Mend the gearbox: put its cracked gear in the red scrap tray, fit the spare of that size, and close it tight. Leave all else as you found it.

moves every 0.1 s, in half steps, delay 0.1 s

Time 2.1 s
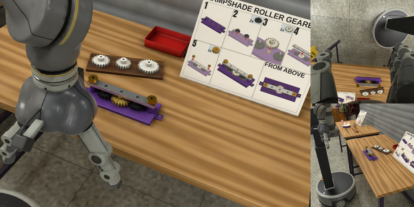C542 R475619348501600498406501534152t500408676i530590678m500590678r470590678e404502398

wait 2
R500500502 B500500499
B500500498
R502500502 B500500497
R502500502 B500500496
R502500504500498500500 B500500495
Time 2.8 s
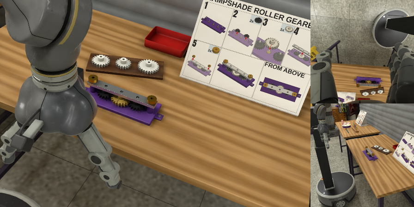C542 R475619347501600498406501535152t500408676i530590678m500590678r470590678e404502398

R502500506 B500500494
R502500506500498500500 B500500493
R502500508500498500500 B500500492
R503500510500498500500 B500500491
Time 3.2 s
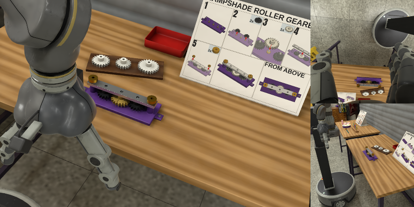C542 R474619346501600498406501535152t500408676i530590678m500590678r470590678e404502398

R505498512500496500500 B500500490
R505500512500496500500 B500500490
R505500514500496500500 B500500489
R505500516500496500500 B500500488
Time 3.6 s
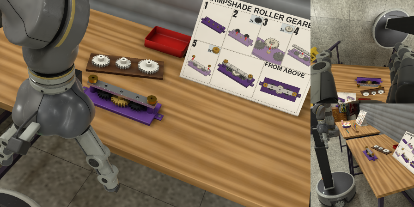C542 R474619346501600498407501536152t500408676i530590678m500590678r470590678e404502397

R507500516500496500500 B500500487
R507500518500496500500 B500500486
R507500518500494500500 B500500486
R509500520500494500500 B500500485
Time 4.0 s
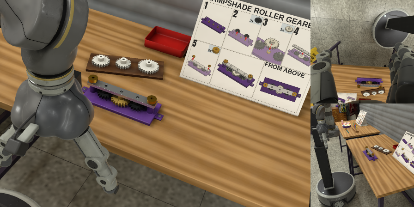C542 R474619345501600498407501536152t500408676i530590678m500590678r470590678e404502397

R509500522500494500500 B500500484
R509500522500494500500 B500500483
R509498522500494500500 B500500483
R511498525500494500500 B500500482
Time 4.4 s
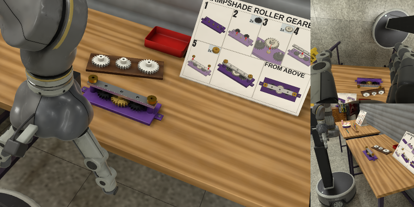C542 R474619345501600498407501536152t500408676i530590678m500590678r470590678e404502396

R511500527502494500500 B500500481
R511500527502494500500 B500500481
R511500527500492500500 B500500480
R513500529500492500500 B500500480
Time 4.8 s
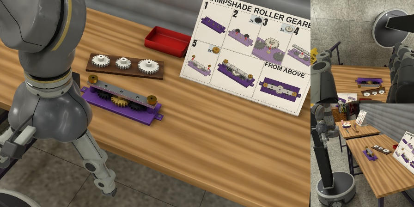C542 R473619344501600498407501537152t500408676i530590678m500590678r470590678e404501395

R513500529500492500500 B500500479
R512500531500492500500 B500500479
R512500531500492500500 B500500478
R512500531500492500500 B500500478
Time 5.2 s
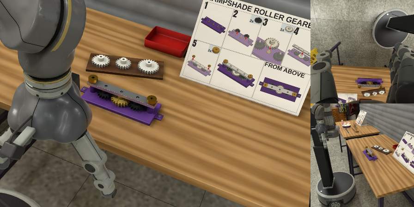C542 R473619344500600498407501537152t500408676i530590678m500590678r470590678e404501395

R512500533500492500500 B500500477
R514500533500492500500 B500500477
R514500533500490500500 B500500477
R514500533500490500500 B500500476
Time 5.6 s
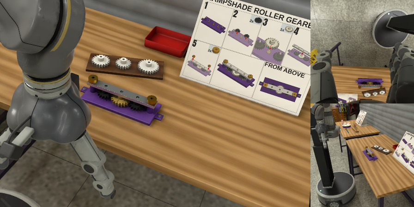C542 R473619344500600498408501538152t500408676i530590678m500590678r470590678e403501394

R514500535500492500500 B500500476
R514498535502490498500 B500500476
R514498535502490498500 B500500476
R514500535500490500500 B500500475
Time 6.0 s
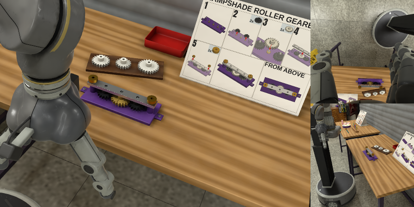C542 R473619343501600498407502538152t500408676i530590678m500590678r470590678e403500393

R516502537500490500500 B500500476
R516500537500490500500 B500500476
R514500535500490500500 B500500475
R514500535500492500500 B500500475
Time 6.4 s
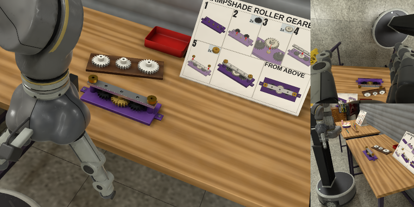C542 R473619343501600498407502538152t500408676i530590678m500590678r470590678e402500392

R516500537500492500500 B500500476
R516500539502490500500 B500500476
R514500537502490500500 B500500476
R514498535500490500500 B500500476
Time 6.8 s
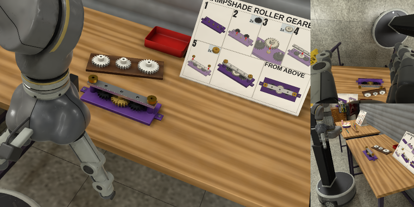C542 R473619343501600498408501538152t500408676i530590678m500590678r470590678e402500391

R516498535500490500500 B500500476
R516500535500490500500 B500500476
R514502535500490500500 B500500477
R514500535500492500500 B500500477
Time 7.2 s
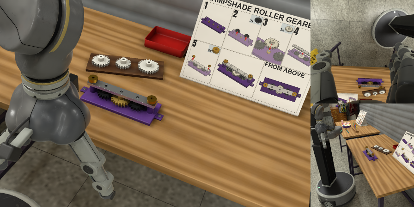C542 R473619343501600498407501538152t500408676i530590678m500590678r470590678e402500391

R514498535500492500500 B500500477
R514500535500490500500 B500500478
R514500533502490500500 B500500478
R514500533502492500500 B500500478
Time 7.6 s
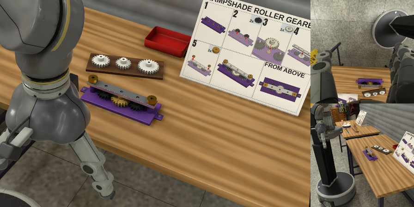C542 R473619343501600498407501538152t500408676i530590678m500590678r470590678e402500390

R514500531500492500500 B500500479
R514500533500492500500 B500500480
R512500533500492500500 B500500480
R512500531500492500500 B500500481
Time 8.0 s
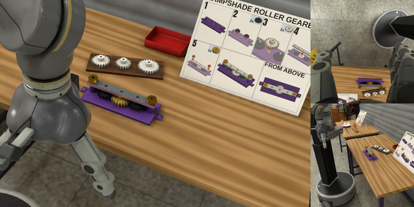C542 R473619344500600498408501538152t500408676i530590678m500590678r470590678e401499389

R513500529500492500500 B500500482
R513500529500492500500 B500500482
R511500527500492498500 B500500482
R511500527502492498500 B500500483
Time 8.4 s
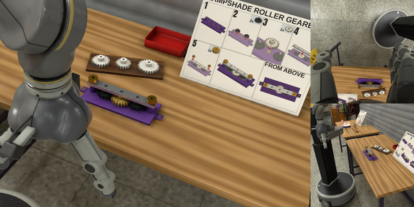C542 R473619344500600498407501538152t500408676i530590678m500590678r470590678e401499389

R511498527502494500500 B500500484
R511500525500494500500 B500500485
R511500523500494500500 B500500486
R509500522500494500500 B500500486
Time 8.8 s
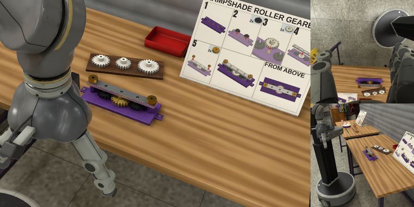C542 R473619344501600498407501537152t500408676i530590678m500590678r470590678e400499388

R509500522500494500500 B500500487
R509500520500494500500 B500500488
R509500518500494500500 B500500489
R507500518 B500500490
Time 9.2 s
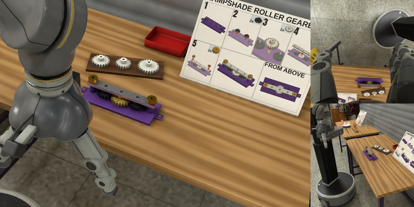C542 R474619345501600498407501537152t500408676i530590678m500590678r470590678e400499388

R507500516500496500500 B500500491
R505500514500496500500 B500500491
R505500512500496500500 B500500492
R505500512500496500500 B500500493
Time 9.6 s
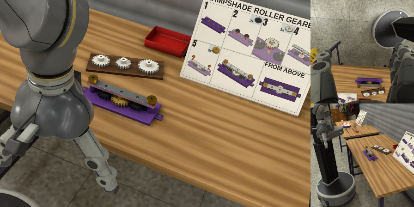C542 R474619345501600498407501537152t500408676i530590678m500590678r470590678e400499387

R505500512500496500500 B500500494
R503500510 B500500495
R503500510500498500500 B500500497
R504500508 B500500497
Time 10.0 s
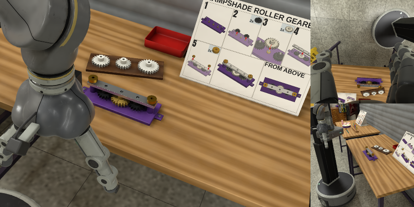C542 R474619346501600498407501536152t500408676i530590678m500590678r470590678e400499387

R502500506500498500500
R502500504
R502498506502498500500
R500498508 B501500500
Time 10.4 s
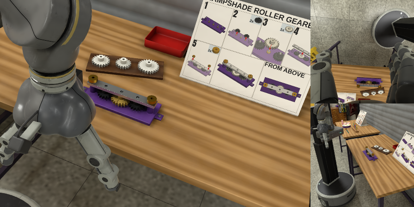C542 R474619347501600498406501535152t500408676i530590678m500590678r470590678e400499387

R496500504 B503500500
R492502500 B504500500
R490500496 B505500500
R488498495 B506500500
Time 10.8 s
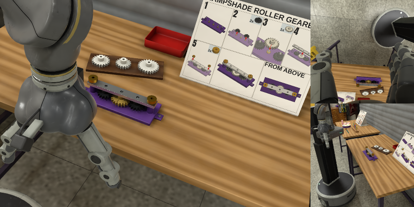C542 R475619348501600499406501534152t500408676i530590678m500590678r470590678e401499388

R486500495 B508500500
R484500495 B509500500
R482500495 B510500500
R478500495 B511500500
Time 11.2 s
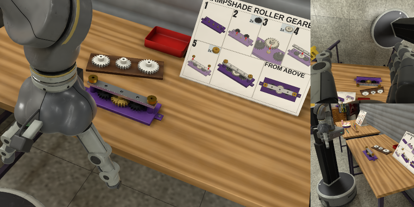C542 R475619347501600499406501535152t500408676i530590678m500590678r470590678e402498389

R476500495 B512500500
R476500495 B513500500
R474500493 B513500500
R472500493 B514500500
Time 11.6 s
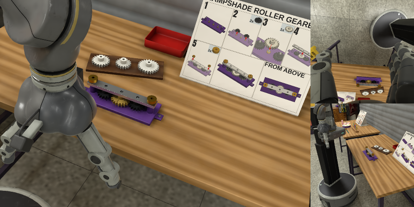C542 R475619348501600499406501535152t500408676i530590678m500590678r470590678e404498393

R470500493 B515500500
R470500493 B515500500
R470500493 B516500500
R468500492 B516500500
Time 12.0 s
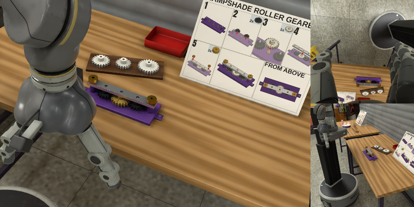C542 R475619347501600499406501534152t500408676i530590678m500590678r470590678e406497395

R470500493 B516500500
R468500490 B517500500
R468500490 B517500500
R470500493 B516500501
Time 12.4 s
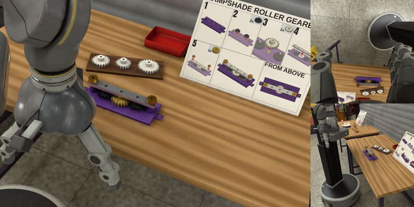C542 R475619347501600499406501535152t500408676i530590678m500590678r470590678e410497400

R468498492 B516500501
R468498492 B515500500
R472500493 B515500500
R472500493e491500514 B515500500
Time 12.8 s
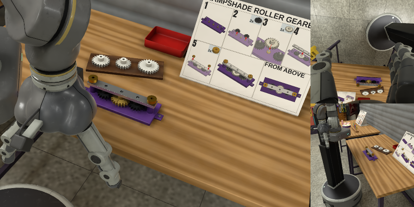C542 R475619348501600499406501535152t500408676i530590678m500590678r470590678e412497403

R474500493 B514500500
R474500495 B513500500
R476500495 B512500500
R478500493 B512500500
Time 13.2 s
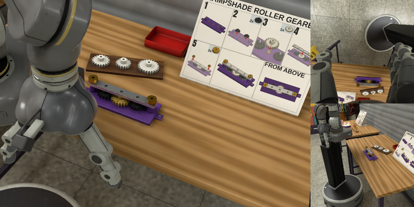C542 R475619348501600499406501534152t500408676i530590678m500590678r470590678e416497407

R480500493 B511500500
R482500495 B509500500
R484500497 B508500500
R484500497 B507500500
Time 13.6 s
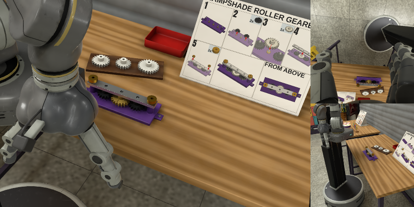C542 R475619348501600499406501534152t500408676i530590678m500590678r470590678e419497410

R488500497 B506500500
R492500498 B505500500
R494500498 B504500500
hold
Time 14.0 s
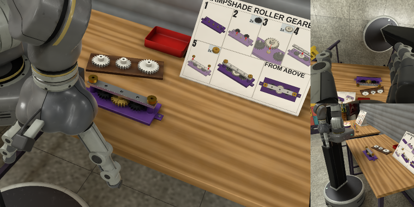C542 R475619348501600499406501534152t500408676i530590678m500590678r470590678e420497411

R498500500
hold
hold
hold
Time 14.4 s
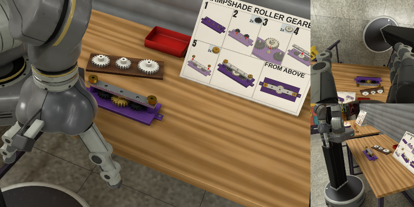C542 R475619348501600499406501534152t500408676i530590678m500590678r470590678e420497411

hold
Ri500506497r500506497
Ri500517492r500517492
Ri500522488r500522488
Ri500522487r500522487
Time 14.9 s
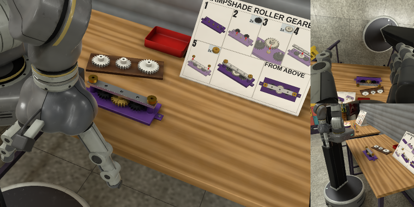C542 R475619348501600499406501534152t500408676i530596675m500590678r470596675e420497411

Ri500517488r500517488
Ri500513490r500513490
Ri500508493
Rr500504496
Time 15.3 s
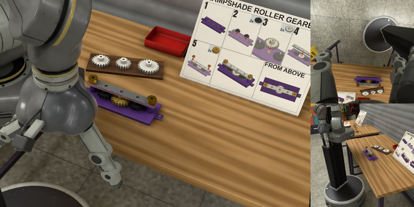C542 R475619348501600499406501534152t500407676i530622659m500590678r470622659e420497411

Rt500504500m500496500
R504500504500496500500t500512500m500488500
R508500508500490500500
R511500511500484500500t500510499m500490499
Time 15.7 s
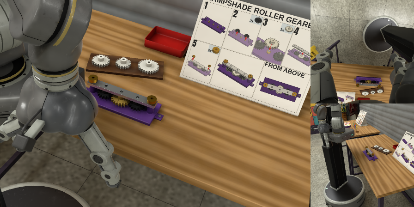C542 R475619348501600499406501533149t500412677i530625657m500585679r470624657e420497411

R513500513500480500500t500508499m500490499
R519500517500476500500t500507500m500489500
R523500523500470500500t500507500m500488500
R525500525500466500500t500507500m500487500
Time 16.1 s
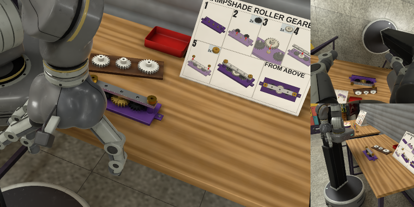C542 R479619351501600499402501518123t500424676i530625657m500570678r470624657e420497411

R525498527500464498500t500507500m500488500
R525500529500464498500t500508500m500488500
R524502531502464500500t500508499m500488500
R524502533502464500500t500509500m500488500
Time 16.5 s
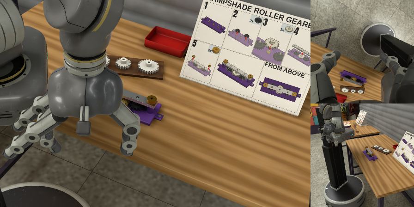C542 R485619358501600499401501487098t500433676i530625657m500554678r470624657e420497410

R524500531500464500500t500509500m500488500
R522500531500464500500t500510500m500495500
R523500529500464498500t500510500m500495500
R523502529502464498500t500510500m500496500
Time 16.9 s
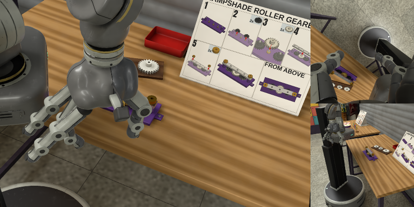C542 R491619365501600499409501459077t500443676i530625657m500543678r470624657e420497410

R520502531502464500500t500511500
R520502533500464500500t500512500
R518502537500464498500t500503499i500499501m500494499r500500501
R516502537500464498500t500512498i500495505m500479495r500496504
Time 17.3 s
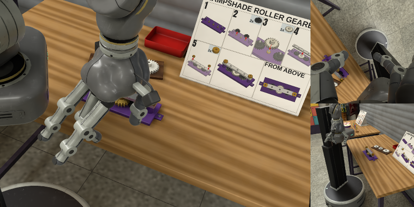C542 R496620372502600500424501435061t500455676i530625657m500539678r470624657e421497410

R514502535500464500500t500501500i500500501m500499500r500500501
R514504537502464500500t500514498i500497503m500488497r500496503
R514504537502464500500t500500501i500502498m500512503r500502498
R512504537500464500500m500509502
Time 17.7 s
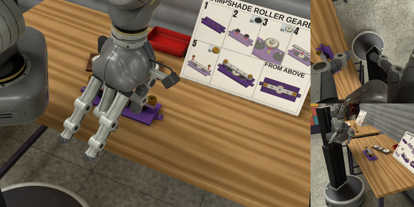C542 R499620380502600500442501418046t500460675i530623659m500530676r470623659e421497410

R510506537500464498500m500511502r500505496
R510506539502464498500i500503497r500505496
R508502538502464500500
R508502536500464500500i500504496r500501499
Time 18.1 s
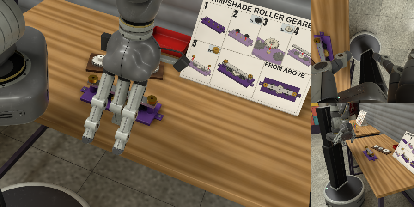C542 R502621389502600501472502404055t500460676i530622660m500538678r470624658e422497409

R510504537500464500500r500501499
R506504536502464500500r500502498
R504504536502464500500
R502506538500464500500
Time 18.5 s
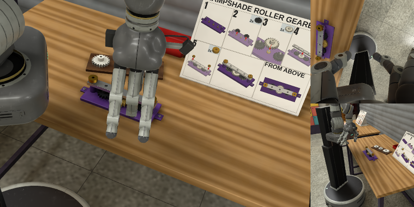C542 R504622398501600501500501400056t500460676i530622659m500539678r470623658e423497409

R502506540500464500500
R504506540502464500500
R502506540502464500500
R500504542500464498500
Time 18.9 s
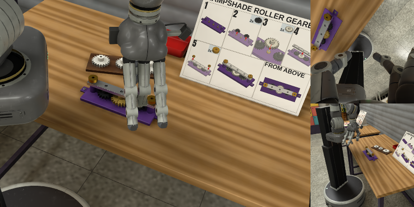C542 R504624407501600502528502404056t500460676i530622659m500539678r470623659e424497409

R498504540500464498500
R496504538502464500500
R496506538502464500500
R496506538500464500500
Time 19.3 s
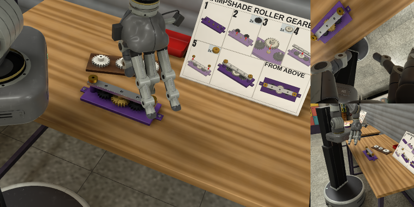C542 R504625416501600502555501416056t500460676i530622659m500539678r470623659e424497409

R494508538500464500500
R492508538502464500500
R492508538502464500500
R492508538500464500500
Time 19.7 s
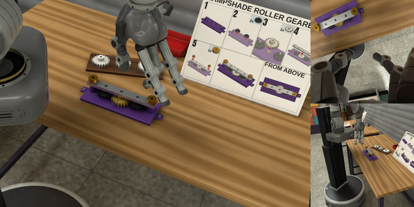C542 R503626424500600502574501432056t500460676i530622659m500539678r470623659e425497409

R490510538500466500500
R488510539502464500500
R486508539502464500500
R486508537500464500500
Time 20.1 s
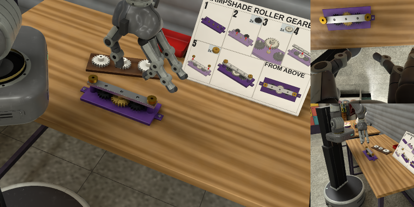C542 R500628434499600502591501459056t500460676i530622659m500539678r470623659e427497410

R486508537500464500500
R484510537502464500500
R482510535502464500500
R482508533500464500500
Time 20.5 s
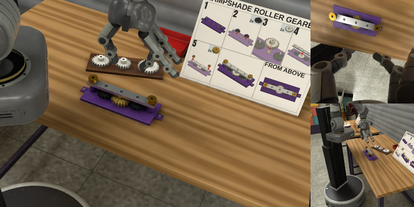C542 R497631442499600502599501487056t500460676i530622659m500539678r470623659e429497411

R480506533500464500500
R478506533502464500500
R476508533502464500500
R478510533500464500500
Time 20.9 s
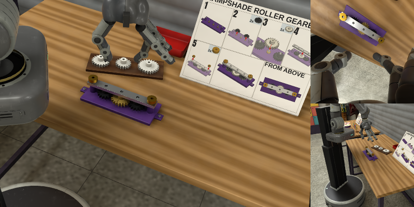C542 R492632450499600502599501516056t500460676i530622659m500539678r470623659e429497412

R478510533500464500500
R478510533500464500500
R478510531500464500500
R478508531502464500500
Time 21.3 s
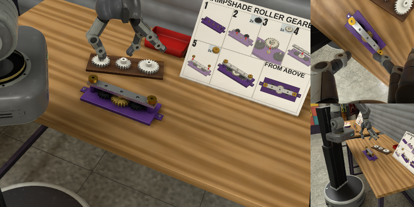C542 R487635457499600500590501543056t500460676i530622659m500539678r470623659e432497413

R474508531502464502500
R473510529500464500500
R473510527500464500500
R469510526502464500500
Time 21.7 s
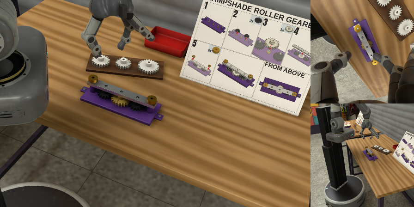C542 R482636463498600500577501564056t500460676i530622659m500539678r470623659e433497414

R469510524502466500500
R473510523500466500500
R479510521500468500500
R481508519500474502500
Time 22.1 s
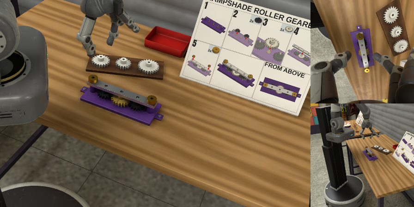C542 R475639469499600500553501585056t500460676i530622659m500539678r470623659e434498416

R479506515500480502500
R483504511502484500500
R490504505502488500500
R494502502
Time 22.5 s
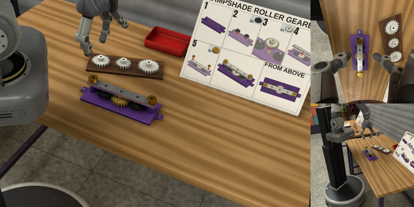C542 R471640472498600500540501592056t500460676i530622659m500539678r470623659e435498417

hold
hold
R500500500
R500502500
R502508500
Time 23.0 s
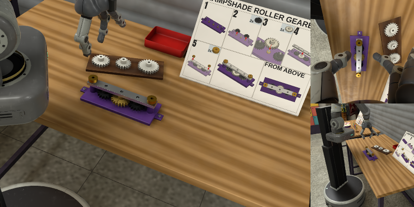C542 R471641473498600500539501592056t500460676i530622659m500539678r470623659e435498417

R502518498
R502528496
R504536496
R504546494
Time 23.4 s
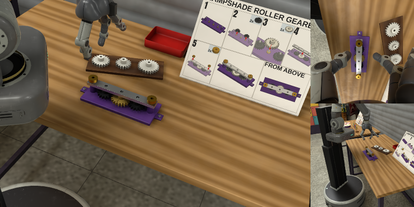C542 R471646472498600500539501592056t500460676i530622659m500539678r470623659e442499420

R502552492
R502548494
R502540494498500498500
R502528494
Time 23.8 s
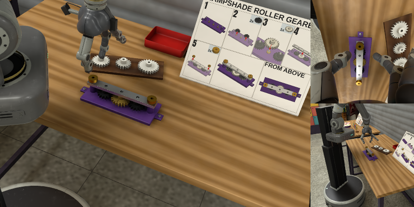C542 R472655471498600500539501592056t500460676i530622659m500539678r470623659e450502425

R500518496
R500508498
hold
hold
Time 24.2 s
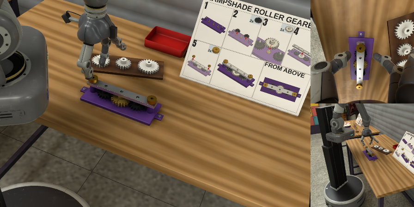C542 R472660470498600499539502592056t500460676i530622659m500539678r470623659e454503429

R500500500
Rt500505500i500503497m500496500r500502498
R500504498m500495500
R498508498t500505500m500495500
R496510498t500504499i500503497m500494499r500502498
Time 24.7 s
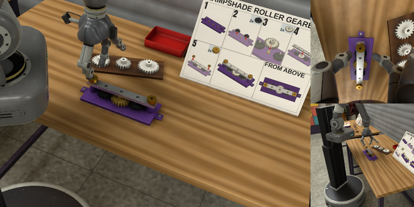C542 R472661470498600499539502592048t500464676i530621660m500534678r470622659e455504429

R494514498t500513497i500500499m500482495r500499501
R494518496t500501500i500505496m500499500r500504497
R496520496502498500500i500505496
R496522496i500505496r500503497
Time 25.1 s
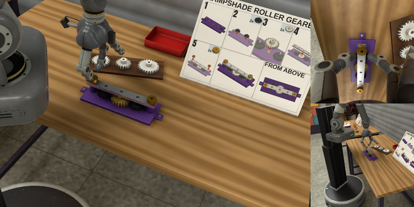C542 R471665469498600499538501592037t500468675i530622660m500529677r470623658e457505432

R496522496i500503497m500504501
R498520500
R500516502t500499500i500502498r500503497
R500512500r500504496
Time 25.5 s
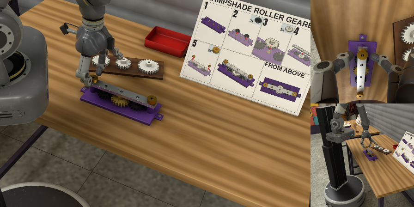C542 R470669469498600500538501593043t500466676i530622660m500532678r470622660e459507436

R500508500
R500504500
Rr500503497
hold
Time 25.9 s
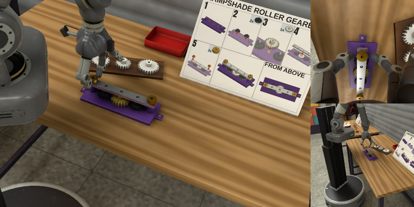C542 R470671469498600500538501593043t500466676i530623659m500532678r470621660e460508438

hold
Rt500501500i500502498m500499500
R498498500t500509498i500500499m500487497r500502498
R498498500500502502500t500503500i500502498m500497500r500504497
Rt500508498i500502498m500489497r500503497
R502500500500500500500t500518494i500500499m500475490r500499500
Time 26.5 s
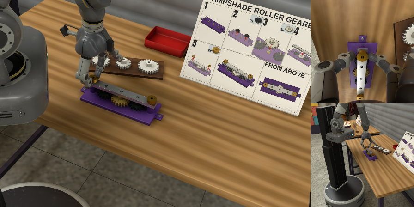C542 R470670469498600500539501592032t500470675i530620661m500526677r470622660e461508438

Rt500503499i500504497m500495499r500501499
Rt500496502m500507503r500503498
Rt500496502m500504502
Rt500501501i500503497m500497500r500498501
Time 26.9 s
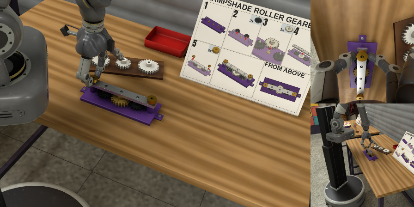C542 R470670469498600500538501592031t500472675i530621660m500526678r470625657e461508438

Rt500506499i500498502m500490497r500494505
Rt500507498i500493505m500488496r500492507
Rt500507498i500492506m500489497r500493505
Ri500492506r500494504
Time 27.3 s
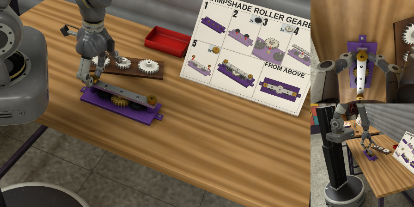C542 R470670469498600500538501592024t500475675i530615665m500522677r470614666e461508438

Ri500492505r500495503
Ri500492505r500492505
Ri500493504r500492505
Ri500492504r500492505
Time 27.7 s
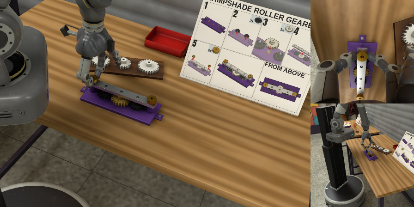C542 R470670469498600500538501592024t500475675i530607670m500522677r470607670e461508438

hold
Ri500494503
Ri500494503
hold
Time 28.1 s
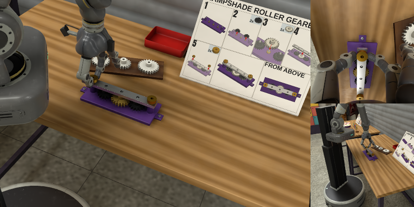C542 R470670469498600500538501592024t500475675i530599674m500522677r470601674e461508438

hold
hold
hold
R498498498500492500500
R498498500500480500500
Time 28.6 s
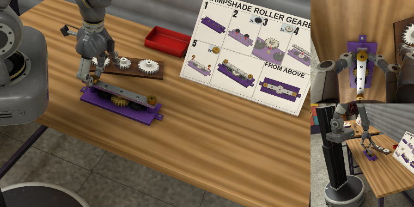C542 R470670469498600500536501593024t500475675i530595676m500522677r470601674e461508437

R500500500500474500500
R500500500500470500500
R500498500500470500500
R500500498500470500500
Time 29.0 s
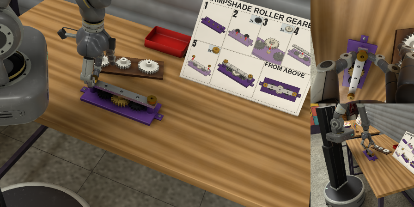C542 R470670469498600499517501598024t500475675i530595676m500522677r470601674e462508437

R500500498500470500500
R500498500498470500500
R500500500498472500500
R500500500500472500500
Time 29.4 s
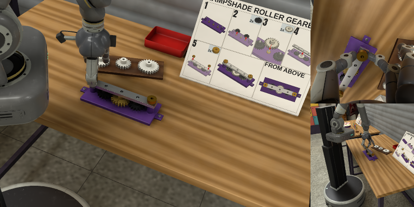C542 R470670469498600498494502600024t500475675i530595676m500522678r470601674e463509436

R500498498500470500500
R500498500500470500500
R500500500500470500500
R500500498500472500500
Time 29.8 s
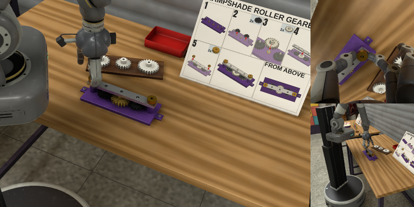C542 R470670469499600498471501596024t500475675i530595676m500522678r470601674e465509435

R500500500500470500500
R500500500500470500500
R502502500500470500500
R504500502500468500500
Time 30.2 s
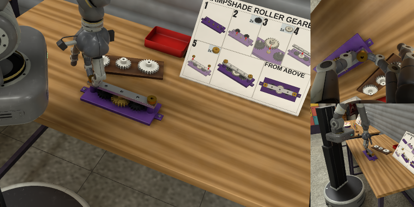C542 R470670469499600498449501586026t500474675i530595676m500523678r470601674e467509432

R504498504500474500500
hold
R506498508
hold
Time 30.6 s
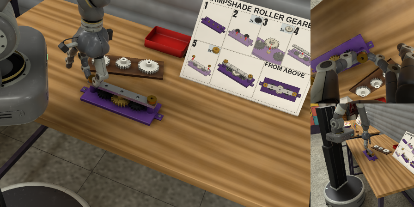C542 R469670468498600497440501580025t500473676i530595676m500522678r470601674e468509432

hold
R502500500500500500500i500502499m500491497r500502499
Rt500502499i500514493m500497499r500511493
Rt500496500i500520488m500505500r500514491
Rt500494500i500519488m500507500r500520486
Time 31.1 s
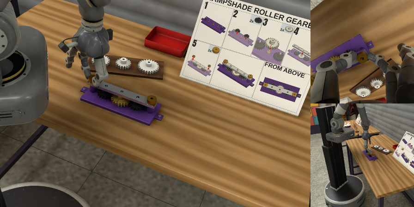C542 R469670468498600497440501580026t500474675i530603673m500523678r470606671e468509432

Rt500494501i500515489m500507501r500515488
Ri500512491
R498500500t500499500m500502500
hold
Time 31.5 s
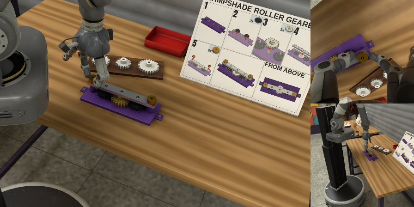C542 R470670468498600497440501580038t500468676i530623659m500530678r470623658e468509432

hold
Ri500502498
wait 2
R502500500500514500500
R502500498500538500500
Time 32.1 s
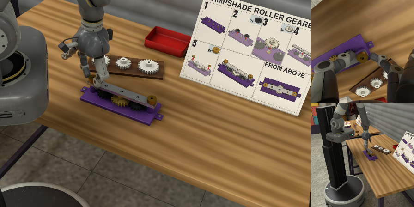C542 R469670468498600497444501583038t500469676i530623659m500530678r470624657e467509432

R502500496500554500500
R502500496500560500500
R502500498500560500500
R502500498500558500500m500499500
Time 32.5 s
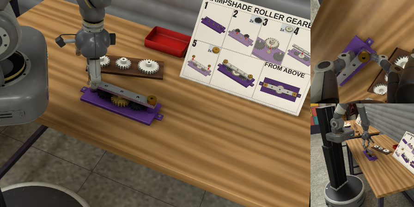C542 R470670468497600498485501599038t500469676i530623659m500530678r470624657e465509434

R502500498500558500500
R500500498500558500500
R500500498500558500500
R502500498500544500500
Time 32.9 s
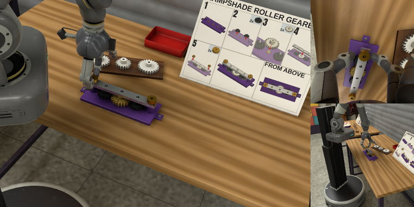C542 R470670468497600500531501595038t500469676i530623659m500530678r470624657e462508435

R502498498500520500500
hold
hold
hold
hold
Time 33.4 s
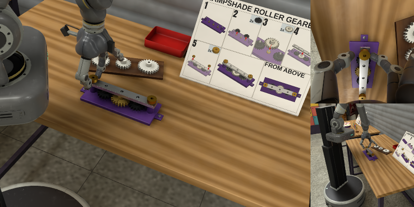C542 R470670468497600500539501592038t500469676i530623659m500530678r470624657e461508436

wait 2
Rt500504500i500502498m500495500
hold
R500500500t500504500m500501500
Rt500504500
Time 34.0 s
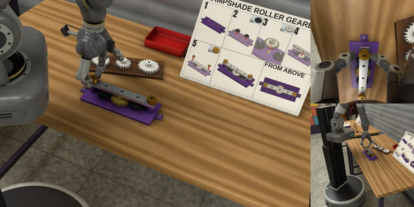C542 R470670468497600500539501592034t500472676i530622659m500529678r470624657e461508436

Rt500504500
Rt500504500
Rt500504500
Rt500504500
Rt500504500
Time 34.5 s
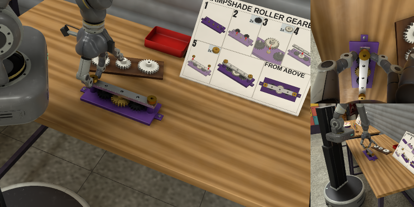C542 R470670468497600500539501592030t500477675i530622660m500530678r470624657e461508436

Rt500504500
Rt500504500
Rt500501500m500498500
Rt500502499i500501499m500493498r500498502
R500500502t500505498i500497502m500489497r500493506
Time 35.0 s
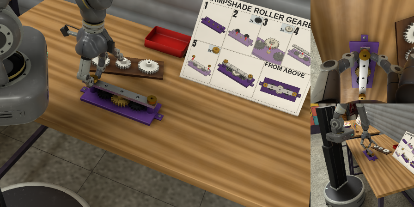C542 R470670468497600500539501592026t500480676i530622660m500529678r470624657e461508436

Rt500506497i500493506m500488496r500493506
Rt500507497i500492506m500488497r500492506
Ri500494504r500492506
Rt500507498i500495503r500492506
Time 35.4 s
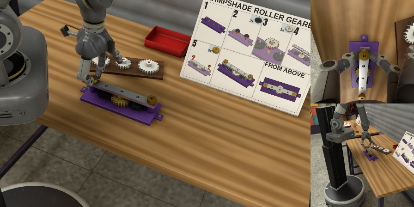C542 R470670468497600500539501592024t500480675i530612668m500527677r470615665e461508436

Ri500493504r500492505
Ri500492505r500492505
Ri500492505r500492505
Ri500493504r500492505
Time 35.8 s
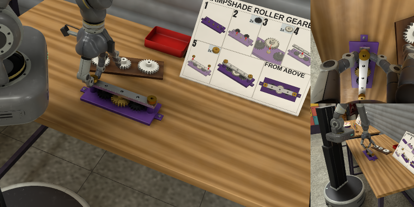C542 R470670468497600500539501592024t500480675i530603673m500527678r470605671e461508436

Ri500496502r500493504
hold
Ri500498501
hold
Rr500498501
hold
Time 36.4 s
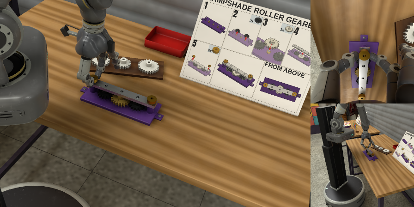C542 R470670468497600500539501592024t500480675i530598675m500527678r470598676e461508436

hold
R500500500500496500500
R500500500500486500500
R500500500500480500500
R500500500500480500500
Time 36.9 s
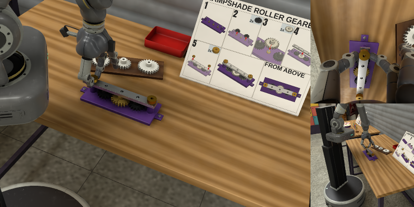C542 R470670468497600500531501595024t500480675i530598675m500527678r470597676e462508435

R498500500500480500500
R498500498500478500500
R500500498500478500500
R500500498500480500500
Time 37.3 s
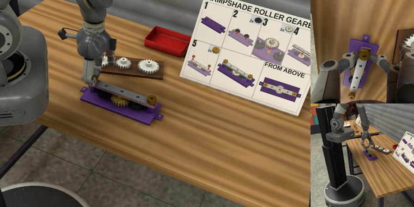C542 R471670468497600499515501599024t500480675i530598675m500528678r470597676e463508435

R498500498500480500500
R498500500500480500500
R500500500500480500500
R500500500500478500500
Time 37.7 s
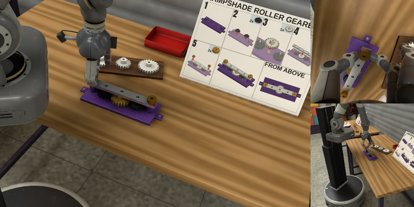C542 R471670468497600499499501600024t500481675i530598675m500528678r470597676e464508434

R498500500498478502500
R500500500498480500500
R500500498500480500500
R500498498500480500500
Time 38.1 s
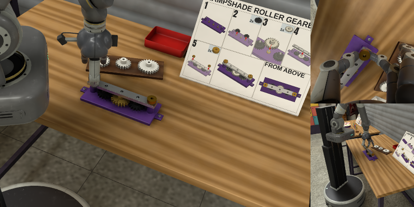C542 R471670468497600498483501598024t500481675i530598675m500528678r470597676e465509433

R500500500500478500500
R498500500500478500500
R500500500500480500500
R500500500500480500500
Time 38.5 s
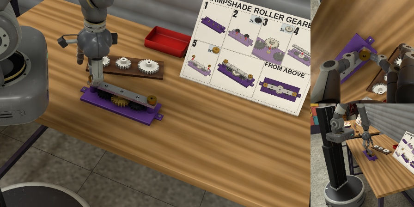C542 R471670468498600498467501594024t500481675i530598675m500528678r470597676e466509432

R500500500500480500500
R502500500500478500500
R502500500500478500500
R504500502500478500500
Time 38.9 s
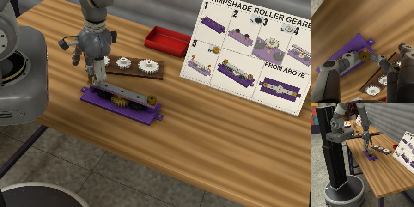C542 R471670468497600498453501588025t500480676i530598675m500528678r470597676e467509431

R506500504500482498500
hold
hold
hold
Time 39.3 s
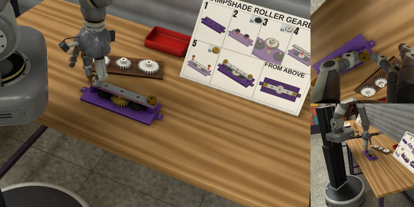C542 R471670467498600497447502585026t500480676i530598675m500529678r470597676e468509431

R506498504502482500500
R502498502502454500500
R502498504502436498500
R504498506504430498500t500508497i500499500r500499500
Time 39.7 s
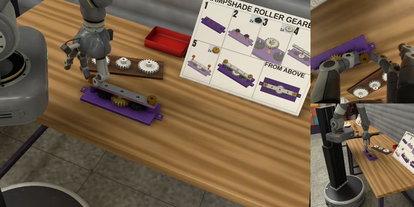C542 R470670466498600496430501571025t500480676i530598675m500527678r470597676e469510430

R504498508504430500500t500509497m500489497
R502500504500516500500i500499500r500499500
Rt500510497i500498501m500494498r500498500
R504500508500514498500i500498501m500493498
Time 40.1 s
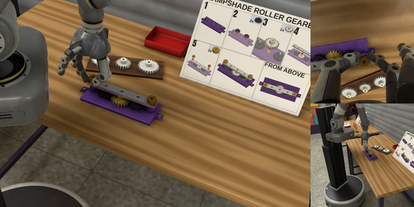C542 R469670465498600495421502562013t500485674i530597676m500521676r470595676e469510429

hold
hold
R500500502500500500500t500503499m500495499
Rt500501500m500498500
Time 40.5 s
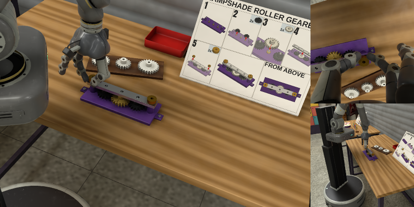C542 R469670465498600495421502561012t500485675i530595676m500521676r470594676e469510429

Rt500499500m500501500
Rt500497500m500503500
Rt500496500m500504500
Rt500494500i500502499m500506500r500502499
Rt500484501i500515491m500511501r500516492
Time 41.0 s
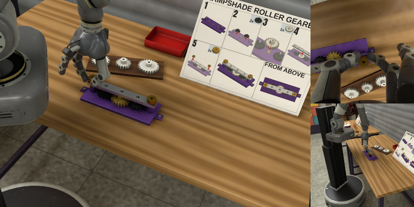C542 R469670465498600495421502561019t500482675i530595676m500524677r470594676e469510429

Rt500487501i500517491m500510501r500520489
Ri500516490m500504501
Ri500516489m500498501r500516489
hold
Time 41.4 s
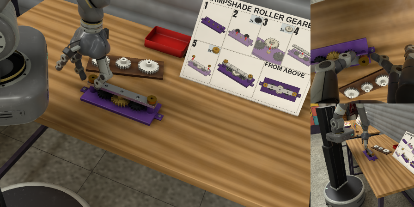C542 R469670465498600495421502561040t500469676i530613667m500533678r470613666e469510429

Ri500509492r500509493
Ri500504496
Rr500502498
Ri500502499
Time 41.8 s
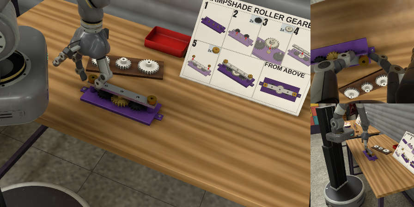C542 R469670465498600495421502561038t500469676i530623658m500530678r470624658e469510429

R500500500500506500500
R502500502500528500500r500502498
R506500504500550500500r500503497
R506500506500558500500
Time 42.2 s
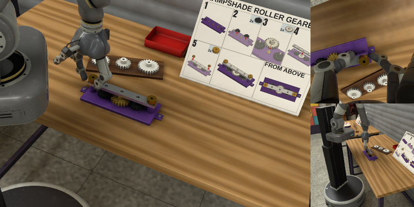C542 R469670466497600495431502573038t500469676i530625657m500530678r470622659e469509430

R506500504500560500500
R506500504500560500500
R506500502500558500500m500498499
R506500500500558500500m500497499
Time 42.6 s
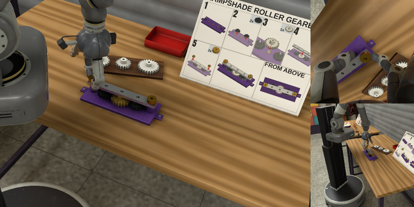C542 R470670467495600497471502596040t500469676i530625657m500532678r470622659e467509432

R504502500500560500500
R502500502500552500500m500496499
R500498500500530500500m500496500
R500498500
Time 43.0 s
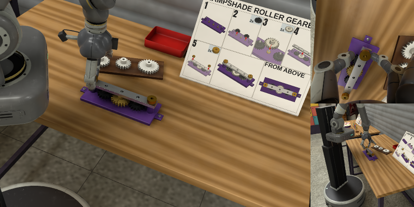C542 R471670468494600499512502599039t500469676i530625657m500531678r470622659e465508433

hold
R500500500m500496499
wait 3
Rt500505500m500498500r500503497
Rm500499500
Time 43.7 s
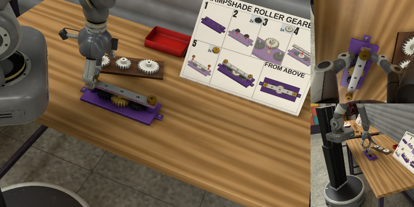C542 R471670468494600499513502599037t500469676i530625657m500530678r470622659e465508433

Rt500505500
Rt500505500m500499500r500503497
Rt500505500
Rt500505500
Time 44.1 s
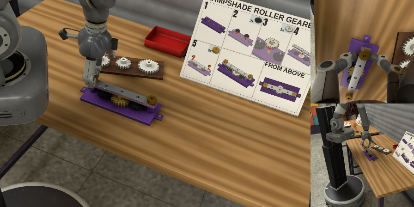C542 R471670468494600499513502599031t500475676i530625657m500530679r470621660e465508433

Rt500505500
R500500500t500505500
Rt500505500
Rt500505500
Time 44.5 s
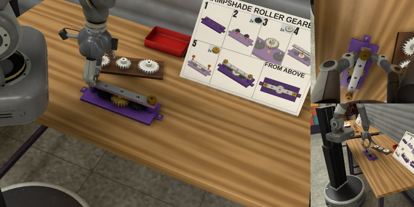C542 R471669468494600499513502599026t500481676i530625657m500530679r470621660e465508433

Rt500502499m500495498r500503497
Rt500504498i500497503m500490497r500500499
Rt500506497i500492507m500486496r500496503
Rr500494505
Ri500491507r500494504
Ri500491507r500496503
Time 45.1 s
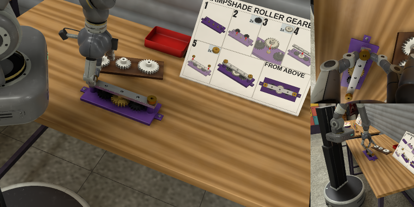C542 R471670468494600499513502599024t500481676i530618663m500529678r470613667e465509433

Ri500492505r500497502
Ri500494504r500495503
Ri500496503r500497502
Ri500494504r500497502
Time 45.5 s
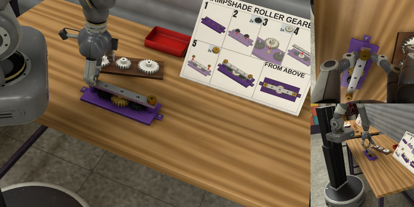C542 R471670468494600499513502599024t500481676i530608670m500529678r470607670e465509433

Ri500496502r500496502
Ri500499500r500498501
Ri500499500r500498501
Ri500496502r500497501
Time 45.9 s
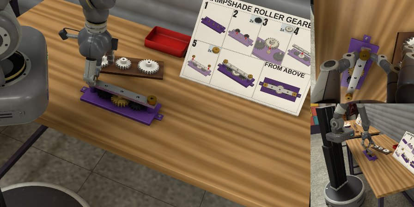C542 R471670468494600499513502599024t500481676i530604672m500529678r470604672e465509433

hold
Ri500495502r500497502
Rr500495502
Ri500497501r500496502
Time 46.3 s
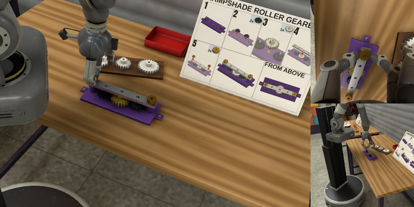C542 R471670468494600499513502599024t500481676i530599675m500529678r470601674e465509433

Ri500496502r500498501
Rr500497501
hold
R500500500500496500500
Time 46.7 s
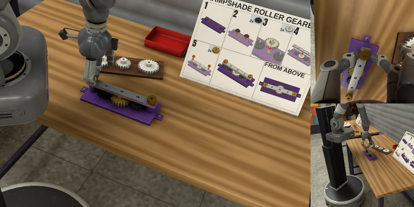C542 R471670468494600499513502599024t500481676i530595676m500529678r470596676e465509433

R500500500500486500500
R500498500500480500500
R500498500500480500500
R500500500500480500500
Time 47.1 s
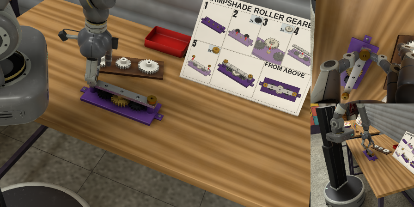C542 R471670468495600499502501600024t500481676i530594677m500528678r470594676e466509433

R500500500500478500500
R498498500500478500500
R498498500500480500500
R500500500500480500500
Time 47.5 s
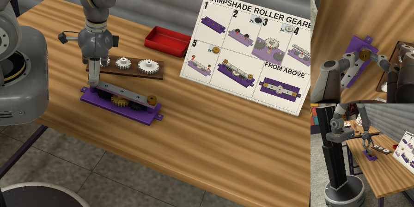C542 R471670468495600498488501599024t500481676i530594677m500528678r470594676e466509432

R500500500500478500500
R498498500500478500500
R498500498500480500500
R500500498498480500500
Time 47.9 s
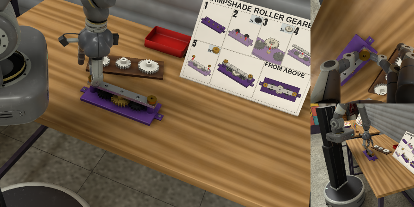C542 R471670468496600497470501595024t500481676i530594677m500528678r470594676e468509432

R500498500498480500500
R498500500500480500500
R500500498500478500500
R502500500500478500500
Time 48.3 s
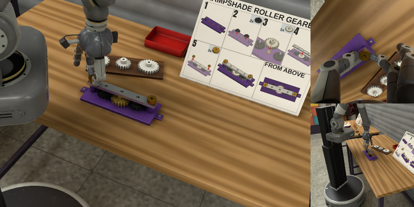C542 R471669468496600496455502590025t500480676i530594677m500528678r470594676e468510431

R502500502500478500500
R502500502502478500500
R502500504502478500500
R500500500500500500500
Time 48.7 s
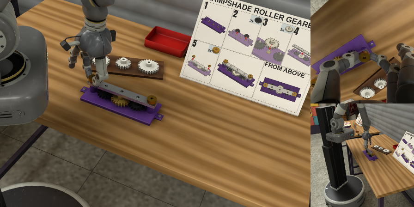C542 R470669467496600495442502581025t500480676i530594677m500528678r470594676e470510430

hold
hold
hold
hold
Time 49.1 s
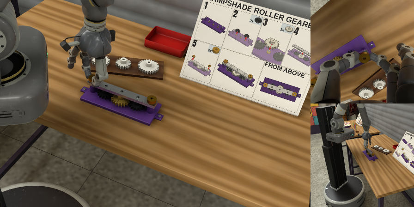C542 R470669467496600495443502582024t500481676i530594677m500528678r470594676e469510431

R500500500500500500500
Rt500503499m500494499
Rt500499500m500501500
Rt500498500m500502500
Rt500497500m500503500
Rt500496500m500504500
Rt500490500i500510495m500505500r500510495
Ri500517491m500502500r500517491
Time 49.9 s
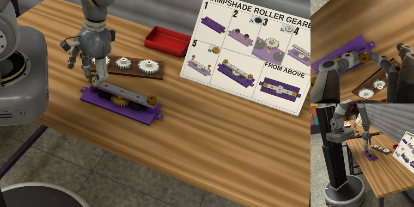C542 R470669467496600495443502582031t500477676i530595677m500532678r470594676e469510431

Rt500493500i500523486m500499500r500517490
Rt500496500m500496500r500516489
Ri500512491r500514489
Ri500508493r500511492
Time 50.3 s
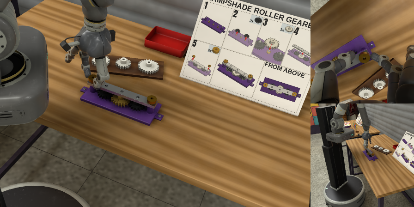C542 R470669467496600495443502582039t500469676i530616664m500532678r470612666e469510431

Rr500507495
Rr500503497
Ri500504496
R500500500500516500500r500501499
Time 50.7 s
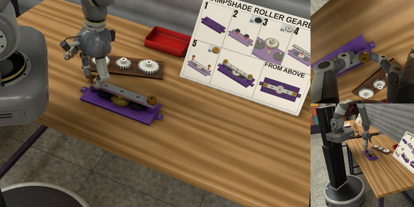C542 R470669467496600495443502582038t500468676i530621660m500530678r470623659e469510431

R502500498500542500500r500503497
R502500498500556500500i500503497r500503497
R502500498500558500500r500504496
R502500498500558500500m500498500r500503497
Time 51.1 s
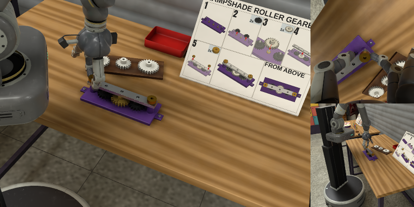C542 R470669467494600496473502596040t500468676i530621660m500531678r470620661e467509431

R502500498500560500500r500503497
R502500496500544500500i500503497
Rm500496499r500503497
Rr500503497
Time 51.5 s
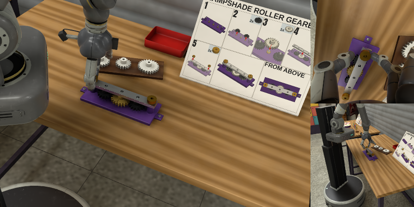C542 R471670467493600499510502600040t500468676i530620661m500532679r470619662e466509432

R502500498i500503497m500495499r500506494
hold
Ri500503497m500495499r500507494
Ri500503497m500494499
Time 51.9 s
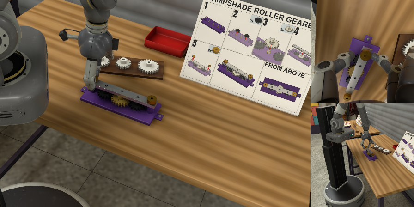C542 R471670467493600499509502600040t500468676i530618663m500532679r470619662e466509432

Ri500503497r500503497
Rr500503497
Ri500505496m500494498r500503497
Rt500501500i500509492r500504496
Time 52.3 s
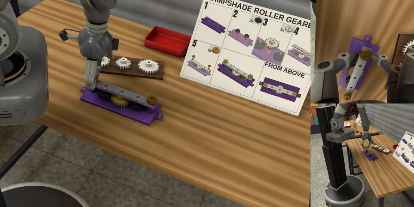C542 R471670467493600499509502600040t500468676i530615665m500531679r470621661e466509432

Rt500505500m500498499
Rm500499500
R500500500t500505500m500499500
Rt500505500m500499500
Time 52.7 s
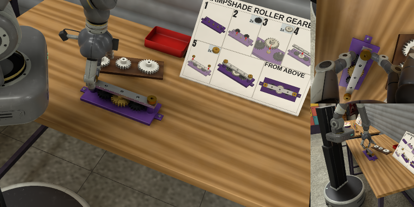C542 R471670467493600499509502600036t500473676i530620661m500532678r470620661e466509432

Rt500505500
Rt500505500
Rt500505500
Rt500505500
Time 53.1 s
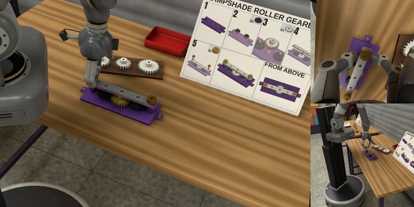C542 R471670467493600499509502600031t500478676i530620661m500532678r470620661e466509432

Rt500505500
Rt500505500
Rt500505500
Rt500503498m500493498r500504496
Rt500508497i500501499m500485496r500501499
Rt500512494i500497502m500477493r500497502
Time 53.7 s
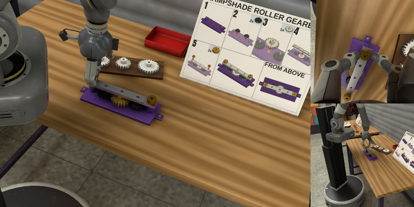C542 R471670467493600499509502600025t500483676i530620662m500531678r470619662e466509432

Rt500513494i500494505m500476492r500494504
Rt500515494i500494504m500476492r500494504
Ri500496503m500475492r500497502
Rt500515494i500497502r500499500
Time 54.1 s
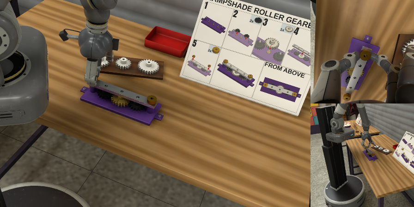C542 R471670467493600499509502600023t500484675i530611668m500530678r470608670e466509432

Ri500495503m500474491
Ri500497502
Rt500516493i500497502
Ri500496502
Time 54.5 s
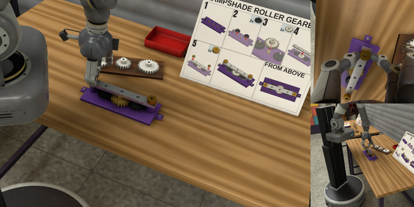C542 R471670467493600499509502600023t500484675i530607671m500529678r470602674e466509432

Ri500498501
Ri500498501
Ri500497501
hold
Ri500497502
Ri500495502
hold
Ri500498501
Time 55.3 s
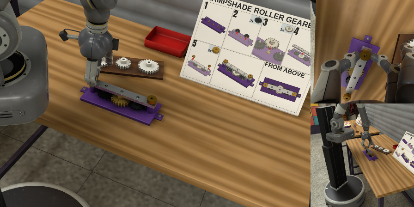C542 R471670467493600499509502600023t500484675i530600674m500529678r470602674e466509432

Ri500497501
hold
R500498500500496500500
R498498500500486500500
R500498500500480500500
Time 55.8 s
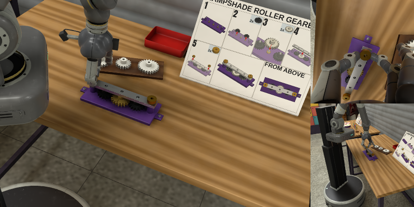C542 R471670467494600499506502600023t500484675i530594677m500529678r470602674e466509432

R500498500500480500500
R498498500500480500500
R498498500500478500500
R500498500500478500500
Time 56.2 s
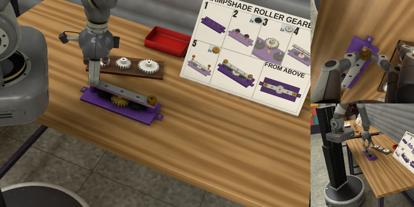C542 R471670467494600498488502599023t500484675i530594677m500529678r470602674e467509432

R500498500500478500500
R498498500498480500500
R498498500498480500500
R498498500500478500500
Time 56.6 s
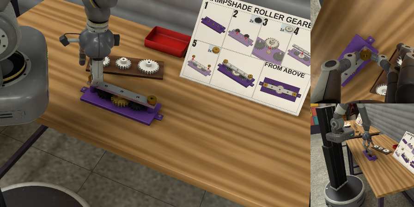C542 R472670468495600496472502596023t500484675i530594677m500529678r470602674e468510432

R498498500500478502500
R500498500500478500500
R500500500500478500500
R500500500500478500500
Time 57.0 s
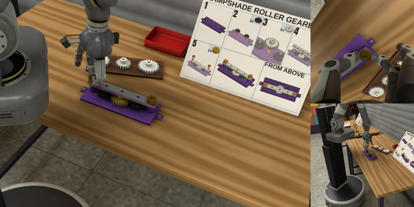C542 R471669467494600496458502591024t500482676i530594677m500530678r470602674e469510431

R502500500500476500500
R502500502500476498500
R502500504500476498500
R502500504502476498500
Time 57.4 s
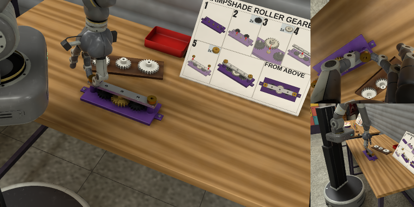C542 R471669467495600494444503583024t500483676i530594677m500530678r470602674e470510431

R502498504502476500500
R502498504502476500500
R502498502502478498500
R502498504504478498500
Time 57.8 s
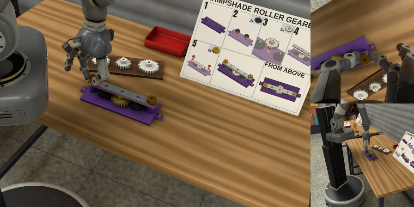C542 R470670466496600493431503572020t500484675i530594677m500527677r470602674e470510430

R502498504502478500500
R502498504502484500500
Rt500517493m500478492r500506496
hold
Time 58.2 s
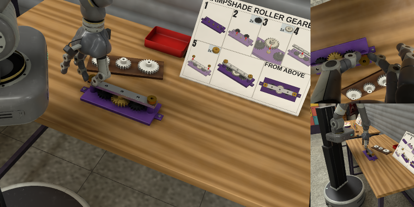C542 R469670466497600493423502564015t500485675i530594677m500524677r470602674e470510430

R506498506502498498500
hold
R504498508
R504498506502482500500
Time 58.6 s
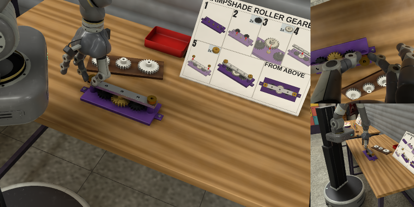C542 R469670465497600493423502564014t500486675i530594677m500524677r470603673e470510430

R504498504502454500500
R502498504502438500500
R502498506502434500500t500516493m500481493
R504498506502432500500m500484494
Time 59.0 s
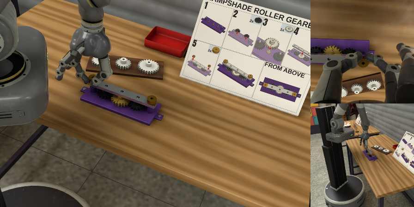C542 R469670464499600492404501527000t500490674i530594677m500512673r470603673e472511428

R502498508504432500500t500514494m500488495
R500498510502444500500t500514495m500489496
R499500512502470500500m500488496
R500500502500500500500
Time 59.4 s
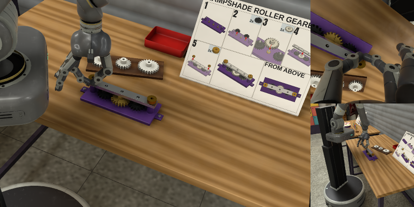C542 R470669463502600493401501490000t500493674i530594677m500511673r470603673e473511426

Rt500514494m500486495
Rm500485494
hold
Rt500514493
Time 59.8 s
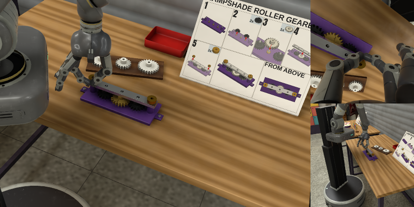C542 R470669463502600492400501493000t500493674i530594677m500511674r470603673e473511426

R500500500m500484493
R500500500t500510495i500504498m500488495r500509494
Rt500495499i500515492m500501500r500508495
Rt500479501i500520489m500514503r500515489
Rt500478501i500522486m500518504r500518485
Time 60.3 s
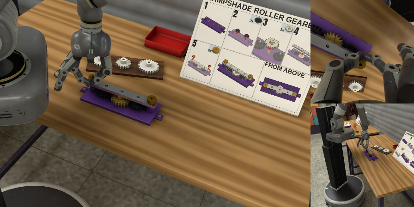C542 R470669463502600493400501493000t500491674i530603672m500512674r470608670e473511426

Rt500477502i500518487r500515488
Rt500478503r500512490
Rt500483502i500506495
Rt500486501r500503497
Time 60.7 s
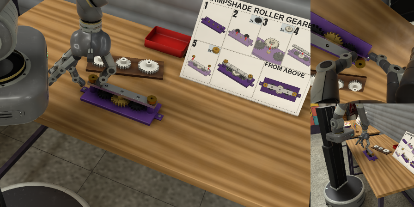C542 R470669463502600493400501492035t500471675i530623658m500529678r470624658e472510426

Rt500489501
Rt500493501
hold
Rt500501501
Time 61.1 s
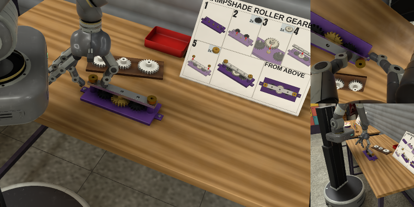C542 R470669463502600493400502492044t500462676i530625657m500529678r470625657e472510426

Rt500502501
Rt500504501
R500502500t500505501
Rt500505501
R500502500t500506500
Rt500506500
Rt500506499
hold
R498502500498506502500t500505499
R498502500500526502500t500505499
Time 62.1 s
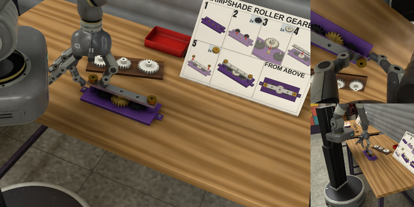C542 R471669463502600493400502493039t500467677i530625657m500529678r470625657e472510426

R502502502500546502500t500505498
R504502502500554502500t500505498
R504502502500556502500
R504502500500556500500t500501500
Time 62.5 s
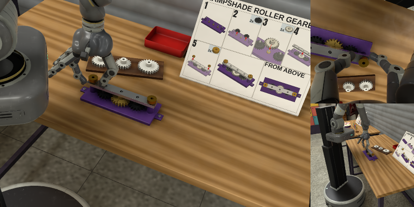C542 R471669464499600492404501528034t500471675i530625657m500529678r470625657e472510427

R504500502500554500500t500499500
R502500502500554500500t500498501
R504500502500554500500t500497501
R506500502500554500500t500497501
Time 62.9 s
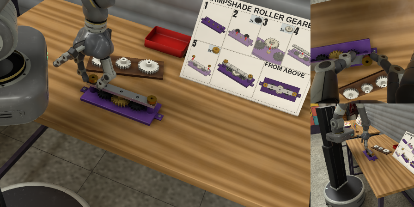C542 R471669464496600493421501561037t500472675i530625657m500531679r470625657e471510427

R508500504500556500500m500496499
R510500504500556500500m500493498
R500500498500488500500m500490498
Rt500499500m500487498
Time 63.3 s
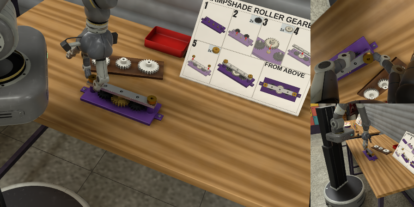C542 R471669465493600495452501588046t500469676i530625657m500538679r470625657e470510428

Rm500486498
Rm500487497
Rm500486497
R504500496500498500500t500493500m500493497
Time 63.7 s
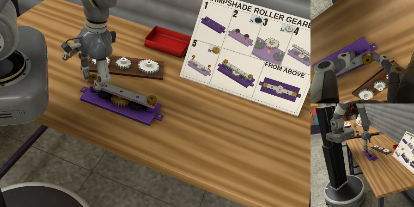C542 R470669465494600494440501580043t500468676i530625657m500534679r470625657e470510428

R504500496500494500500t500490500m500497498
R504500496500492500500m500498498
R502500498500492500500m500498498
R502500498500492500500m500498498
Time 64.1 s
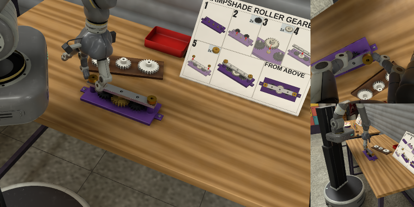C542 R471669464494600494437501578053t500460676i530625657m500536678r470625657e471510428

R502500498500492500500m500499499
R500500500500492500500
R500498500500490500500m500499500
R500498500500492498500
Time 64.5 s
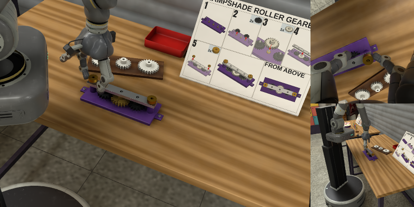C542 R471669464494600494433501574055t500459676i530625657m500537677r470625657e471510428

R500500500500494498500m500501500
R500500500500496500500
Rm500502501
Rm500502501
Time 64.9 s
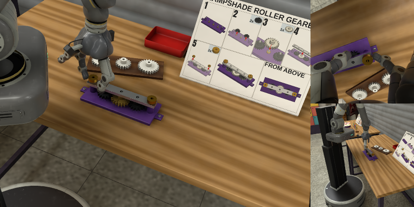C542 R471669464495600494430501571056t500459676i530625657m500538677r470625657e471510428

hold
hold
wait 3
R500500500500506500500
R502500500500526500500
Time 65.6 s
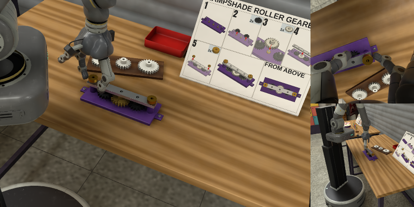C542 R471669464495600494430501571057t500459676i530625657m500539678r470625657e471510428

R502500500500548500500
R502500500500556500500
R504500500500556500500
R504500500500556500500
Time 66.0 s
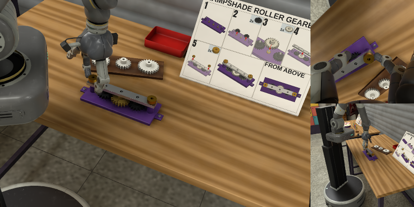C542 R471669465493600496460501592059t500459676i530625657m500541678r470625657e469509429

R502500498500556500500
R502500498500556500500m500497500
R502500498500556500500m500496500
R502500498500556500500
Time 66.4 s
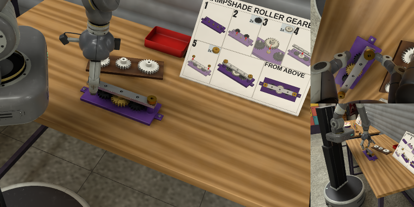C542 R472669465492600499503501600059t500459676i530625657m500541678r470625657e466508430

R500500498500556500500m500497499
R500500500500556500500m500499500
R500500502500554500500m500501500
R500500502500534500500
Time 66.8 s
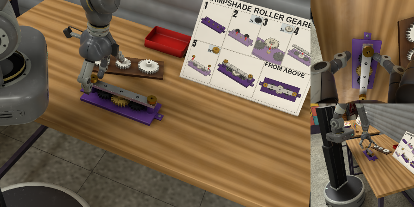C542 R472669465492600502541501591056t500459676i530625657m500538678r470625657e464508431

R502500500500512500500
hold
hold
hold
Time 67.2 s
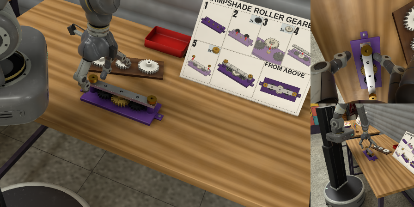C542 R472669465492600503556501583057t500459676i530625657m500539678r470625657e463507431

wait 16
R500498502
hold
hold
hold
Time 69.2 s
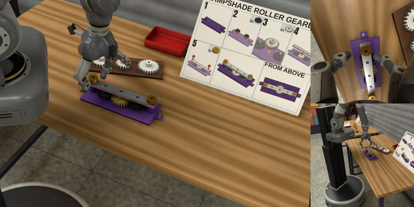C542 R472669465492600503555501583057t500459676i530625657m500539678r470625657e463507431

R498500500500484500500e496500506
R498500500500468500500
R500500500500464500500
R500502500500464500500
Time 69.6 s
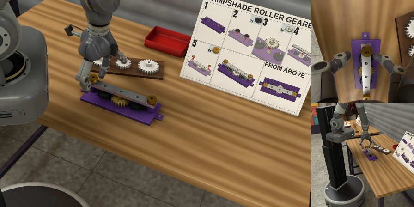C542 R472669465492600502538501593057t500459676i530625657m500539678r470625657e464508432

R500502500500462500500
R498500500500466500500
R500500500500480500500
hold
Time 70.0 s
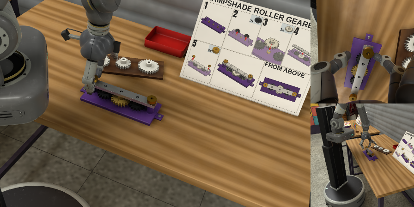C542 R472669465492600500515501599057t500459676i530625657m500539678r470625657e465508431

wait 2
Rt500505500m500495500
hold
Rt500505500m500495500
Rt500505500m500501500
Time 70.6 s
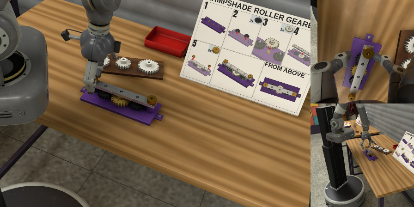C542 R472669465492600500515501599052t500462676i530625657m500537678r470625657e465508431

Rt500505500m500501500
Rt500505500
Rt500505500
Rt500505500
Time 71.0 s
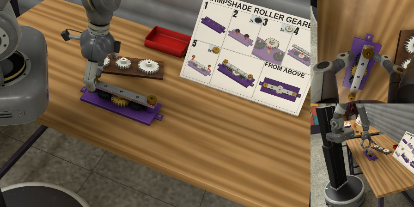C542 R472669465492600500515501599048t500467676i530625657m500538678r470625657e465508431

Rt500505500
Rt500505500
Rt500505500
Rt500505500
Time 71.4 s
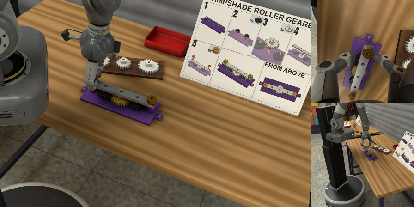C542 R472669465492600500515501599042t500473676i530625657m500538678r470625657e465508431

Rt500505500
Rt500505500
Rt500505500
Rt500505500
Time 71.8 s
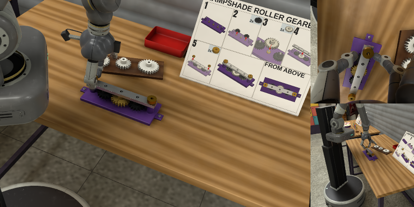C542 R472669465492600500515501599036t500478676i530625657m500538678r470625657e465508431

Rt500505500
Rt500505500
Rt500505500
Rt500505500
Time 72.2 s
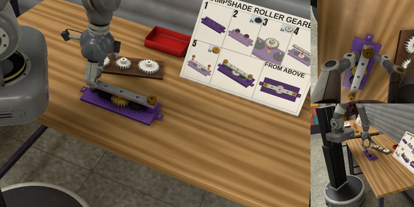C542 R472669465492600500515501599031t500484676i530625657m500538678r470625657e465508431

Rt500505500
Rt500505500
Rt500501499m500496499r500499501
Rt500503498i500498502m500491498r500495504
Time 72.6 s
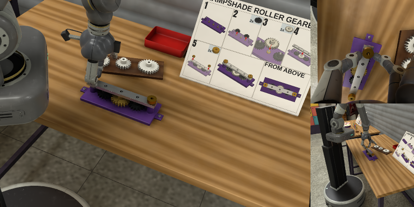C542 R472669465492600500515501599026t500489676i530625657m500538678r470625657e465508431

Rt500505497i500493506m500487497r500493506
Rt500502499i500492507m500492499r500493506
Rt500502499i500492507r500492506
R498498498t500503499i500492506m500491499r500492506
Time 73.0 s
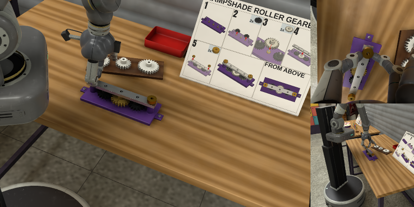C542 R472669465492600500515501599023t500490675i530618663m500536678r470618662e465508431

Rt500504499i500493505m500490498r500492506
Rt500505498i500493505m500489497r500492505
R500500498t500506498i500493504m500487497r500492505
Rt500507497i500494504m500485496r500492505
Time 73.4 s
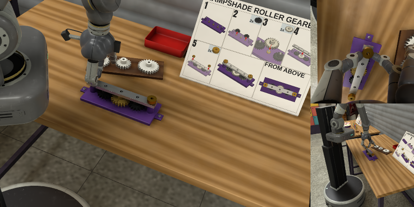C542 R472669465492600500515501599022t500490675i530611668m500535678r470610669e465508431

Rm500484496r500492505
R500498500t500507497i500495503
Rt500508497i500498501m500483496r500497501
Rr500499500
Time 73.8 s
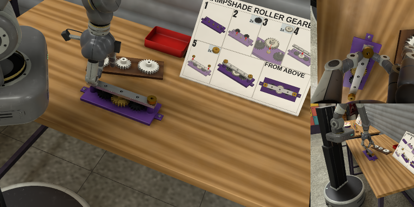C542 R472669465492600500515501599020t500491675i530603673m500534678r470600675e465508431

Rt500507497i500499500m500485496r500499500
Rt500508496i500498501m500484496r500497501
R498500500500484500500i500497501r500496501
R498500500500454500500t500509496i500497502m500483496r500497501
R496498500500436500500
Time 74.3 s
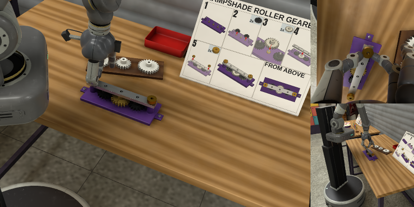C542 R472669466492600499505501600020t500491675i530600674m500534678r470595676e466509431

R492498500500430502500i500497501
R490500500500428502500i500499500
R492500500500428500500
R502500500500528500500i500498501
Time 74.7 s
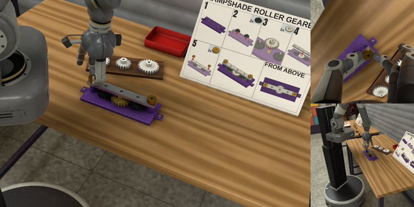C542 R472669466493600495454501589024t500489676i530598675m500537679r470595676e469510430

hold
hold
hold
hold
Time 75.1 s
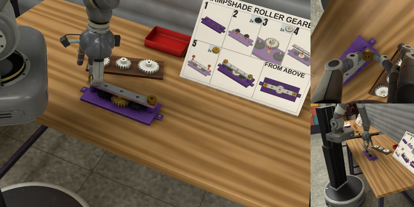C542 R471669466492600497471501596023t500490675i530596676m500536678r470595676e468509430

R502500500500500500500t500505498m500490498
Rt500501500m500499500
Rt500498500m500501500
Rt500497500m500502500
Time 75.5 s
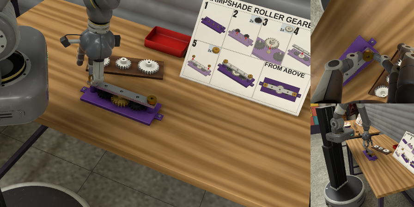C542 R471669466492600497471501596026t500489676i530596676m500538679r470595676e468509430

Rt500496500m500503500
R500500500t500487500i500508496m500507500r500508496
Rt500472500i500517490m500514499r500516491
Rt500474500i500521487m500510499r500517491
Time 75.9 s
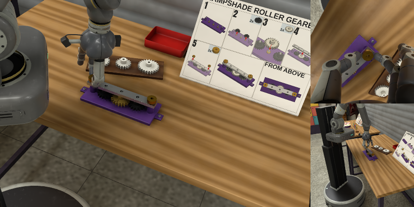C542 R472669466492600497471501596045t500477676i530603673m500545679r470602673e468509430

Rt500481500i500519487m500503500r500516490
Ri500513490m500496500r500513490
Ri500507494m500494500r500511491
Ri500503497m500493500
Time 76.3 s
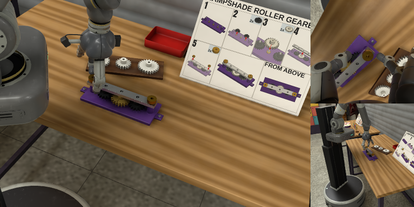C542 R472669466492600497471501596064t500459676i530622660m500547678r470620661e468509430

Ri500503497m500493500
Ri500504496r500502498
hold
hold
R500500498500510500500i500505496
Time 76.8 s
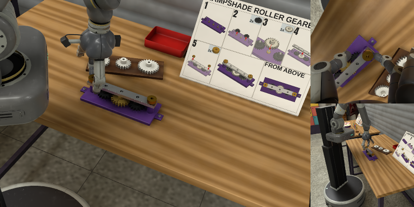C542 R472669466492600497471501596058t500459676i530621660m500540678r470624657e468509430

R500500498500524500500
R500500498500534500500
R500500498500538500500i500501499
R500500496500538500500
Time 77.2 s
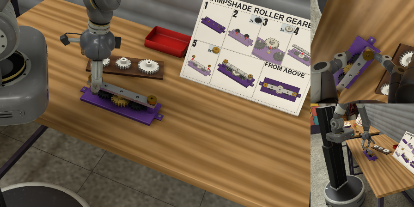C542 R472669466491600498487501599058t500459676i530625657m500540678r470624657e467509430

R500498496500536500500
R500498498500528500500
hold
hold
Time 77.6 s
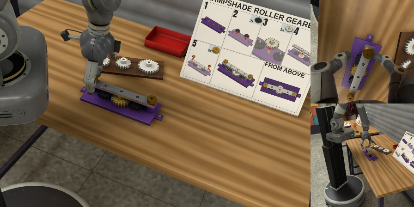C542 R472669465491600500515501599058t500459676i530625656m500540678r470624657e466508430

R500500500500500500500
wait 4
Rt500505500m500495500
hold
Rt500505500m500495500
R500500498t500505500m500500499
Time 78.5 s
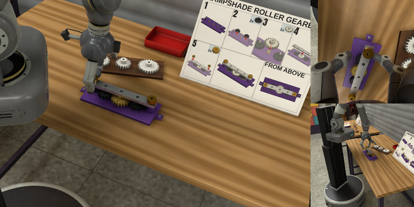C542 R472669465491600500515501599052t500463676i530625656m500538678r470624657e466508430

Rt500505500m500501500
Rt500505500
Rt500505500
Rt500505500
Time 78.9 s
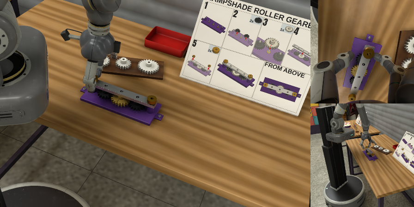C542 R472669465491600500515501599048t500468676i530625656m500539678r470624657e466508430

Rt500505500
Rt500505500
Rt500505500
Rt500505500
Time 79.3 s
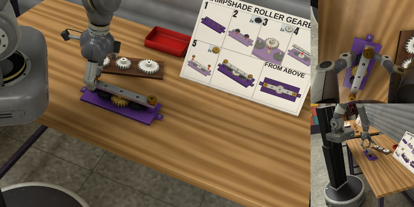C542 R472669465491600500515501599043t500474676i530625656m500539678r470624657e466508430

Rt500505500
Rt500505500
Rt500505500
Rt500505500
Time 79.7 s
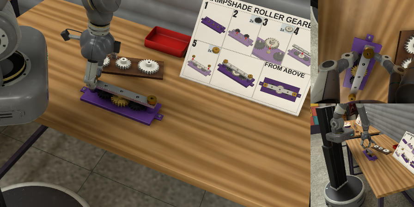C542 R472669465491600500515501599037t500479676i530625656m500539678r470624657e466508430

Rt500505500
Rt500505500
Rt500505500
Rt500505500
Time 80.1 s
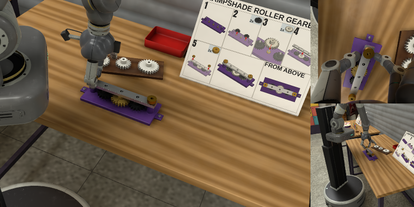C542 R472669465491600500515501599032t500485676i530625656m500539678r470624657e466508430

Rt500505500
Rt500505500
Rt500501499i500499501m500496499r500500501
Rt500503498i500496503m500491498r500498502
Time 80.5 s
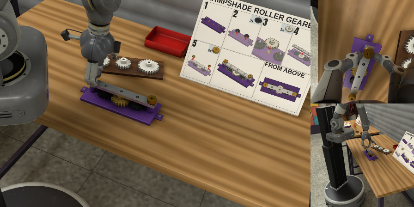C542 R472669465491600500515501599027t500489676i530625656m500539678r470625657e466508430

Rt500506497i500493506m500485497r500493506
Rt500507496i500493506m500483496r500493506
Ri500492506r500492506
R498500498t500507497i500492506m500483496r500492506
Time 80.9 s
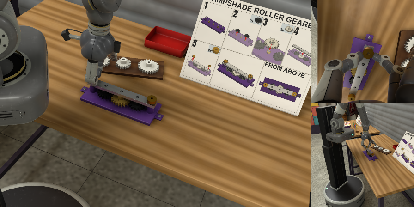C542 R472669465491600500515501599021t500491674i530618662m500536678r470619662e466508431

Ri500492506r500492506
Ri500492505r500492505
R500500500i500492505r500492505
Rt500507497i500492505r500492505
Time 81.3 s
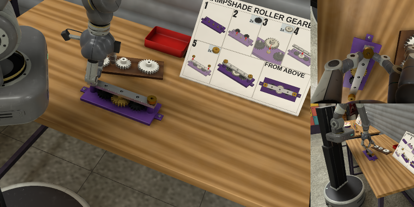C542 R472669465491600500515501599021t500491674i530607670m500535678r470608669e466508431

Rt500506498i500492505m500486497r500492505
Rt500503499i500493504m500492498r500492504
Rt500502500i500497501m500494499
Ri500500499
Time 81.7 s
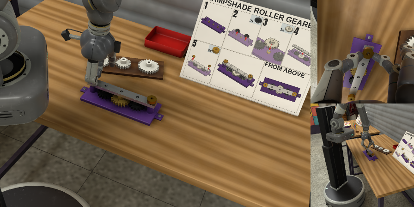C542 R472669465491600500515501599022t500491675i530599675m500536678r470598675e466508431

Ri500501499m500493499r500501500
hold
hold
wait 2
R498500500500494500500
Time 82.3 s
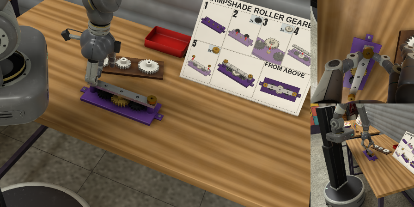C542 R472669465491600500515501599022t500491675i530600674m500536678r470599675e466508431

R498500500500486500500
R500500500500482500500t500503498i500498501m500491498
R500498500500480500500t500504498i500497501m500489498r500499500
R498498500500478500500t500505497i500496502m500488497r500498501
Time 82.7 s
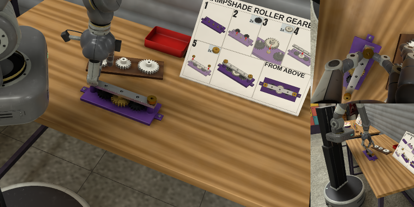C542 R472669465491600499505501600022t500491675i530599674m500536678r470599675e466508430

R498500500500478500500t500506497m500486497r500497501
R500500500500478500500t500507497i500498501m500484496r500497501
R500498500500478500500m500483496r500497501
R498498498500478500500t500507497
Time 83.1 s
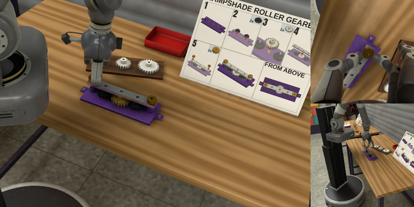C542 R473669466492600498486501599021t500491674i530596676m500535678r470595676e468509430

R498500498500478500500i500499500m500484496
R500500500500478500500
R500500500500478500500
R500500500500476500500
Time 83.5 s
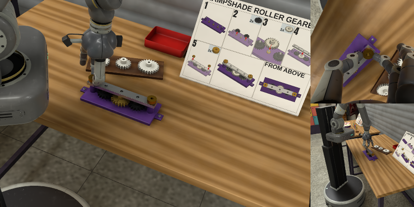C542 R473669466492600496471501596023t500490675i530594676m500536678r470595676e469509430

R500500500500476500500
R500500500502476500500
R500500502502476500500
R502500502500478500500
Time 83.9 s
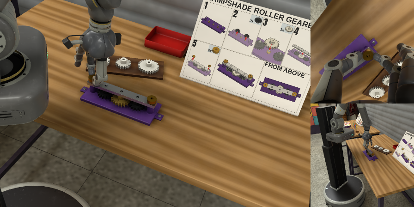C542 R472669466492600495455501589025t500489675i530594676m500537678r470595676e469510429

R502500502500478500500
R502500502502476498500
R502500502504476498500
R502500504502478500500
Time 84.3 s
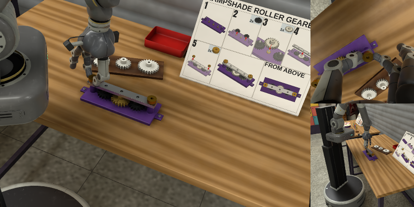C542 R472669466493600493443502582026t500488676i530594676m500537678r470595676e470510430

R502500500500508500500
hold
hold
hold
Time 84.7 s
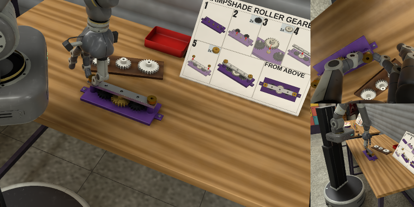C542 R471669465493600493444502583023t500490675i530594676m500536678r470595676e470510430

hold
R500500500500500500500t500504498m500491498
Rt500499500m500499500
R502500500t500498500m500502500
Rt500497500m500503500
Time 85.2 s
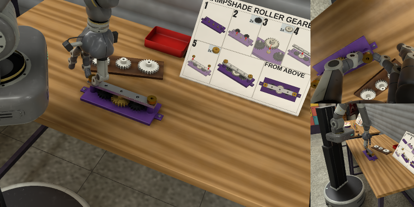C542 R471669465493600493444501583025t500489675i530594676m500538678r470595676e470510430

Rt500496500m500503500
Rt500488500i500509496m500507500r500508496
Rt500473501i500516491m500514500r500519490
Rt500474501i500517491m500510500r500520488
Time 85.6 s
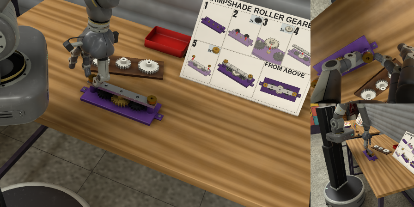C542 R471669465493600493444501583044t500478676i530602673m500545678r470603672e470510430

Ri500516490m500504500r500516489
Rt500490500i500513491m500497500r500512491
Ri500511491m500495500r500509493
Rm500493500r500506495
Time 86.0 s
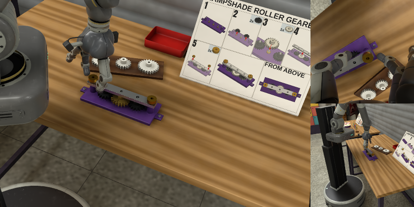C542 R471669465493600493444501583066t500459676i530620661m500548678r470622659e470510430

Ri500505496m500493500
Rm500493500r500502498
Rr500503497
hold
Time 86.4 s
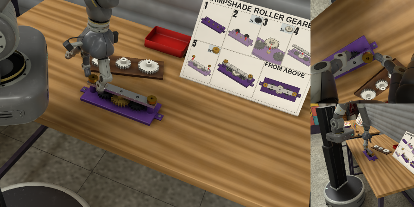C542 R471669465493600493444501583059t500459676i530625657m500541678r470622659e470510430

R500500500500510500500m500499500
R500500500500526500500
R500500498500536500500
R500500498500540500500
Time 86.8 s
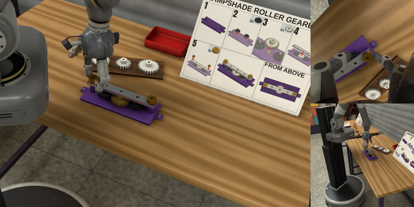C542 R471669465492600495459502591058t500459676i530625657m500540678r470622659e469510430

R500500500500540500500
R500500500500540500500
R498500498500540500500
R498500498500540500500
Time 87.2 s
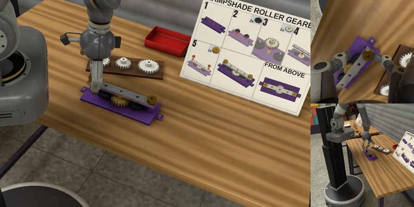C542 R471669466491600497489502599058t500458676i530625657m500540678r470622659e467509430

R500498500500540500500
R500498500500530500500
hold
hold
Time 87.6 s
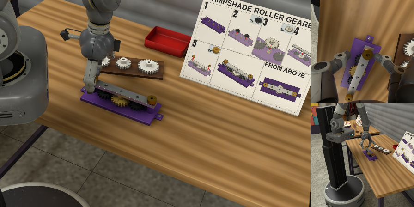C542 R471669466491600499511502599058t500458676i530625657m500540678r470622659e466508431

R502500500
R502500500500500500500
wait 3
Rt500505500m500495500r500503497
hold
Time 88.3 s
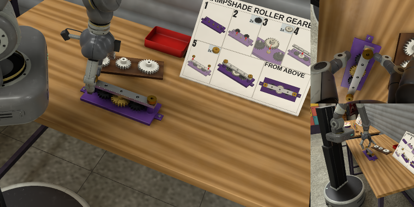C542 R471669466491600499511502599058t500459676i530625657m500540678r470622659e466508431

Rt500506500m500495500
Rt500506500m500501500r500503497
Rt500506500m500501500
Rt500506500
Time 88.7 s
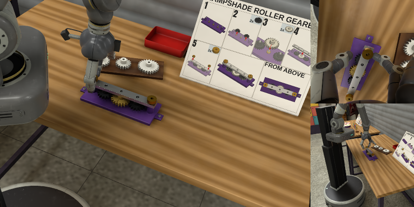C542 R471669466491600499511502599049t500465676i530625657m500537678r470621660e466508431

Rt500506500
Rt500506500
Rt500506500
Rt500506500
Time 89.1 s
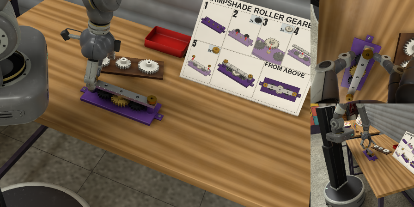C542 R471669466491600499511502599043t500472676i530625657m500538678r470621660e466508431

Rt500506500
Rt500506500
Rt500506500
Rt500506500
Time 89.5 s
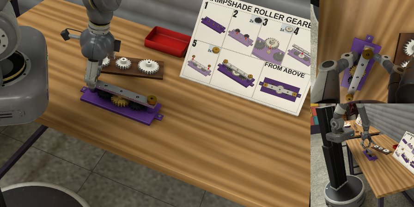C542 R471669466491600499511502599036t500478676i530625657m500538678r470621660e466508431

Rt500506500
Rt500506500
Rt500506500
Rt500506500
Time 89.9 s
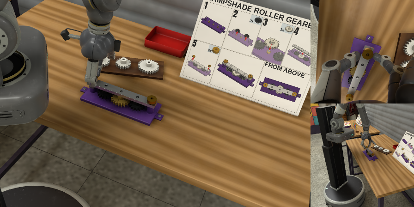C542 R471669466491600499511502599030t500485676i530625657m500538678r470621660e466508431

Rt500501500m500498500
Rt500506497i500498501m500489498r500502498
Rt500513493i500495504m500476494r500499501
Rt500513493i500493506m500476493r500494505
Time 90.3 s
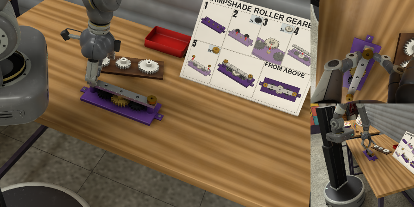C542 R471669466491600499511502599024t500489676i530623658m500536678r470620661e466508431

R500500498t500512494i500492506m500479494r500492506
Rt500512495i500492506m500478494r500492506
Ri500492506r500494504
Rt500514493i500492505m500474492r500494504
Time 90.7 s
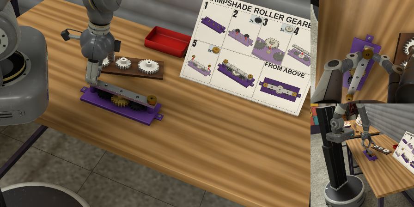C542 R471669466491600499511502599022t500490675i530614665m500535678r470612667e466508431

Rt500517492i500492505m500471491r500494504
Rt500519491i500492505m500467489r500494504
Rt500520489i500492505m500464487
R500498500t500520489i500492505r500498501
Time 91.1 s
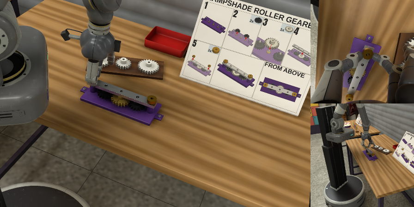C542 R472669466491600499511502599021t500491675i530605671m500535678r470605672e466508431

Ri500494503
Rt500518491m500467489
Rt500513494i500497501m500476493r500497501
Ri500497501
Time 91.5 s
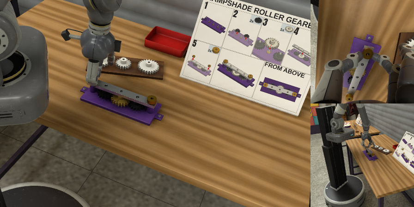C542 R472669466491600499511502599020t500491674i530598675m500534678r470604673e466508431

R498500500t500514493i500497501m500473492r500497502
Rt500517492m500470490r500496502
Rt500519490m500466488
Rt500520489m500465487r500499500
Rr500499500
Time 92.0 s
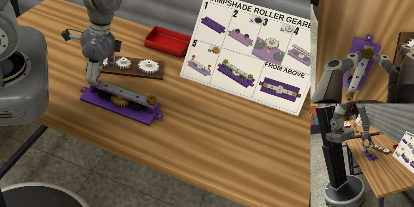C542 R472669466491600499511502599020t500491674i530594677m500534678r470597676e466509431

R498498500500498500500r500498500
R498498500500490500500
R500500500500482500500
R500498500500480502500
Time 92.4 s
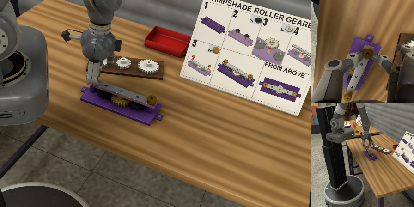C542 R472669466491600499504501600019t500491674i530594677m500534677r470595676e467509430

R498498500500480502500
R498500500500478500500
R498498500500478500500
R498498500498478500500
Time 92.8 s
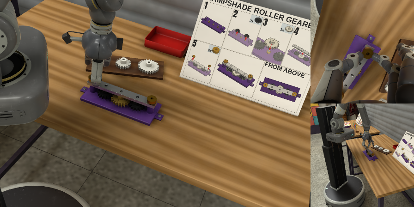C542 R473669466491600498490501600019t500492674i530594677m500534678r470595676e468509430

R498500500498478500500
R498498500500476500500
R498500500502476500500
R500500500502476500500
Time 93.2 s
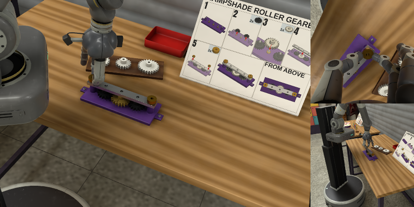C542 R473669466491599496474502597021t500490675i530594677m500535678r470595676e469510430

R500500502502474500500
R500500502502472498500
R500500502502472498500
R502500502502474498500
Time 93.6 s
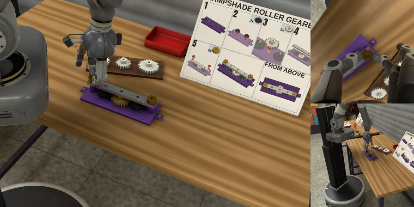C542 R472669466491599494460502592023t500489675i530594677m500535678r470595676e470510430

R502500502502474498500
R502500504502474500500
R502500504502476500500
R502498504504476498500
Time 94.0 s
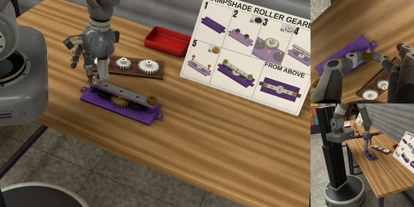C542 R472669466492599492446502584024t500488676i530594677m500535678r470595676e470510430

R500498504504474498500
R502498504502476498500
R502498502502478500500
R498498502502478500500
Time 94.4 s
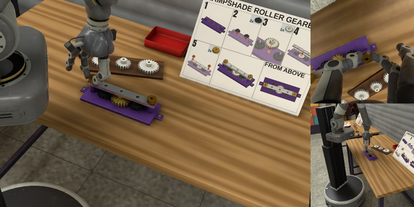C542 R471669466494599492431502572020t500489675i530594677m500533677r470595676e470510429

R498498502502480500500
R498498502500488500500t500522488m500468488r500499501
hold
hold
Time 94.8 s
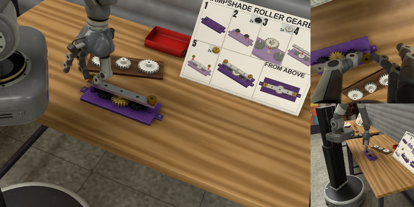C542 R471669466495600492424501565019t500489675i530594677m500532677r470595676e471510429

R500500500
R500498500
hold
R500500500t500521489m500470489
Rt500522489m500469489
hold
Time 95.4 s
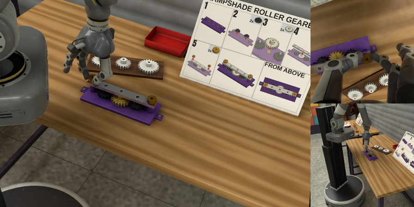C542 R471669466495600492424501565019t500490675i530594677m500532677r470594677e471510429

hold
hold
hold
Rt500520490m500472491
Rt500519490m500473491
hold
Rt500516493m500474492
Rt500511495i500498501m500483495r500498501
Rt500509496i500499500m500486496
Rr500499500
Ri500501500r500501499
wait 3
Rt500505498m500492498
Rt500501500m500499500
Rt500499500m500501500
Rt500497500m500502500
Rt500496500m500503500
Rt500489500i500507496m500507500r500507497
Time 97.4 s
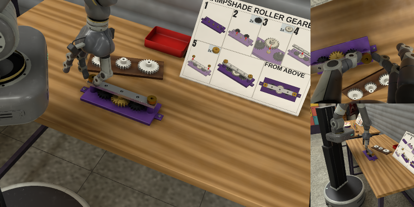C542 R471669466495600492424501565026t500487675i530594677m500535678r470594676e471510429

Rt500469499i500517491m500515500r500516492
R500500500t500467499i500521488m500512500r500517491
Rt500467498i500516490m500506500r500516490
Rt500489500i500512491m500498500r500515489
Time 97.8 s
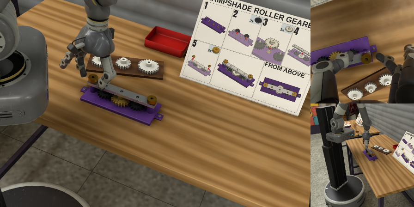C542 R471669466495600492424501565068t500456675i530614666m500548678r470612667e471510429

Rt500501501i500509492m500495501r500512490
Rt500507501i500508493m500494500r500508493
Rm500494500
Rr500502498
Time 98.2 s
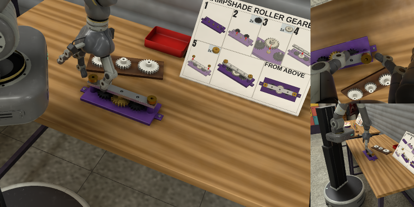C542 R471669466495600492424501565062t500457676i530624658m500542678r470623658e471510429

hold
hold
R500500502500502500500m500499500
R500500502502504498500t500509499i500497502m500487498r500498502
R498500504502506498500t500503500i500501500m500497500r500501500
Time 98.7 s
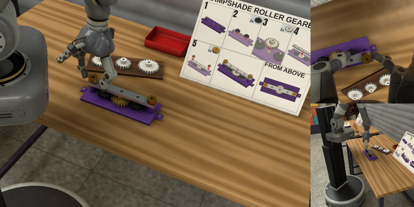C542 R471669466495600492425501566058t500458676i530624657m500539678r470624657e470510430

R498498506504506496500t500510498i500499501m500486497r500498502
R498500506504508496500t500499501i500502498m500503501r500501499
R496500506504510496500m500504501
R498500506504510496500m500507501
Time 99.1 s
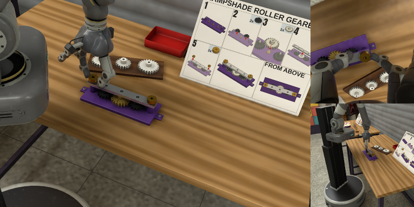C542 R471669467497600495428501569043t500465675i530623658m500531677r470623658e468509430

R498498506504508496500m500503500
R498498506504506496500m500501500
hold
hold
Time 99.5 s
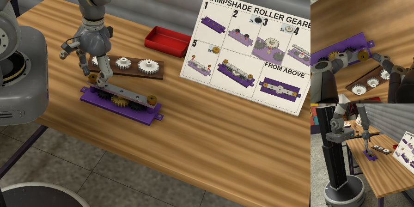C542 R470669469500600498433501574052t500462676i530624657m500537678r470625657e465508432

R500502500500500500500
hold
R500500500
R500498500500502500500t500503500m500497500
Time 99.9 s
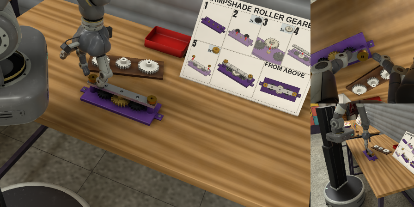C542 R470669469500600498433501574052t500461676i530624657m500537678r470625656e465508432

R500496500500510500500t500508498i500499502m500489498r500498502
R500496500500520500500t500503500i500500501m500497500r500500501
R500498500500532500500t500510498i500497503m500486497r500497503
R502498500500544500500t500498500i500499500m500503501r500500499
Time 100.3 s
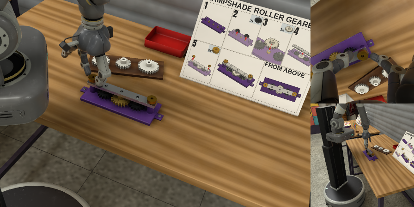C542 R470668469500600498439501580041t500466675i530625657m500530677r470624657e464508432

R500500500500566500500i500501499
R500500500500584500500r500504496
R500500502500590500500t500498501
R500498502500592500500r500505496
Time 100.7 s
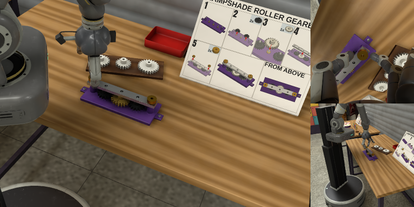C542 R470668469499600498494501600044t500465675i530623659m500532678r470620661e460507435

R500500500500592500500r500505496
R500500500500590500500
R500500500500590500500r500501499
R498500500500592500500r500501499
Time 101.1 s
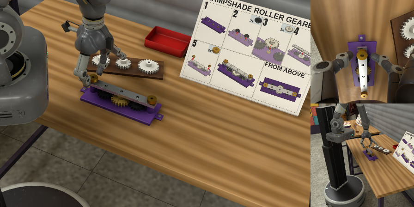C542 R470668470498600500561502579045t500465676i530623658m500533678r470624658e456507438

R498500500500592500500
R498498500500590498500
R500500500500590498500
R500500500500590500500
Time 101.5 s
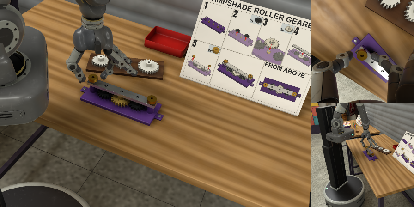C542 R470668470499600501598501518045t500465676i530623658m500533678r470623658e451506442

R500500500500590500500
R500500500500590500500
R498500498500592500500
R500500500500592500500
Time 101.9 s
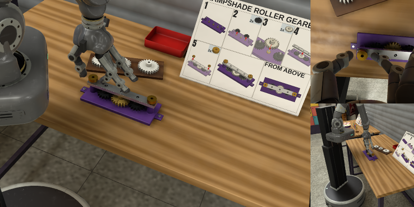C542 R470668470499600502586501449045t500465676i530623658m500533678r470623658e447506445

R500500500500590500500
R500500500500586498500
R500500500500570498500
R500500500500550500500
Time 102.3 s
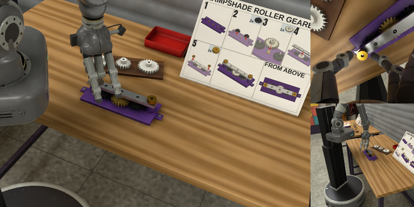C542 R471668470501600502540501408045t500465676i530623658m500533678r470623658e443507447

R500500498500526500500
hold
R500500500
hold
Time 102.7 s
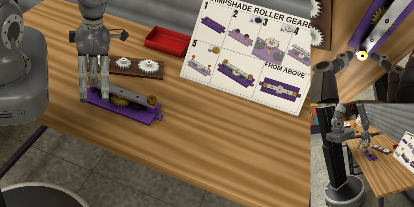C542 R471668470501600502517501401045t500465676i530623658m500533678r470623658e441507448

Rt500505500i500501499m500496500
R500502500500500500500
R500504500t500505500m500495500
Rt500505500m500496500
Rt500505500m500496500
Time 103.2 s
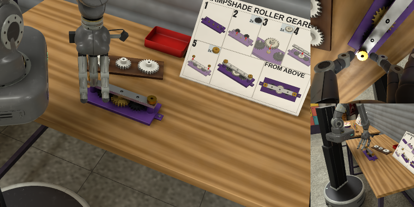C542 R471669470501600502517501401036t500469676i530623659m500528678r470623658e442507449

Rt500501500m500499500
Rt500503499i500501499m500495499r500500499
Rt500502500i500502498m500497500r500501499
Rt500503499i500502498m500496499r500501499
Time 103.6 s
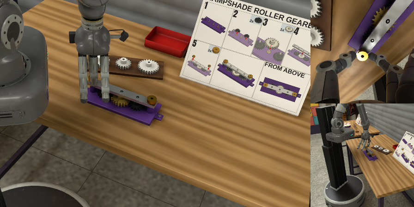C542 R471669470501600502517501401030t500472676i530622659m500526678r470623659e442507449

Rt500506498i500499501m500491497r500499500
R500500502t500509497i500495504m500487495r500495504
Ri500492507m500487496r500493506
Rt500508498i500491507m500487496r500494504
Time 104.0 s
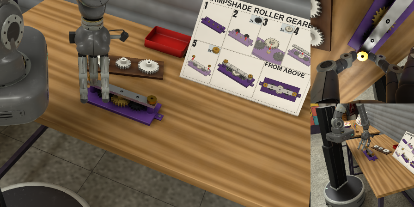C542 R471669470501600502517501401025t500475675i530619662m500524677r470615665e442507449

R500498500500498500500i500492506r500496503
R500498500500484500500r500496503
R500498500500464500500i500497502r500494504
R500498500500444500500r500497502
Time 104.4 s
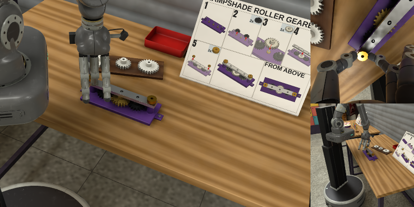C542 R471669470501600502531501405025t500476675i530609670m500524677r470609670e443507448

R500498500500428500500
R500498500500422500500r500499500
R500498500500422500500
R502500498500422500500
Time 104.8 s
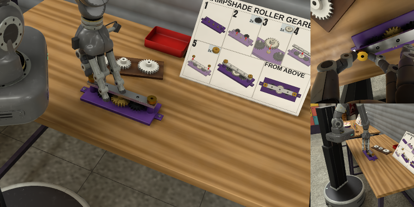C542 R471669470500600502578501438025t500475675i530606671m500524677r470606671e446507446

R500500498500422500500i500502499r500495502
R500500498500424500500r500494503
R500500500500424502500r500494503
R500498500500422502500r500494503
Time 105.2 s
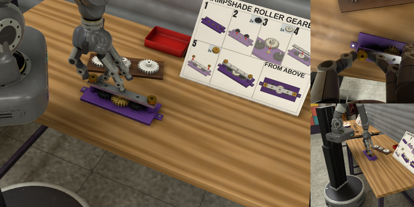C542 R470669470499600502599501486025t500475675i530607671m500523677r470601673e449507444

R500498500500422500500
R500500500500422500500
R500500500500422500500
R502500500500424500500
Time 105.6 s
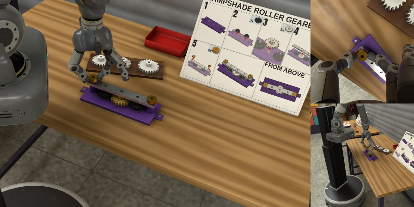C542 R470669470498600501585501553025t500475675i530608670m500523677r470596676e454507440

R502500500500424500500
R502500500500422500500
R502500498500422500500
R502500498500422500500m500489497r500498500
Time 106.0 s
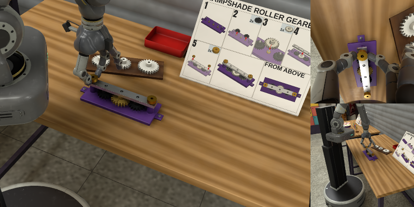C542 R470669469498600499538501592025t500475675i530608670m500523677r470596676e457507437

R502500498500422500500
R500500498500424500500
R500500498500424500500t500507498
R500500500498422500500t500506498m500490497
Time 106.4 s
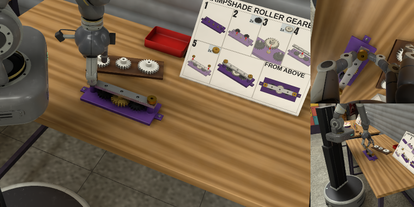C542 R470668469499600499478501598025t500475675i530608670m500524678r470594676e461507434

R500500500498422500500m500491497
R500500500500422500500t500505498
R500498500500422500500m500492497
R500498500500422500500m500491497
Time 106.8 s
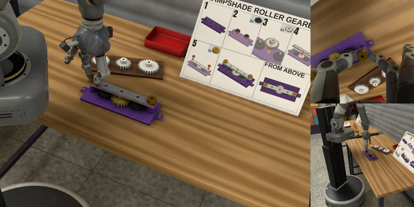C542 R470668469500600498426502567026t500475675i530608670m500524678r470594676e465508432

R500498500500422500500t500506498m500490497
R500498500500424500500t500508497m500488496
R500498500500424500500m500487496
R500498500500422500500t500509497m500486496
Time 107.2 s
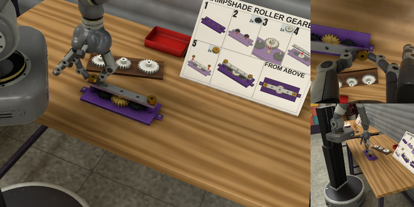C542 R470668469501600498401501512025t500475675i530608670m500523677r470594676e469509428

R500498500500422500500
R498498500500422500500m500487496
R498498500500424500500m500488496
R498500500500438500500t500507498m500490497
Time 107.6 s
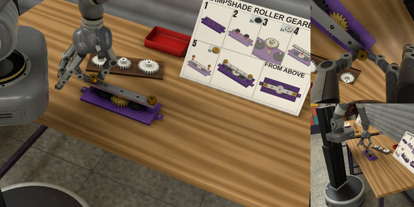C542 R471668469502600499412501453025t500475675i530608670m500523678r470594676e474511425

R498500500500458500500m500491497
R498498500500478500500t500506498m500492497
Rm500493498
Rt500505499r500501500
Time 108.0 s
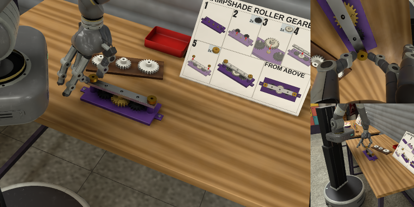C542 R471668469502600500423501436026t500474676i530608670m500523678r470594676e476512424

Rm500493498r500502500
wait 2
Rt500503499m500497499
Rt500500499m500500501r500499500
Rt500498500m500502500
Rt500497500m500503500
R500500500t500496500m500504499
Rt500494500i500505497m500506500r500509496
Ri500509494r500519490
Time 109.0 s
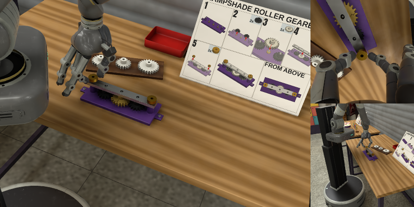C542 R470668469502600500423501436033t500470676i530608670m500527678r470595676e475512424

Ri500511491r500520488
Ri500510492m500502500r500516489
Ri500509492r500512491
R500500500500512500500i500506495r500509493
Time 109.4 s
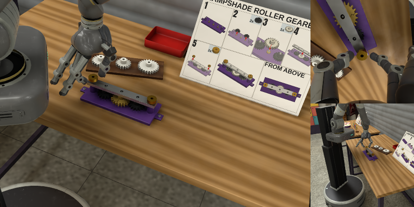C542 R470668469502600500423501436041t500466676i530618662m500531678r470615665e475512424

R502500500500532500500
R502500500500558500500r500502498
R500500500500582500500
R500500500500596500500r500501499
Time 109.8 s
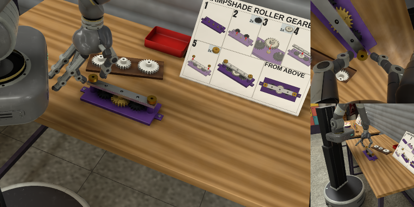C542 R471668469502600499406501466042t500466676i530625657m500531678r470623658e473511426

R500500500500600500500r500503497
R502500498500600500500
R502500498500598500500
R500500500500598500500
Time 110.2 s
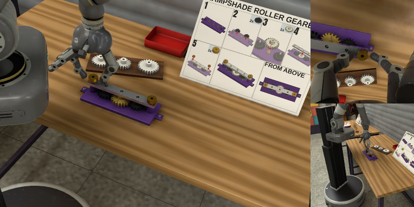C542 R471668469501600498409501542042t500466676i530624657m500531678r470623659e467509430

R500500502500600500500
R500500500500600500500
R500500500500598500500
R500500498500598500500
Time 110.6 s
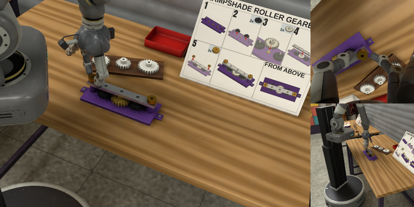C542 R470668469499600498466501594042t500466676i530624657m500531678r470622659e462508434

R500498500500600500500
R498500500500598500500
R498500500500598500500
R500500500500600500500
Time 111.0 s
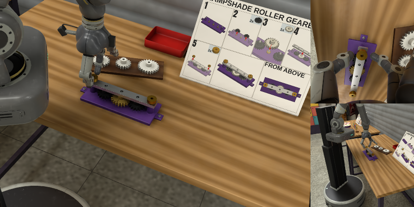C542 R470668469498600499533501595042t500466676i530624657m500531678r470622659e458507437

R500500500500598500500
R500502500500598500500
R500500500500600500500
R500500500500598500500
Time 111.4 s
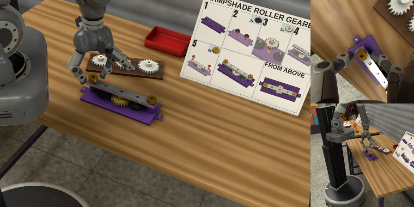C542 R470669470498600501590501544042t500466676i530624657m500531678r470622659e453507440

R500500500500598500500
R500500500500598500500
R500500500500598498500
R500500500500598498500
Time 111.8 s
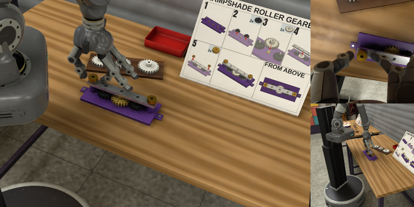C542 R471669470499600502591502458042t500466676i530624657m500531678r470622659e447507445

R500500500500598500500
R500502500500598500500
R500502500500600500500e481504515
R500500500500588500500
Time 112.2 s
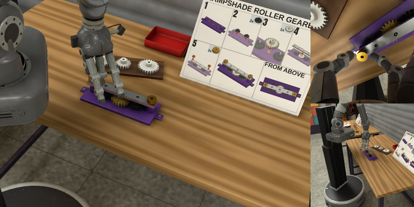C542 R471669470501600502535501406042t500466676i530624657m500531678r470622659e443507448

R500500500500566500500
R500500500500540500500
R500500500500516500500
hold
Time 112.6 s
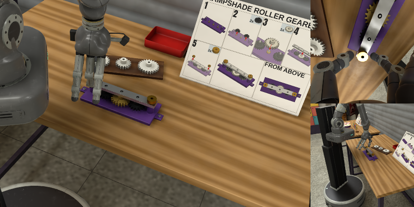C542 R471669470501600501492501400042t500466676i530624657m500531678r470622659e441508450

hold
Rt500505500m500495500r500502498
hold
Rt500505500m500495500
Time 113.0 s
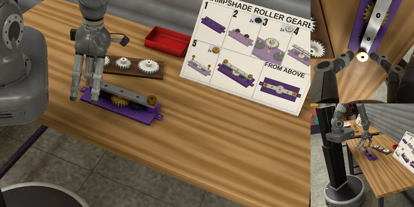C542 R471669470501600501491501400036t500469676i530624657m500528678r470622660e441508450

Rt500505500m500495500
Rt500501500m500499500
Rt500504499i500499501m500495499r500502498
Rt500506498i500496504m500490497r500499501
Rt500510497i500492507m500485495r500495504
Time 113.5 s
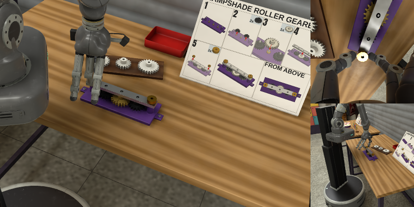C542 R471669469501600501491501400028t500473675i530624658m500525678r470621661e441508450

Ri500491507r500492506
Rt500508498i500492506m500486496r500492506
Ri500492506r500492506
Ri500492505r500492505
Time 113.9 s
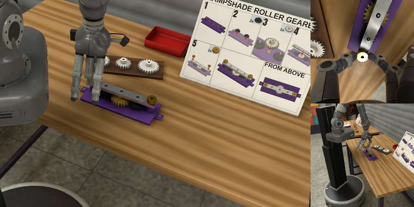C542 R471669469501600501491501400024t500475675i530614666m500523678r470613667e441508450

Ri500492505m500486495r500494504
hold
Ri500493504r500496502
Rr500497501
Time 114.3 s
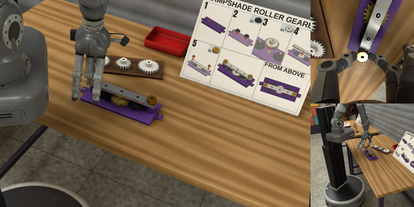C542 R471669469501600501491501400024t500475675i530606671m500523678r470606671e441508450

hold
R500498500500490500500i500496502r500496502
R500498500500472500500r500494503
R500498500500450500500
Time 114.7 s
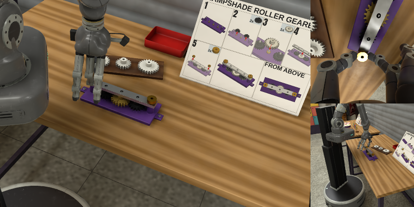C542 R471669469501600501498501400024t500475675i530600675m500523678r470601673e441508449

R500498500500430500500t500507498i500498501m500488496r500496502
R500498500500418500500t500508497i500498501m500486495r500497501
R500498500500414500500
R500498500500414500500t500509497
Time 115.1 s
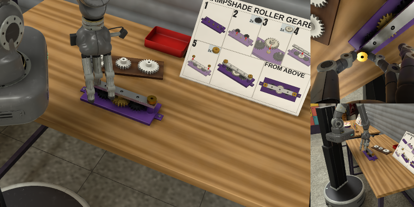C542 R471669470501600502544501410024t500475675i530598675m500523678r470596676e444507447

R500498500500414500500i500499500r500499500
R500498500500414500500
R502498500500414500500
R502498498500414500500i500498500
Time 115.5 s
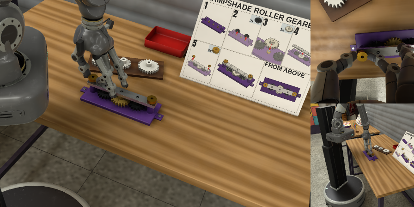C542 R471669470500600501594501466024t500475675i530596676m500522678r470594676e449507444

R502498498500414500500
R502498498500416502500
R502498498500416502500
R502498498500414500500
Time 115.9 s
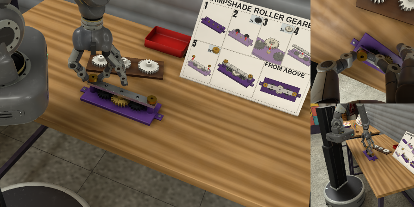C542 R470669470498600501595501532024t500475675i530594676m500522677r470594676e453507441

R502498498500414500500
R502498498500416500500
R502498498500416500500
R502498498500414500500
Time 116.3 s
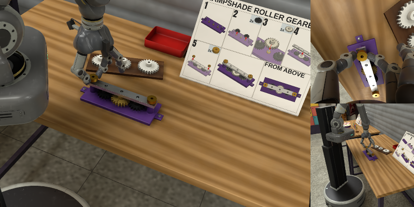C542 R470669470498600500554501584024t500475675i530594676m500522677r470594676e457507438

R502498500500414500500
R502498500500416500500
R502496500500416500500
R502496500500414500500
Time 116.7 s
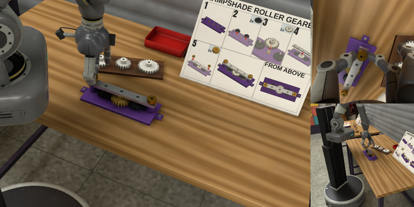C542 R470669469499600499497501600024t500475675i530594676m500522677r470594676e460507436

R502498500500414500500
R502498500500414500500
R502498502500416500500
R502498502500416500500
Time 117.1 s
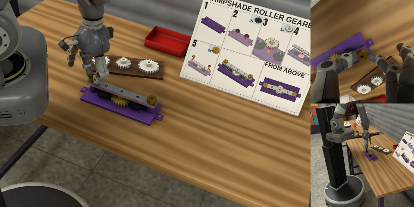C542 R470668469500600498429501570024t500475675i530594676m500522678r470594676e466508431

R502496502500414500500
R502496502500414500500
R500498500500414500500
R500498500500414500500
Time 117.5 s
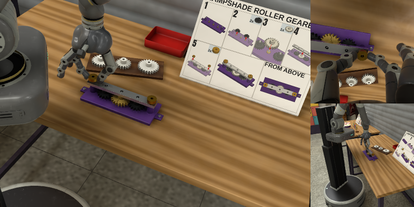C542 R471668469501600499401501510024t500476675i530594676m500523678r470594676e471510427

R500498500500416500500
R500498500500416500500
R500498500500414500500
R500498500500424500500
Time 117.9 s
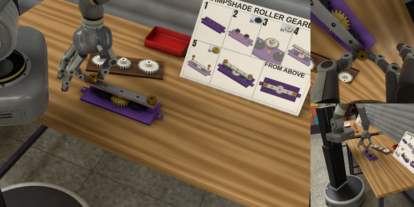C542 R471668469502600499416501446024t500476675i530594676m500523678r470594676e476512424

R500496502500442500500
R500496502500464500500
hold
R500498502500498500500
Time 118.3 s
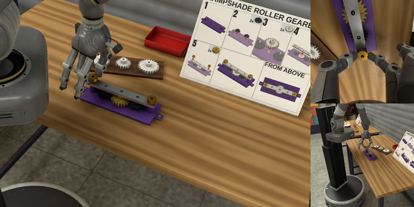C542 R471668469502600500442501419024t500476675i530594676m500523678r470594676e478513422

hold
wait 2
R500500500500500500500
hold
hold
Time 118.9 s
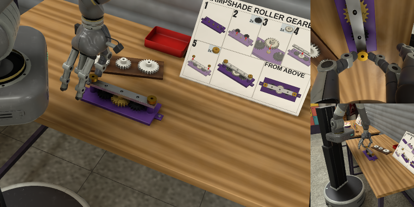C542 R471668469502600500443501418025t500476675i530594676m500524678r470594676e478513422

hold
R500500500500500500500
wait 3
Rt500505499m500489497
Rt500501499m500497499
Rt500499500m500501500
Rt500498500m500502500
Rt500497500m500503500
Rt500495500i500502499m500504500r500502499
Rt500493500i500516492m500506500r500515492
Ri500520489r500520489
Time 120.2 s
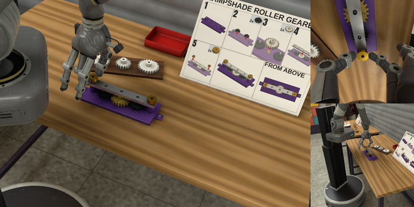C542 R471668469502600500443501418033t500472675i530595675m500528678r470595676e478513422

Rt500496501i500517490r500517490
Ri500516489r500514490
R500500500500506500500r500511491
R500498500500526500500t500499500i500508493r500509493
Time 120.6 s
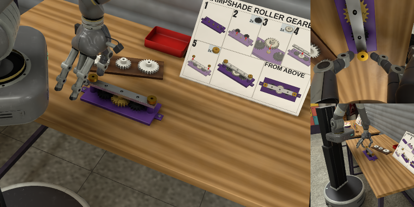C542 R471668469502600500442501419042t500467676i530621660m500532678r470618662e478513422

R500496498500548500500i500503497
R502498498500570500500i500502498r500503498
R502500500500590500500
R500500500500598500500i500501499
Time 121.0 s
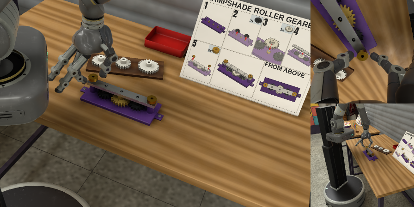C542 R471668469502600499413501451042t500466676i530624657m500532678r470624657e475512423

R500500500500598498500
R500500500500596500500
R500500500500596500500
R502500500500598500500
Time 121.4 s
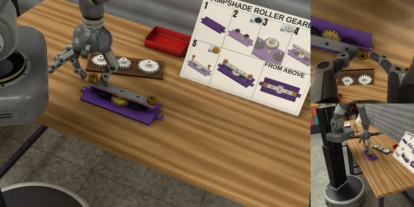C542 R471668469501600498406501535042t500466676i530624657m500532678r470625657e468509429

R498498500500596500500
R498498500500596500500
R500500498500598500500
R500502498500598500500
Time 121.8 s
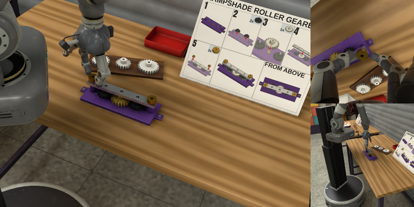C542 R470668469499600498457501590042t500466676i530625657m500532678r470625657e463508433

R500500500500596500500
R500500500500596500500
R500500500500596500500
R500500500500596500500
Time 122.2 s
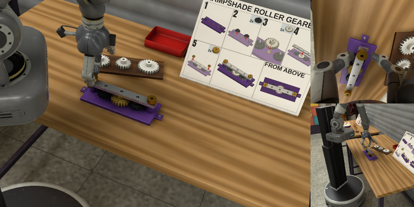C542 R470668469498600499531501595042t500466676i530625657m500532678r470625657e458507436

R500500500500596500500
R500500498500596500500
R500500498500596500500
R500500498500598500500
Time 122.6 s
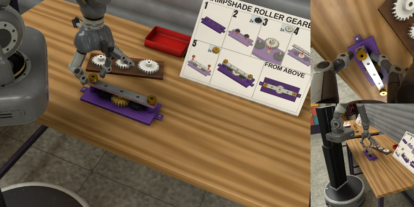C542 R471668470498600501588502547042t500466676i530625657m500532678r470625657e454507440

R500498500500598498500
R498498500500596498500
R498500500500596500500
R500502500500596500500
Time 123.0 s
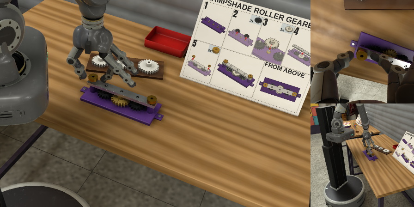C542 R471668470499600502596501472042t500466676i530625657m500532678r470625657e449506443

R500502500500596500500
R500500500500596500500
R500498500500596500500
R500498500500596498500
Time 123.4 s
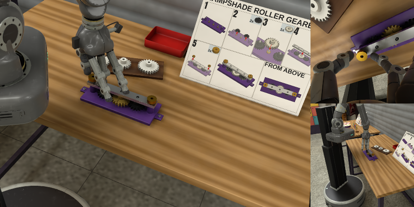C542 R471668470500600502549502413042t500466676i530625657m500532678r470625657e444507446

R500500500500592498500
R498502500500572500500
R500502500500550500500
R502500500500526500500
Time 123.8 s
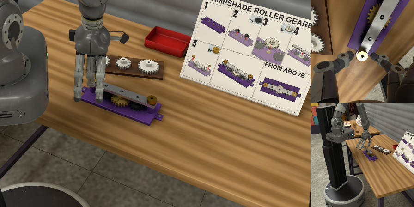C542 R471668469502600501494501400042t500466676i530625657m500532678r470625657e440507449

hold
hold
Rt500505500m500495500
hold
Rt500505500m500495500
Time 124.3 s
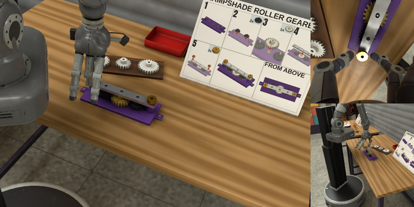C542 R471668469501600501491501400038t500468676i530625657m500530678r470625657e440508450

Rt500505500m500495500
Rt500501500m500498500
Rt500504499i500498502m500494498r500498502
Rt500503500i500501500m500497500r500500499
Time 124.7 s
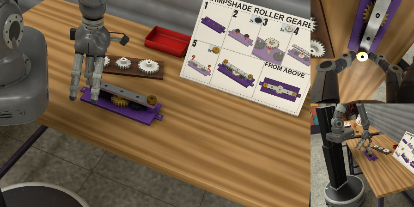C542 R471668469501600501491501400029t500472676i530625657m500525678r470625657e440508450

Rt500503499i500499501m500494498r500499501
Rt500506498i500493506m500489497r500496503
Rt500509497m500485495r500494505
Ri500492506r500492506
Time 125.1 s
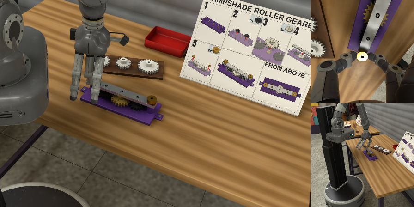C542 R471668469501600501491501400025t500475675i530621660m500523678r470619662e440508450

Ri500492506r500493505
Ri500492506m500486495r500496503
Ri500492505r500499501
Ri500492505
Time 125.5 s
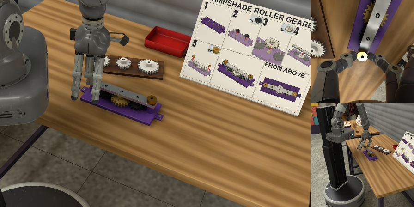C542 R471668469501600501491501400024t500475675i530611667m500523678r470608671e440508450

Ri500492505
Ri500492505r500499500
R500498500500496500500i500492504
R500500500500480500500
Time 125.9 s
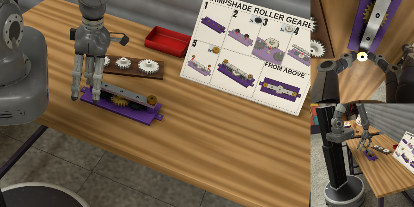C542 R471668469501600501491501400024t500475675i530602673m500522678r470607671e440508450

R500500500500460500500r500495503
R500500500500436500500i500496501r500493504
R500500500500420500500
R500498500500414500500
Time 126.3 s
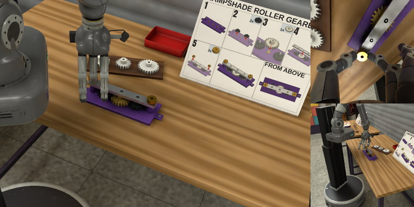C542 R471668469501600502530501404024t500475675i530595676m500522677r470602673e443507448

R500498500500414500500r500497501
R500498500500414500500
R500498498500414500500r500497501
R500498498500414500500r500496501
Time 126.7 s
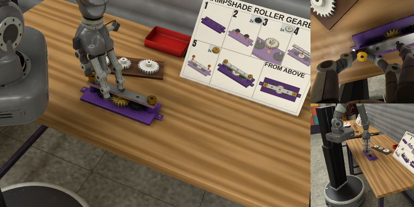C542 R471668470500600502583501445024t500475675i530594676m500522677r470598675e447507444

R500498500500416500500
R500498500500416502500
R500498500500414502500
R500498500500414500500
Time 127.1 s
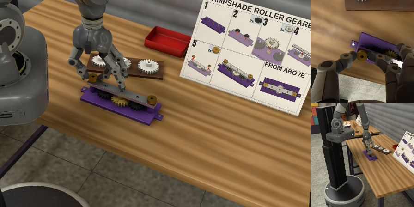C542 R470668470498600501600501509024t500475675i530594676m500522677r470594676e451506441

R500498500500414500500
R500498500500414500500
R500498500500416500500
R500498500500416500500
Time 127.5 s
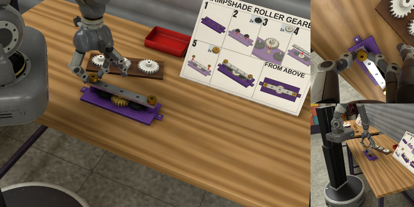C542 R470668470498600500572501570024t500475675i530594676m500522677r470594676e455507439

R502498500500414500500
R502498500500414500500
R502498500500414500500
R502498500500414500500
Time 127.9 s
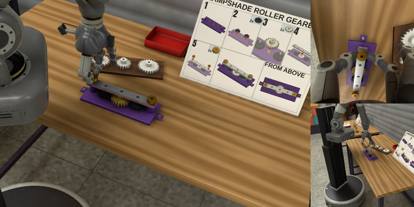C542 R470668469499600499512501599024t500475675i530594676m500522677r470594676e459507436

R502498500500416500500
R502498500500416500500
R502498500500414500500
R502498500500414500500
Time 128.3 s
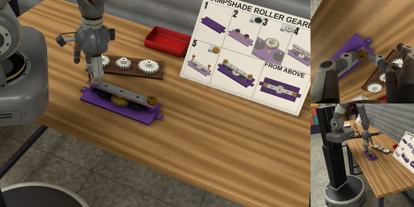C542 R470668469500600498455501589024t500475675i530594676m500522677r470594676e462507433

R502498500500414500500
R500498500500414500500
R500498500500416500500
R502498500500416500500
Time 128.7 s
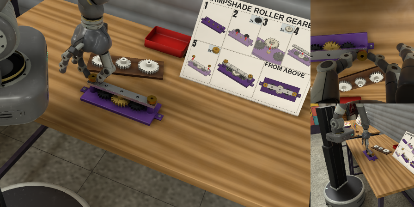C542 R470668469501600498406501533024t500475675i530594676m500522678r470594676e468509429

R500498500500414500500
R500498500500414500500
R502498500500414500500
R502498500500414500500
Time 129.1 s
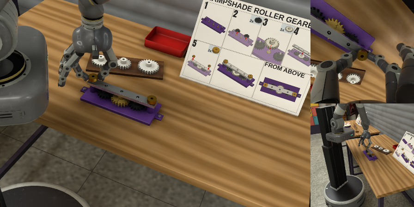C542 R471668469502600499406501467024t500475675i530594676m500522678r470594676e473511425

R500496500500420500500
R500496500500436500500
R502498500500454500500
R502496500500478500500
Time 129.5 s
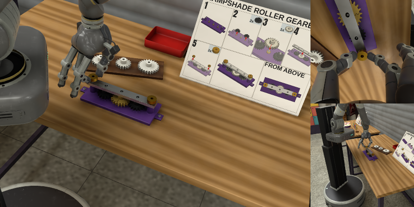C542 R471668469502600500434501425024t500475675i530594676m500522678r470594676e477512422

hold
hold
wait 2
R500500500500500500500
hold
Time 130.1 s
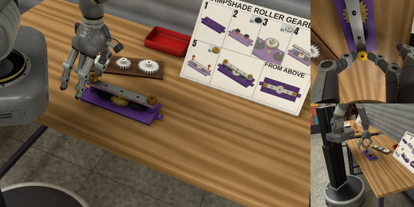C542 R471668469502600500443501418024t500475675i530594676m500522678r470594676e478513422

hold
hold
R500500500
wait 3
Rm500487496
Rt500503499m500494498
Rt500499500m500501500
Rt500498500m500502500
Rt500497500m500503500
Rt500496500m500503500
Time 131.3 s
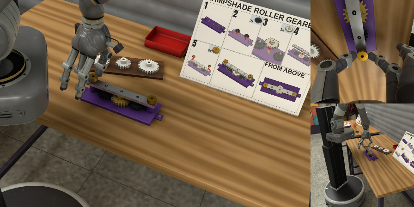C542 R471668469502600500443501418028t500473675i530594676m500525678r470594676e478513422

Rt500494500i500512495m500506500r500511495
Ri500520489r500516491
Rt500496500i500517490m500504500r500521488
Ri500516489r500519487
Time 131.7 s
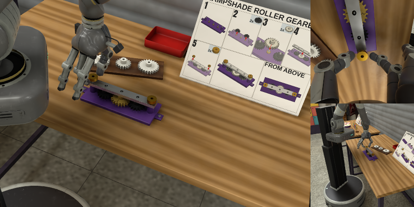C542 R471668469502600500443501418039t500468675i530610668m500530678r470609668e477513422

Ri500512491r500514490
R500500500500516500500i500509493
R500498500500538500500i500506495r500504497
R500498500500562498500
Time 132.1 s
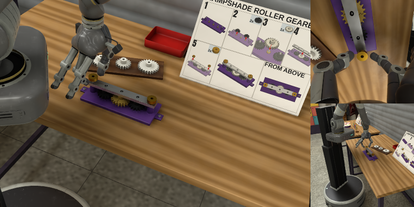C542 R471668469502600500432501427041t500467675i530622659m500531678r470624658e476512422

R500500500500584498500r500501499
R500500500500594500500
R500498500500598500500
R500500498500598500500r500502498
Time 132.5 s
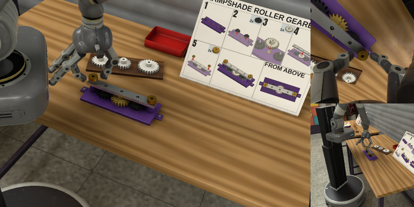C542 R471668469502600499402502480041t500467675i530624657m500531678r470623659e472510425

R500500498500596500500
R500500500500596500500
R500500500500598500500
R500500500500598500500
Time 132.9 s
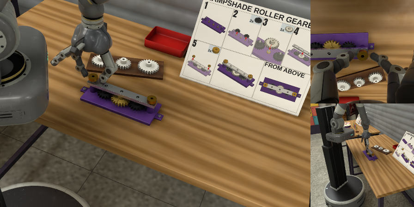C542 R470668469501600498416502553041t500467675i530624657m500531678r470623659e467508430

R498500500500596500500
R500500500500596500500
R500500500500596500500
R500500500502596500500
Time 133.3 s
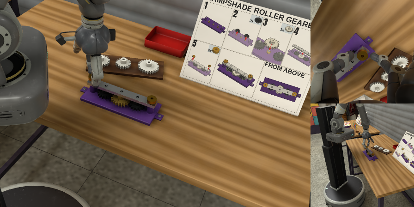C542 R470668469499600498486502599041t500467675i530624657m500531678r470623659e461507434

R500500500500598500500
R500500500500596500500
R500500500500596500500
R500500498500598500500
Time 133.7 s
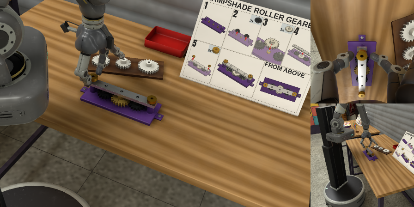C542 R470668470498600499551501586041t500467675i530624657m500531678r470623659e457507437

R500498500500596500500
R500498500500596500500
R498500500500596498500
R498502500500596498500
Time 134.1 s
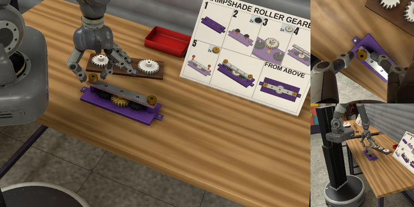C542 R470668470499600501598501517041t500467675i530624657m500531678r470623659e451506441

R498500500500596500500
R500500500500596500500
R500500500500596500500
R500500500500596500500
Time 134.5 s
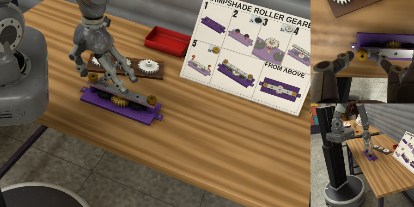C542 R471668470499600502583501444041t500467675i530624657m500531678r470623659e447506444

R500500500500596498500
R500500500500596498500
R500502500500596500500
R500502498500582500500
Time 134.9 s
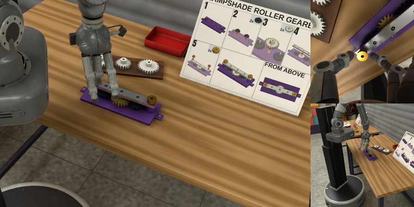C542 R471668469501600501521501402041t500467675i530624657m500531678r470623659e442507448

R500500500500560500500
R500498500500534500500
R500500500500512500500
hold
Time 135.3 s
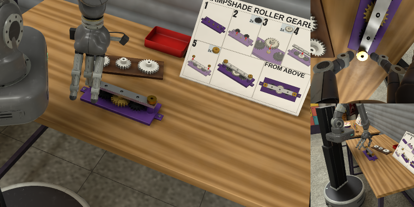C542 R471668469501600501490501400041t500467675i530624657m500531678r470623659e440507449

Rt500501500m500498500r500502498
Rt500504500m500495500
hold
Rt500504500m500495500
Rt500504500m500495500
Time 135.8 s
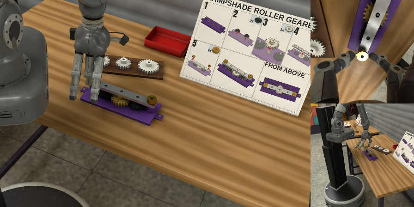C542 R471668469501600501491501400035t500469675i530624657m500527678r470622659e440507449

Rt500504500
Rt500504500
Rt500501500i500500501m500496499r500502498
Rt500503499i500495504m500492497r500499500
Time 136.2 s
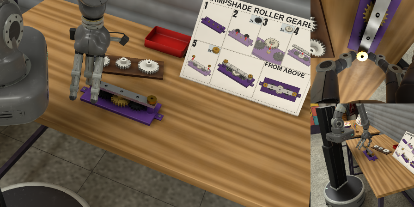C542 R471668469501600501491501400027t500474675i530624657m500524678r470622659e440507449

Rt500506498i500493506m500487496r500495504
Ri500489509r500493506
Rt500507498i500493505m500487496r500494505
Rt500508498i500495503m500486496r500495503
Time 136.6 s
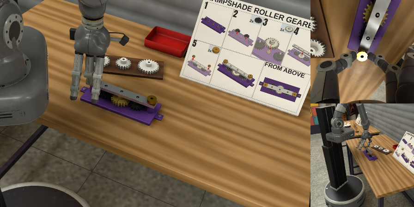C542 R471668469501600501491501400025t500474675i530613667m500522678r470614666e440507449

Ri500498501m500486495r500496503
Ri500501499r500498501
Ri500503498r500501499
hold
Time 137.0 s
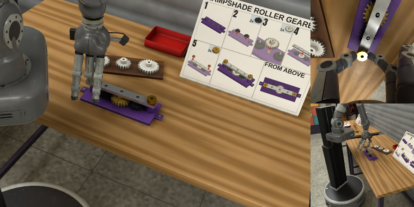C542 R471668469501600501491501400024t500475675i530604673m500522678r470608671e440507449

Rr500497502
R500498500500486500500r500495503
R500498500500468500500
R500500502500446500500
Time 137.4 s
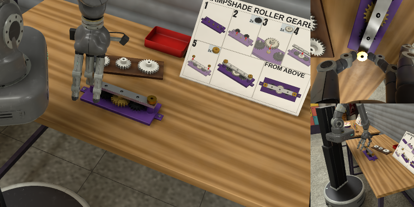C542 R471668469501600501499501400024t500475675i530604673m500522678r470605672e440507449

R500500502500426500500
R500498500500416500500r500498501
R500498500500414500500
R498498500500414500500
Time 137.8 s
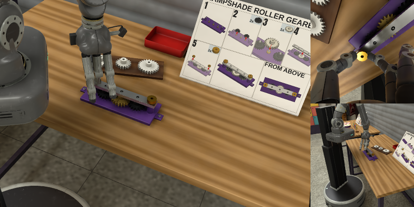C542 R471668470501600501554501416024t500475675i530604673m500522678r470602673e444507446

R498498500500414500500
R500500500500414500500r500498501
R500500500500414502500
R500500500500414502500
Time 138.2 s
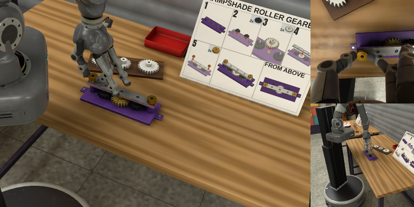C542 R470668470500600501595501469024t500475675i530604673m500522678r470601674e448506443

R500498500500416500500
R500498500500416500500
R500500498500414500500
R500500498500414502500
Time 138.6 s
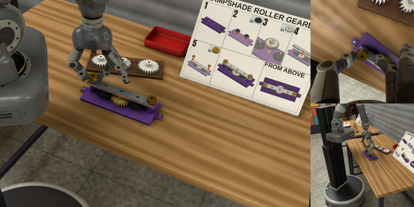C542 R470668470499600501594501535024t500475675i530604673m500522678r470600674e452506440

R500498500500416502500
R500498500500416500500
R500500500500414500500
R500500500500414500500
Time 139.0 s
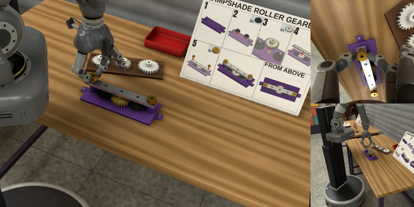C542 R470668470498600500551501586024t500475675i530604673m500522678r470600674e456506437

R500500500500416500500
R500500500500416500500
R502500500500414500500
R502500498500414500500
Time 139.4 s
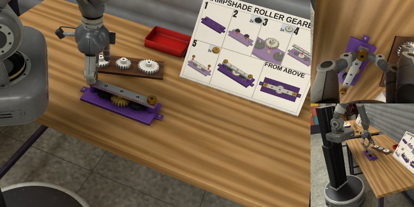C542 R470668469499600499486501599024t500475675i530604673m500522678r470600674e460507434

R500500498500414500500
R500500500500416500500
R500498500500416500500
R500498500500416500500
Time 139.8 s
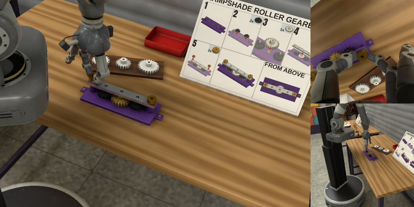C542 R470668469500600498427501568024t500475675i530605673m500522678r470600674e465508430

R498500498500414500500
R498500500500414500500
R500498500500414500500
R500498500500414500500
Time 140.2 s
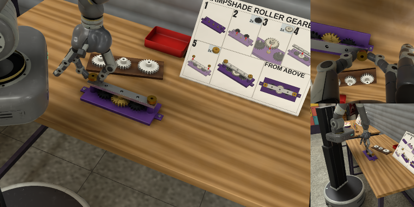C542 R470667469501600499400501507024t500475675i530605672m500522678r470600674e470509427

R500500500500416500500
R500500500500416500500
R500500500500414500500
R500500500500428500500
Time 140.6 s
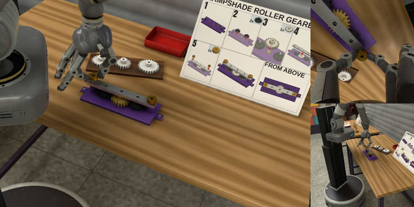C542 R470667469502600499413501450024t500475675i530605672m500522678r470600674e474511424

R500500500500446500500
R500500500500468500500
hold
hold
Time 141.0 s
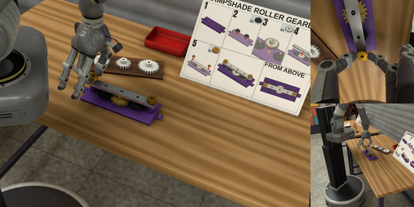C542 R471668469502600500443501418024t500475675i530605672m500522678r470600674e477512422

hold
hold
hold
R502496500
R502494500
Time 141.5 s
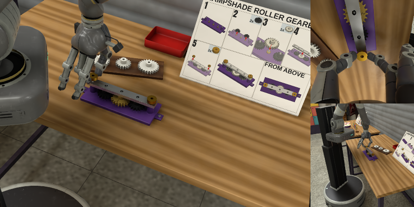C542 R471667469502600500442501418024t500475675i530605672m500522678r470600674e477512421

R500494498
R498492498
R498490500
R500490500
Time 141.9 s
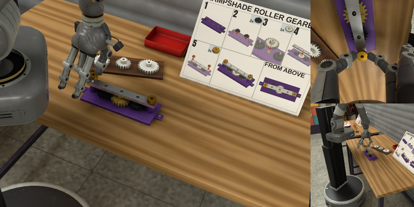C542 R471666469502600500442501418024t500475675i530605672m500522678r470600674e476511420

R502490500
R502492502
R502494500
R502496500
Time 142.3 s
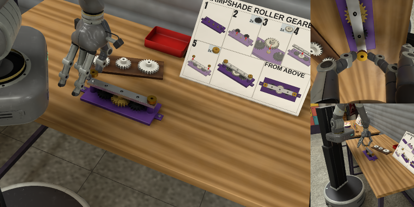C542 R471664469502600500442501418024t500475675i530605672m500522678r470600674e475510418

hold
hold
R492498506
R483496511
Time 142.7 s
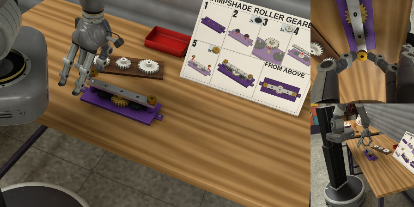C542 R471664469502600500442501418024t500475675i530605672m500522678r470600674e475510418

R475496521
R471498527
R464500534t500508497m500487496r500499500
R458500538
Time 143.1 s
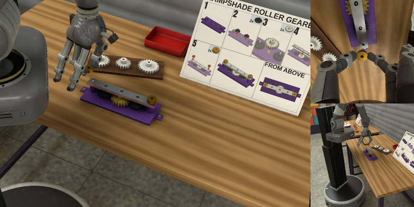C542 R466663473502600500442501418024t500475675i530605672m500522678r470600674e474510422

R454502540r500498500
R452504540t500508497r500497501
R454506542r500496502
R454508542
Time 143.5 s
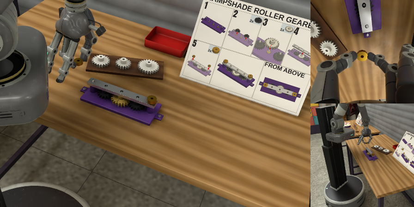C542 R455664484502600500442501418024t500475675i530605672m500522678r470597675e473513434

R456512542
R458514542
R460516540502500500500
R460518536
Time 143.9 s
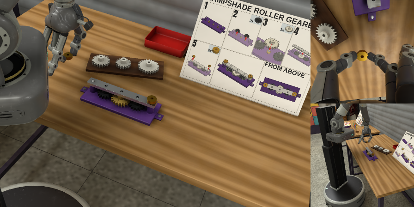C542 R446666492502600500442501418024t500475675i530605672m500522678r470595677e473516443

R462528532
R471540529
R485542517
R496536504
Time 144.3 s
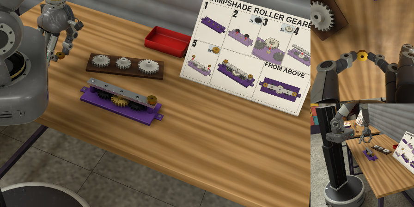C542 R438674500502600500442501418024t500475675i530605672m500522678r470594677e471524458

R500528498
R500520498
R500510500
hold
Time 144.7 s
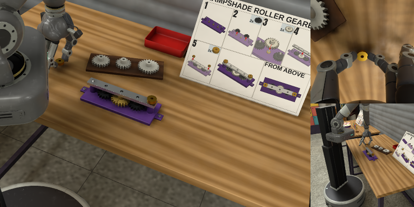C542 R438680500502600500442501418024t500475675i530605672m500522678r470594677e471527462

hold
hold
R502500500
R502502500
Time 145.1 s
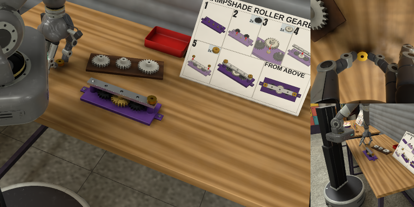C542 R438680501502600500442502418024t500475675i530605672m500522678r470594677e471527461

R500504500
hold
R500502500
R500502500
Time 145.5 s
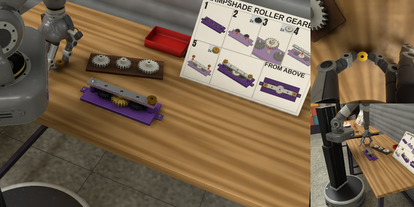C542 R438681501502600500442502418024t500475675i530605672m500522678r470594677e471527462

R500502500
R500504500
R498504500
R498504500
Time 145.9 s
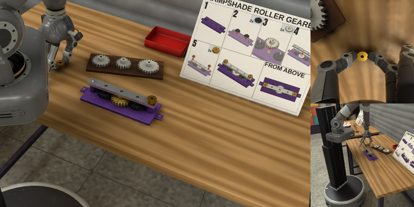C542 R438682501502600500442502418024t500475675i530605672m500522678r470594677e471528463

R500500500
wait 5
Rt500504499i500502499m500493498
Rt500501500i500501500m500499500
Rt500499500m500501500
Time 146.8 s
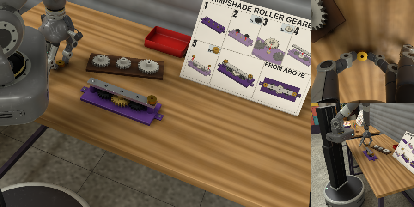C542 R438682501502600500442501418025t500475675i530606672m500522678r470594677e471528463

Rt500498500m500503500
Rt500497500m500504500
Rt500493500i500505497m500509500r500507497
Rt500491500i500508495m500510500r500517491
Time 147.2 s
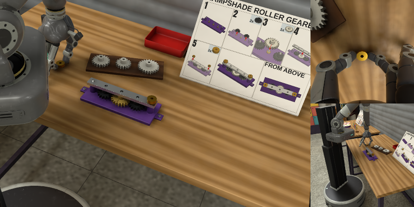C542 R438682501502600500442502418029t500472675i530605672m500525678r470594677e471528463

Rt500491500i500513490m500509500r500521487
Rt500497500i500509493m500507500r500519487
Rr500513490
R500498500i500513489r500509493
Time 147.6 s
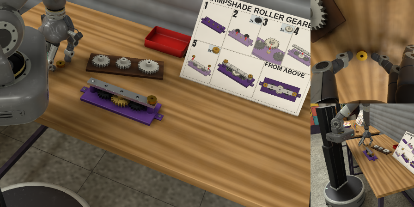C542 R438682501502600500442502418048t500464676i530613667m500535678r470617663e471528463

R498494500r500505495
R498488500m500498500r500503497
R500482500i500505496m500496500
R502478498i500505496
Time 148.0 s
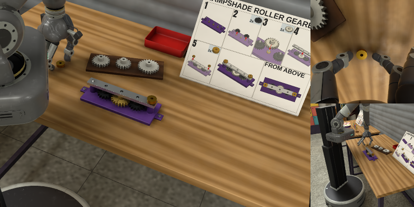C542 R438680501502600501442502418048t500465676i530622660m500536678r470620661e471526461

R502474498i500503497r500503497
R500478500i500501499r500503497
R500490500i500501499r500503497
R500498500r500503497
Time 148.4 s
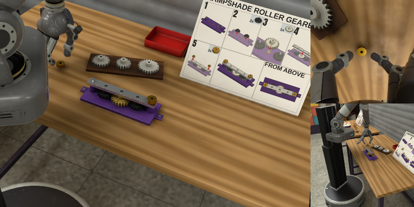C542 R438675501502600501442502418045t500465676i530623659m500533678r470618662e471523457

Rr500503497
Rr500503497
R500498500m500501500
R500492500r500505496
R502486498500502500500r500506495
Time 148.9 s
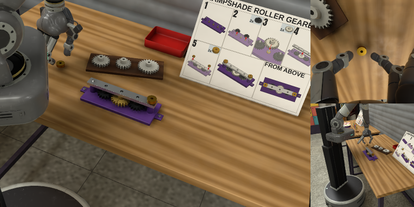C542 R438675501502600500442502418045t500465676i530623659m500533678r470615665e471523457

R504482496500508500500
R504476498500518500500r500505496
R504470498500528500500r500505496
R504466496500536500500r500505496
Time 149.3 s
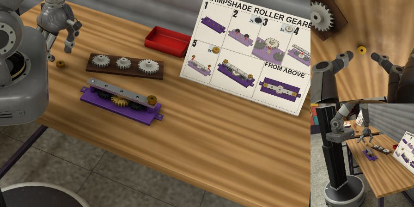C542 R439670500502600500434502425046t500465676i530623659m500533678r470620661e469519452

R506466496500536500500r500503497
R510470493498536500500
R516474491498536500500r500502498
R523480489500536500500
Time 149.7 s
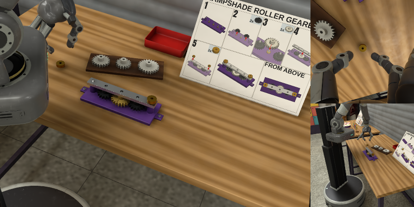C542 R441662499502600499416502446046t500465676i530623659m500533678r470624658e466514445

R527486483500536500500
R529492481500536500500
R529498483500536500500
R527500483500536500500
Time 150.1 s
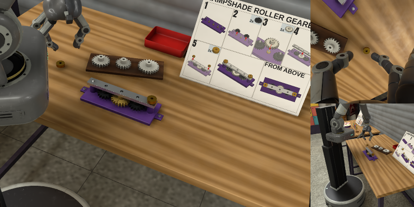C542 R447660495502600499404502473046t500465676i530623659m500533678r470625657e465511440

R527500483500534500500
R527500481500534500500
R529500481500536500500
R531498482500536500500
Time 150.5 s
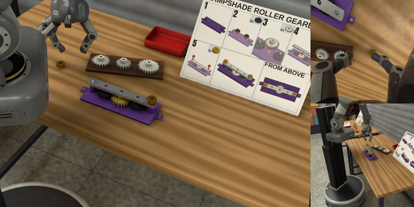C542 R452660491502600499400502500046t500465676i530623659m500533678r470625657e464509436

R531498482500536500500
R531500482500536500500
R531500482500534500500
R531498480500536500500
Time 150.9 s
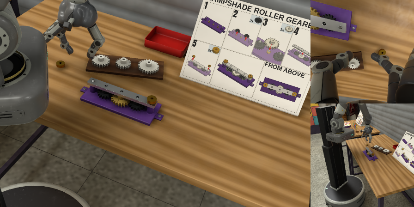C542 R459660487501600499404501529046t500465676i530623659m500533678r470625657e463508433

R529496481500536500500
R529498483500536500500
R529500483500536500500
R529500481500534500500
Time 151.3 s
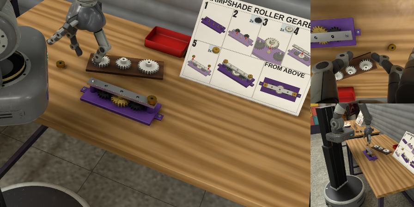C542 R466659483500600499416501554046t500465676i530623659m500533678r470625657e462507430

R531500482498534500500
R531500482498536500500
R529500485500536500500
R527500485500536498500
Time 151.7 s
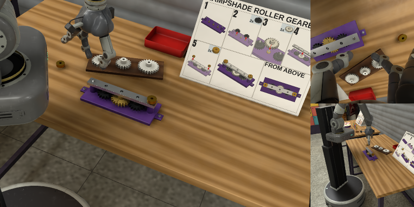C542 R472659479500600498434501576046t500465676i530623659m500533678r470625657e462506428

R525500483500536498500
R525500483500536500500
R529498481500536500500
R531498482500534500500
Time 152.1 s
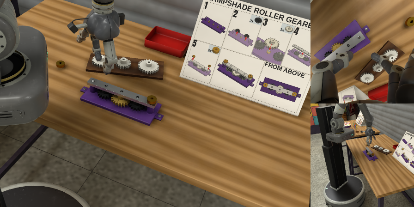C542 R478659475499600498459501591046t500465676i530623659m500533678r470625657e462506427

R531498482500534500500
R531500482500536500500
R529500481500536500500
R529500481500536500500
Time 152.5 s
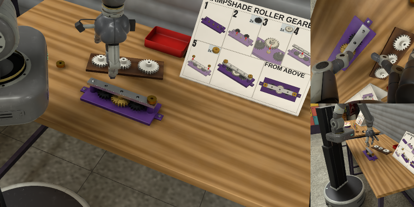C542 R484659472499600499482501598046t500465676i530623659m500533678r470625657e462506426

R529500481500536500500
R527500481500536500500
R527498479500536500500
R527498479498534498500
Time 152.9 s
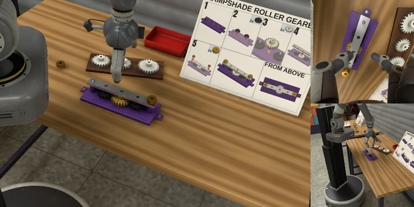C542 R491659467498600500514501599046t500465676i530623659m500533678r470625657e463506424

R527498479498536498500
R529500483500536500500
R531500484500534500500
R531500482500536500500
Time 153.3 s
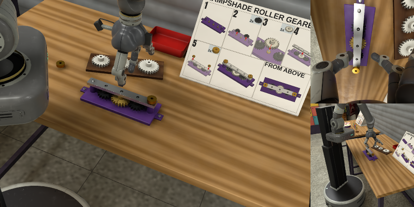C542 R498659463498600500541501591046t500465676i530623659m500533678r470625657e464506423

R531500484500536500500
R531500484500536500500
R529500481500536500500
R527498481500534500500
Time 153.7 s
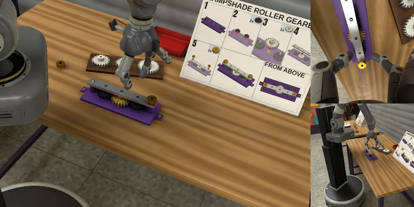C542 R505659459498600500565501576046t500465676i530623659m500533678r470625657e466507423

R527498481500534498500
R529500483500536498500
R529502483500536500500
R529504483500532500500
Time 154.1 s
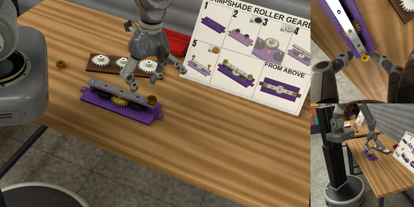C542 R511659455498600501584501555046t500465676i530623659m500533678r470625657e468507423

R527506481500526500500
R521512485500518500500
R510518493500508500500
R502520496
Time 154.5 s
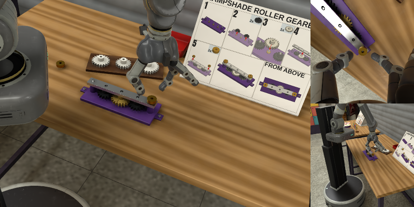C542 R516661451498600501592501539046t500465676i530623659m500533678r470625657e471509423

R500516498
R500510498
hold
hold
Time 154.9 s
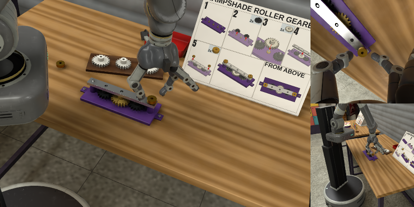C542 R516664451498600501592501539046t500465676i530623659m500533678r470625657e473511424

hold
R500502500
R500504500
R500506500
R500510500
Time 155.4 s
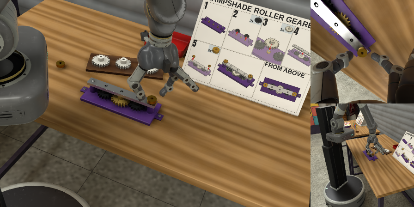C542 R517665451498600501592501539046t500465676i530623659m500533678r470625657e474511424

R502514500
R502514500
R500512500
R498508500
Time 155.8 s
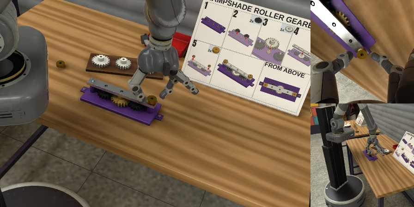C542 R517668451498600501592501539046t500465676i530623659m500533678r470625657e476513425

R498506500
R500506500498502500500
R500504500
hold
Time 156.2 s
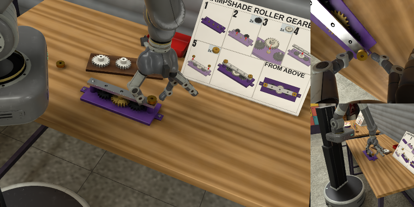C542 R517669451498600500592502538046t500465676i530623659m500533678r470625657e477513426

hold
Rt500503500m500497500
Rt500511500m500489500
hold
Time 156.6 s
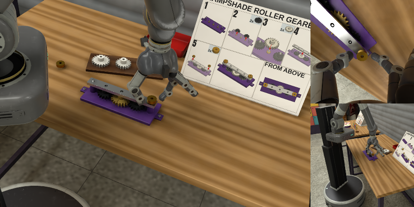C542 R517669451498600500592502538043t500466676i530623659m500532678r470625657e477513426

Rt500504499i500501499m500494499r500498501
Rt500502500i500502498m500499500r500501500
Rt500504499i500501499m500495499r500500501
Rt500511497i500498501m500484495r500496503
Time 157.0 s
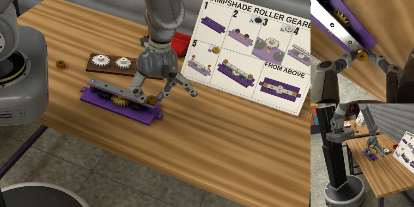C542 R517669451498600500592502538027t500473675i530622659m500524677r470625657e477513426

Rt500517494i500495504m500474490r500493506
Rt500518494i500492506m500473489r500490509
Ri500494505r500493505
Ri500496503r500495504
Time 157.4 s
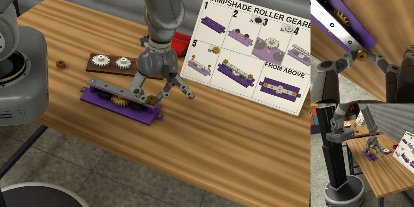C542 R517669451498600500592501538024t500475675i530611669m500522677r470613667e477513426

R500500500500500500500i500498501m500473488r500494504
Rr500493504
hold
Ri500496502r500495503
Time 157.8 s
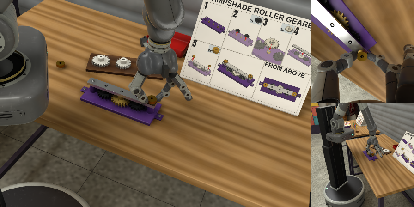C542 R517669451499600501592501538024t500475675i530608670m500522677r470605671e477513426

Ri500494503r500494503
hold
R500500500500498500500i500494503
R500500500500492500500i500494503r500496502
R500500500500482500500
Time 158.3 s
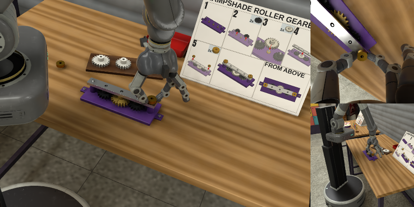C542 R517669451499600501592501540024t500475675i530601673m500522677r470599674e477513426

R500500500500470502500i500495502r500497501
R500500500500462502500
R500500500500458500500r500498500
R500500500500456500500
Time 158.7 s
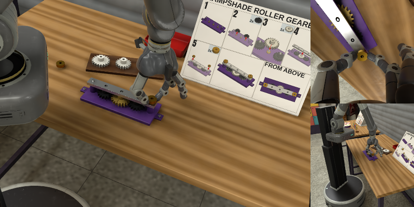C542 R517669451499600500582501557023t500476675i530596676m500522677r470596676e478513424

R500500498500458500500
R500500498500460500500
R500500500500458500500
R502500500500458502500
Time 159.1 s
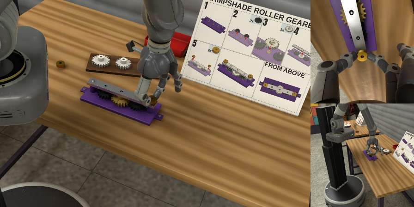C542 R516669451499600500558501581023t500476675i530595676m500522677r470594676e479514422

R500500500500460502500
R500500500500460500500
R500500500500458498500
R500500500500458500500
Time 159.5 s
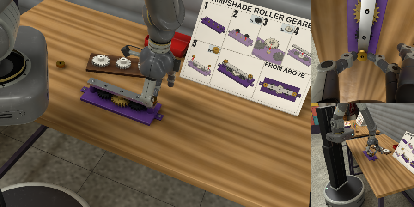C542 R516669451499600499525501597023t500476675i530595676m500522677r470594676e481514418

R500500500500458500500
R500500500500458500500
R500498500500458500500
R502498500500460500500
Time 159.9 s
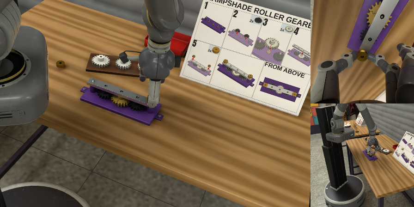C542 R516669450499600499492501600023t500476675i530595676m500522677r470594676e482515415

R502500500500468500500
R500500500500478500500
R498500498498488500500
hold
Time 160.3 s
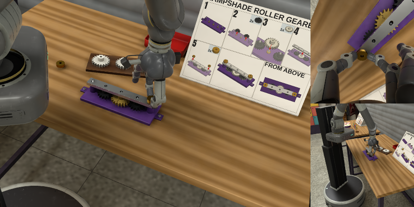C542 R517669451500600499472501596023t500476675i530595676m500522677r470594676e483515413

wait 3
Rt500509497m500486495
Rt500501500m500499500
Rt500498500m500501500
R498500500t500497500m500502500
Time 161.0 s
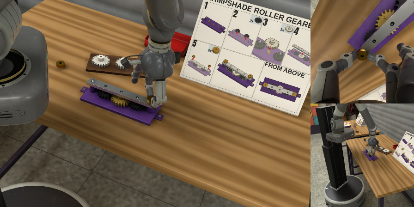C542 R517669450500600498470501595025t500475675i530595676m500524678r470594676e483515414

Rt500496500m500503500
Rt500493500i500508496m500506500r500509496
Ri500517491m500506500r500516492
Ri500517491r500521488
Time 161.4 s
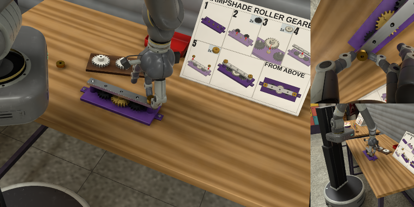C542 R516669450499600498470502595035t500470676i530599674m500528678r470599674e483515414

Ri500516489r500519488
Ri500514489r500514490
R500498500500508500500i500511491r500508493
R500494500500524500500t500499500r500504496
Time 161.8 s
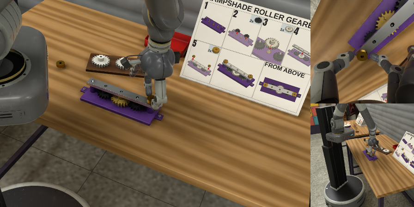C542 R516669450499600498470502595041t500467676i530617663m500531678r470620661e483515414

R500494500500548500500i500503497r500503497
R500496500502576500500i500502499r500503497
R500498500502594500500r500503497
R498500500500600500500r500503497
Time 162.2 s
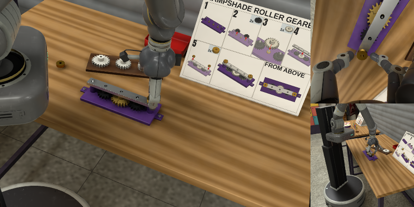C542 R517668451499600499516501599041t500466676i530625657m500531678r470620661e480514418

R498500500500600500500r500503497
R500500500500598500500r500503497
R500500498500598500500
R500498498500600500500r500503497
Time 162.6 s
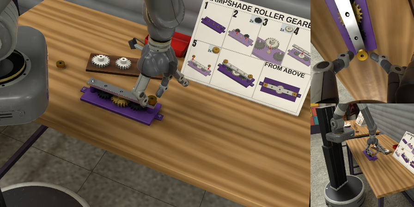C542 R517668451498600500581501558041t500466676i530625657m500531678r470618663e477513425

R500498500500600500500r500504497
R500500500500598500500
R498500500500598500500
R498500500500598500500r500505496
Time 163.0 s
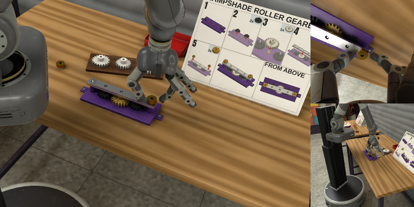C542 R517668451499600502599501483041t500466676i530625657m500531678r470619662e473512431

R500500502500598498500r500505496
R500500502500598498500r500504496
R500500500500598500500
R500500500500598500500r500503497e489504525
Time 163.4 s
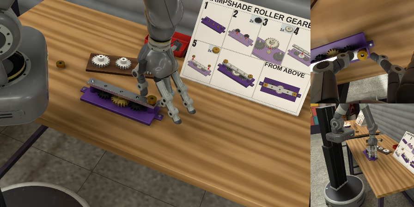C542 R517668451501600502566501425041t500466676i530625657m500531678r470623659e471513437

R500500500500598500500r500503497
R500500500500598500500
R500500502500598500500
R500500500500598500500
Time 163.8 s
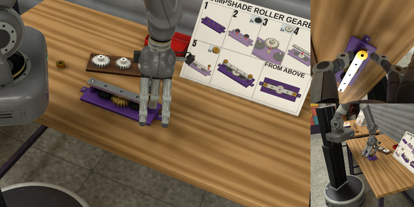C542 R517668451502600501484501401041t500466676i530625657m500531678r470621660e467514445

R500502500500584498500r500503497
R498504500498556500500
R500502500498530500500
R502500500500512500500r500503497
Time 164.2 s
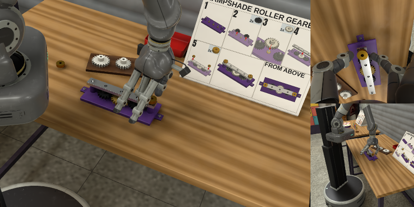C542 R517669451502600500434501425041t500466676i530625657m500531678r470620661e464516451

hold
Rr500503497
Rt500504500m500496500r500506495
hold
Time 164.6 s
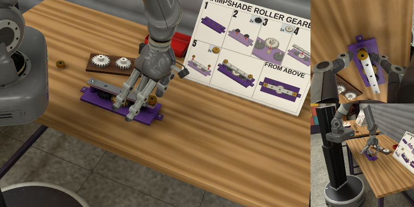C542 R517669451502600500432501427041t500466676i530625657m500531678r470618663e464516451

Rt500504500
Rt500504500m500496500
Rt500504500m500496500
Rt500504500
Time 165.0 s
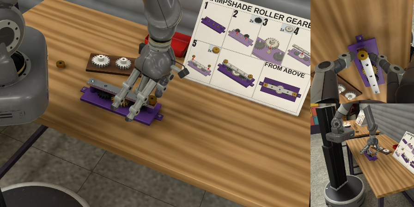C542 R517669451502600500432501426032t500471675i530625657m500526678r470624657e464516450

Rt500500501m500499500
Rt500502500i500498502m500495499r500499501
Rt500505498i500494505m500490497r500495504
Rt500508497i500493506m500486495r500491507
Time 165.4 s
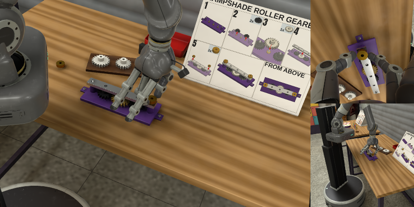C542 R517669451502600500432501426026t500474676i530623659m500523677r470623659e464516450

R500500500t500506498i500493506m500490497r500492507
R500500500t500507498i500492506m500488496r500492506
Ri500492506r500492506
Ri500492506r500492505
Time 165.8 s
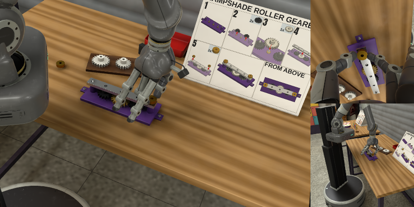C542 R517669450502600500432501426024t500475675i530613666m500522677r470612667e465516450

Ri500492505r500492505
Ri500495503r500493504
Rr500492504
Ri500496502r500494503
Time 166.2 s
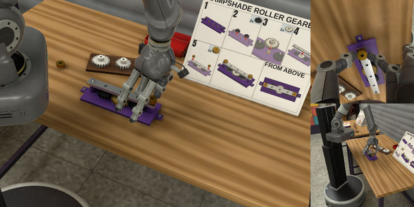C542 R517669450502600500432501426024t500475675i530606671m500522677r470604672e465516450

Ri500495503r500494503
R500500500500488500500i500495503r500494503
R500500500500470500500
R500500500500448500500
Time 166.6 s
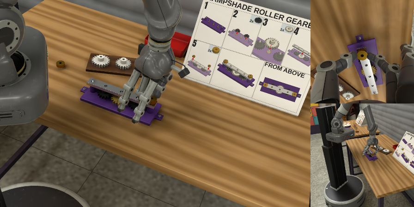C542 R517669451502600500441501419024t500475675i530601674m500522677r470596676e465515449

R500500498500428500500t500507498m500487496
R500500498500414500500t500508498
R502500498500412500500
R500500500500412500500
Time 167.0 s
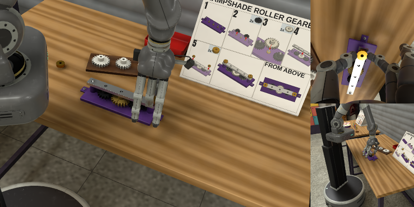C542 R517669450502600501499501400024t500475675i530600674m500522677r470595676e468514443

R500500500500412500500
R500500500500412500500
R500500500500412502500
R500500500500412502500
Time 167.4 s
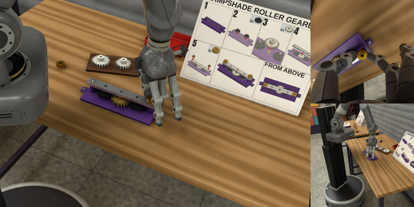C542 R517669451501600501564501423024t500475675i530600674m500522677r470595676e471513437

R500500500500412500500
R500500500500412500500
R500502500500412502500
R500502500500412502500
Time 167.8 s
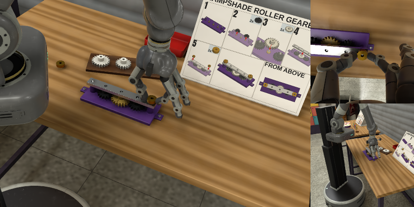C542 R517669451500600501596501474024t500475675i530600674m500522677r470595676e473513433

R500500500500412500500
R500500500500412500500
R500500500500412502500
R500500500500412502500
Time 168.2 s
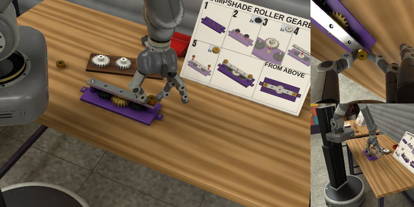C542 R517669451499600500587501550024t500475675i530600674m500522677r470595676e477513425

R498500500500412500500
R498500500500412500500e516504467
R498500500500410500500
R498498500500412502500
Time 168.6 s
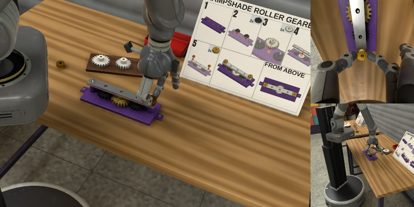C542 R517668450499600499534501594024t500475675i530600674m500522677r470595676e480514418

R498498500500412502500
R498500500500412500500
R498500500500412500500
R498500500500412500500
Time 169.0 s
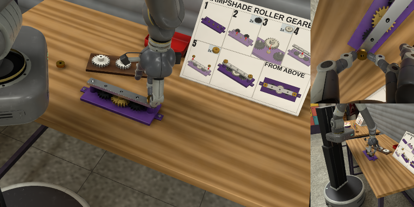C542 R517668450499600498466501594024t500475675i530600674m500522677r470595676e483515412

R498500498500412500500
R498500498500412500500
R500500498498412500500
R500500498498412500500
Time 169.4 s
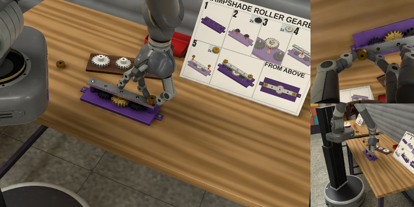C542 R517668450501600498418502557024t500475675i530600674m500522677r470595676e485516407

R500500498500412500500
R500500498500412500500
R500498498500412500500
R500498498500412500500
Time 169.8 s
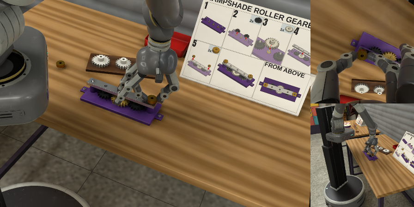C542 R517668450502600499402502483024t500475675i530600674m500522677r470595676e488519400

R502500498500412500500
R502500498500422500500
R502498500500442500500
R502498500500464500500
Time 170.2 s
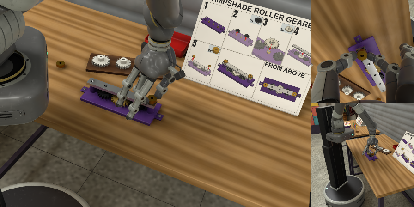C542 R517668450502600500428501431024t500475675i530600674m500522677r470595676e490522395

R502500500500484500500
hold
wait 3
Rt500504499m500493498
Rt500499500m500499500
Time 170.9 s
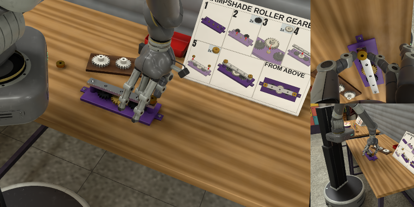C542 R517668450502600500433501426027t500474676i530600674m500524678r470595676e491522394

Rt500498500m500501500
Rt500497500m500503500
Rt500496500m500503500
Rt500494500i500507496m500506500r500508496
Ri500514491m500506500r500517491
Rt500496500i500518488r500523486
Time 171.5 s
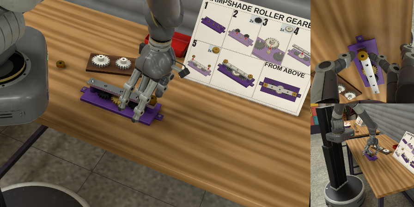C542 R517668450502600500433501426037t500469676i530606671m500529678r470603673e491522394

Ri500516488r500519487
Rr500510492
R500500500500508500500i500506494r500507494
R500500498500524500500i500504497
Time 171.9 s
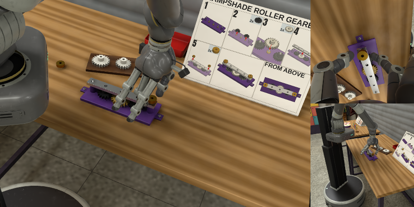C542 R517668450502600500431501428041t500467676i530622659m500531678r470621660e491522395

R498500498500550500500r500504497
R498500500500578500500
R500500502500594500500
R502500502500600500500r500502498
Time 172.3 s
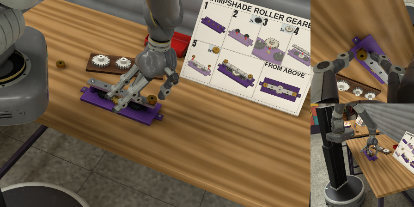C542 R517668450502600499403501475042t500467676i530625657m500531678r470623659e489520399

R500498500500602500500
R498498498500600500500
R500498498500600500500
R500500500500600500500
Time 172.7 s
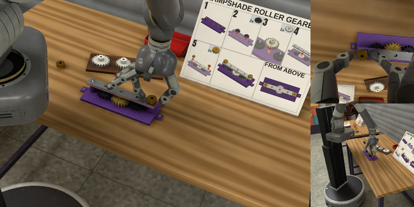C542 R517668450500600498415501552042t500467676i530624657m500531678r470623659e485517406

R500500500500600500500
R500500500500600500500
R500500500500600500500
R500500500500600500500
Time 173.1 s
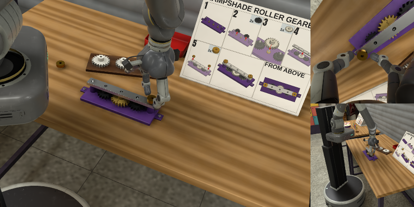C542 R516668450499600498477501597042t500467676i530624657m500531678r470623659e482515413

R500500500500600500500
R500500502500600500500
R500500500500600500500
R500498498500600500500
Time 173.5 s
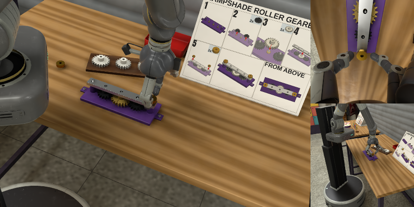C542 R517668451498600500553501585042t500467676i530624657m500531678r470623659e479513420

R500498498500600500500
R500500500500600500500
R500500500500600500500
R500500500500600500500
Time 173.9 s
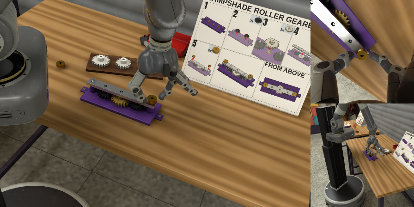C542 R517668451498600501598501521042t500467676i530624657m500531678r470623659e476513427

R498500498500600498500
R498500498500600498500e487500523
R498500500500600500500
R500500500500600500500
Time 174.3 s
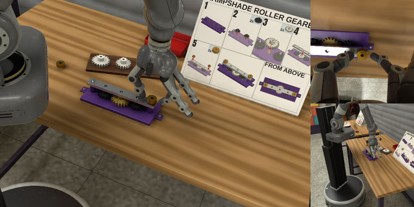C542 R517668450500600502584501445042t500467676i530624657m500531678r470623659e473512433

R500500502500600500500
R498500502500600500500
R500500502500600500500
R500502500500600500500
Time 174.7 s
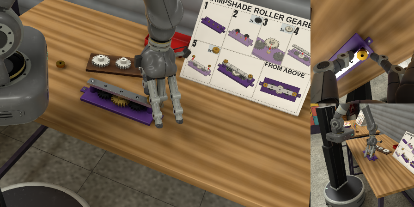C542 R517668451501600502519501402042t500467676i530624657m500531678r470623659e469513440

R500502500500600498500
R498500500500600500500
R498498500500600500500
R500500498498600500500
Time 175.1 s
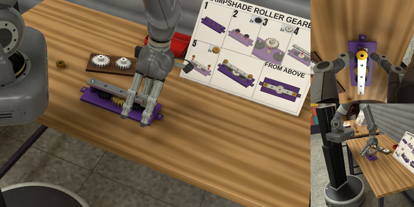C542 R517668450502600501452502412042t500467676i530624657m500531678r470623659e467514446

R500502500498584500500
R502502500500556498500
R502504498500530500500
R500502498500512500500
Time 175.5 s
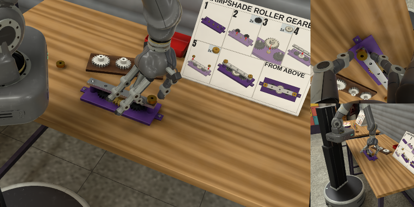C542 R517669450502600499412502452042t500467676i530624657m500531678r470623659e463516453

hold
hold
Rt500505500m500495500r500502498
hold
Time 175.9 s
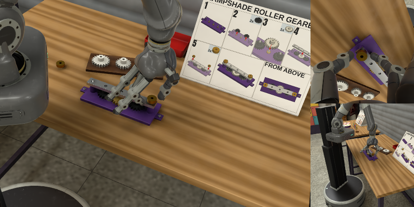C542 R517669450502600499411502454042t500467676i530624657m500531678r470623659e463517454

hold
Rt500505500m500495500
Rt500505500m500495500
Rt500503499i500499501m500496499r500502498
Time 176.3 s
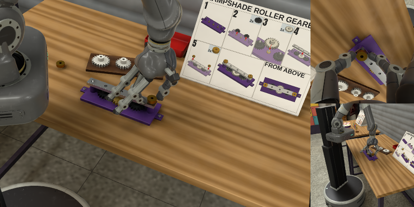C542 R517669450502600499411502454028t500473676i530624657m500524678r470622659e463517454

Rt500505498i500495504m500492497r500499501
Rt500508497i500493506m500487495r500495504
Ri500493506r500492507
Rt500509497i500492506m500488496r500491507
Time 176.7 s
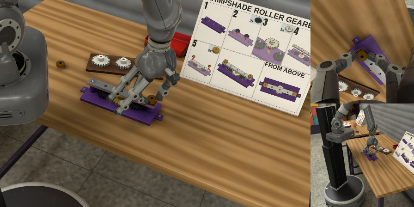C542 R517669450502600499411502454025t500474675i530619662m500522677r470617663e463517454

Ri500492506r500492506
Ri500492506r500493505
Rt500509498i500492505
Ri500493505r500497502
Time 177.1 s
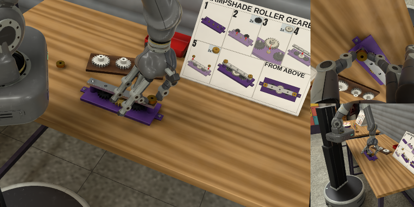C542 R517669450502600499411502454025t500474675i530609669m500522677r470609670e463517454

hold
R500498500500490500500i500496502r500498501
R500498500500470500500i500502499
R502498500500448500500
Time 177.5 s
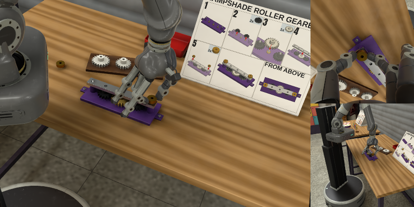C542 R517669450502600499417502444024t500475675i530604673m500522677r470606671e464516453

R502500500500428500500i500499500r500497502
R500500500500414500500i500499500r500496502e520490463
R500498500500410500500
R500498500500412500500i500496502m500487496r500499501
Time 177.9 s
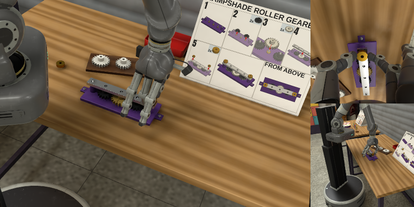C542 R517669450502600501466501406024t500475675i530605672m500523677r470602673e467514445

R500498500500412500500i500494503r500498501
R500498500500412500500r500499500
R500498500500412500500i500496502r500502499
R498498500500412502500i500496502r500499500
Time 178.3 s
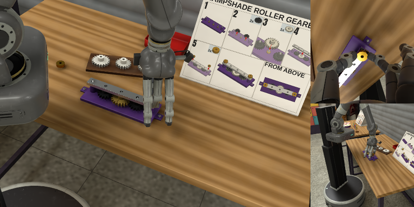C542 R517669451502600502526501403024t500475675i530600674m500522677r470601674e469513440

R498500500500412502500
R500500500500412500500r500501499
R500498500500412500500i500498500r500498500
R500498500500412500500
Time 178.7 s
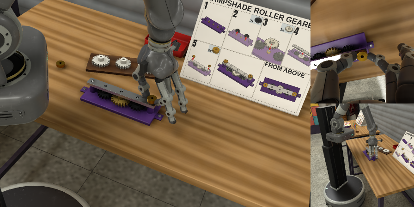C542 R517669451500600502587501450024t500475675i530596676m500523677r470602673e473513433

R500500500500412500500i500499500r500496502
R500498498500412500500r500495502
R500498498500412500500
R500498500500412500500
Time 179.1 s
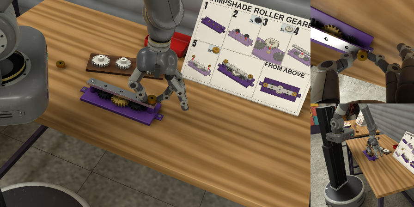C542 R517669451499600501600501509024t500475676i530595676m500522677r470596676e475513429

R500498500500412502500
R500498500500412502500
R500498500500412500500
R500500500500412500500
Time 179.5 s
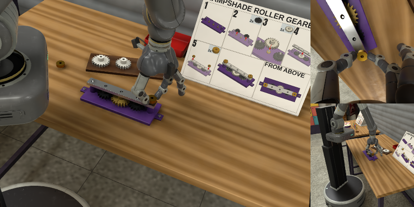C542 R516669451498600500564501577024t500475676i530595676m500522677r470594676e479513421

R500500500500412500500
R502498500500412500500
R500498500500412500500
R500498500500412500500
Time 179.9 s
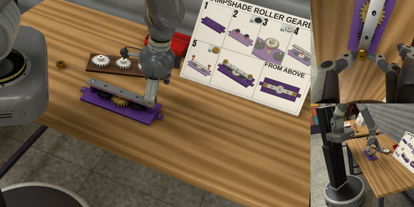C542 R516669451499600499500501600024t500475676i530595676m500522677r470594676e481514415

R502498500500412500500
R500498500500412500500
R500500500500412500500
R500500500500412500500
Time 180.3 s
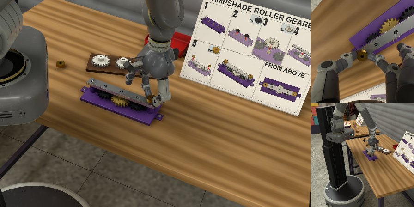C542 R516668450500600498443501582024t500475676i530595676m500522677r470594676e483515411

R500498500500412500500e514512467
R500498500500412500500
R500498500500412500500
R500498500500412500500
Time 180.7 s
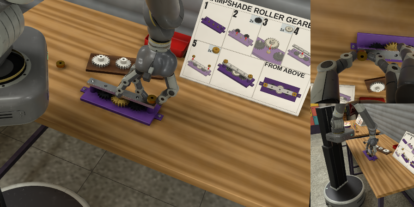C542 R517668450501600498402501518024t500475676i530595676m500522677r470594676e487519402

R500498500500412500500
R500498500500422500500
R500498500500440500500
R500498500500462500500t500510497m500486496
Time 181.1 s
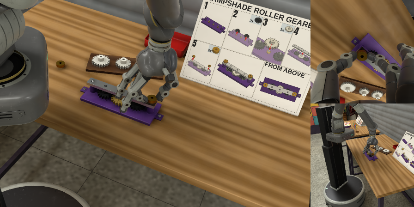C542 R517668450502600499409501460024t500475676i530595676m500522677r470594676e489521397

hold
R500498500500498500500
Rt500509497m500487496
Rt500507498m500489497
Rt500506498m500491497
Rt500505498m500492497
Ri500501500m500493498r500501500
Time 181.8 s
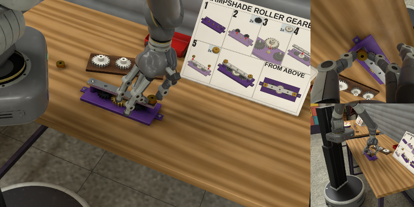C542 R517668450502600499411501454026t500474676i530597676m500523678r470596676e490521397

Rt500504499i500503499r500503499
Rt500502499i500501500m500497499r500501499
Rt500501500i500499500m500499500r500499500
Rt500499500m500501500
Rt500497500m500503500
Rt500496500m500504500
Rt500493500i500508496m500507500r500508496
Ri500519490r500515492
Ri500520488r500522487
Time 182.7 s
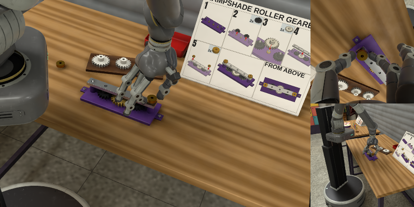C542 R517668450502600499411501454037t500469676i530599674m500529678r470599674e489521396

Ri500518488r500519488
Ri500512491r500514490
R500500500500508500500i500508493r500508494
R500500500500524500500i500504496r500505496
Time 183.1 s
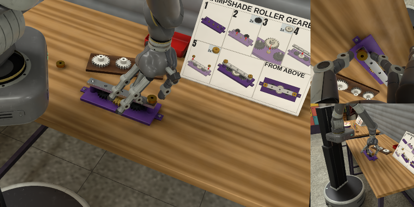C542 R517668450502600499411501454042t500466676i530621660m500532679r470621660e489521397

R500500500500548500500
R500500500500578500500i500502498
R500500500500596498500
R500500500500602500500
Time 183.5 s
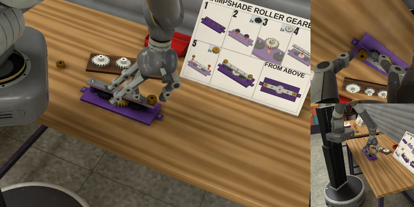C542 R517668450501600498400501500042t500466676i530624657m500532679r470625657e487519402

R498500500500602500500
R500500500500602500500
R500500500500602500500
R500498500500602500500
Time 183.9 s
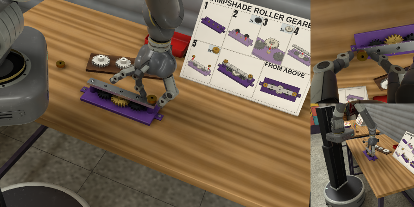C542 R516668450500600498424501565042t500466676i530624657m500532679r470625657e485517407

R500498500500600500500
R500498500500600500500
R500500500500602500500
R500500498500602500500
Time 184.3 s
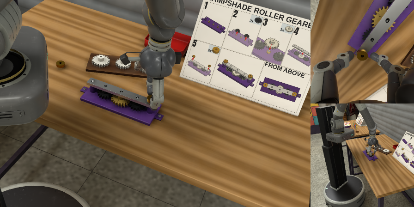C542 R516668450499600498493501600042t500466676i530624657m500532679r470625657e481514414

R500500498500600500500
R500500500500600500500
R500500502500600500500
R500500500500602498500
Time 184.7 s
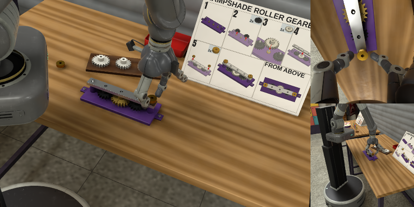C542 R517668451498600500574502567042t500466676i530624657m500532679r470625657e478513423

R498500498500602498500
R498498498500600500500
R500498500500600500500
R500500502500600500500
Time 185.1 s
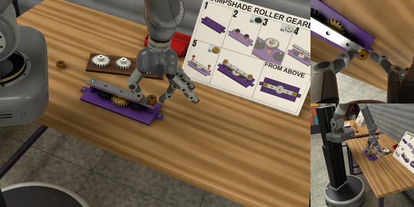C542 R517668450499600501600501493042t500466676i530624657m500532679r470625657e474512429

R498500500500600500500
R500500500500600500500
R500500500500602498500e489500523
R498500500500602498500
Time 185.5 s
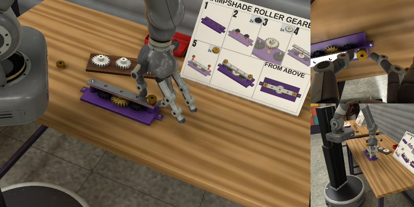C542 R517668451500600502565501424042t500466676i530624657m500532679r470625657e471513436

R498500500500600500500
R500500502500600500500
R502502502500600500500
R502502500500600500500
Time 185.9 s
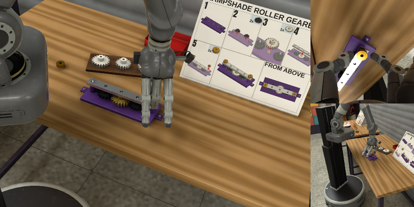C542 R517668450502600501490501400042t500466676i530624657m500532679r470625657e468514443

R500500500500602500500
R500500500500600498500
R498502500498584500500
R498502500500558500500
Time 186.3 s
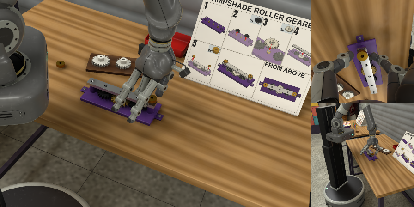C542 R517668450502600500423502436042t500466676i530624657m500532679r470625657e464516451

R500502500500532500500
hold
hold
hold
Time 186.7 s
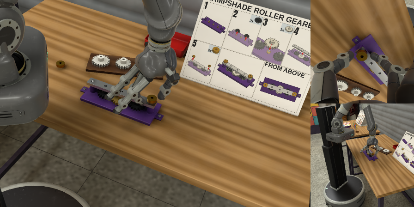C542 R517669450502600499411501454042t500466676i530624657m500532679r470625657e464516453

Rt500505500m500494500
hold
Rt500505500m500494500
Rt500505500m500495500
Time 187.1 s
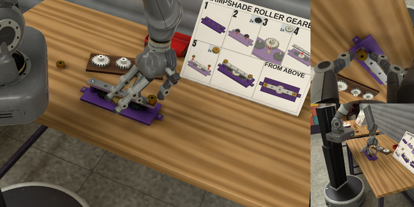C542 R517669450502600499411501453034t500470676i530624657m500527679r470625657e464516453

Rt500502500m500497499
Rt500504499i500498502m500492498r500498501
Rt500504498i500496504m500492497r500495504
Rt500506498i500493506m500490497r500493506
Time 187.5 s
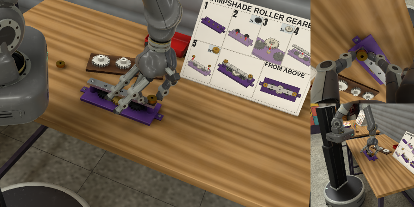C542 R517669450502600499412501453026t500473676i530623658m500523678r470622659e464516453

Rt500507498i500492506m500490497r500492506
Rt500507498i500492506m500489496r500492506
Rt500508498i500492506m500488496r500492506
Ri500492505m500487496r500492505
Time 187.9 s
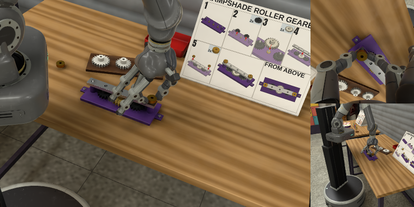C542 R517669450502600499412501453024t500474675i530615665m500522677r470614666e464516453

Rt500508498i500492505r500492505
Ri500492505r500492505
Ri500492505m500486495r500492505
R500498500500490500500t500509497i500492505r500492504
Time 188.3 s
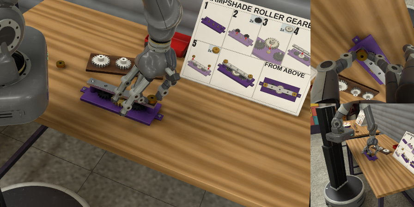C542 R517669450502600499412501453024t500474675i530604672m500522678r470603673e464516453

R502498500500472500500i500492504r500496502
R502500500500450500500r500497501
R500500500500426498500r500497501
R500500500500414498500i500498501
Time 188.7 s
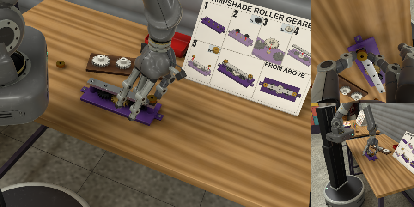C542 R517669450502600500436501424024t500475675i530596676m500522678r470597675e466515449

R500500500500412500500
R500500500500412502500
R500500500500412502500
R500500500500412500500
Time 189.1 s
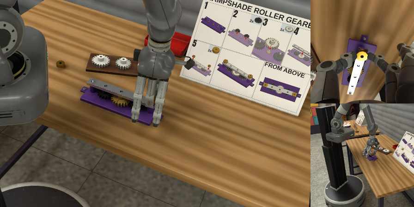C542 R517669450502600501491501400024t500475675i530595676m500522678r470595676e468514444

R500498500500412500500
R498498500500412500500
R498500500500412500500
R498498500500410502500
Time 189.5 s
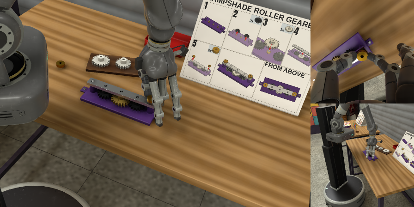C542 R517669451501600501564500423024t500475675i530595676m500522678r470595676e471513436

R498498500500412502500
R500498500500412500500
R500498500500412500500
R500498500500412502500
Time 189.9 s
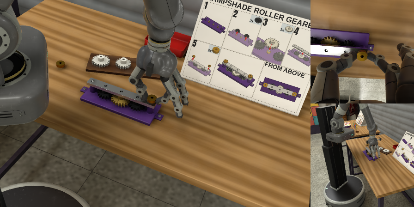C542 R517669451500600501598500482024t500475675i530595676m500522678r470595676e474513430

R500498500500412502500e516502463
R498498500500412500500
R498496500500412500500
R498496500500412502500
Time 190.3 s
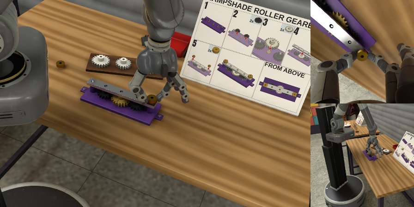C542 R517669451499600500591501542024t500475675i530595676m500522678r470595676e477513425

R500498500500412502500
R500496500500412500500
R498496498500412500500
R498498498500412500500
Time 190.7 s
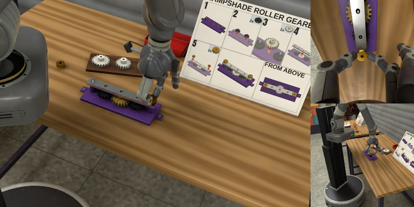C542 R516668451499600499534501594024t500475675i530595676m500522678r470595676e480514417

R500496498500412502500
R500496500498412502500
R500498500500412500500
R498498498500412500500
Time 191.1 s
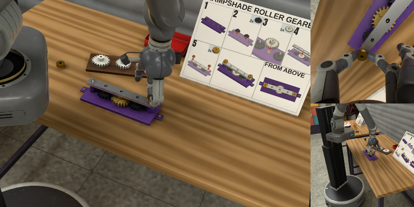C542 R516668450499600498466501594024t500475675i530595676m500522678r470595676e483515411

R500498498500412500500
R500498498500412500500
R500496500500412500500
R500496500500412500500
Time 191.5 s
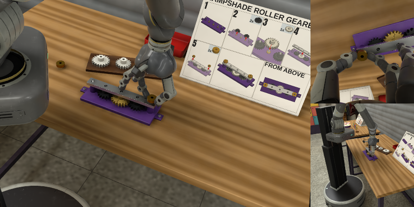C542 R517668450500600498413501550024t500475675i530595676m500522678r470595676e486517405

R500498500500412500500
R500498500500412500500
R500496500500412500500
R500498500500422500500
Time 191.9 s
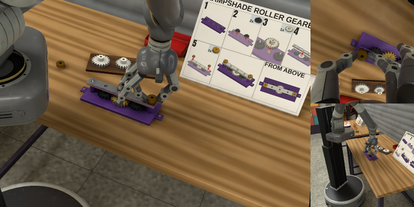C542 R517668450501600499401501483024t500475675i530595676m500522678r470595676e489520399

R500498500500440498500
R500496500500462498500
hold
R502498500500498500500
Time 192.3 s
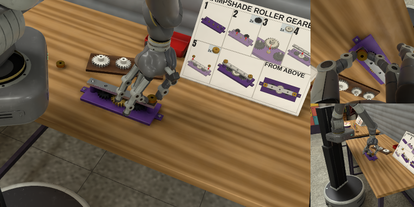C542 R517668450502600499411502454024t500475675i530595676m500522678r470595676e489521397

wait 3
Rt500504499m500492498
Rt500499500m500499500
Rt500498500m500501500
Rt500497500m500502500
Rt500496500m500503499
Rt500494500i500508496m500507499r500508496
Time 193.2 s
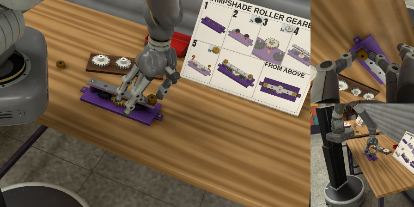C542 R517668450502600499411502454029t500473675i530595676m500525679r470595676e489521397

Ri500517491r500518490
Rt500496500i500523486r500520488
Ri500516489r500518488
Ri500512491r500513490
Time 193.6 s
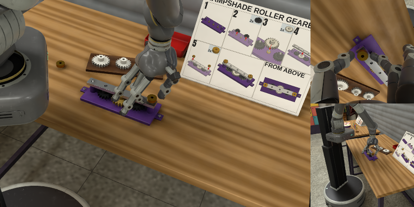C542 R517668450502600499411502454041t500468676i530614666m500531678r470613666e489521397

R498500500500508500500i500508493
R498500500500524500500t500499500r500505496
R500500500500548500500i500502498
R500500500500578500500i500505496
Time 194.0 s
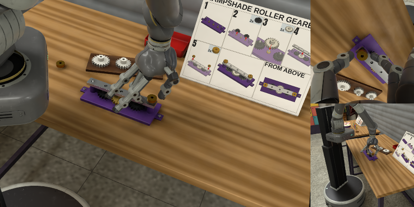C542 R517668450502600499406502467042t500467676i530621661m500532678r470624657e489520398

R500500500500596500500i500505496
R500500500500602500500i500503497
R500500500502602500500
R500498500500602500500i500501499
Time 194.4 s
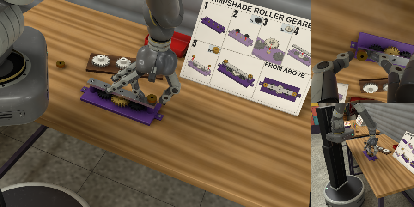C542 R517668450501600498408502539042t500466676i530623658m500532678r470625657e486517405

R500498500500600500500i500503497
R500500500500600500500
R500502500500602500500
R500500500500602500500
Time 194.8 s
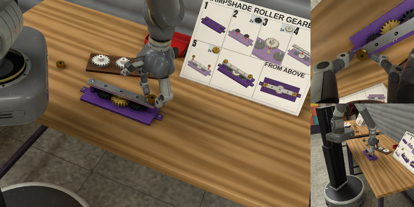C542 R516668450499600498464502593042t500466676i530622659m500532678r470625657e483515412

R500498500500600500500
R498500498500600500500
R500500498500602500500
R500500498500602500500
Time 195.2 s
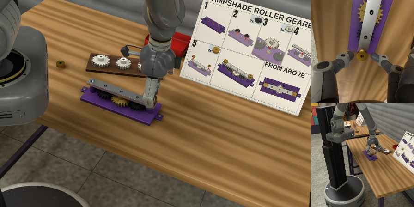C542 R516668451498600499542501591042t500466676i530622659m500532678r470625657e479514419

R500500500500600500500
R500500500500600500500
R500500500500600498500
R500500500500600498500e489496523
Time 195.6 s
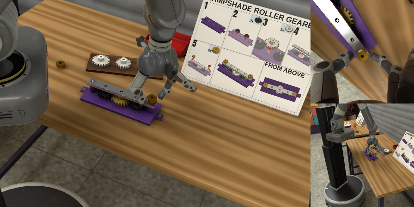C542 R517668451498600501594501533042t500466676i530622659m500532678r470625657e476513426

R500498500500602500500
R502500500500602500500
R500500502500600500500
R498498502500600500500
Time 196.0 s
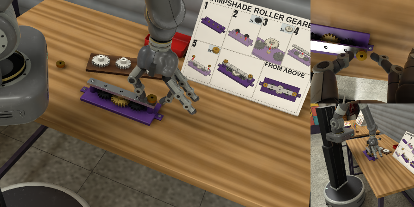C542 R517668451500600502589501455042t500466676i530622659m500532678r470625657e474513432

R498498500500600500500
R498500500500600498500
R500500500500602498500
R500500500500602500500
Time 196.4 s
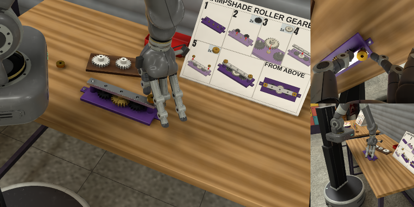C542 R517668451501600502539501408042t500466676i530622659m500532678r470625657e471513437

R500500500500600500500
R502500500500600500500
R500500500500600500500
R500500498500600500500
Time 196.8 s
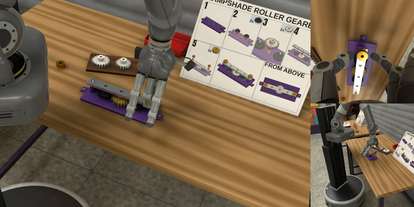C542 R517668450502600501452502412042t500466676i530622659m500532678r470625657e466514447

R500500498500586500500
R500502500498558500500
R500502500498530500500
R500500500500510498500
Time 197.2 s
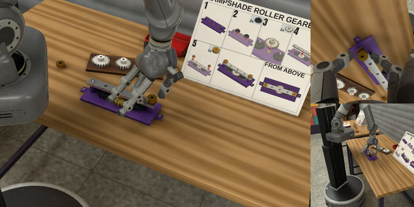C542 R517668450502600499414501449042t500466676i530622659m500532678r470625657e464516452

hold
R498500498500500500500
Rt500504500i500503498m500492500
Rm500491500
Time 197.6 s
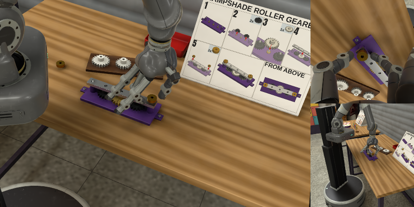C542 R517668450502600499411502454042t500466676i530622659m500532678r470625657e463516452

Rt500504500m500496500
Rt500504500m500496500
Rt500504500
Rt500504500
Rt500501500
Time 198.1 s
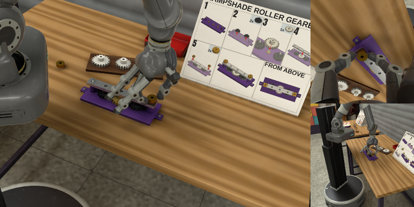C542 R517668450502600499411502454027t500473675i530624657m500524678r470625657e463516452

Rt500502499i500497503m500494498r500498501
Rt500505498i500493506m500489496r500494505
Rt500507497i500493506m500486495r500493506
Rt500507498i500492506r500492506
Rt500508498i500492506m500487496r500492506
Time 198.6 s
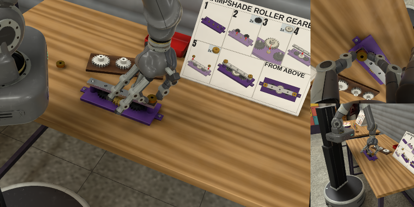C542 R517668450502600499411502454024t500474675i530619662m500522677r470620661e463516452

Ri500492506r500492506
Rt500507498i500492505r500492505
Ri500492505r500492505
Ri500492505r500492505
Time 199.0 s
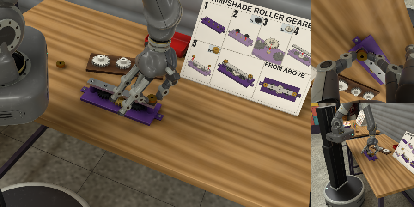C542 R517668450502600499411502454024t500475675i530610668m500522677r470610668e463516452

Ri500492505r500492505
R500500500500490500500
R500500500500470500500
R500498500500448500500
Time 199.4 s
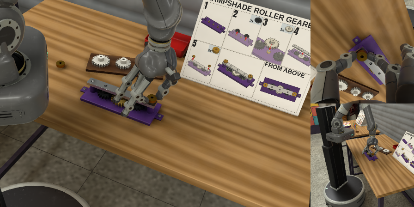C542 R517668450502600499414502448024t500475675i530600674m500522677r470600675e464516451

R500500500500426500500e516490467
R500500500500414500500
R500498500500412500500
R498498502500412500500
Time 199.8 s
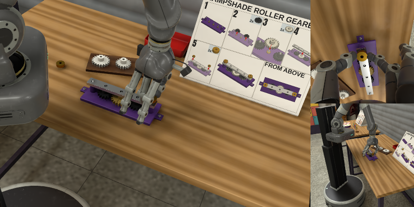C542 R517668450502600500450501413024t500475675i530600675m500522677r470599675e466514446

R498498500500412500500
R498498500500412502500
R498498500500412502500
R498498500500412500500
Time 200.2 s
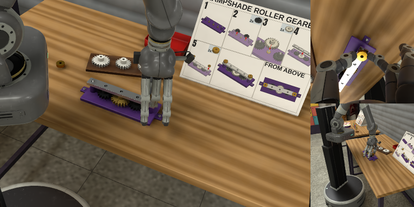C542 R517668451501600501526501403024t500475675i530600675m500522677r470599675e470513438

R498498500500412500500
R498498500500412502500
R498498498500412502500
R498498498500412500500
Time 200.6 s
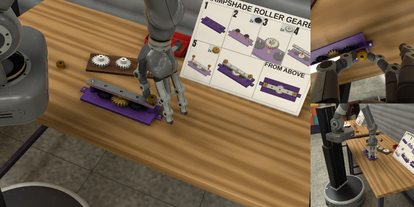C542 R517668451500600502582501442024t500475675i530600675m500522677r470599675e473512432

R498498500500412500500
R498498500500412500500
R498498498500412502500
R498498498500412502500
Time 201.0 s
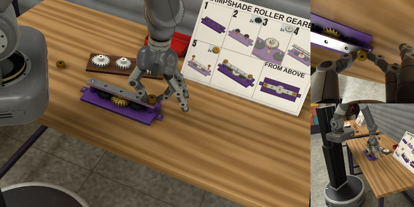C542 R517668451499600501600501509024t500475675i530600675m500522678r470599675e476512426

R500498498500412500500
R500496498500412500500
R500496498500412500500
R500498498500412500500e516504467
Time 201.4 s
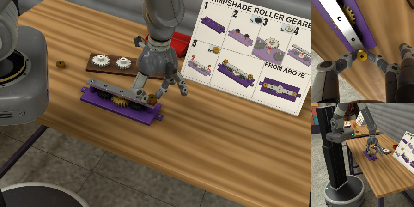C542 R516668451499600500571501571024t500475675i530600675m500522678r470599675e478513420

R500498500500412500500t500508498i500499500m500486495
R500498498498412500500
R500498498498412500500
R500498498500412502500i500497501
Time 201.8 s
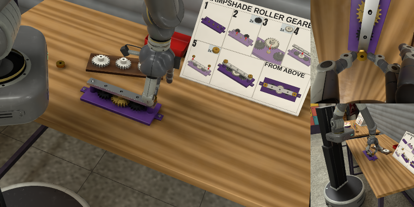C542 R516668451499600499509502600024t500475675i530598675m500522678r470599675e481514414

R500498498500412502500
R500498500500412500500
R500498500500412500500
R500498498500412500500
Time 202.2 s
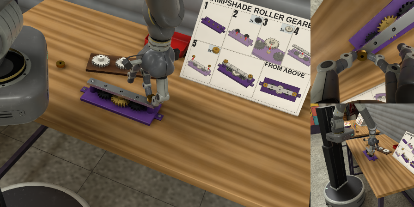C542 R516668450500600498450501587024t500475675i530596676m500522678r470599675e484515409

R500498500500412500500
R500498500500412500500
R500500500500412500500
R500500500500412500500
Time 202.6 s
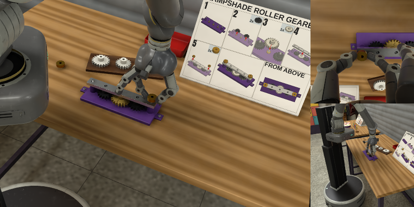C542 R517667450501600498406501535024t500475675i530596676m500522678r470599675e486517403

R500500500500412500500
R498500500500422500500
R500500500500440500500
R500500500500462500500
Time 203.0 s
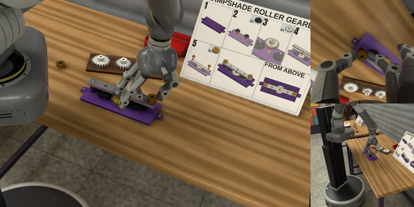C542 R517668450502600499407501464024t500475675i530596676m500522678r470599675e489520397

R500500500500486500500
hold
hold
hold
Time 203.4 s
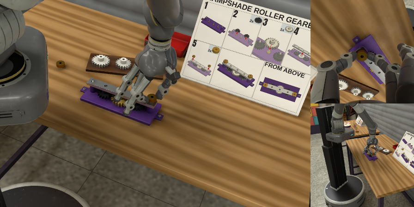C542 R517668450502600499411501454024t500475675i530596676m500522678r470599675e489521396

hold
R498498500
R500496500
R500492500
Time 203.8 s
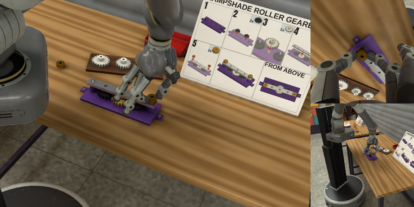C542 R517667450502600499411501454024t500475675i530596676m500522678r470599675e489521396

R500490500
R500490500
R500490500
R500488500
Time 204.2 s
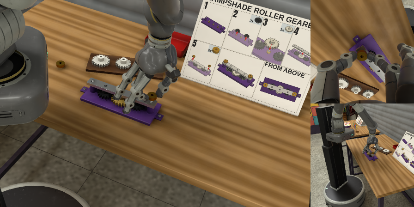C542 R517665450502600499411501454024t500475675i530596676m500522678r470599675e488519395

R500490500
R500492500
R500494500
hold
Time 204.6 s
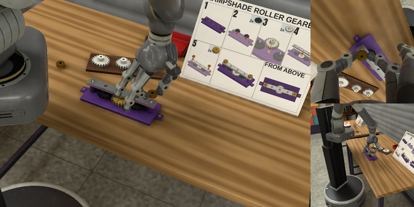C542 R517664450502600499411502454024t500475675i530596676m500522678r470599675e486519395

R498498500
hold
hold
R508498494
R517498487
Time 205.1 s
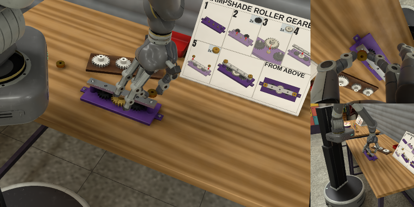C542 R517663450502600499411501454024t500475675i530596676m500522678r470599675e486518394

R525500483
R533500480
R541498472
R544498464
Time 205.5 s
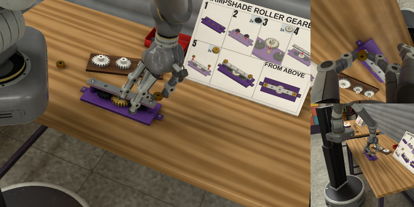C542 R523663446502600499411501454024t500475675i530596676m500522678r470599675e487520391

R546504462
R544510464
R544512466
R544514466
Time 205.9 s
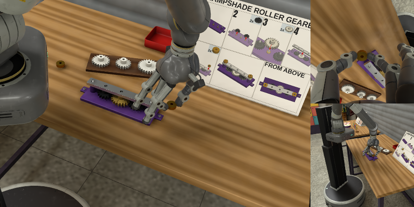C542 R533664438502600499411501454024t500475675i530596676m500522678r470599675e490524385

R542516466
R540520466
R536526470
R529534475
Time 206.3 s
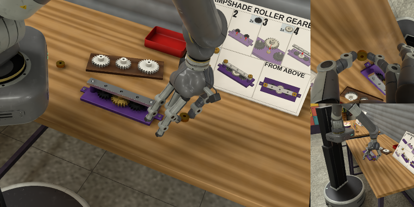C542 R542669430502600499411501454024t500475675i530596676m500522678r470599675e494529381

R517538485
R506538496e522528497
R500532502e518522499
R500522502e512512505
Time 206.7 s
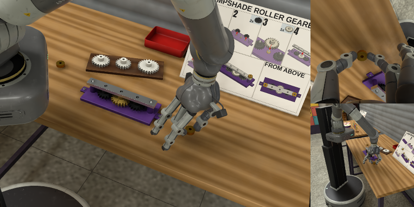C542 R545677427501600499411501454024t500475675i530596676m500522678r470599675e499535380

R500510500
hold
hold
R500500500
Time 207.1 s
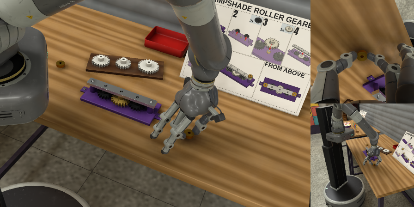C542 R545679427502600499411501454024t500475675i530596676m500522678r470599675e500536381

R500502500
R500502498
R500502498
R500504498
R500504498
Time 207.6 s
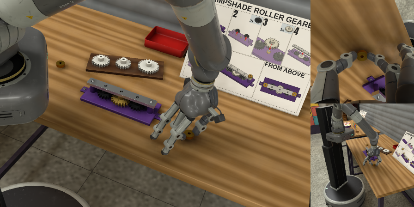C542 R545680427502600499411501454024t500475675i530596676m500522678r470599675e500536381

R498504498
R498504498
R500504500
R502504500
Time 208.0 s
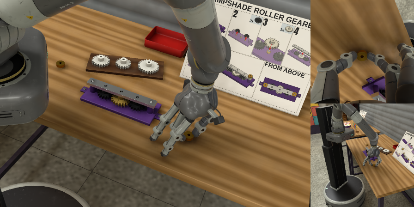C542 R545681427502600499411501454024t500475675i530596676m500522678r470599675e500537381

R502504500
R500504500
R500504502
R500500500
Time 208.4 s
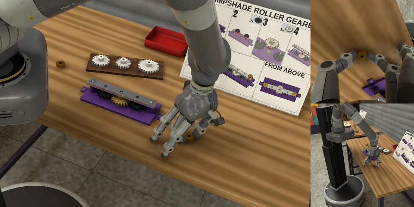C542 R546682427502600499411502454023t500475675i530596676m500522678r470599675e501538381

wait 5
Rt500505498i500499500m500491497
R498500502t500501500i500499500m500498500
Rt500499500i500501500m500501500
Rt500498500i500501500m500502500
Rt500497500m500504500
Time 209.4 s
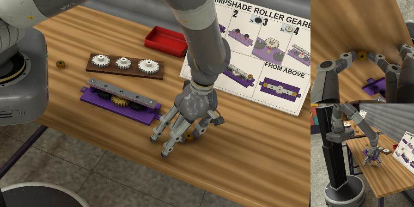C542 R545682427502600499411501454027t500473676i530596676m500523678r470599675e501537381

Rt500494500i500503498m500506500r500503498
Rt500491500i500516491m500510500r500514492
Rt500490500i500517490m500510500r500519487
Ri500516490m500508500r500517488
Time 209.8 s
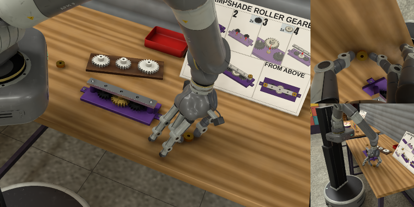C542 R545682427502600499411501454043t500466676i530608669m500532678r470612668e501537381

Rt500498500i500514490m500506500r500510492
Rt500502500i500511492
R500496500i500508494m500502500
R500490498t500500501i500504496m500503500r500505496
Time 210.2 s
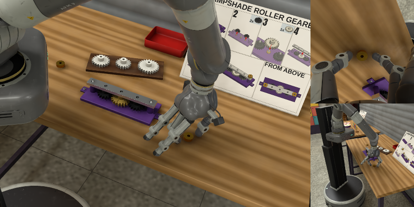C542 R545681427502600499411501454049t500464676i530623659m500537678r470621660e501537381

R498484498t500502499i500501499m500495499r500503498
R498478500t500501500i500501499m500500501r500503497
R500474500t500501500m500496501
R500474500t500502500m500498500r500501499
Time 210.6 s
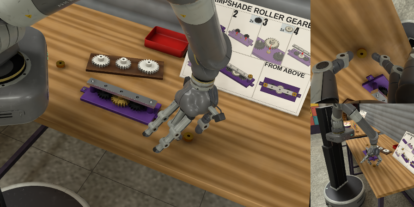C542 R545677427502600499411502454047t500465676i530622659m500536678r470624657e498534380

R498486500t500500501m500499500r500501499
Ri500503497m500498500
Rt500499500
hold
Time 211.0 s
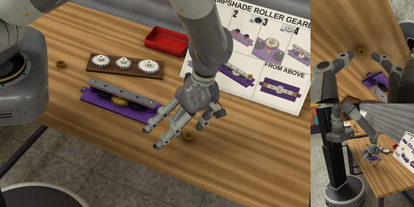C542 R545675427502600499411501454044t500465676i530622659m500533678r470625657e497533380

Rt500499500m500501500r500499501
Rt500490503i500497502m500511503r500493506
Rt500468506i500490508m500525504r500482513
Rt500452502i500480513m500543502r500476516
Rt500453497i500476513m500543498r500475515
Rt500470495r500481510
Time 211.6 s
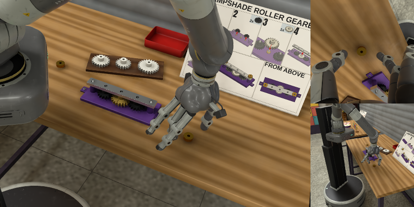C542 R545675427502600499411501454111t500431682i530605672m500566683r470605671e497533380

Rt500484495i500490503m500514497
Rt500492497m500508498
Rt500497499
R500498500t500503499i500494500m500496499r500493500
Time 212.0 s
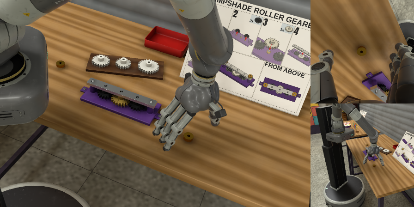C542 R545675427502600499411501454152t500410677i530591678m500589679r470591678e497533380

R500492500t500511499i500488500m500489499r500488500
R498488502500504500500i500488500m500489500r500489500
R496482504500512500500t500509499i500489499m500490499r500489499
R496476504500520500500t500507500i500489500m500489500r500489500
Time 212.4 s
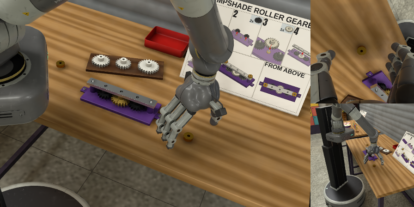C542 R545673427502600499410501456136t500419676i530578678m500578678r470578678e496531380

R496472504500528500500t500507500i500488500m500489500r500489500
R494468504500534500500t500507500i500488500m500488500r500488500
R492466508500534502500t500507500i500488500m500488500r500488500
R490468509500534502500t500508500i500488500m500489500r500488500
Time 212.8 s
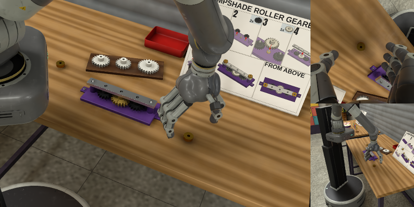C542 R544666428502600499402502478114t500427676i530564678m500564678r470564678e491526382

R483474511500534500500t500508500i500488500m500488500r500488500
R479478515500534500500t500509500i500488500m500488500r500488500
R475484517500536500500t500510500i500488500m500488500r500488500
R471492519500536500500t500511500i500488500m500488500r500488500
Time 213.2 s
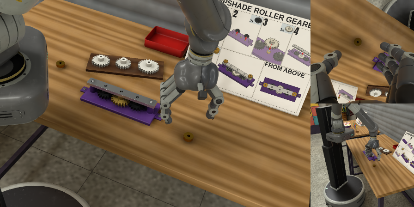C542 R540661430502600498400502502094t500434676i530551678m500551678r470551678e488522385

R469496518500534502500t500511500i500488500m500488500r500488500
R469498520500534502500t500511500i500490500m500489500r500489500
R471498519500534500500t500511500i500495500m500495500r500495500
R471498517500534500500t500511500i500496500m500496500r500496500
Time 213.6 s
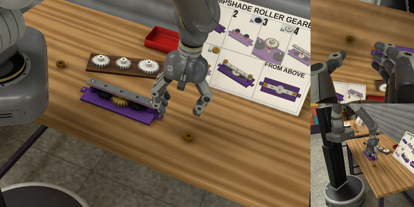C542 R533660435501600498405501533065t500448676i530536678m500536678r470536678e483517392

R471500517500534500500t500512500
R471500519500534500500t500512500
R471500521500534500500t500502499i500498499m500497499r500498499
R469498520502534500500t500502500i500499500m500499500r500499500
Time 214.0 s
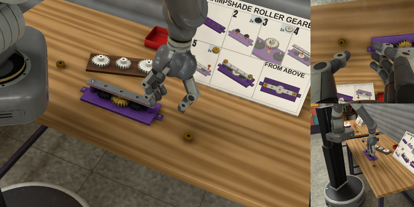C542 R526660439500600498418502557050t500461676i530534678m500534678r470534678e481514398

R469496518502534500500t500503499m500499500r500499500
R469498518500536502500t500507499i500498500m500498500r500498500
R469500518500536502500t500501500i500501500m500501500r500501500
R469502516500534500500t500501500i500501500m500501500r500501500
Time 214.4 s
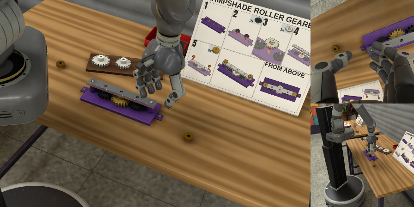C542 R519659444500600498437501577045t500464675i530532678m500532678r470532678e477511403

R471500519500534500500
R471500521500534500500
R471500521500534500500
R471496519500534500500
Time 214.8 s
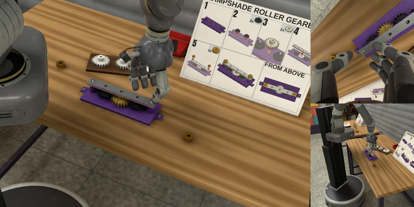C542 R512660448500600498460501592046t500464676i530533678m500533678r470533678e474509408

R467496516500534502500
R469498516500534502500
R471498517500534500500
R469500516500534500500
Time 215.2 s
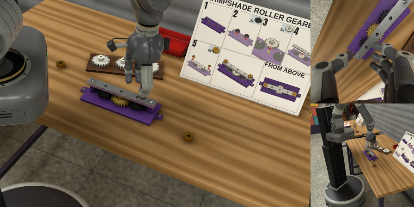C542 R506659452499600498483502599046t500464676i530533678m500533678r470533678e471508412

R469500518500534500500
R471500519500536500500
R471500519502536500500
R471502519502534500500
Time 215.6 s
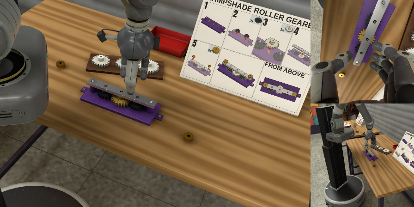C542 R499659457499600499514502599046t500464676i530533678m500533678r470533678e466506417

R471510517500534502500
R477518515500530502500
R488520507500516500500
R496518500500504500500
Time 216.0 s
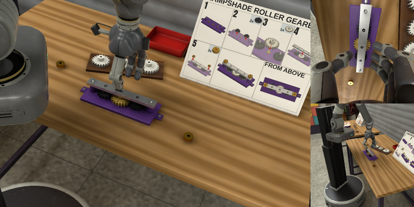C542 R494661460498600499536501593046t500464676i530533678m500533678r470533678e466506421

R498516500
R500512500
R500506500
hold
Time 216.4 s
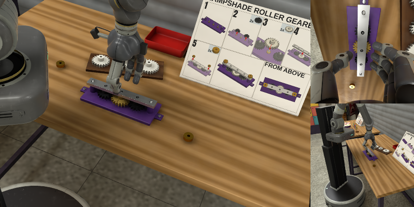C542 R493665460498600499538502593046t500464676i530533678m500533678r470533678e469508423

hold
hold
R500502500
R500504500
R500506500
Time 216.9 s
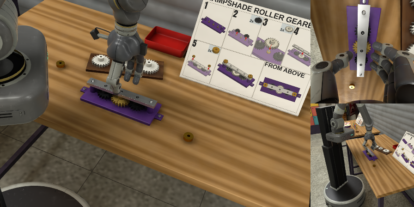C542 R493665460498600499538501593046t500464676i530533678m500533678r470533678e469508424

R500508500
R500510500
R500512500
R500514500
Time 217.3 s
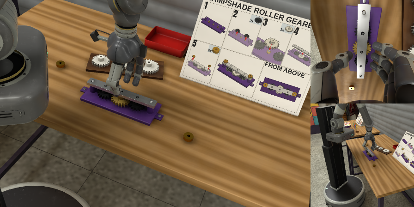C542 R493667460498600499538502593046t500464676i530533678m500533678r470533678e471509425

R498514500
R498514500
R500510500
R500506500
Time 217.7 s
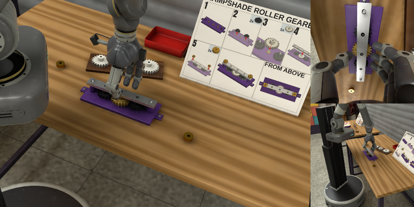C542 R493670460498600499538502593046t500464676i530533678m500533678r470533678e473511427

R500506498
hold
hold
Rt500504500i500496500m500496500r500496500
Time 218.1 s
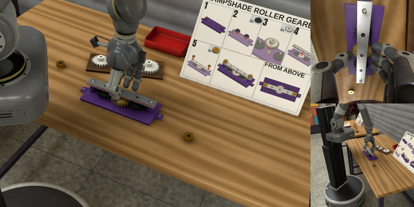C542 R493671460498600499538502593046t500464676i530533678m500533678r470533678e473511428

Rt500511500i500489500m500489500r500489500
Rt500511500
Rt500503500i500499500m500499500r500499500
Rt500502500i500498500m500497500r500498500
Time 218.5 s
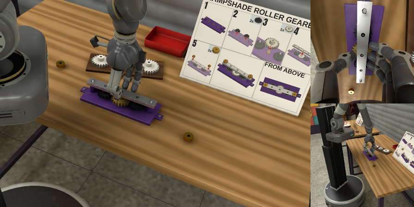C542 R493671460498600499538501593030t500472676i530525678m500525678r470525678e473511428

Rt500501500m500499500
Rt500507498i500495499m500495499r500495499
Rt500501500i500499500m500499500r500499500
Rt500505499i500498499m500497499r500498499
Rt500508498i500496499m500495499r500496499
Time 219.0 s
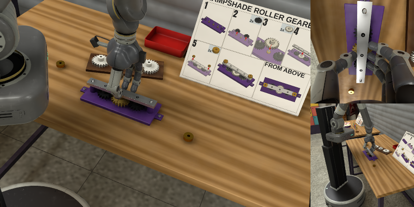C542 R493671460498600499538502593022t500476675i530522678m500522678r470522678e473511428

Rt500510497i500495499r500495499
Rm500495499r500495499
Rt500509497i500495499m500494498r500494499
Rm500493498
hold
Rm500494499
Rt500508498m500495499r500496499
R500500500500502500500t500507498i500496499
Rt500506498i500497499m500496499r500497499
Rt500507498r500496499
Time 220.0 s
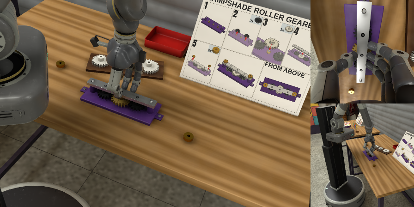C542 R493671460498600499538502592022t500476675i530521678m500521678r470521678e473511428

Rt500510497i500496499m500494498r500495498
hold
Ri500495499m500493498r500494498
R500498500t500510497
Rm500494498
R500498500t500505499i500498499m500496499r500497499
R500498500t500502499m500498499
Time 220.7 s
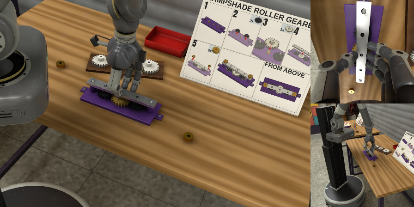C542 R493671460498600499538502592019t500478675i530520678m500520678r470520678e473511428

R498496500
Rt500502500i500499500m500498500
R500498498r500499500
hold
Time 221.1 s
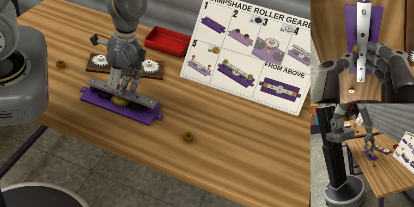C542 R493670460498600499538501592015t500480674i530519677m500519677r470519677e472510427

Rt500501500i500499500m500498500r500499500
R498500500
Ri500499500r500499500
R500500500
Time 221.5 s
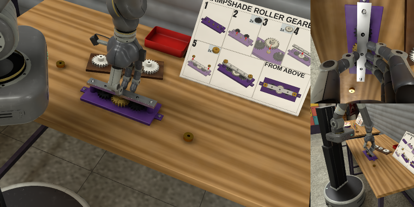C542 R493670460498600499538501592014t500481675i530518677m500518678r470518677e472510427

Rt500497501i500503501m500502500r500503501
Rt500491501i500509501m500509500r500509501
Rt500486501i500513501m500513500r500513501
Rm500512500
hold
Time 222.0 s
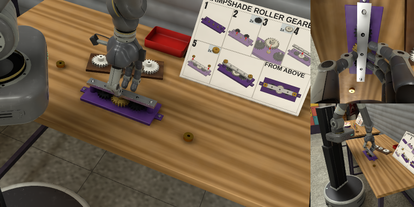C542 R493670460498600499538502592032t500472676i530527678m500527678r470527678e472510427

Rt500496500i500503500m500503500r500503500
hold
hold
R500502500
R500504500
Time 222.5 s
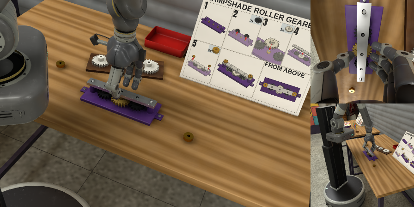C542 R493670460498600499538502592042t500466676i530532678m500531678r470532678e472510427

R502504500
R502504500
R500508500
R500510500
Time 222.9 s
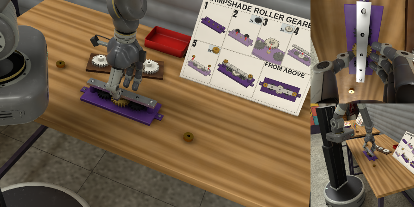C542 R493671460498600499538502592042t500466676i530532678m500531678r470532678e473511428

R500510500
R500508500500498498500
R500504500
R500502500
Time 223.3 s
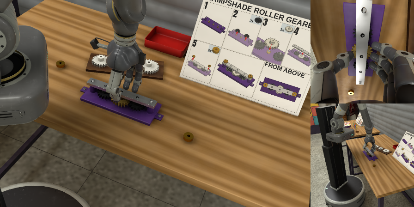C542 R493673460498600499538501593042t500466676i530532678m500531678r470532678e474512430

R502502500
hold
hold
Rt500504500i500495500m500496500r500496500
Rt500510500m500490500r500495500
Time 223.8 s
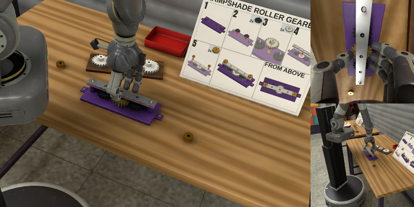C542 R493673460498600499538501593042t500466676i530532678m500531678r470532678e474512430

Rt500506500i500495500m500495500r500495500
Rt500505500i500494500m500495500r500495500
Rt500499500i500495500m500497500r500495500
Rt500501500i500499500m500499500r500499500
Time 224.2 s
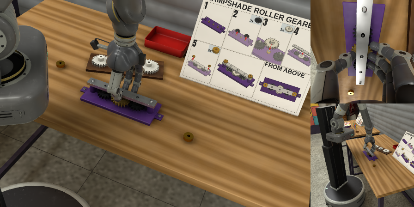C542 R493673460498600499538501593029t500473676i530526678m500525678r470526678e474512430

Rt500505498i500499499m500499499r500499499
Rt500512497i500496499m500495499r500496499
Rt500515495i500494498m500493498r500494498
Rt500513496i500494498
Ri500494498m500493498r500494498
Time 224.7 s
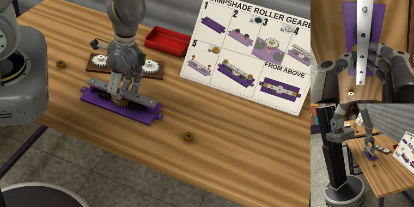C542 R493673460498600499538501593023t500476675i530522678m500522678r470522678e474512430

hold
hold
Rr500495499
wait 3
R500498500
R498496500
R498494500
R498494500
R498492500
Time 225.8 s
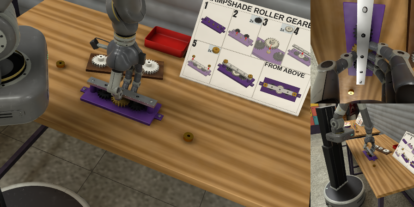C542 R493673460499600499538501593023t500476675i530522678m500522678r470523678e474512430

R498492500
R498492500
R498490500
R498490500
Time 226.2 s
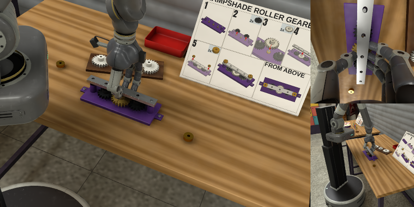C542 R493671460499600499538501593023t500476675i530522677m500522678r470523678e472511428

R498490500
R500490500
R498490498
R498490498
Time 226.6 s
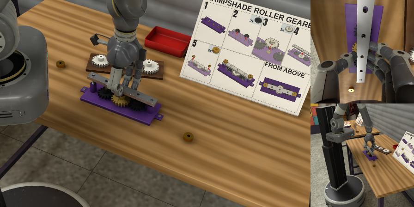C542 R493669460499600499538501593023t500476675i530522677m500522678r470523678e471510427

R498492500
R500494500
R500496500
R500496500
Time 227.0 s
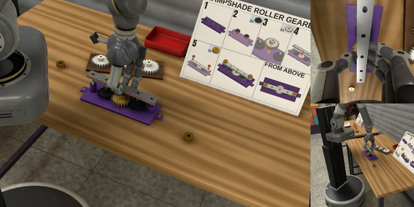C542 R493668460498600499538501593023t500476675i530522677m500522678r470523678e470509426

hold
hold
R500496500
hold
R500494500
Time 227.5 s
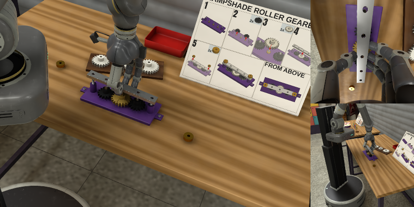C542 R493667460498600499538501593023t500476675i530522677m500522678r470523678e470509425

R498490500
R498488500e497494484
R498488500e497496484
R500488500e493494490
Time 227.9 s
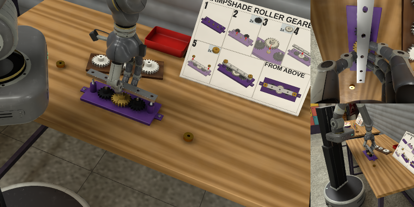C542 R493665460499600499538501593023t500476675i530522677m500522678r470523678e469508423

R498488500e492494494
R500490500e494496496
Re496498496
hold
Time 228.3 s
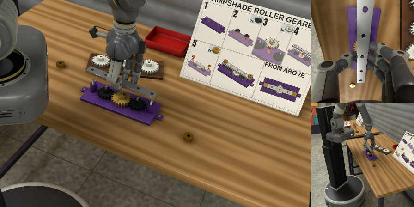C542 R493663460499600499538501593023t500476675i530522677m500522678r470523678e467507422

R500498500
hold
hold
R502498506i500495499r500494498
R505498514500498500500
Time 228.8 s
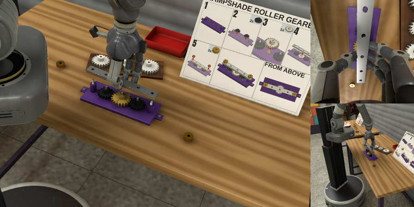C542 R493663460498600499538501593023t500476675i530522677m500522678r470523678e467507422

R509498522500496500500
R511498529502496500500
R514500535502494498500
R518500541500492498500
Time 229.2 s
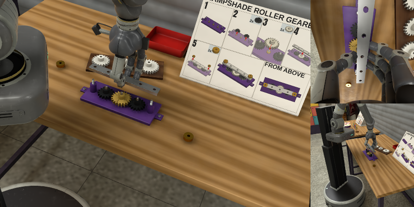C542 R495663466499600500535500594023t500476675i530523678m500522678r470522678e470509424

R516500545500492498500
R514500545502492498500
R514498545502492498500
R516498545502492498500
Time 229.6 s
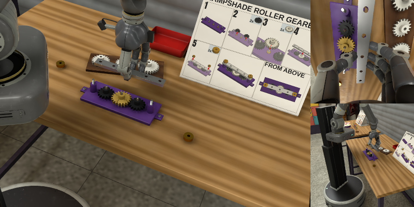C542 R499663476500600500529500596023t500476675i530523678m500522678r470522678e473511429

R514498545502492498500
R514496543500492498500
R514498543500492498500
R518498543502492498500
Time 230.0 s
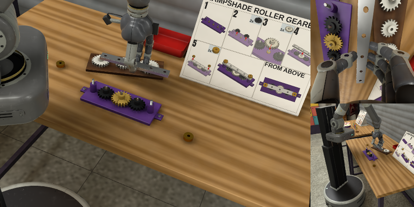C542 R502663486501600501523499597023t500476675i530523678m500522678r470522678e476514433

R516500543502492498500
R516500541502492498500
R516498541502492498500
R516498543502492498500
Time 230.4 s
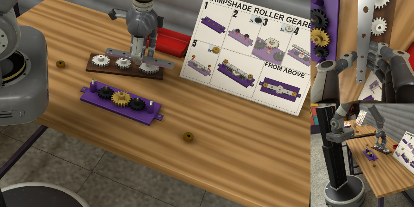C542 R506663494502600501517498598023t500476675i530523678m500522678r470522678e478517436

R514502543500492498500
R514506541500494498500
R512516535502492498500
R511526527502492498500
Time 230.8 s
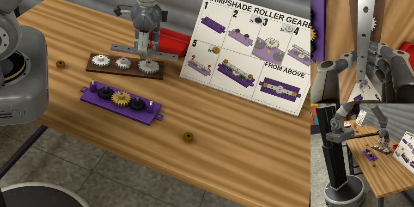C542 R510664505503600502511498599023t500476675i530523678m500522678r470522678e482522442

R505530514502494498500
R500526506502494498500
R498520500
R498516498500498498500
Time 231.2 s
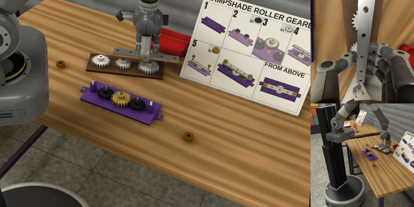C542 R511671508504600503506497600023t500476675i530523678m500522678r470522678e485526446

hold
hold
hold
hold
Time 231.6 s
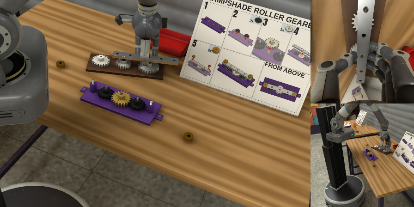C542 R511672507505600503505497600023t500476675i530523678m500522678r470522678e485527446

R500500500
R498502500
R498502500
R500502500
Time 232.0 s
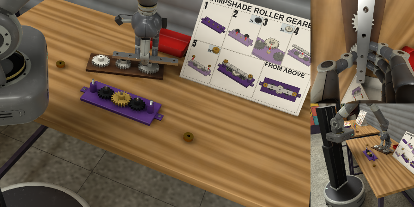C542 R510673507505600503505497600023t500476675i530523678m500522678r470522678e485527447

R500502500
R500502500m500492497
R500502500
R500502500
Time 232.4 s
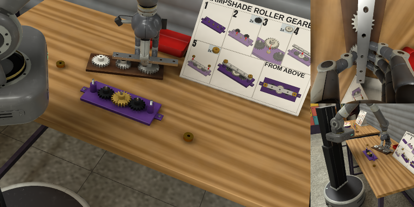C542 R510674508505600503505497600023t500476675i530523678m500522678r470522678e485527447

R500502500
R500504500
R500504500
R500504498
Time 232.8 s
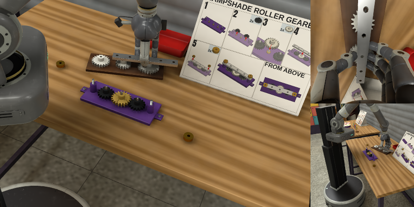C542 R510675508505600503505497600023t500476675i530523678m500522678r470522678e485528448

R498504498
R498504498
hold
R500498500
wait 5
R500500498t500510497i500495499m500493498r500495498
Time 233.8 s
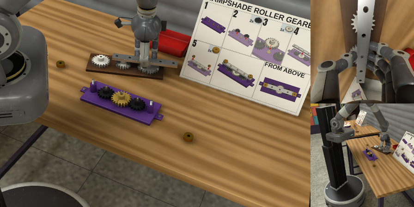C542 R510675507505600503505497600024t500476675i530523678m500522678r470522677e485528448

Rt500504499i500498499m500497499r500498499
Rt500499500i500501500m500501500r500501500
Rt500498500i500502500m500502500r500502500
Rt500497500i500503500m500503500r500503500
Rt500496500i500504500m500504500r500504500
Rt500492500i500507500m500507500r500507500
Rr500507500
Rm500505500
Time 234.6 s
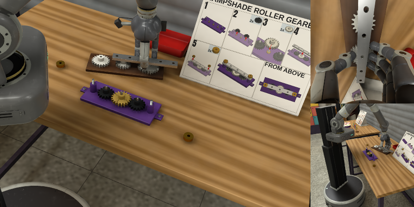C542 R510675507505600503505497600034t500471676i530528678m500528678r470527678e485528448

Ri500502500
hold
R500498500
R500496500498498502500
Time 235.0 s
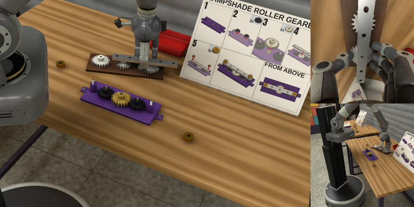C542 R510675507505600503505497600043t500466676i530532678m500532678r470532678e485528448

R500490500
R502486500498500502500
R500482500498500504500
R502480500498500504500
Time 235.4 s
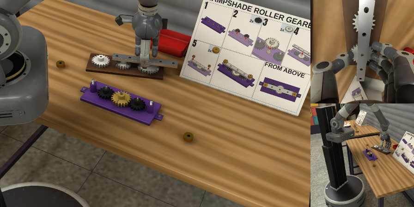C542 R510673507503600501505498600043t500466675i530532678m500533678r470532678e486528447

R502478500498500504500
R500478502498500504500
R502480502498500504500
R502484502498500504500
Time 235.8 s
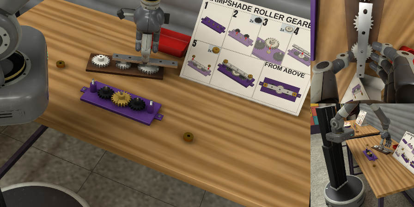C542 R511667508500600500505500600043t500466675i530532678m500533678r470532678e486526444

R500490502
R500492502498500502500
hold
hold
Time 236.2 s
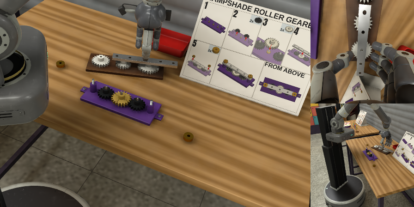C542 R511665508498600499504502600043t500466675i530532678m500533678r470532678e486526444

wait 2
Rt500498501i500503501m500502501r500503501
Rt500486505i500520504m500513504r500522504
Rt500466506i500549502m500533505r500554500
Rt500453502i500568491m500548501r500572489
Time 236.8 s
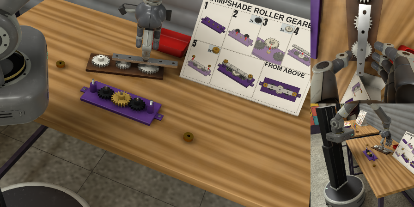C542 R511666508498600498504502600070t500454680i530553683m500546682r470555682e486526444

Rt500458497i500569477m500544496r500561481
Rt500472495i500539482r500541478
Rt500484495i500516490r500521485
Rt500490497i500510491r500512491
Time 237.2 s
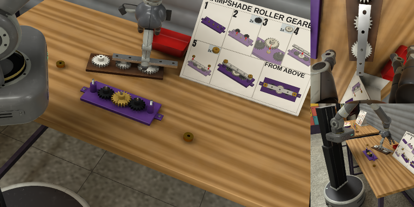C542 R511666508498600499504502600152t500413678i530616664m500589679r470620661e486526444

Rt500494498r500505496
R500500498t500504499m500494500
R498500494500502500500t500511500m500489500
R497498488t500511499m500489499
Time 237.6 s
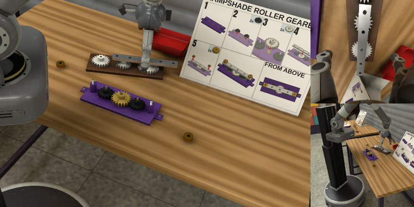C542 R511666507498600498505502600146t500414677i530624657m500583679r470625657e486526443

R495498484500502500500t500509499m500490499
R491498478500504500500t500508499m500490499
R491498474500506500500t500507500m500488500
R489496471500506500500t500507500m500488500
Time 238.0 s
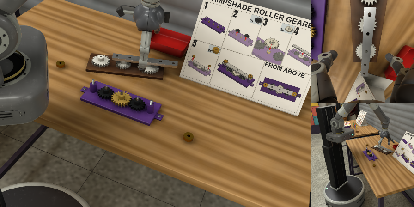C542 R509665503498600499508502600122t500424676i530624657m500570678r470625657e484523441

R487498471500504500500t500507500m500488500
R487500471500504500500t500507500m500488500
R489500471500506500500t500508500m500488500
R492498470500506500500t500508500m500488500
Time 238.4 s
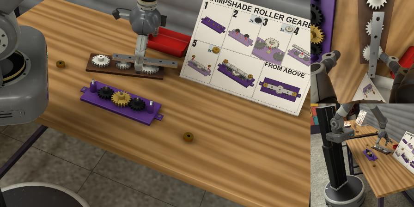C542 R506665496499600499512501599100t500432676i530624657m500555678r470625657e482520438

R489498471500506500500t500509500m500488500
R489500471498506500500t500509500m500488500
R493498472498504500500t500510500m500488500
R494498470500504502500t500510500m500488500
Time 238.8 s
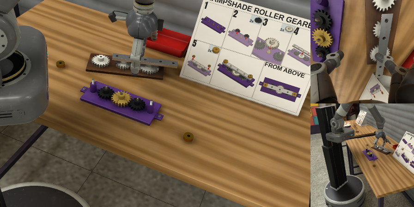C542 R504665490499600499516502599076t500442676i530624657m500541678r470625657e479517435

R492498468500506502500t500510500m500490500
R490496469500506500500t500511500m500495500
R489498471500506500500t500511500m500497500
R489498471500506500500t500512500
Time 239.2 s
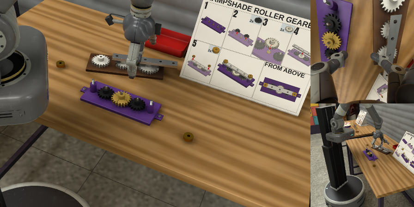C542 R502664484498600499520501598057t500452676i530624657m500532678r470625657e478515432

R491498472500506500500t500512499
R491498472t500502499i500500501m500497499
R491498472500504500500t500504499i500499502m500491498r500497503
R490498469500506500500t500505500i500500501m500500501r500500501
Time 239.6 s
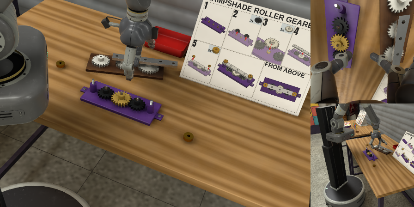C542 R500664477499600499524501597044t500461676i530625657m500528677r470624657e474512429

R490498469498506500500t500504500m500502501
R490498469498506500500t500504500r500501499
R489498471500506500500i500501499
R489498471500506500500i500502498
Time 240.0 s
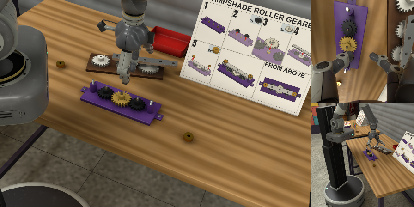C542 R497663470499600499529501596041t500466676i530623659m500530678r470623658e471510426

R489498471500504502500r500502498
R489498473500504502500
R491500472500506500500
R491502474500506500500i500503497r500503497
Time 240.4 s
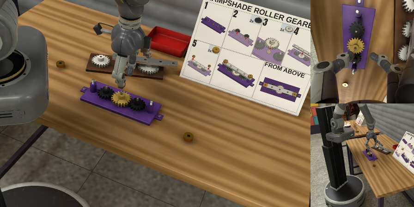C542 R495663464498600499533501594040t500467676i530623659m500530678r470623659e469508423

R491508478500506500500
R495514484
R496518492498504500500
R498518496
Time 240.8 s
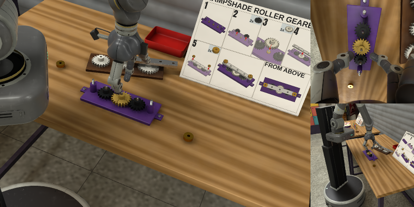C542 R494666460498600499536501593040t500467676i530622659m500530678r470622659e470508424

R498514500500502500500
R500508500
R500504500
hold
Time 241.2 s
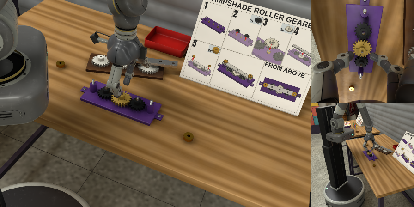C542 R493668460498600499537501593040t500467676i530622659m500530678r470622659e471509425

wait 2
R500502500i500502498m500498499r500502498
R500504500t500504499i500501499m500493498r500501499
R500508498t500503500i500503498m500499500r500502498
R500512498500502500500t500504499i500502498m500495499r500502498
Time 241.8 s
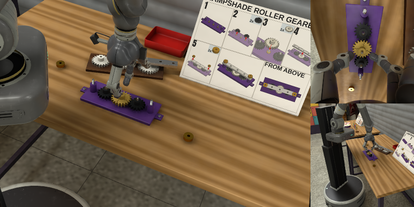C542 R493669460498600499537502593037t500467675i530622660m500528677r470622660e472510426

R500514498t500501501i500503497m500502501r500503497
R502516498m500502501r500505496
R500516498
R500512500
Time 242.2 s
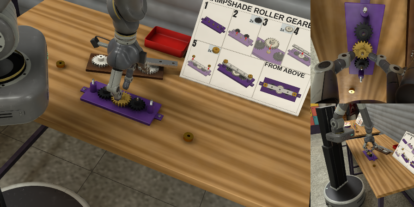C542 R493672460498600499538502592035t500470676i530624657m500527678r470623659e474512428

R498508502r500501499
R498506502
R500504500
hold
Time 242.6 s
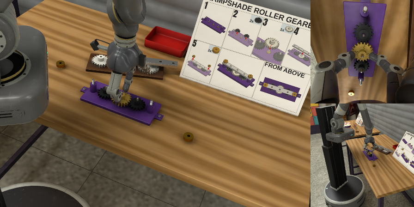C542 R493674460498600499538502593035t500470676i530625657m500528678r470625657e475513430

hold
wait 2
R500502500
hold
hold
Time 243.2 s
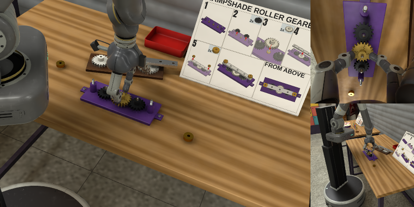C542 R493675460498600499538502592035t500470676i530625657m500528678r470625657e476513430

R500502500
hold
R500502500
R498502500
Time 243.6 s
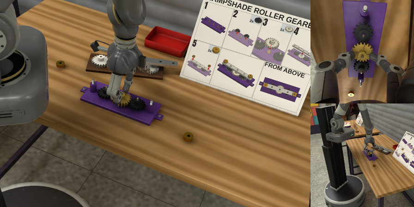C542 R493675460498600499538502592035t500470676i530625657m500528678r470625657e476513431

R498504500
R500504500
R500500500
hold
Rm500501500
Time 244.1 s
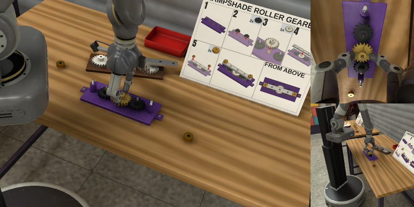C542 R493675460498600499538501593035t500470676i530625657m500528678r470625657e476514431

hold
Rm500501500
hold
Rt500505500m500496501
Rm500496500
R500500500t500506500m500495500
Rt500501500m500494500
Rt500500499m500495500
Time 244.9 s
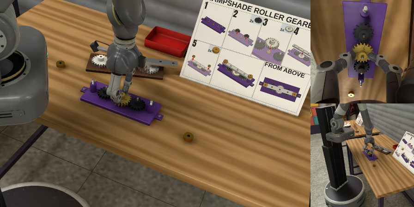C542 R493675460498600499538502592029t500472677i530625657m500524678r470625657e476514431

Rt500503499m500499500
Rt500506498i500498502m500497498r500498502
Rt500510497i500493506m500493497r500494505
Rt500510497m500492497r500493506
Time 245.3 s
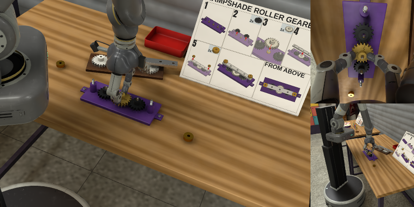C542 R493675460498600499538502592025t500472676i530623659m500521677r470623659e476514431

Ri500492506r500493506
Ri500492506r500492506
Ri500492506r500492506
Ri500492505r500492506
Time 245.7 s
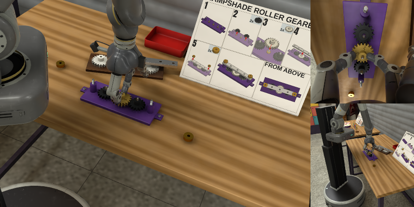C542 R493675460498600499538502592025t500472676i530613666m500520677r470613666e476514431

Ri500492505r500492505
R502498502i500492505
R502496504i500492505r500497502
Ri500492504r500495502
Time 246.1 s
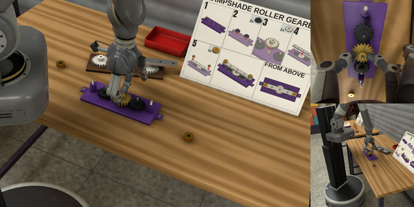C542 R493675460498600499538502592025t500472676i530603672m500520677r470606671e476514431

hold
Ri500496502r500497502
Ri500496502r500495502
hold
Rr500498501
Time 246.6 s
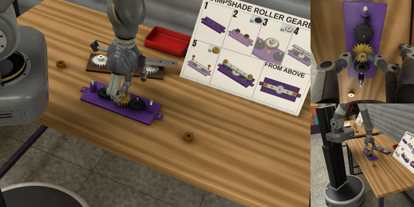C542 R493675460498600499538502592025t500472676i530596676m500520677r470599675e476514431

Ri500499500r500497501
hold
hold
R500500500500500500500
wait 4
Rt500507498i500507497m500496499r500507497
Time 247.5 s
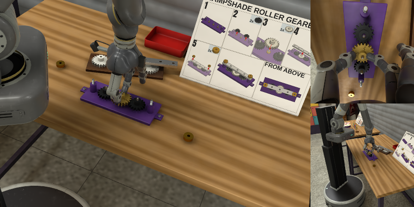C542 R493675460498600499538502592025t500472676i530594676m500520677r470595676e476514431

Rt500502499i500517491m500502500r500517491
Rt500499499i500526484m500506501r500522487
Rm500507501
Rt500498500i500514489r500515488
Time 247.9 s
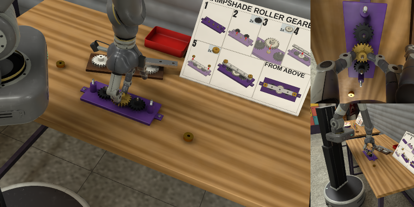C542 R493675460498600499538502592029t500472675i530618663m500525678r470615665e476513431

Ri500507494
R502498502m500501500
R502496502502500500500
R502496502
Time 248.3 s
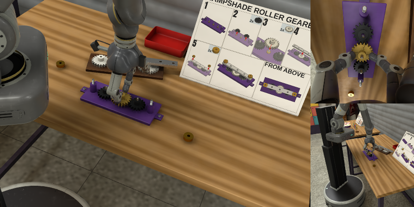C542 R493675460498600499538501592033t500471676i530625657m500527678r470624657e476513430

hold
hold
Rt500503500m500497500
Rt500502499i500499501m500497499r500500501
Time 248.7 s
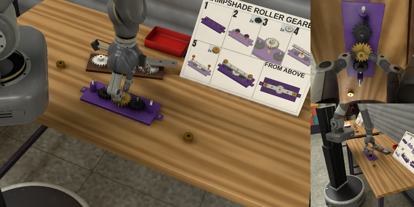C542 R494674461498600500538501592033t500471676i530625657m500527678r470624657e476513430

Rt500502500i500499500m500498500r500501500
Rt500502500m500498500r500499501
Rt500504499i500498502m500494499r500496504
Rt500501500i500503497m500499500r500499500
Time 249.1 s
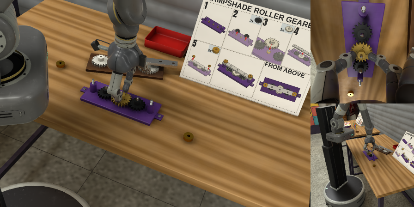C542 R494674461498600500538501592026t500474675i530620661m500523677r470622659e476513430

Rt500503499i500503497m500495499r500501499
Rt500499501i500505496m500502501r500503497
Ri500503497
hold
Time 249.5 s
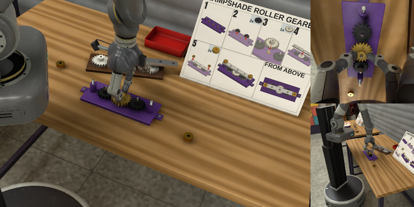C542 R494674460498600500538501592025t500474676i530621661m500523678r470624657e476513430

Ri500505496r500501499
R500502500i500505496
R500504500
R500504500
hold
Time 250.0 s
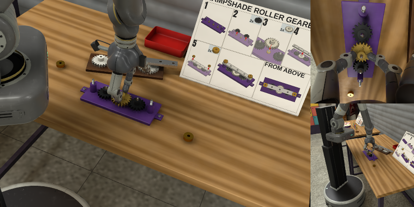C542 R494675461498600500538501592026t500474676i530624657m500523678r470625657e476514430

Rm500501500
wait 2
R498500498t500501500m500499500
R498500496t500504499i500498502m500495499r500498502
Rt500506498i500494505m500491497r500493506
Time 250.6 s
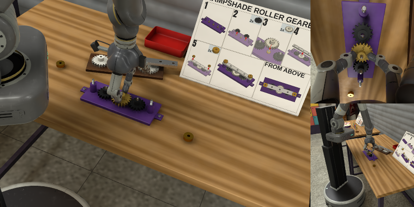C542 R493675460498600500538501592024t500475676i530625657m500522678r470624657e476513430

Rt500507498i500493506m500490497r500493506
Ri500493506m500492498r500492506
Rt500505499i500492506r500492506
Ri500492506r500492506
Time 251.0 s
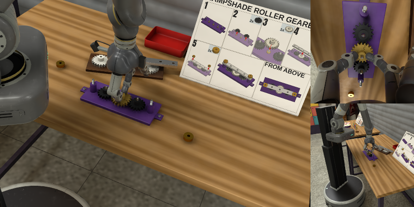C542 R493675460498600500538501592017t500478675i530618663m500519677r470616664e476514430

Rt500506499i500492506m500493498r500492505
Ri500492505m500492498r500492505
Ri500494504r500492505
Ri500497502m500491497r500492505
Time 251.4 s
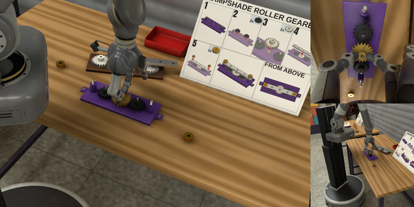C542 R493675460498600500538501592017t500479675i530606671m500519677r470606671e476513430

Ri500497502r500492505
Ri500498501r500494503
R498498500
R498496500
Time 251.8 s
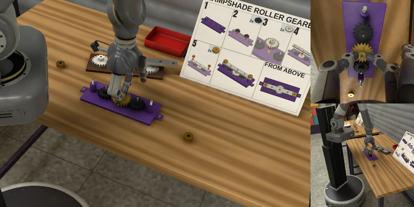C542 R493675460498600500538501592017t500479676i530604673m500519677r470597675e476513430

R500494500i500498501r500498501
R500494500
R500492500
R500490500i500498501r500499500
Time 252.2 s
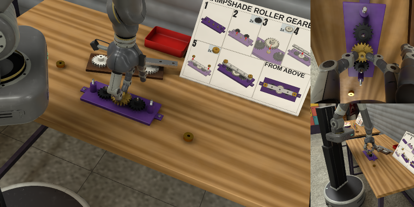C542 R493674460498600500538501592017t500479676i530602673m500519677r470596676e475513429

R500490500
R502490500
R500490500t500506498i500498501
R500490500
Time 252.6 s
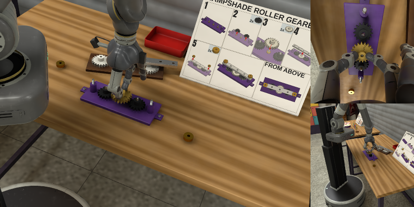C542 R493671460498600500538501592017t500479676i530601674m500519677r470595676e473511427

R500490500
R500488498
R500488498
R500488498
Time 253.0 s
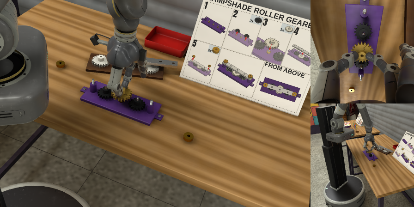C542 R493669460498600500538501592017t500479676i530600675m500519677r470595676e472510426

R500490498
R500490500
R500488500
R500488500
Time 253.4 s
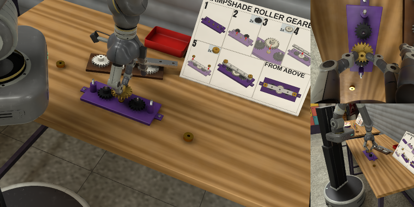C542 R493666460498600500538501592017t500479676i530600675m500519677r470595676e470508424

R498488500
R498490502
R498492502
R500492500
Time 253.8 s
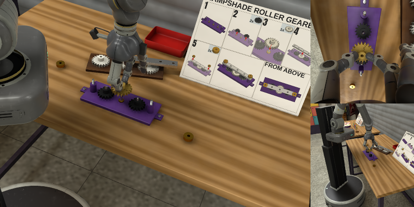C542 R493664460498600500538501592017t500479676i530600675m500519677r470595676e468507422

R500494500
hold
R500498500
hold
hold
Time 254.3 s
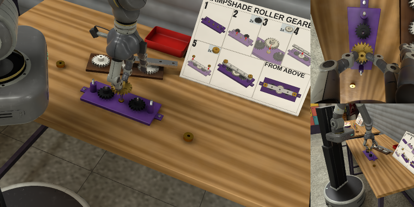C542 R493663460498600500538501592017t500479676i530600675m500519677r470595676e467507422

hold
R503500510500494498500
R509498520500488498500
R512496531500482500500
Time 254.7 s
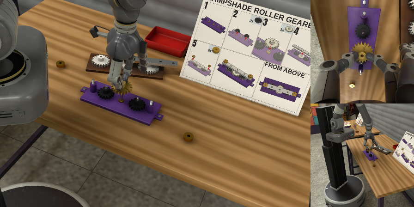C542 R493663461499600500536501593017t500479676i530600675m500519677r470595676e467507422

R514496539500478500500
R520496547500472500500
R521498555500466500500
R521498559500464500500
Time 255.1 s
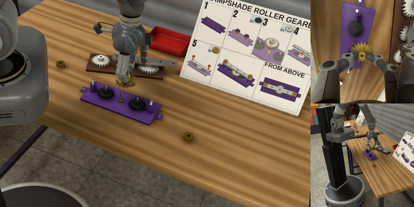C542 R497662471499600499516501599017t500479676i530600675m500519677r470595676e473510425

R519498561500464500500
R519496561500464498500
R521498559502466498500
R521496557502466500500
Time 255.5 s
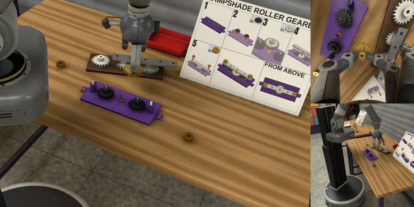C542 R502662484499600499488501599017t500479676i530600675m500519677r470595676e479515430

R523496555500464500500
R525498557500464498500
R523500561500464498500
R523498561500466500500
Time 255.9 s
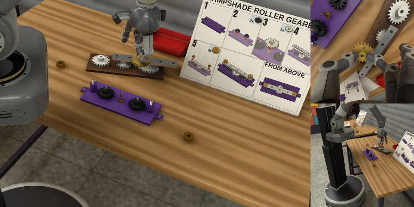C542 R507661495500600498464501593017t500479676i530600675m500519677r470595676e483519433

R525498559502466500500
R525498557502464500500
R523500559500464498500
R523500559500464498500
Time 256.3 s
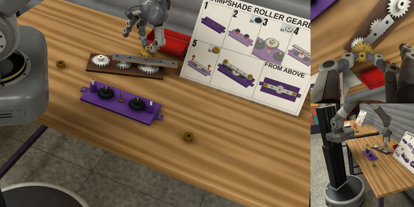C542 R513661510500600498437501577017t500479676i530600675m500519677r470595676e491529440

R525500561500464500500
R527500559500466500500
R529502560502466498500
R527502559502464498500
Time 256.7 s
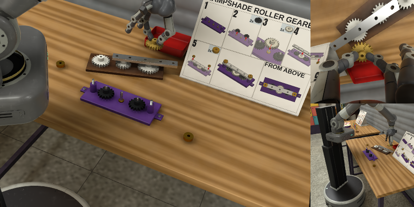C542 R520661524500600498418501557017t500479676i530600675m500519677r470595676e495538447

R527502557500466498500
R525502557500478498500
R523500557502490500500
R523500557502496500500
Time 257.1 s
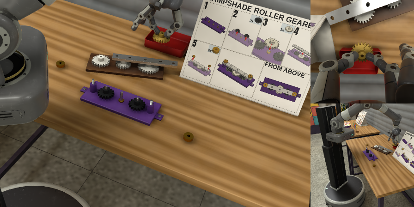C542 R526662537501600498408502538017t500479676i530600675m500519677r470595676e497548456

R525502555
R520512547500500498500
R512520535
R505522516
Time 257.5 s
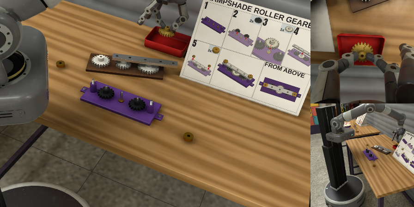C542 R530664548501600498407501537017t500479676i530600675m500519677r470595676e496558465

R502520502
R500512498
hold
hold
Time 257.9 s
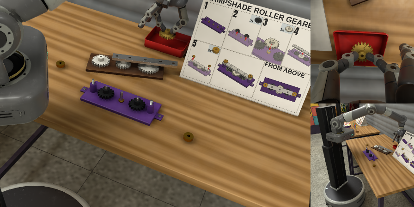C542 R531667550501600498407502537017t500479676i530600675m500519677r470595676e496560465

hold
hold
R500502500
R500506500
R500512500
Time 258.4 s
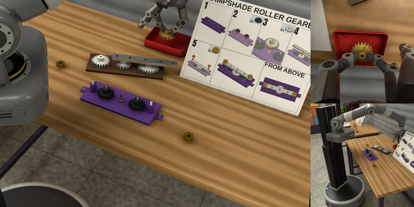C542 R531668550501600499407502537017t500479676i530600675m500519677r470595676e496560465

R500516500
R500522500
R502526498
R502524498
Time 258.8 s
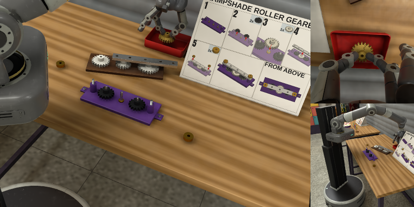C542 R531673550501600498407502537017t500479676i530600675m500519677r470595676e497563466

R504518500
R502512502
R500508500
hold
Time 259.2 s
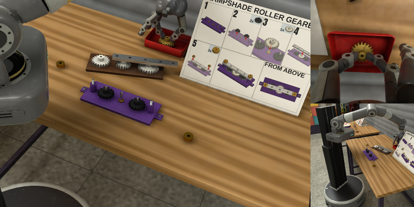C542 R531676550501600499407502537017t500479676i530600675m500519677r470595676e497565467

hold
R500500500500500502500
hold
hold
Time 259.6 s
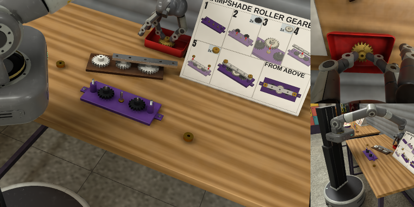C542 R531676550501600498407501537017t500479676i530600675m500519677r470595676e498565467

hold
R498500500
R498502500
R500502500
R500502498
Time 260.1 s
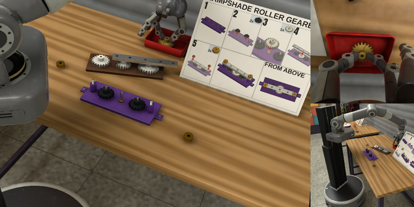C542 R531677550501600499407501537017t500479676i530600675m500519677r470595676e498566467

R500504498
R500504500
R500504500
R500504500
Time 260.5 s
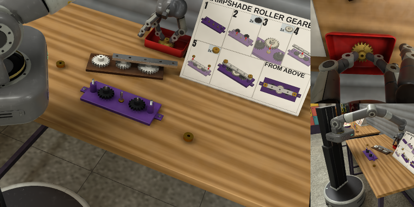C542 R531678550501600499407501537017t500479676i530600675m500519677r470595676e498566467

R500504500
R500504500
R500506500
R500500500
Ri500499500m500490496r500499500
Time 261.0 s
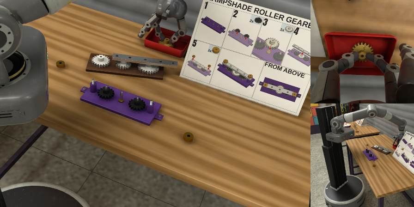C542 R531678550501600499407501537017t500479675i530600675m500519677r470595676e498566467

hold
Ri500498500
Ri500497501
hold
Rt500504499m500493498
Rt500501500i500501500m500498500
R500498498t500499500m500501500
Rt500498500m500502500
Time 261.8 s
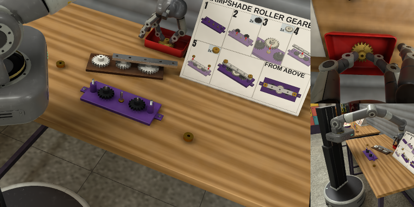C542 R531678550501600499407501537017t500479676i530596676m500519678r470594676e498566467

R500500500t500496500m500503500
hold
Rt500497500i500505497m500502500r500506498
Rt500498500i500515491m500502500r500515492
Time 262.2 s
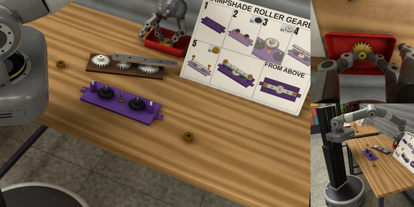C542 R531678550501600499407501537024t500475676i530598675m500522678r470594676e498566467

Ri500516490m500502500r500517491
Rt500499500i500518488r500516490
Ri500513490r500515490
Ri500510492m500501500r500513490
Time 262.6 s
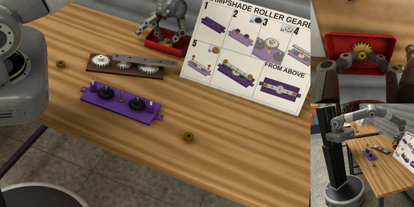C542 R531678550501600499407501537027t500474676i530614665m500524678r470611667e498566467

Ri500506495
R500498500
R500494500r500504496
R500488500
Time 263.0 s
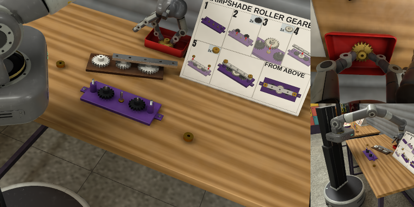C542 R531678550501600499407501537028t500473676i530624657m500525678r470621660e498566467

R500480500
R500470500
R500464500
R500464500
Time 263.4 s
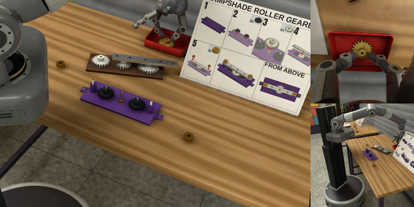C542 R531672550501600499407501537028t500473676i530625657m500525678r470622660e497562466

R500470500
R500484498
hold
R500500500
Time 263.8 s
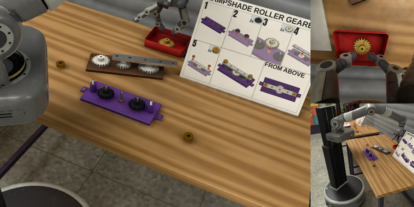C542 R531667550501600499407501537028t500473676i530625657m500525678r470622660e496560466

hold
R498496500
R494490496
R488484491500502500500
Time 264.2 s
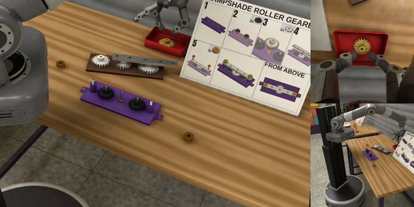C542 R531666549501600499407501537028t500473676i530625657m500525678r470622660e496559465

R481480489500508500500
R473480485500514500500
R463486476498524500500
R456494466498532500500
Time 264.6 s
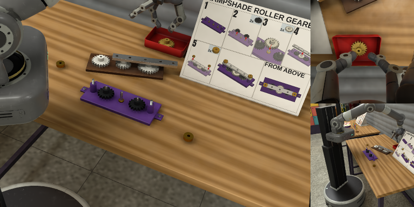C542 R525663546501600498412502548028t500473676i530625657m500525678r470622660e494551462

R450500463500534500500
R448500465500534500500
R450500465500536502500
R450500463500536502500
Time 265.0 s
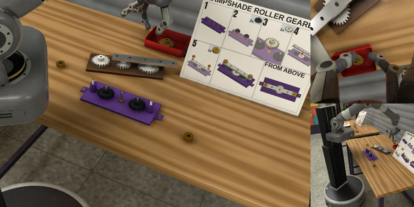C542 R513663538501600498429502570028t500473676i530625657m500525678r470622660e491541458

R454500462500534500500
R454498464500534500500
R452498464498534502500
R454500462498534502500
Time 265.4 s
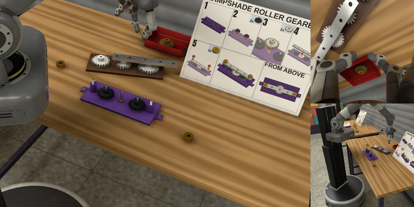C542 R502663530500600498450502587028t500473676i530625657m500525678r470622660e485532455

R454502466500534502500e481472487
R454500468500534500500e479474489
R454498466500534500500
R452498466500534502500
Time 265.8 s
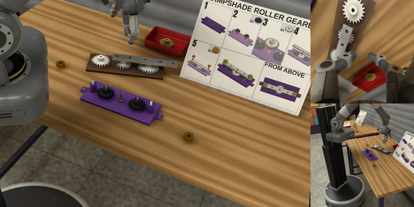C542 R492663523500600499475501597028t500473676i530625657m500525678r470622660e479526452

R452498464498534502500
R452498462498534500500
R450498463500536500500
R452500466500534500500
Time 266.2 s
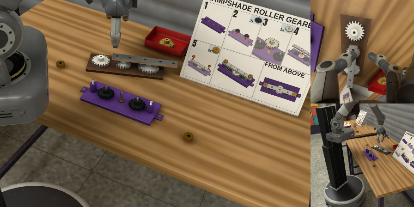C542 R480662515499600499503501600028t500473676i530625657m500525678r470622660e471519450

R456506468500530500500
R461514472500524502500
R475524483498512502500
R490530492
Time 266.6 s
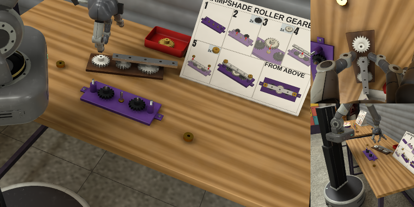C542 R472666509499600499521502598028t500473676i530625657m500525678r470622660e467517451

R496528500500500500500
R500520500
R500510498
R500502500
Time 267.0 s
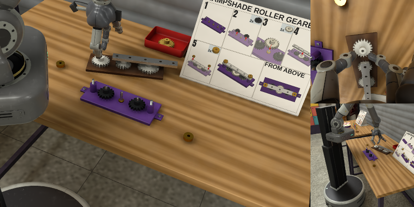C542 R472670509499600499521502598028t500473676i530625657m500525678r470622660e468519454

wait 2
R500500500
R500502502
R500506502
R500510502
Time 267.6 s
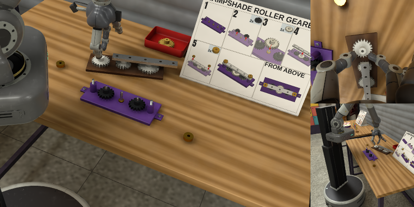C542 R472671509499600499521502598028t500473676i530625657m500525678r470622660e468520455

R500514502
R498514500
R498514500
R498512500
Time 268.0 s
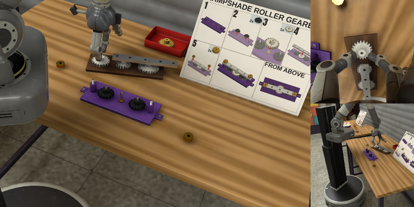C542 R471673509499600499521502598028t500473676i530625657m500525678r470622660e468521456

R500508500
R500504500
hold
hold
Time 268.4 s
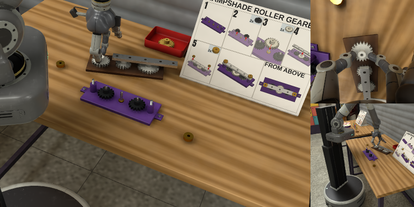C542 R471675510499600499521502598028t500473676i530625657m500525678r470622660e469522458

R500500500t500502500m500498500r500503497
Rt500503499i500499501m500496499r500502498
R498502500t500502500i500501500m500498500r500503497
Rt500503499i500499501m500497499r500503497
R500502498t500499500i500500499m500501500r500504496
Rt500500501m500500501r500503497
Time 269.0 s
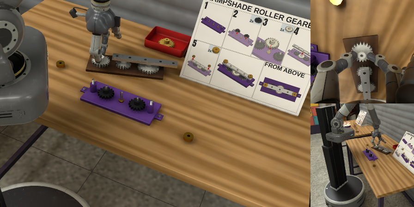C542 R471676510499600499521502598023t500476675i530624658m500522677r470620661e469522458

Rt500499501i500503497m500501501
Rr500503497
R500502500r500503497
Rr500503497
R502502500i500505496r500506494
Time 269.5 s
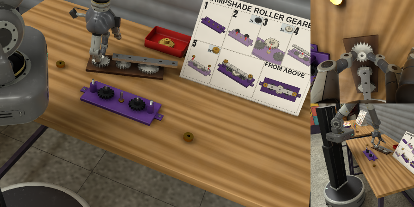C542 R471676509499600499521502598025t500475676i530622660m500523678r470618663e469523458

R500502500
Ri500502498
hold
R500502498
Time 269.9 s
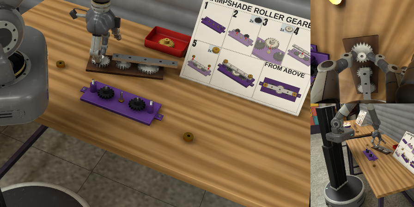C542 R471676509499600499521502598024t500475676i530625657m500523678r470619662e469523459

hold
R500500500
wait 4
Rt500500499
hold
R502500500
Rt500502500m500497500
Rt500501500m500497499
Rt500504499i500495504m500493497r500503497
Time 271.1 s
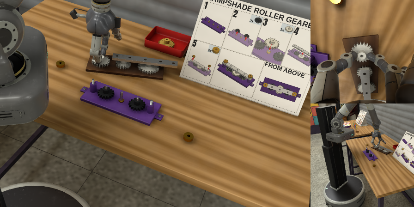C542 R471677509499600499521502598022t500476675i530625657m500521678r470619662e469523459

Rt500500501i500499500m500499500r500506495
Rt500502500i500499501m500497500r500505495
Rt500504499i500496504m500493498r500502498
Rt500507497i500493506m500489496r500495504
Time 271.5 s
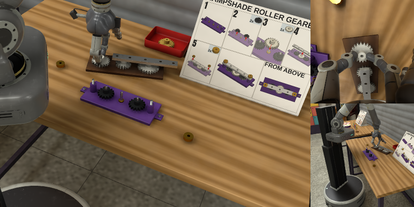C542 R471676509499600499521502598018t500477676i530623659m500519677r470622659e469523459

Rr500492506
Rt500507498i500492506m500490497r500492506
Ri500492506r500492506
Ri500492505r500492505
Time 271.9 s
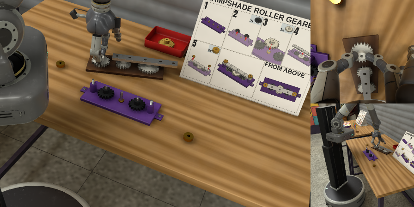C542 R471677509499600499521502598017t500478675i530614666m500518677r470614665e469523459

Ri500492505r500492505
Ri500493504r500492505
Ri500492504r500492505
Rr500492504
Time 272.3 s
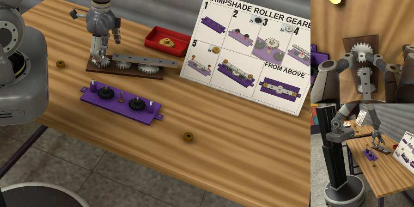C542 R471677509499600499521502598017t500478675i530604672m500518677r470604672e469523459

Ri500494503
Ri500494503
Rr500496501
R500496500
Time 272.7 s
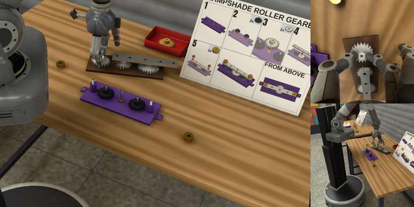C542 R471677509499600499521502598017t500478675i530596676m500518677r470597675e469523459

R500494500
R498490500
R496486498
R496482498
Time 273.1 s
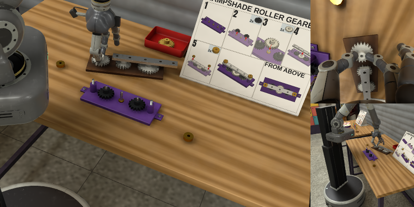C542 R471675510499600499521502598017t500478675i530595676m500518677r470594676e468522458

R498478500
R498478500
R498478498
R500478496
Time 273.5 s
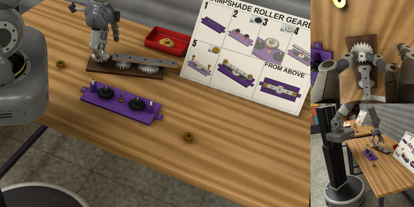C542 R471670509499600499521501598017t500478675i530595676m500518677r470594676e467519454

R500478496
R498480496500500502500
R498482498
R498486498
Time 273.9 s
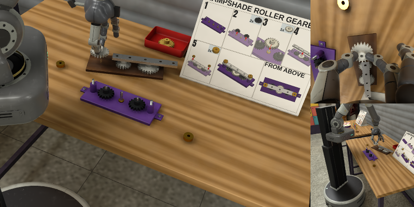C542 R470665509498600499521501598017t500478675i530595676m500518677r470594676e466516451

R498490498
hold
hold
R504500494
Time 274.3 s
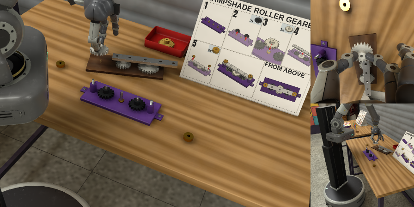C542 R470664508498600499521502598017t500478675i530595676m500518677r470594676e465516450

R507500486500502500500
R511498477
R516498469500502500500
R518498461500504500500
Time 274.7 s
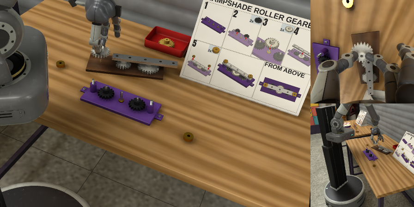C542 R472664503498600499522501597017t500478675i530595676m500518677r470594676e466514447

R520498455
R522496453500504500500
R522496455
R522496457500502500500
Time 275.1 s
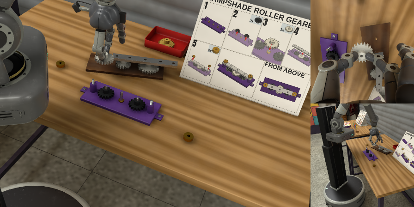C542 R477663493498600500525501597017t500478675i530595676m500518677r470594676e466511440

R522496457500504500500
R520496455498504500500
R520498453498504500500
R522498453500504500500
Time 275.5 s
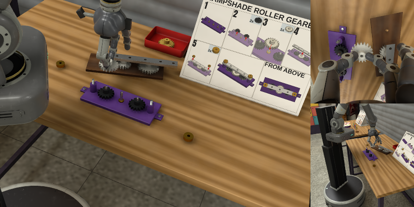C542 R481662485498600499527501596017t500478675i530595676m500518677r470594676e466510436

R524498455500504500500
R524496457
R522496457498504500500
R522498455
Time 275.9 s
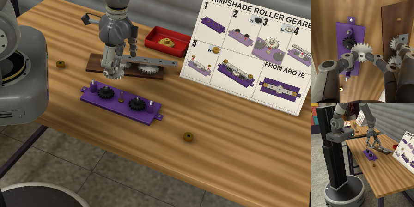C542 R486662475498600500530501596017t500478675i530595676m500518677r470594676e466508430

R522500453500504500500
R522498453500504498500
R522498455500504498500
R516506469
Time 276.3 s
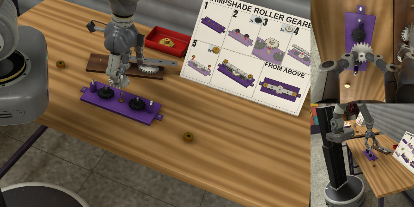C542 R492662463498600500533501594017t500478675i530595676m500518677r470594676e465506423

R511514483498502500500
R504518492498502500500
R500516496
R500508498
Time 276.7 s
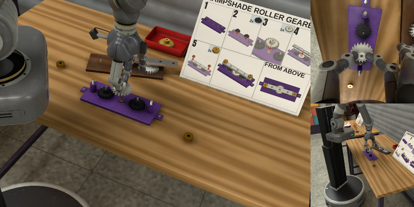C542 R493665460498600499534501594017t500478675i530595676m500518677r470594676e468508424

hold
R500500500
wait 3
R502502500
hold
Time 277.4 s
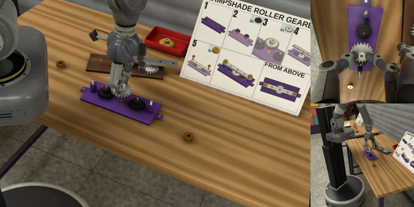C542 R493666460498600499534501594017t500478675i530595676m500518677r470594676e469508424

R500504500
hold
R500504498
R500504498
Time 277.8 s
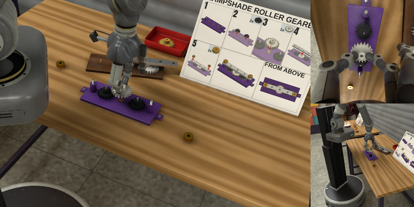C542 R493666460498600499534501594017t500478675i530595676m500518677r470594676e469508425

R500504500
R500504502
R500504500
R500504498
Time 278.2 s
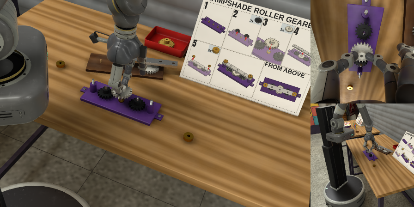C542 R493668460498600499534501594017t500478675i530595676m500518677r470594676e470509426

R500504498
R500504500
R500506500
R498506500
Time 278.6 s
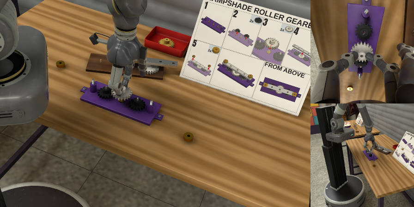C542 R493668460498600499534501594016t500478675i530595676m500518677r470594676e471509426

R498506502
R500504502
R502504500
R502506498
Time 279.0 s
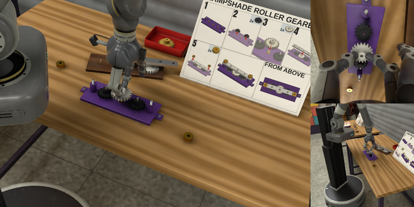C542 R493670460498600499534501594016t500478675i530595676m500518677r470594676e472510427

R500506498
R500506500
R498506500
hold
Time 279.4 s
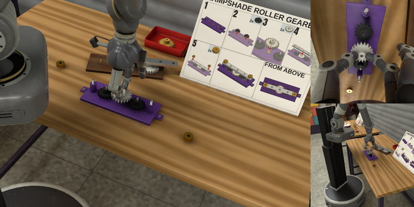C542 R493671460498600499534501594016t500478675i530595676m500518677r470594676e473511428

hold
hold
R500500500
R500502500
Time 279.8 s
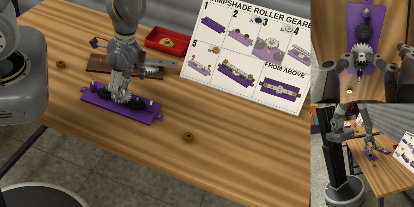C542 R493672460498600499534501594017t500478675i530595676m500518677r470594676e473511429

R500504500
R502504500
R502504500
R500504498
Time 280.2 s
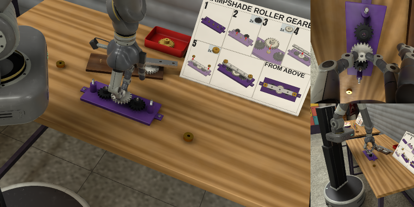C542 R493673460498600499534501594016t500478675i530595676m500518677r470594676e474512429

R500504498
R502504500
R502504500
R500504498
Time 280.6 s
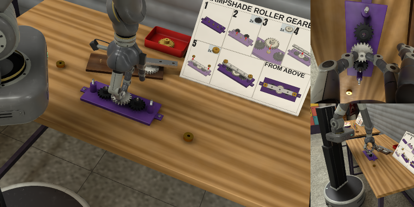C542 R493674460498600499534501594016t500478675i530595676m500518677r470594676e474513430

R500504498
R500506500
R500506500
R500504500
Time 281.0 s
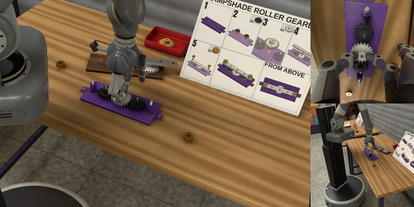C542 R493675460498600499534501594016t500478675i530595676m500518677r470594676e475513431

R500504500
R500504500
R500500500
hold
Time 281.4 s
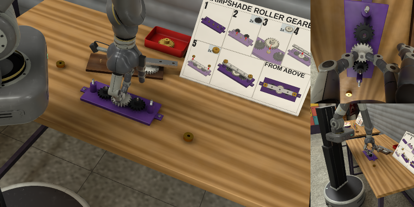C542 R493675460498600499534501594016t500478675i530595676m500518677r470594676e475513432

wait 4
Rt500505498m500491497
R500500500t500502499m500496499
Rt500499500m500501500
Rt500498500m500502500
Rt500497500m500503500
Rt500497500m500503500
Rt500497500i500504498m500504500r500504498
hold
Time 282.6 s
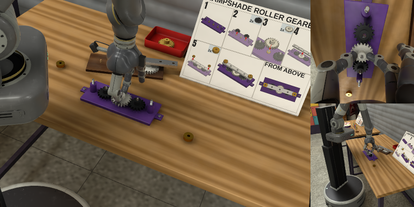C542 R493675460498600499534501594023t500475675i530595676m500521678r470594676e475513431

hold
hold
hold
R498498500
hold
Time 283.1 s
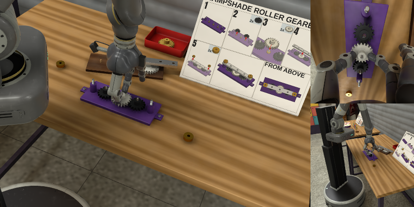C542 R493675460498600499534501594027t500473675i530598675m500524678r470598674e475513431

R500490498i500509495r500509496
R500480498i500516490m500501500r500517491
R500472498i500516490r500516491
R502464500i500515490r500515490
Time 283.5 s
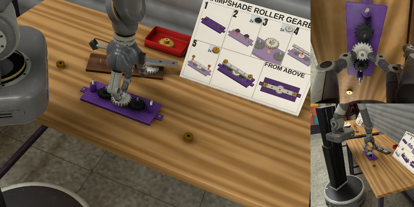C542 R493671460499600499534501594028t500473675i530612667m500524678r470612667e472511428

R502462500i500511492r500511491
R502464500i500508494r500508493
R502476500i500504496r500505496
hold
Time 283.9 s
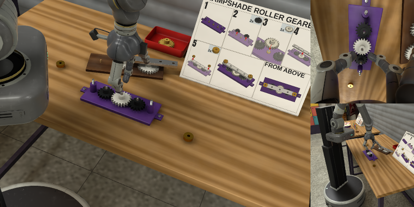C542 R493664460499600499534501594028t500473675i530623658m500525678r470622659e468507423

Ri500502498
R500500500i500503497
Ri500505496
Rt500493503i500501499m500507503r500497503
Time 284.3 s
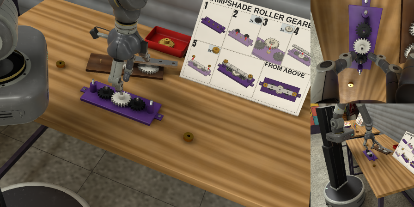C542 R493663460498600499534501594028t500473675i530621661m500525678r470624657e467507423

Rt500474507i500492506m500526506r500487510
Rt500454506i500483512m500542505r500476517
Rt500443498i500476514m500554498r500472516
Rt500456494i500485508m500538495r500478511
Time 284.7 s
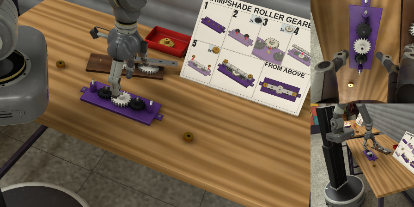C542 R493663460498600499534501594108t500434683i530601675m500565684r470603673e467507423

Ri500494502m500525494
Rt500488496i500502498r500495502
Ri500505497
Rt500500499i500499498m500498500r500496501
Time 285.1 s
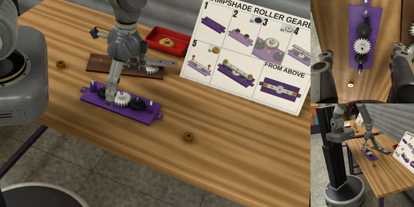C542 R493663460498600499534501594152t500408677i530589681m500590678r470591678e467507423

R502500504t500510499i500491497m500489500r500488500
R502498508t500511499i500489497m500488500r500487500
R503498512502498500500t500510499i500494497m500490499r500489499
R505500516t500508500i500492499m500490500r500489500
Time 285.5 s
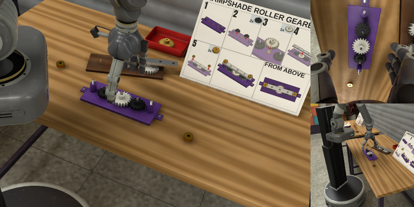C542 R494663462499600500534501594135t500419676i530578678m500577678r470577678e467507423

R507500520500498500500t500507500i500489500m500489500r500488500
R509500522500496500500t500507500i500488500m500488500r500487500
R509500524502496500500t500507499i500489500m500489500r500488500
R507502524502496500500t500507499i500488500m500489500r500488500
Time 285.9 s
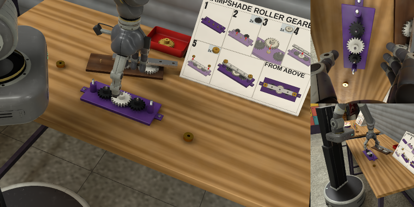C542 R496663467498600500531500595113t500427676i530565678m500563678r470562678e469508425

R509502524502496500500t500508500i500488500m500488500r500488500
R509500526502496500500t500509500i500488500m500489500r500488500
R507500526500496500500t500510500i500488500m500488500r500488500
R507500526500496500500t500511500i500488500m500488500r500488500
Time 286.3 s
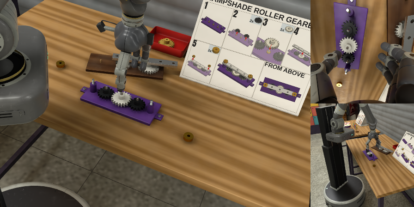C542 R498663472498600501528500596090t500436676i530551678m500550678r470548678e472510427

R509500526502496500500t500511500i500488500m500488500r500488500
R509498524502496500500t500511500i500488500m500488500r500488500
R507498524502496500500t500510500i500489500m500495500r500495500
R507498526502496498500t500511500i500495500m500495500r500495500
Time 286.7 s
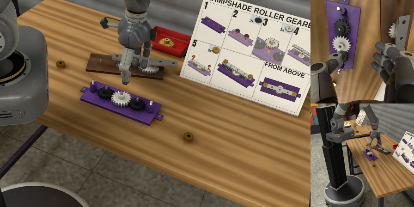C542 R500663478498600502525499597065t500448676i530537678m500537678r470535678e474512429

R509500524502496498500t500512500i500496500m500496500
R511500523502496500500t500512500
R509500522500496500500t500501500m500499500
R509500524500496500500t500503499i500497499m500497499r500498499
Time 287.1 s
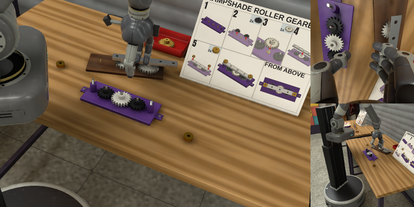C542 R502663484498600502522498598051t500460676i530533678m500533678r470532678e476513431

R507498526502496500500t500506500i500499500m500499500r500500501
R509498526502496500500t500504500i500499500m500498500r500499500
R509500524502496500500t500506499i500498500m500497500r500498500
R511500525502496498500t500501500i500501500m500501500r500501500
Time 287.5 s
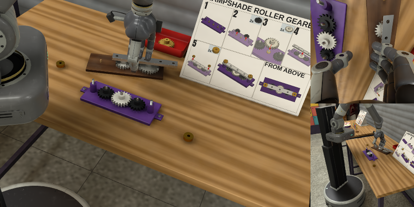C542 R504663490498600503519497598045t500463676i530532678m500531678r470532678e478515433

R511500525500496498500t500502500i500501500m500501500r500501500
R511502525500496500500
R509502524502496500500
R507498524502496500500
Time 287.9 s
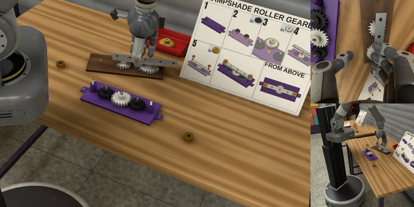C542 R506663495499600504516497599044t500465676i530532678m500532678r470532678e480518436

R507496524502496500500
R509498528502496500500
R509500526500496500500
R509498524500496498500
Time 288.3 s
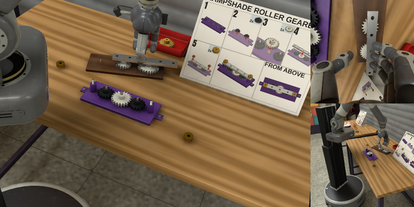C542 R508663501498600504513496599044t500465676i530533678m500532678r470532678e482520438

R507500524502496498500
R507502524502496500500
R507508522502496500500
R507516518502496500500
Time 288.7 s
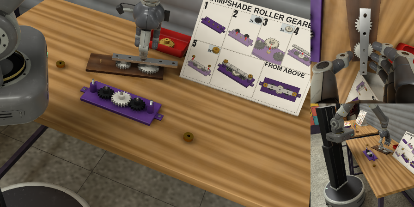C542 R510664506498600505510495599044t500465676i530533678m500532678r470532678e483522440

R503520510
R502518502502498498500
R500516498
R500510500500498500500
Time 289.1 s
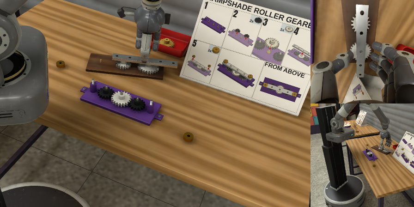C542 R510668508499600506508494600044t500465676i530533678m500532678r470532678e485525442

hold
hold
R500500498
hold
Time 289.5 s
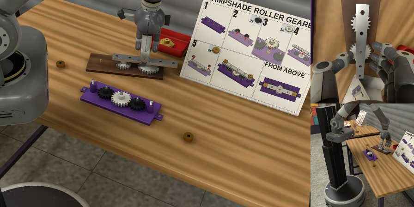C542 R510668508499600506507494600044t500465676i530533678m500532678r470532678e486525443

hold
R500502500
R498504500
R500506500
R502508500
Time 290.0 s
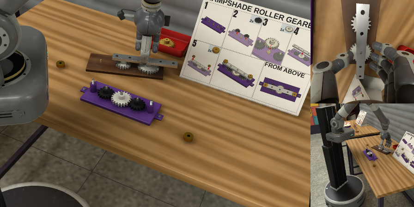C542 R510669508499600506507494600044t500465676i530533678m500532678r470532678e486526443

R502510498
R500512498
R500514500
R502516500
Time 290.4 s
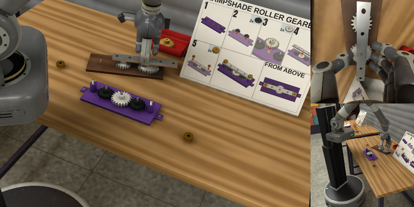C542 R510672508498600506507494600044t500465676i530533678m500532678r470532678e487528444

R502514498
R502512498
R500510498
R500506498
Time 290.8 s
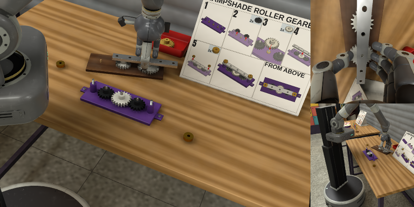C542 R511675507498600506507494600044t500465676i530533678m500532678r470532678e488529445

R500502498
hold
hold
Rt500502500i500498500m500497500r500498500
Rt500511500i500489500m500489500r500489500
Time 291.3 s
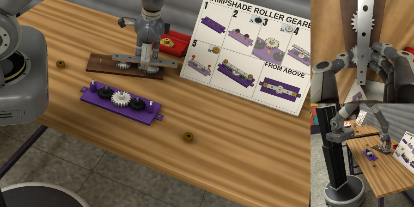C542 R511675507499600506507494600043t500465676i530532678m500532678r470532678e488529445

Rt500503500i500499500m500498500r500498500
Rt500501500i500499500m500498500r500499500
Rt500505500i500495500m500496500r500495500
Rt500505500i500495500r500495500
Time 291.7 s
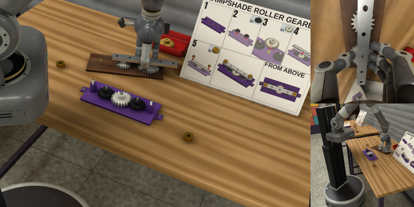C542 R511675507499600506507494600033t500470676i530528678m500526678r470527678e488529445

Ri500495500r500495500
Rt500502499i500499499m500499499r500499499
Rt500507497i500497498m500496498r500497498
Rt500513495i500494498m500493498r500494498
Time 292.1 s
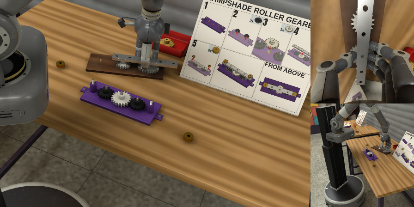C542 R511675507499600506507494600025t500475675i530523677m500523678r470523678e488529445

Rt500513495m500493498r500494498
Rt500513496i500493499m500492498r500493499
Ri500493498r500493498
hold
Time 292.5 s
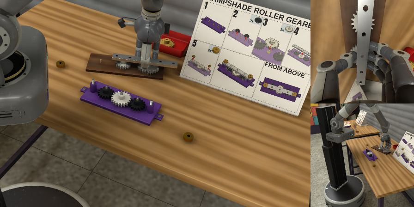C542 R511676507499600506507494600023t500476675i530523678m500522678r470522678e488529445

Rr500493498
hold
hold
R500496498
R500494498
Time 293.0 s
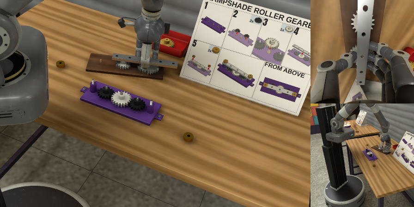C542 R511675507499600506507494600023t500476675i530522677m500522678r470522678e488529445

R498490500
R498488500
R500486500
R500484500
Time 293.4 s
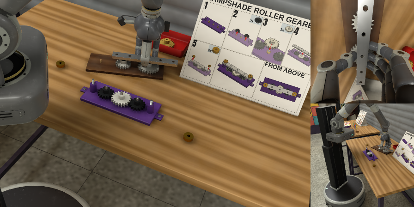C542 R511673507499600506507494600023t500476675i530522677m500522678r470522678e487528444

R500482500
R498482498
R500484498
R500488500
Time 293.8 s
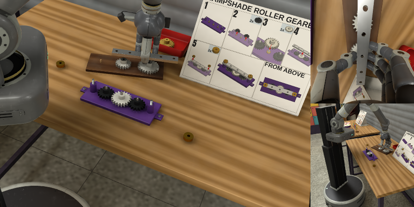C542 R511669507499600506507494600023t500476675i530522677m500522678r470522678e486526443

R500492502
R500494500
R500494498
hold
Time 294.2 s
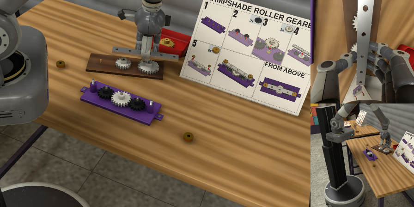C542 R511668507499600506507494600023t500476675i530522677m500522678r470522678e486525442

hold
hold
R498496496
R496492492500502500500
R495486486500504500500
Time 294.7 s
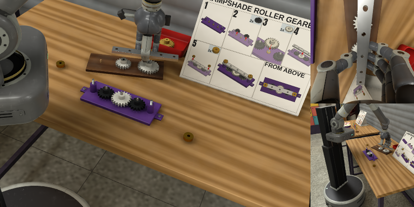C542 R510667506499600506508494600023t500476675i530522677m500522678r470522678e485524441

R491484478500504500500
R488486467500506500500
R488488461500508500500
R486492459500506500500
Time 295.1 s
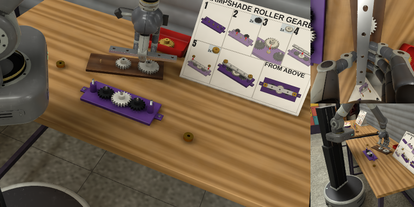C542 R508665501499600506512494599023t500476675i530522677m500522678r470522678e482521438

R484498459500506500500
R486500459498508500500
R486500457498508502500
R486498459500508502500
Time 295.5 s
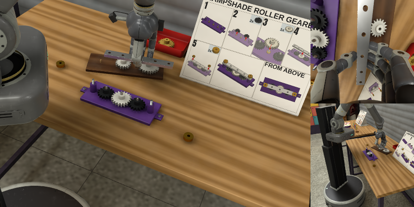C542 R504664490499600506518495598023t500476675i530522677m500522678r470522678e478516433

R484500461500506500500
R486500461500506500500
R486498459500508500500
R486498457498508500500
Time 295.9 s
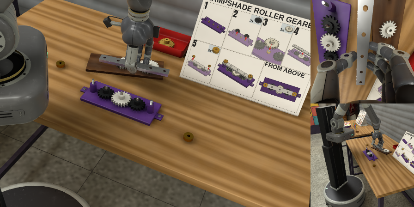C542 R501664481500600506523494597023t500476675i530522677m500522678r470522678e475512429

R486498457498506502500
R488500457500508502500
R488502455500508500500
R486500457500506500500
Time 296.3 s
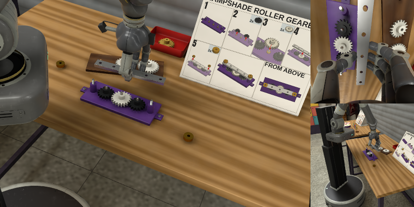C542 R498664471500600506529495596023t500476675i530522677m500522678r470522678e472510425

R486498459500506500500
R486500457500508500500
R488500459500508500500
R490504467498506502500
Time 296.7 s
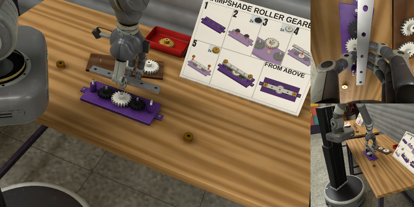C542 R495665462500600506534494594023t500476675i530522677m500522678r470522678e468507421

R493510480498504502500
R497514490500504500500
R498512498
R498506500500502500500
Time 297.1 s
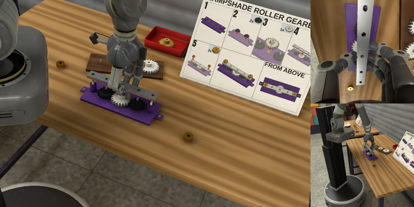C542 R494667460500600506537494593023t500476675i530522677m500522678r470522678e470508422

R500502500
hold
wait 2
R500500500
R500504502
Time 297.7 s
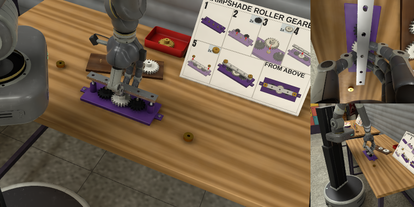C542 R494668460500600506537495593023t500476675i530522677m500522678r470522678e470508423

R500504502
R500504502
R500504500
R500504500
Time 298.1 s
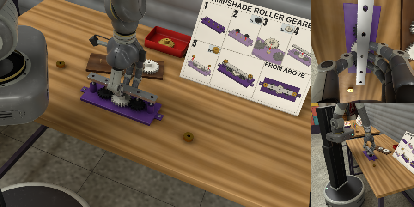C542 R494669460500600506537495593023t500476675i530522677m500522678r470522678e471509424

R500504500
R498504500
R498504500
R500504500
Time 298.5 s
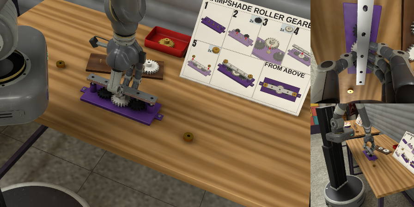C542 R494670460500600506537495593023t500476675i530522677m500522678r470522678e472510425

R500504500
R500504500
R500504500
R500502498
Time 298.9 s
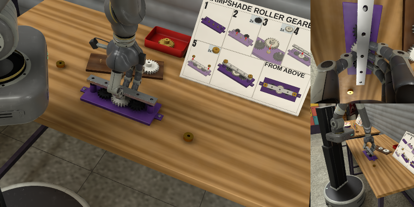C542 R494671460500600506537495593023t500476675i530522677m500522678r470522678e473510426

R500504498
R500504500
R500504500
R500504500
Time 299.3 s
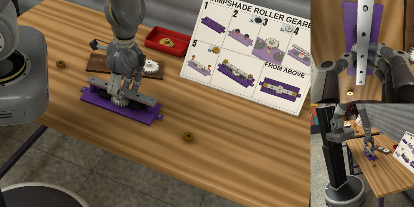C542 R494672460500600506537495593023t500476675i530522677m500522678r470522678e473511427

R500504500
R500504500
R500504500
R500504500
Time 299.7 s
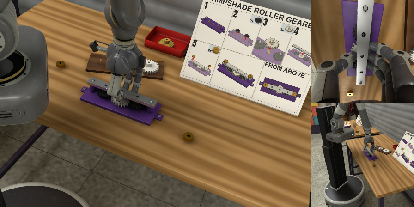C542 R494674460500600506537495593023t500476675i530522677m500522678r470522678e474512428

R502504500
R500504500
R500498500
hold
hold
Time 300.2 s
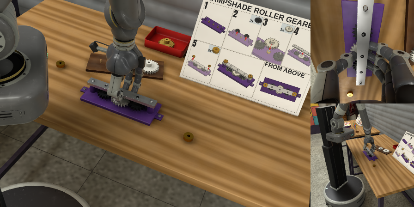C542 R494674460500600506537494593023t500476675i530522677m500522678r470522677e474512428

R500500500
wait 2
Rt500511497i500495499m500494498r500495499
Rt500504499i500498500m500498500r500498500
Rt500499500i500501500m500501500r500501500
Rt500498500i500502500m500502500r500502500
Rt500497500i500503500m500503500r500503500
Rt500496500i500504500m500504500r500504500
Rt500492500i500507500m500508500r500508500
Ri500506500
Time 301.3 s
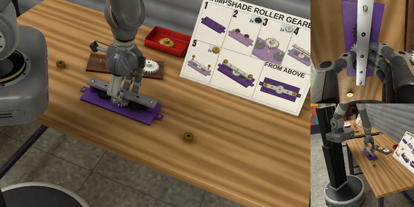C542 R494674460500600506537495593031t500471676i530526678m500526678r470526678e474512428

Ri500505500
hold
Rm500501500r500501500
R500498500
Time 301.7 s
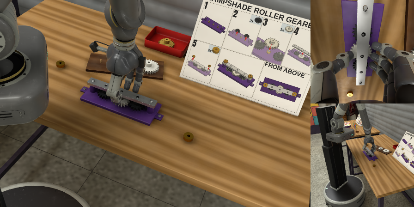C542 R494674460500600506537495593043t500466676i530532678m500532678r470532678e474512428

R500492500498500500500
R500486500
R498484500498500500500
R498480500496500502500
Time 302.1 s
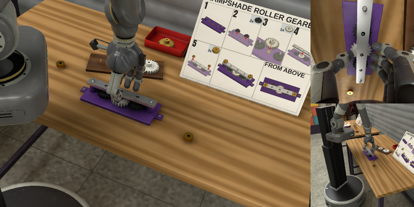C542 R494671460500600505537496593044t500465676i530532678m500532678r470532678e472510427

R498476500496500502500
R498476500496500502500
R500476498496500502500
R502478498496500502500
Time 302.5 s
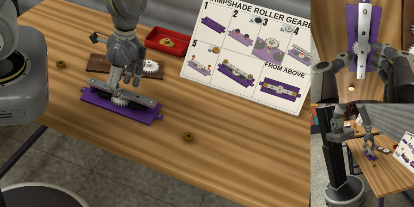C542 R493666460499600502537499593044t500465676i530532678m500532678r470532678e468508424

R500482500
R500488502498500500500
R500492502498500500500
hold
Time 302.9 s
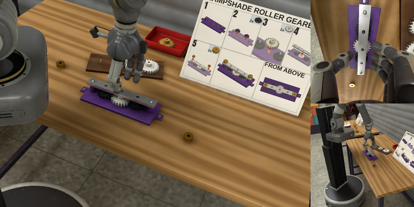C542 R493663460499600500537501593044t500465676i530532678m500532678r470532678e466506423

R500498500
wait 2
Rr500501500
Rt500493503i500511503m500507502r500512503
Rt500475506i500536504m500525505r500530504
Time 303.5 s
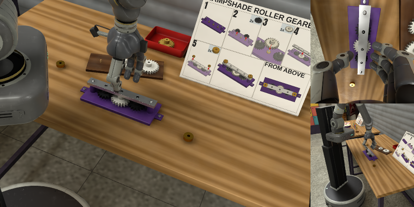C542 R493662460498600500537501593046t500464676i530534679m500533679r470535679e465506423

Rt500457504i500572491m500544503r500567494
Rt500453499i500568484m500547498r500576479
Rt500466496i500549480m500535495r500552481
Ri500525485r500523487
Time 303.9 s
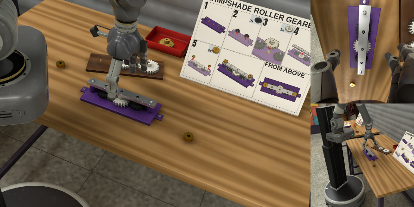C542 R493662460498600500537501593142t500418680i530609668m500584680r470612667e465506423

Rt500487496i500515489r500512491
Rt500493497i500509493r500509493
Rt500499498i500505496m500497499
R504500498500496500500t500511499m500488500
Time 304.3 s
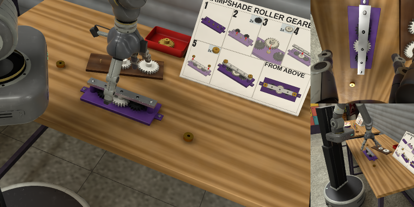C542 R493662460498600500537501593152t500409677i530624658m500589678r470624657e465506423

R508500494500490500500
R514500491500482500500t500510499m500489499
R519500489500476500500t500508499m500490499
R523500485500472500500t500508500m500489500
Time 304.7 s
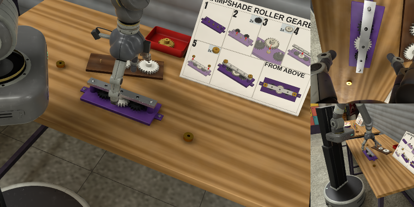C542 R496662458499600499525501597129t500422676i530624657m500574678r470625657e467507421

R525500483498468500500t500507500m500488500
R527500481498464500500t500507500m500488500
R529498483500464500500t500507500m500488500
R529498483500466500500t500508500m500488500
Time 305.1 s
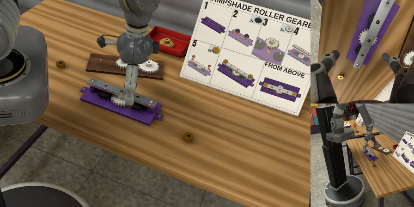C542 R501662455499600498501502600109t500429676i530624657m500561678r470625657e470508418

R527500483500464500500t500508500m500488500
R529500485500464500500t500509500m500488500
R529498485500466500500t500509500m500488500
R527498481500464500500t500510500m500488500
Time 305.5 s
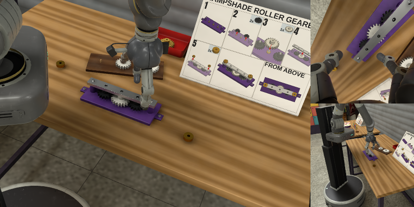C542 R509662450499600498470501595083t500439676i530624657m500545678r470625657e474509412

R527498479500464500500t500510500m500488500
R529498481500466500500t500509500m500495500
R529500483500466500500t500510500m500495500
R529500483500464498500t500511500m500497500
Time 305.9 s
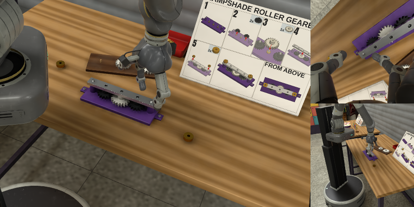C542 R515662446499600498445501583063t500449676i530624657m500536678r470625657e477511406

R529500483500464498500t500512500m500497500
R529500481500464500500t500512500
R529500481500466500500t500502499m500496499
R529498483500466500500t500505498i500496504m500489497r500497502
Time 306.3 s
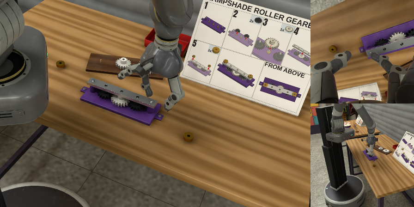C542 R522662442500600498423501564048t500461676i530624657m500532678r470625657e480513400

R527498485498464500500t500502500i500501500m500499500r500500499
R529500483498464500500t500508499i500497503m500493499r500499501
R529500481500464500500t500501501i500501499m500506502r500503498
R527500479500466500500t500502500m500505501
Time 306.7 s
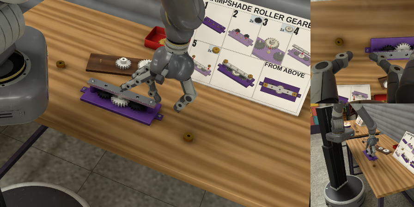C542 R528662438500600498408501540038t500465675i530622660m500526677r470624657e483516395

R527502481500466498500i500503497
R527504485500464498500i500503497
R527506485500464500500
R529506483500464500500i500504496
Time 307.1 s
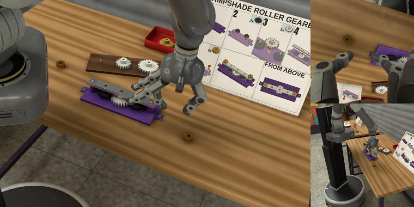C542 R534662434501600498401501513044t500465676i530622660m500532678r470624658e486519390

R527508481500464500500
R525508483500466500500
R523510483500466500500
R525510485500464500500
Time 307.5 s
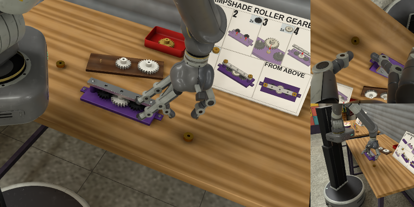C542 R540664430501600499401501485044t500465676i530622659m500532678r470624658e490523385

R525514485500464500500
R523518487500466498500
R516524491500466498500
R508526496500478500500
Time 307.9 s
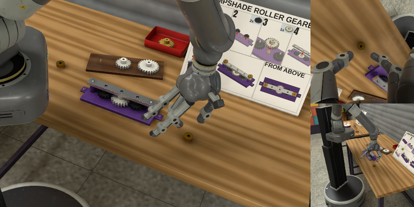C542 R545669427502600499409501458044t500465676i530622659m500532678r470624658e494529382

R504528498500492500500
R500528498
R498524500
R498518502
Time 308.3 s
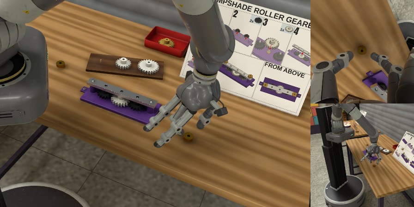C542 R545675427502600499411501454044t500465676i530622659m500532678r470624658e497532382

R500512500
hold
R500502500
R500500500500498500500
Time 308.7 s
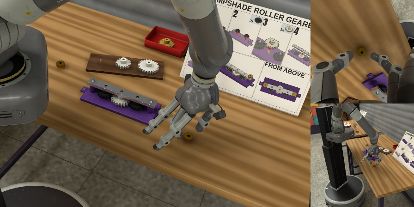C542 R545676427502600499411501454044t500465676i530622659m500532678r470624658e498533382

hold
hold
R500504500t500503500i500503497m500497500
R500508500t500502500i500502498r500500499
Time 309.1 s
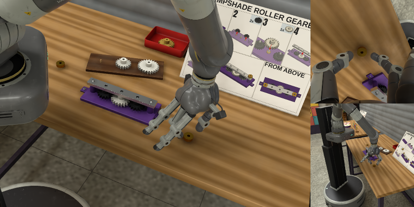C542 R545677427502600499411501454043t500465676i530622660m500532678r470624658e498534382

R502512500t500507499i500500499m500489498r500498502
R502512500t500501500i500503497m500498500r500501499
R502512500t500507498i500502498m500490497r500501499
R502512500t500500501i500503497m500503501r500504496
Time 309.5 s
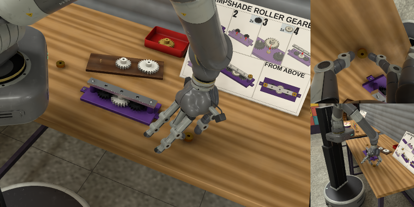C542 R546679427502600499411501454032t500470675i530619662m500525677r470621660e500535382

R502508500i500503497
R500506498t500498501i500503497m500506502
Ri500503497r500505496
Ri500504497
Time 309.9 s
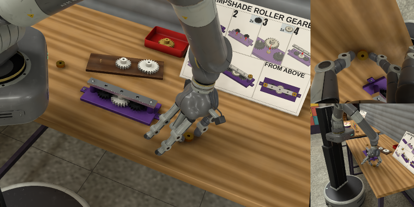C542 R546681427502600499411501454036t500469676i530616664m500528678r470622660e501536382

Ri500505496r500503497
hold
Ri500505496
Ri500505496
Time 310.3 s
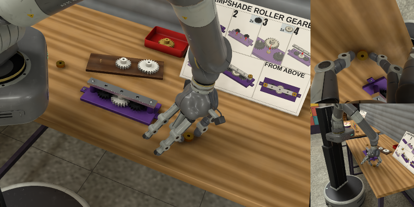C542 R546681427502600499411501454036t500469676i530621660m500529678r470625657e500536382

R500502500
hold
R500504500
hold
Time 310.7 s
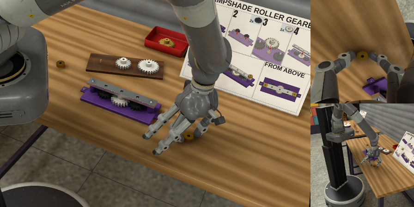C542 R546681427502600499411501454036t500469676i530625657m500529678r470625657e501537383

R498502500
R500500500
R500500500
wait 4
Rt500505500m500495500
R498500500
Rm500495500
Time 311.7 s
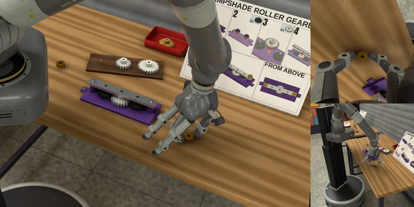C542 R546682427502600499411501454033t500471676i530625657m500527678r470625657e501537383

R500500500t500502500m500497499
Rt500505499i500496503m500493498r500496503
Rt500507498i500493506m500489496r500493506
Rt500508498i500493506m500489497r500493506
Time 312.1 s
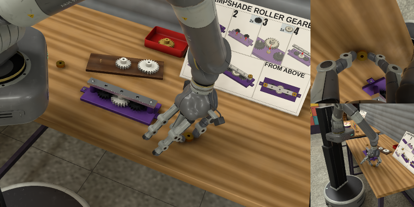C542 R546682427502600499411501454025t500474676i530621660m500522677r470621659e501536383

Ri500492506m500489497r500492506
Ri500492506r500492506
Ri500492506r500492506
Ri500492505r500492505
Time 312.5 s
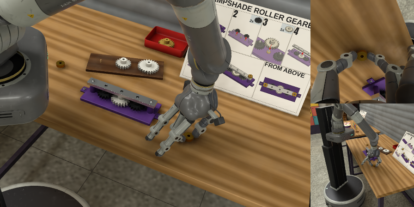C542 R546682427502600499411501454024t500475676i530612667m500522678r470612667e501537383

Ri500492505m500490497r500492505
Ri500492505r500492505
Ri500492504m500491497r500492505
Rt500506498i500494503r500492504
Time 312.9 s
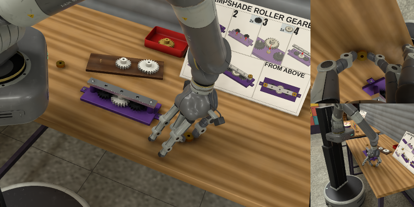C542 R546682427502600499411501454024t500475676i530602673m500522678r470603673e501537383

Ri500496502r500495502
Ri500496502r500497501
R500498500r500497501
R500492500
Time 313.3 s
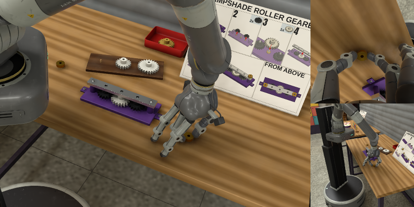C542 R546681427502600499411501454024t500475676i530597676m500522678r470597675e501536383

R500484502
R500476502
R500470500
R500466500
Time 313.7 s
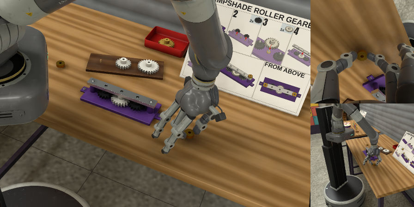C542 R546677427502600499411501454024t500475676i530596676m500522678r470595676e498533382

R498464502
R492462504
R486464509
R479470515
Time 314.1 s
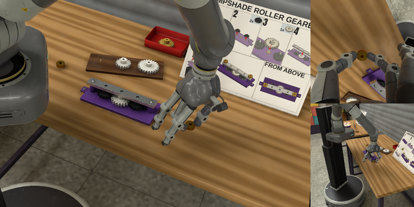C542 R544668428502600499411501454024t500475676i530596676m500522678r470595676e493528382

R473478519
R471486523
R471490525
R469492526
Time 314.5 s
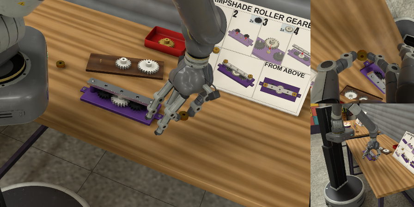C542 R538665433502600499411501454024t500475676i530596676m500522678r470595676e490524385

R471490527
R469490526
R467492526
R467494524
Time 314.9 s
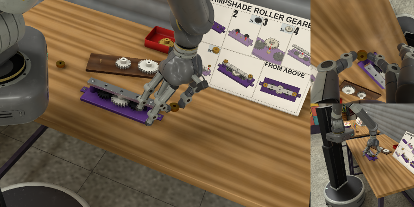C542 R531663439502600499411501454024t500475676i530596676m500522678r470595676e487521388

R469494524
R469496524
R471496525
R469498522
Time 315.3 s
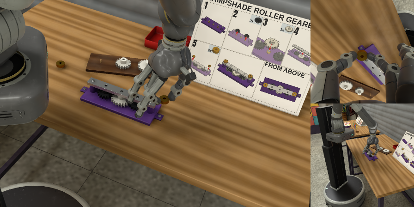C542 R524662445502600499411501454024t500475676i530596676m500522678r470595676e486518392

R471498521
R475498519
R479496517
R485498513
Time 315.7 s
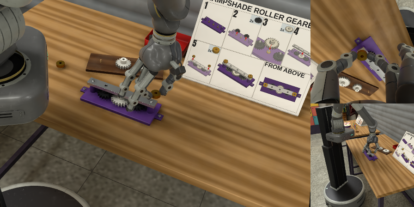C542 R518661449502600499411501454024t500475676i530596676m500522678r470595676e484517395

R490500509
R494502504
hold
hold
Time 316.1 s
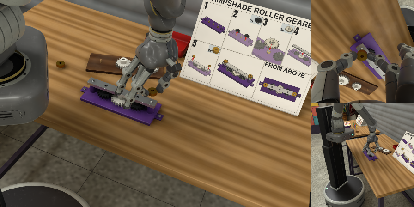C542 R517661450502600499411501454024t500475676i530596676m500522678r470595676e484517396

R500502500
R502504500
R502508500
R502512500
R502512498
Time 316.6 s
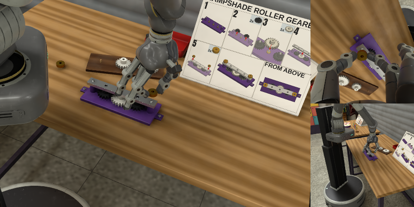C542 R517663450502600499411501453024t500475676i530596676m500522678r470595676e486518397

R500512498
R500510500
R500508500
hold
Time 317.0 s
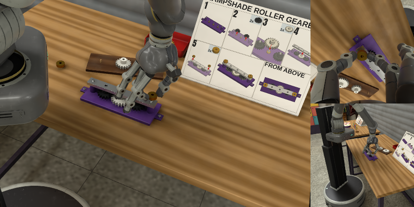C542 R517665450502600499411501454024t500475676i530596676m500522678r470595676e487519397

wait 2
R500500500
hold
R500502500
R500502500
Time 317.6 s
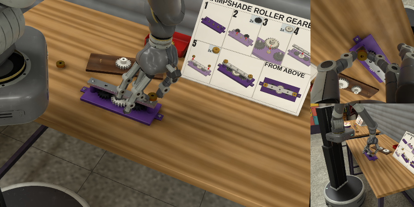C542 R517666450502600499411501454024t500475676i530596676m500522678r470595676e488519397

R500502500
R500502500
R500502500
R500502500
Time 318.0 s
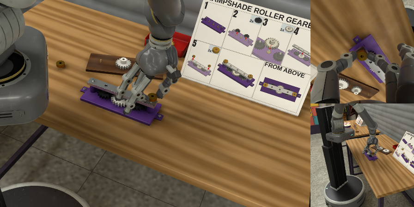C542 R517667450502600499411501454024t500475676i530596676m500522678r470595676e488519397

R498502500
R498502500
hold
R500502502
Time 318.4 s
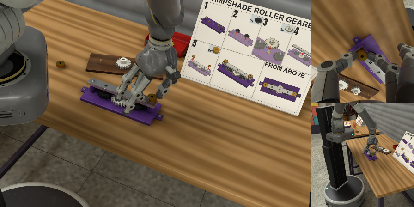C542 R517667450502600499411501454024t500475676i530596676m500522678r470595676e488520398

R500502502
R500502502
R500502502
R500500500
Rt500507498i500498500m500489497
hold
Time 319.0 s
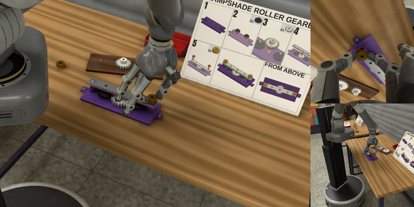C542 R517668450502600499411501454024t500475675i530594676m500522678r470595676e489520398

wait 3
R500500502500516498500
R500500502500534498500t500506498m500490497
R500500502500550500500
R500500502500564500500t500505498m500491497
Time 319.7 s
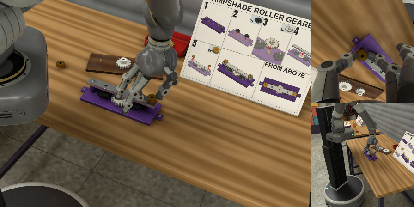C542 R517668450502600499406502465024t500475675i530594676m500522678r470595676e488519399

R498500502500570500500
R498500502500570500500m500492497
R500498500500570500500t500507498i500501500m500491497
R500498500500570500500t500508498m500490497
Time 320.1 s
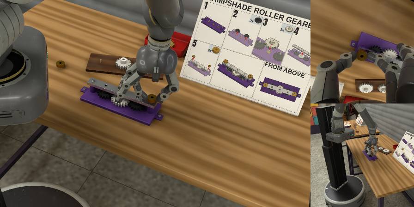C542 R517668450501600498403502523024t500474675i530594676m500522678r470595676e485517405

R500498500500570500500
R500498502500568500500
R500500502500568500500
R500500500500570498500
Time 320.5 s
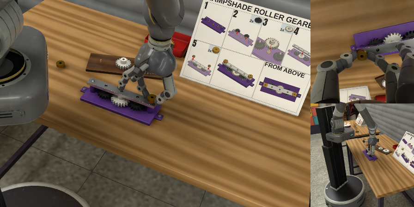C542 R516668450500600498424501565024t500475676i530595676m500522678r470595676e484516409

R500500500500570498500
R500500500500568500500t500506498m500492497
R502500500500568500500
R502500502500568500500m500493498
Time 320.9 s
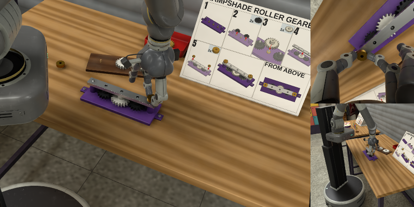C542 R516668450499600498470502595024t500475676i530595676m500522678r470595676e481514414

R500500502500568500500m500491497
R500500502502570500500t500508498m500490497
R500500502500570500500
R500500500500568500500
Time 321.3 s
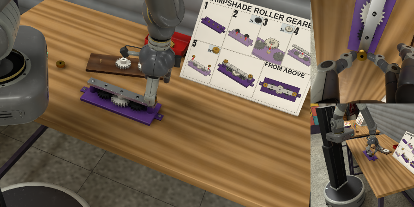C542 R516668451498600499530501595024t500475676i530595676m500522678r470595676e479513420

R500500500500568500500
R500500500500568500500t500507498m500492498
R500500500500568500500t500506498m500492498
R500498500500570500500t500505498m500494498
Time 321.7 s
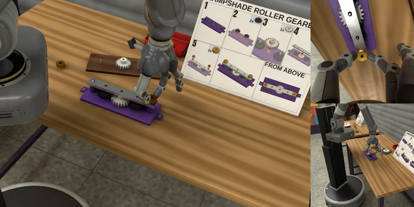C542 R516668451498600500575501566024t500475676i530595676m500522678r470595676e477512424

R500498500500570500500i500502499m500494498r500502499
R500500502500568500500t500504499i500505498m500495499r500505498
R500500502500568500500i500507497r500507497
R500500500500570500500t500505499i500505498m500493498r500505498
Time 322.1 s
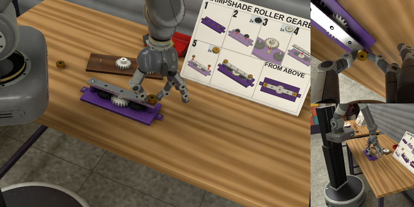C542 R517668451498600501597501524025t500475676i530597675m500522678r470597675e475512427

R500500500500568500500i500502499m500494498r500502499
R500500500500568500500t500504499i500501499m500495498r500501499
R500500500500570500500t500503499i500503498m500496499r500503498
R500500502500568498500t500502499i500506496m500497499r500506496
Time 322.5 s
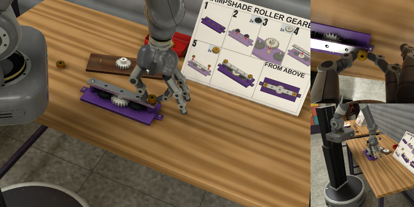C542 R517668451499600502593501463025t500475676i530601673m500523678r470601673e472512433

R500502500500568498500i500508496r500508496
R500500498500570500500m500495499
R500500500500568500500t500504499i500501499m500492498r500501499
R500502500500568500500t500507498i500497501m500489497r500497502
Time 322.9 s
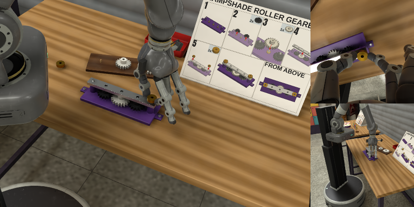C542 R517668451501600502560501420025t500474676i530610669m500523678r470610669e470513438

R500502500500568500500i500495503r500495503
R500500500500568500500t500506498i500492505m500491497r500492504
R500502500500570500500t500505499i500492505m500493498r500494503
R498502500500570500500t500504499i500495502m500494498r500496502
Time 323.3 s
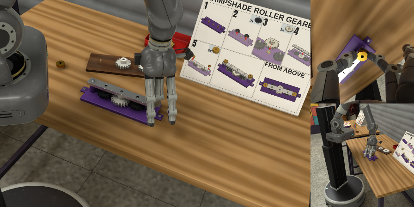C542 R517668451502600501510501401024t500475676i530603673m500523678r470602673e468514443

R498500500500568500500t500503499i500500499m500495498
R500500500500568500500i500503498r500502499
R500502500500568500500i500505498m500494498r500503498
R498502500500568500500t500505498i500502499m500490497r500501499
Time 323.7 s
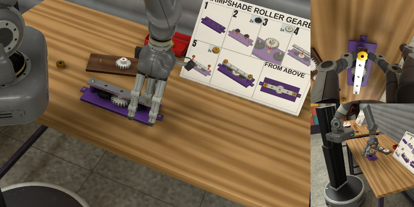C542 R517668450502600501457501410025t500475676i530602673m500523678r470602673e465515449

R498500500500568500500t500507498i500497502m500488497r500497501e489506519
R498500500500566500500i500495503r500495503
R498500500500554500500i500494503r500495503
R500500502500538500500r500495502
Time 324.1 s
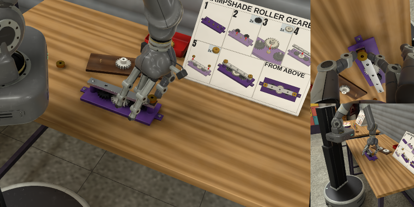C542 R517668450502600500421501439024t500475676i530601674m500522678r470600673e463516452

R500500502500520500500t500506498m500491497
Rt500505499i500498501m500493498
Rt500504499i500501499m500494498r500502499
Rt500503499i500504498m500495498r500506498
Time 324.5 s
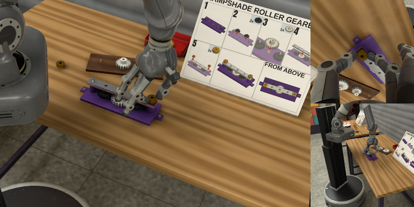C542 R517668450502600499411501454024t500475676i530596676m500523678r470595675e462517455

Ri500507496r500508497
Ri500507496r500507497
Rt500505498i500504498m500492497r500503498
Rt500507498i500498501m500489497r500498501
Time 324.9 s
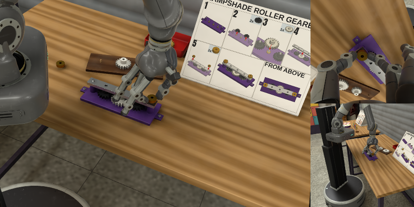C542 R517668450502600499411501454024t500475676i530604672m500523678r470603672e462517455

Ri500495503m500488497r500495502
Rt500507498i500493503r500494503
R498498500i500495503r500494503
Rt500506498i500496502m500490497
R500498502t500505498m500492497
Rt500504499i500501499m500495498r500501499
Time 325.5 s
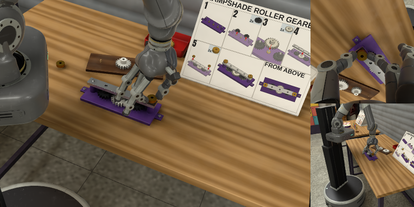C542 R517668450502600499411501454024t500475676i530596676m500522678r470596676e462517455

Rt500503499i500505497m500496499r500505497
Ri500508496r500508496
Rt500505499m500493498
Ri500502499r500502499
Rm500492498
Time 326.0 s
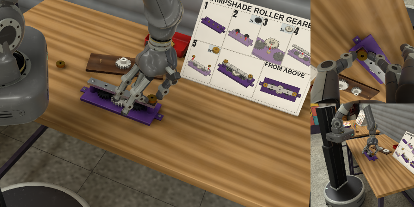C542 R517668450502600499411501454025t500475676i530604672m500523678r470604672e462517455

Rt500504499m500494498
Rt500503499i500503499m500495499r500503499
Rt500502499m500497499
Rt500501500i500501500m500499500r500501500
Rt500499500i500497501m500501500r500497501
Rt500498500m500502500
Rt500497500m500503500
Rt500495500m500504500
Rt500493500i500511493m500507500r500511493
Ri500515491r500515491
Ri500514491r500514491
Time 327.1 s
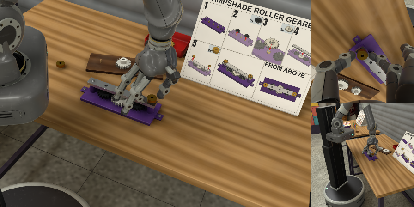C542 R517668450502600499411501454036t500470676i530603672m500528679r470603672e462517455

Ri500511492m500501499r500511492
R500500500500498500500i500509493r500509493
R500502500500484500500i500507494r500507494
R500502498500466500500
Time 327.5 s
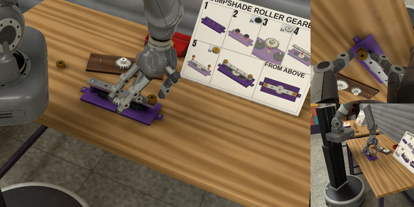C542 R517668450502600499412501452042t500466676i530621660m500532678r470622660e462517454

R500502498500438500500i500502498r500502498
R500500500500410500500
R502500498500400500500
R502500498500398500500
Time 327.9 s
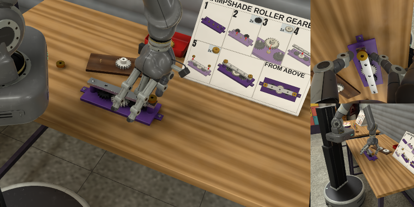C542 R517668450502600500451501413042t500466676i530624657m500532678r470624657e466515448

R500500500500398500500
R500500500500398500500
R498500502500400500500
R500498502500400500500
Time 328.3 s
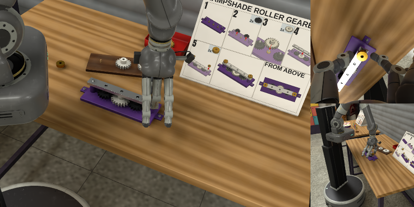C542 R517668451501600501529501404042t500466676i530624657m500532678r470624657e469513440

R500498500500398500500
R500500500500400502500
R500500500500400502500
R500500500500398500500
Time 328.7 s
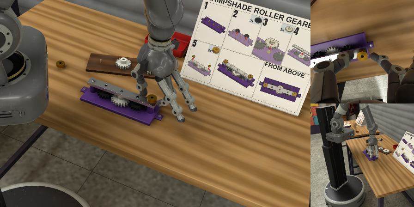C542 R517668451500600501589501454042t500466676i530624657m500532678r470624657e473512433

R500500498500400500500
R500500498500400500500
R500500500500400502500
R500500500500400502500
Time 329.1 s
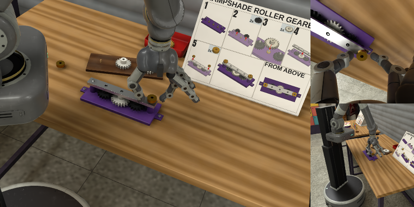C542 R517668451499600501595501532042t500466676i530624657m500532678r470624657e476512427

R500500500500400500500
R500500498500398500500
R500500498500398500500
R500500500500400500500
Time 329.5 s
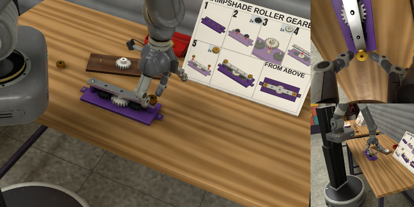C542 R517668451499600499543501590042t500466676i530624657m500532678r470624657e479513420

R500500500500400500500
R500500500500400500500
R500500500500400500500
R500500500500398500500
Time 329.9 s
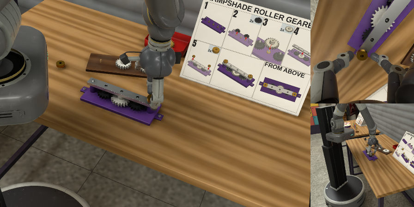C542 R517668450500600499465501594042t500466676i530624657m500532678r470624657e482514413

R500500500498400500500
R500500500498400500500
R500502502500398500500
R500502500500398502500
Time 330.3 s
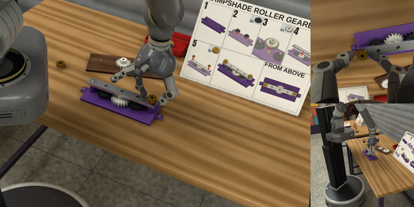C542 R517668450501600498409502540042t500466676i530624657m500532678r470624657e486517406

R500500500500400500500
R500500502500404500500
R498500500500428500500
R500500500500456500500
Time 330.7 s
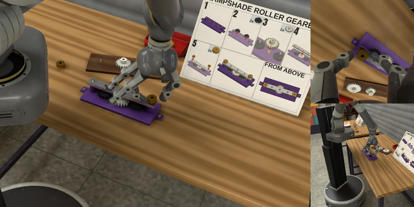C542 R517668450502600499404502473042t500466676i530624657m500532678r470624657e488519401

R500500500500480500500
hold
hold
R500500500t500505499m500496500
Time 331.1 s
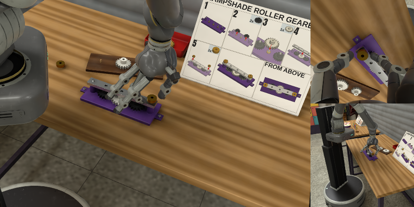C542 R517668451502600499411502454042t500466676i530624657m500532678r470624657e489520399

R500500500500500500500t500506499
Rt500506500m500496500
Rt500505500m500496500
Rt500504500m500496500
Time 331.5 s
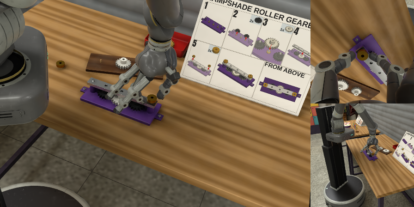C542 R517668451502600499411502454033t500471676i530624657m500528678r470624657e489520399

Rt500503500m500496500
hold
Rt500504499i500497503m500493498r500497503
Rt500508498i500494505m500488496r500494505
Rt500509497i500492506m500487495r500493506
Rt500509497i500492506m500486495r500492506
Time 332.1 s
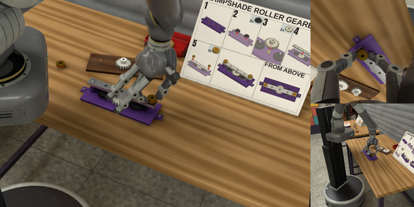C542 R517668451502600499411502454024t500476675i530620660m500523677r470620660e489520399

Rt500509497i500492506m500486496r500492506
Ri500492505r500492506
Ri500492505r500492505
Ri500492505r500492505
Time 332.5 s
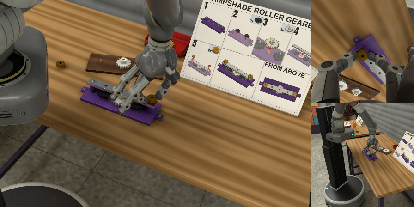C542 R517668451502600499411501454024t500476675i530610667m500523678r470611667e489520399

Ri500493504r500492505
Ri500493504r500492505
R500498500500504500500i500493504r500492504
R500498500500520500500e500500500
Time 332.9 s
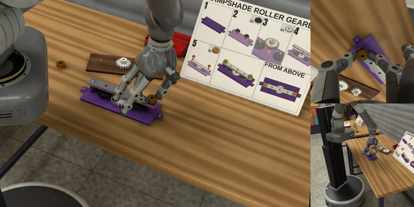C542 R517668451502600499411501454024t500476675i530602672m500523678r470602673e489520399

R500498500500540500500i500494503r500495502
R500498500500562500500
R500500500500580500500
R500500500500588500500
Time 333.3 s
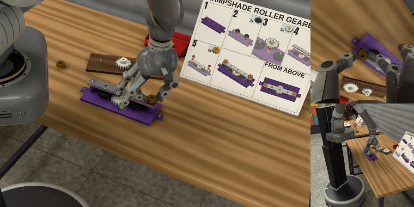C542 R517668450502600499402501483024t500476675i530596675m500523678r470596675e488519401

R500498500500590500500
R500498500500588500500
R500500500500588500500
R500500500500588500500t500508498m500488496r500499501
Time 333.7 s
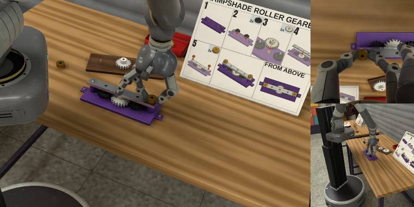C542 R517668450500600498413501550024t500476675i530595676m500523678r470596676e486517407

R498498500500588500500
R498500502500590500500m500489496
R500500502500590500500t500508498m500490497
R500500502500588500500t500507498m500492498
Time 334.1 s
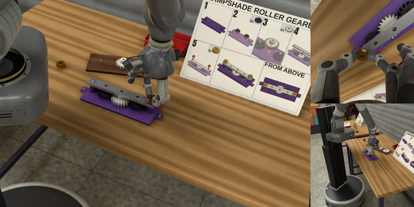C542 R517668451499600499466501594024t500475676i530595676m500522678r470595676e483515413

R500500502500588500500m500493498
R498500502500588500500t500506498m500494498
R498500502500588500500t500505498i500501500m500495498r500501499
R498498502500588500500t500504499i500504499m500496499r500504498
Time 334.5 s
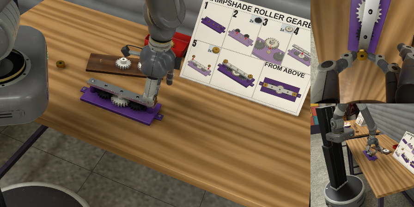C542 R517668451498600499542501591024t500475676i530595676m500522678r470595677e479513421

R498500502500588500500i500506498r500506497
R498500502500588500500t500507498i500503498m500493498
R500500502500588500500i500499500r500500499
R500500502500588500500r500497501
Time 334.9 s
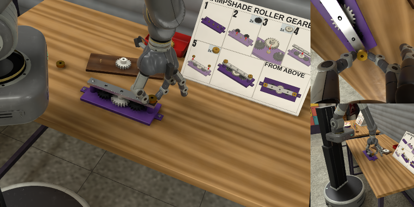C542 R517668451498600501591501542025t500475676i530600674m500523678r470600674e476513427

R500500502500588500500t500506498i500497501m500494498
R500500502500588500500t500505498i500499501m500495498r500500501
R500500502500588500500i500501500r500502499
R500500500500588498500i500503499r500503499
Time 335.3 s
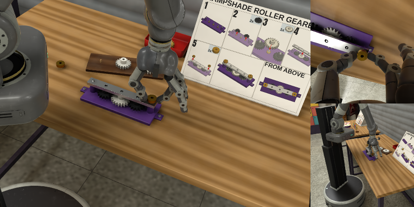C542 R517668451499600502597501474025t500475676i530598675m500523678r470598675e473513432

R500500500500588498500t500507498i500501499m500491497r500501499
R500500502500588500500t500509497i500499500m500488496r500499500
R500500502500588500500t500510497i500497501m500487496r500497501
R500500500500590500500i500497502m500486496r500497502
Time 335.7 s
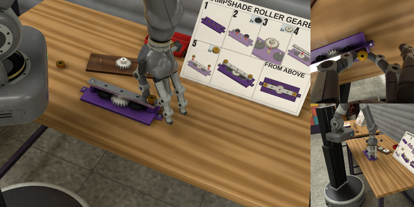C542 R517668451501600502558501418024t500476676i530599674m500523678r470598674e470513439

R500500500500588500500i500497502r500497502
R502500500500588500500m500487496
R502500500500588500500t500508497m500489496
R502500500500588500500t500507498i500499500m500490497e487506525
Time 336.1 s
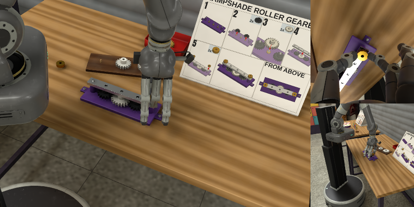C542 R517668451501600501500501400024t500476676i530596676m500523678r470596676e468514444

R500500500500588500500t500506498m500491497r500499500
R500500500500588500500m500491497
R502500500500586500500
R502500500500570498500
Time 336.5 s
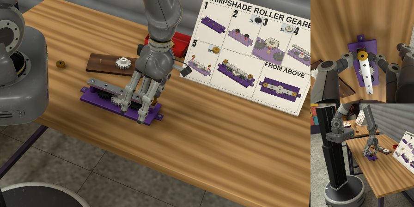C542 R517669451502600500430501429024t500476676i530595676m500523678r470594676e464516452

R502500500498548498500m500490497
R502500498500524500500t500507498m500488496
R500500500500506500500
R500500500
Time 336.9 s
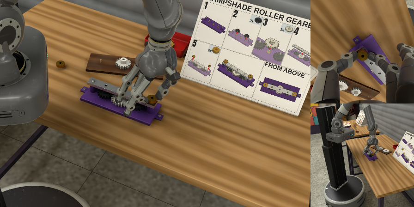C542 R517669450502600500411502455024t500476675i530595676m500524678r470594676e462517455

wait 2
Rt500503499m500494498
Rt500499500m500499500
Rt500498500m500501500
Rt500497500m500503500
Rt500496500m500504500
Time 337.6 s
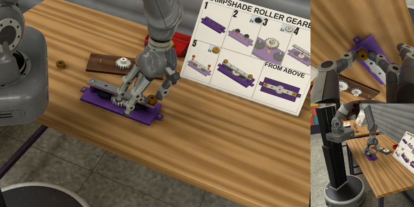C542 R517669451502600499411502454027t500475676i530595676m500525678r470594676e462517455

Rt500493500i500509496m500507500r500509496
Rt500493500i500519490m500505500r500517491
Ri500522486r500517491
Ri500518487r500516489
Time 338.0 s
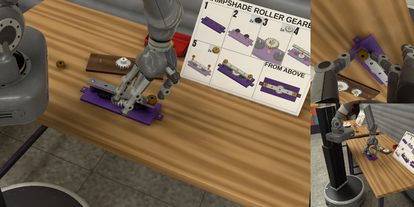C542 R517669451502600499411502454040t500468676i530608670m500531678r470606671e462517455

Ri500511491r500514489
R500498500500492500500i500508494r500511491
R500496500500478500500
R500496498500452500500r500504497
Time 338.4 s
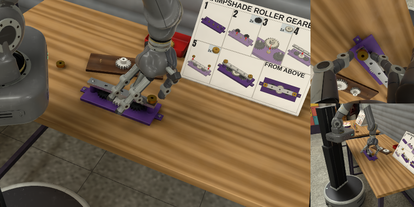C542 R517668451502600499415502447042t500467676i530624658m500532678r470623659e462517454

R500500498500422500500i500501499
R502500498500404500500
R502498500500398500500
R500498500500398500500
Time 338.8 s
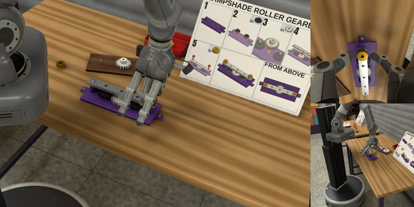C542 R518668451502600501470501405042t500466676i530625657m500532678r470625657e466514447

R500500500500398500500
R500500500500400502500
R498500500500400502500
R498500500500400500500
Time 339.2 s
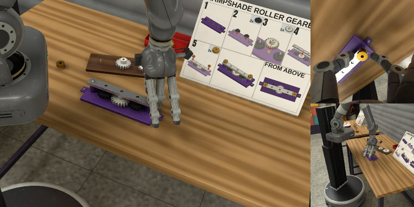C542 R517668451501600502547501412042t500466676i530625657m500532678r470625657e470513439

R500500500500400500500
R500500500500398500500
R502500500500398500500
R500500500500400502500
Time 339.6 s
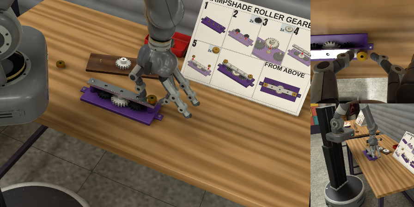C542 R517668451500600502593501464042t500466676i530625657m500532678r470625657e472513434

R500500500500400502500
R498500498500400500500e518500463
R498500498500400500500
R500500500500400500500
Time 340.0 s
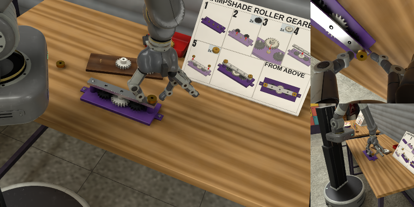C542 R517668451499600501591501541042t500466676i530625657m500532678r470625657e476512427

R500500500500400500500
R500498500500400500500
R500498500500398502500
R500500500500398502500
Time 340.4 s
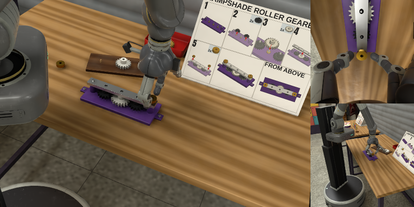C542 R516668451499600499524501597042t500466676i530625657m500532678r470625657e480513418

R500502500500400500500
R498500500500400500500
R498498498500400500500
R500500498500400500500
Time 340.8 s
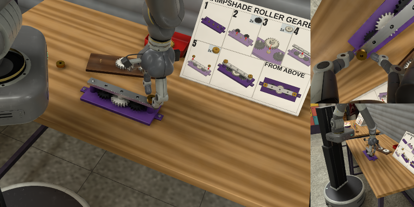C542 R516668450500600498447501585042t500466676i530625657m500532678r470625657e483515411

R500500500500398500500
R500500500500398500500
R500500500500400500500
R500500498500400500500
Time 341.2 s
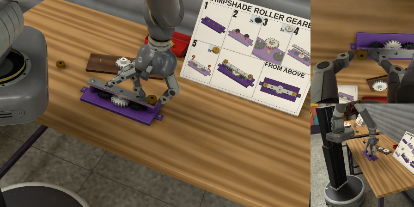C542 R517668450501600498402501522042t500466676i530625657m500532678r470625657e486517404

R500500500500398500500
R502500500500414500500
R502500500500442500500
R500502500500468500500
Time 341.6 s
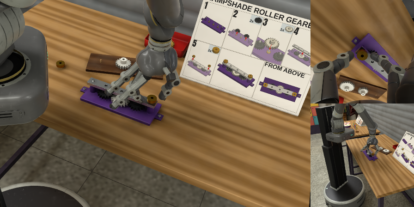C542 R517668450502600499409501458042t500466676i530625657m500532678r470625657e489520398

hold
hold
Rt500504500m500496500
Rt500505500m500495500
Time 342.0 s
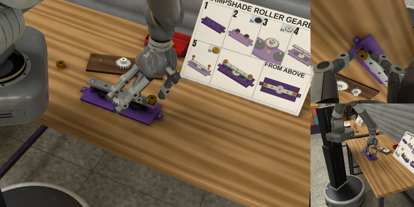C542 R517668450502600499411501454042t500467676i530625657m500532678r470625657e489520398

Rm500495500
Rt500505500m500495500
Rt500505500m500495500
Rt500502499i500499501m500497499
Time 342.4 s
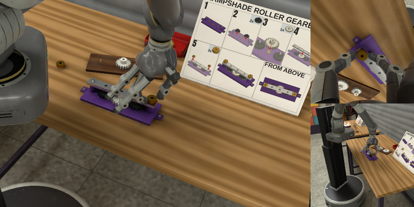C542 R517668450502600499411501454030t500472676i530625657m500526678r470625657e489520398

Rt500505499i500496504m500492498r500497502
Rt500508498i500493506m500487496r500493506
Rt500509497i500493506m500486495r500493506
R500498500t500509497i500492506m500486495r500492506
Ri500492506r500492506
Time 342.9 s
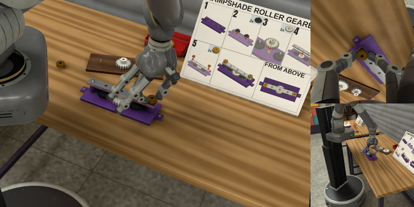C542 R517668450502600499411501454024t500475675i530618663m500522677r470618662e489520398

Ri500492506r500492506
Ri500492505r500492505
Ri500492505r500492505
Ri500494504r500493504
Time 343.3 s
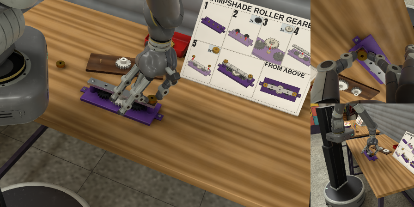C542 R517668450502600499411501454024t500475675i530610669m500522677r470610669e489520398

Ri500493504r500493504
hold
Ri500498501r500495502
Ri500498501r500496502
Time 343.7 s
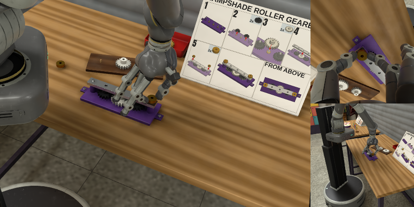C542 R517668450502600499411501454024t500475675i530601674m500522677r470600674e489520398

hold
Rr500496502
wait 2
R500496500500518500500
R500496500500542500500
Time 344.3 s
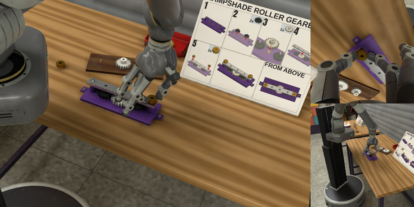C542 R517668450502600499409501459024t500475675i530600675m500522677r470595677e489520398

R500498500500564500500
R500498500500582500500
R500498500500588500500
R500498500500588500500
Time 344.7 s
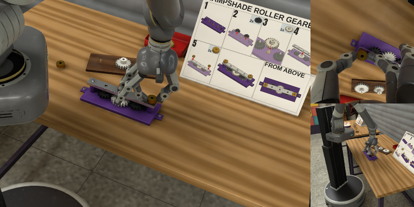C542 R517668450501600499401501517024t500475675i530600675m500522677r470595677e487518403

R500498500500588500500
R500498500500590500500
R500498500500590500500
R500498500500588500500
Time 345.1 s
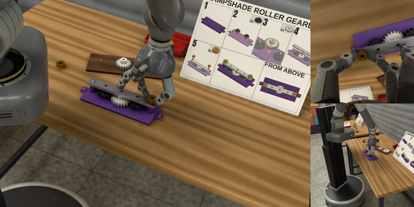C542 R517668450500600498429501571024t500475675i530600675m500522677r470595677e484516408

R500498500500588500500
R500498500500588500500
R500498500500588500500
R500500500500588500500
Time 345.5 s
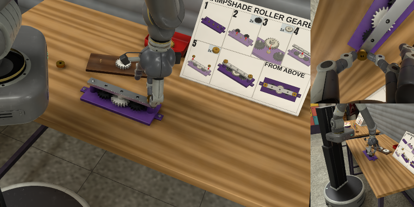C542 R516668450499600499500501600024t500475675i530599675m500522677r470595677e481514416

R500500500500588500500
R502498502500588500500
R502498502500588500500
R502498502500588500500
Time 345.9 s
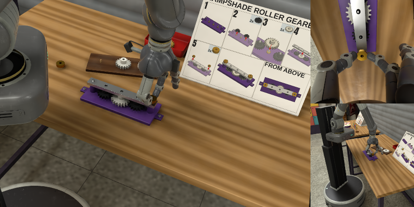C542 R517668451498600500564501577024t500475675i530599675m500522677r470595677e478513422

R500500500500588500500
R500500500500588500500
R500498500500588500500
R500500500500588500500
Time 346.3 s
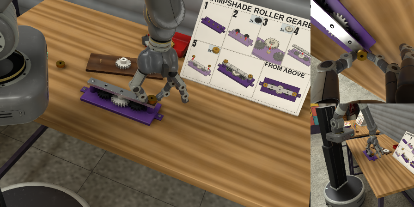C542 R517668451498600501597501526024t500475675i530599675m500522677r470595677e476513426

R498500500500588500500
R498498500500588500500
R498498500500588500500
R498498500500588500500
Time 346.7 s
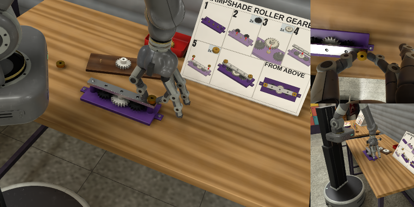C542 R517668451500600502587501450024t500475675i530599675m500522677r470595677e473513434

R500498500500588500500
R500498498500588500500
R500498498500588500500
R500498498498588500500
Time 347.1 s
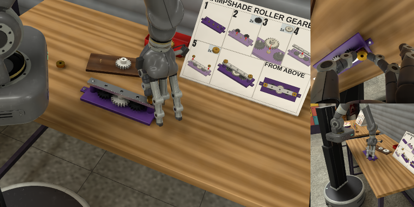C542 R517668451501600502535502406024t500475675i530599675m500522677r470595677e470513440

R500498500498588500500e485504525
R500498500500588498500
R500498500500588498500
R500500500500588500500
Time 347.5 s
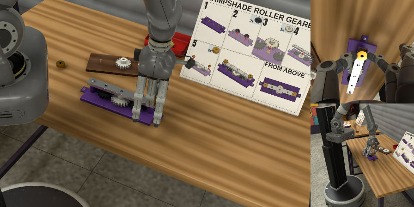C542 R517668450502600501475502403024t500475675i530599675m500522677r470595677e467514444

R500500500500590500500
R500500500500586500500
R500500500500568500500
R500500500500548500500
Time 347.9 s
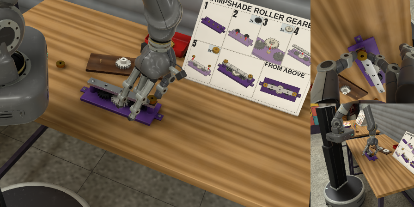C542 R517668450502600500417502444024t500475675i530599675m500522677r470595677e463516453

R500500500500526500500
hold
hold
hold
hold
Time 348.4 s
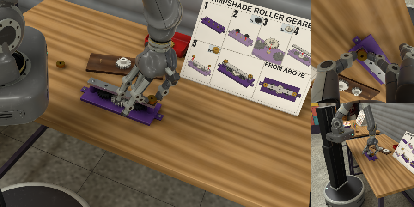C542 R517669450502600500411501454024t500475675i530599675m500522677r470595677e463517454

Rt500505499m500493498
Rt500499500m500499500
Rt500498500m500501500
Rt500497500m500502500
Rt500496500m500503500
Rt500494500i500507496m500507500r500509496
Ri500515491r500517491
Rt500496500i500519487m500505500r500517490
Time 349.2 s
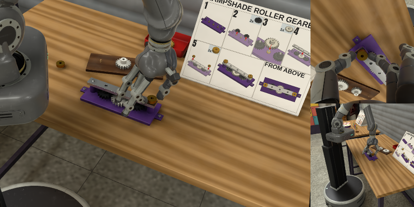C542 R517668450502600500411502454035t500469675i530603673m500528678r470600675e463517454

Ri500516488r500513491
Rr500511492
R500500500500492500500i500507494r500512491
R500496500500476500500
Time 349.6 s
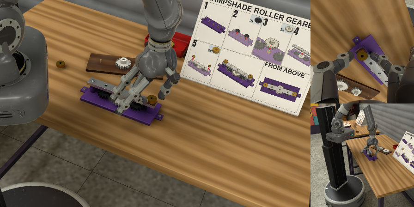C542 R517668450502600500411502454041t500467675i530620661m500531678r470616665e463517454

R500496500500452500500r500504496
R500496500500422500500r500503497
R500498500500404500500i500501499r500504496
R500498500500398500500
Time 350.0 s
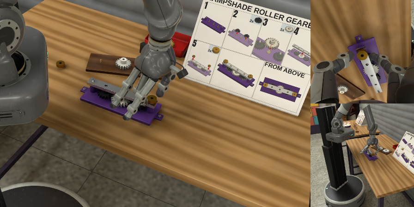C542 R517668450502600500435501424041t500467675i530624658m500531678r470621660e464515450

R500500500500398500500r500503497
R500500500500398500500r500503497
R500500500500400500500
R500498500500400500500r500503497
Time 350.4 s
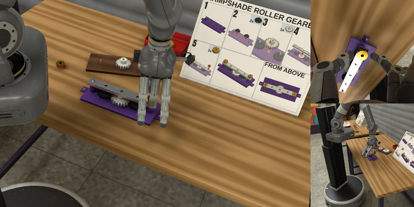C542 R517668451502600501519501402042t500467675i530625657m500531678r470620661e469513441

R500498500500398500500
R500500500500400500500
R500502500500400502500r500503497
R500500500500400502500
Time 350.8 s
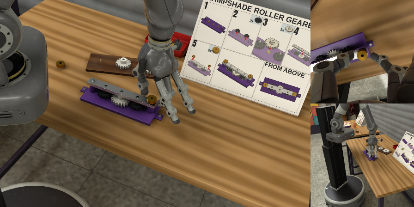C542 R517668451500600502584501445042t500467675i530625657m500531678r470619662e472512434

R500500500500398500500r500503497
R498500500500398500500r500507494
R500500500500400500500r500507494
R500500498500400500500r500508493
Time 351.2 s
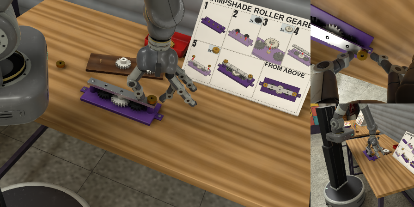C542 R517668451499600501597501523042t500467675i530625657m500531678r470620661e475512427

R500500498500400502500r500503497
R500500500500400502500
R502500500500400500500
R500500498500400500500e518504465
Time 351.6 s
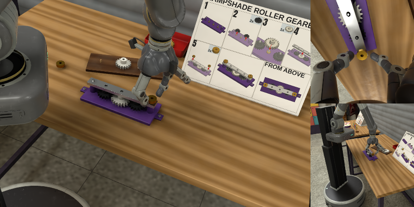C542 R517668451498600500552501585042t500467675i530625657m500531678r470625657e479513420

R498500498500398500500
R500500500500398500500
R500500502500400500500
R500498502500400500500
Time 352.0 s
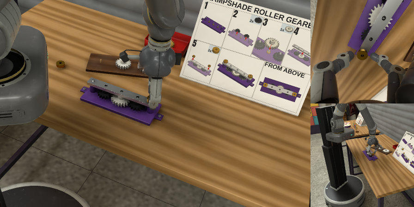C542 R516668451499600498475501597042t500467675i530625657m500531678r470625657e482514413

R500498498500400500500
R500500498500400500500
R498502500500398500500
R500502502500398500500
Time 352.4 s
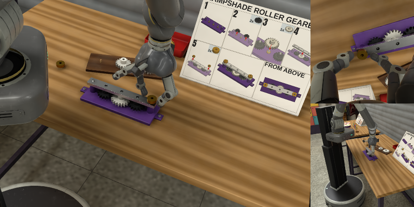C542 R517668450501600498413501549042t500467675i530625657m500531678r470625657e485517405

R502500502500400500500
R500500500500400500500
R500502500500414500500
R500504500500442500500
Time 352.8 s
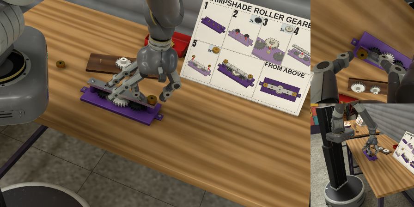C542 R517668450502600499404501474042t500467675i530625657m500531678r470625657e489520399

R500502500500468500500
hold
R500500500
Rt500503500m500496500
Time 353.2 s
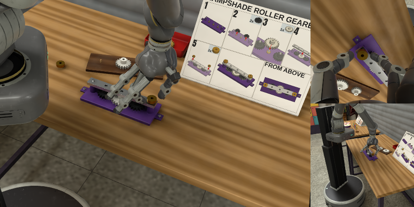C542 R517668450502600500411501454042t500467675i530625657m500531678r470625657e489520398

Rt500504500m500495500
hold
Rt500504500m500495500
Rt500504500m500495500
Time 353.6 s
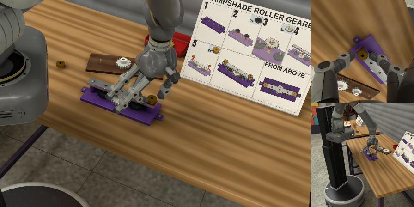C542 R517668450502600500411501454034t500470675i530625657m500527678r470625657e489520398

Rt500504500
Rt500499500m500499500
Rt500501499i500498502m500495498r500497502
Rt500504499i500493506m500490497r500493506
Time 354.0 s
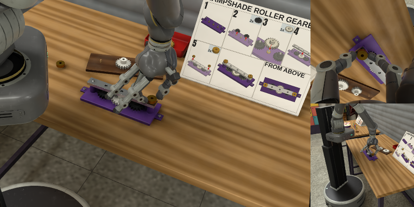C542 R517668450502600500411501454028t500473675i530625657m500524678r470625657e489520398

Rt500508498i500493506m500486495r500493506
Ri500492506r500492506
Rt500507498i500492506m500486495r500492506
Rt500507498i500492506r500492506
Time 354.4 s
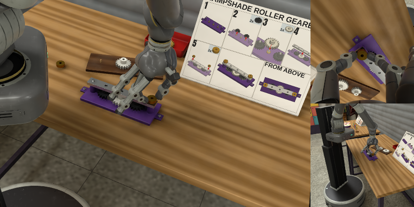C542 R517668450502600500411501454024t500475675i530615664m500522677r470615665e489520398

Ri500492505r500492505
Ri500492505r500492505
Ri500492505r500492505
Ri500492505r500492505
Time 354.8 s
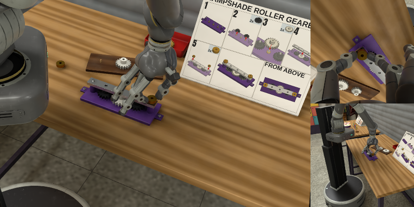C542 R517668450502600500411501454024t500475675i530607670m500522677r470606670e489520398

Ri500492504r500492504
hold
R500500500500502500500i500496502r500496502
R502500500500512500500i500496502r500497501
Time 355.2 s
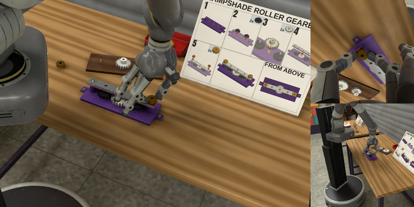C542 R517668450502600500411501455024t500475675i530598675m500522677r470597675e489520398

R502500500500524500500
R502500500500536500500
R502500500500548500500
R500498500500554500500
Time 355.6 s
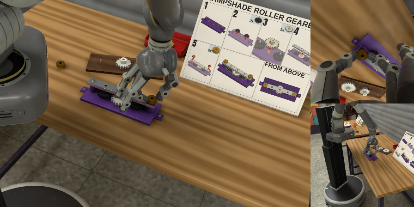C542 R517668450502600499403501475024t500476675i530595677m500522677r470595676e489520399

R500498498500554500500
R500500498500554500500
R502500500498554500500
R500500500498552500500
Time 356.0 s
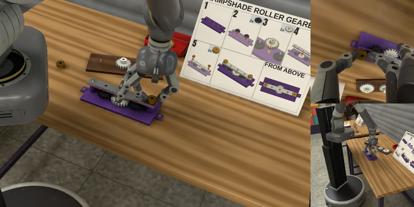C542 R517668450501600498403501522024t500475675i530595677m500522677r470595676e487518404

R500500500500552500500
R502500498500552500500
R502500498500552500500
R500500498500552500500
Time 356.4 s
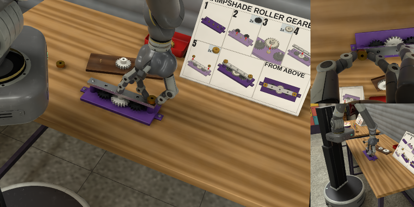C542 R517668450500600498420501559024t500476675i530595677m500522677r470595676e485516408

R500500498500552500500
R500500498500552500500
R502498500500552500500
R500498500500552500500
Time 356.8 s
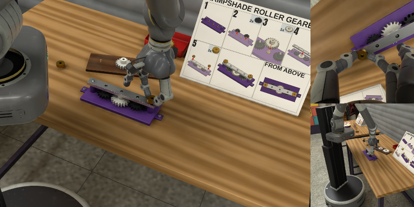C542 R517668450500600498446501584024t500476675i530595677m500522677r470595676e484515411

R500500500500552500500
R500500500500552500500
R500498500500552500500
R500498500500552500500
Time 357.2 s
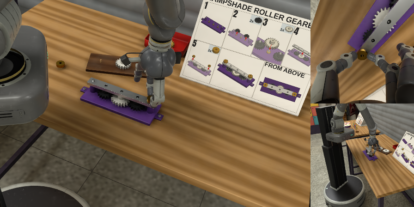C542 R517668450499600498490502599024t500475675i530595677m500522677r470595676e482514415

R500500500500552500500
R498500500500552500500
R498498500500552500500
R498498500500552500500
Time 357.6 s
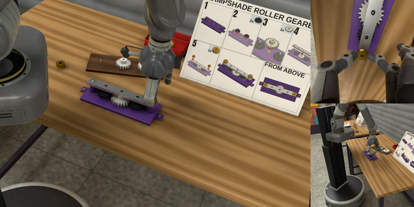C542 R517668451498600499526502597024t500475675i530595677m500522677r470595676e480514418

R498498502500552500500
R498498502500552500500
R498500500500552498500
R498500500500552498500
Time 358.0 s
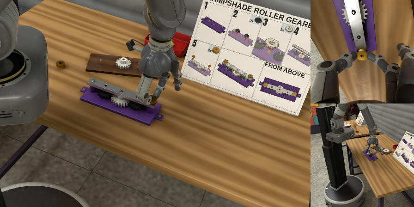C542 R517668451498600500567501575024t500475675i530595677m500522677r470595676e478513423

R498498502500552500500
R500500500502552500500
R500500500502552500500
R498500500500552500500
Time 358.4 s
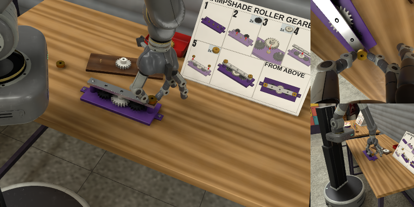C542 R517668451498600501591501541024t500475675i530595677m500522677r470595676e477513426

R498500502500552500500
R498500502500552500500
R498500502500552500500
R498500502500552500500
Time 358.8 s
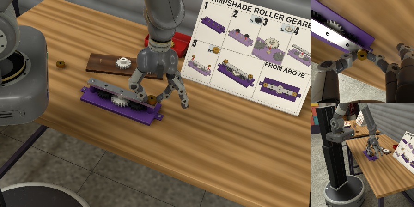C542 R517668451499600501600501501024t500475675i530595677m500522677r470595676e475513430

R498500502500552500500
R498500500500552500500
R498500500500552500500
R498500502500552500500
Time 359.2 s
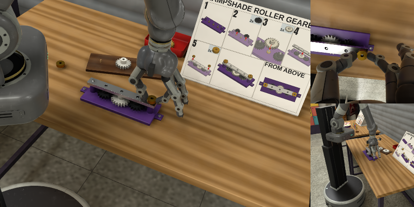C542 R517668451499600502592501461024t500475675i530595677m500522677r470595676e473513433

R498500502500552500500
R498500502500552500500
R500500502500552500500e494500510
R500500502500552500500
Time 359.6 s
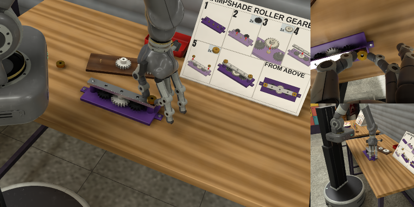C542 R517669451500600502568501427024t500475675i530595677m500522677r470595676e472513436

R500500502500552500500
R500500502500552500500
R502498502500552500500
R502498502500552498500
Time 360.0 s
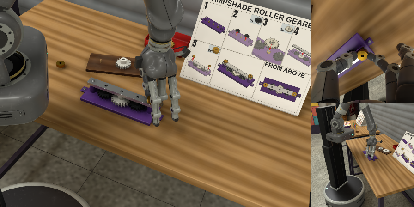C542 R517668451501600502533502406024t500475675i530595677m500522677r470595676e470513439

R502500502500552498500
R502500500500552500500
R502498500500552500500
R502498500500552500500
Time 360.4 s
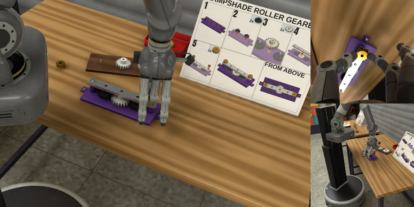C542 R517668450502600502492502400024t500475675i530595677m500522677r470595676e468514443

R502498500500552500500
R502500500498552500500
R502500500498552500500
R502498500500552500500
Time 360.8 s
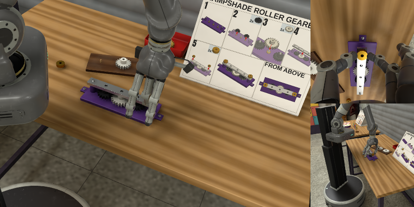C542 R517669450502600500452501412024t500475675i530595677m500522677r470595676e466515448

R502498500500550500500
R500500500500540498500
R500500500500528498500
R502498500500514500500
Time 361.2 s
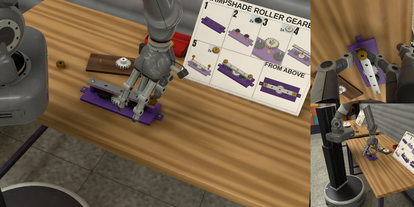C542 R517668450503600500427502431024t500475675i530595677m500522677r470595676e464516451

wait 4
Rt500504499m500493498
Rt500499500m500499500
Rt500498500m500501500
Rt500497500m500502500
Rt500496500m500503499
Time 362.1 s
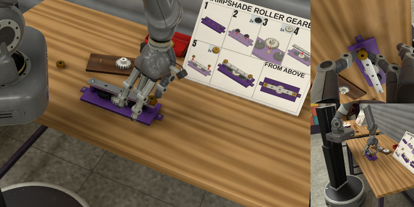C542 R517668450502600500426502432027t500474675i530595677m500525678r470595676e464516452

Rt500494500i500509496m500506499r500509496
Ri500517491m500506500r500519490
Rt500496501i500517490r500520488
Rt500497501i500514490r500516489
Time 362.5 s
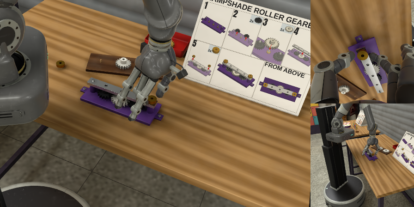C542 R517668450502600500426502432039t500468675i530609669m500531678r470611668e464516452

Ri500512491r500512490
R500500500500492500500i500512491r500509493
R500502500500478500500r500506495
R500502500500468500500i500505496
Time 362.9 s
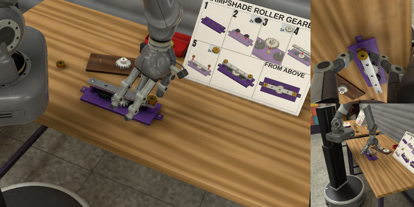C542 R517668450502600500432502426041t500467676i530623659m500531678r470624658e464516451

R500502500500466500500
R500502498500466500500
R500502500500466500500
R500500500500466500500
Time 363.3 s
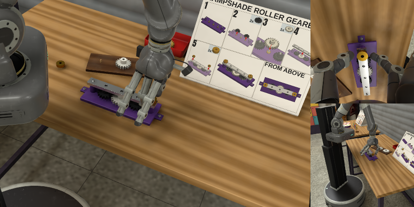C542 R517669450502600500454501411041t500467676i530625657m500531678r470624657e466515448

R500500500500466500500
R498502500500466500500
R498502500500466500500
R498502500500474500500
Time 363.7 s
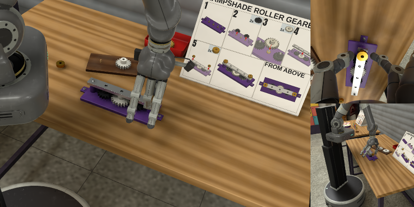C542 R517669451502600501480501402041t500467676i530624657m500531678r470624657e467515446

hold
R500500500500498500500
Rt500504500m500496500
Rt500505500m500490500
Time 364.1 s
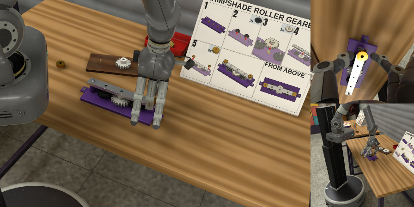C542 R517669451502600501485501401040t500467676i530624657m500531678r470624657e468515445

Rt500505500
Rt500505500m500495500
Rt500505500m500501500
Rt500502500m500499500
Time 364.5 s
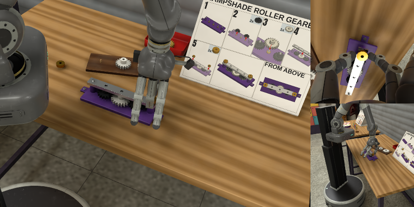C542 R517669451502600501485501401028t500473676i530624657m500524678r470624657e468515445

Rt500505498i500499501m500490497r500498502
Rt500513495i500496504m500477491r500494505
Rt500521491i500492507m500466484r500493506
Rt500521491i500491507m500466484r500492506
Rt500522491i500492506m500466484r500492506
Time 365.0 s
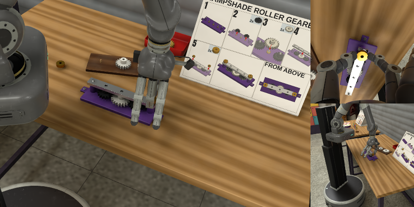C542 R517670450502600501485501401022t500476675i530619662m500521677r470619662e468515445

Ri500492506r500492506
Rt500521492i500492505r500492505
Ri500492505r500492505
Ri500494504r500492505
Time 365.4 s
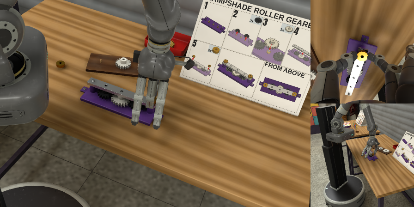C542 R517670451502600501485501401022t500476675i530611668m500521677r470610668e468515445

Ri500493504r500492505
Rr500492504
Ri500497501r500494503
Ri500498501r500496502
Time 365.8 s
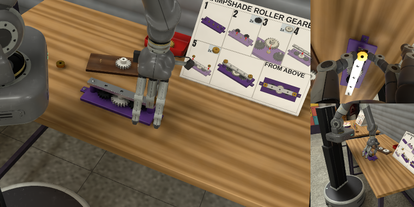C542 R517670451502600501485501401022t500476675i530601674m500521677r470599674e468515445

Ri500497501r500496502
R500498500500504500500
R500498500500506500500i500497501
R500500500500510500500i500496501r500499500
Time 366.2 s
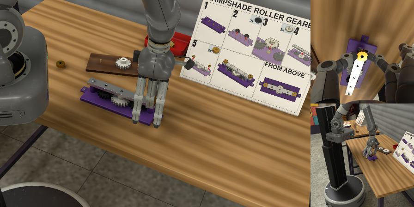C542 R517670450502600501483501401022t500476675i530598675m500521677r470595676e468515446

R500500500500512500500
R500500502500514500500
R500500502502514500500
R500500500502514500500
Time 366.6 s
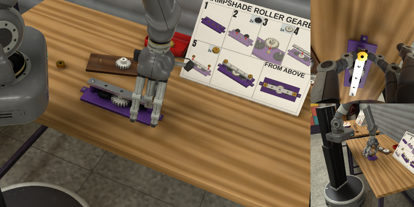C542 R517670451502600500474501403022t500476675i530594676m500522677r470594676e467515447

R500500500500512500500
R500500500500512500500
R500500500500514500500
R500500500500514500500
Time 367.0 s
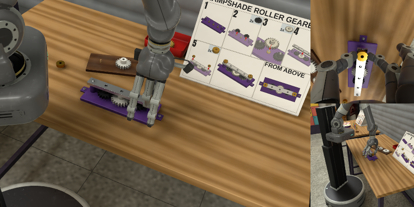C542 R517670450502600501465501407022t500476675i530594676m500521677r470594676e467515448

R500500500500514500500
R500500500500514500500
R500500500500514500500
R500500500500512500500e502498496
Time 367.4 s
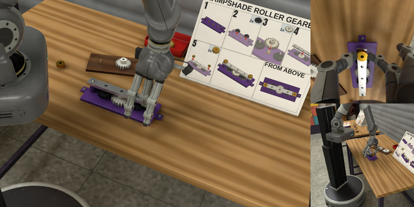C542 R517670450502600500456501410022t500476675i530594676m500521677r470594676e466516449

R500500500500512500500
R500500500500514500500
R500500500500514500500
R500498500502514500500
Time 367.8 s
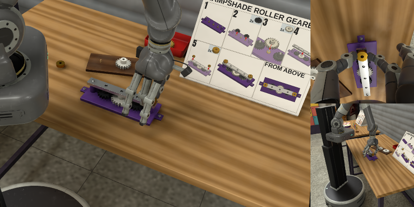C542 R517670450502600500446501416022t500476675i530594676m500521677r470594676e466516449

R500498500502514500500
R500500500500512500500
R500500500500512500500
R500500502500514500500
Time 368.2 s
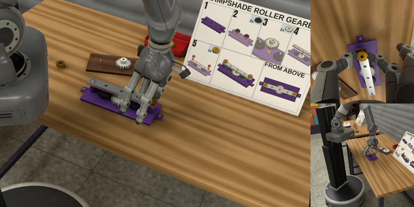C542 R517670450502600500437501422022t500476675i530594676m500521677r470594676e466516450

R502500502500514500500
R502500500500514500500
R502500500500514498500
R502500500500512498500
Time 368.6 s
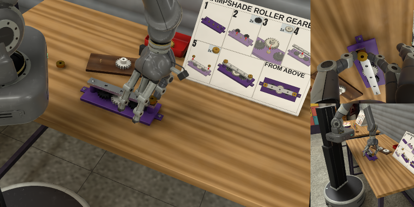C542 R517670450502600500429501429022t500476675i530594676m500521677r470594676e465516451

R502500500500512500500
R500500500500514500500
R500500500500514500500
R500500500500510500500
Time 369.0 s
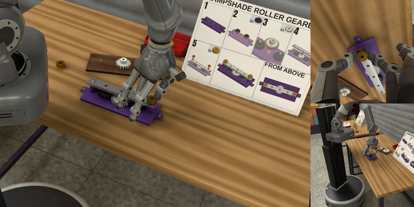C542 R517670450502600500423501436022t500476675i530594676m500521677r470594676e465517452

R500500500500506500500
R500500500500504500500
hold
hold
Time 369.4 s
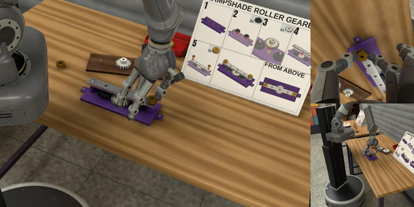C542 R517670450502600499420501440022t500476675i530594676m500521677r470594676e464517453

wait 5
R500502500
hold
hold
Rt500511496m500482493
Rt500499500m500499500
Rt500498500m500501500
Rt500497500m500502500
Rt500497500m500503500
Rt500493500i500509496m500507500r500509496
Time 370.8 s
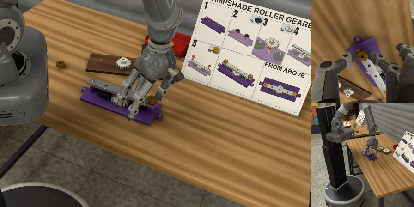C542 R517670450502600499420501441028t500473675i530594676m500525678r470594676e465517453

Ri500519490m500507500r500517491
Ri500518490r500517490
Ri500516489r500516489
Rt500499501i500513491r500515489
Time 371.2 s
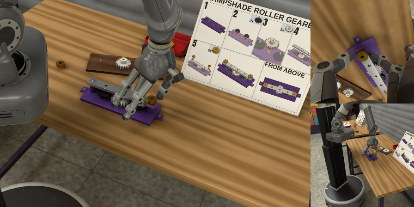C542 R517670450502600499420501441041t500467675i530613666m500531678r470612666e465517453

R500500500500492500500t500499501i500510493
R500498500500476500500i500507495r500507494
R500498500500466500500
R500500500500464500500
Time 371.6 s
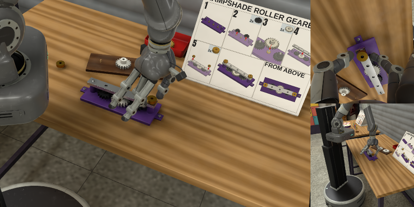C542 R517670450502600499430501428042t500466676i530623658m500531678r470623658e465516451

R500500500500464500500i500502498
R500500502500464500500
R500500500500464500500
R500498498500462500500
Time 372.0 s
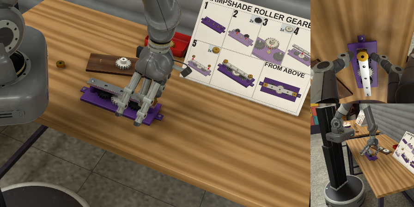C542 R517670451502600500453501412042t500466676i530623659m500531678r470624657e467516449

R500498498502464500500
R500500500502464500500
R500500500500464500500
R500500500500464500500
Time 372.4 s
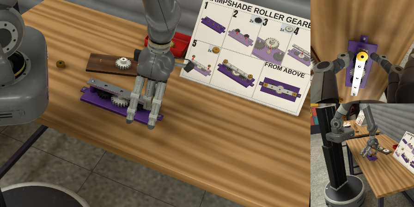C542 R517670450502600501477502403042t500466676i530623659m500531678r470624657e468515446

R500500500500464500500
R500500498500464500500
R500500500500472500500
R500500500
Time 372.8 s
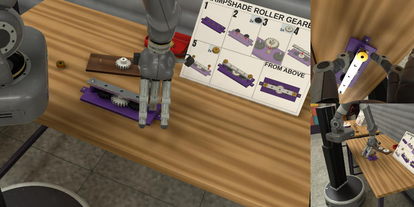C542 R517670451502600501505501400042t500466676i530623659m500531678r470624657e469514443

hold
Rt500505500i500502498m500497501
Rt500511500m500490501
Rt500506498i500501499m500492498r500498502
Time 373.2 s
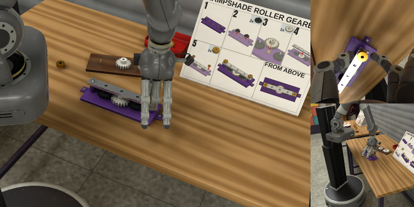C542 R517670451502600502508501400035t500470676i530622659m500529678r470624657e470514443

Rt500503500i500503497m500497500r500501500
Rt500503499i500503497m500496499
Rt500512497i500500499m500482495r500496504
Rt500520493i500497503m500470488r500493506
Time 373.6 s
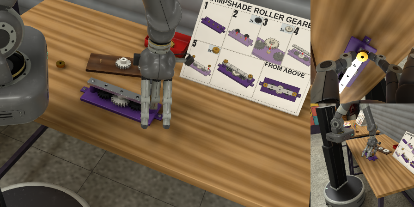C542 R517670451502600502507501400027t500474675i530621660m500524678r470625657e470514443

Rt500523491i500494505m500465484r500493506
Ri500493505r500492506
Rt500523491i500493505r500492506
Ri500494504r500492506
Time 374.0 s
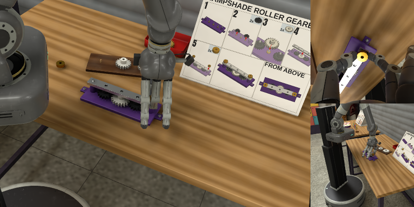C542 R517670451502600501507501400023t500476675i530612667m500522677r470614665e470514443

Ri500493504r500492505
Ri500493504m500465484r500492505
Ri500493504r500494504
Ri500493504r500493504
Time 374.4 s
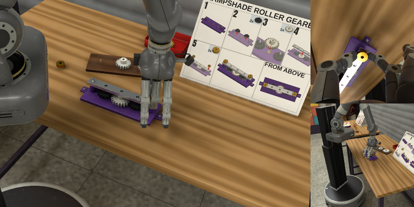C542 R517670451502600501507501400023t500476675i530605671m500522677r470606671e470514443

hold
Ri500495502r500498501
Rr500498501
R500500500500502500500i500497501r500498501
R500500500500506500500i500497501
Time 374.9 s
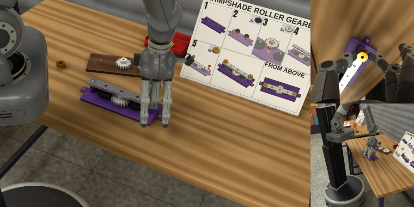C542 R517670451502600501507501400023t500476675i530598675m500522677r470601674e470514443

R500500500500510500500
R500500500500512500500
R500500500500514500500
R500500500500514500500
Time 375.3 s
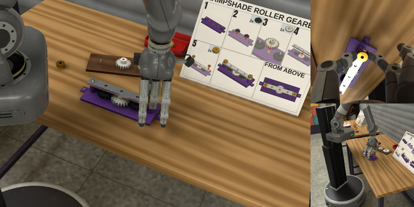C542 R517670451502600501499501400023t500476675i530595676m500522677r470599675e469515444

R500500498500514500500
R500500498500514500500
R500500500500514500500
R500498500500512500500
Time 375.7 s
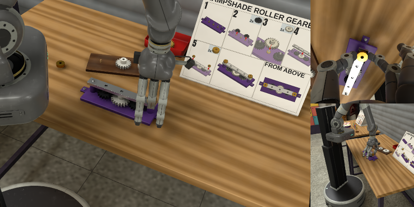C542 R517670451502600501489501401023t500476675i530595676m500522677r470599675e469515445

R500498500500512500500
R500500500500514500500
R500500500500514500500
R500500500500514500500
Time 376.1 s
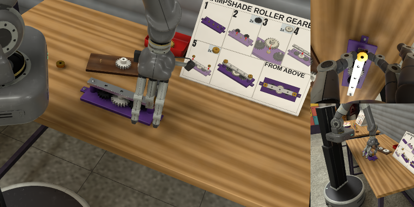C542 R517670450502600500479501402023t500476675i530595676m500522677r470599675e468515446

R500500500502514500500
R500498500502514500500
R498498500500514500500
R498498502500514500500t500521491m500467485r500498500
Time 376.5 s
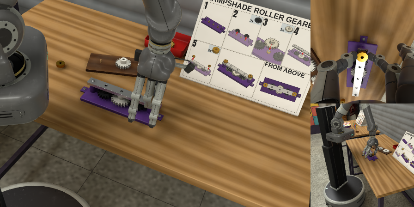C542 R517670450502600501470502405022t500476675i530595676m500522677r470599675e468515446

R498498502500514500500
R498500500500514500500t500520492m500468486r500498501
R498500500500514500500m500469486r500498501
R498498498500512500500
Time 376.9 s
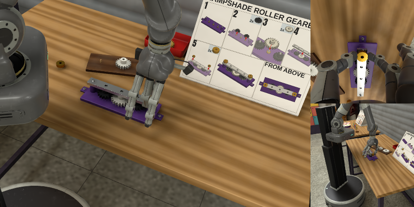C542 R517670450502600500458501409022t500476675i530595676m500522677r470597675e467516448

R498500498500512500500
R498500500500514500500
R498498500500514500500
R498498500500514500500
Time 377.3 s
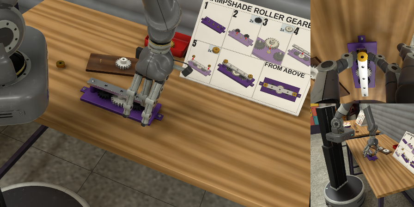C542 R517670450502600500451501413022t500476675i530595676m500522677r470595676e466516449

R500498500500514500500
R500498500500514500500
R500498500502514500500
R500498498502514500500
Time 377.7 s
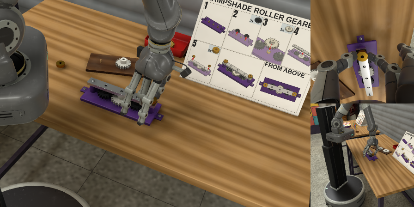C542 R517670450502600500441501419022t500476675i530595676m500522677r470595676e466516450

R500498498500516500500
R500498498500514500500
R500498500500514500500
R500498500500514498500m500470487
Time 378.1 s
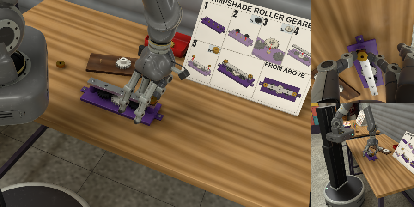C542 R517670450502600500433501426022t500476675i530595676m500522677r470595676e465517451

R500500500500514498500
R498500500500514500500
R498498500500512500500
R498498498500510500500
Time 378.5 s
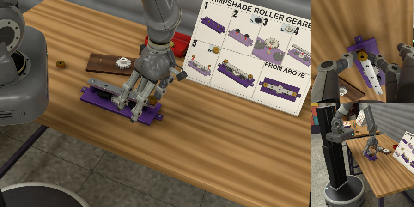C542 R517670450502600500426501433022t500476675i530595676m500522677r470595676e464517453

hold
hold
hold
hold
hold
Rt500519492m500471487
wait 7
Rt500510496m500484494
Rt500501500m500499500
Rt500499500m500501500
Rt500498500m500503500
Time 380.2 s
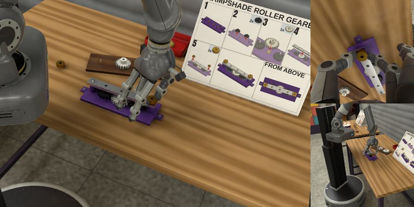C542 R517670450502600499424501435025t500474676i530595676m500522678r470595676e464517453

R500500500t500497500m500504500
Rt500493500i500508496m500508500r500508496
Rt500492500i500519490r500517491
Rt500495500i500520488r500517490
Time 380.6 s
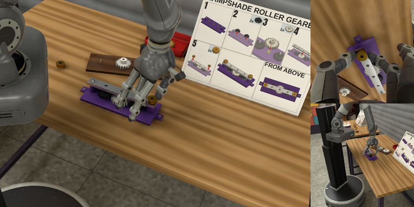C542 R517670450502600499424501435035t500469676i530599674m500528678r470599674e464517453

Rt500498500i500518488r500516489
Ri500512491r500514490
R500500500500492500500i500508493r500511491
R500500500500480500500i500504496
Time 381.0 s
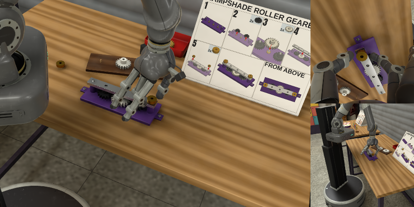C542 R517670450502600499424501434042t500466676i530621660m500531678r470620661e464517453

R500500500500472500500r500503497
R500500500500470500500i500502498
R500500500500468500500r500501499
R500500500500468500500
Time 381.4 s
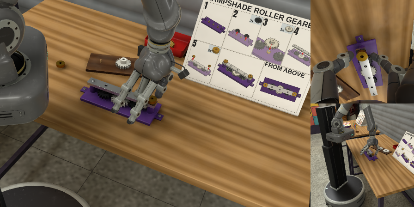C542 R517670450502600500440501420042t500466676i530624657m500531678r470624657e466516450

R502500498500470500500
R500500500500470500500
R500500500500476500500
hold
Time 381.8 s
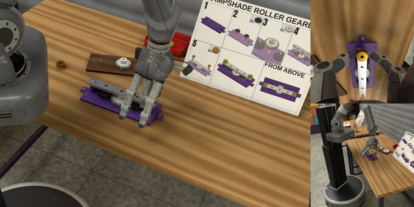C542 R517670450502600500459501409042t500466676i530624657m500531678r470624657e467515448

hold
Rt500504500m500496500
Rt500512500m500489500
Rt500512500m500489500
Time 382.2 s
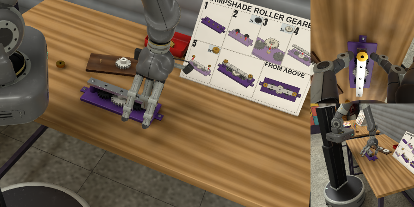C542 R517670450502600500463501407038t500468676i530624657m500529678r470624657e467515448

Rt500504499i500500501m500495499r500500501
Rt500512495i500497503m500481492r500497503
Rt500523489i500493506m500464482r500493506
Rt500530486i500493506m500456476r500493506
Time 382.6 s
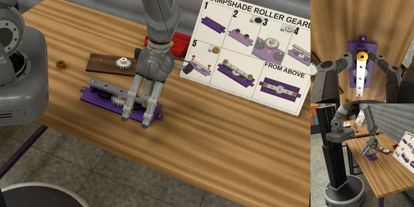C542 R517670450502600500463501407024t500475675i530623658m500522677r470623658e467515448

Ri500492506r500492506
Rt500529487i500492506m500457476r500492506
Ri500492506r500492506
Ri500492505r500492505
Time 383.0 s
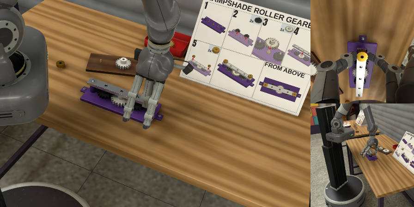C542 R517670450502600500463501407022t500476675i530613666m500522677r470613666e467516448

Ri500492505r500492505
Ri500492505r500492505
Ri500492505r500492505
Ri500493504r500493504
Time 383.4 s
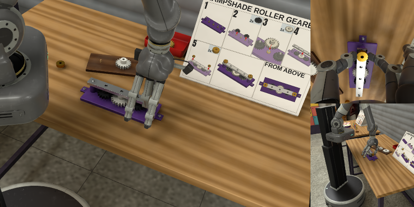C542 R517670450502600500463501407022t500476675i530605671m500522677r470605671e467516448

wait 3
R500496498
Ri500498500r500498500
hold
Ri500498501r500498501
hold
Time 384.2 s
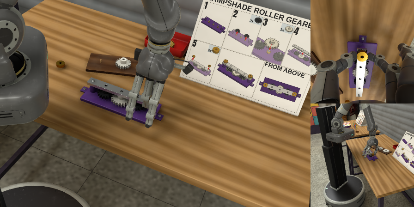C542 R517670450502600500464501407022t500476675i530596676m500522677r470596676e467515448

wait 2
R500496498500506500500
R500496498500508500500
R500498498502508500500
R500498498502508500500
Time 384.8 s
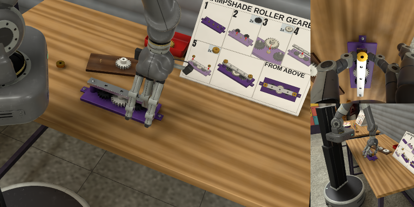C542 R517670450502600501460501408023t500476675i530596676m500522677r470596676e467516448

R500498498500508500500
R500496498500508500500
R500496498500508500500
R500496498500508500500
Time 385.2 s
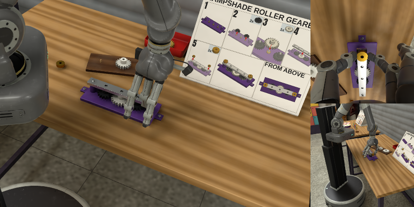C542 R517670450502600500455501410023t500476675i530596676m500522677r470596676e467516449

R500496498500508500500
R500498498500508500500
R500498498500508500500
R502496498500508500500
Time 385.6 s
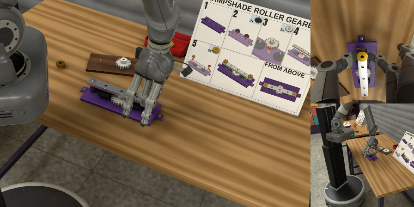C542 R517670450502600500451501413023t500476675i530596676m500522677r470596676e467516449

R502496498500508500500
R502496498500510498500
R500496498500508498500
R502498498500508500500
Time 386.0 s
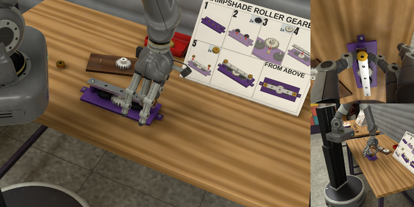C542 R517670451502600500447501415022t500476675i530596676m500521677r470596676e466516450

R502498498500508500500
R502498498500508500500
R502498498502508500500
R502498496502508498500
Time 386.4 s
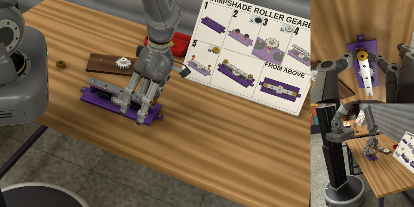C542 R517670451502600500442501418022t500476675i530596676m500521677r470596676e466516450

R502498496500506498500
R502498498500506500500
hold
hold
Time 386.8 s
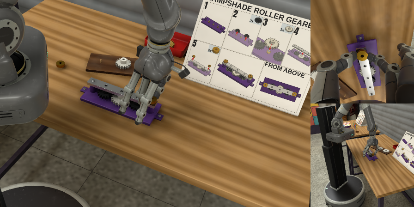C542 R516670451502600500440501420022t500476675i530596676m500521677r470596676e466516451

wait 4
R500500500500500500500
hold
hold
hold
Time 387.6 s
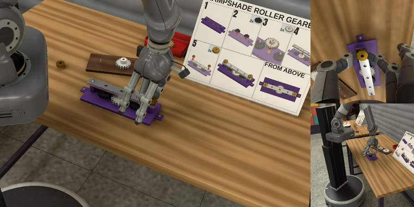C542 R516670451501600500440501420022t500476675i530595676m500521677r470595676e466516451

R500500500500500500500
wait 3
Rt500521492i500499500m500469486r500499500
Rt500506498i500499500m500490497r500499500
Rt500499500i500501500m500501500r500501500
Rt500498500i500501500m500502500r500501500
Rt500497500m500503500
Rt500496500i500501499m500504500r500501499
Rt500492500i500515492m500508500r500515492
Ri500517490m500507501r500517490
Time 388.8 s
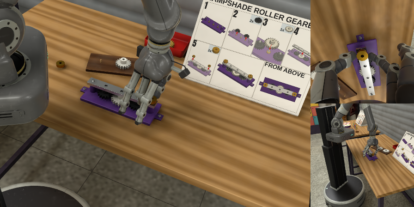C542 R516670451502600500440501420031t500471675i530597676m500526677r470597676e466516451

Ri500516490r500516490
Ri500507494r500507494
Ri500508494r500508494
Ri500515488r500515488
R500498498t500500501
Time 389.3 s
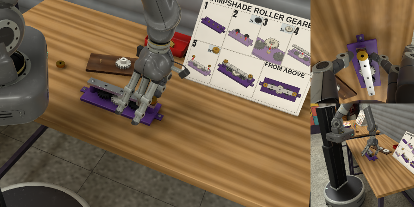C542 R516670451502600500440501420043t500466675i530613667m500532678r470613667e466516451

R502494498500502500500i500509492r500509492
R504488496
R502482498500502498500i500503497r500503497
R500476498
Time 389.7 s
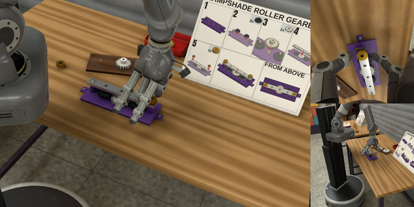C542 R517668450502600500439501421043t500465676i530622660m500532678r470622660e464515450

R500472498500500500500
R500472500
R500484500
R500496500
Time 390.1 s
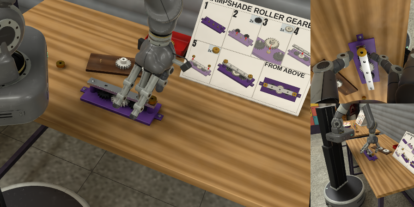C542 R517662450502600500439502421043t500465676i530622659m500532678r470622659e460512448

hold
hold
hold
hold
hold
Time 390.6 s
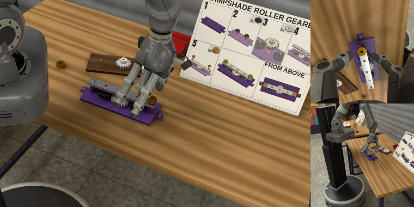C542 R517662450502600500439501421043t500465676i530622659m500532678r470622659e460512448

R500502500
hold
hold
R498498500500498500500
R492496506500484500500
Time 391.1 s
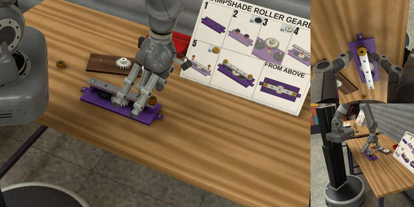C542 R517663450502600500439501421043t500465676i530622659m500532678r470622659e460512448

R483494511500470500500
R481492513500464500500
R481490513500464500500
R479490511500464500500
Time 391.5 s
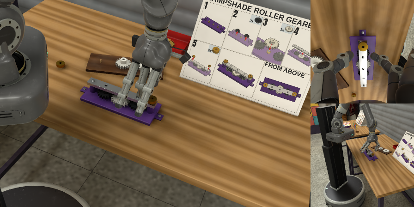C542 R513661453502600501462501408043t500465676i530622659m500532678r470622659e458510446

R479492513500464500500
R479494515500464500500
R479496515500464500500
R479496513500464502500
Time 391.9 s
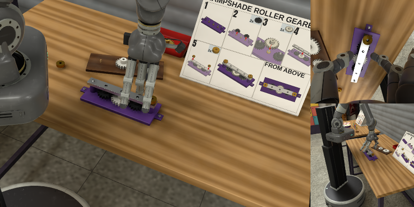C542 R509659456502600501489501401043t500465676i530622659m500532678r470622659e455508443

R477498513500464502500
R477498513500466500500
R477496515500466500500
R479496515500464500500
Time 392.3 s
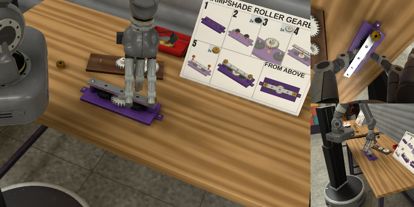C542 R503659460502600501517501402043t500465676i530622659m500532678r470622659e453507441

R481500515500464500500
R481500513500464500500
R477500515500464502500
R475500513500464502500
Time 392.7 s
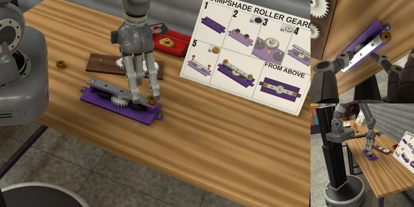C542 R499659463501600501545501411043t500465676i530622659m500532678r470622659e452506440

R477500513500466500500
R479502513500466500500
R479502513500464500500
R479500511500464500500
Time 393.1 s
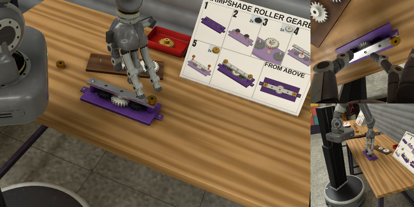C542 R494659466501600501568501427043t500465676i530622659m500532678r470622659e450505439

R479500511500464502500
R479500513502464502500
R479500513502464500500
R477500511500466500500
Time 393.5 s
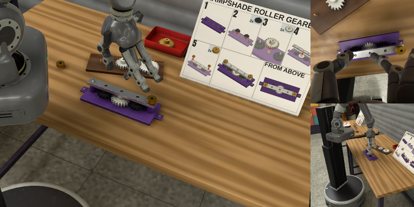C542 R490659469500600502584501446043t500465676i530622659m500532678r470622659e450505438

R477500513500466500500
R479500513500464500500
R479498513500464500500
R479500513500464500500
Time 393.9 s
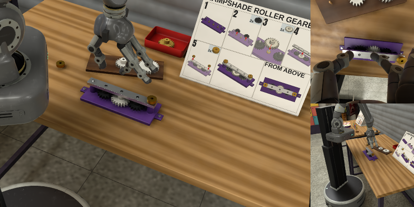C542 R484659472500600502597501475043t500465676i530622659m500532678r470622659e448504438

R477502515500464502500
R477500515500466502500
R479498515500466500500
R477498515500464500500
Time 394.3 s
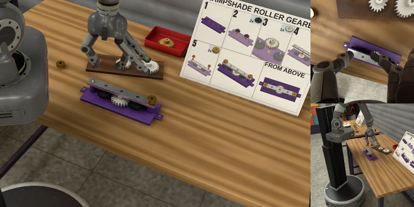C542 R480659475499600501600501499043t500465676i530622659m500532678r470622659e448504438

R479500513500464500500
R479500513500464500500
R479500513500464500500
R477502513500466502500
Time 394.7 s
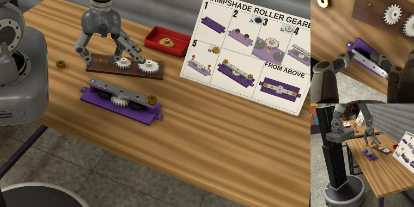C542 R475659478499600501596501527043t500465676i530622659m500532678r470622659e447504438

R477502511500466502500
R479500511500464500500
R479500511500464500500
R479500513500464500500
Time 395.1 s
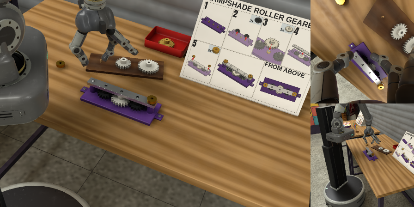C542 R469659481499600500583501556043t500465676i530622659m500532678r470622659e447504439

R479502513500464500500
R479502513500464500500
R479500513500466502500
R479500513500466502500
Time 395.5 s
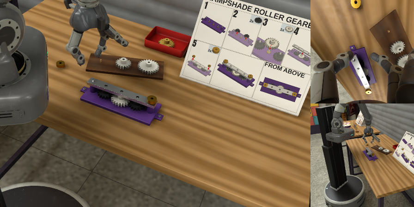C542 R465660484499600500566501575043t500465676i530622659m500532678r470622659e447504439

R479502513502464500500
R477500515502464500500
R477500515500464500500
R479500515500464500500
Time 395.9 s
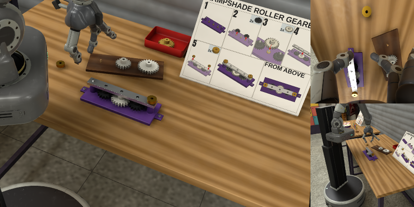C542 R460660487499600500540501592043t500465676i530622659m500532678r470622659e447505440

R479500513500464500500
R479498513500466500500
R479498513500466500500
R479500511500464502500
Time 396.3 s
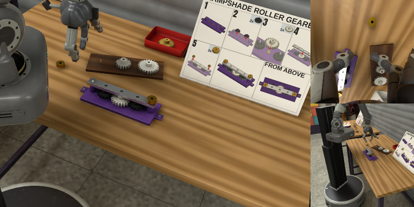C542 R455659491499600499513501599043t500465676i530622659m500532678r470622659e447505441

R479502511500464502500
R481502511500464500500
R479500513500464500500
R477500513500466500500
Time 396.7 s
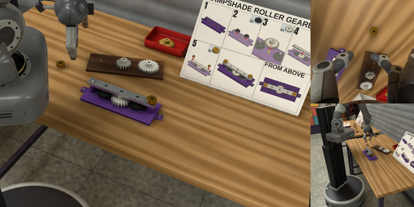C542 R451660493499600499487501599043t500465676i530622659m500532678r470622659e447506443

R479500513500466500500
R477498513500464500500
R477498513500464500500
R477500513500464500500
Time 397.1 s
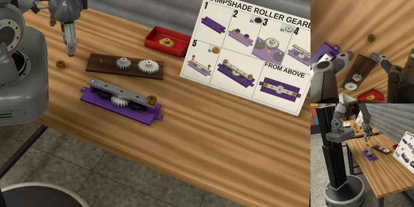C542 R446660496500600498460501592043t500465676i530622659m500532678r470622659e447506444

R479502511500464500500
R479504511500464502500
R479508513500466500500
R481512511500466500500
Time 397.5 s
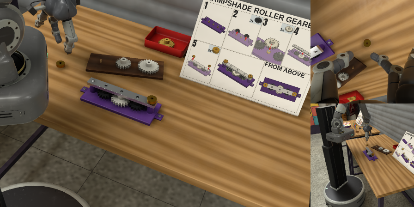C542 R441660499500600498436501577043t500465676i530622659m500532678r470622659e448507446

R484516509500464500500
R490520507500464500500
R492522506500464500500
R496522504502464500500
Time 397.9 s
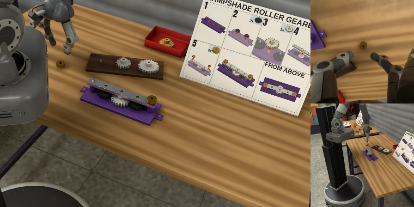C542 R438665501501600498415502553043t500465676i530622659m500532678r470622659e451511452

R498524500502466500500
R498524500500476500500
R498524500500486500500
R500526500500492500500
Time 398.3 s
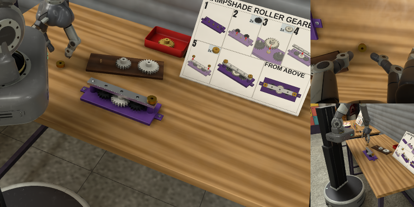C542 R438670501501600498407502536043t500465676i530622659m500532678r470622659e453514456

R500528498
R500524500
R500520500
R500512500
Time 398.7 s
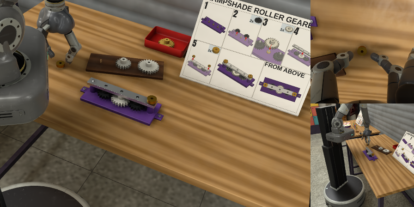C542 R438676501501600498406502534043t500465676i530622659m500532678r470622659e453518462

hold
hold
hold
R500502498t500502500i500502498m500498500r500502498
R502506498t500505499i500500499m500493499r500500499
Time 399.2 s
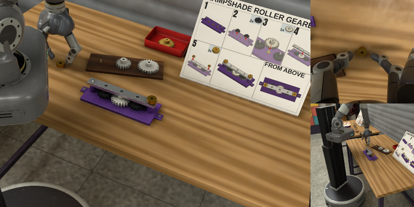C542 R438677501501600498406502534043t500466676i530622659m500532678r470622659e453518463

R500510498t500502500i500502498m500498500r500502498
R498512500t500505499i500502498m500494499r500502498
R500512500t500501500i500503497m500501500r500503497
R500510500i500503497r500503497
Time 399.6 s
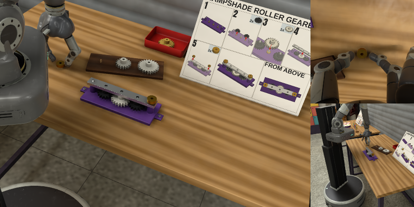C542 R438679501501600498406502534034t500470676i530619662m500527677r470619662e452520465

R500508500m500502501
R500506500i500503497r500503497
Ri500503497r500503497
Ri500503497r500503497
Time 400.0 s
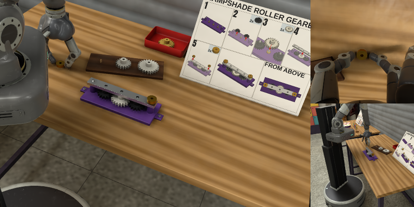C542 R438681501501600498406502534036t500470676i530617664m500529678r470617664e452521466

hold
R500500500i500505496r500505496
Ri500506495r500506495
hold
R502502498i500505496r500505496
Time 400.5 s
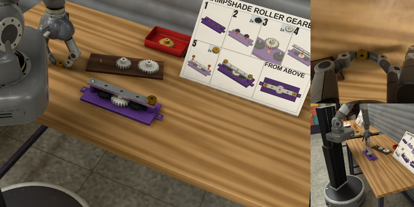C542 R438681501501600498406502534036t500470676i530618663m500529678r470618663e452521466

Ri500505496r500505496
R500502498i500505496r500505496
R500502500i500504497r500503497
hold
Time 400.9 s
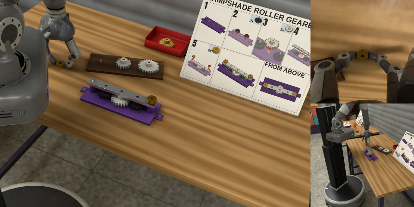C542 R438681501501600498406502534036t500470676i530623659m500529678r470623659e452521466

R500502500r500502498
R500504500
R500500500
hold
hold
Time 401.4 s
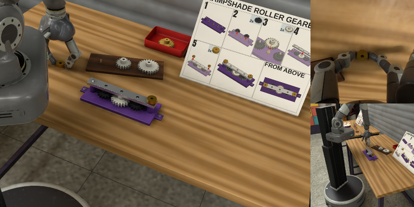C542 R438682501501600498406502534036t500469676i530624658m500528678r470625657e452521467

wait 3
Rt500503500m500496500
Rt500505500m500495500
Rm500495500
Rt500501500m500498499
Rt500503499i500499501m500493498r500497502
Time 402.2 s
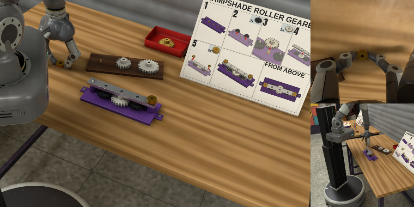C542 R438682501501600498406502534028t500473676i530624658m500525678r470625657e452521467

Rt500506498i500495504m500489497r500493506
Rt500507498i500491507m500488497r500493506
Rt500508498i500492507r500492506
Ri500492506r500492506
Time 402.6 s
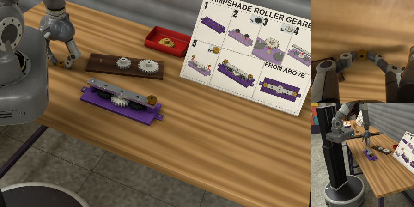C542 R438682501501600498406502534024t500474675i530616664m500522678r470617663e452521467

Ri500492505r500492506
Ri500492505r500492505
Ri500492505m500489496r500492505
Ri500492505r500492505
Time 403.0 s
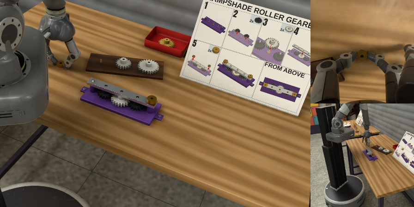C542 R438682501501600498406502534024t500475675i530607670m500522678r470607670e452521467

Ri500492504r500492505
Rr500492504
Ri500496502r500495502
Ri500495502r500497501
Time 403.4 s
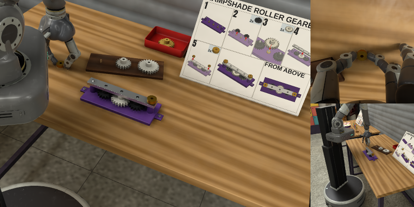C542 R438682501501600498406502534024t500474675i530599675m500522678r470598675e452521467

R500498500r500497501
R500492500
R500486498
R500480498
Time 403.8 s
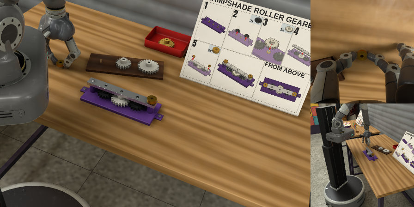C542 R438680501501600498406502534024t500474675i530594676m500522678r470595676e452521466

R500474498
R500464498500490500500
R502458498500480500500
R506458496500474502500
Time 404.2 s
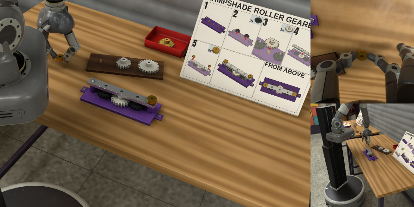C542 R438674500501600499404502529024t500474675i530594676m500522678r470595676e453517460

R510462493500470502500
R519468485500470500500
R523476477500470500500
R527484471500470500500
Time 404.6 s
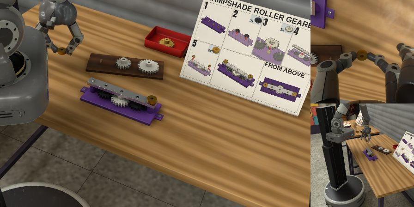C542 R442665497501600499400501503024t500474675i530594676m500522678r470595676e457511448

R532488470498470500500
R532492468498470500500
R532494470500470500500
R532492470500470500500
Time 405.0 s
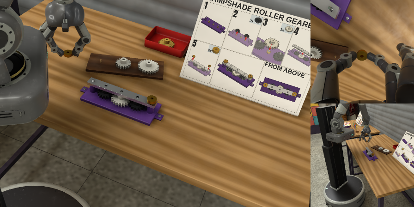C542 R448663491501600499402501482024t500474675i530594676m500522678r470595676e460510443

R532492470500470500500
R532494470500470500500
R532494470500470500500
R532494470500470500500
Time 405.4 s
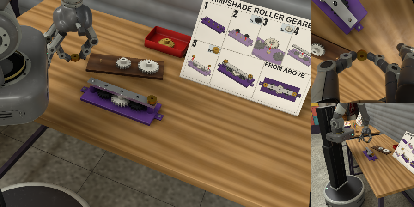C542 R456661483501600500410501456024t500474675i530594676m500522678r470595676e464508433

R530496469500470500500
R527498471500470500500
R529498471498470498500
R532500470498470498500
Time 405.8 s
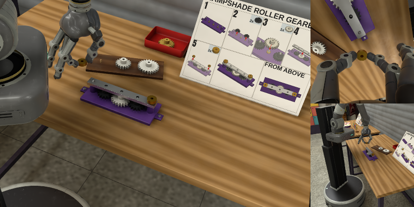C542 R463661476502600500423501436024t500474675i530594676m500522678r470595676e466507426

R532500470500470500500
R527500473500474500500
R523500477500478500500
R517500483500484500500
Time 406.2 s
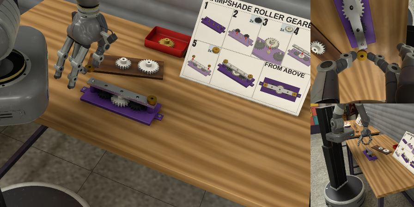C542 R468661471502600500437501423024t500474675i530594676m500522678r470595676e468507421

R513500489500490500500
R506500494500494500500
hold
hold
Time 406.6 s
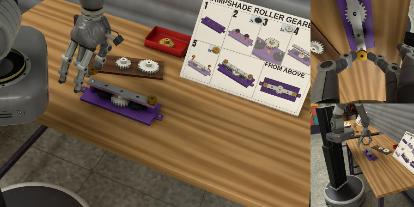C542 R470661469501600501443501418024t500474675i530594676m500522678r470595676e469507418

R500502500
R500504500
R500506500
R500508498
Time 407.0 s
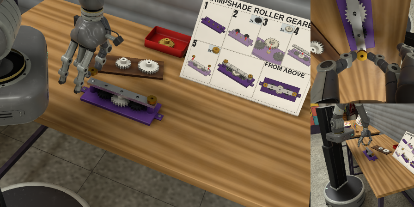C542 R470662469501600501442501418024t500474675i530594676m500522678r470595676e470508419

R500512500498500498500
R502514502
R502512502
R500508500
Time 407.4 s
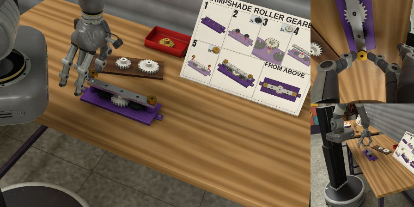C542 R471665469502600500442501418024t500474675i530594676m500522678r470595676e471509422

R500506498
R500506500
hold
hold
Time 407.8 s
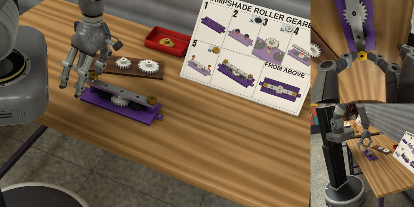C542 R471666469502600500442501418024t500474675i530594676m500522678r470595676e472510423

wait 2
R500500500
R500502500
hold
R500502500
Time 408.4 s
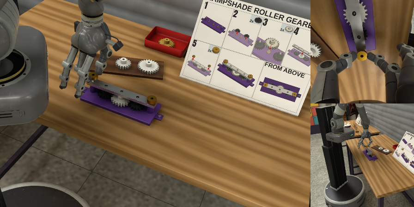C542 R471666469502600500442501418024t500474675i530594676m500522678r470595676e473510424

R500502502
R500504502
hold
R500502500
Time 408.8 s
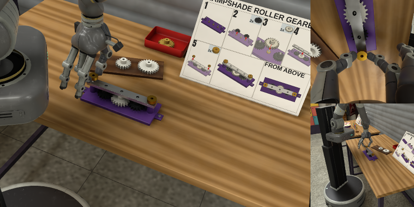C542 R471667469502600500442501418024t500474675i530594676m500522678r470595676e473510424

R500502498
hold
R500502500
hold
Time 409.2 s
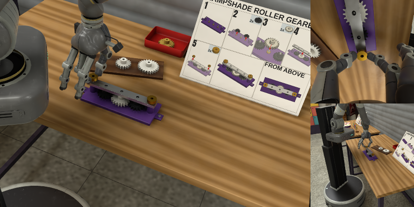C542 R471668469502600500442501418024t500475675i530594676m500522678r470595676e473511425

R500498500
hold
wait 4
R500498500500516500500
R500498500500532500500t500508498m500487496
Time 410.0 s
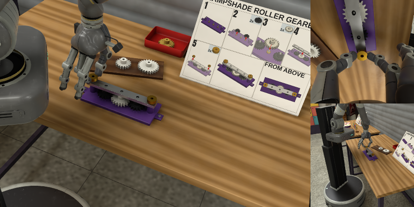C542 R471668469502600500442501418024t500475675i530594676m500522678r470595676e473511425

R500498500500550500500
R500498500500564500500
R500500500500568500500
R500500500500568500500
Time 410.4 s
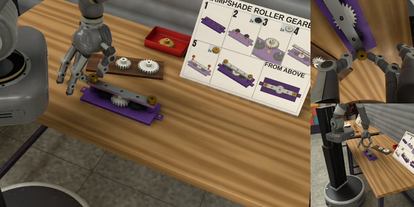C542 R471668469502600499413501451024t500475676i530594676m500522678r470595676e470509427

R500498500500570500500
R500500500500570498500
R498500500500568498500
R498498500500568500500
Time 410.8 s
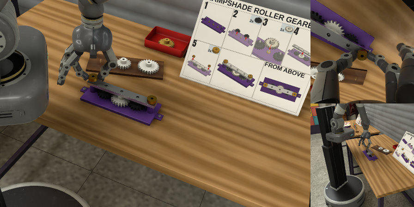C542 R470668469502600498400502503024t500475676i530594676m500522678r470595676e465508431

R500498500500568500500
R500500500500568500500
R500500500500570500500t500507498m500489496
R500500500500570500500
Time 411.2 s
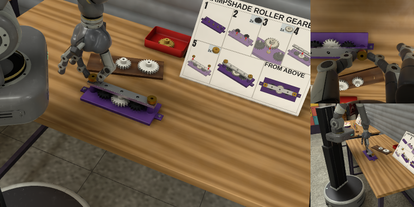C542 R470668469501600497416502554024t500475676i530594676m500522678r470595676e462507433

R500500500502568500500t500506498m500490496
R500502498500568500500
R500502498500568500500
R498500500500568500500t500508498m500488496
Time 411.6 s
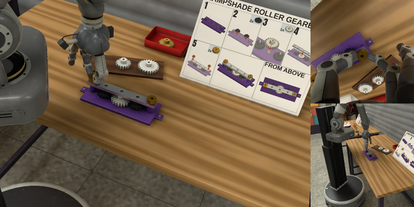C542 R470668469499600498456502590024t500475676i530594676m500522678r470595676e459507435

R498500498500568500500m500487496
R500500498500568500500t500508497
R500500500500568500500
R500500500500570500500
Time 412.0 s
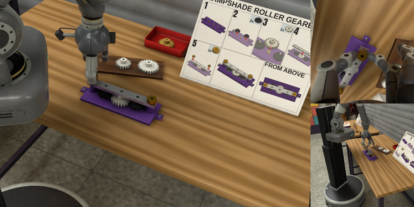C542 R470668469499600498502502600024t500475676i530594676m500522678r470595676e457506437

R498498500500570500500
R498498500500568500500
R500500500500568498500
R500500500500568498500
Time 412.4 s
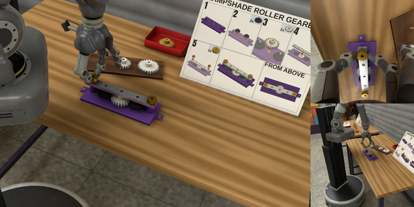C542 R470668469498600499554502584024t500475675i530594676m500522678r470595676e453506439

R500498500500568500500
R500500500500568500500
R500500500500568500500
R500500500500568500500
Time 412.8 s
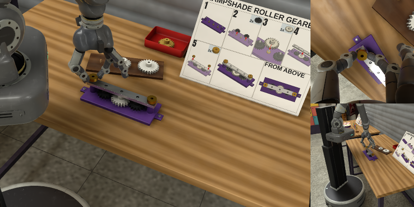C542 R470668470499600500593501538024t500475675i530594676m500522678r470595676e449506443

R500500500500568500500
R500500500500570500500
R500500500500570498500
R500500500500568498500
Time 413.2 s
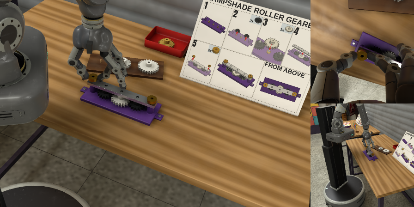C542 R470668470499600501599501484024t500475675i530594676m500522678r470595676e446506445

R498500500502568500500
R500500500502568500500
R500498500500568500500
R500498500500568500500
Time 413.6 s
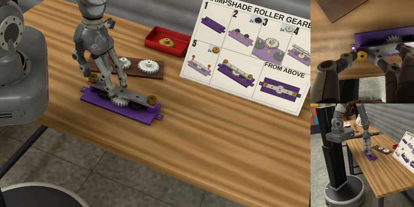C542 R471668470500600502576501435024t500475675i530594676m500522678r470595676e443507447

R500500500500568500500
R500500500500568500500
R500500500500568498500
R500500500500570498500
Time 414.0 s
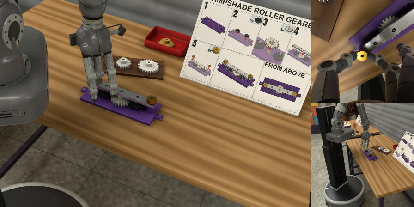C542 R471668469501600502538501408024t500475675i530594676m500522678r470595676e440507449

R502500502500570500500
R502500502500568500500
R502500500500568500500
R502500500500568500500
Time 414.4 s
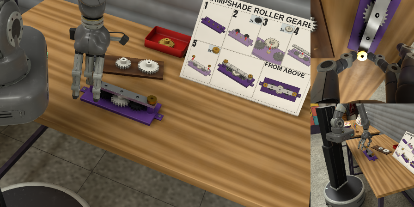C542 R471668469502600500478501402024t500475675i530594676m500522678r470595676e434509453

R502500502500568498500
R500500502500566498500
R500500500502554500500
R502500500502538500500
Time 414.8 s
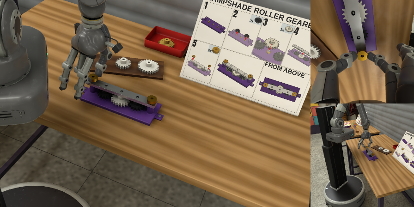C542 R471668469502600499432501426024t500475675i530594676m500522678r470595676e430510456

R502500500500520500500
hold
hold
hold
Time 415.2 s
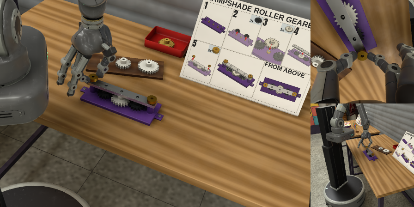C542 R471668469502600499423501436024t500475675i530594676m500522678r470595676e429510457

hold
R500498502
hold
R500498500
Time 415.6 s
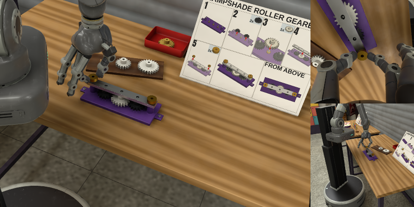C542 R471668469502600499423501436024t500475675i530594676m500522678r470595676e429510457

R502496500
hold
hold
R500498500
hold
hold
R500500500
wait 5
Rt500506498m500486494
hold
Rt500505499m500490497
Rt500501500m500497500
Rt500499500m500501501
R500500500t500498500m500502500
Rt500497500m500503500
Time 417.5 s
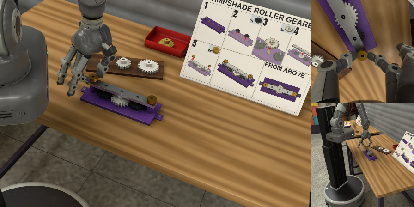C542 R471668469502600500423501436027t500474676i530594676m500524679r470595676e429510457

Rt500495500i500502499m500505500r500502499
Rt500494500i500515492m500507500r500515492
Ri500517491r500517491
Ri500516490r500516490
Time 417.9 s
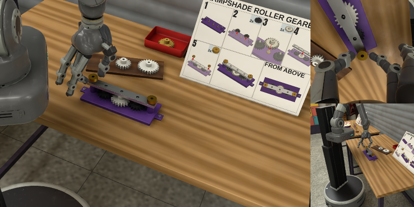C542 R471668469502600500423501436039t500468676i530606671m500531679r470607670e429510457

Rt500498500i500515490r500515489
R500500500500496500500i500513491r500513490
R500500500500484500500i500510492
R502500500500464500500r500505496
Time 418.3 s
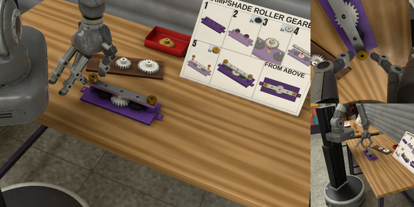C542 R471668469502600500427501432042t500467676i530622659m500532679r470622659e429510456

R500500498500434500500i500503497
R500500500500408500500i500503497
R500500500500400500500
R500500500500400500500
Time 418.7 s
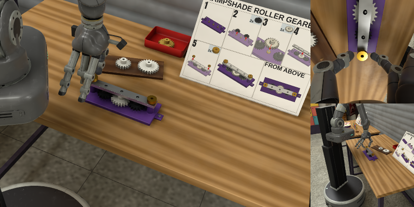C542 R471668469502600501473501404042t500466676i530621661m500532679r470624657e433509454

R500500500500398500500i500503497
R500500500500398500500
R498500500500400502500i500503497
R500500500498400502500i500503497
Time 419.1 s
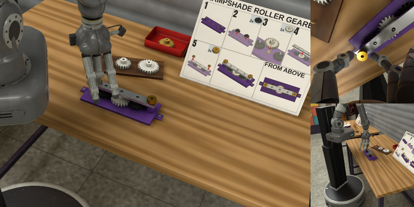C542 R471668470501600502551501414042t500466676i530619662m500532679r470624657e440507449

R502500498500400500500i500503497
R500500500500400500500i500506494
R500500498500398500500
R502500500500398500500
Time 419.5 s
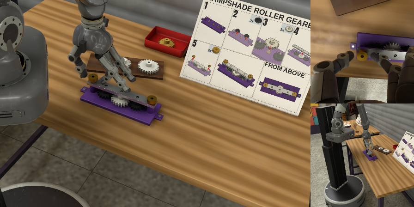C542 R470668470500600502599500486042t500466676i530618663m500532679r470624657e447506445

R500498500498400502500
R500498500498400502500
R500500500500400500500
R500500500500400500500
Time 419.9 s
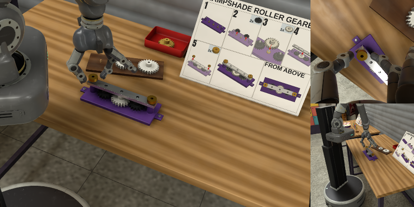C542 R470668470499600500579501561042t500466676i530619662m500532679r470624657e451506441

R500500498500400502500
R500500500500400502500
R500500500500400500500
R498500500500398500500
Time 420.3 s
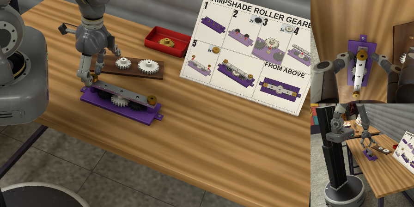C542 R470668469499600499521501598042t500466676i530619662m500532679r470624657e455506439

R498498500500398500500
R500498500498400500500
R500500498498400500500
R500500500500400500500
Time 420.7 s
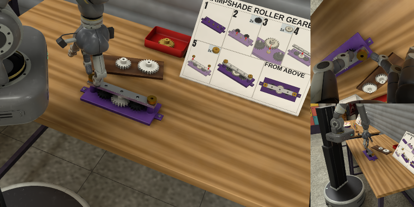C542 R470668469500600498436502577042t500466676i530619662m500532679r470624657e461507434

R500500500500400502500
R500500500500400502500
R500500500500398500500
R500500498500398500500
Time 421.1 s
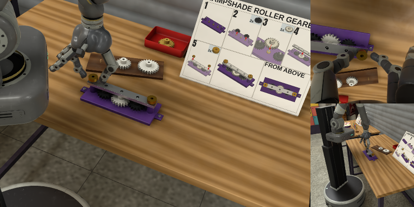C542 R470668469501600498400501508042t500466676i530619662m500532679r470624657e467508430

R500500500500400500500
R502500500500406500500
R502500500500430500500
R500500500500460500500
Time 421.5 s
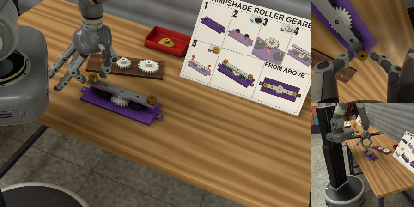C542 R471668469502600499418501442042t500466676i530619662m500532679r470624657e472510426

R500500500500482500500
hold
hold
Rt500505500m500494499
hold
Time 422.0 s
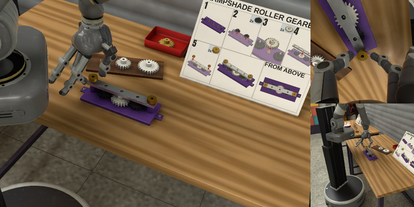C542 R471668469502600499423501436042t500466676i530619662m500532678r470624657e473510426

Rm500494500
Rt500505500m500495500
Rt500505500m500496500
Rt500503500i500505495m500496499r500499501
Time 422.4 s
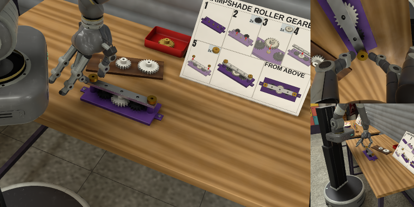C542 R471668469502600499423501436031t500471676i530619662m500525678r470624657e473510426

Rt500505499i500503498m500492498r500495504
Rt500507497i500499501m500487495r500493506
Rt500508497i500495504m500486495r500492506
Rt500509497i500491506m500485495r500492506
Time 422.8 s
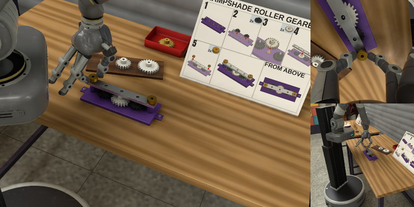C542 R471668469502600499423501436024t500475675i530619662m500523677r470619662e473510426

R500500500i500492506r500492506
Ri500493505r500492505
Ri500492505r500492505
Ri500495503m500486496r500492505
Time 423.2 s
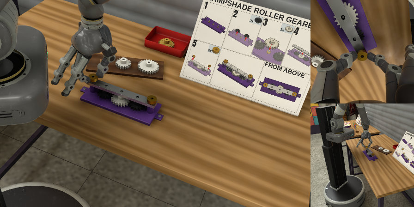C542 R471668469502600499423501436024t500475675i530610669m500522677r470609669e473510426

Rr500492505
R500500500500504500500i500497502r500492505
R500500500500522500500
R500500500500542500500
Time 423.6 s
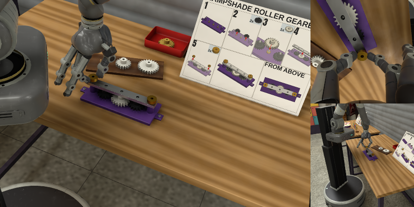C542 R471668469502600499421501439024t500475675i530604672m500522678r470600674e472510426

R500500500500564500500
R500500500500582500500
R500500502500588498500i500501499
R500500502500588498500
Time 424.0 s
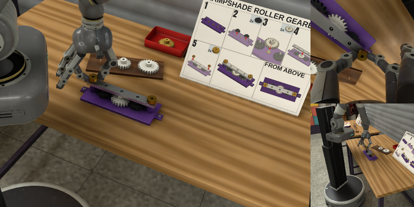C542 R471668469502600498401501488024t500475675i530602674m500522678r470598675e468509430

R500500500500588500500
R500500500502590500500i500498501
R500500500500590500500
R500500500500588500500
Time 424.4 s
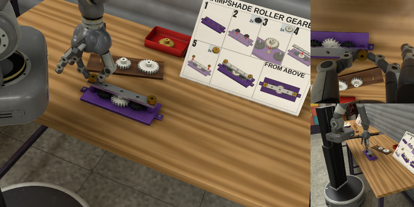C542 R470668469501600498417502555024t500475675i530602673m500522678r470598675e463508433

R500500500500588500500i500497501
R500500500500588500500
R500500500500588500500
R500500500500588500500i500497501
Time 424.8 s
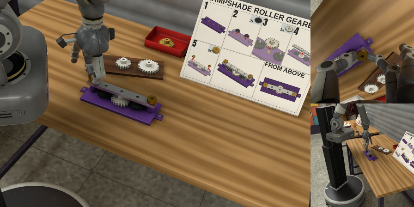C542 R470668469499600498472501596024t500475675i530599675m500522678r470598675e459507436

R500500500500588500500i500496502
R502500500500588500500
R502500498500588498500
R500500498500588498500
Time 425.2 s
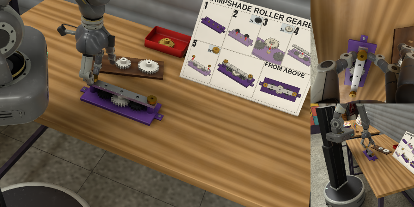C542 R470668469498600499540501592024t500475675i530595676m500522678r470598675e455506439

R500500500500588500500
R500500498500588500500
R500500498500588500500
R500500500500588500500
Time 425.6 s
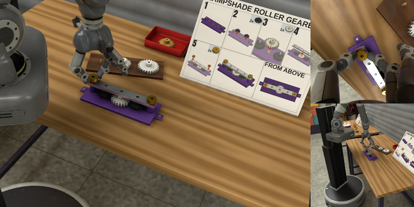C542 R470668470499600501590501544024t500475675i530595677m500522678r470598675e450506442

R500502500500588500500
R500502500500588500500
R500500500500588500500
R500500500500588500500
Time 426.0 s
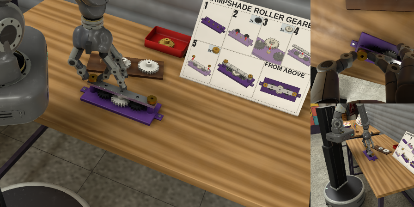C542 R471668470499600501597501476024t500475675i530595677m500522678r470598675e446507445

R500502500500586498500
R498502500500586498500
R500502500500588500500
R500502500500588500500
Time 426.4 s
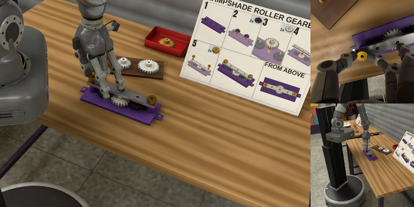C542 R471668470501600501560501420024t500475675i530595677m500522678r470598675e442507449

R500500500500588500500
R500500500500588498500
R500502500500588498500
R500502500500588500500
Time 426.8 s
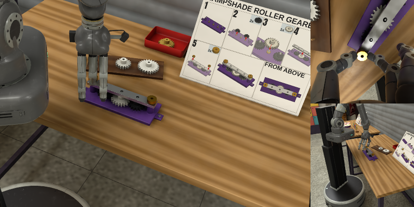C542 R471668469502600501494501400024t500475675i530595677m500522678r470598675e436508452

R500500500502588500500
R500500500500584498500
R500502500500568500500
R500502500500546500500
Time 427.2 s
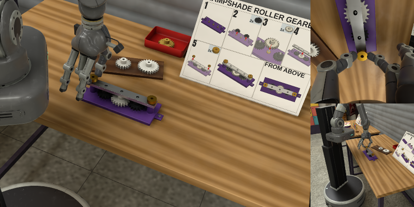C542 R471668469502600500434501425024t500475675i530595677m500522678r470598675e431510456

R500500498500522500500
hold
R500502500
hold
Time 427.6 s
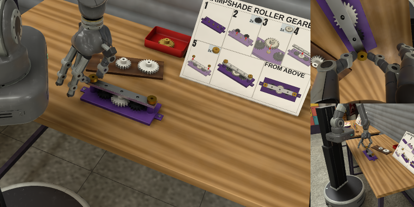C542 R471668469502600499423501436024t500475675i530595677m500522678r470598675e430510457

hold
Rt500506499m500490497
Rt500502499m500497499
Rt500499500m500501500
Rt500498500m500502500
Rt500496500m500503500
Rt500495500i500502499m500505500r500502499
Rt500493500i500516491m500507500r500514492
Rt500495500i500517491r500520487
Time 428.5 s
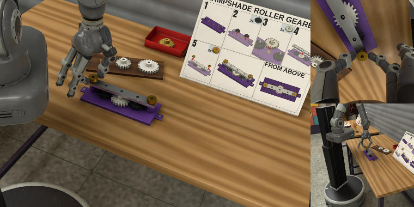C542 R471669469502600499423501436033t500471675i530596676m500527678r470599675e430510457

Ri500516490r500518488
Ri500515489r500513490
R500500500500498500500i500512490r500508493
R500498500500484500500i500510492r500505495
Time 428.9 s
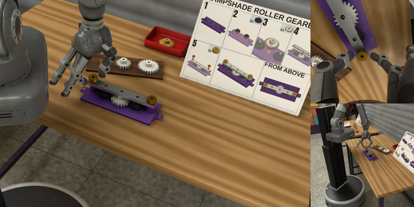C542 R471669469502600499424501436042t500467675i530617663m500532678r470621661e430510457

R500496500500462500500r500503497
R500498500500432500500r500503497
R500498500500410500500r500503497
R500500500500400500500r500503497
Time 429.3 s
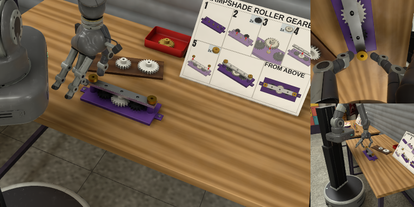C542 R471668469502600500455501411042t500467675i530625657m500532678r470620661e434509453

R500500500500398500500r500503497
R500500500500398500500r500503497
R500500498500400502500r500506494
R500498498500400502500
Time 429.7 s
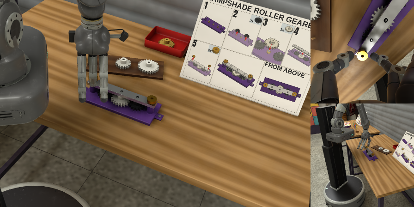C542 R471668469502600501523501403042t500467675i530624657m500532678r470618663e439507450

R500498500500398500500
R498500500500400500500
R500500500500400500500
R502500500500400500500r500506495
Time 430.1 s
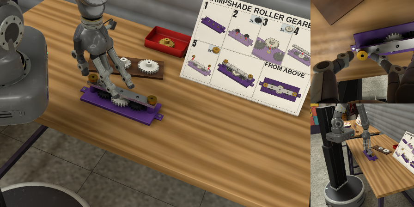C542 R470668470500600502590501457042t500467675i530624657m500532678r470619662e446506445

R500500500498400502500r500503497
R500500500498400502500r500504497
R500500500500398500500r500503497
R500500500500398500500
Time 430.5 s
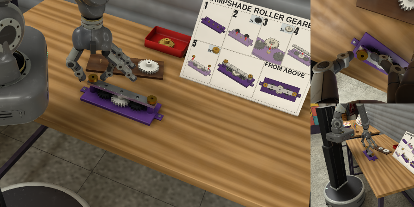C542 R470668470499600500597501526042t500467675i530624657m500532678r470622659e449506443

R500500500500400500500
R500500500500400502500
R500500498498400502500
R500500498500400500500
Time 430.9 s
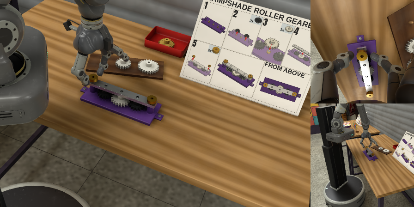C542 R470668469498600499539501592042t500467675i530624657m500532678r470625657e455507439

R500500500500400500500
R500500500500400500500
R502500500500400500500
R500498498498400500500
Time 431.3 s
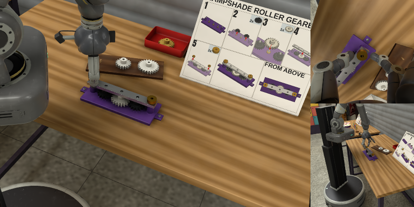C542 R470668469500600498462501592042t500467675i530624657m500532678r470625657e460507435

R498498500498400500500
R500500500500398502500
R502500500500398502500
R502500500500400500500
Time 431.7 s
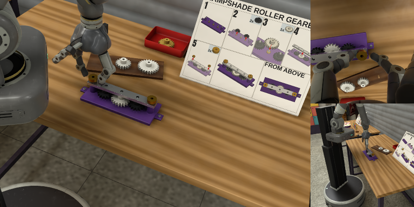C542 R470668469501600498407501537042t500467675i530624657m500532678r470625657e466508431

R500502500500400500500
R498502500500400500500
R500500498500406500500
R500500500500430500500
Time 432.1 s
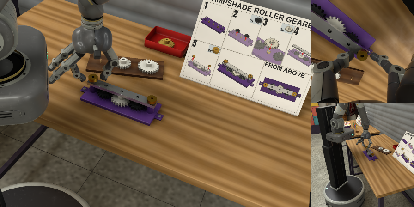C542 R471668469502600499408501460042t500467675i530624657m500532678r470625657e472510427

R500502500500458500500
R500502502500482500500
hold
hold
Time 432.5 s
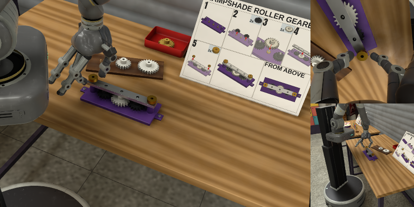C542 R471669469502600500423501436042t500467675i530624657m500532678r470625657e473511426

Rt500504500m500495500
hold
Rt500504500m500495500
Rt500504500m500495500
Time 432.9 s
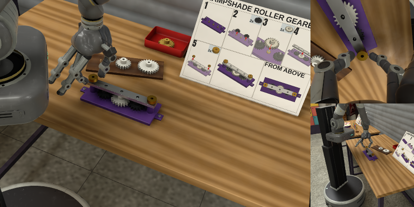C542 R471669469502600500423501436035t500469675i530624657m500528678r470625657e473511426

Rt500504500m500495500
Rt500504500
Rt500501500
Rt500502499i500497503m500494498r500497503
Rt500506498i500493506m500488496r500493506
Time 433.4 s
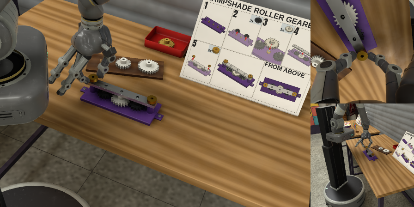C542 R471668469502600500423501436027t500473675i530624657m500524678r470625657e473511426

Rt500508498i500493506m500486495r500493506
Rt500507498i500492506r500492506
R500498500t500508498i500492506m500486495r500492506
Ri500492506r500492506
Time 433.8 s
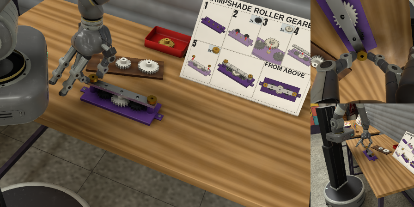C542 R471669469502600500423501436024t500475675i530616664m500522678r470616664e473511426

Ri500492505r500492505
Ri500492505r500492505
Ri500493504r500492505
Ri500493504r500492505
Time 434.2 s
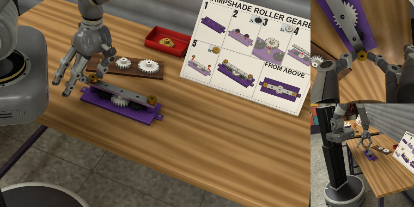C542 R471668469502600500423501436024t500475675i530607670m500522678r470607670e473511426

R500500500500504500500
R500500500500520500500i500495502r500496502
R500498500500542500500
R500500500500566500500i500496501r500498501
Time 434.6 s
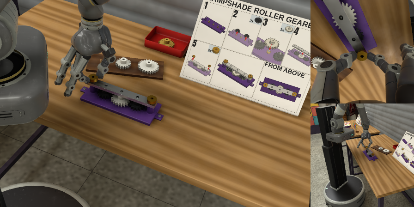C542 R471669469502600499416501445024t500475675i530599674m500522678r470599675e472510427

R500500500500582500500i500496502r500498501
R500500500500588500500
R500500500500588500500
R498498500500588500500
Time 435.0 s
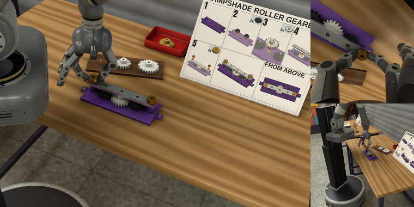C542 R470669469502600498400501497024t500475675i530595676m500522678r470598675e469509430

R498498500500588500500
R500498498500590500500
R500500498500590500500
R498500498500588500500
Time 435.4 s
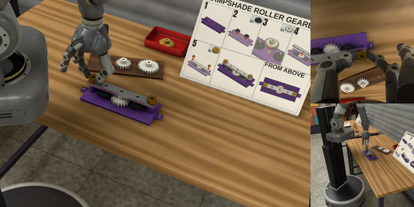C542 R470669469500600498428501569024t500475675i530595677m500522678r470598676e463508434

R498500500500588500500
R500500500500588500500
R500500500500588500500
R500500498500588500500
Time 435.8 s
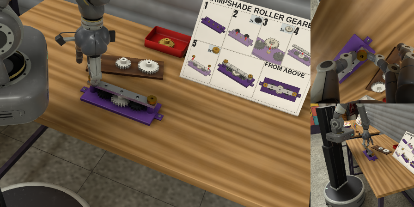C542 R470669469499600498489501599024t500475675i530595677m500522678r470597676e458507437

R500500498500588500500
R498500498500588500500
R498500498500588500500
R498500500500588500500
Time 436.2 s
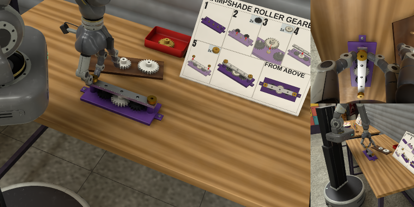C542 R470669470498600499548501588024t500475675i530595677m500522678r470597676e455507439

R498500500500588498500
R498500500500588498500
R498498502500588500500
R498498502500588500500
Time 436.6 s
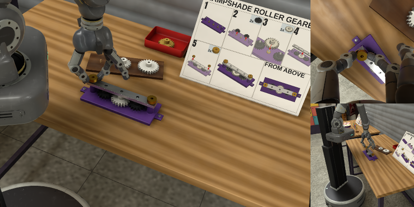C542 R470669470499600501593501536024t500475675i530595677m500522678r470597676e451507443

R498498500500588500500
R498498500500588500500
R500498500500588498500
R498498500500588498500
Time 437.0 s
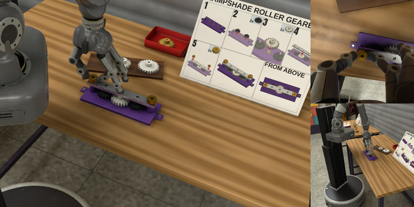C542 R471669470499600501591501460024t500475675i530595677m500522678r470597676e445507446

R498498500502586500500
R498500500502588500500
R500500500500588500500
R500500500500588500500
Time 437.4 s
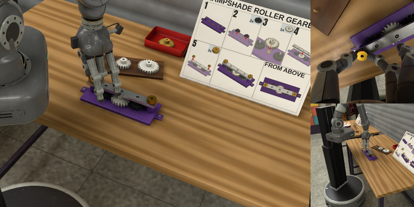C542 R471669469501600502552501415024t500475675i530595677m500522678r470597676e442507448

R500500500500588498500
R500500500500588498500
R500500500500588500500e467508522
R500500500500588500500
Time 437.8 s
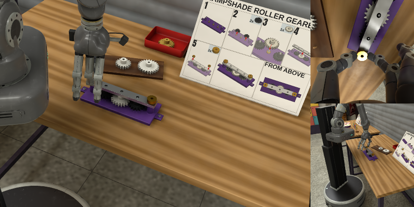C542 R471669469502600501476501403024t500475675i530595677m500522678r470597676e435509454

R498500500500584500500
R500500500500566500500
R500500500500546500500
R498500500500522500500
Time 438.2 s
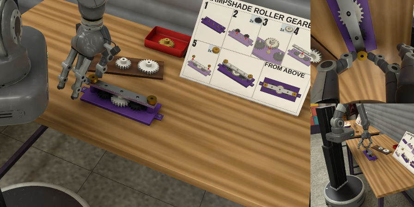C542 R471669469502600500427501431024t500475675i530595677m500522678r470597676e429511457

R498500500500506500500
hold
hold
R500498500
hold
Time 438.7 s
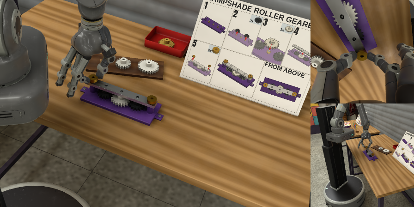C542 R471669469502600500423501436025t500474675i530595677m500523678r470597676e429511458

hold
Rt500506498m500491497
Rt500502499m500497499
Rt500499500m500501500
Rt500498500m500502500
Rt500497500m500503500
Rt500495500i500502499m500505500r500502499
Rt500493500i500516492m500507500r500514492
Rt500495500i500522487r500517490
Ri500520487r500516490
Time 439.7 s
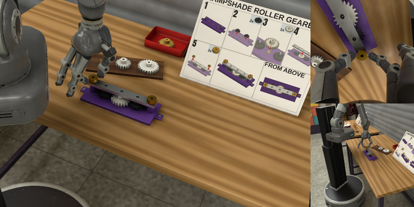C542 R470669469502600500423501436038t500468676i530604672m500529678r470605672e429511457

Ri500515489r500512491
R500500500500496500500i500510492r500509493
R500498500500482500500
R500496500500464500500i500503497r500505496
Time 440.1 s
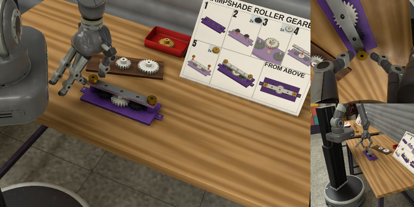C542 R470669469502600500424501435042t500467676i530621660m500531678r470618663e429511457

R500498498500434500500r500505496
R500500498500408500500
R500498500500400500500
R500498500500398500500r500502498
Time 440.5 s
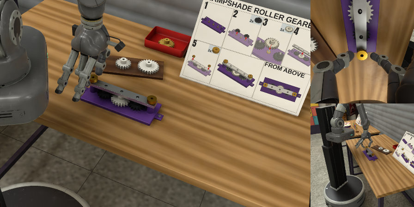C542 R471668469502600501473501404042t500467676i530624657m500531678r470623659e435508453

R500500500500398500500
R500500500500400500500
R498500500500400500500r500503497
R498500500500398500500
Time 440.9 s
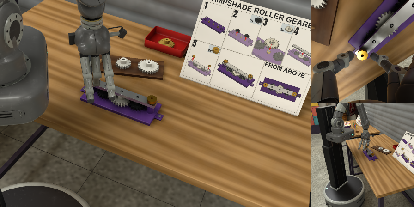C542 R470668470501600502550501414042t500467676i530624657m500531678r470622659e441507448

R500500500498398502500
R502500500498400502500
R502500500500400500500
R500498498500400500500
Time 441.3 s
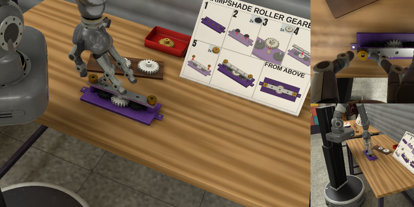C542 R470668470500600501597501477042t500467676i530624657m500531678r470622659e446507445

R500498498500400502500
R500500500500400502500
R502500500500400500500
R500500500500400500500
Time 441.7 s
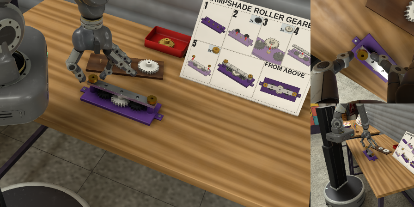C542 R470668470498600501590501544042t500467676i530624657m500531678r470622659e450506442

R500500500500400500500
R502500500498398500500
R500498500498400500500
R500498500500400502500
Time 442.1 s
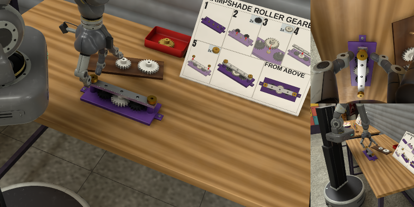C542 R470668469499600499520502598042t500467676i530624657m500531678r470622659e456506438

R500500498500400502500
R500500498500400500500
R498500500500400500500
R500500500500398500500
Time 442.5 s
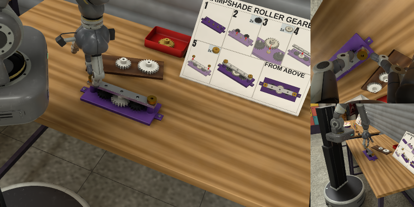C542 R470668469500600498444502583042t500467676i530624657m500531678r470622659e461507434

R502500500500398500500
R500500500498400500500
R500500500498400500500
R500500500500400500500
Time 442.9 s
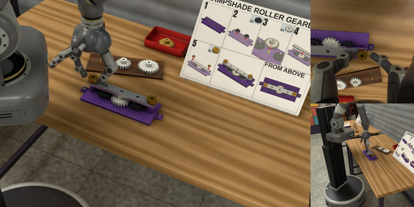C542 R470668469502600498402502518042t500467676i530624657m500531678r470622659e466508430

R502500500500398500500
R500502500500406500500
R500504502500432502500
R500504500500458500500
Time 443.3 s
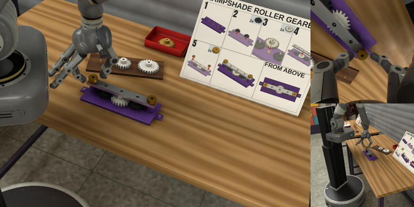C542 R470668469502600499415502447042t500467676i530624657m500531678r470622659e472510427

R500502500500482500500
R498500500500496500500
hold
Rt500504500m500495500r500502498
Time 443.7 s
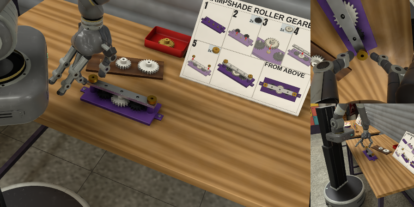C542 R470669469502600500423501436042t500467676i530624657m500531678r470622659e473511427

hold
Rt500504500
Rt500504500m500495500r500503497
Rt500504500m500495500
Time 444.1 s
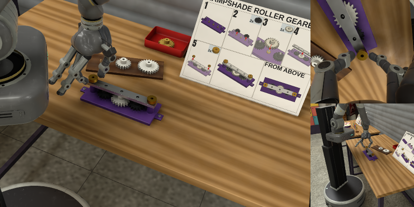C542 R470669469502600500423501436034t500470675i530624657m500527678r470621660e473511427

Rt500504500
Rt500501500m500498499
Rt500503499i500497503m500494498r500502498
Rt500506498i500493506m500488496r500498502
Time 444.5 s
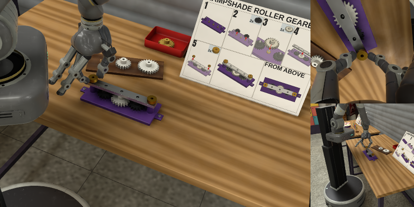C542 R470669469502600500423501436027t500473675i530624657m500523678r470620661e473511427

Rt500508497i500493506m500486495r500494505
Rt500508498i500492506m500486496r500493506
Rt500508498i500492506r500492506
Ri500492506r500494504
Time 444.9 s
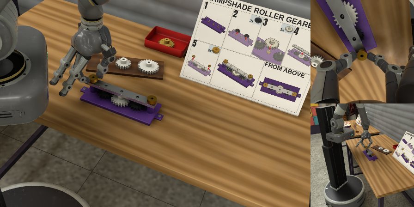C542 R470669469502600500423501436024t500475675i530615665m500522678r470613667e473511427

Ri500492505r500495503
Ri500492505r500496503
Ri500492505m500486495r500494503
Ri500492505
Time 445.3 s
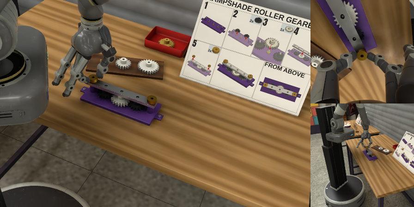C542 R470669469502600500423501436024t500475675i530606671m500522678r470608670e473511427

R500500500500502500500i500493504r500499500
R502500500500512500500
R502500500500526500500
R500500500500538500500
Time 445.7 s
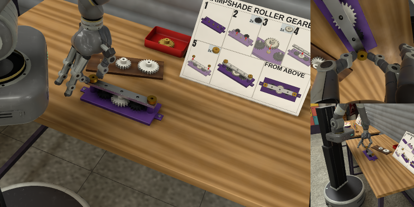C542 R470669469502600499417501444024t500475675i530599675m500522678r470600675e472511427

R500498500500548500500
R502498500500552500500
R502500500500552500500
R500498500500552498500
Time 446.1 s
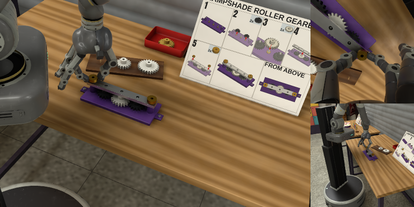C542 R470669469501600499402501480024t500475675i530599675m500522678r470601675e470510429

R500498500500552498500
R500500498500550500500
R500500498500550500500
R500500498500552500500
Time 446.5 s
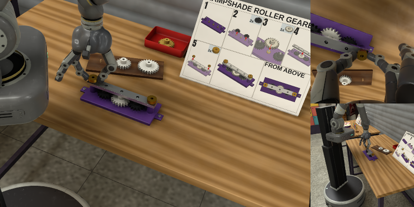C542 R470669469501600498402502520024t500475675i530599675m500522678r470601675e466509432

R500500498500552500500
R500498498500552500500
R500498496500550500500
R498500496500550500500
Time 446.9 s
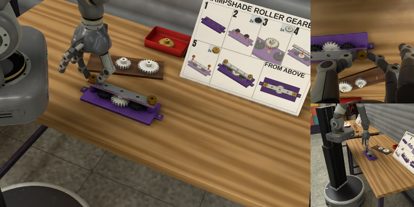C542 R470669469501600498418502558024t500475675i530599675m500522678r470601675e464508433

R498500496500552500500
R498498496500550500500
R498498496500550500500
R498500496500552500500
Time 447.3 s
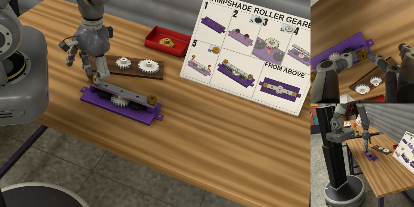C542 R470669469500600498443501582024t500475675i530599675m500522678r470601675e462507435

R498500498500552500500
R498500498500552500500
R498500498500550500500
R498500498500550500500
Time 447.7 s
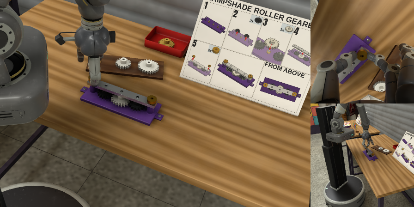C542 R470669469499600499486501599024t500475675i530599675m500522678r470601675e458507437

R498500498500550500500
R498500498500550500500
R498500498500552502500
R498500498500552502500
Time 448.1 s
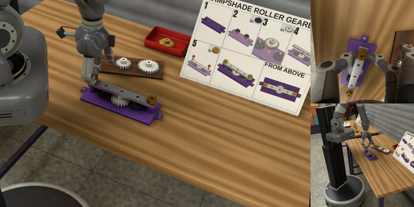C542 R470669469499600499526501597024t500475675i530599675m500522678r470601675e456507439

R496500498500552500500
R496500498500550500500
R498500498500550500500
R498500498498552500500
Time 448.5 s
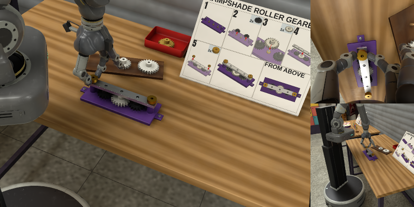C542 R470669469498600500558501581024t500475675i530599675m500522678r470601675e454507440

R498500498498552500500
R498500498500550500500
R498500500500550500500
R498500500500550500500
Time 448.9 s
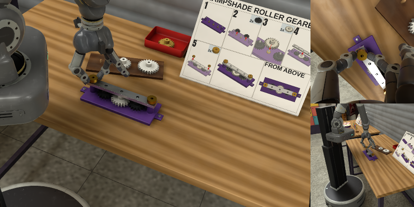C542 R470669469499600500588501547024t500475675i530599675m500522678r470601675e451507443

R498500500500552500500
R498500498500552500500
R498500500500550500500
R498500500500550500500
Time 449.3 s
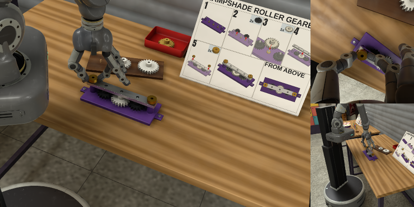C542 R470669469499600501600501508024t500475675i530599675m500522678r470601675e449507444

R498500500500550500500
R498500500500552500500
R498498500500552500500
R500498502500550500500
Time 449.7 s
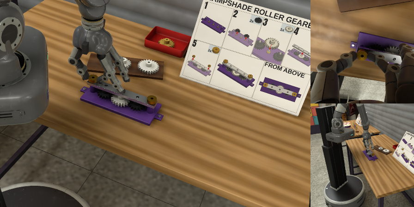C542 R470669469499600501596501473024t500475675i530599675m500522678r470601675e447507446

R500500502500550498500
R498498502500550498500
R500498502500550500500
R500500502502552500500
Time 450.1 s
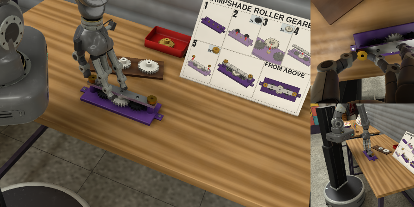C542 R471669469500600501575501434024t500475675i530599675m500522678r470601675e443507448

R500498502502552500500
R500498500500550500500
R500500500500550500500
R500500500500552498500i500499500m500487496
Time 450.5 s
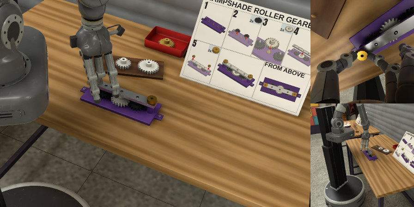C542 R471669469501600502542501409024t500475675i530599675m500522678r470601675e441508450

R500498500500552498500
R500498500500550500500
R502500500500550500500i500497501
R502500500500552500500t500507498m500488496
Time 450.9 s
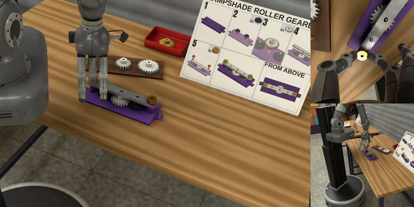C542 R471669469502600501503501400024t500475675i530597675m500522678r470601675e437508452

R502500498500552500500t500506498m500489496
R502500500500550500500m500490496
R502500500500550500500t500505498m500491497
R502500500500552498500t500506498m500490497
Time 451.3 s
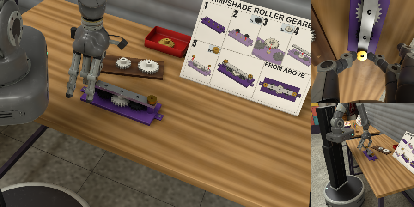C542 R471669469502600500463501407024t500475675i530595676m500522678r470601675e434509455

R502498500500548498500t500507498m500488496
R502498500500538500500t500508497m500486495
R502500500500528500500t500509497m500485495
hold
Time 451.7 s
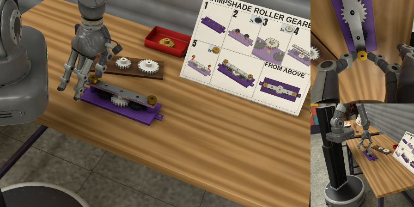C542 R471669469502600500438501422024t500475675i530595676m500522678r470601675e431510456

R502498500500502500500
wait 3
Rt500506499m500489497r500505497
Rt500502499m500497499r500502499
Rt500499500m500501500r500500501
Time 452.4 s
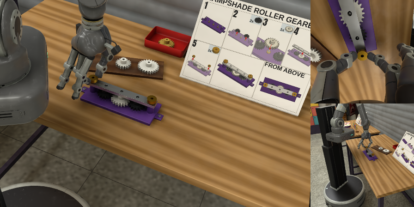C542 R471669469502600499435501424024t500475675i530595676m500523678r470601675e431510457

Rt500498500m500502500
R500500498t500496500m500503500
Rt500495500i500502499m500504500r500502499
Rt500494500i500515492m500506499r500513492
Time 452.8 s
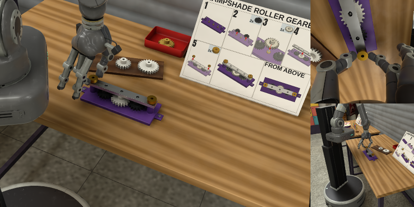C542 R471669469502600500435501424030t500473675i530595676m500526678r470600675e431510457

Rt500495500i500520489r500514491
R500500500i500520488m500503500r500517488
Ri500515489
R500500500500496500500t500499500i500510492r500509492
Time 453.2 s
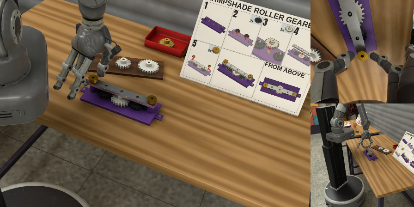C542 R471669469502600500435501424040t500468675i530613666m500531678r470614666e431510457

R500500500500484500500i500507494r500505496
R500500500500470500500r500505496
R500502500500464500500r500505496
R498502500500464500500i500501499r500504496
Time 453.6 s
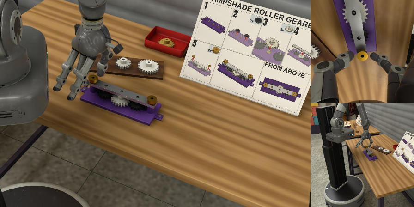C542 R471669469502600500449501414041t500467675i530624658m500531678r470621660e433510456

R500500500500466500500
R500500498500466500500r500503497
R500502500500464500500
R500502500500464500500
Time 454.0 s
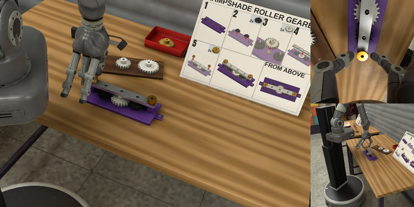C542 R471669469502600500471501404041t500467675i530624657m500531678r470621661e435509454

R500502500500466500500r500505496
R500500498500466500500
R500500498500464500500r500502498
R500502500500468502500
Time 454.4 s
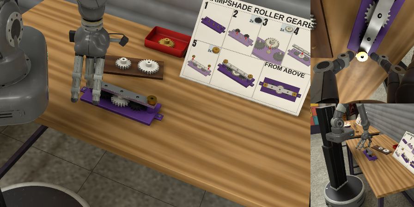C542 R471670469502600501502501400041t500467675i530624657m500531678r470625657e438509453

R502500500500482502500
hold
R500500500
Rt500504500m500495500
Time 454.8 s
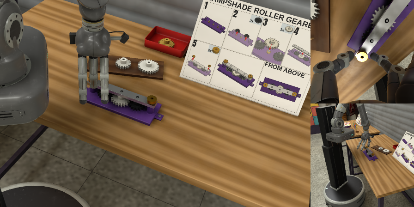C542 R471670469501600501514501401041t500467675i530624657m500531678r470625657e439509452

Rt500511500m500488500
Rm500488500
Rt500503499m500494498r500499501
Rt500512496i500495504m500480492r500495504
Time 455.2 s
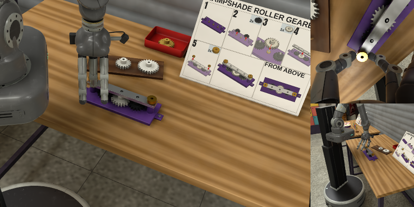C542 R471670469501600501514501401026t500474676i530624657m500523679r470625657e439509452

Rt500523490i500493506m500464481r500493506
Rt500529486i500493506m500456475r500493506
Ri500492506r500492506
Rt500529486i500492506m500456475r500492506
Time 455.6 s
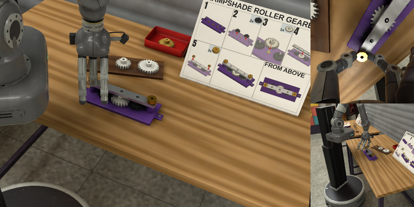C542 R471670469501600501514501401022t500476675i530619662m500521677r470619662e439509453

Rt500529487i500492506r500492506
Ri500492505r500492505
Ri500492505r500492505
Ri500493504r500493504
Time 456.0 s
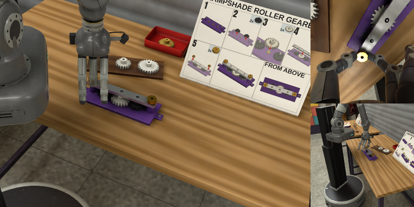C542 R471670469501600501513500401022t500476674i530608670m500521677r470608670e439509453

Ri500492504r500493504
hold
Ri500495503r500495502
Ri500495502
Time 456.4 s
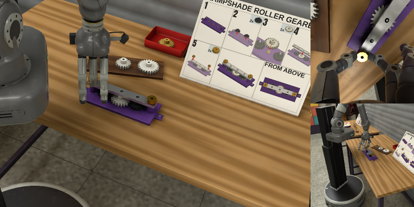C542 R471670469501600501513500401022t500476674i530599674m500521677r470600674e439509453

R500496500r500497501
Rr500496501
hold
hold
R500496500502502498500
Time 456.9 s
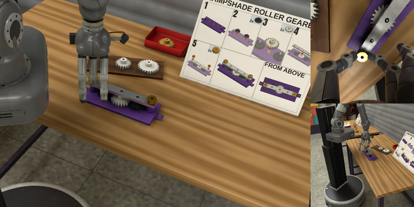C542 R471670469501600501513500401022t500476674i530595676m500521677r470594676e439509453

R500496500502506498500
R500496500500510500500
R500496500500512500500
R500496500500512500500
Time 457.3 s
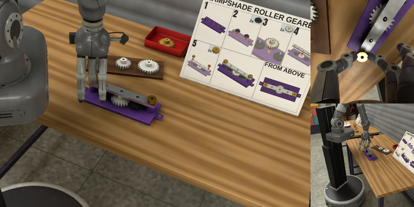C542 R471670469502600501508500400022t500476674i530595676m500521677r470594676e439509453

R500496500502514500500
R500496500502514500500
R500496500500514500500
R500496500500512500500
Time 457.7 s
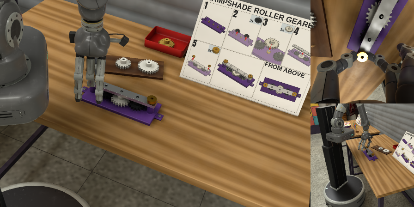C542 R471670469502600501497501400022t500476674i530595676m500521677r470594676e438509453

R500496500500512500500
R500498500500514500500
R500498500502514500500
R500496500502514500500
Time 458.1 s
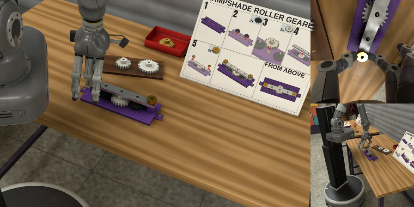C542 R471670469502600501486501401022t500477674i530595676m500521677r470594676e437509454

R500496500500512500500
R498498500500512500500
R498496500500514500500
R500496500500514500500
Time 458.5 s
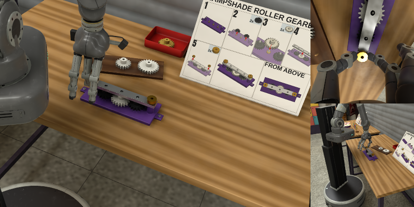C542 R471670469502600500476501403022t500477674i530595676m500521677r470594676e436510455

R500496500502512500500
R500496500502512500500
R500496500500514500500
R500496500500514500500
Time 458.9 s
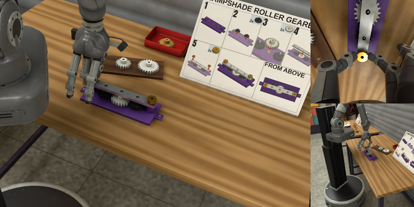C542 R471670469502600500466501406022t500477674i530595676m500521677r470594676e435510455

R500496500500514500500
R500496498500514500500
R500496498502512498500
R500496498502512498500
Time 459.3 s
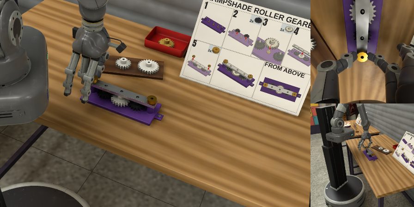C542 R471670469502600500458501409022t500477674i530595676m500521677r470594676e434510456

R500496500500514500500
R500496500500514500500
R500496498500514500500
R500496498500514500500
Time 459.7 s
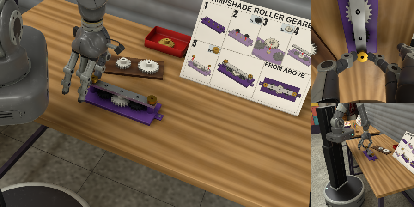C542 R471670469502600500449501414022t500476675i530595676m500521677r470594676e433510456

R500496498500514500500
R500496500502514500500
R500498500502514500500
R500496500500514500500
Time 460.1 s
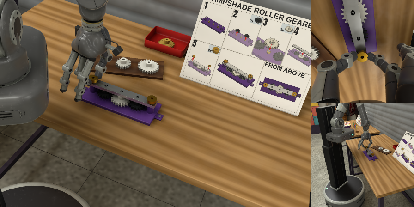C542 R471670469502600500439501421021t500477675i530595676m500521677r470594676e433511457

R500496500500514500500
R500496500500514500500
R500496500500514500500
R498496500500514498500
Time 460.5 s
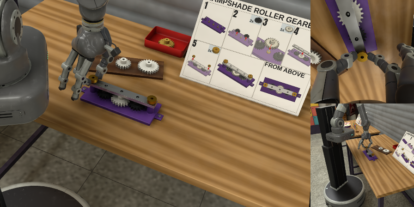C542 R471670469502600499431501427021t500477675i530595676m500521677r470594676e431511458

R498496500502512498500
R500496500502510500500
R500496500500508500500
R500496500500506500500
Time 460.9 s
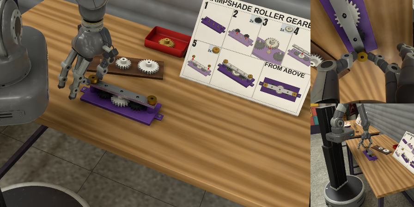C542 R471670469502600500427501432021t500477675i530595676m500521677r470594676e431511458

hold
hold
hold
hold
Rt500515494m500476490
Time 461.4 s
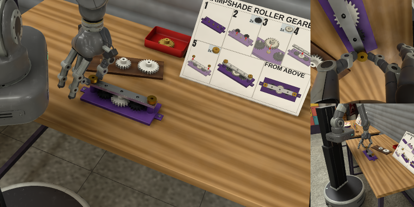C542 R471670469502600499426501433022t500476675i530595676m500521677r470594676e430511459

Rt500499500m500499500
Rt500498500m500501500
Rt500498500m500502500
Rt500497500m500503500
Rt500493500i500509496m500507500r500509496
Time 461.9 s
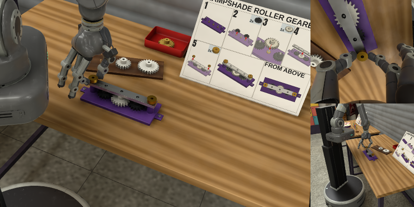C542 R471670469502600500425501433028t500473675i530595676m500525678r470594676e430511458

Ri500517491m500507500r500519490
Rt500495501i500517490m500505500
Ri500516489r500519488
Ri500514489r500513491
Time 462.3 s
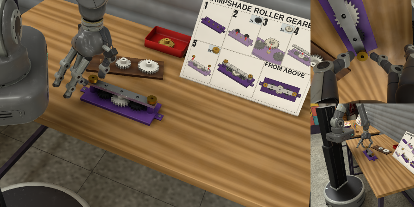C542 R471670469502600500425501433041t500467676i530613666m500531678r470614666e430511458

R498500498500492500500t500499500i500511492r500510492
R498500498500478500500i500507495
R500500500500470500500r500502498
R500500500500468500500i500501499r500504496
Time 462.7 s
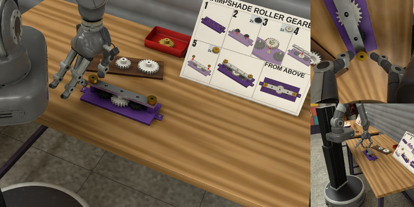C542 R470670469502600500433501426042t500466676i530624657m500531678r470621660e431511457

R500500500500468500500
R500498500500468500500
R500498500500468500500r500503497
R500500500500468500500i500502498
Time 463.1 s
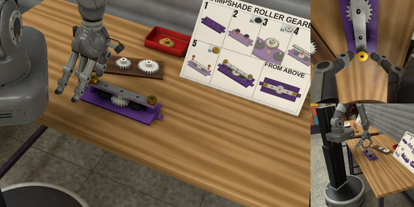C542 R471669469502600500457501410042t500466676i530623659m500531678r470621660e434510455

R500500500500468500500
R500498498500468500500
R500500498500468500500r500503497
R500502500500468500500i500503497
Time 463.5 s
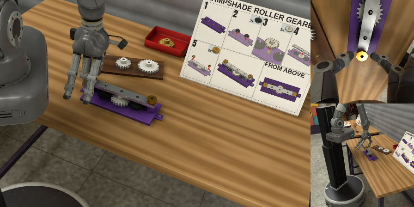C542 R471669469502600501478501402042t500466676i530623659m500531678r470620661e435509454

R500500500500476500500
Rr500503497
R500500500500498500500
Rt500504500i500502498m500496500r500506495
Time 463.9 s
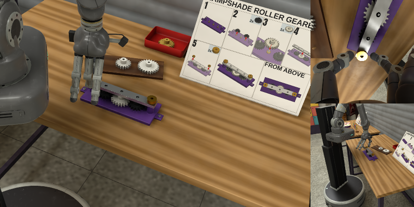C542 R471670469502600501493501400042t500466676i530622659m500531678r470618662e437509453

Rt500512500m500488500
hold
Rt500503500m500495499r500503497
Rt500512496i500500499m500481493r500499501
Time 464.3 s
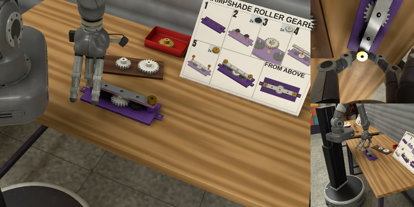C542 R471670469502600501493501400026t500474676i530621660m500523678r470624658e437509453

Rt500523490i500497502m500465482r500495504
Rt500530486i500494505m500456475r500492506
Ri500494504r500491507
Rt500530486i500496503m500456476r500492506
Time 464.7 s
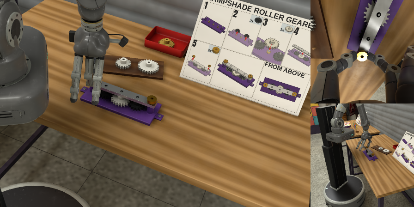C542 R471670469502600501493501400022t500476675i530613667m500521677r470615664e437509453

Ri500496503r500492505
Ri500494504r500492505
Ri500497502r500492505
Rr500492505
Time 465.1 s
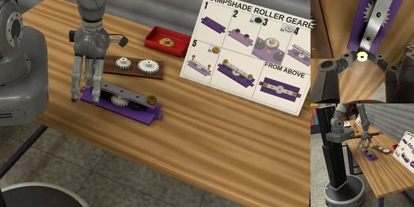C542 R471670469502600501492501400022t500476675i530607671m500521677r470606671e437509454

Ri500498501r500493504
hold
hold
R500498500500502500500i500497501r500498501
R500498500500504500500
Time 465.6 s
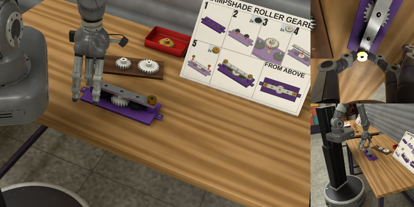C542 R471670469502600501492501400022t500476675i530605672m500521677r470599675e437509454

R500498500500506500500i500496502
R500500498500508500500i500495503r500499500
R500498498500508500500
R500498498500508500500r500498500
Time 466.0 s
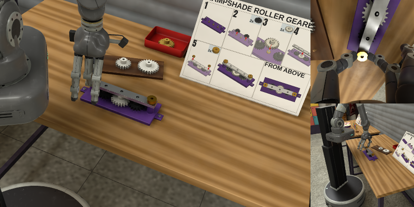C542 R471670469502600501487501401022t500476675i530600674m500521677r470597675e436509454

R500498498500508500500i500499500r500497501
R500498498500510500500
R500498498500510500500
R500498498502510500500i500498501
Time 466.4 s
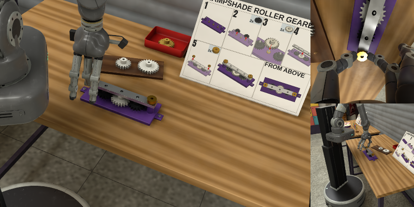C542 R471670469502600500481501402021t500476675i530598675m500521677r470595676e436509455

R500498498502510500500
R502496498500510500500
R500498500500508500500
R500498500500506500500
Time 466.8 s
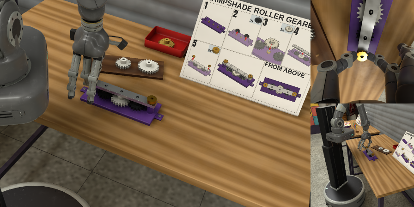C542 R471670469502600501475501403021t500476675i530596676m500521677r470595676e436509455

hold
R500498500500504500500
R500498498500506500500
hold
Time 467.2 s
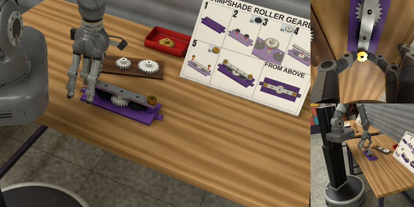C542 R471670469502600500473501404021t500476675i530596676m500521677r470595676e435510455

R500498500500504500500
R500498500500506500500
hold
R500498500502504500500
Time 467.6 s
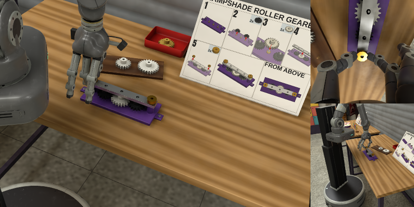C542 R471670469502600500470501405021t500476675i530596676m500521677r470595676e435510455

R500498500502506500500
R500498500500506500500
hold
R500498500500504500500
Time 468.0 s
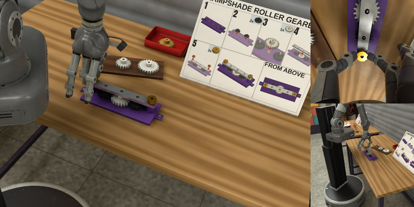C542 R471670469502600500468501405021t500476675i530596676m500521677r470595676e435510455

R500498500500506500500
R500498500500506500500
hold
R500500500502506500500
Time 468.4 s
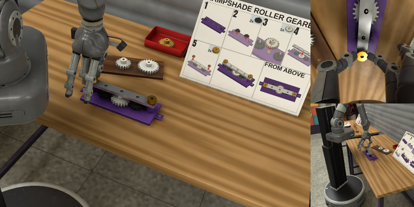C542 R471670469502600500466501406021t500476675i530596676m500521677r470595676e434510455

R500500500502508500500
R500498500500510500500
R500500500500512500500
R500500500500512500500
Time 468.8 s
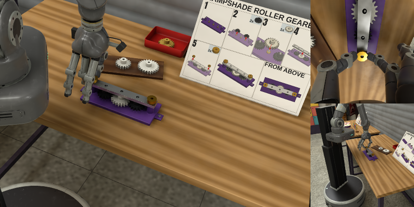C542 R471670469502600500461501408021t500476675i530596676m500521677r470595676e434510456

R500498500500510500500
R500498500500510500500
R500498500500512500500
R502498500502512500500
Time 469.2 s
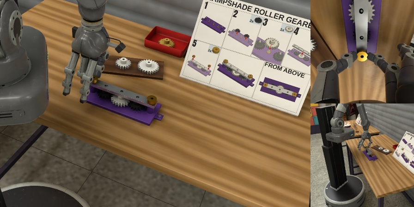C542 R471670469502600500456501410021t500476675i530596676m500521677r470595676e433510456

R502498498502510500500
hold
R502498500500504500500
hold
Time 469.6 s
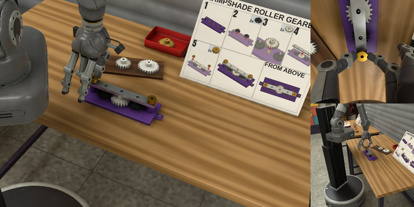C542 R471670469502600500451501413022t500476675i530596676m500521677r470595676e433510456

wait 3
Rt500516494m500476490
Rt500499500m500499500
Rt500498500m500501500
R500498498t500497500m500502500
Rt500497500m500502500
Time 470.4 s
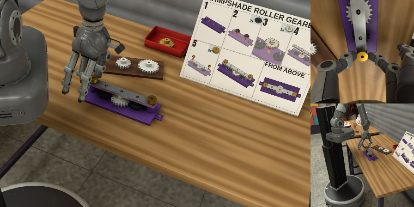C542 R471669469502600500450501413026t500474675i530596676m500524678r470595676e433510456

Rt500492500i500508496m500508500r500509496
Rt500492500i500517490m500508500r500519490
Rt500494500i500517490r500523486
Ri500516489r500518487
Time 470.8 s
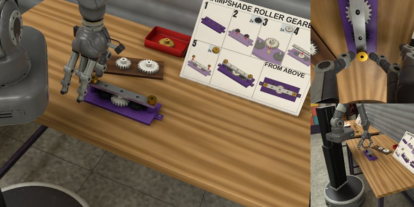C542 R471669469502600500450501413040t500467675i530607670m500531678r470608670e433510456

Ri500514490r500511491
Ri500510492r500507494
Ri500506495
R500498500i500503497r500503498
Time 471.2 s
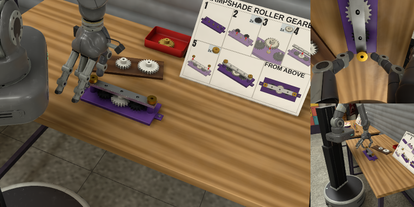C542 R471669469502600500450501413044t500465675i530622659m500532678r470622659e433510456

R500496500
R500488500
R498478500
R498480498
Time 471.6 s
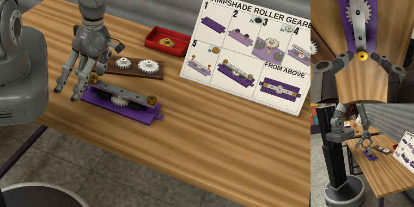C542 R471668469502600500450501413044t500465675i530624657m500532678r470625657e432509455

R500490498
hold
hold
hold
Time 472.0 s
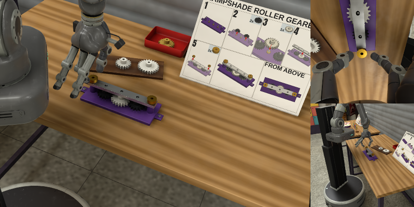C542 R471665469502600500450501413044t500465675i530624657m500532678r470625657e430508452

hold
hold
R500502500
hold
hold
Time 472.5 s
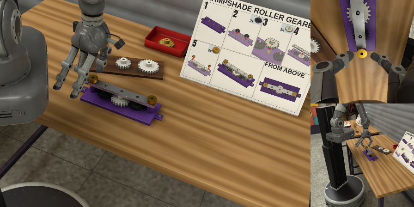C542 R471666469502600500450501413044t500465675i530624657m500532678r470625657e430508453

hold
R498492500
R500484500
R506478496
R516476495
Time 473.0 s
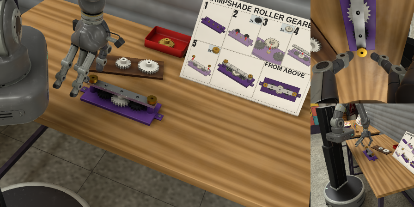C542 R471663469502600500450501413044t500465675i530624657m500532678r470625657e429506449

R530486492500492500500
R543498486500484500500
R549502482500480500500
R549502480500480500500
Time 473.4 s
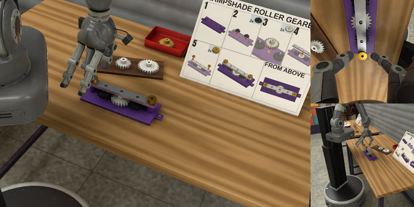C542 R478661466502600501457501410044t500465675i530624657m500532678r470625657e434506448

R547500478500480498500
R549498480500480498500
R549496480500480500500
R549498478498480500500
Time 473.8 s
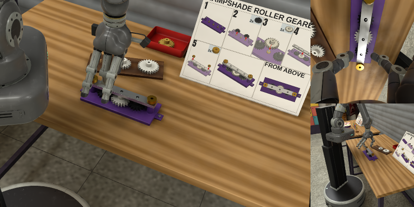C542 R489661462502600501473502404044t500465675i530624657m500532678r470625657e441507448

R549500478500480500500
R547500476500482500500
R551498477500482498500
R549498480500480498500
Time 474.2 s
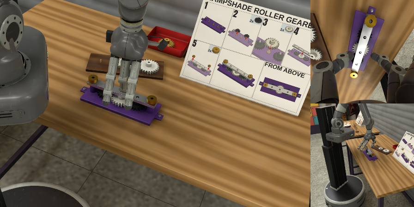C542 R500661456502600501488501401044t500465675i530624657m500532678r470625657e449508447

R547498482500480500500
R547500482500482500500
R547502482500484500500
R545504484500488500500
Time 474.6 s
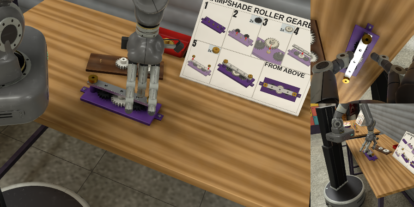C542 R511660452501600501503501400044t500465675i530624657m500532678r470625657e456510447

R531516490
R516528493
R506528498
R500522500
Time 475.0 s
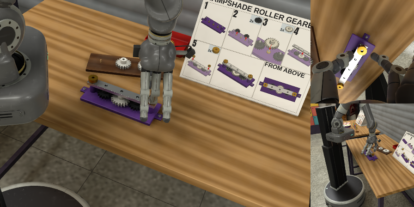C542 R517665450501600501507501400044t500465675i530624657m500532678r470625657e463514449

R500510500
hold
hold
hold
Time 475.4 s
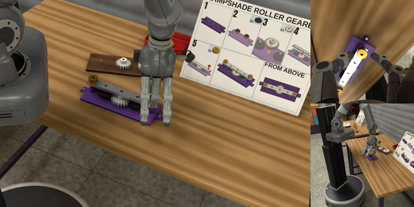C542 R517667450501600502507501400044t500465675i530624657m500532678r470625657e464514449

R500502500
R500504500
R500506500
R500508500
R500508500
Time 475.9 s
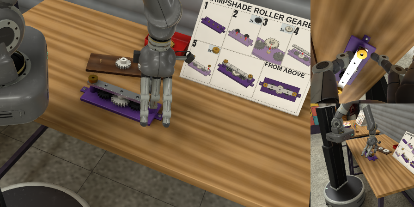C542 R517668450501600501506501400044t500465675i530624657m500532678r470625657e464515450

R500508500
R500506500
R500504498
R500502498
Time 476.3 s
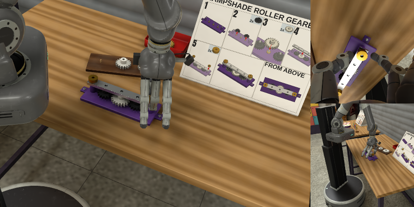C542 R517670450501600502507501400044t500465675i530624657m500532678r470625657e466516450

hold
hold
Rt500507500m500492500
Rt500511500m500488500
Rt500511500m500488500
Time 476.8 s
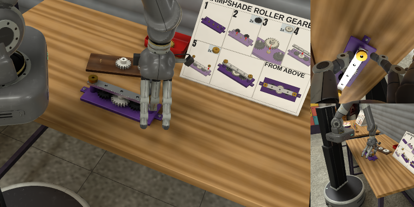C542 R517670450501600502507501400038t500468675i530624657m500529678r470625657e466516450

Rt500509500m500495500
R500500500t500499500m500499500
Rt500510496i500497503m500482493r500498502
Rt500522491i500494505m500464483r500495504
Rt500531486i500493506m500454474r500492507
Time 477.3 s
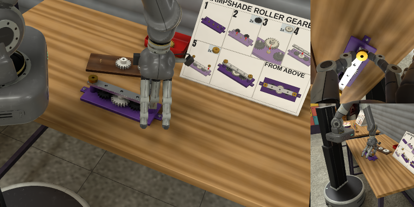C542 R517670450501600502506501400026t500473676i530624657m500522678r470624657e466516450

Ri500492506m500456475r500492506
Rt500531486i500492506m500456475r500492506
Ri500492506r500492506
Ri500492505r500492505
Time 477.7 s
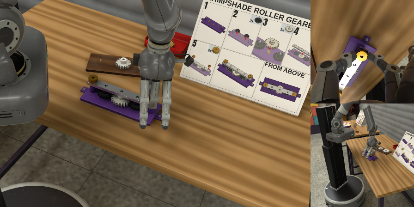C542 R517670450501600501506501400022t500475675i530614666m500520677r470614666e466516450

Ri500492505r500492505
Ri500492505r500494504
Ri500492505r500493504
Ri500492504
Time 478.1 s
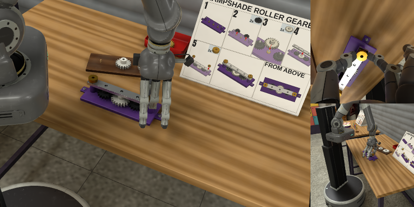C542 R517670450501600501506501400022t500475675i530605671m500520677r470606671e466516450

Rr500497501
Ri500496502r500497501
R500500500500502500500i500496501r500497501
R500498500500504500500i500497501r500496502
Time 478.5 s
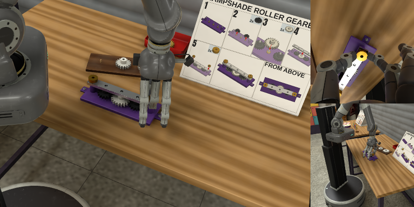C542 R517670450501600501506501400022t500475675i530597675m500520677r470599674e466516451

R500498500500506500500r500496502
R500498500500508500500
R500498500500510500500
R500498500500510500500
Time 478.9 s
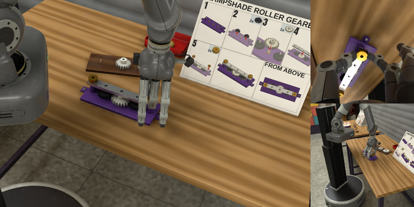C542 R517670450501600501500501400022t500475675i530594676m500520677r470596676e465516451

R500498500502508500500
R500498498502508500500
R500500498500510500500
R500500500500510500500
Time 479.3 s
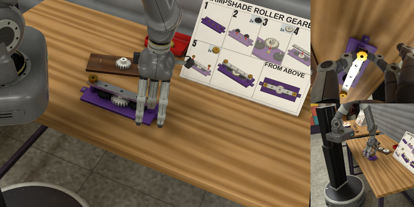C542 R517670450501600502494502400022t500475675i530594676m500520677r470595676e465516451

R500500500500510500500
R500500500500510500500
R500500500500510500500
R500500500500510500500
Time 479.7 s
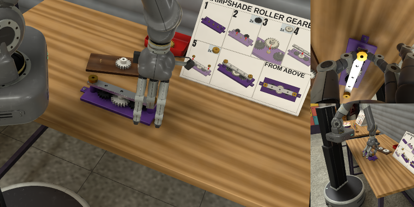C542 R517670450502600501487501401021t500475675i530594676m500520677r470595676e465517453

R500500500500510500500
R500500500500508500500
R500500500500506500500
R500500500502506500500
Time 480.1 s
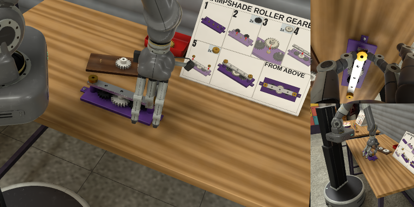C542 R517670450502600501481501402021t500475675i530594676m500520677r470595676e464517454

hold
R500500500500504500500
R500500500500506500500
hold
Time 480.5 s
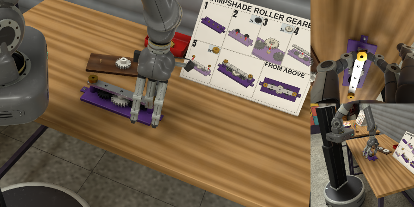C542 R517670450502600501479501402021t500476675i530594676m500520677r470595676e464517454

R500500500500504500500
R500500500500506500500
hold
R500500500502504500500
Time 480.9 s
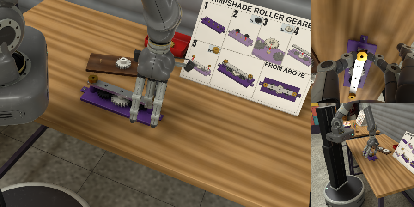C542 R517670450502600501476501403021t500476675i530594676m500520677r470595676e464517454

R500498500500504500500
R500498500500506500500
R498500500500510500500
R498500500502512500500
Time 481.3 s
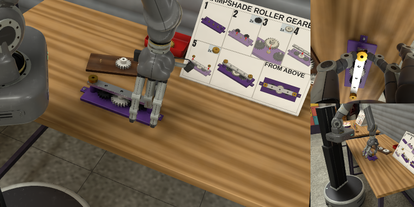C542 R517670450502600501474501403021t500476675i530594676m500520677r470595676e464517454

R500500500502510500500
R500500500500510500500
R500500500500508500500
R500498500500506500500
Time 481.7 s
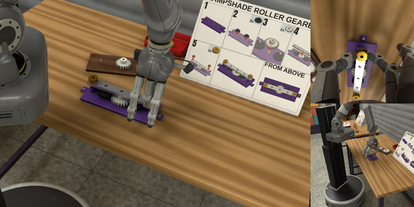C542 R517670450502600501467501405021t500476675i530594676m500520677r470595676e464518455

hold
R500500500
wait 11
Rt500516494m500476490
Rt500499500m500499500
Rt500498500m500501500
Rt500497500m500502500
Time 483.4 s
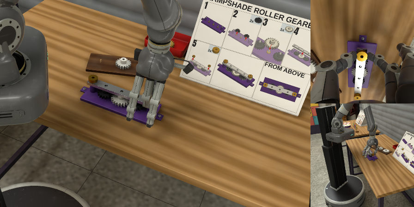C542 R517670450502600500466501406023t500475675i530594676m500521678r470595676e463518455

Rt500497500m500503500
Rt500492500i500509496m500509500r500508496
Rt500491500i500519490m500511500r500517491
Rt500494500i500520489m500508500r500522486
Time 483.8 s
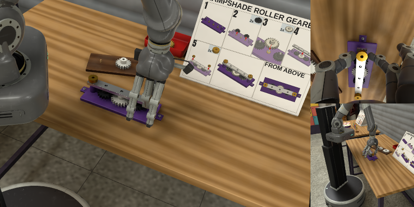C542 R517670450502600501465501406036t500469675i530599674m500528678r470599675e463518455

Ri500517488r500519487
Ri500512491
Ri500508493r500508494
Ri500506495
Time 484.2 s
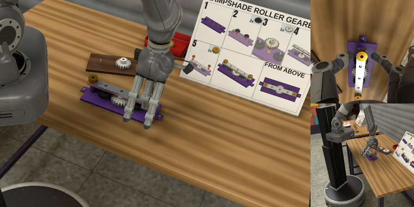C542 R517670450502600501465501406046t500465675i530621660m500533678r470621660e463518455

Rr500502498
Ri500504496r500503497
Ri500502498
hold
Ri500503497
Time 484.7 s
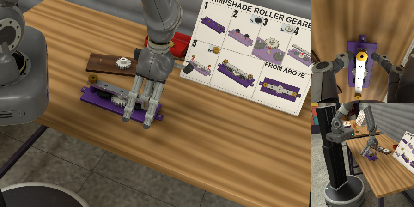C542 R517670450502600501465501406046t500465675i530622659m500534678r470622659e463518455

R500496500
R500490500
R498482500
R498472500
R498462500t500491500m500509500
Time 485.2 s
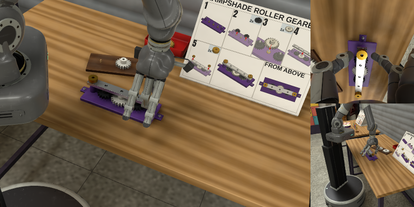C542 R517667450502600501465501406046t500465675i530622659m500534678r470622659e460515454

R500454498t500483500m500517500
R504448496t500475500m500524500
R508448490t500479500m500520500
R513456483
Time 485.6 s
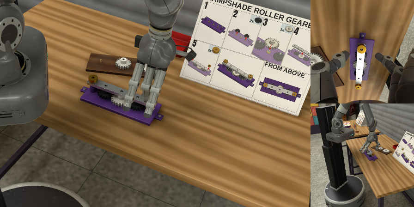C542 R517656450502600501465502406082t500447676i530622659m500552679r470622659e453510449

R517464475
R522470467
R526470463
R526470463
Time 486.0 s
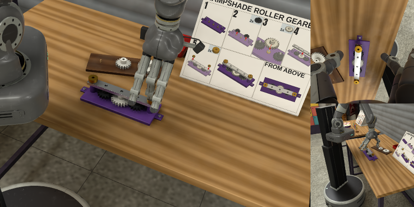C542 R520649444502600501465502406099t500438676i530622659m500560678r470622659e452508445

R524472463
R524474461
R528472463
R530474463
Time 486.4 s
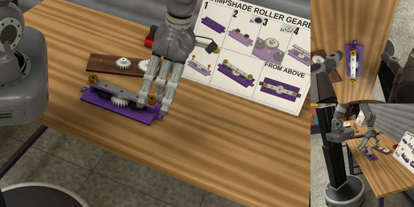C542 R527641435502600501465502406100t500438676i530622659m500560678r470622659e453506439

R528478461
R528478461
R524476461
R522476465
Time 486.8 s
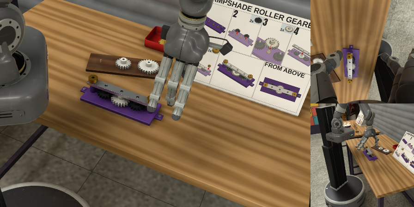C542 R533636426502600501465501406100t500438676i530622659m500560678r470622659e456506436

R519480471
R515484479
R509488484
R504492492
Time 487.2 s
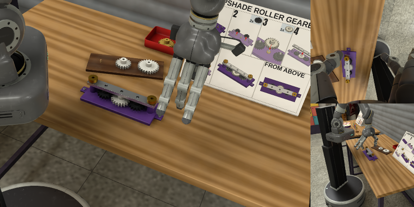C542 R537632420502600501465501406100t500438676i530622659m500560678r470622659e457506434

R502498496
hold
hold
hold
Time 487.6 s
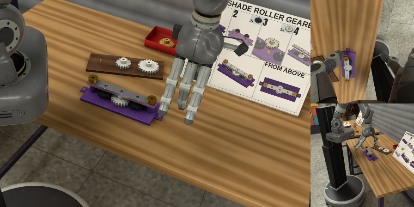C542 R537631419502600501465501406100t500438676i530622659m500560678r470622659e457506434

hold
hold
hold
hold
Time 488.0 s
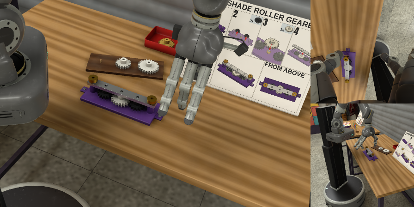C542 R537631419502600501465501406100t500438676i530622659m500560678r470622659e457506434

hold
hold
hold
hold
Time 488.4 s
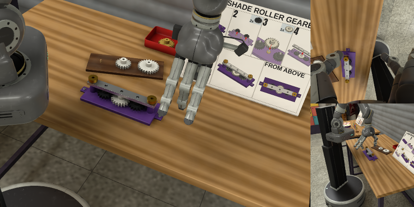C542 R537631419502600501465501406100t500438676i530622659m500560678r470622659e457506434

done
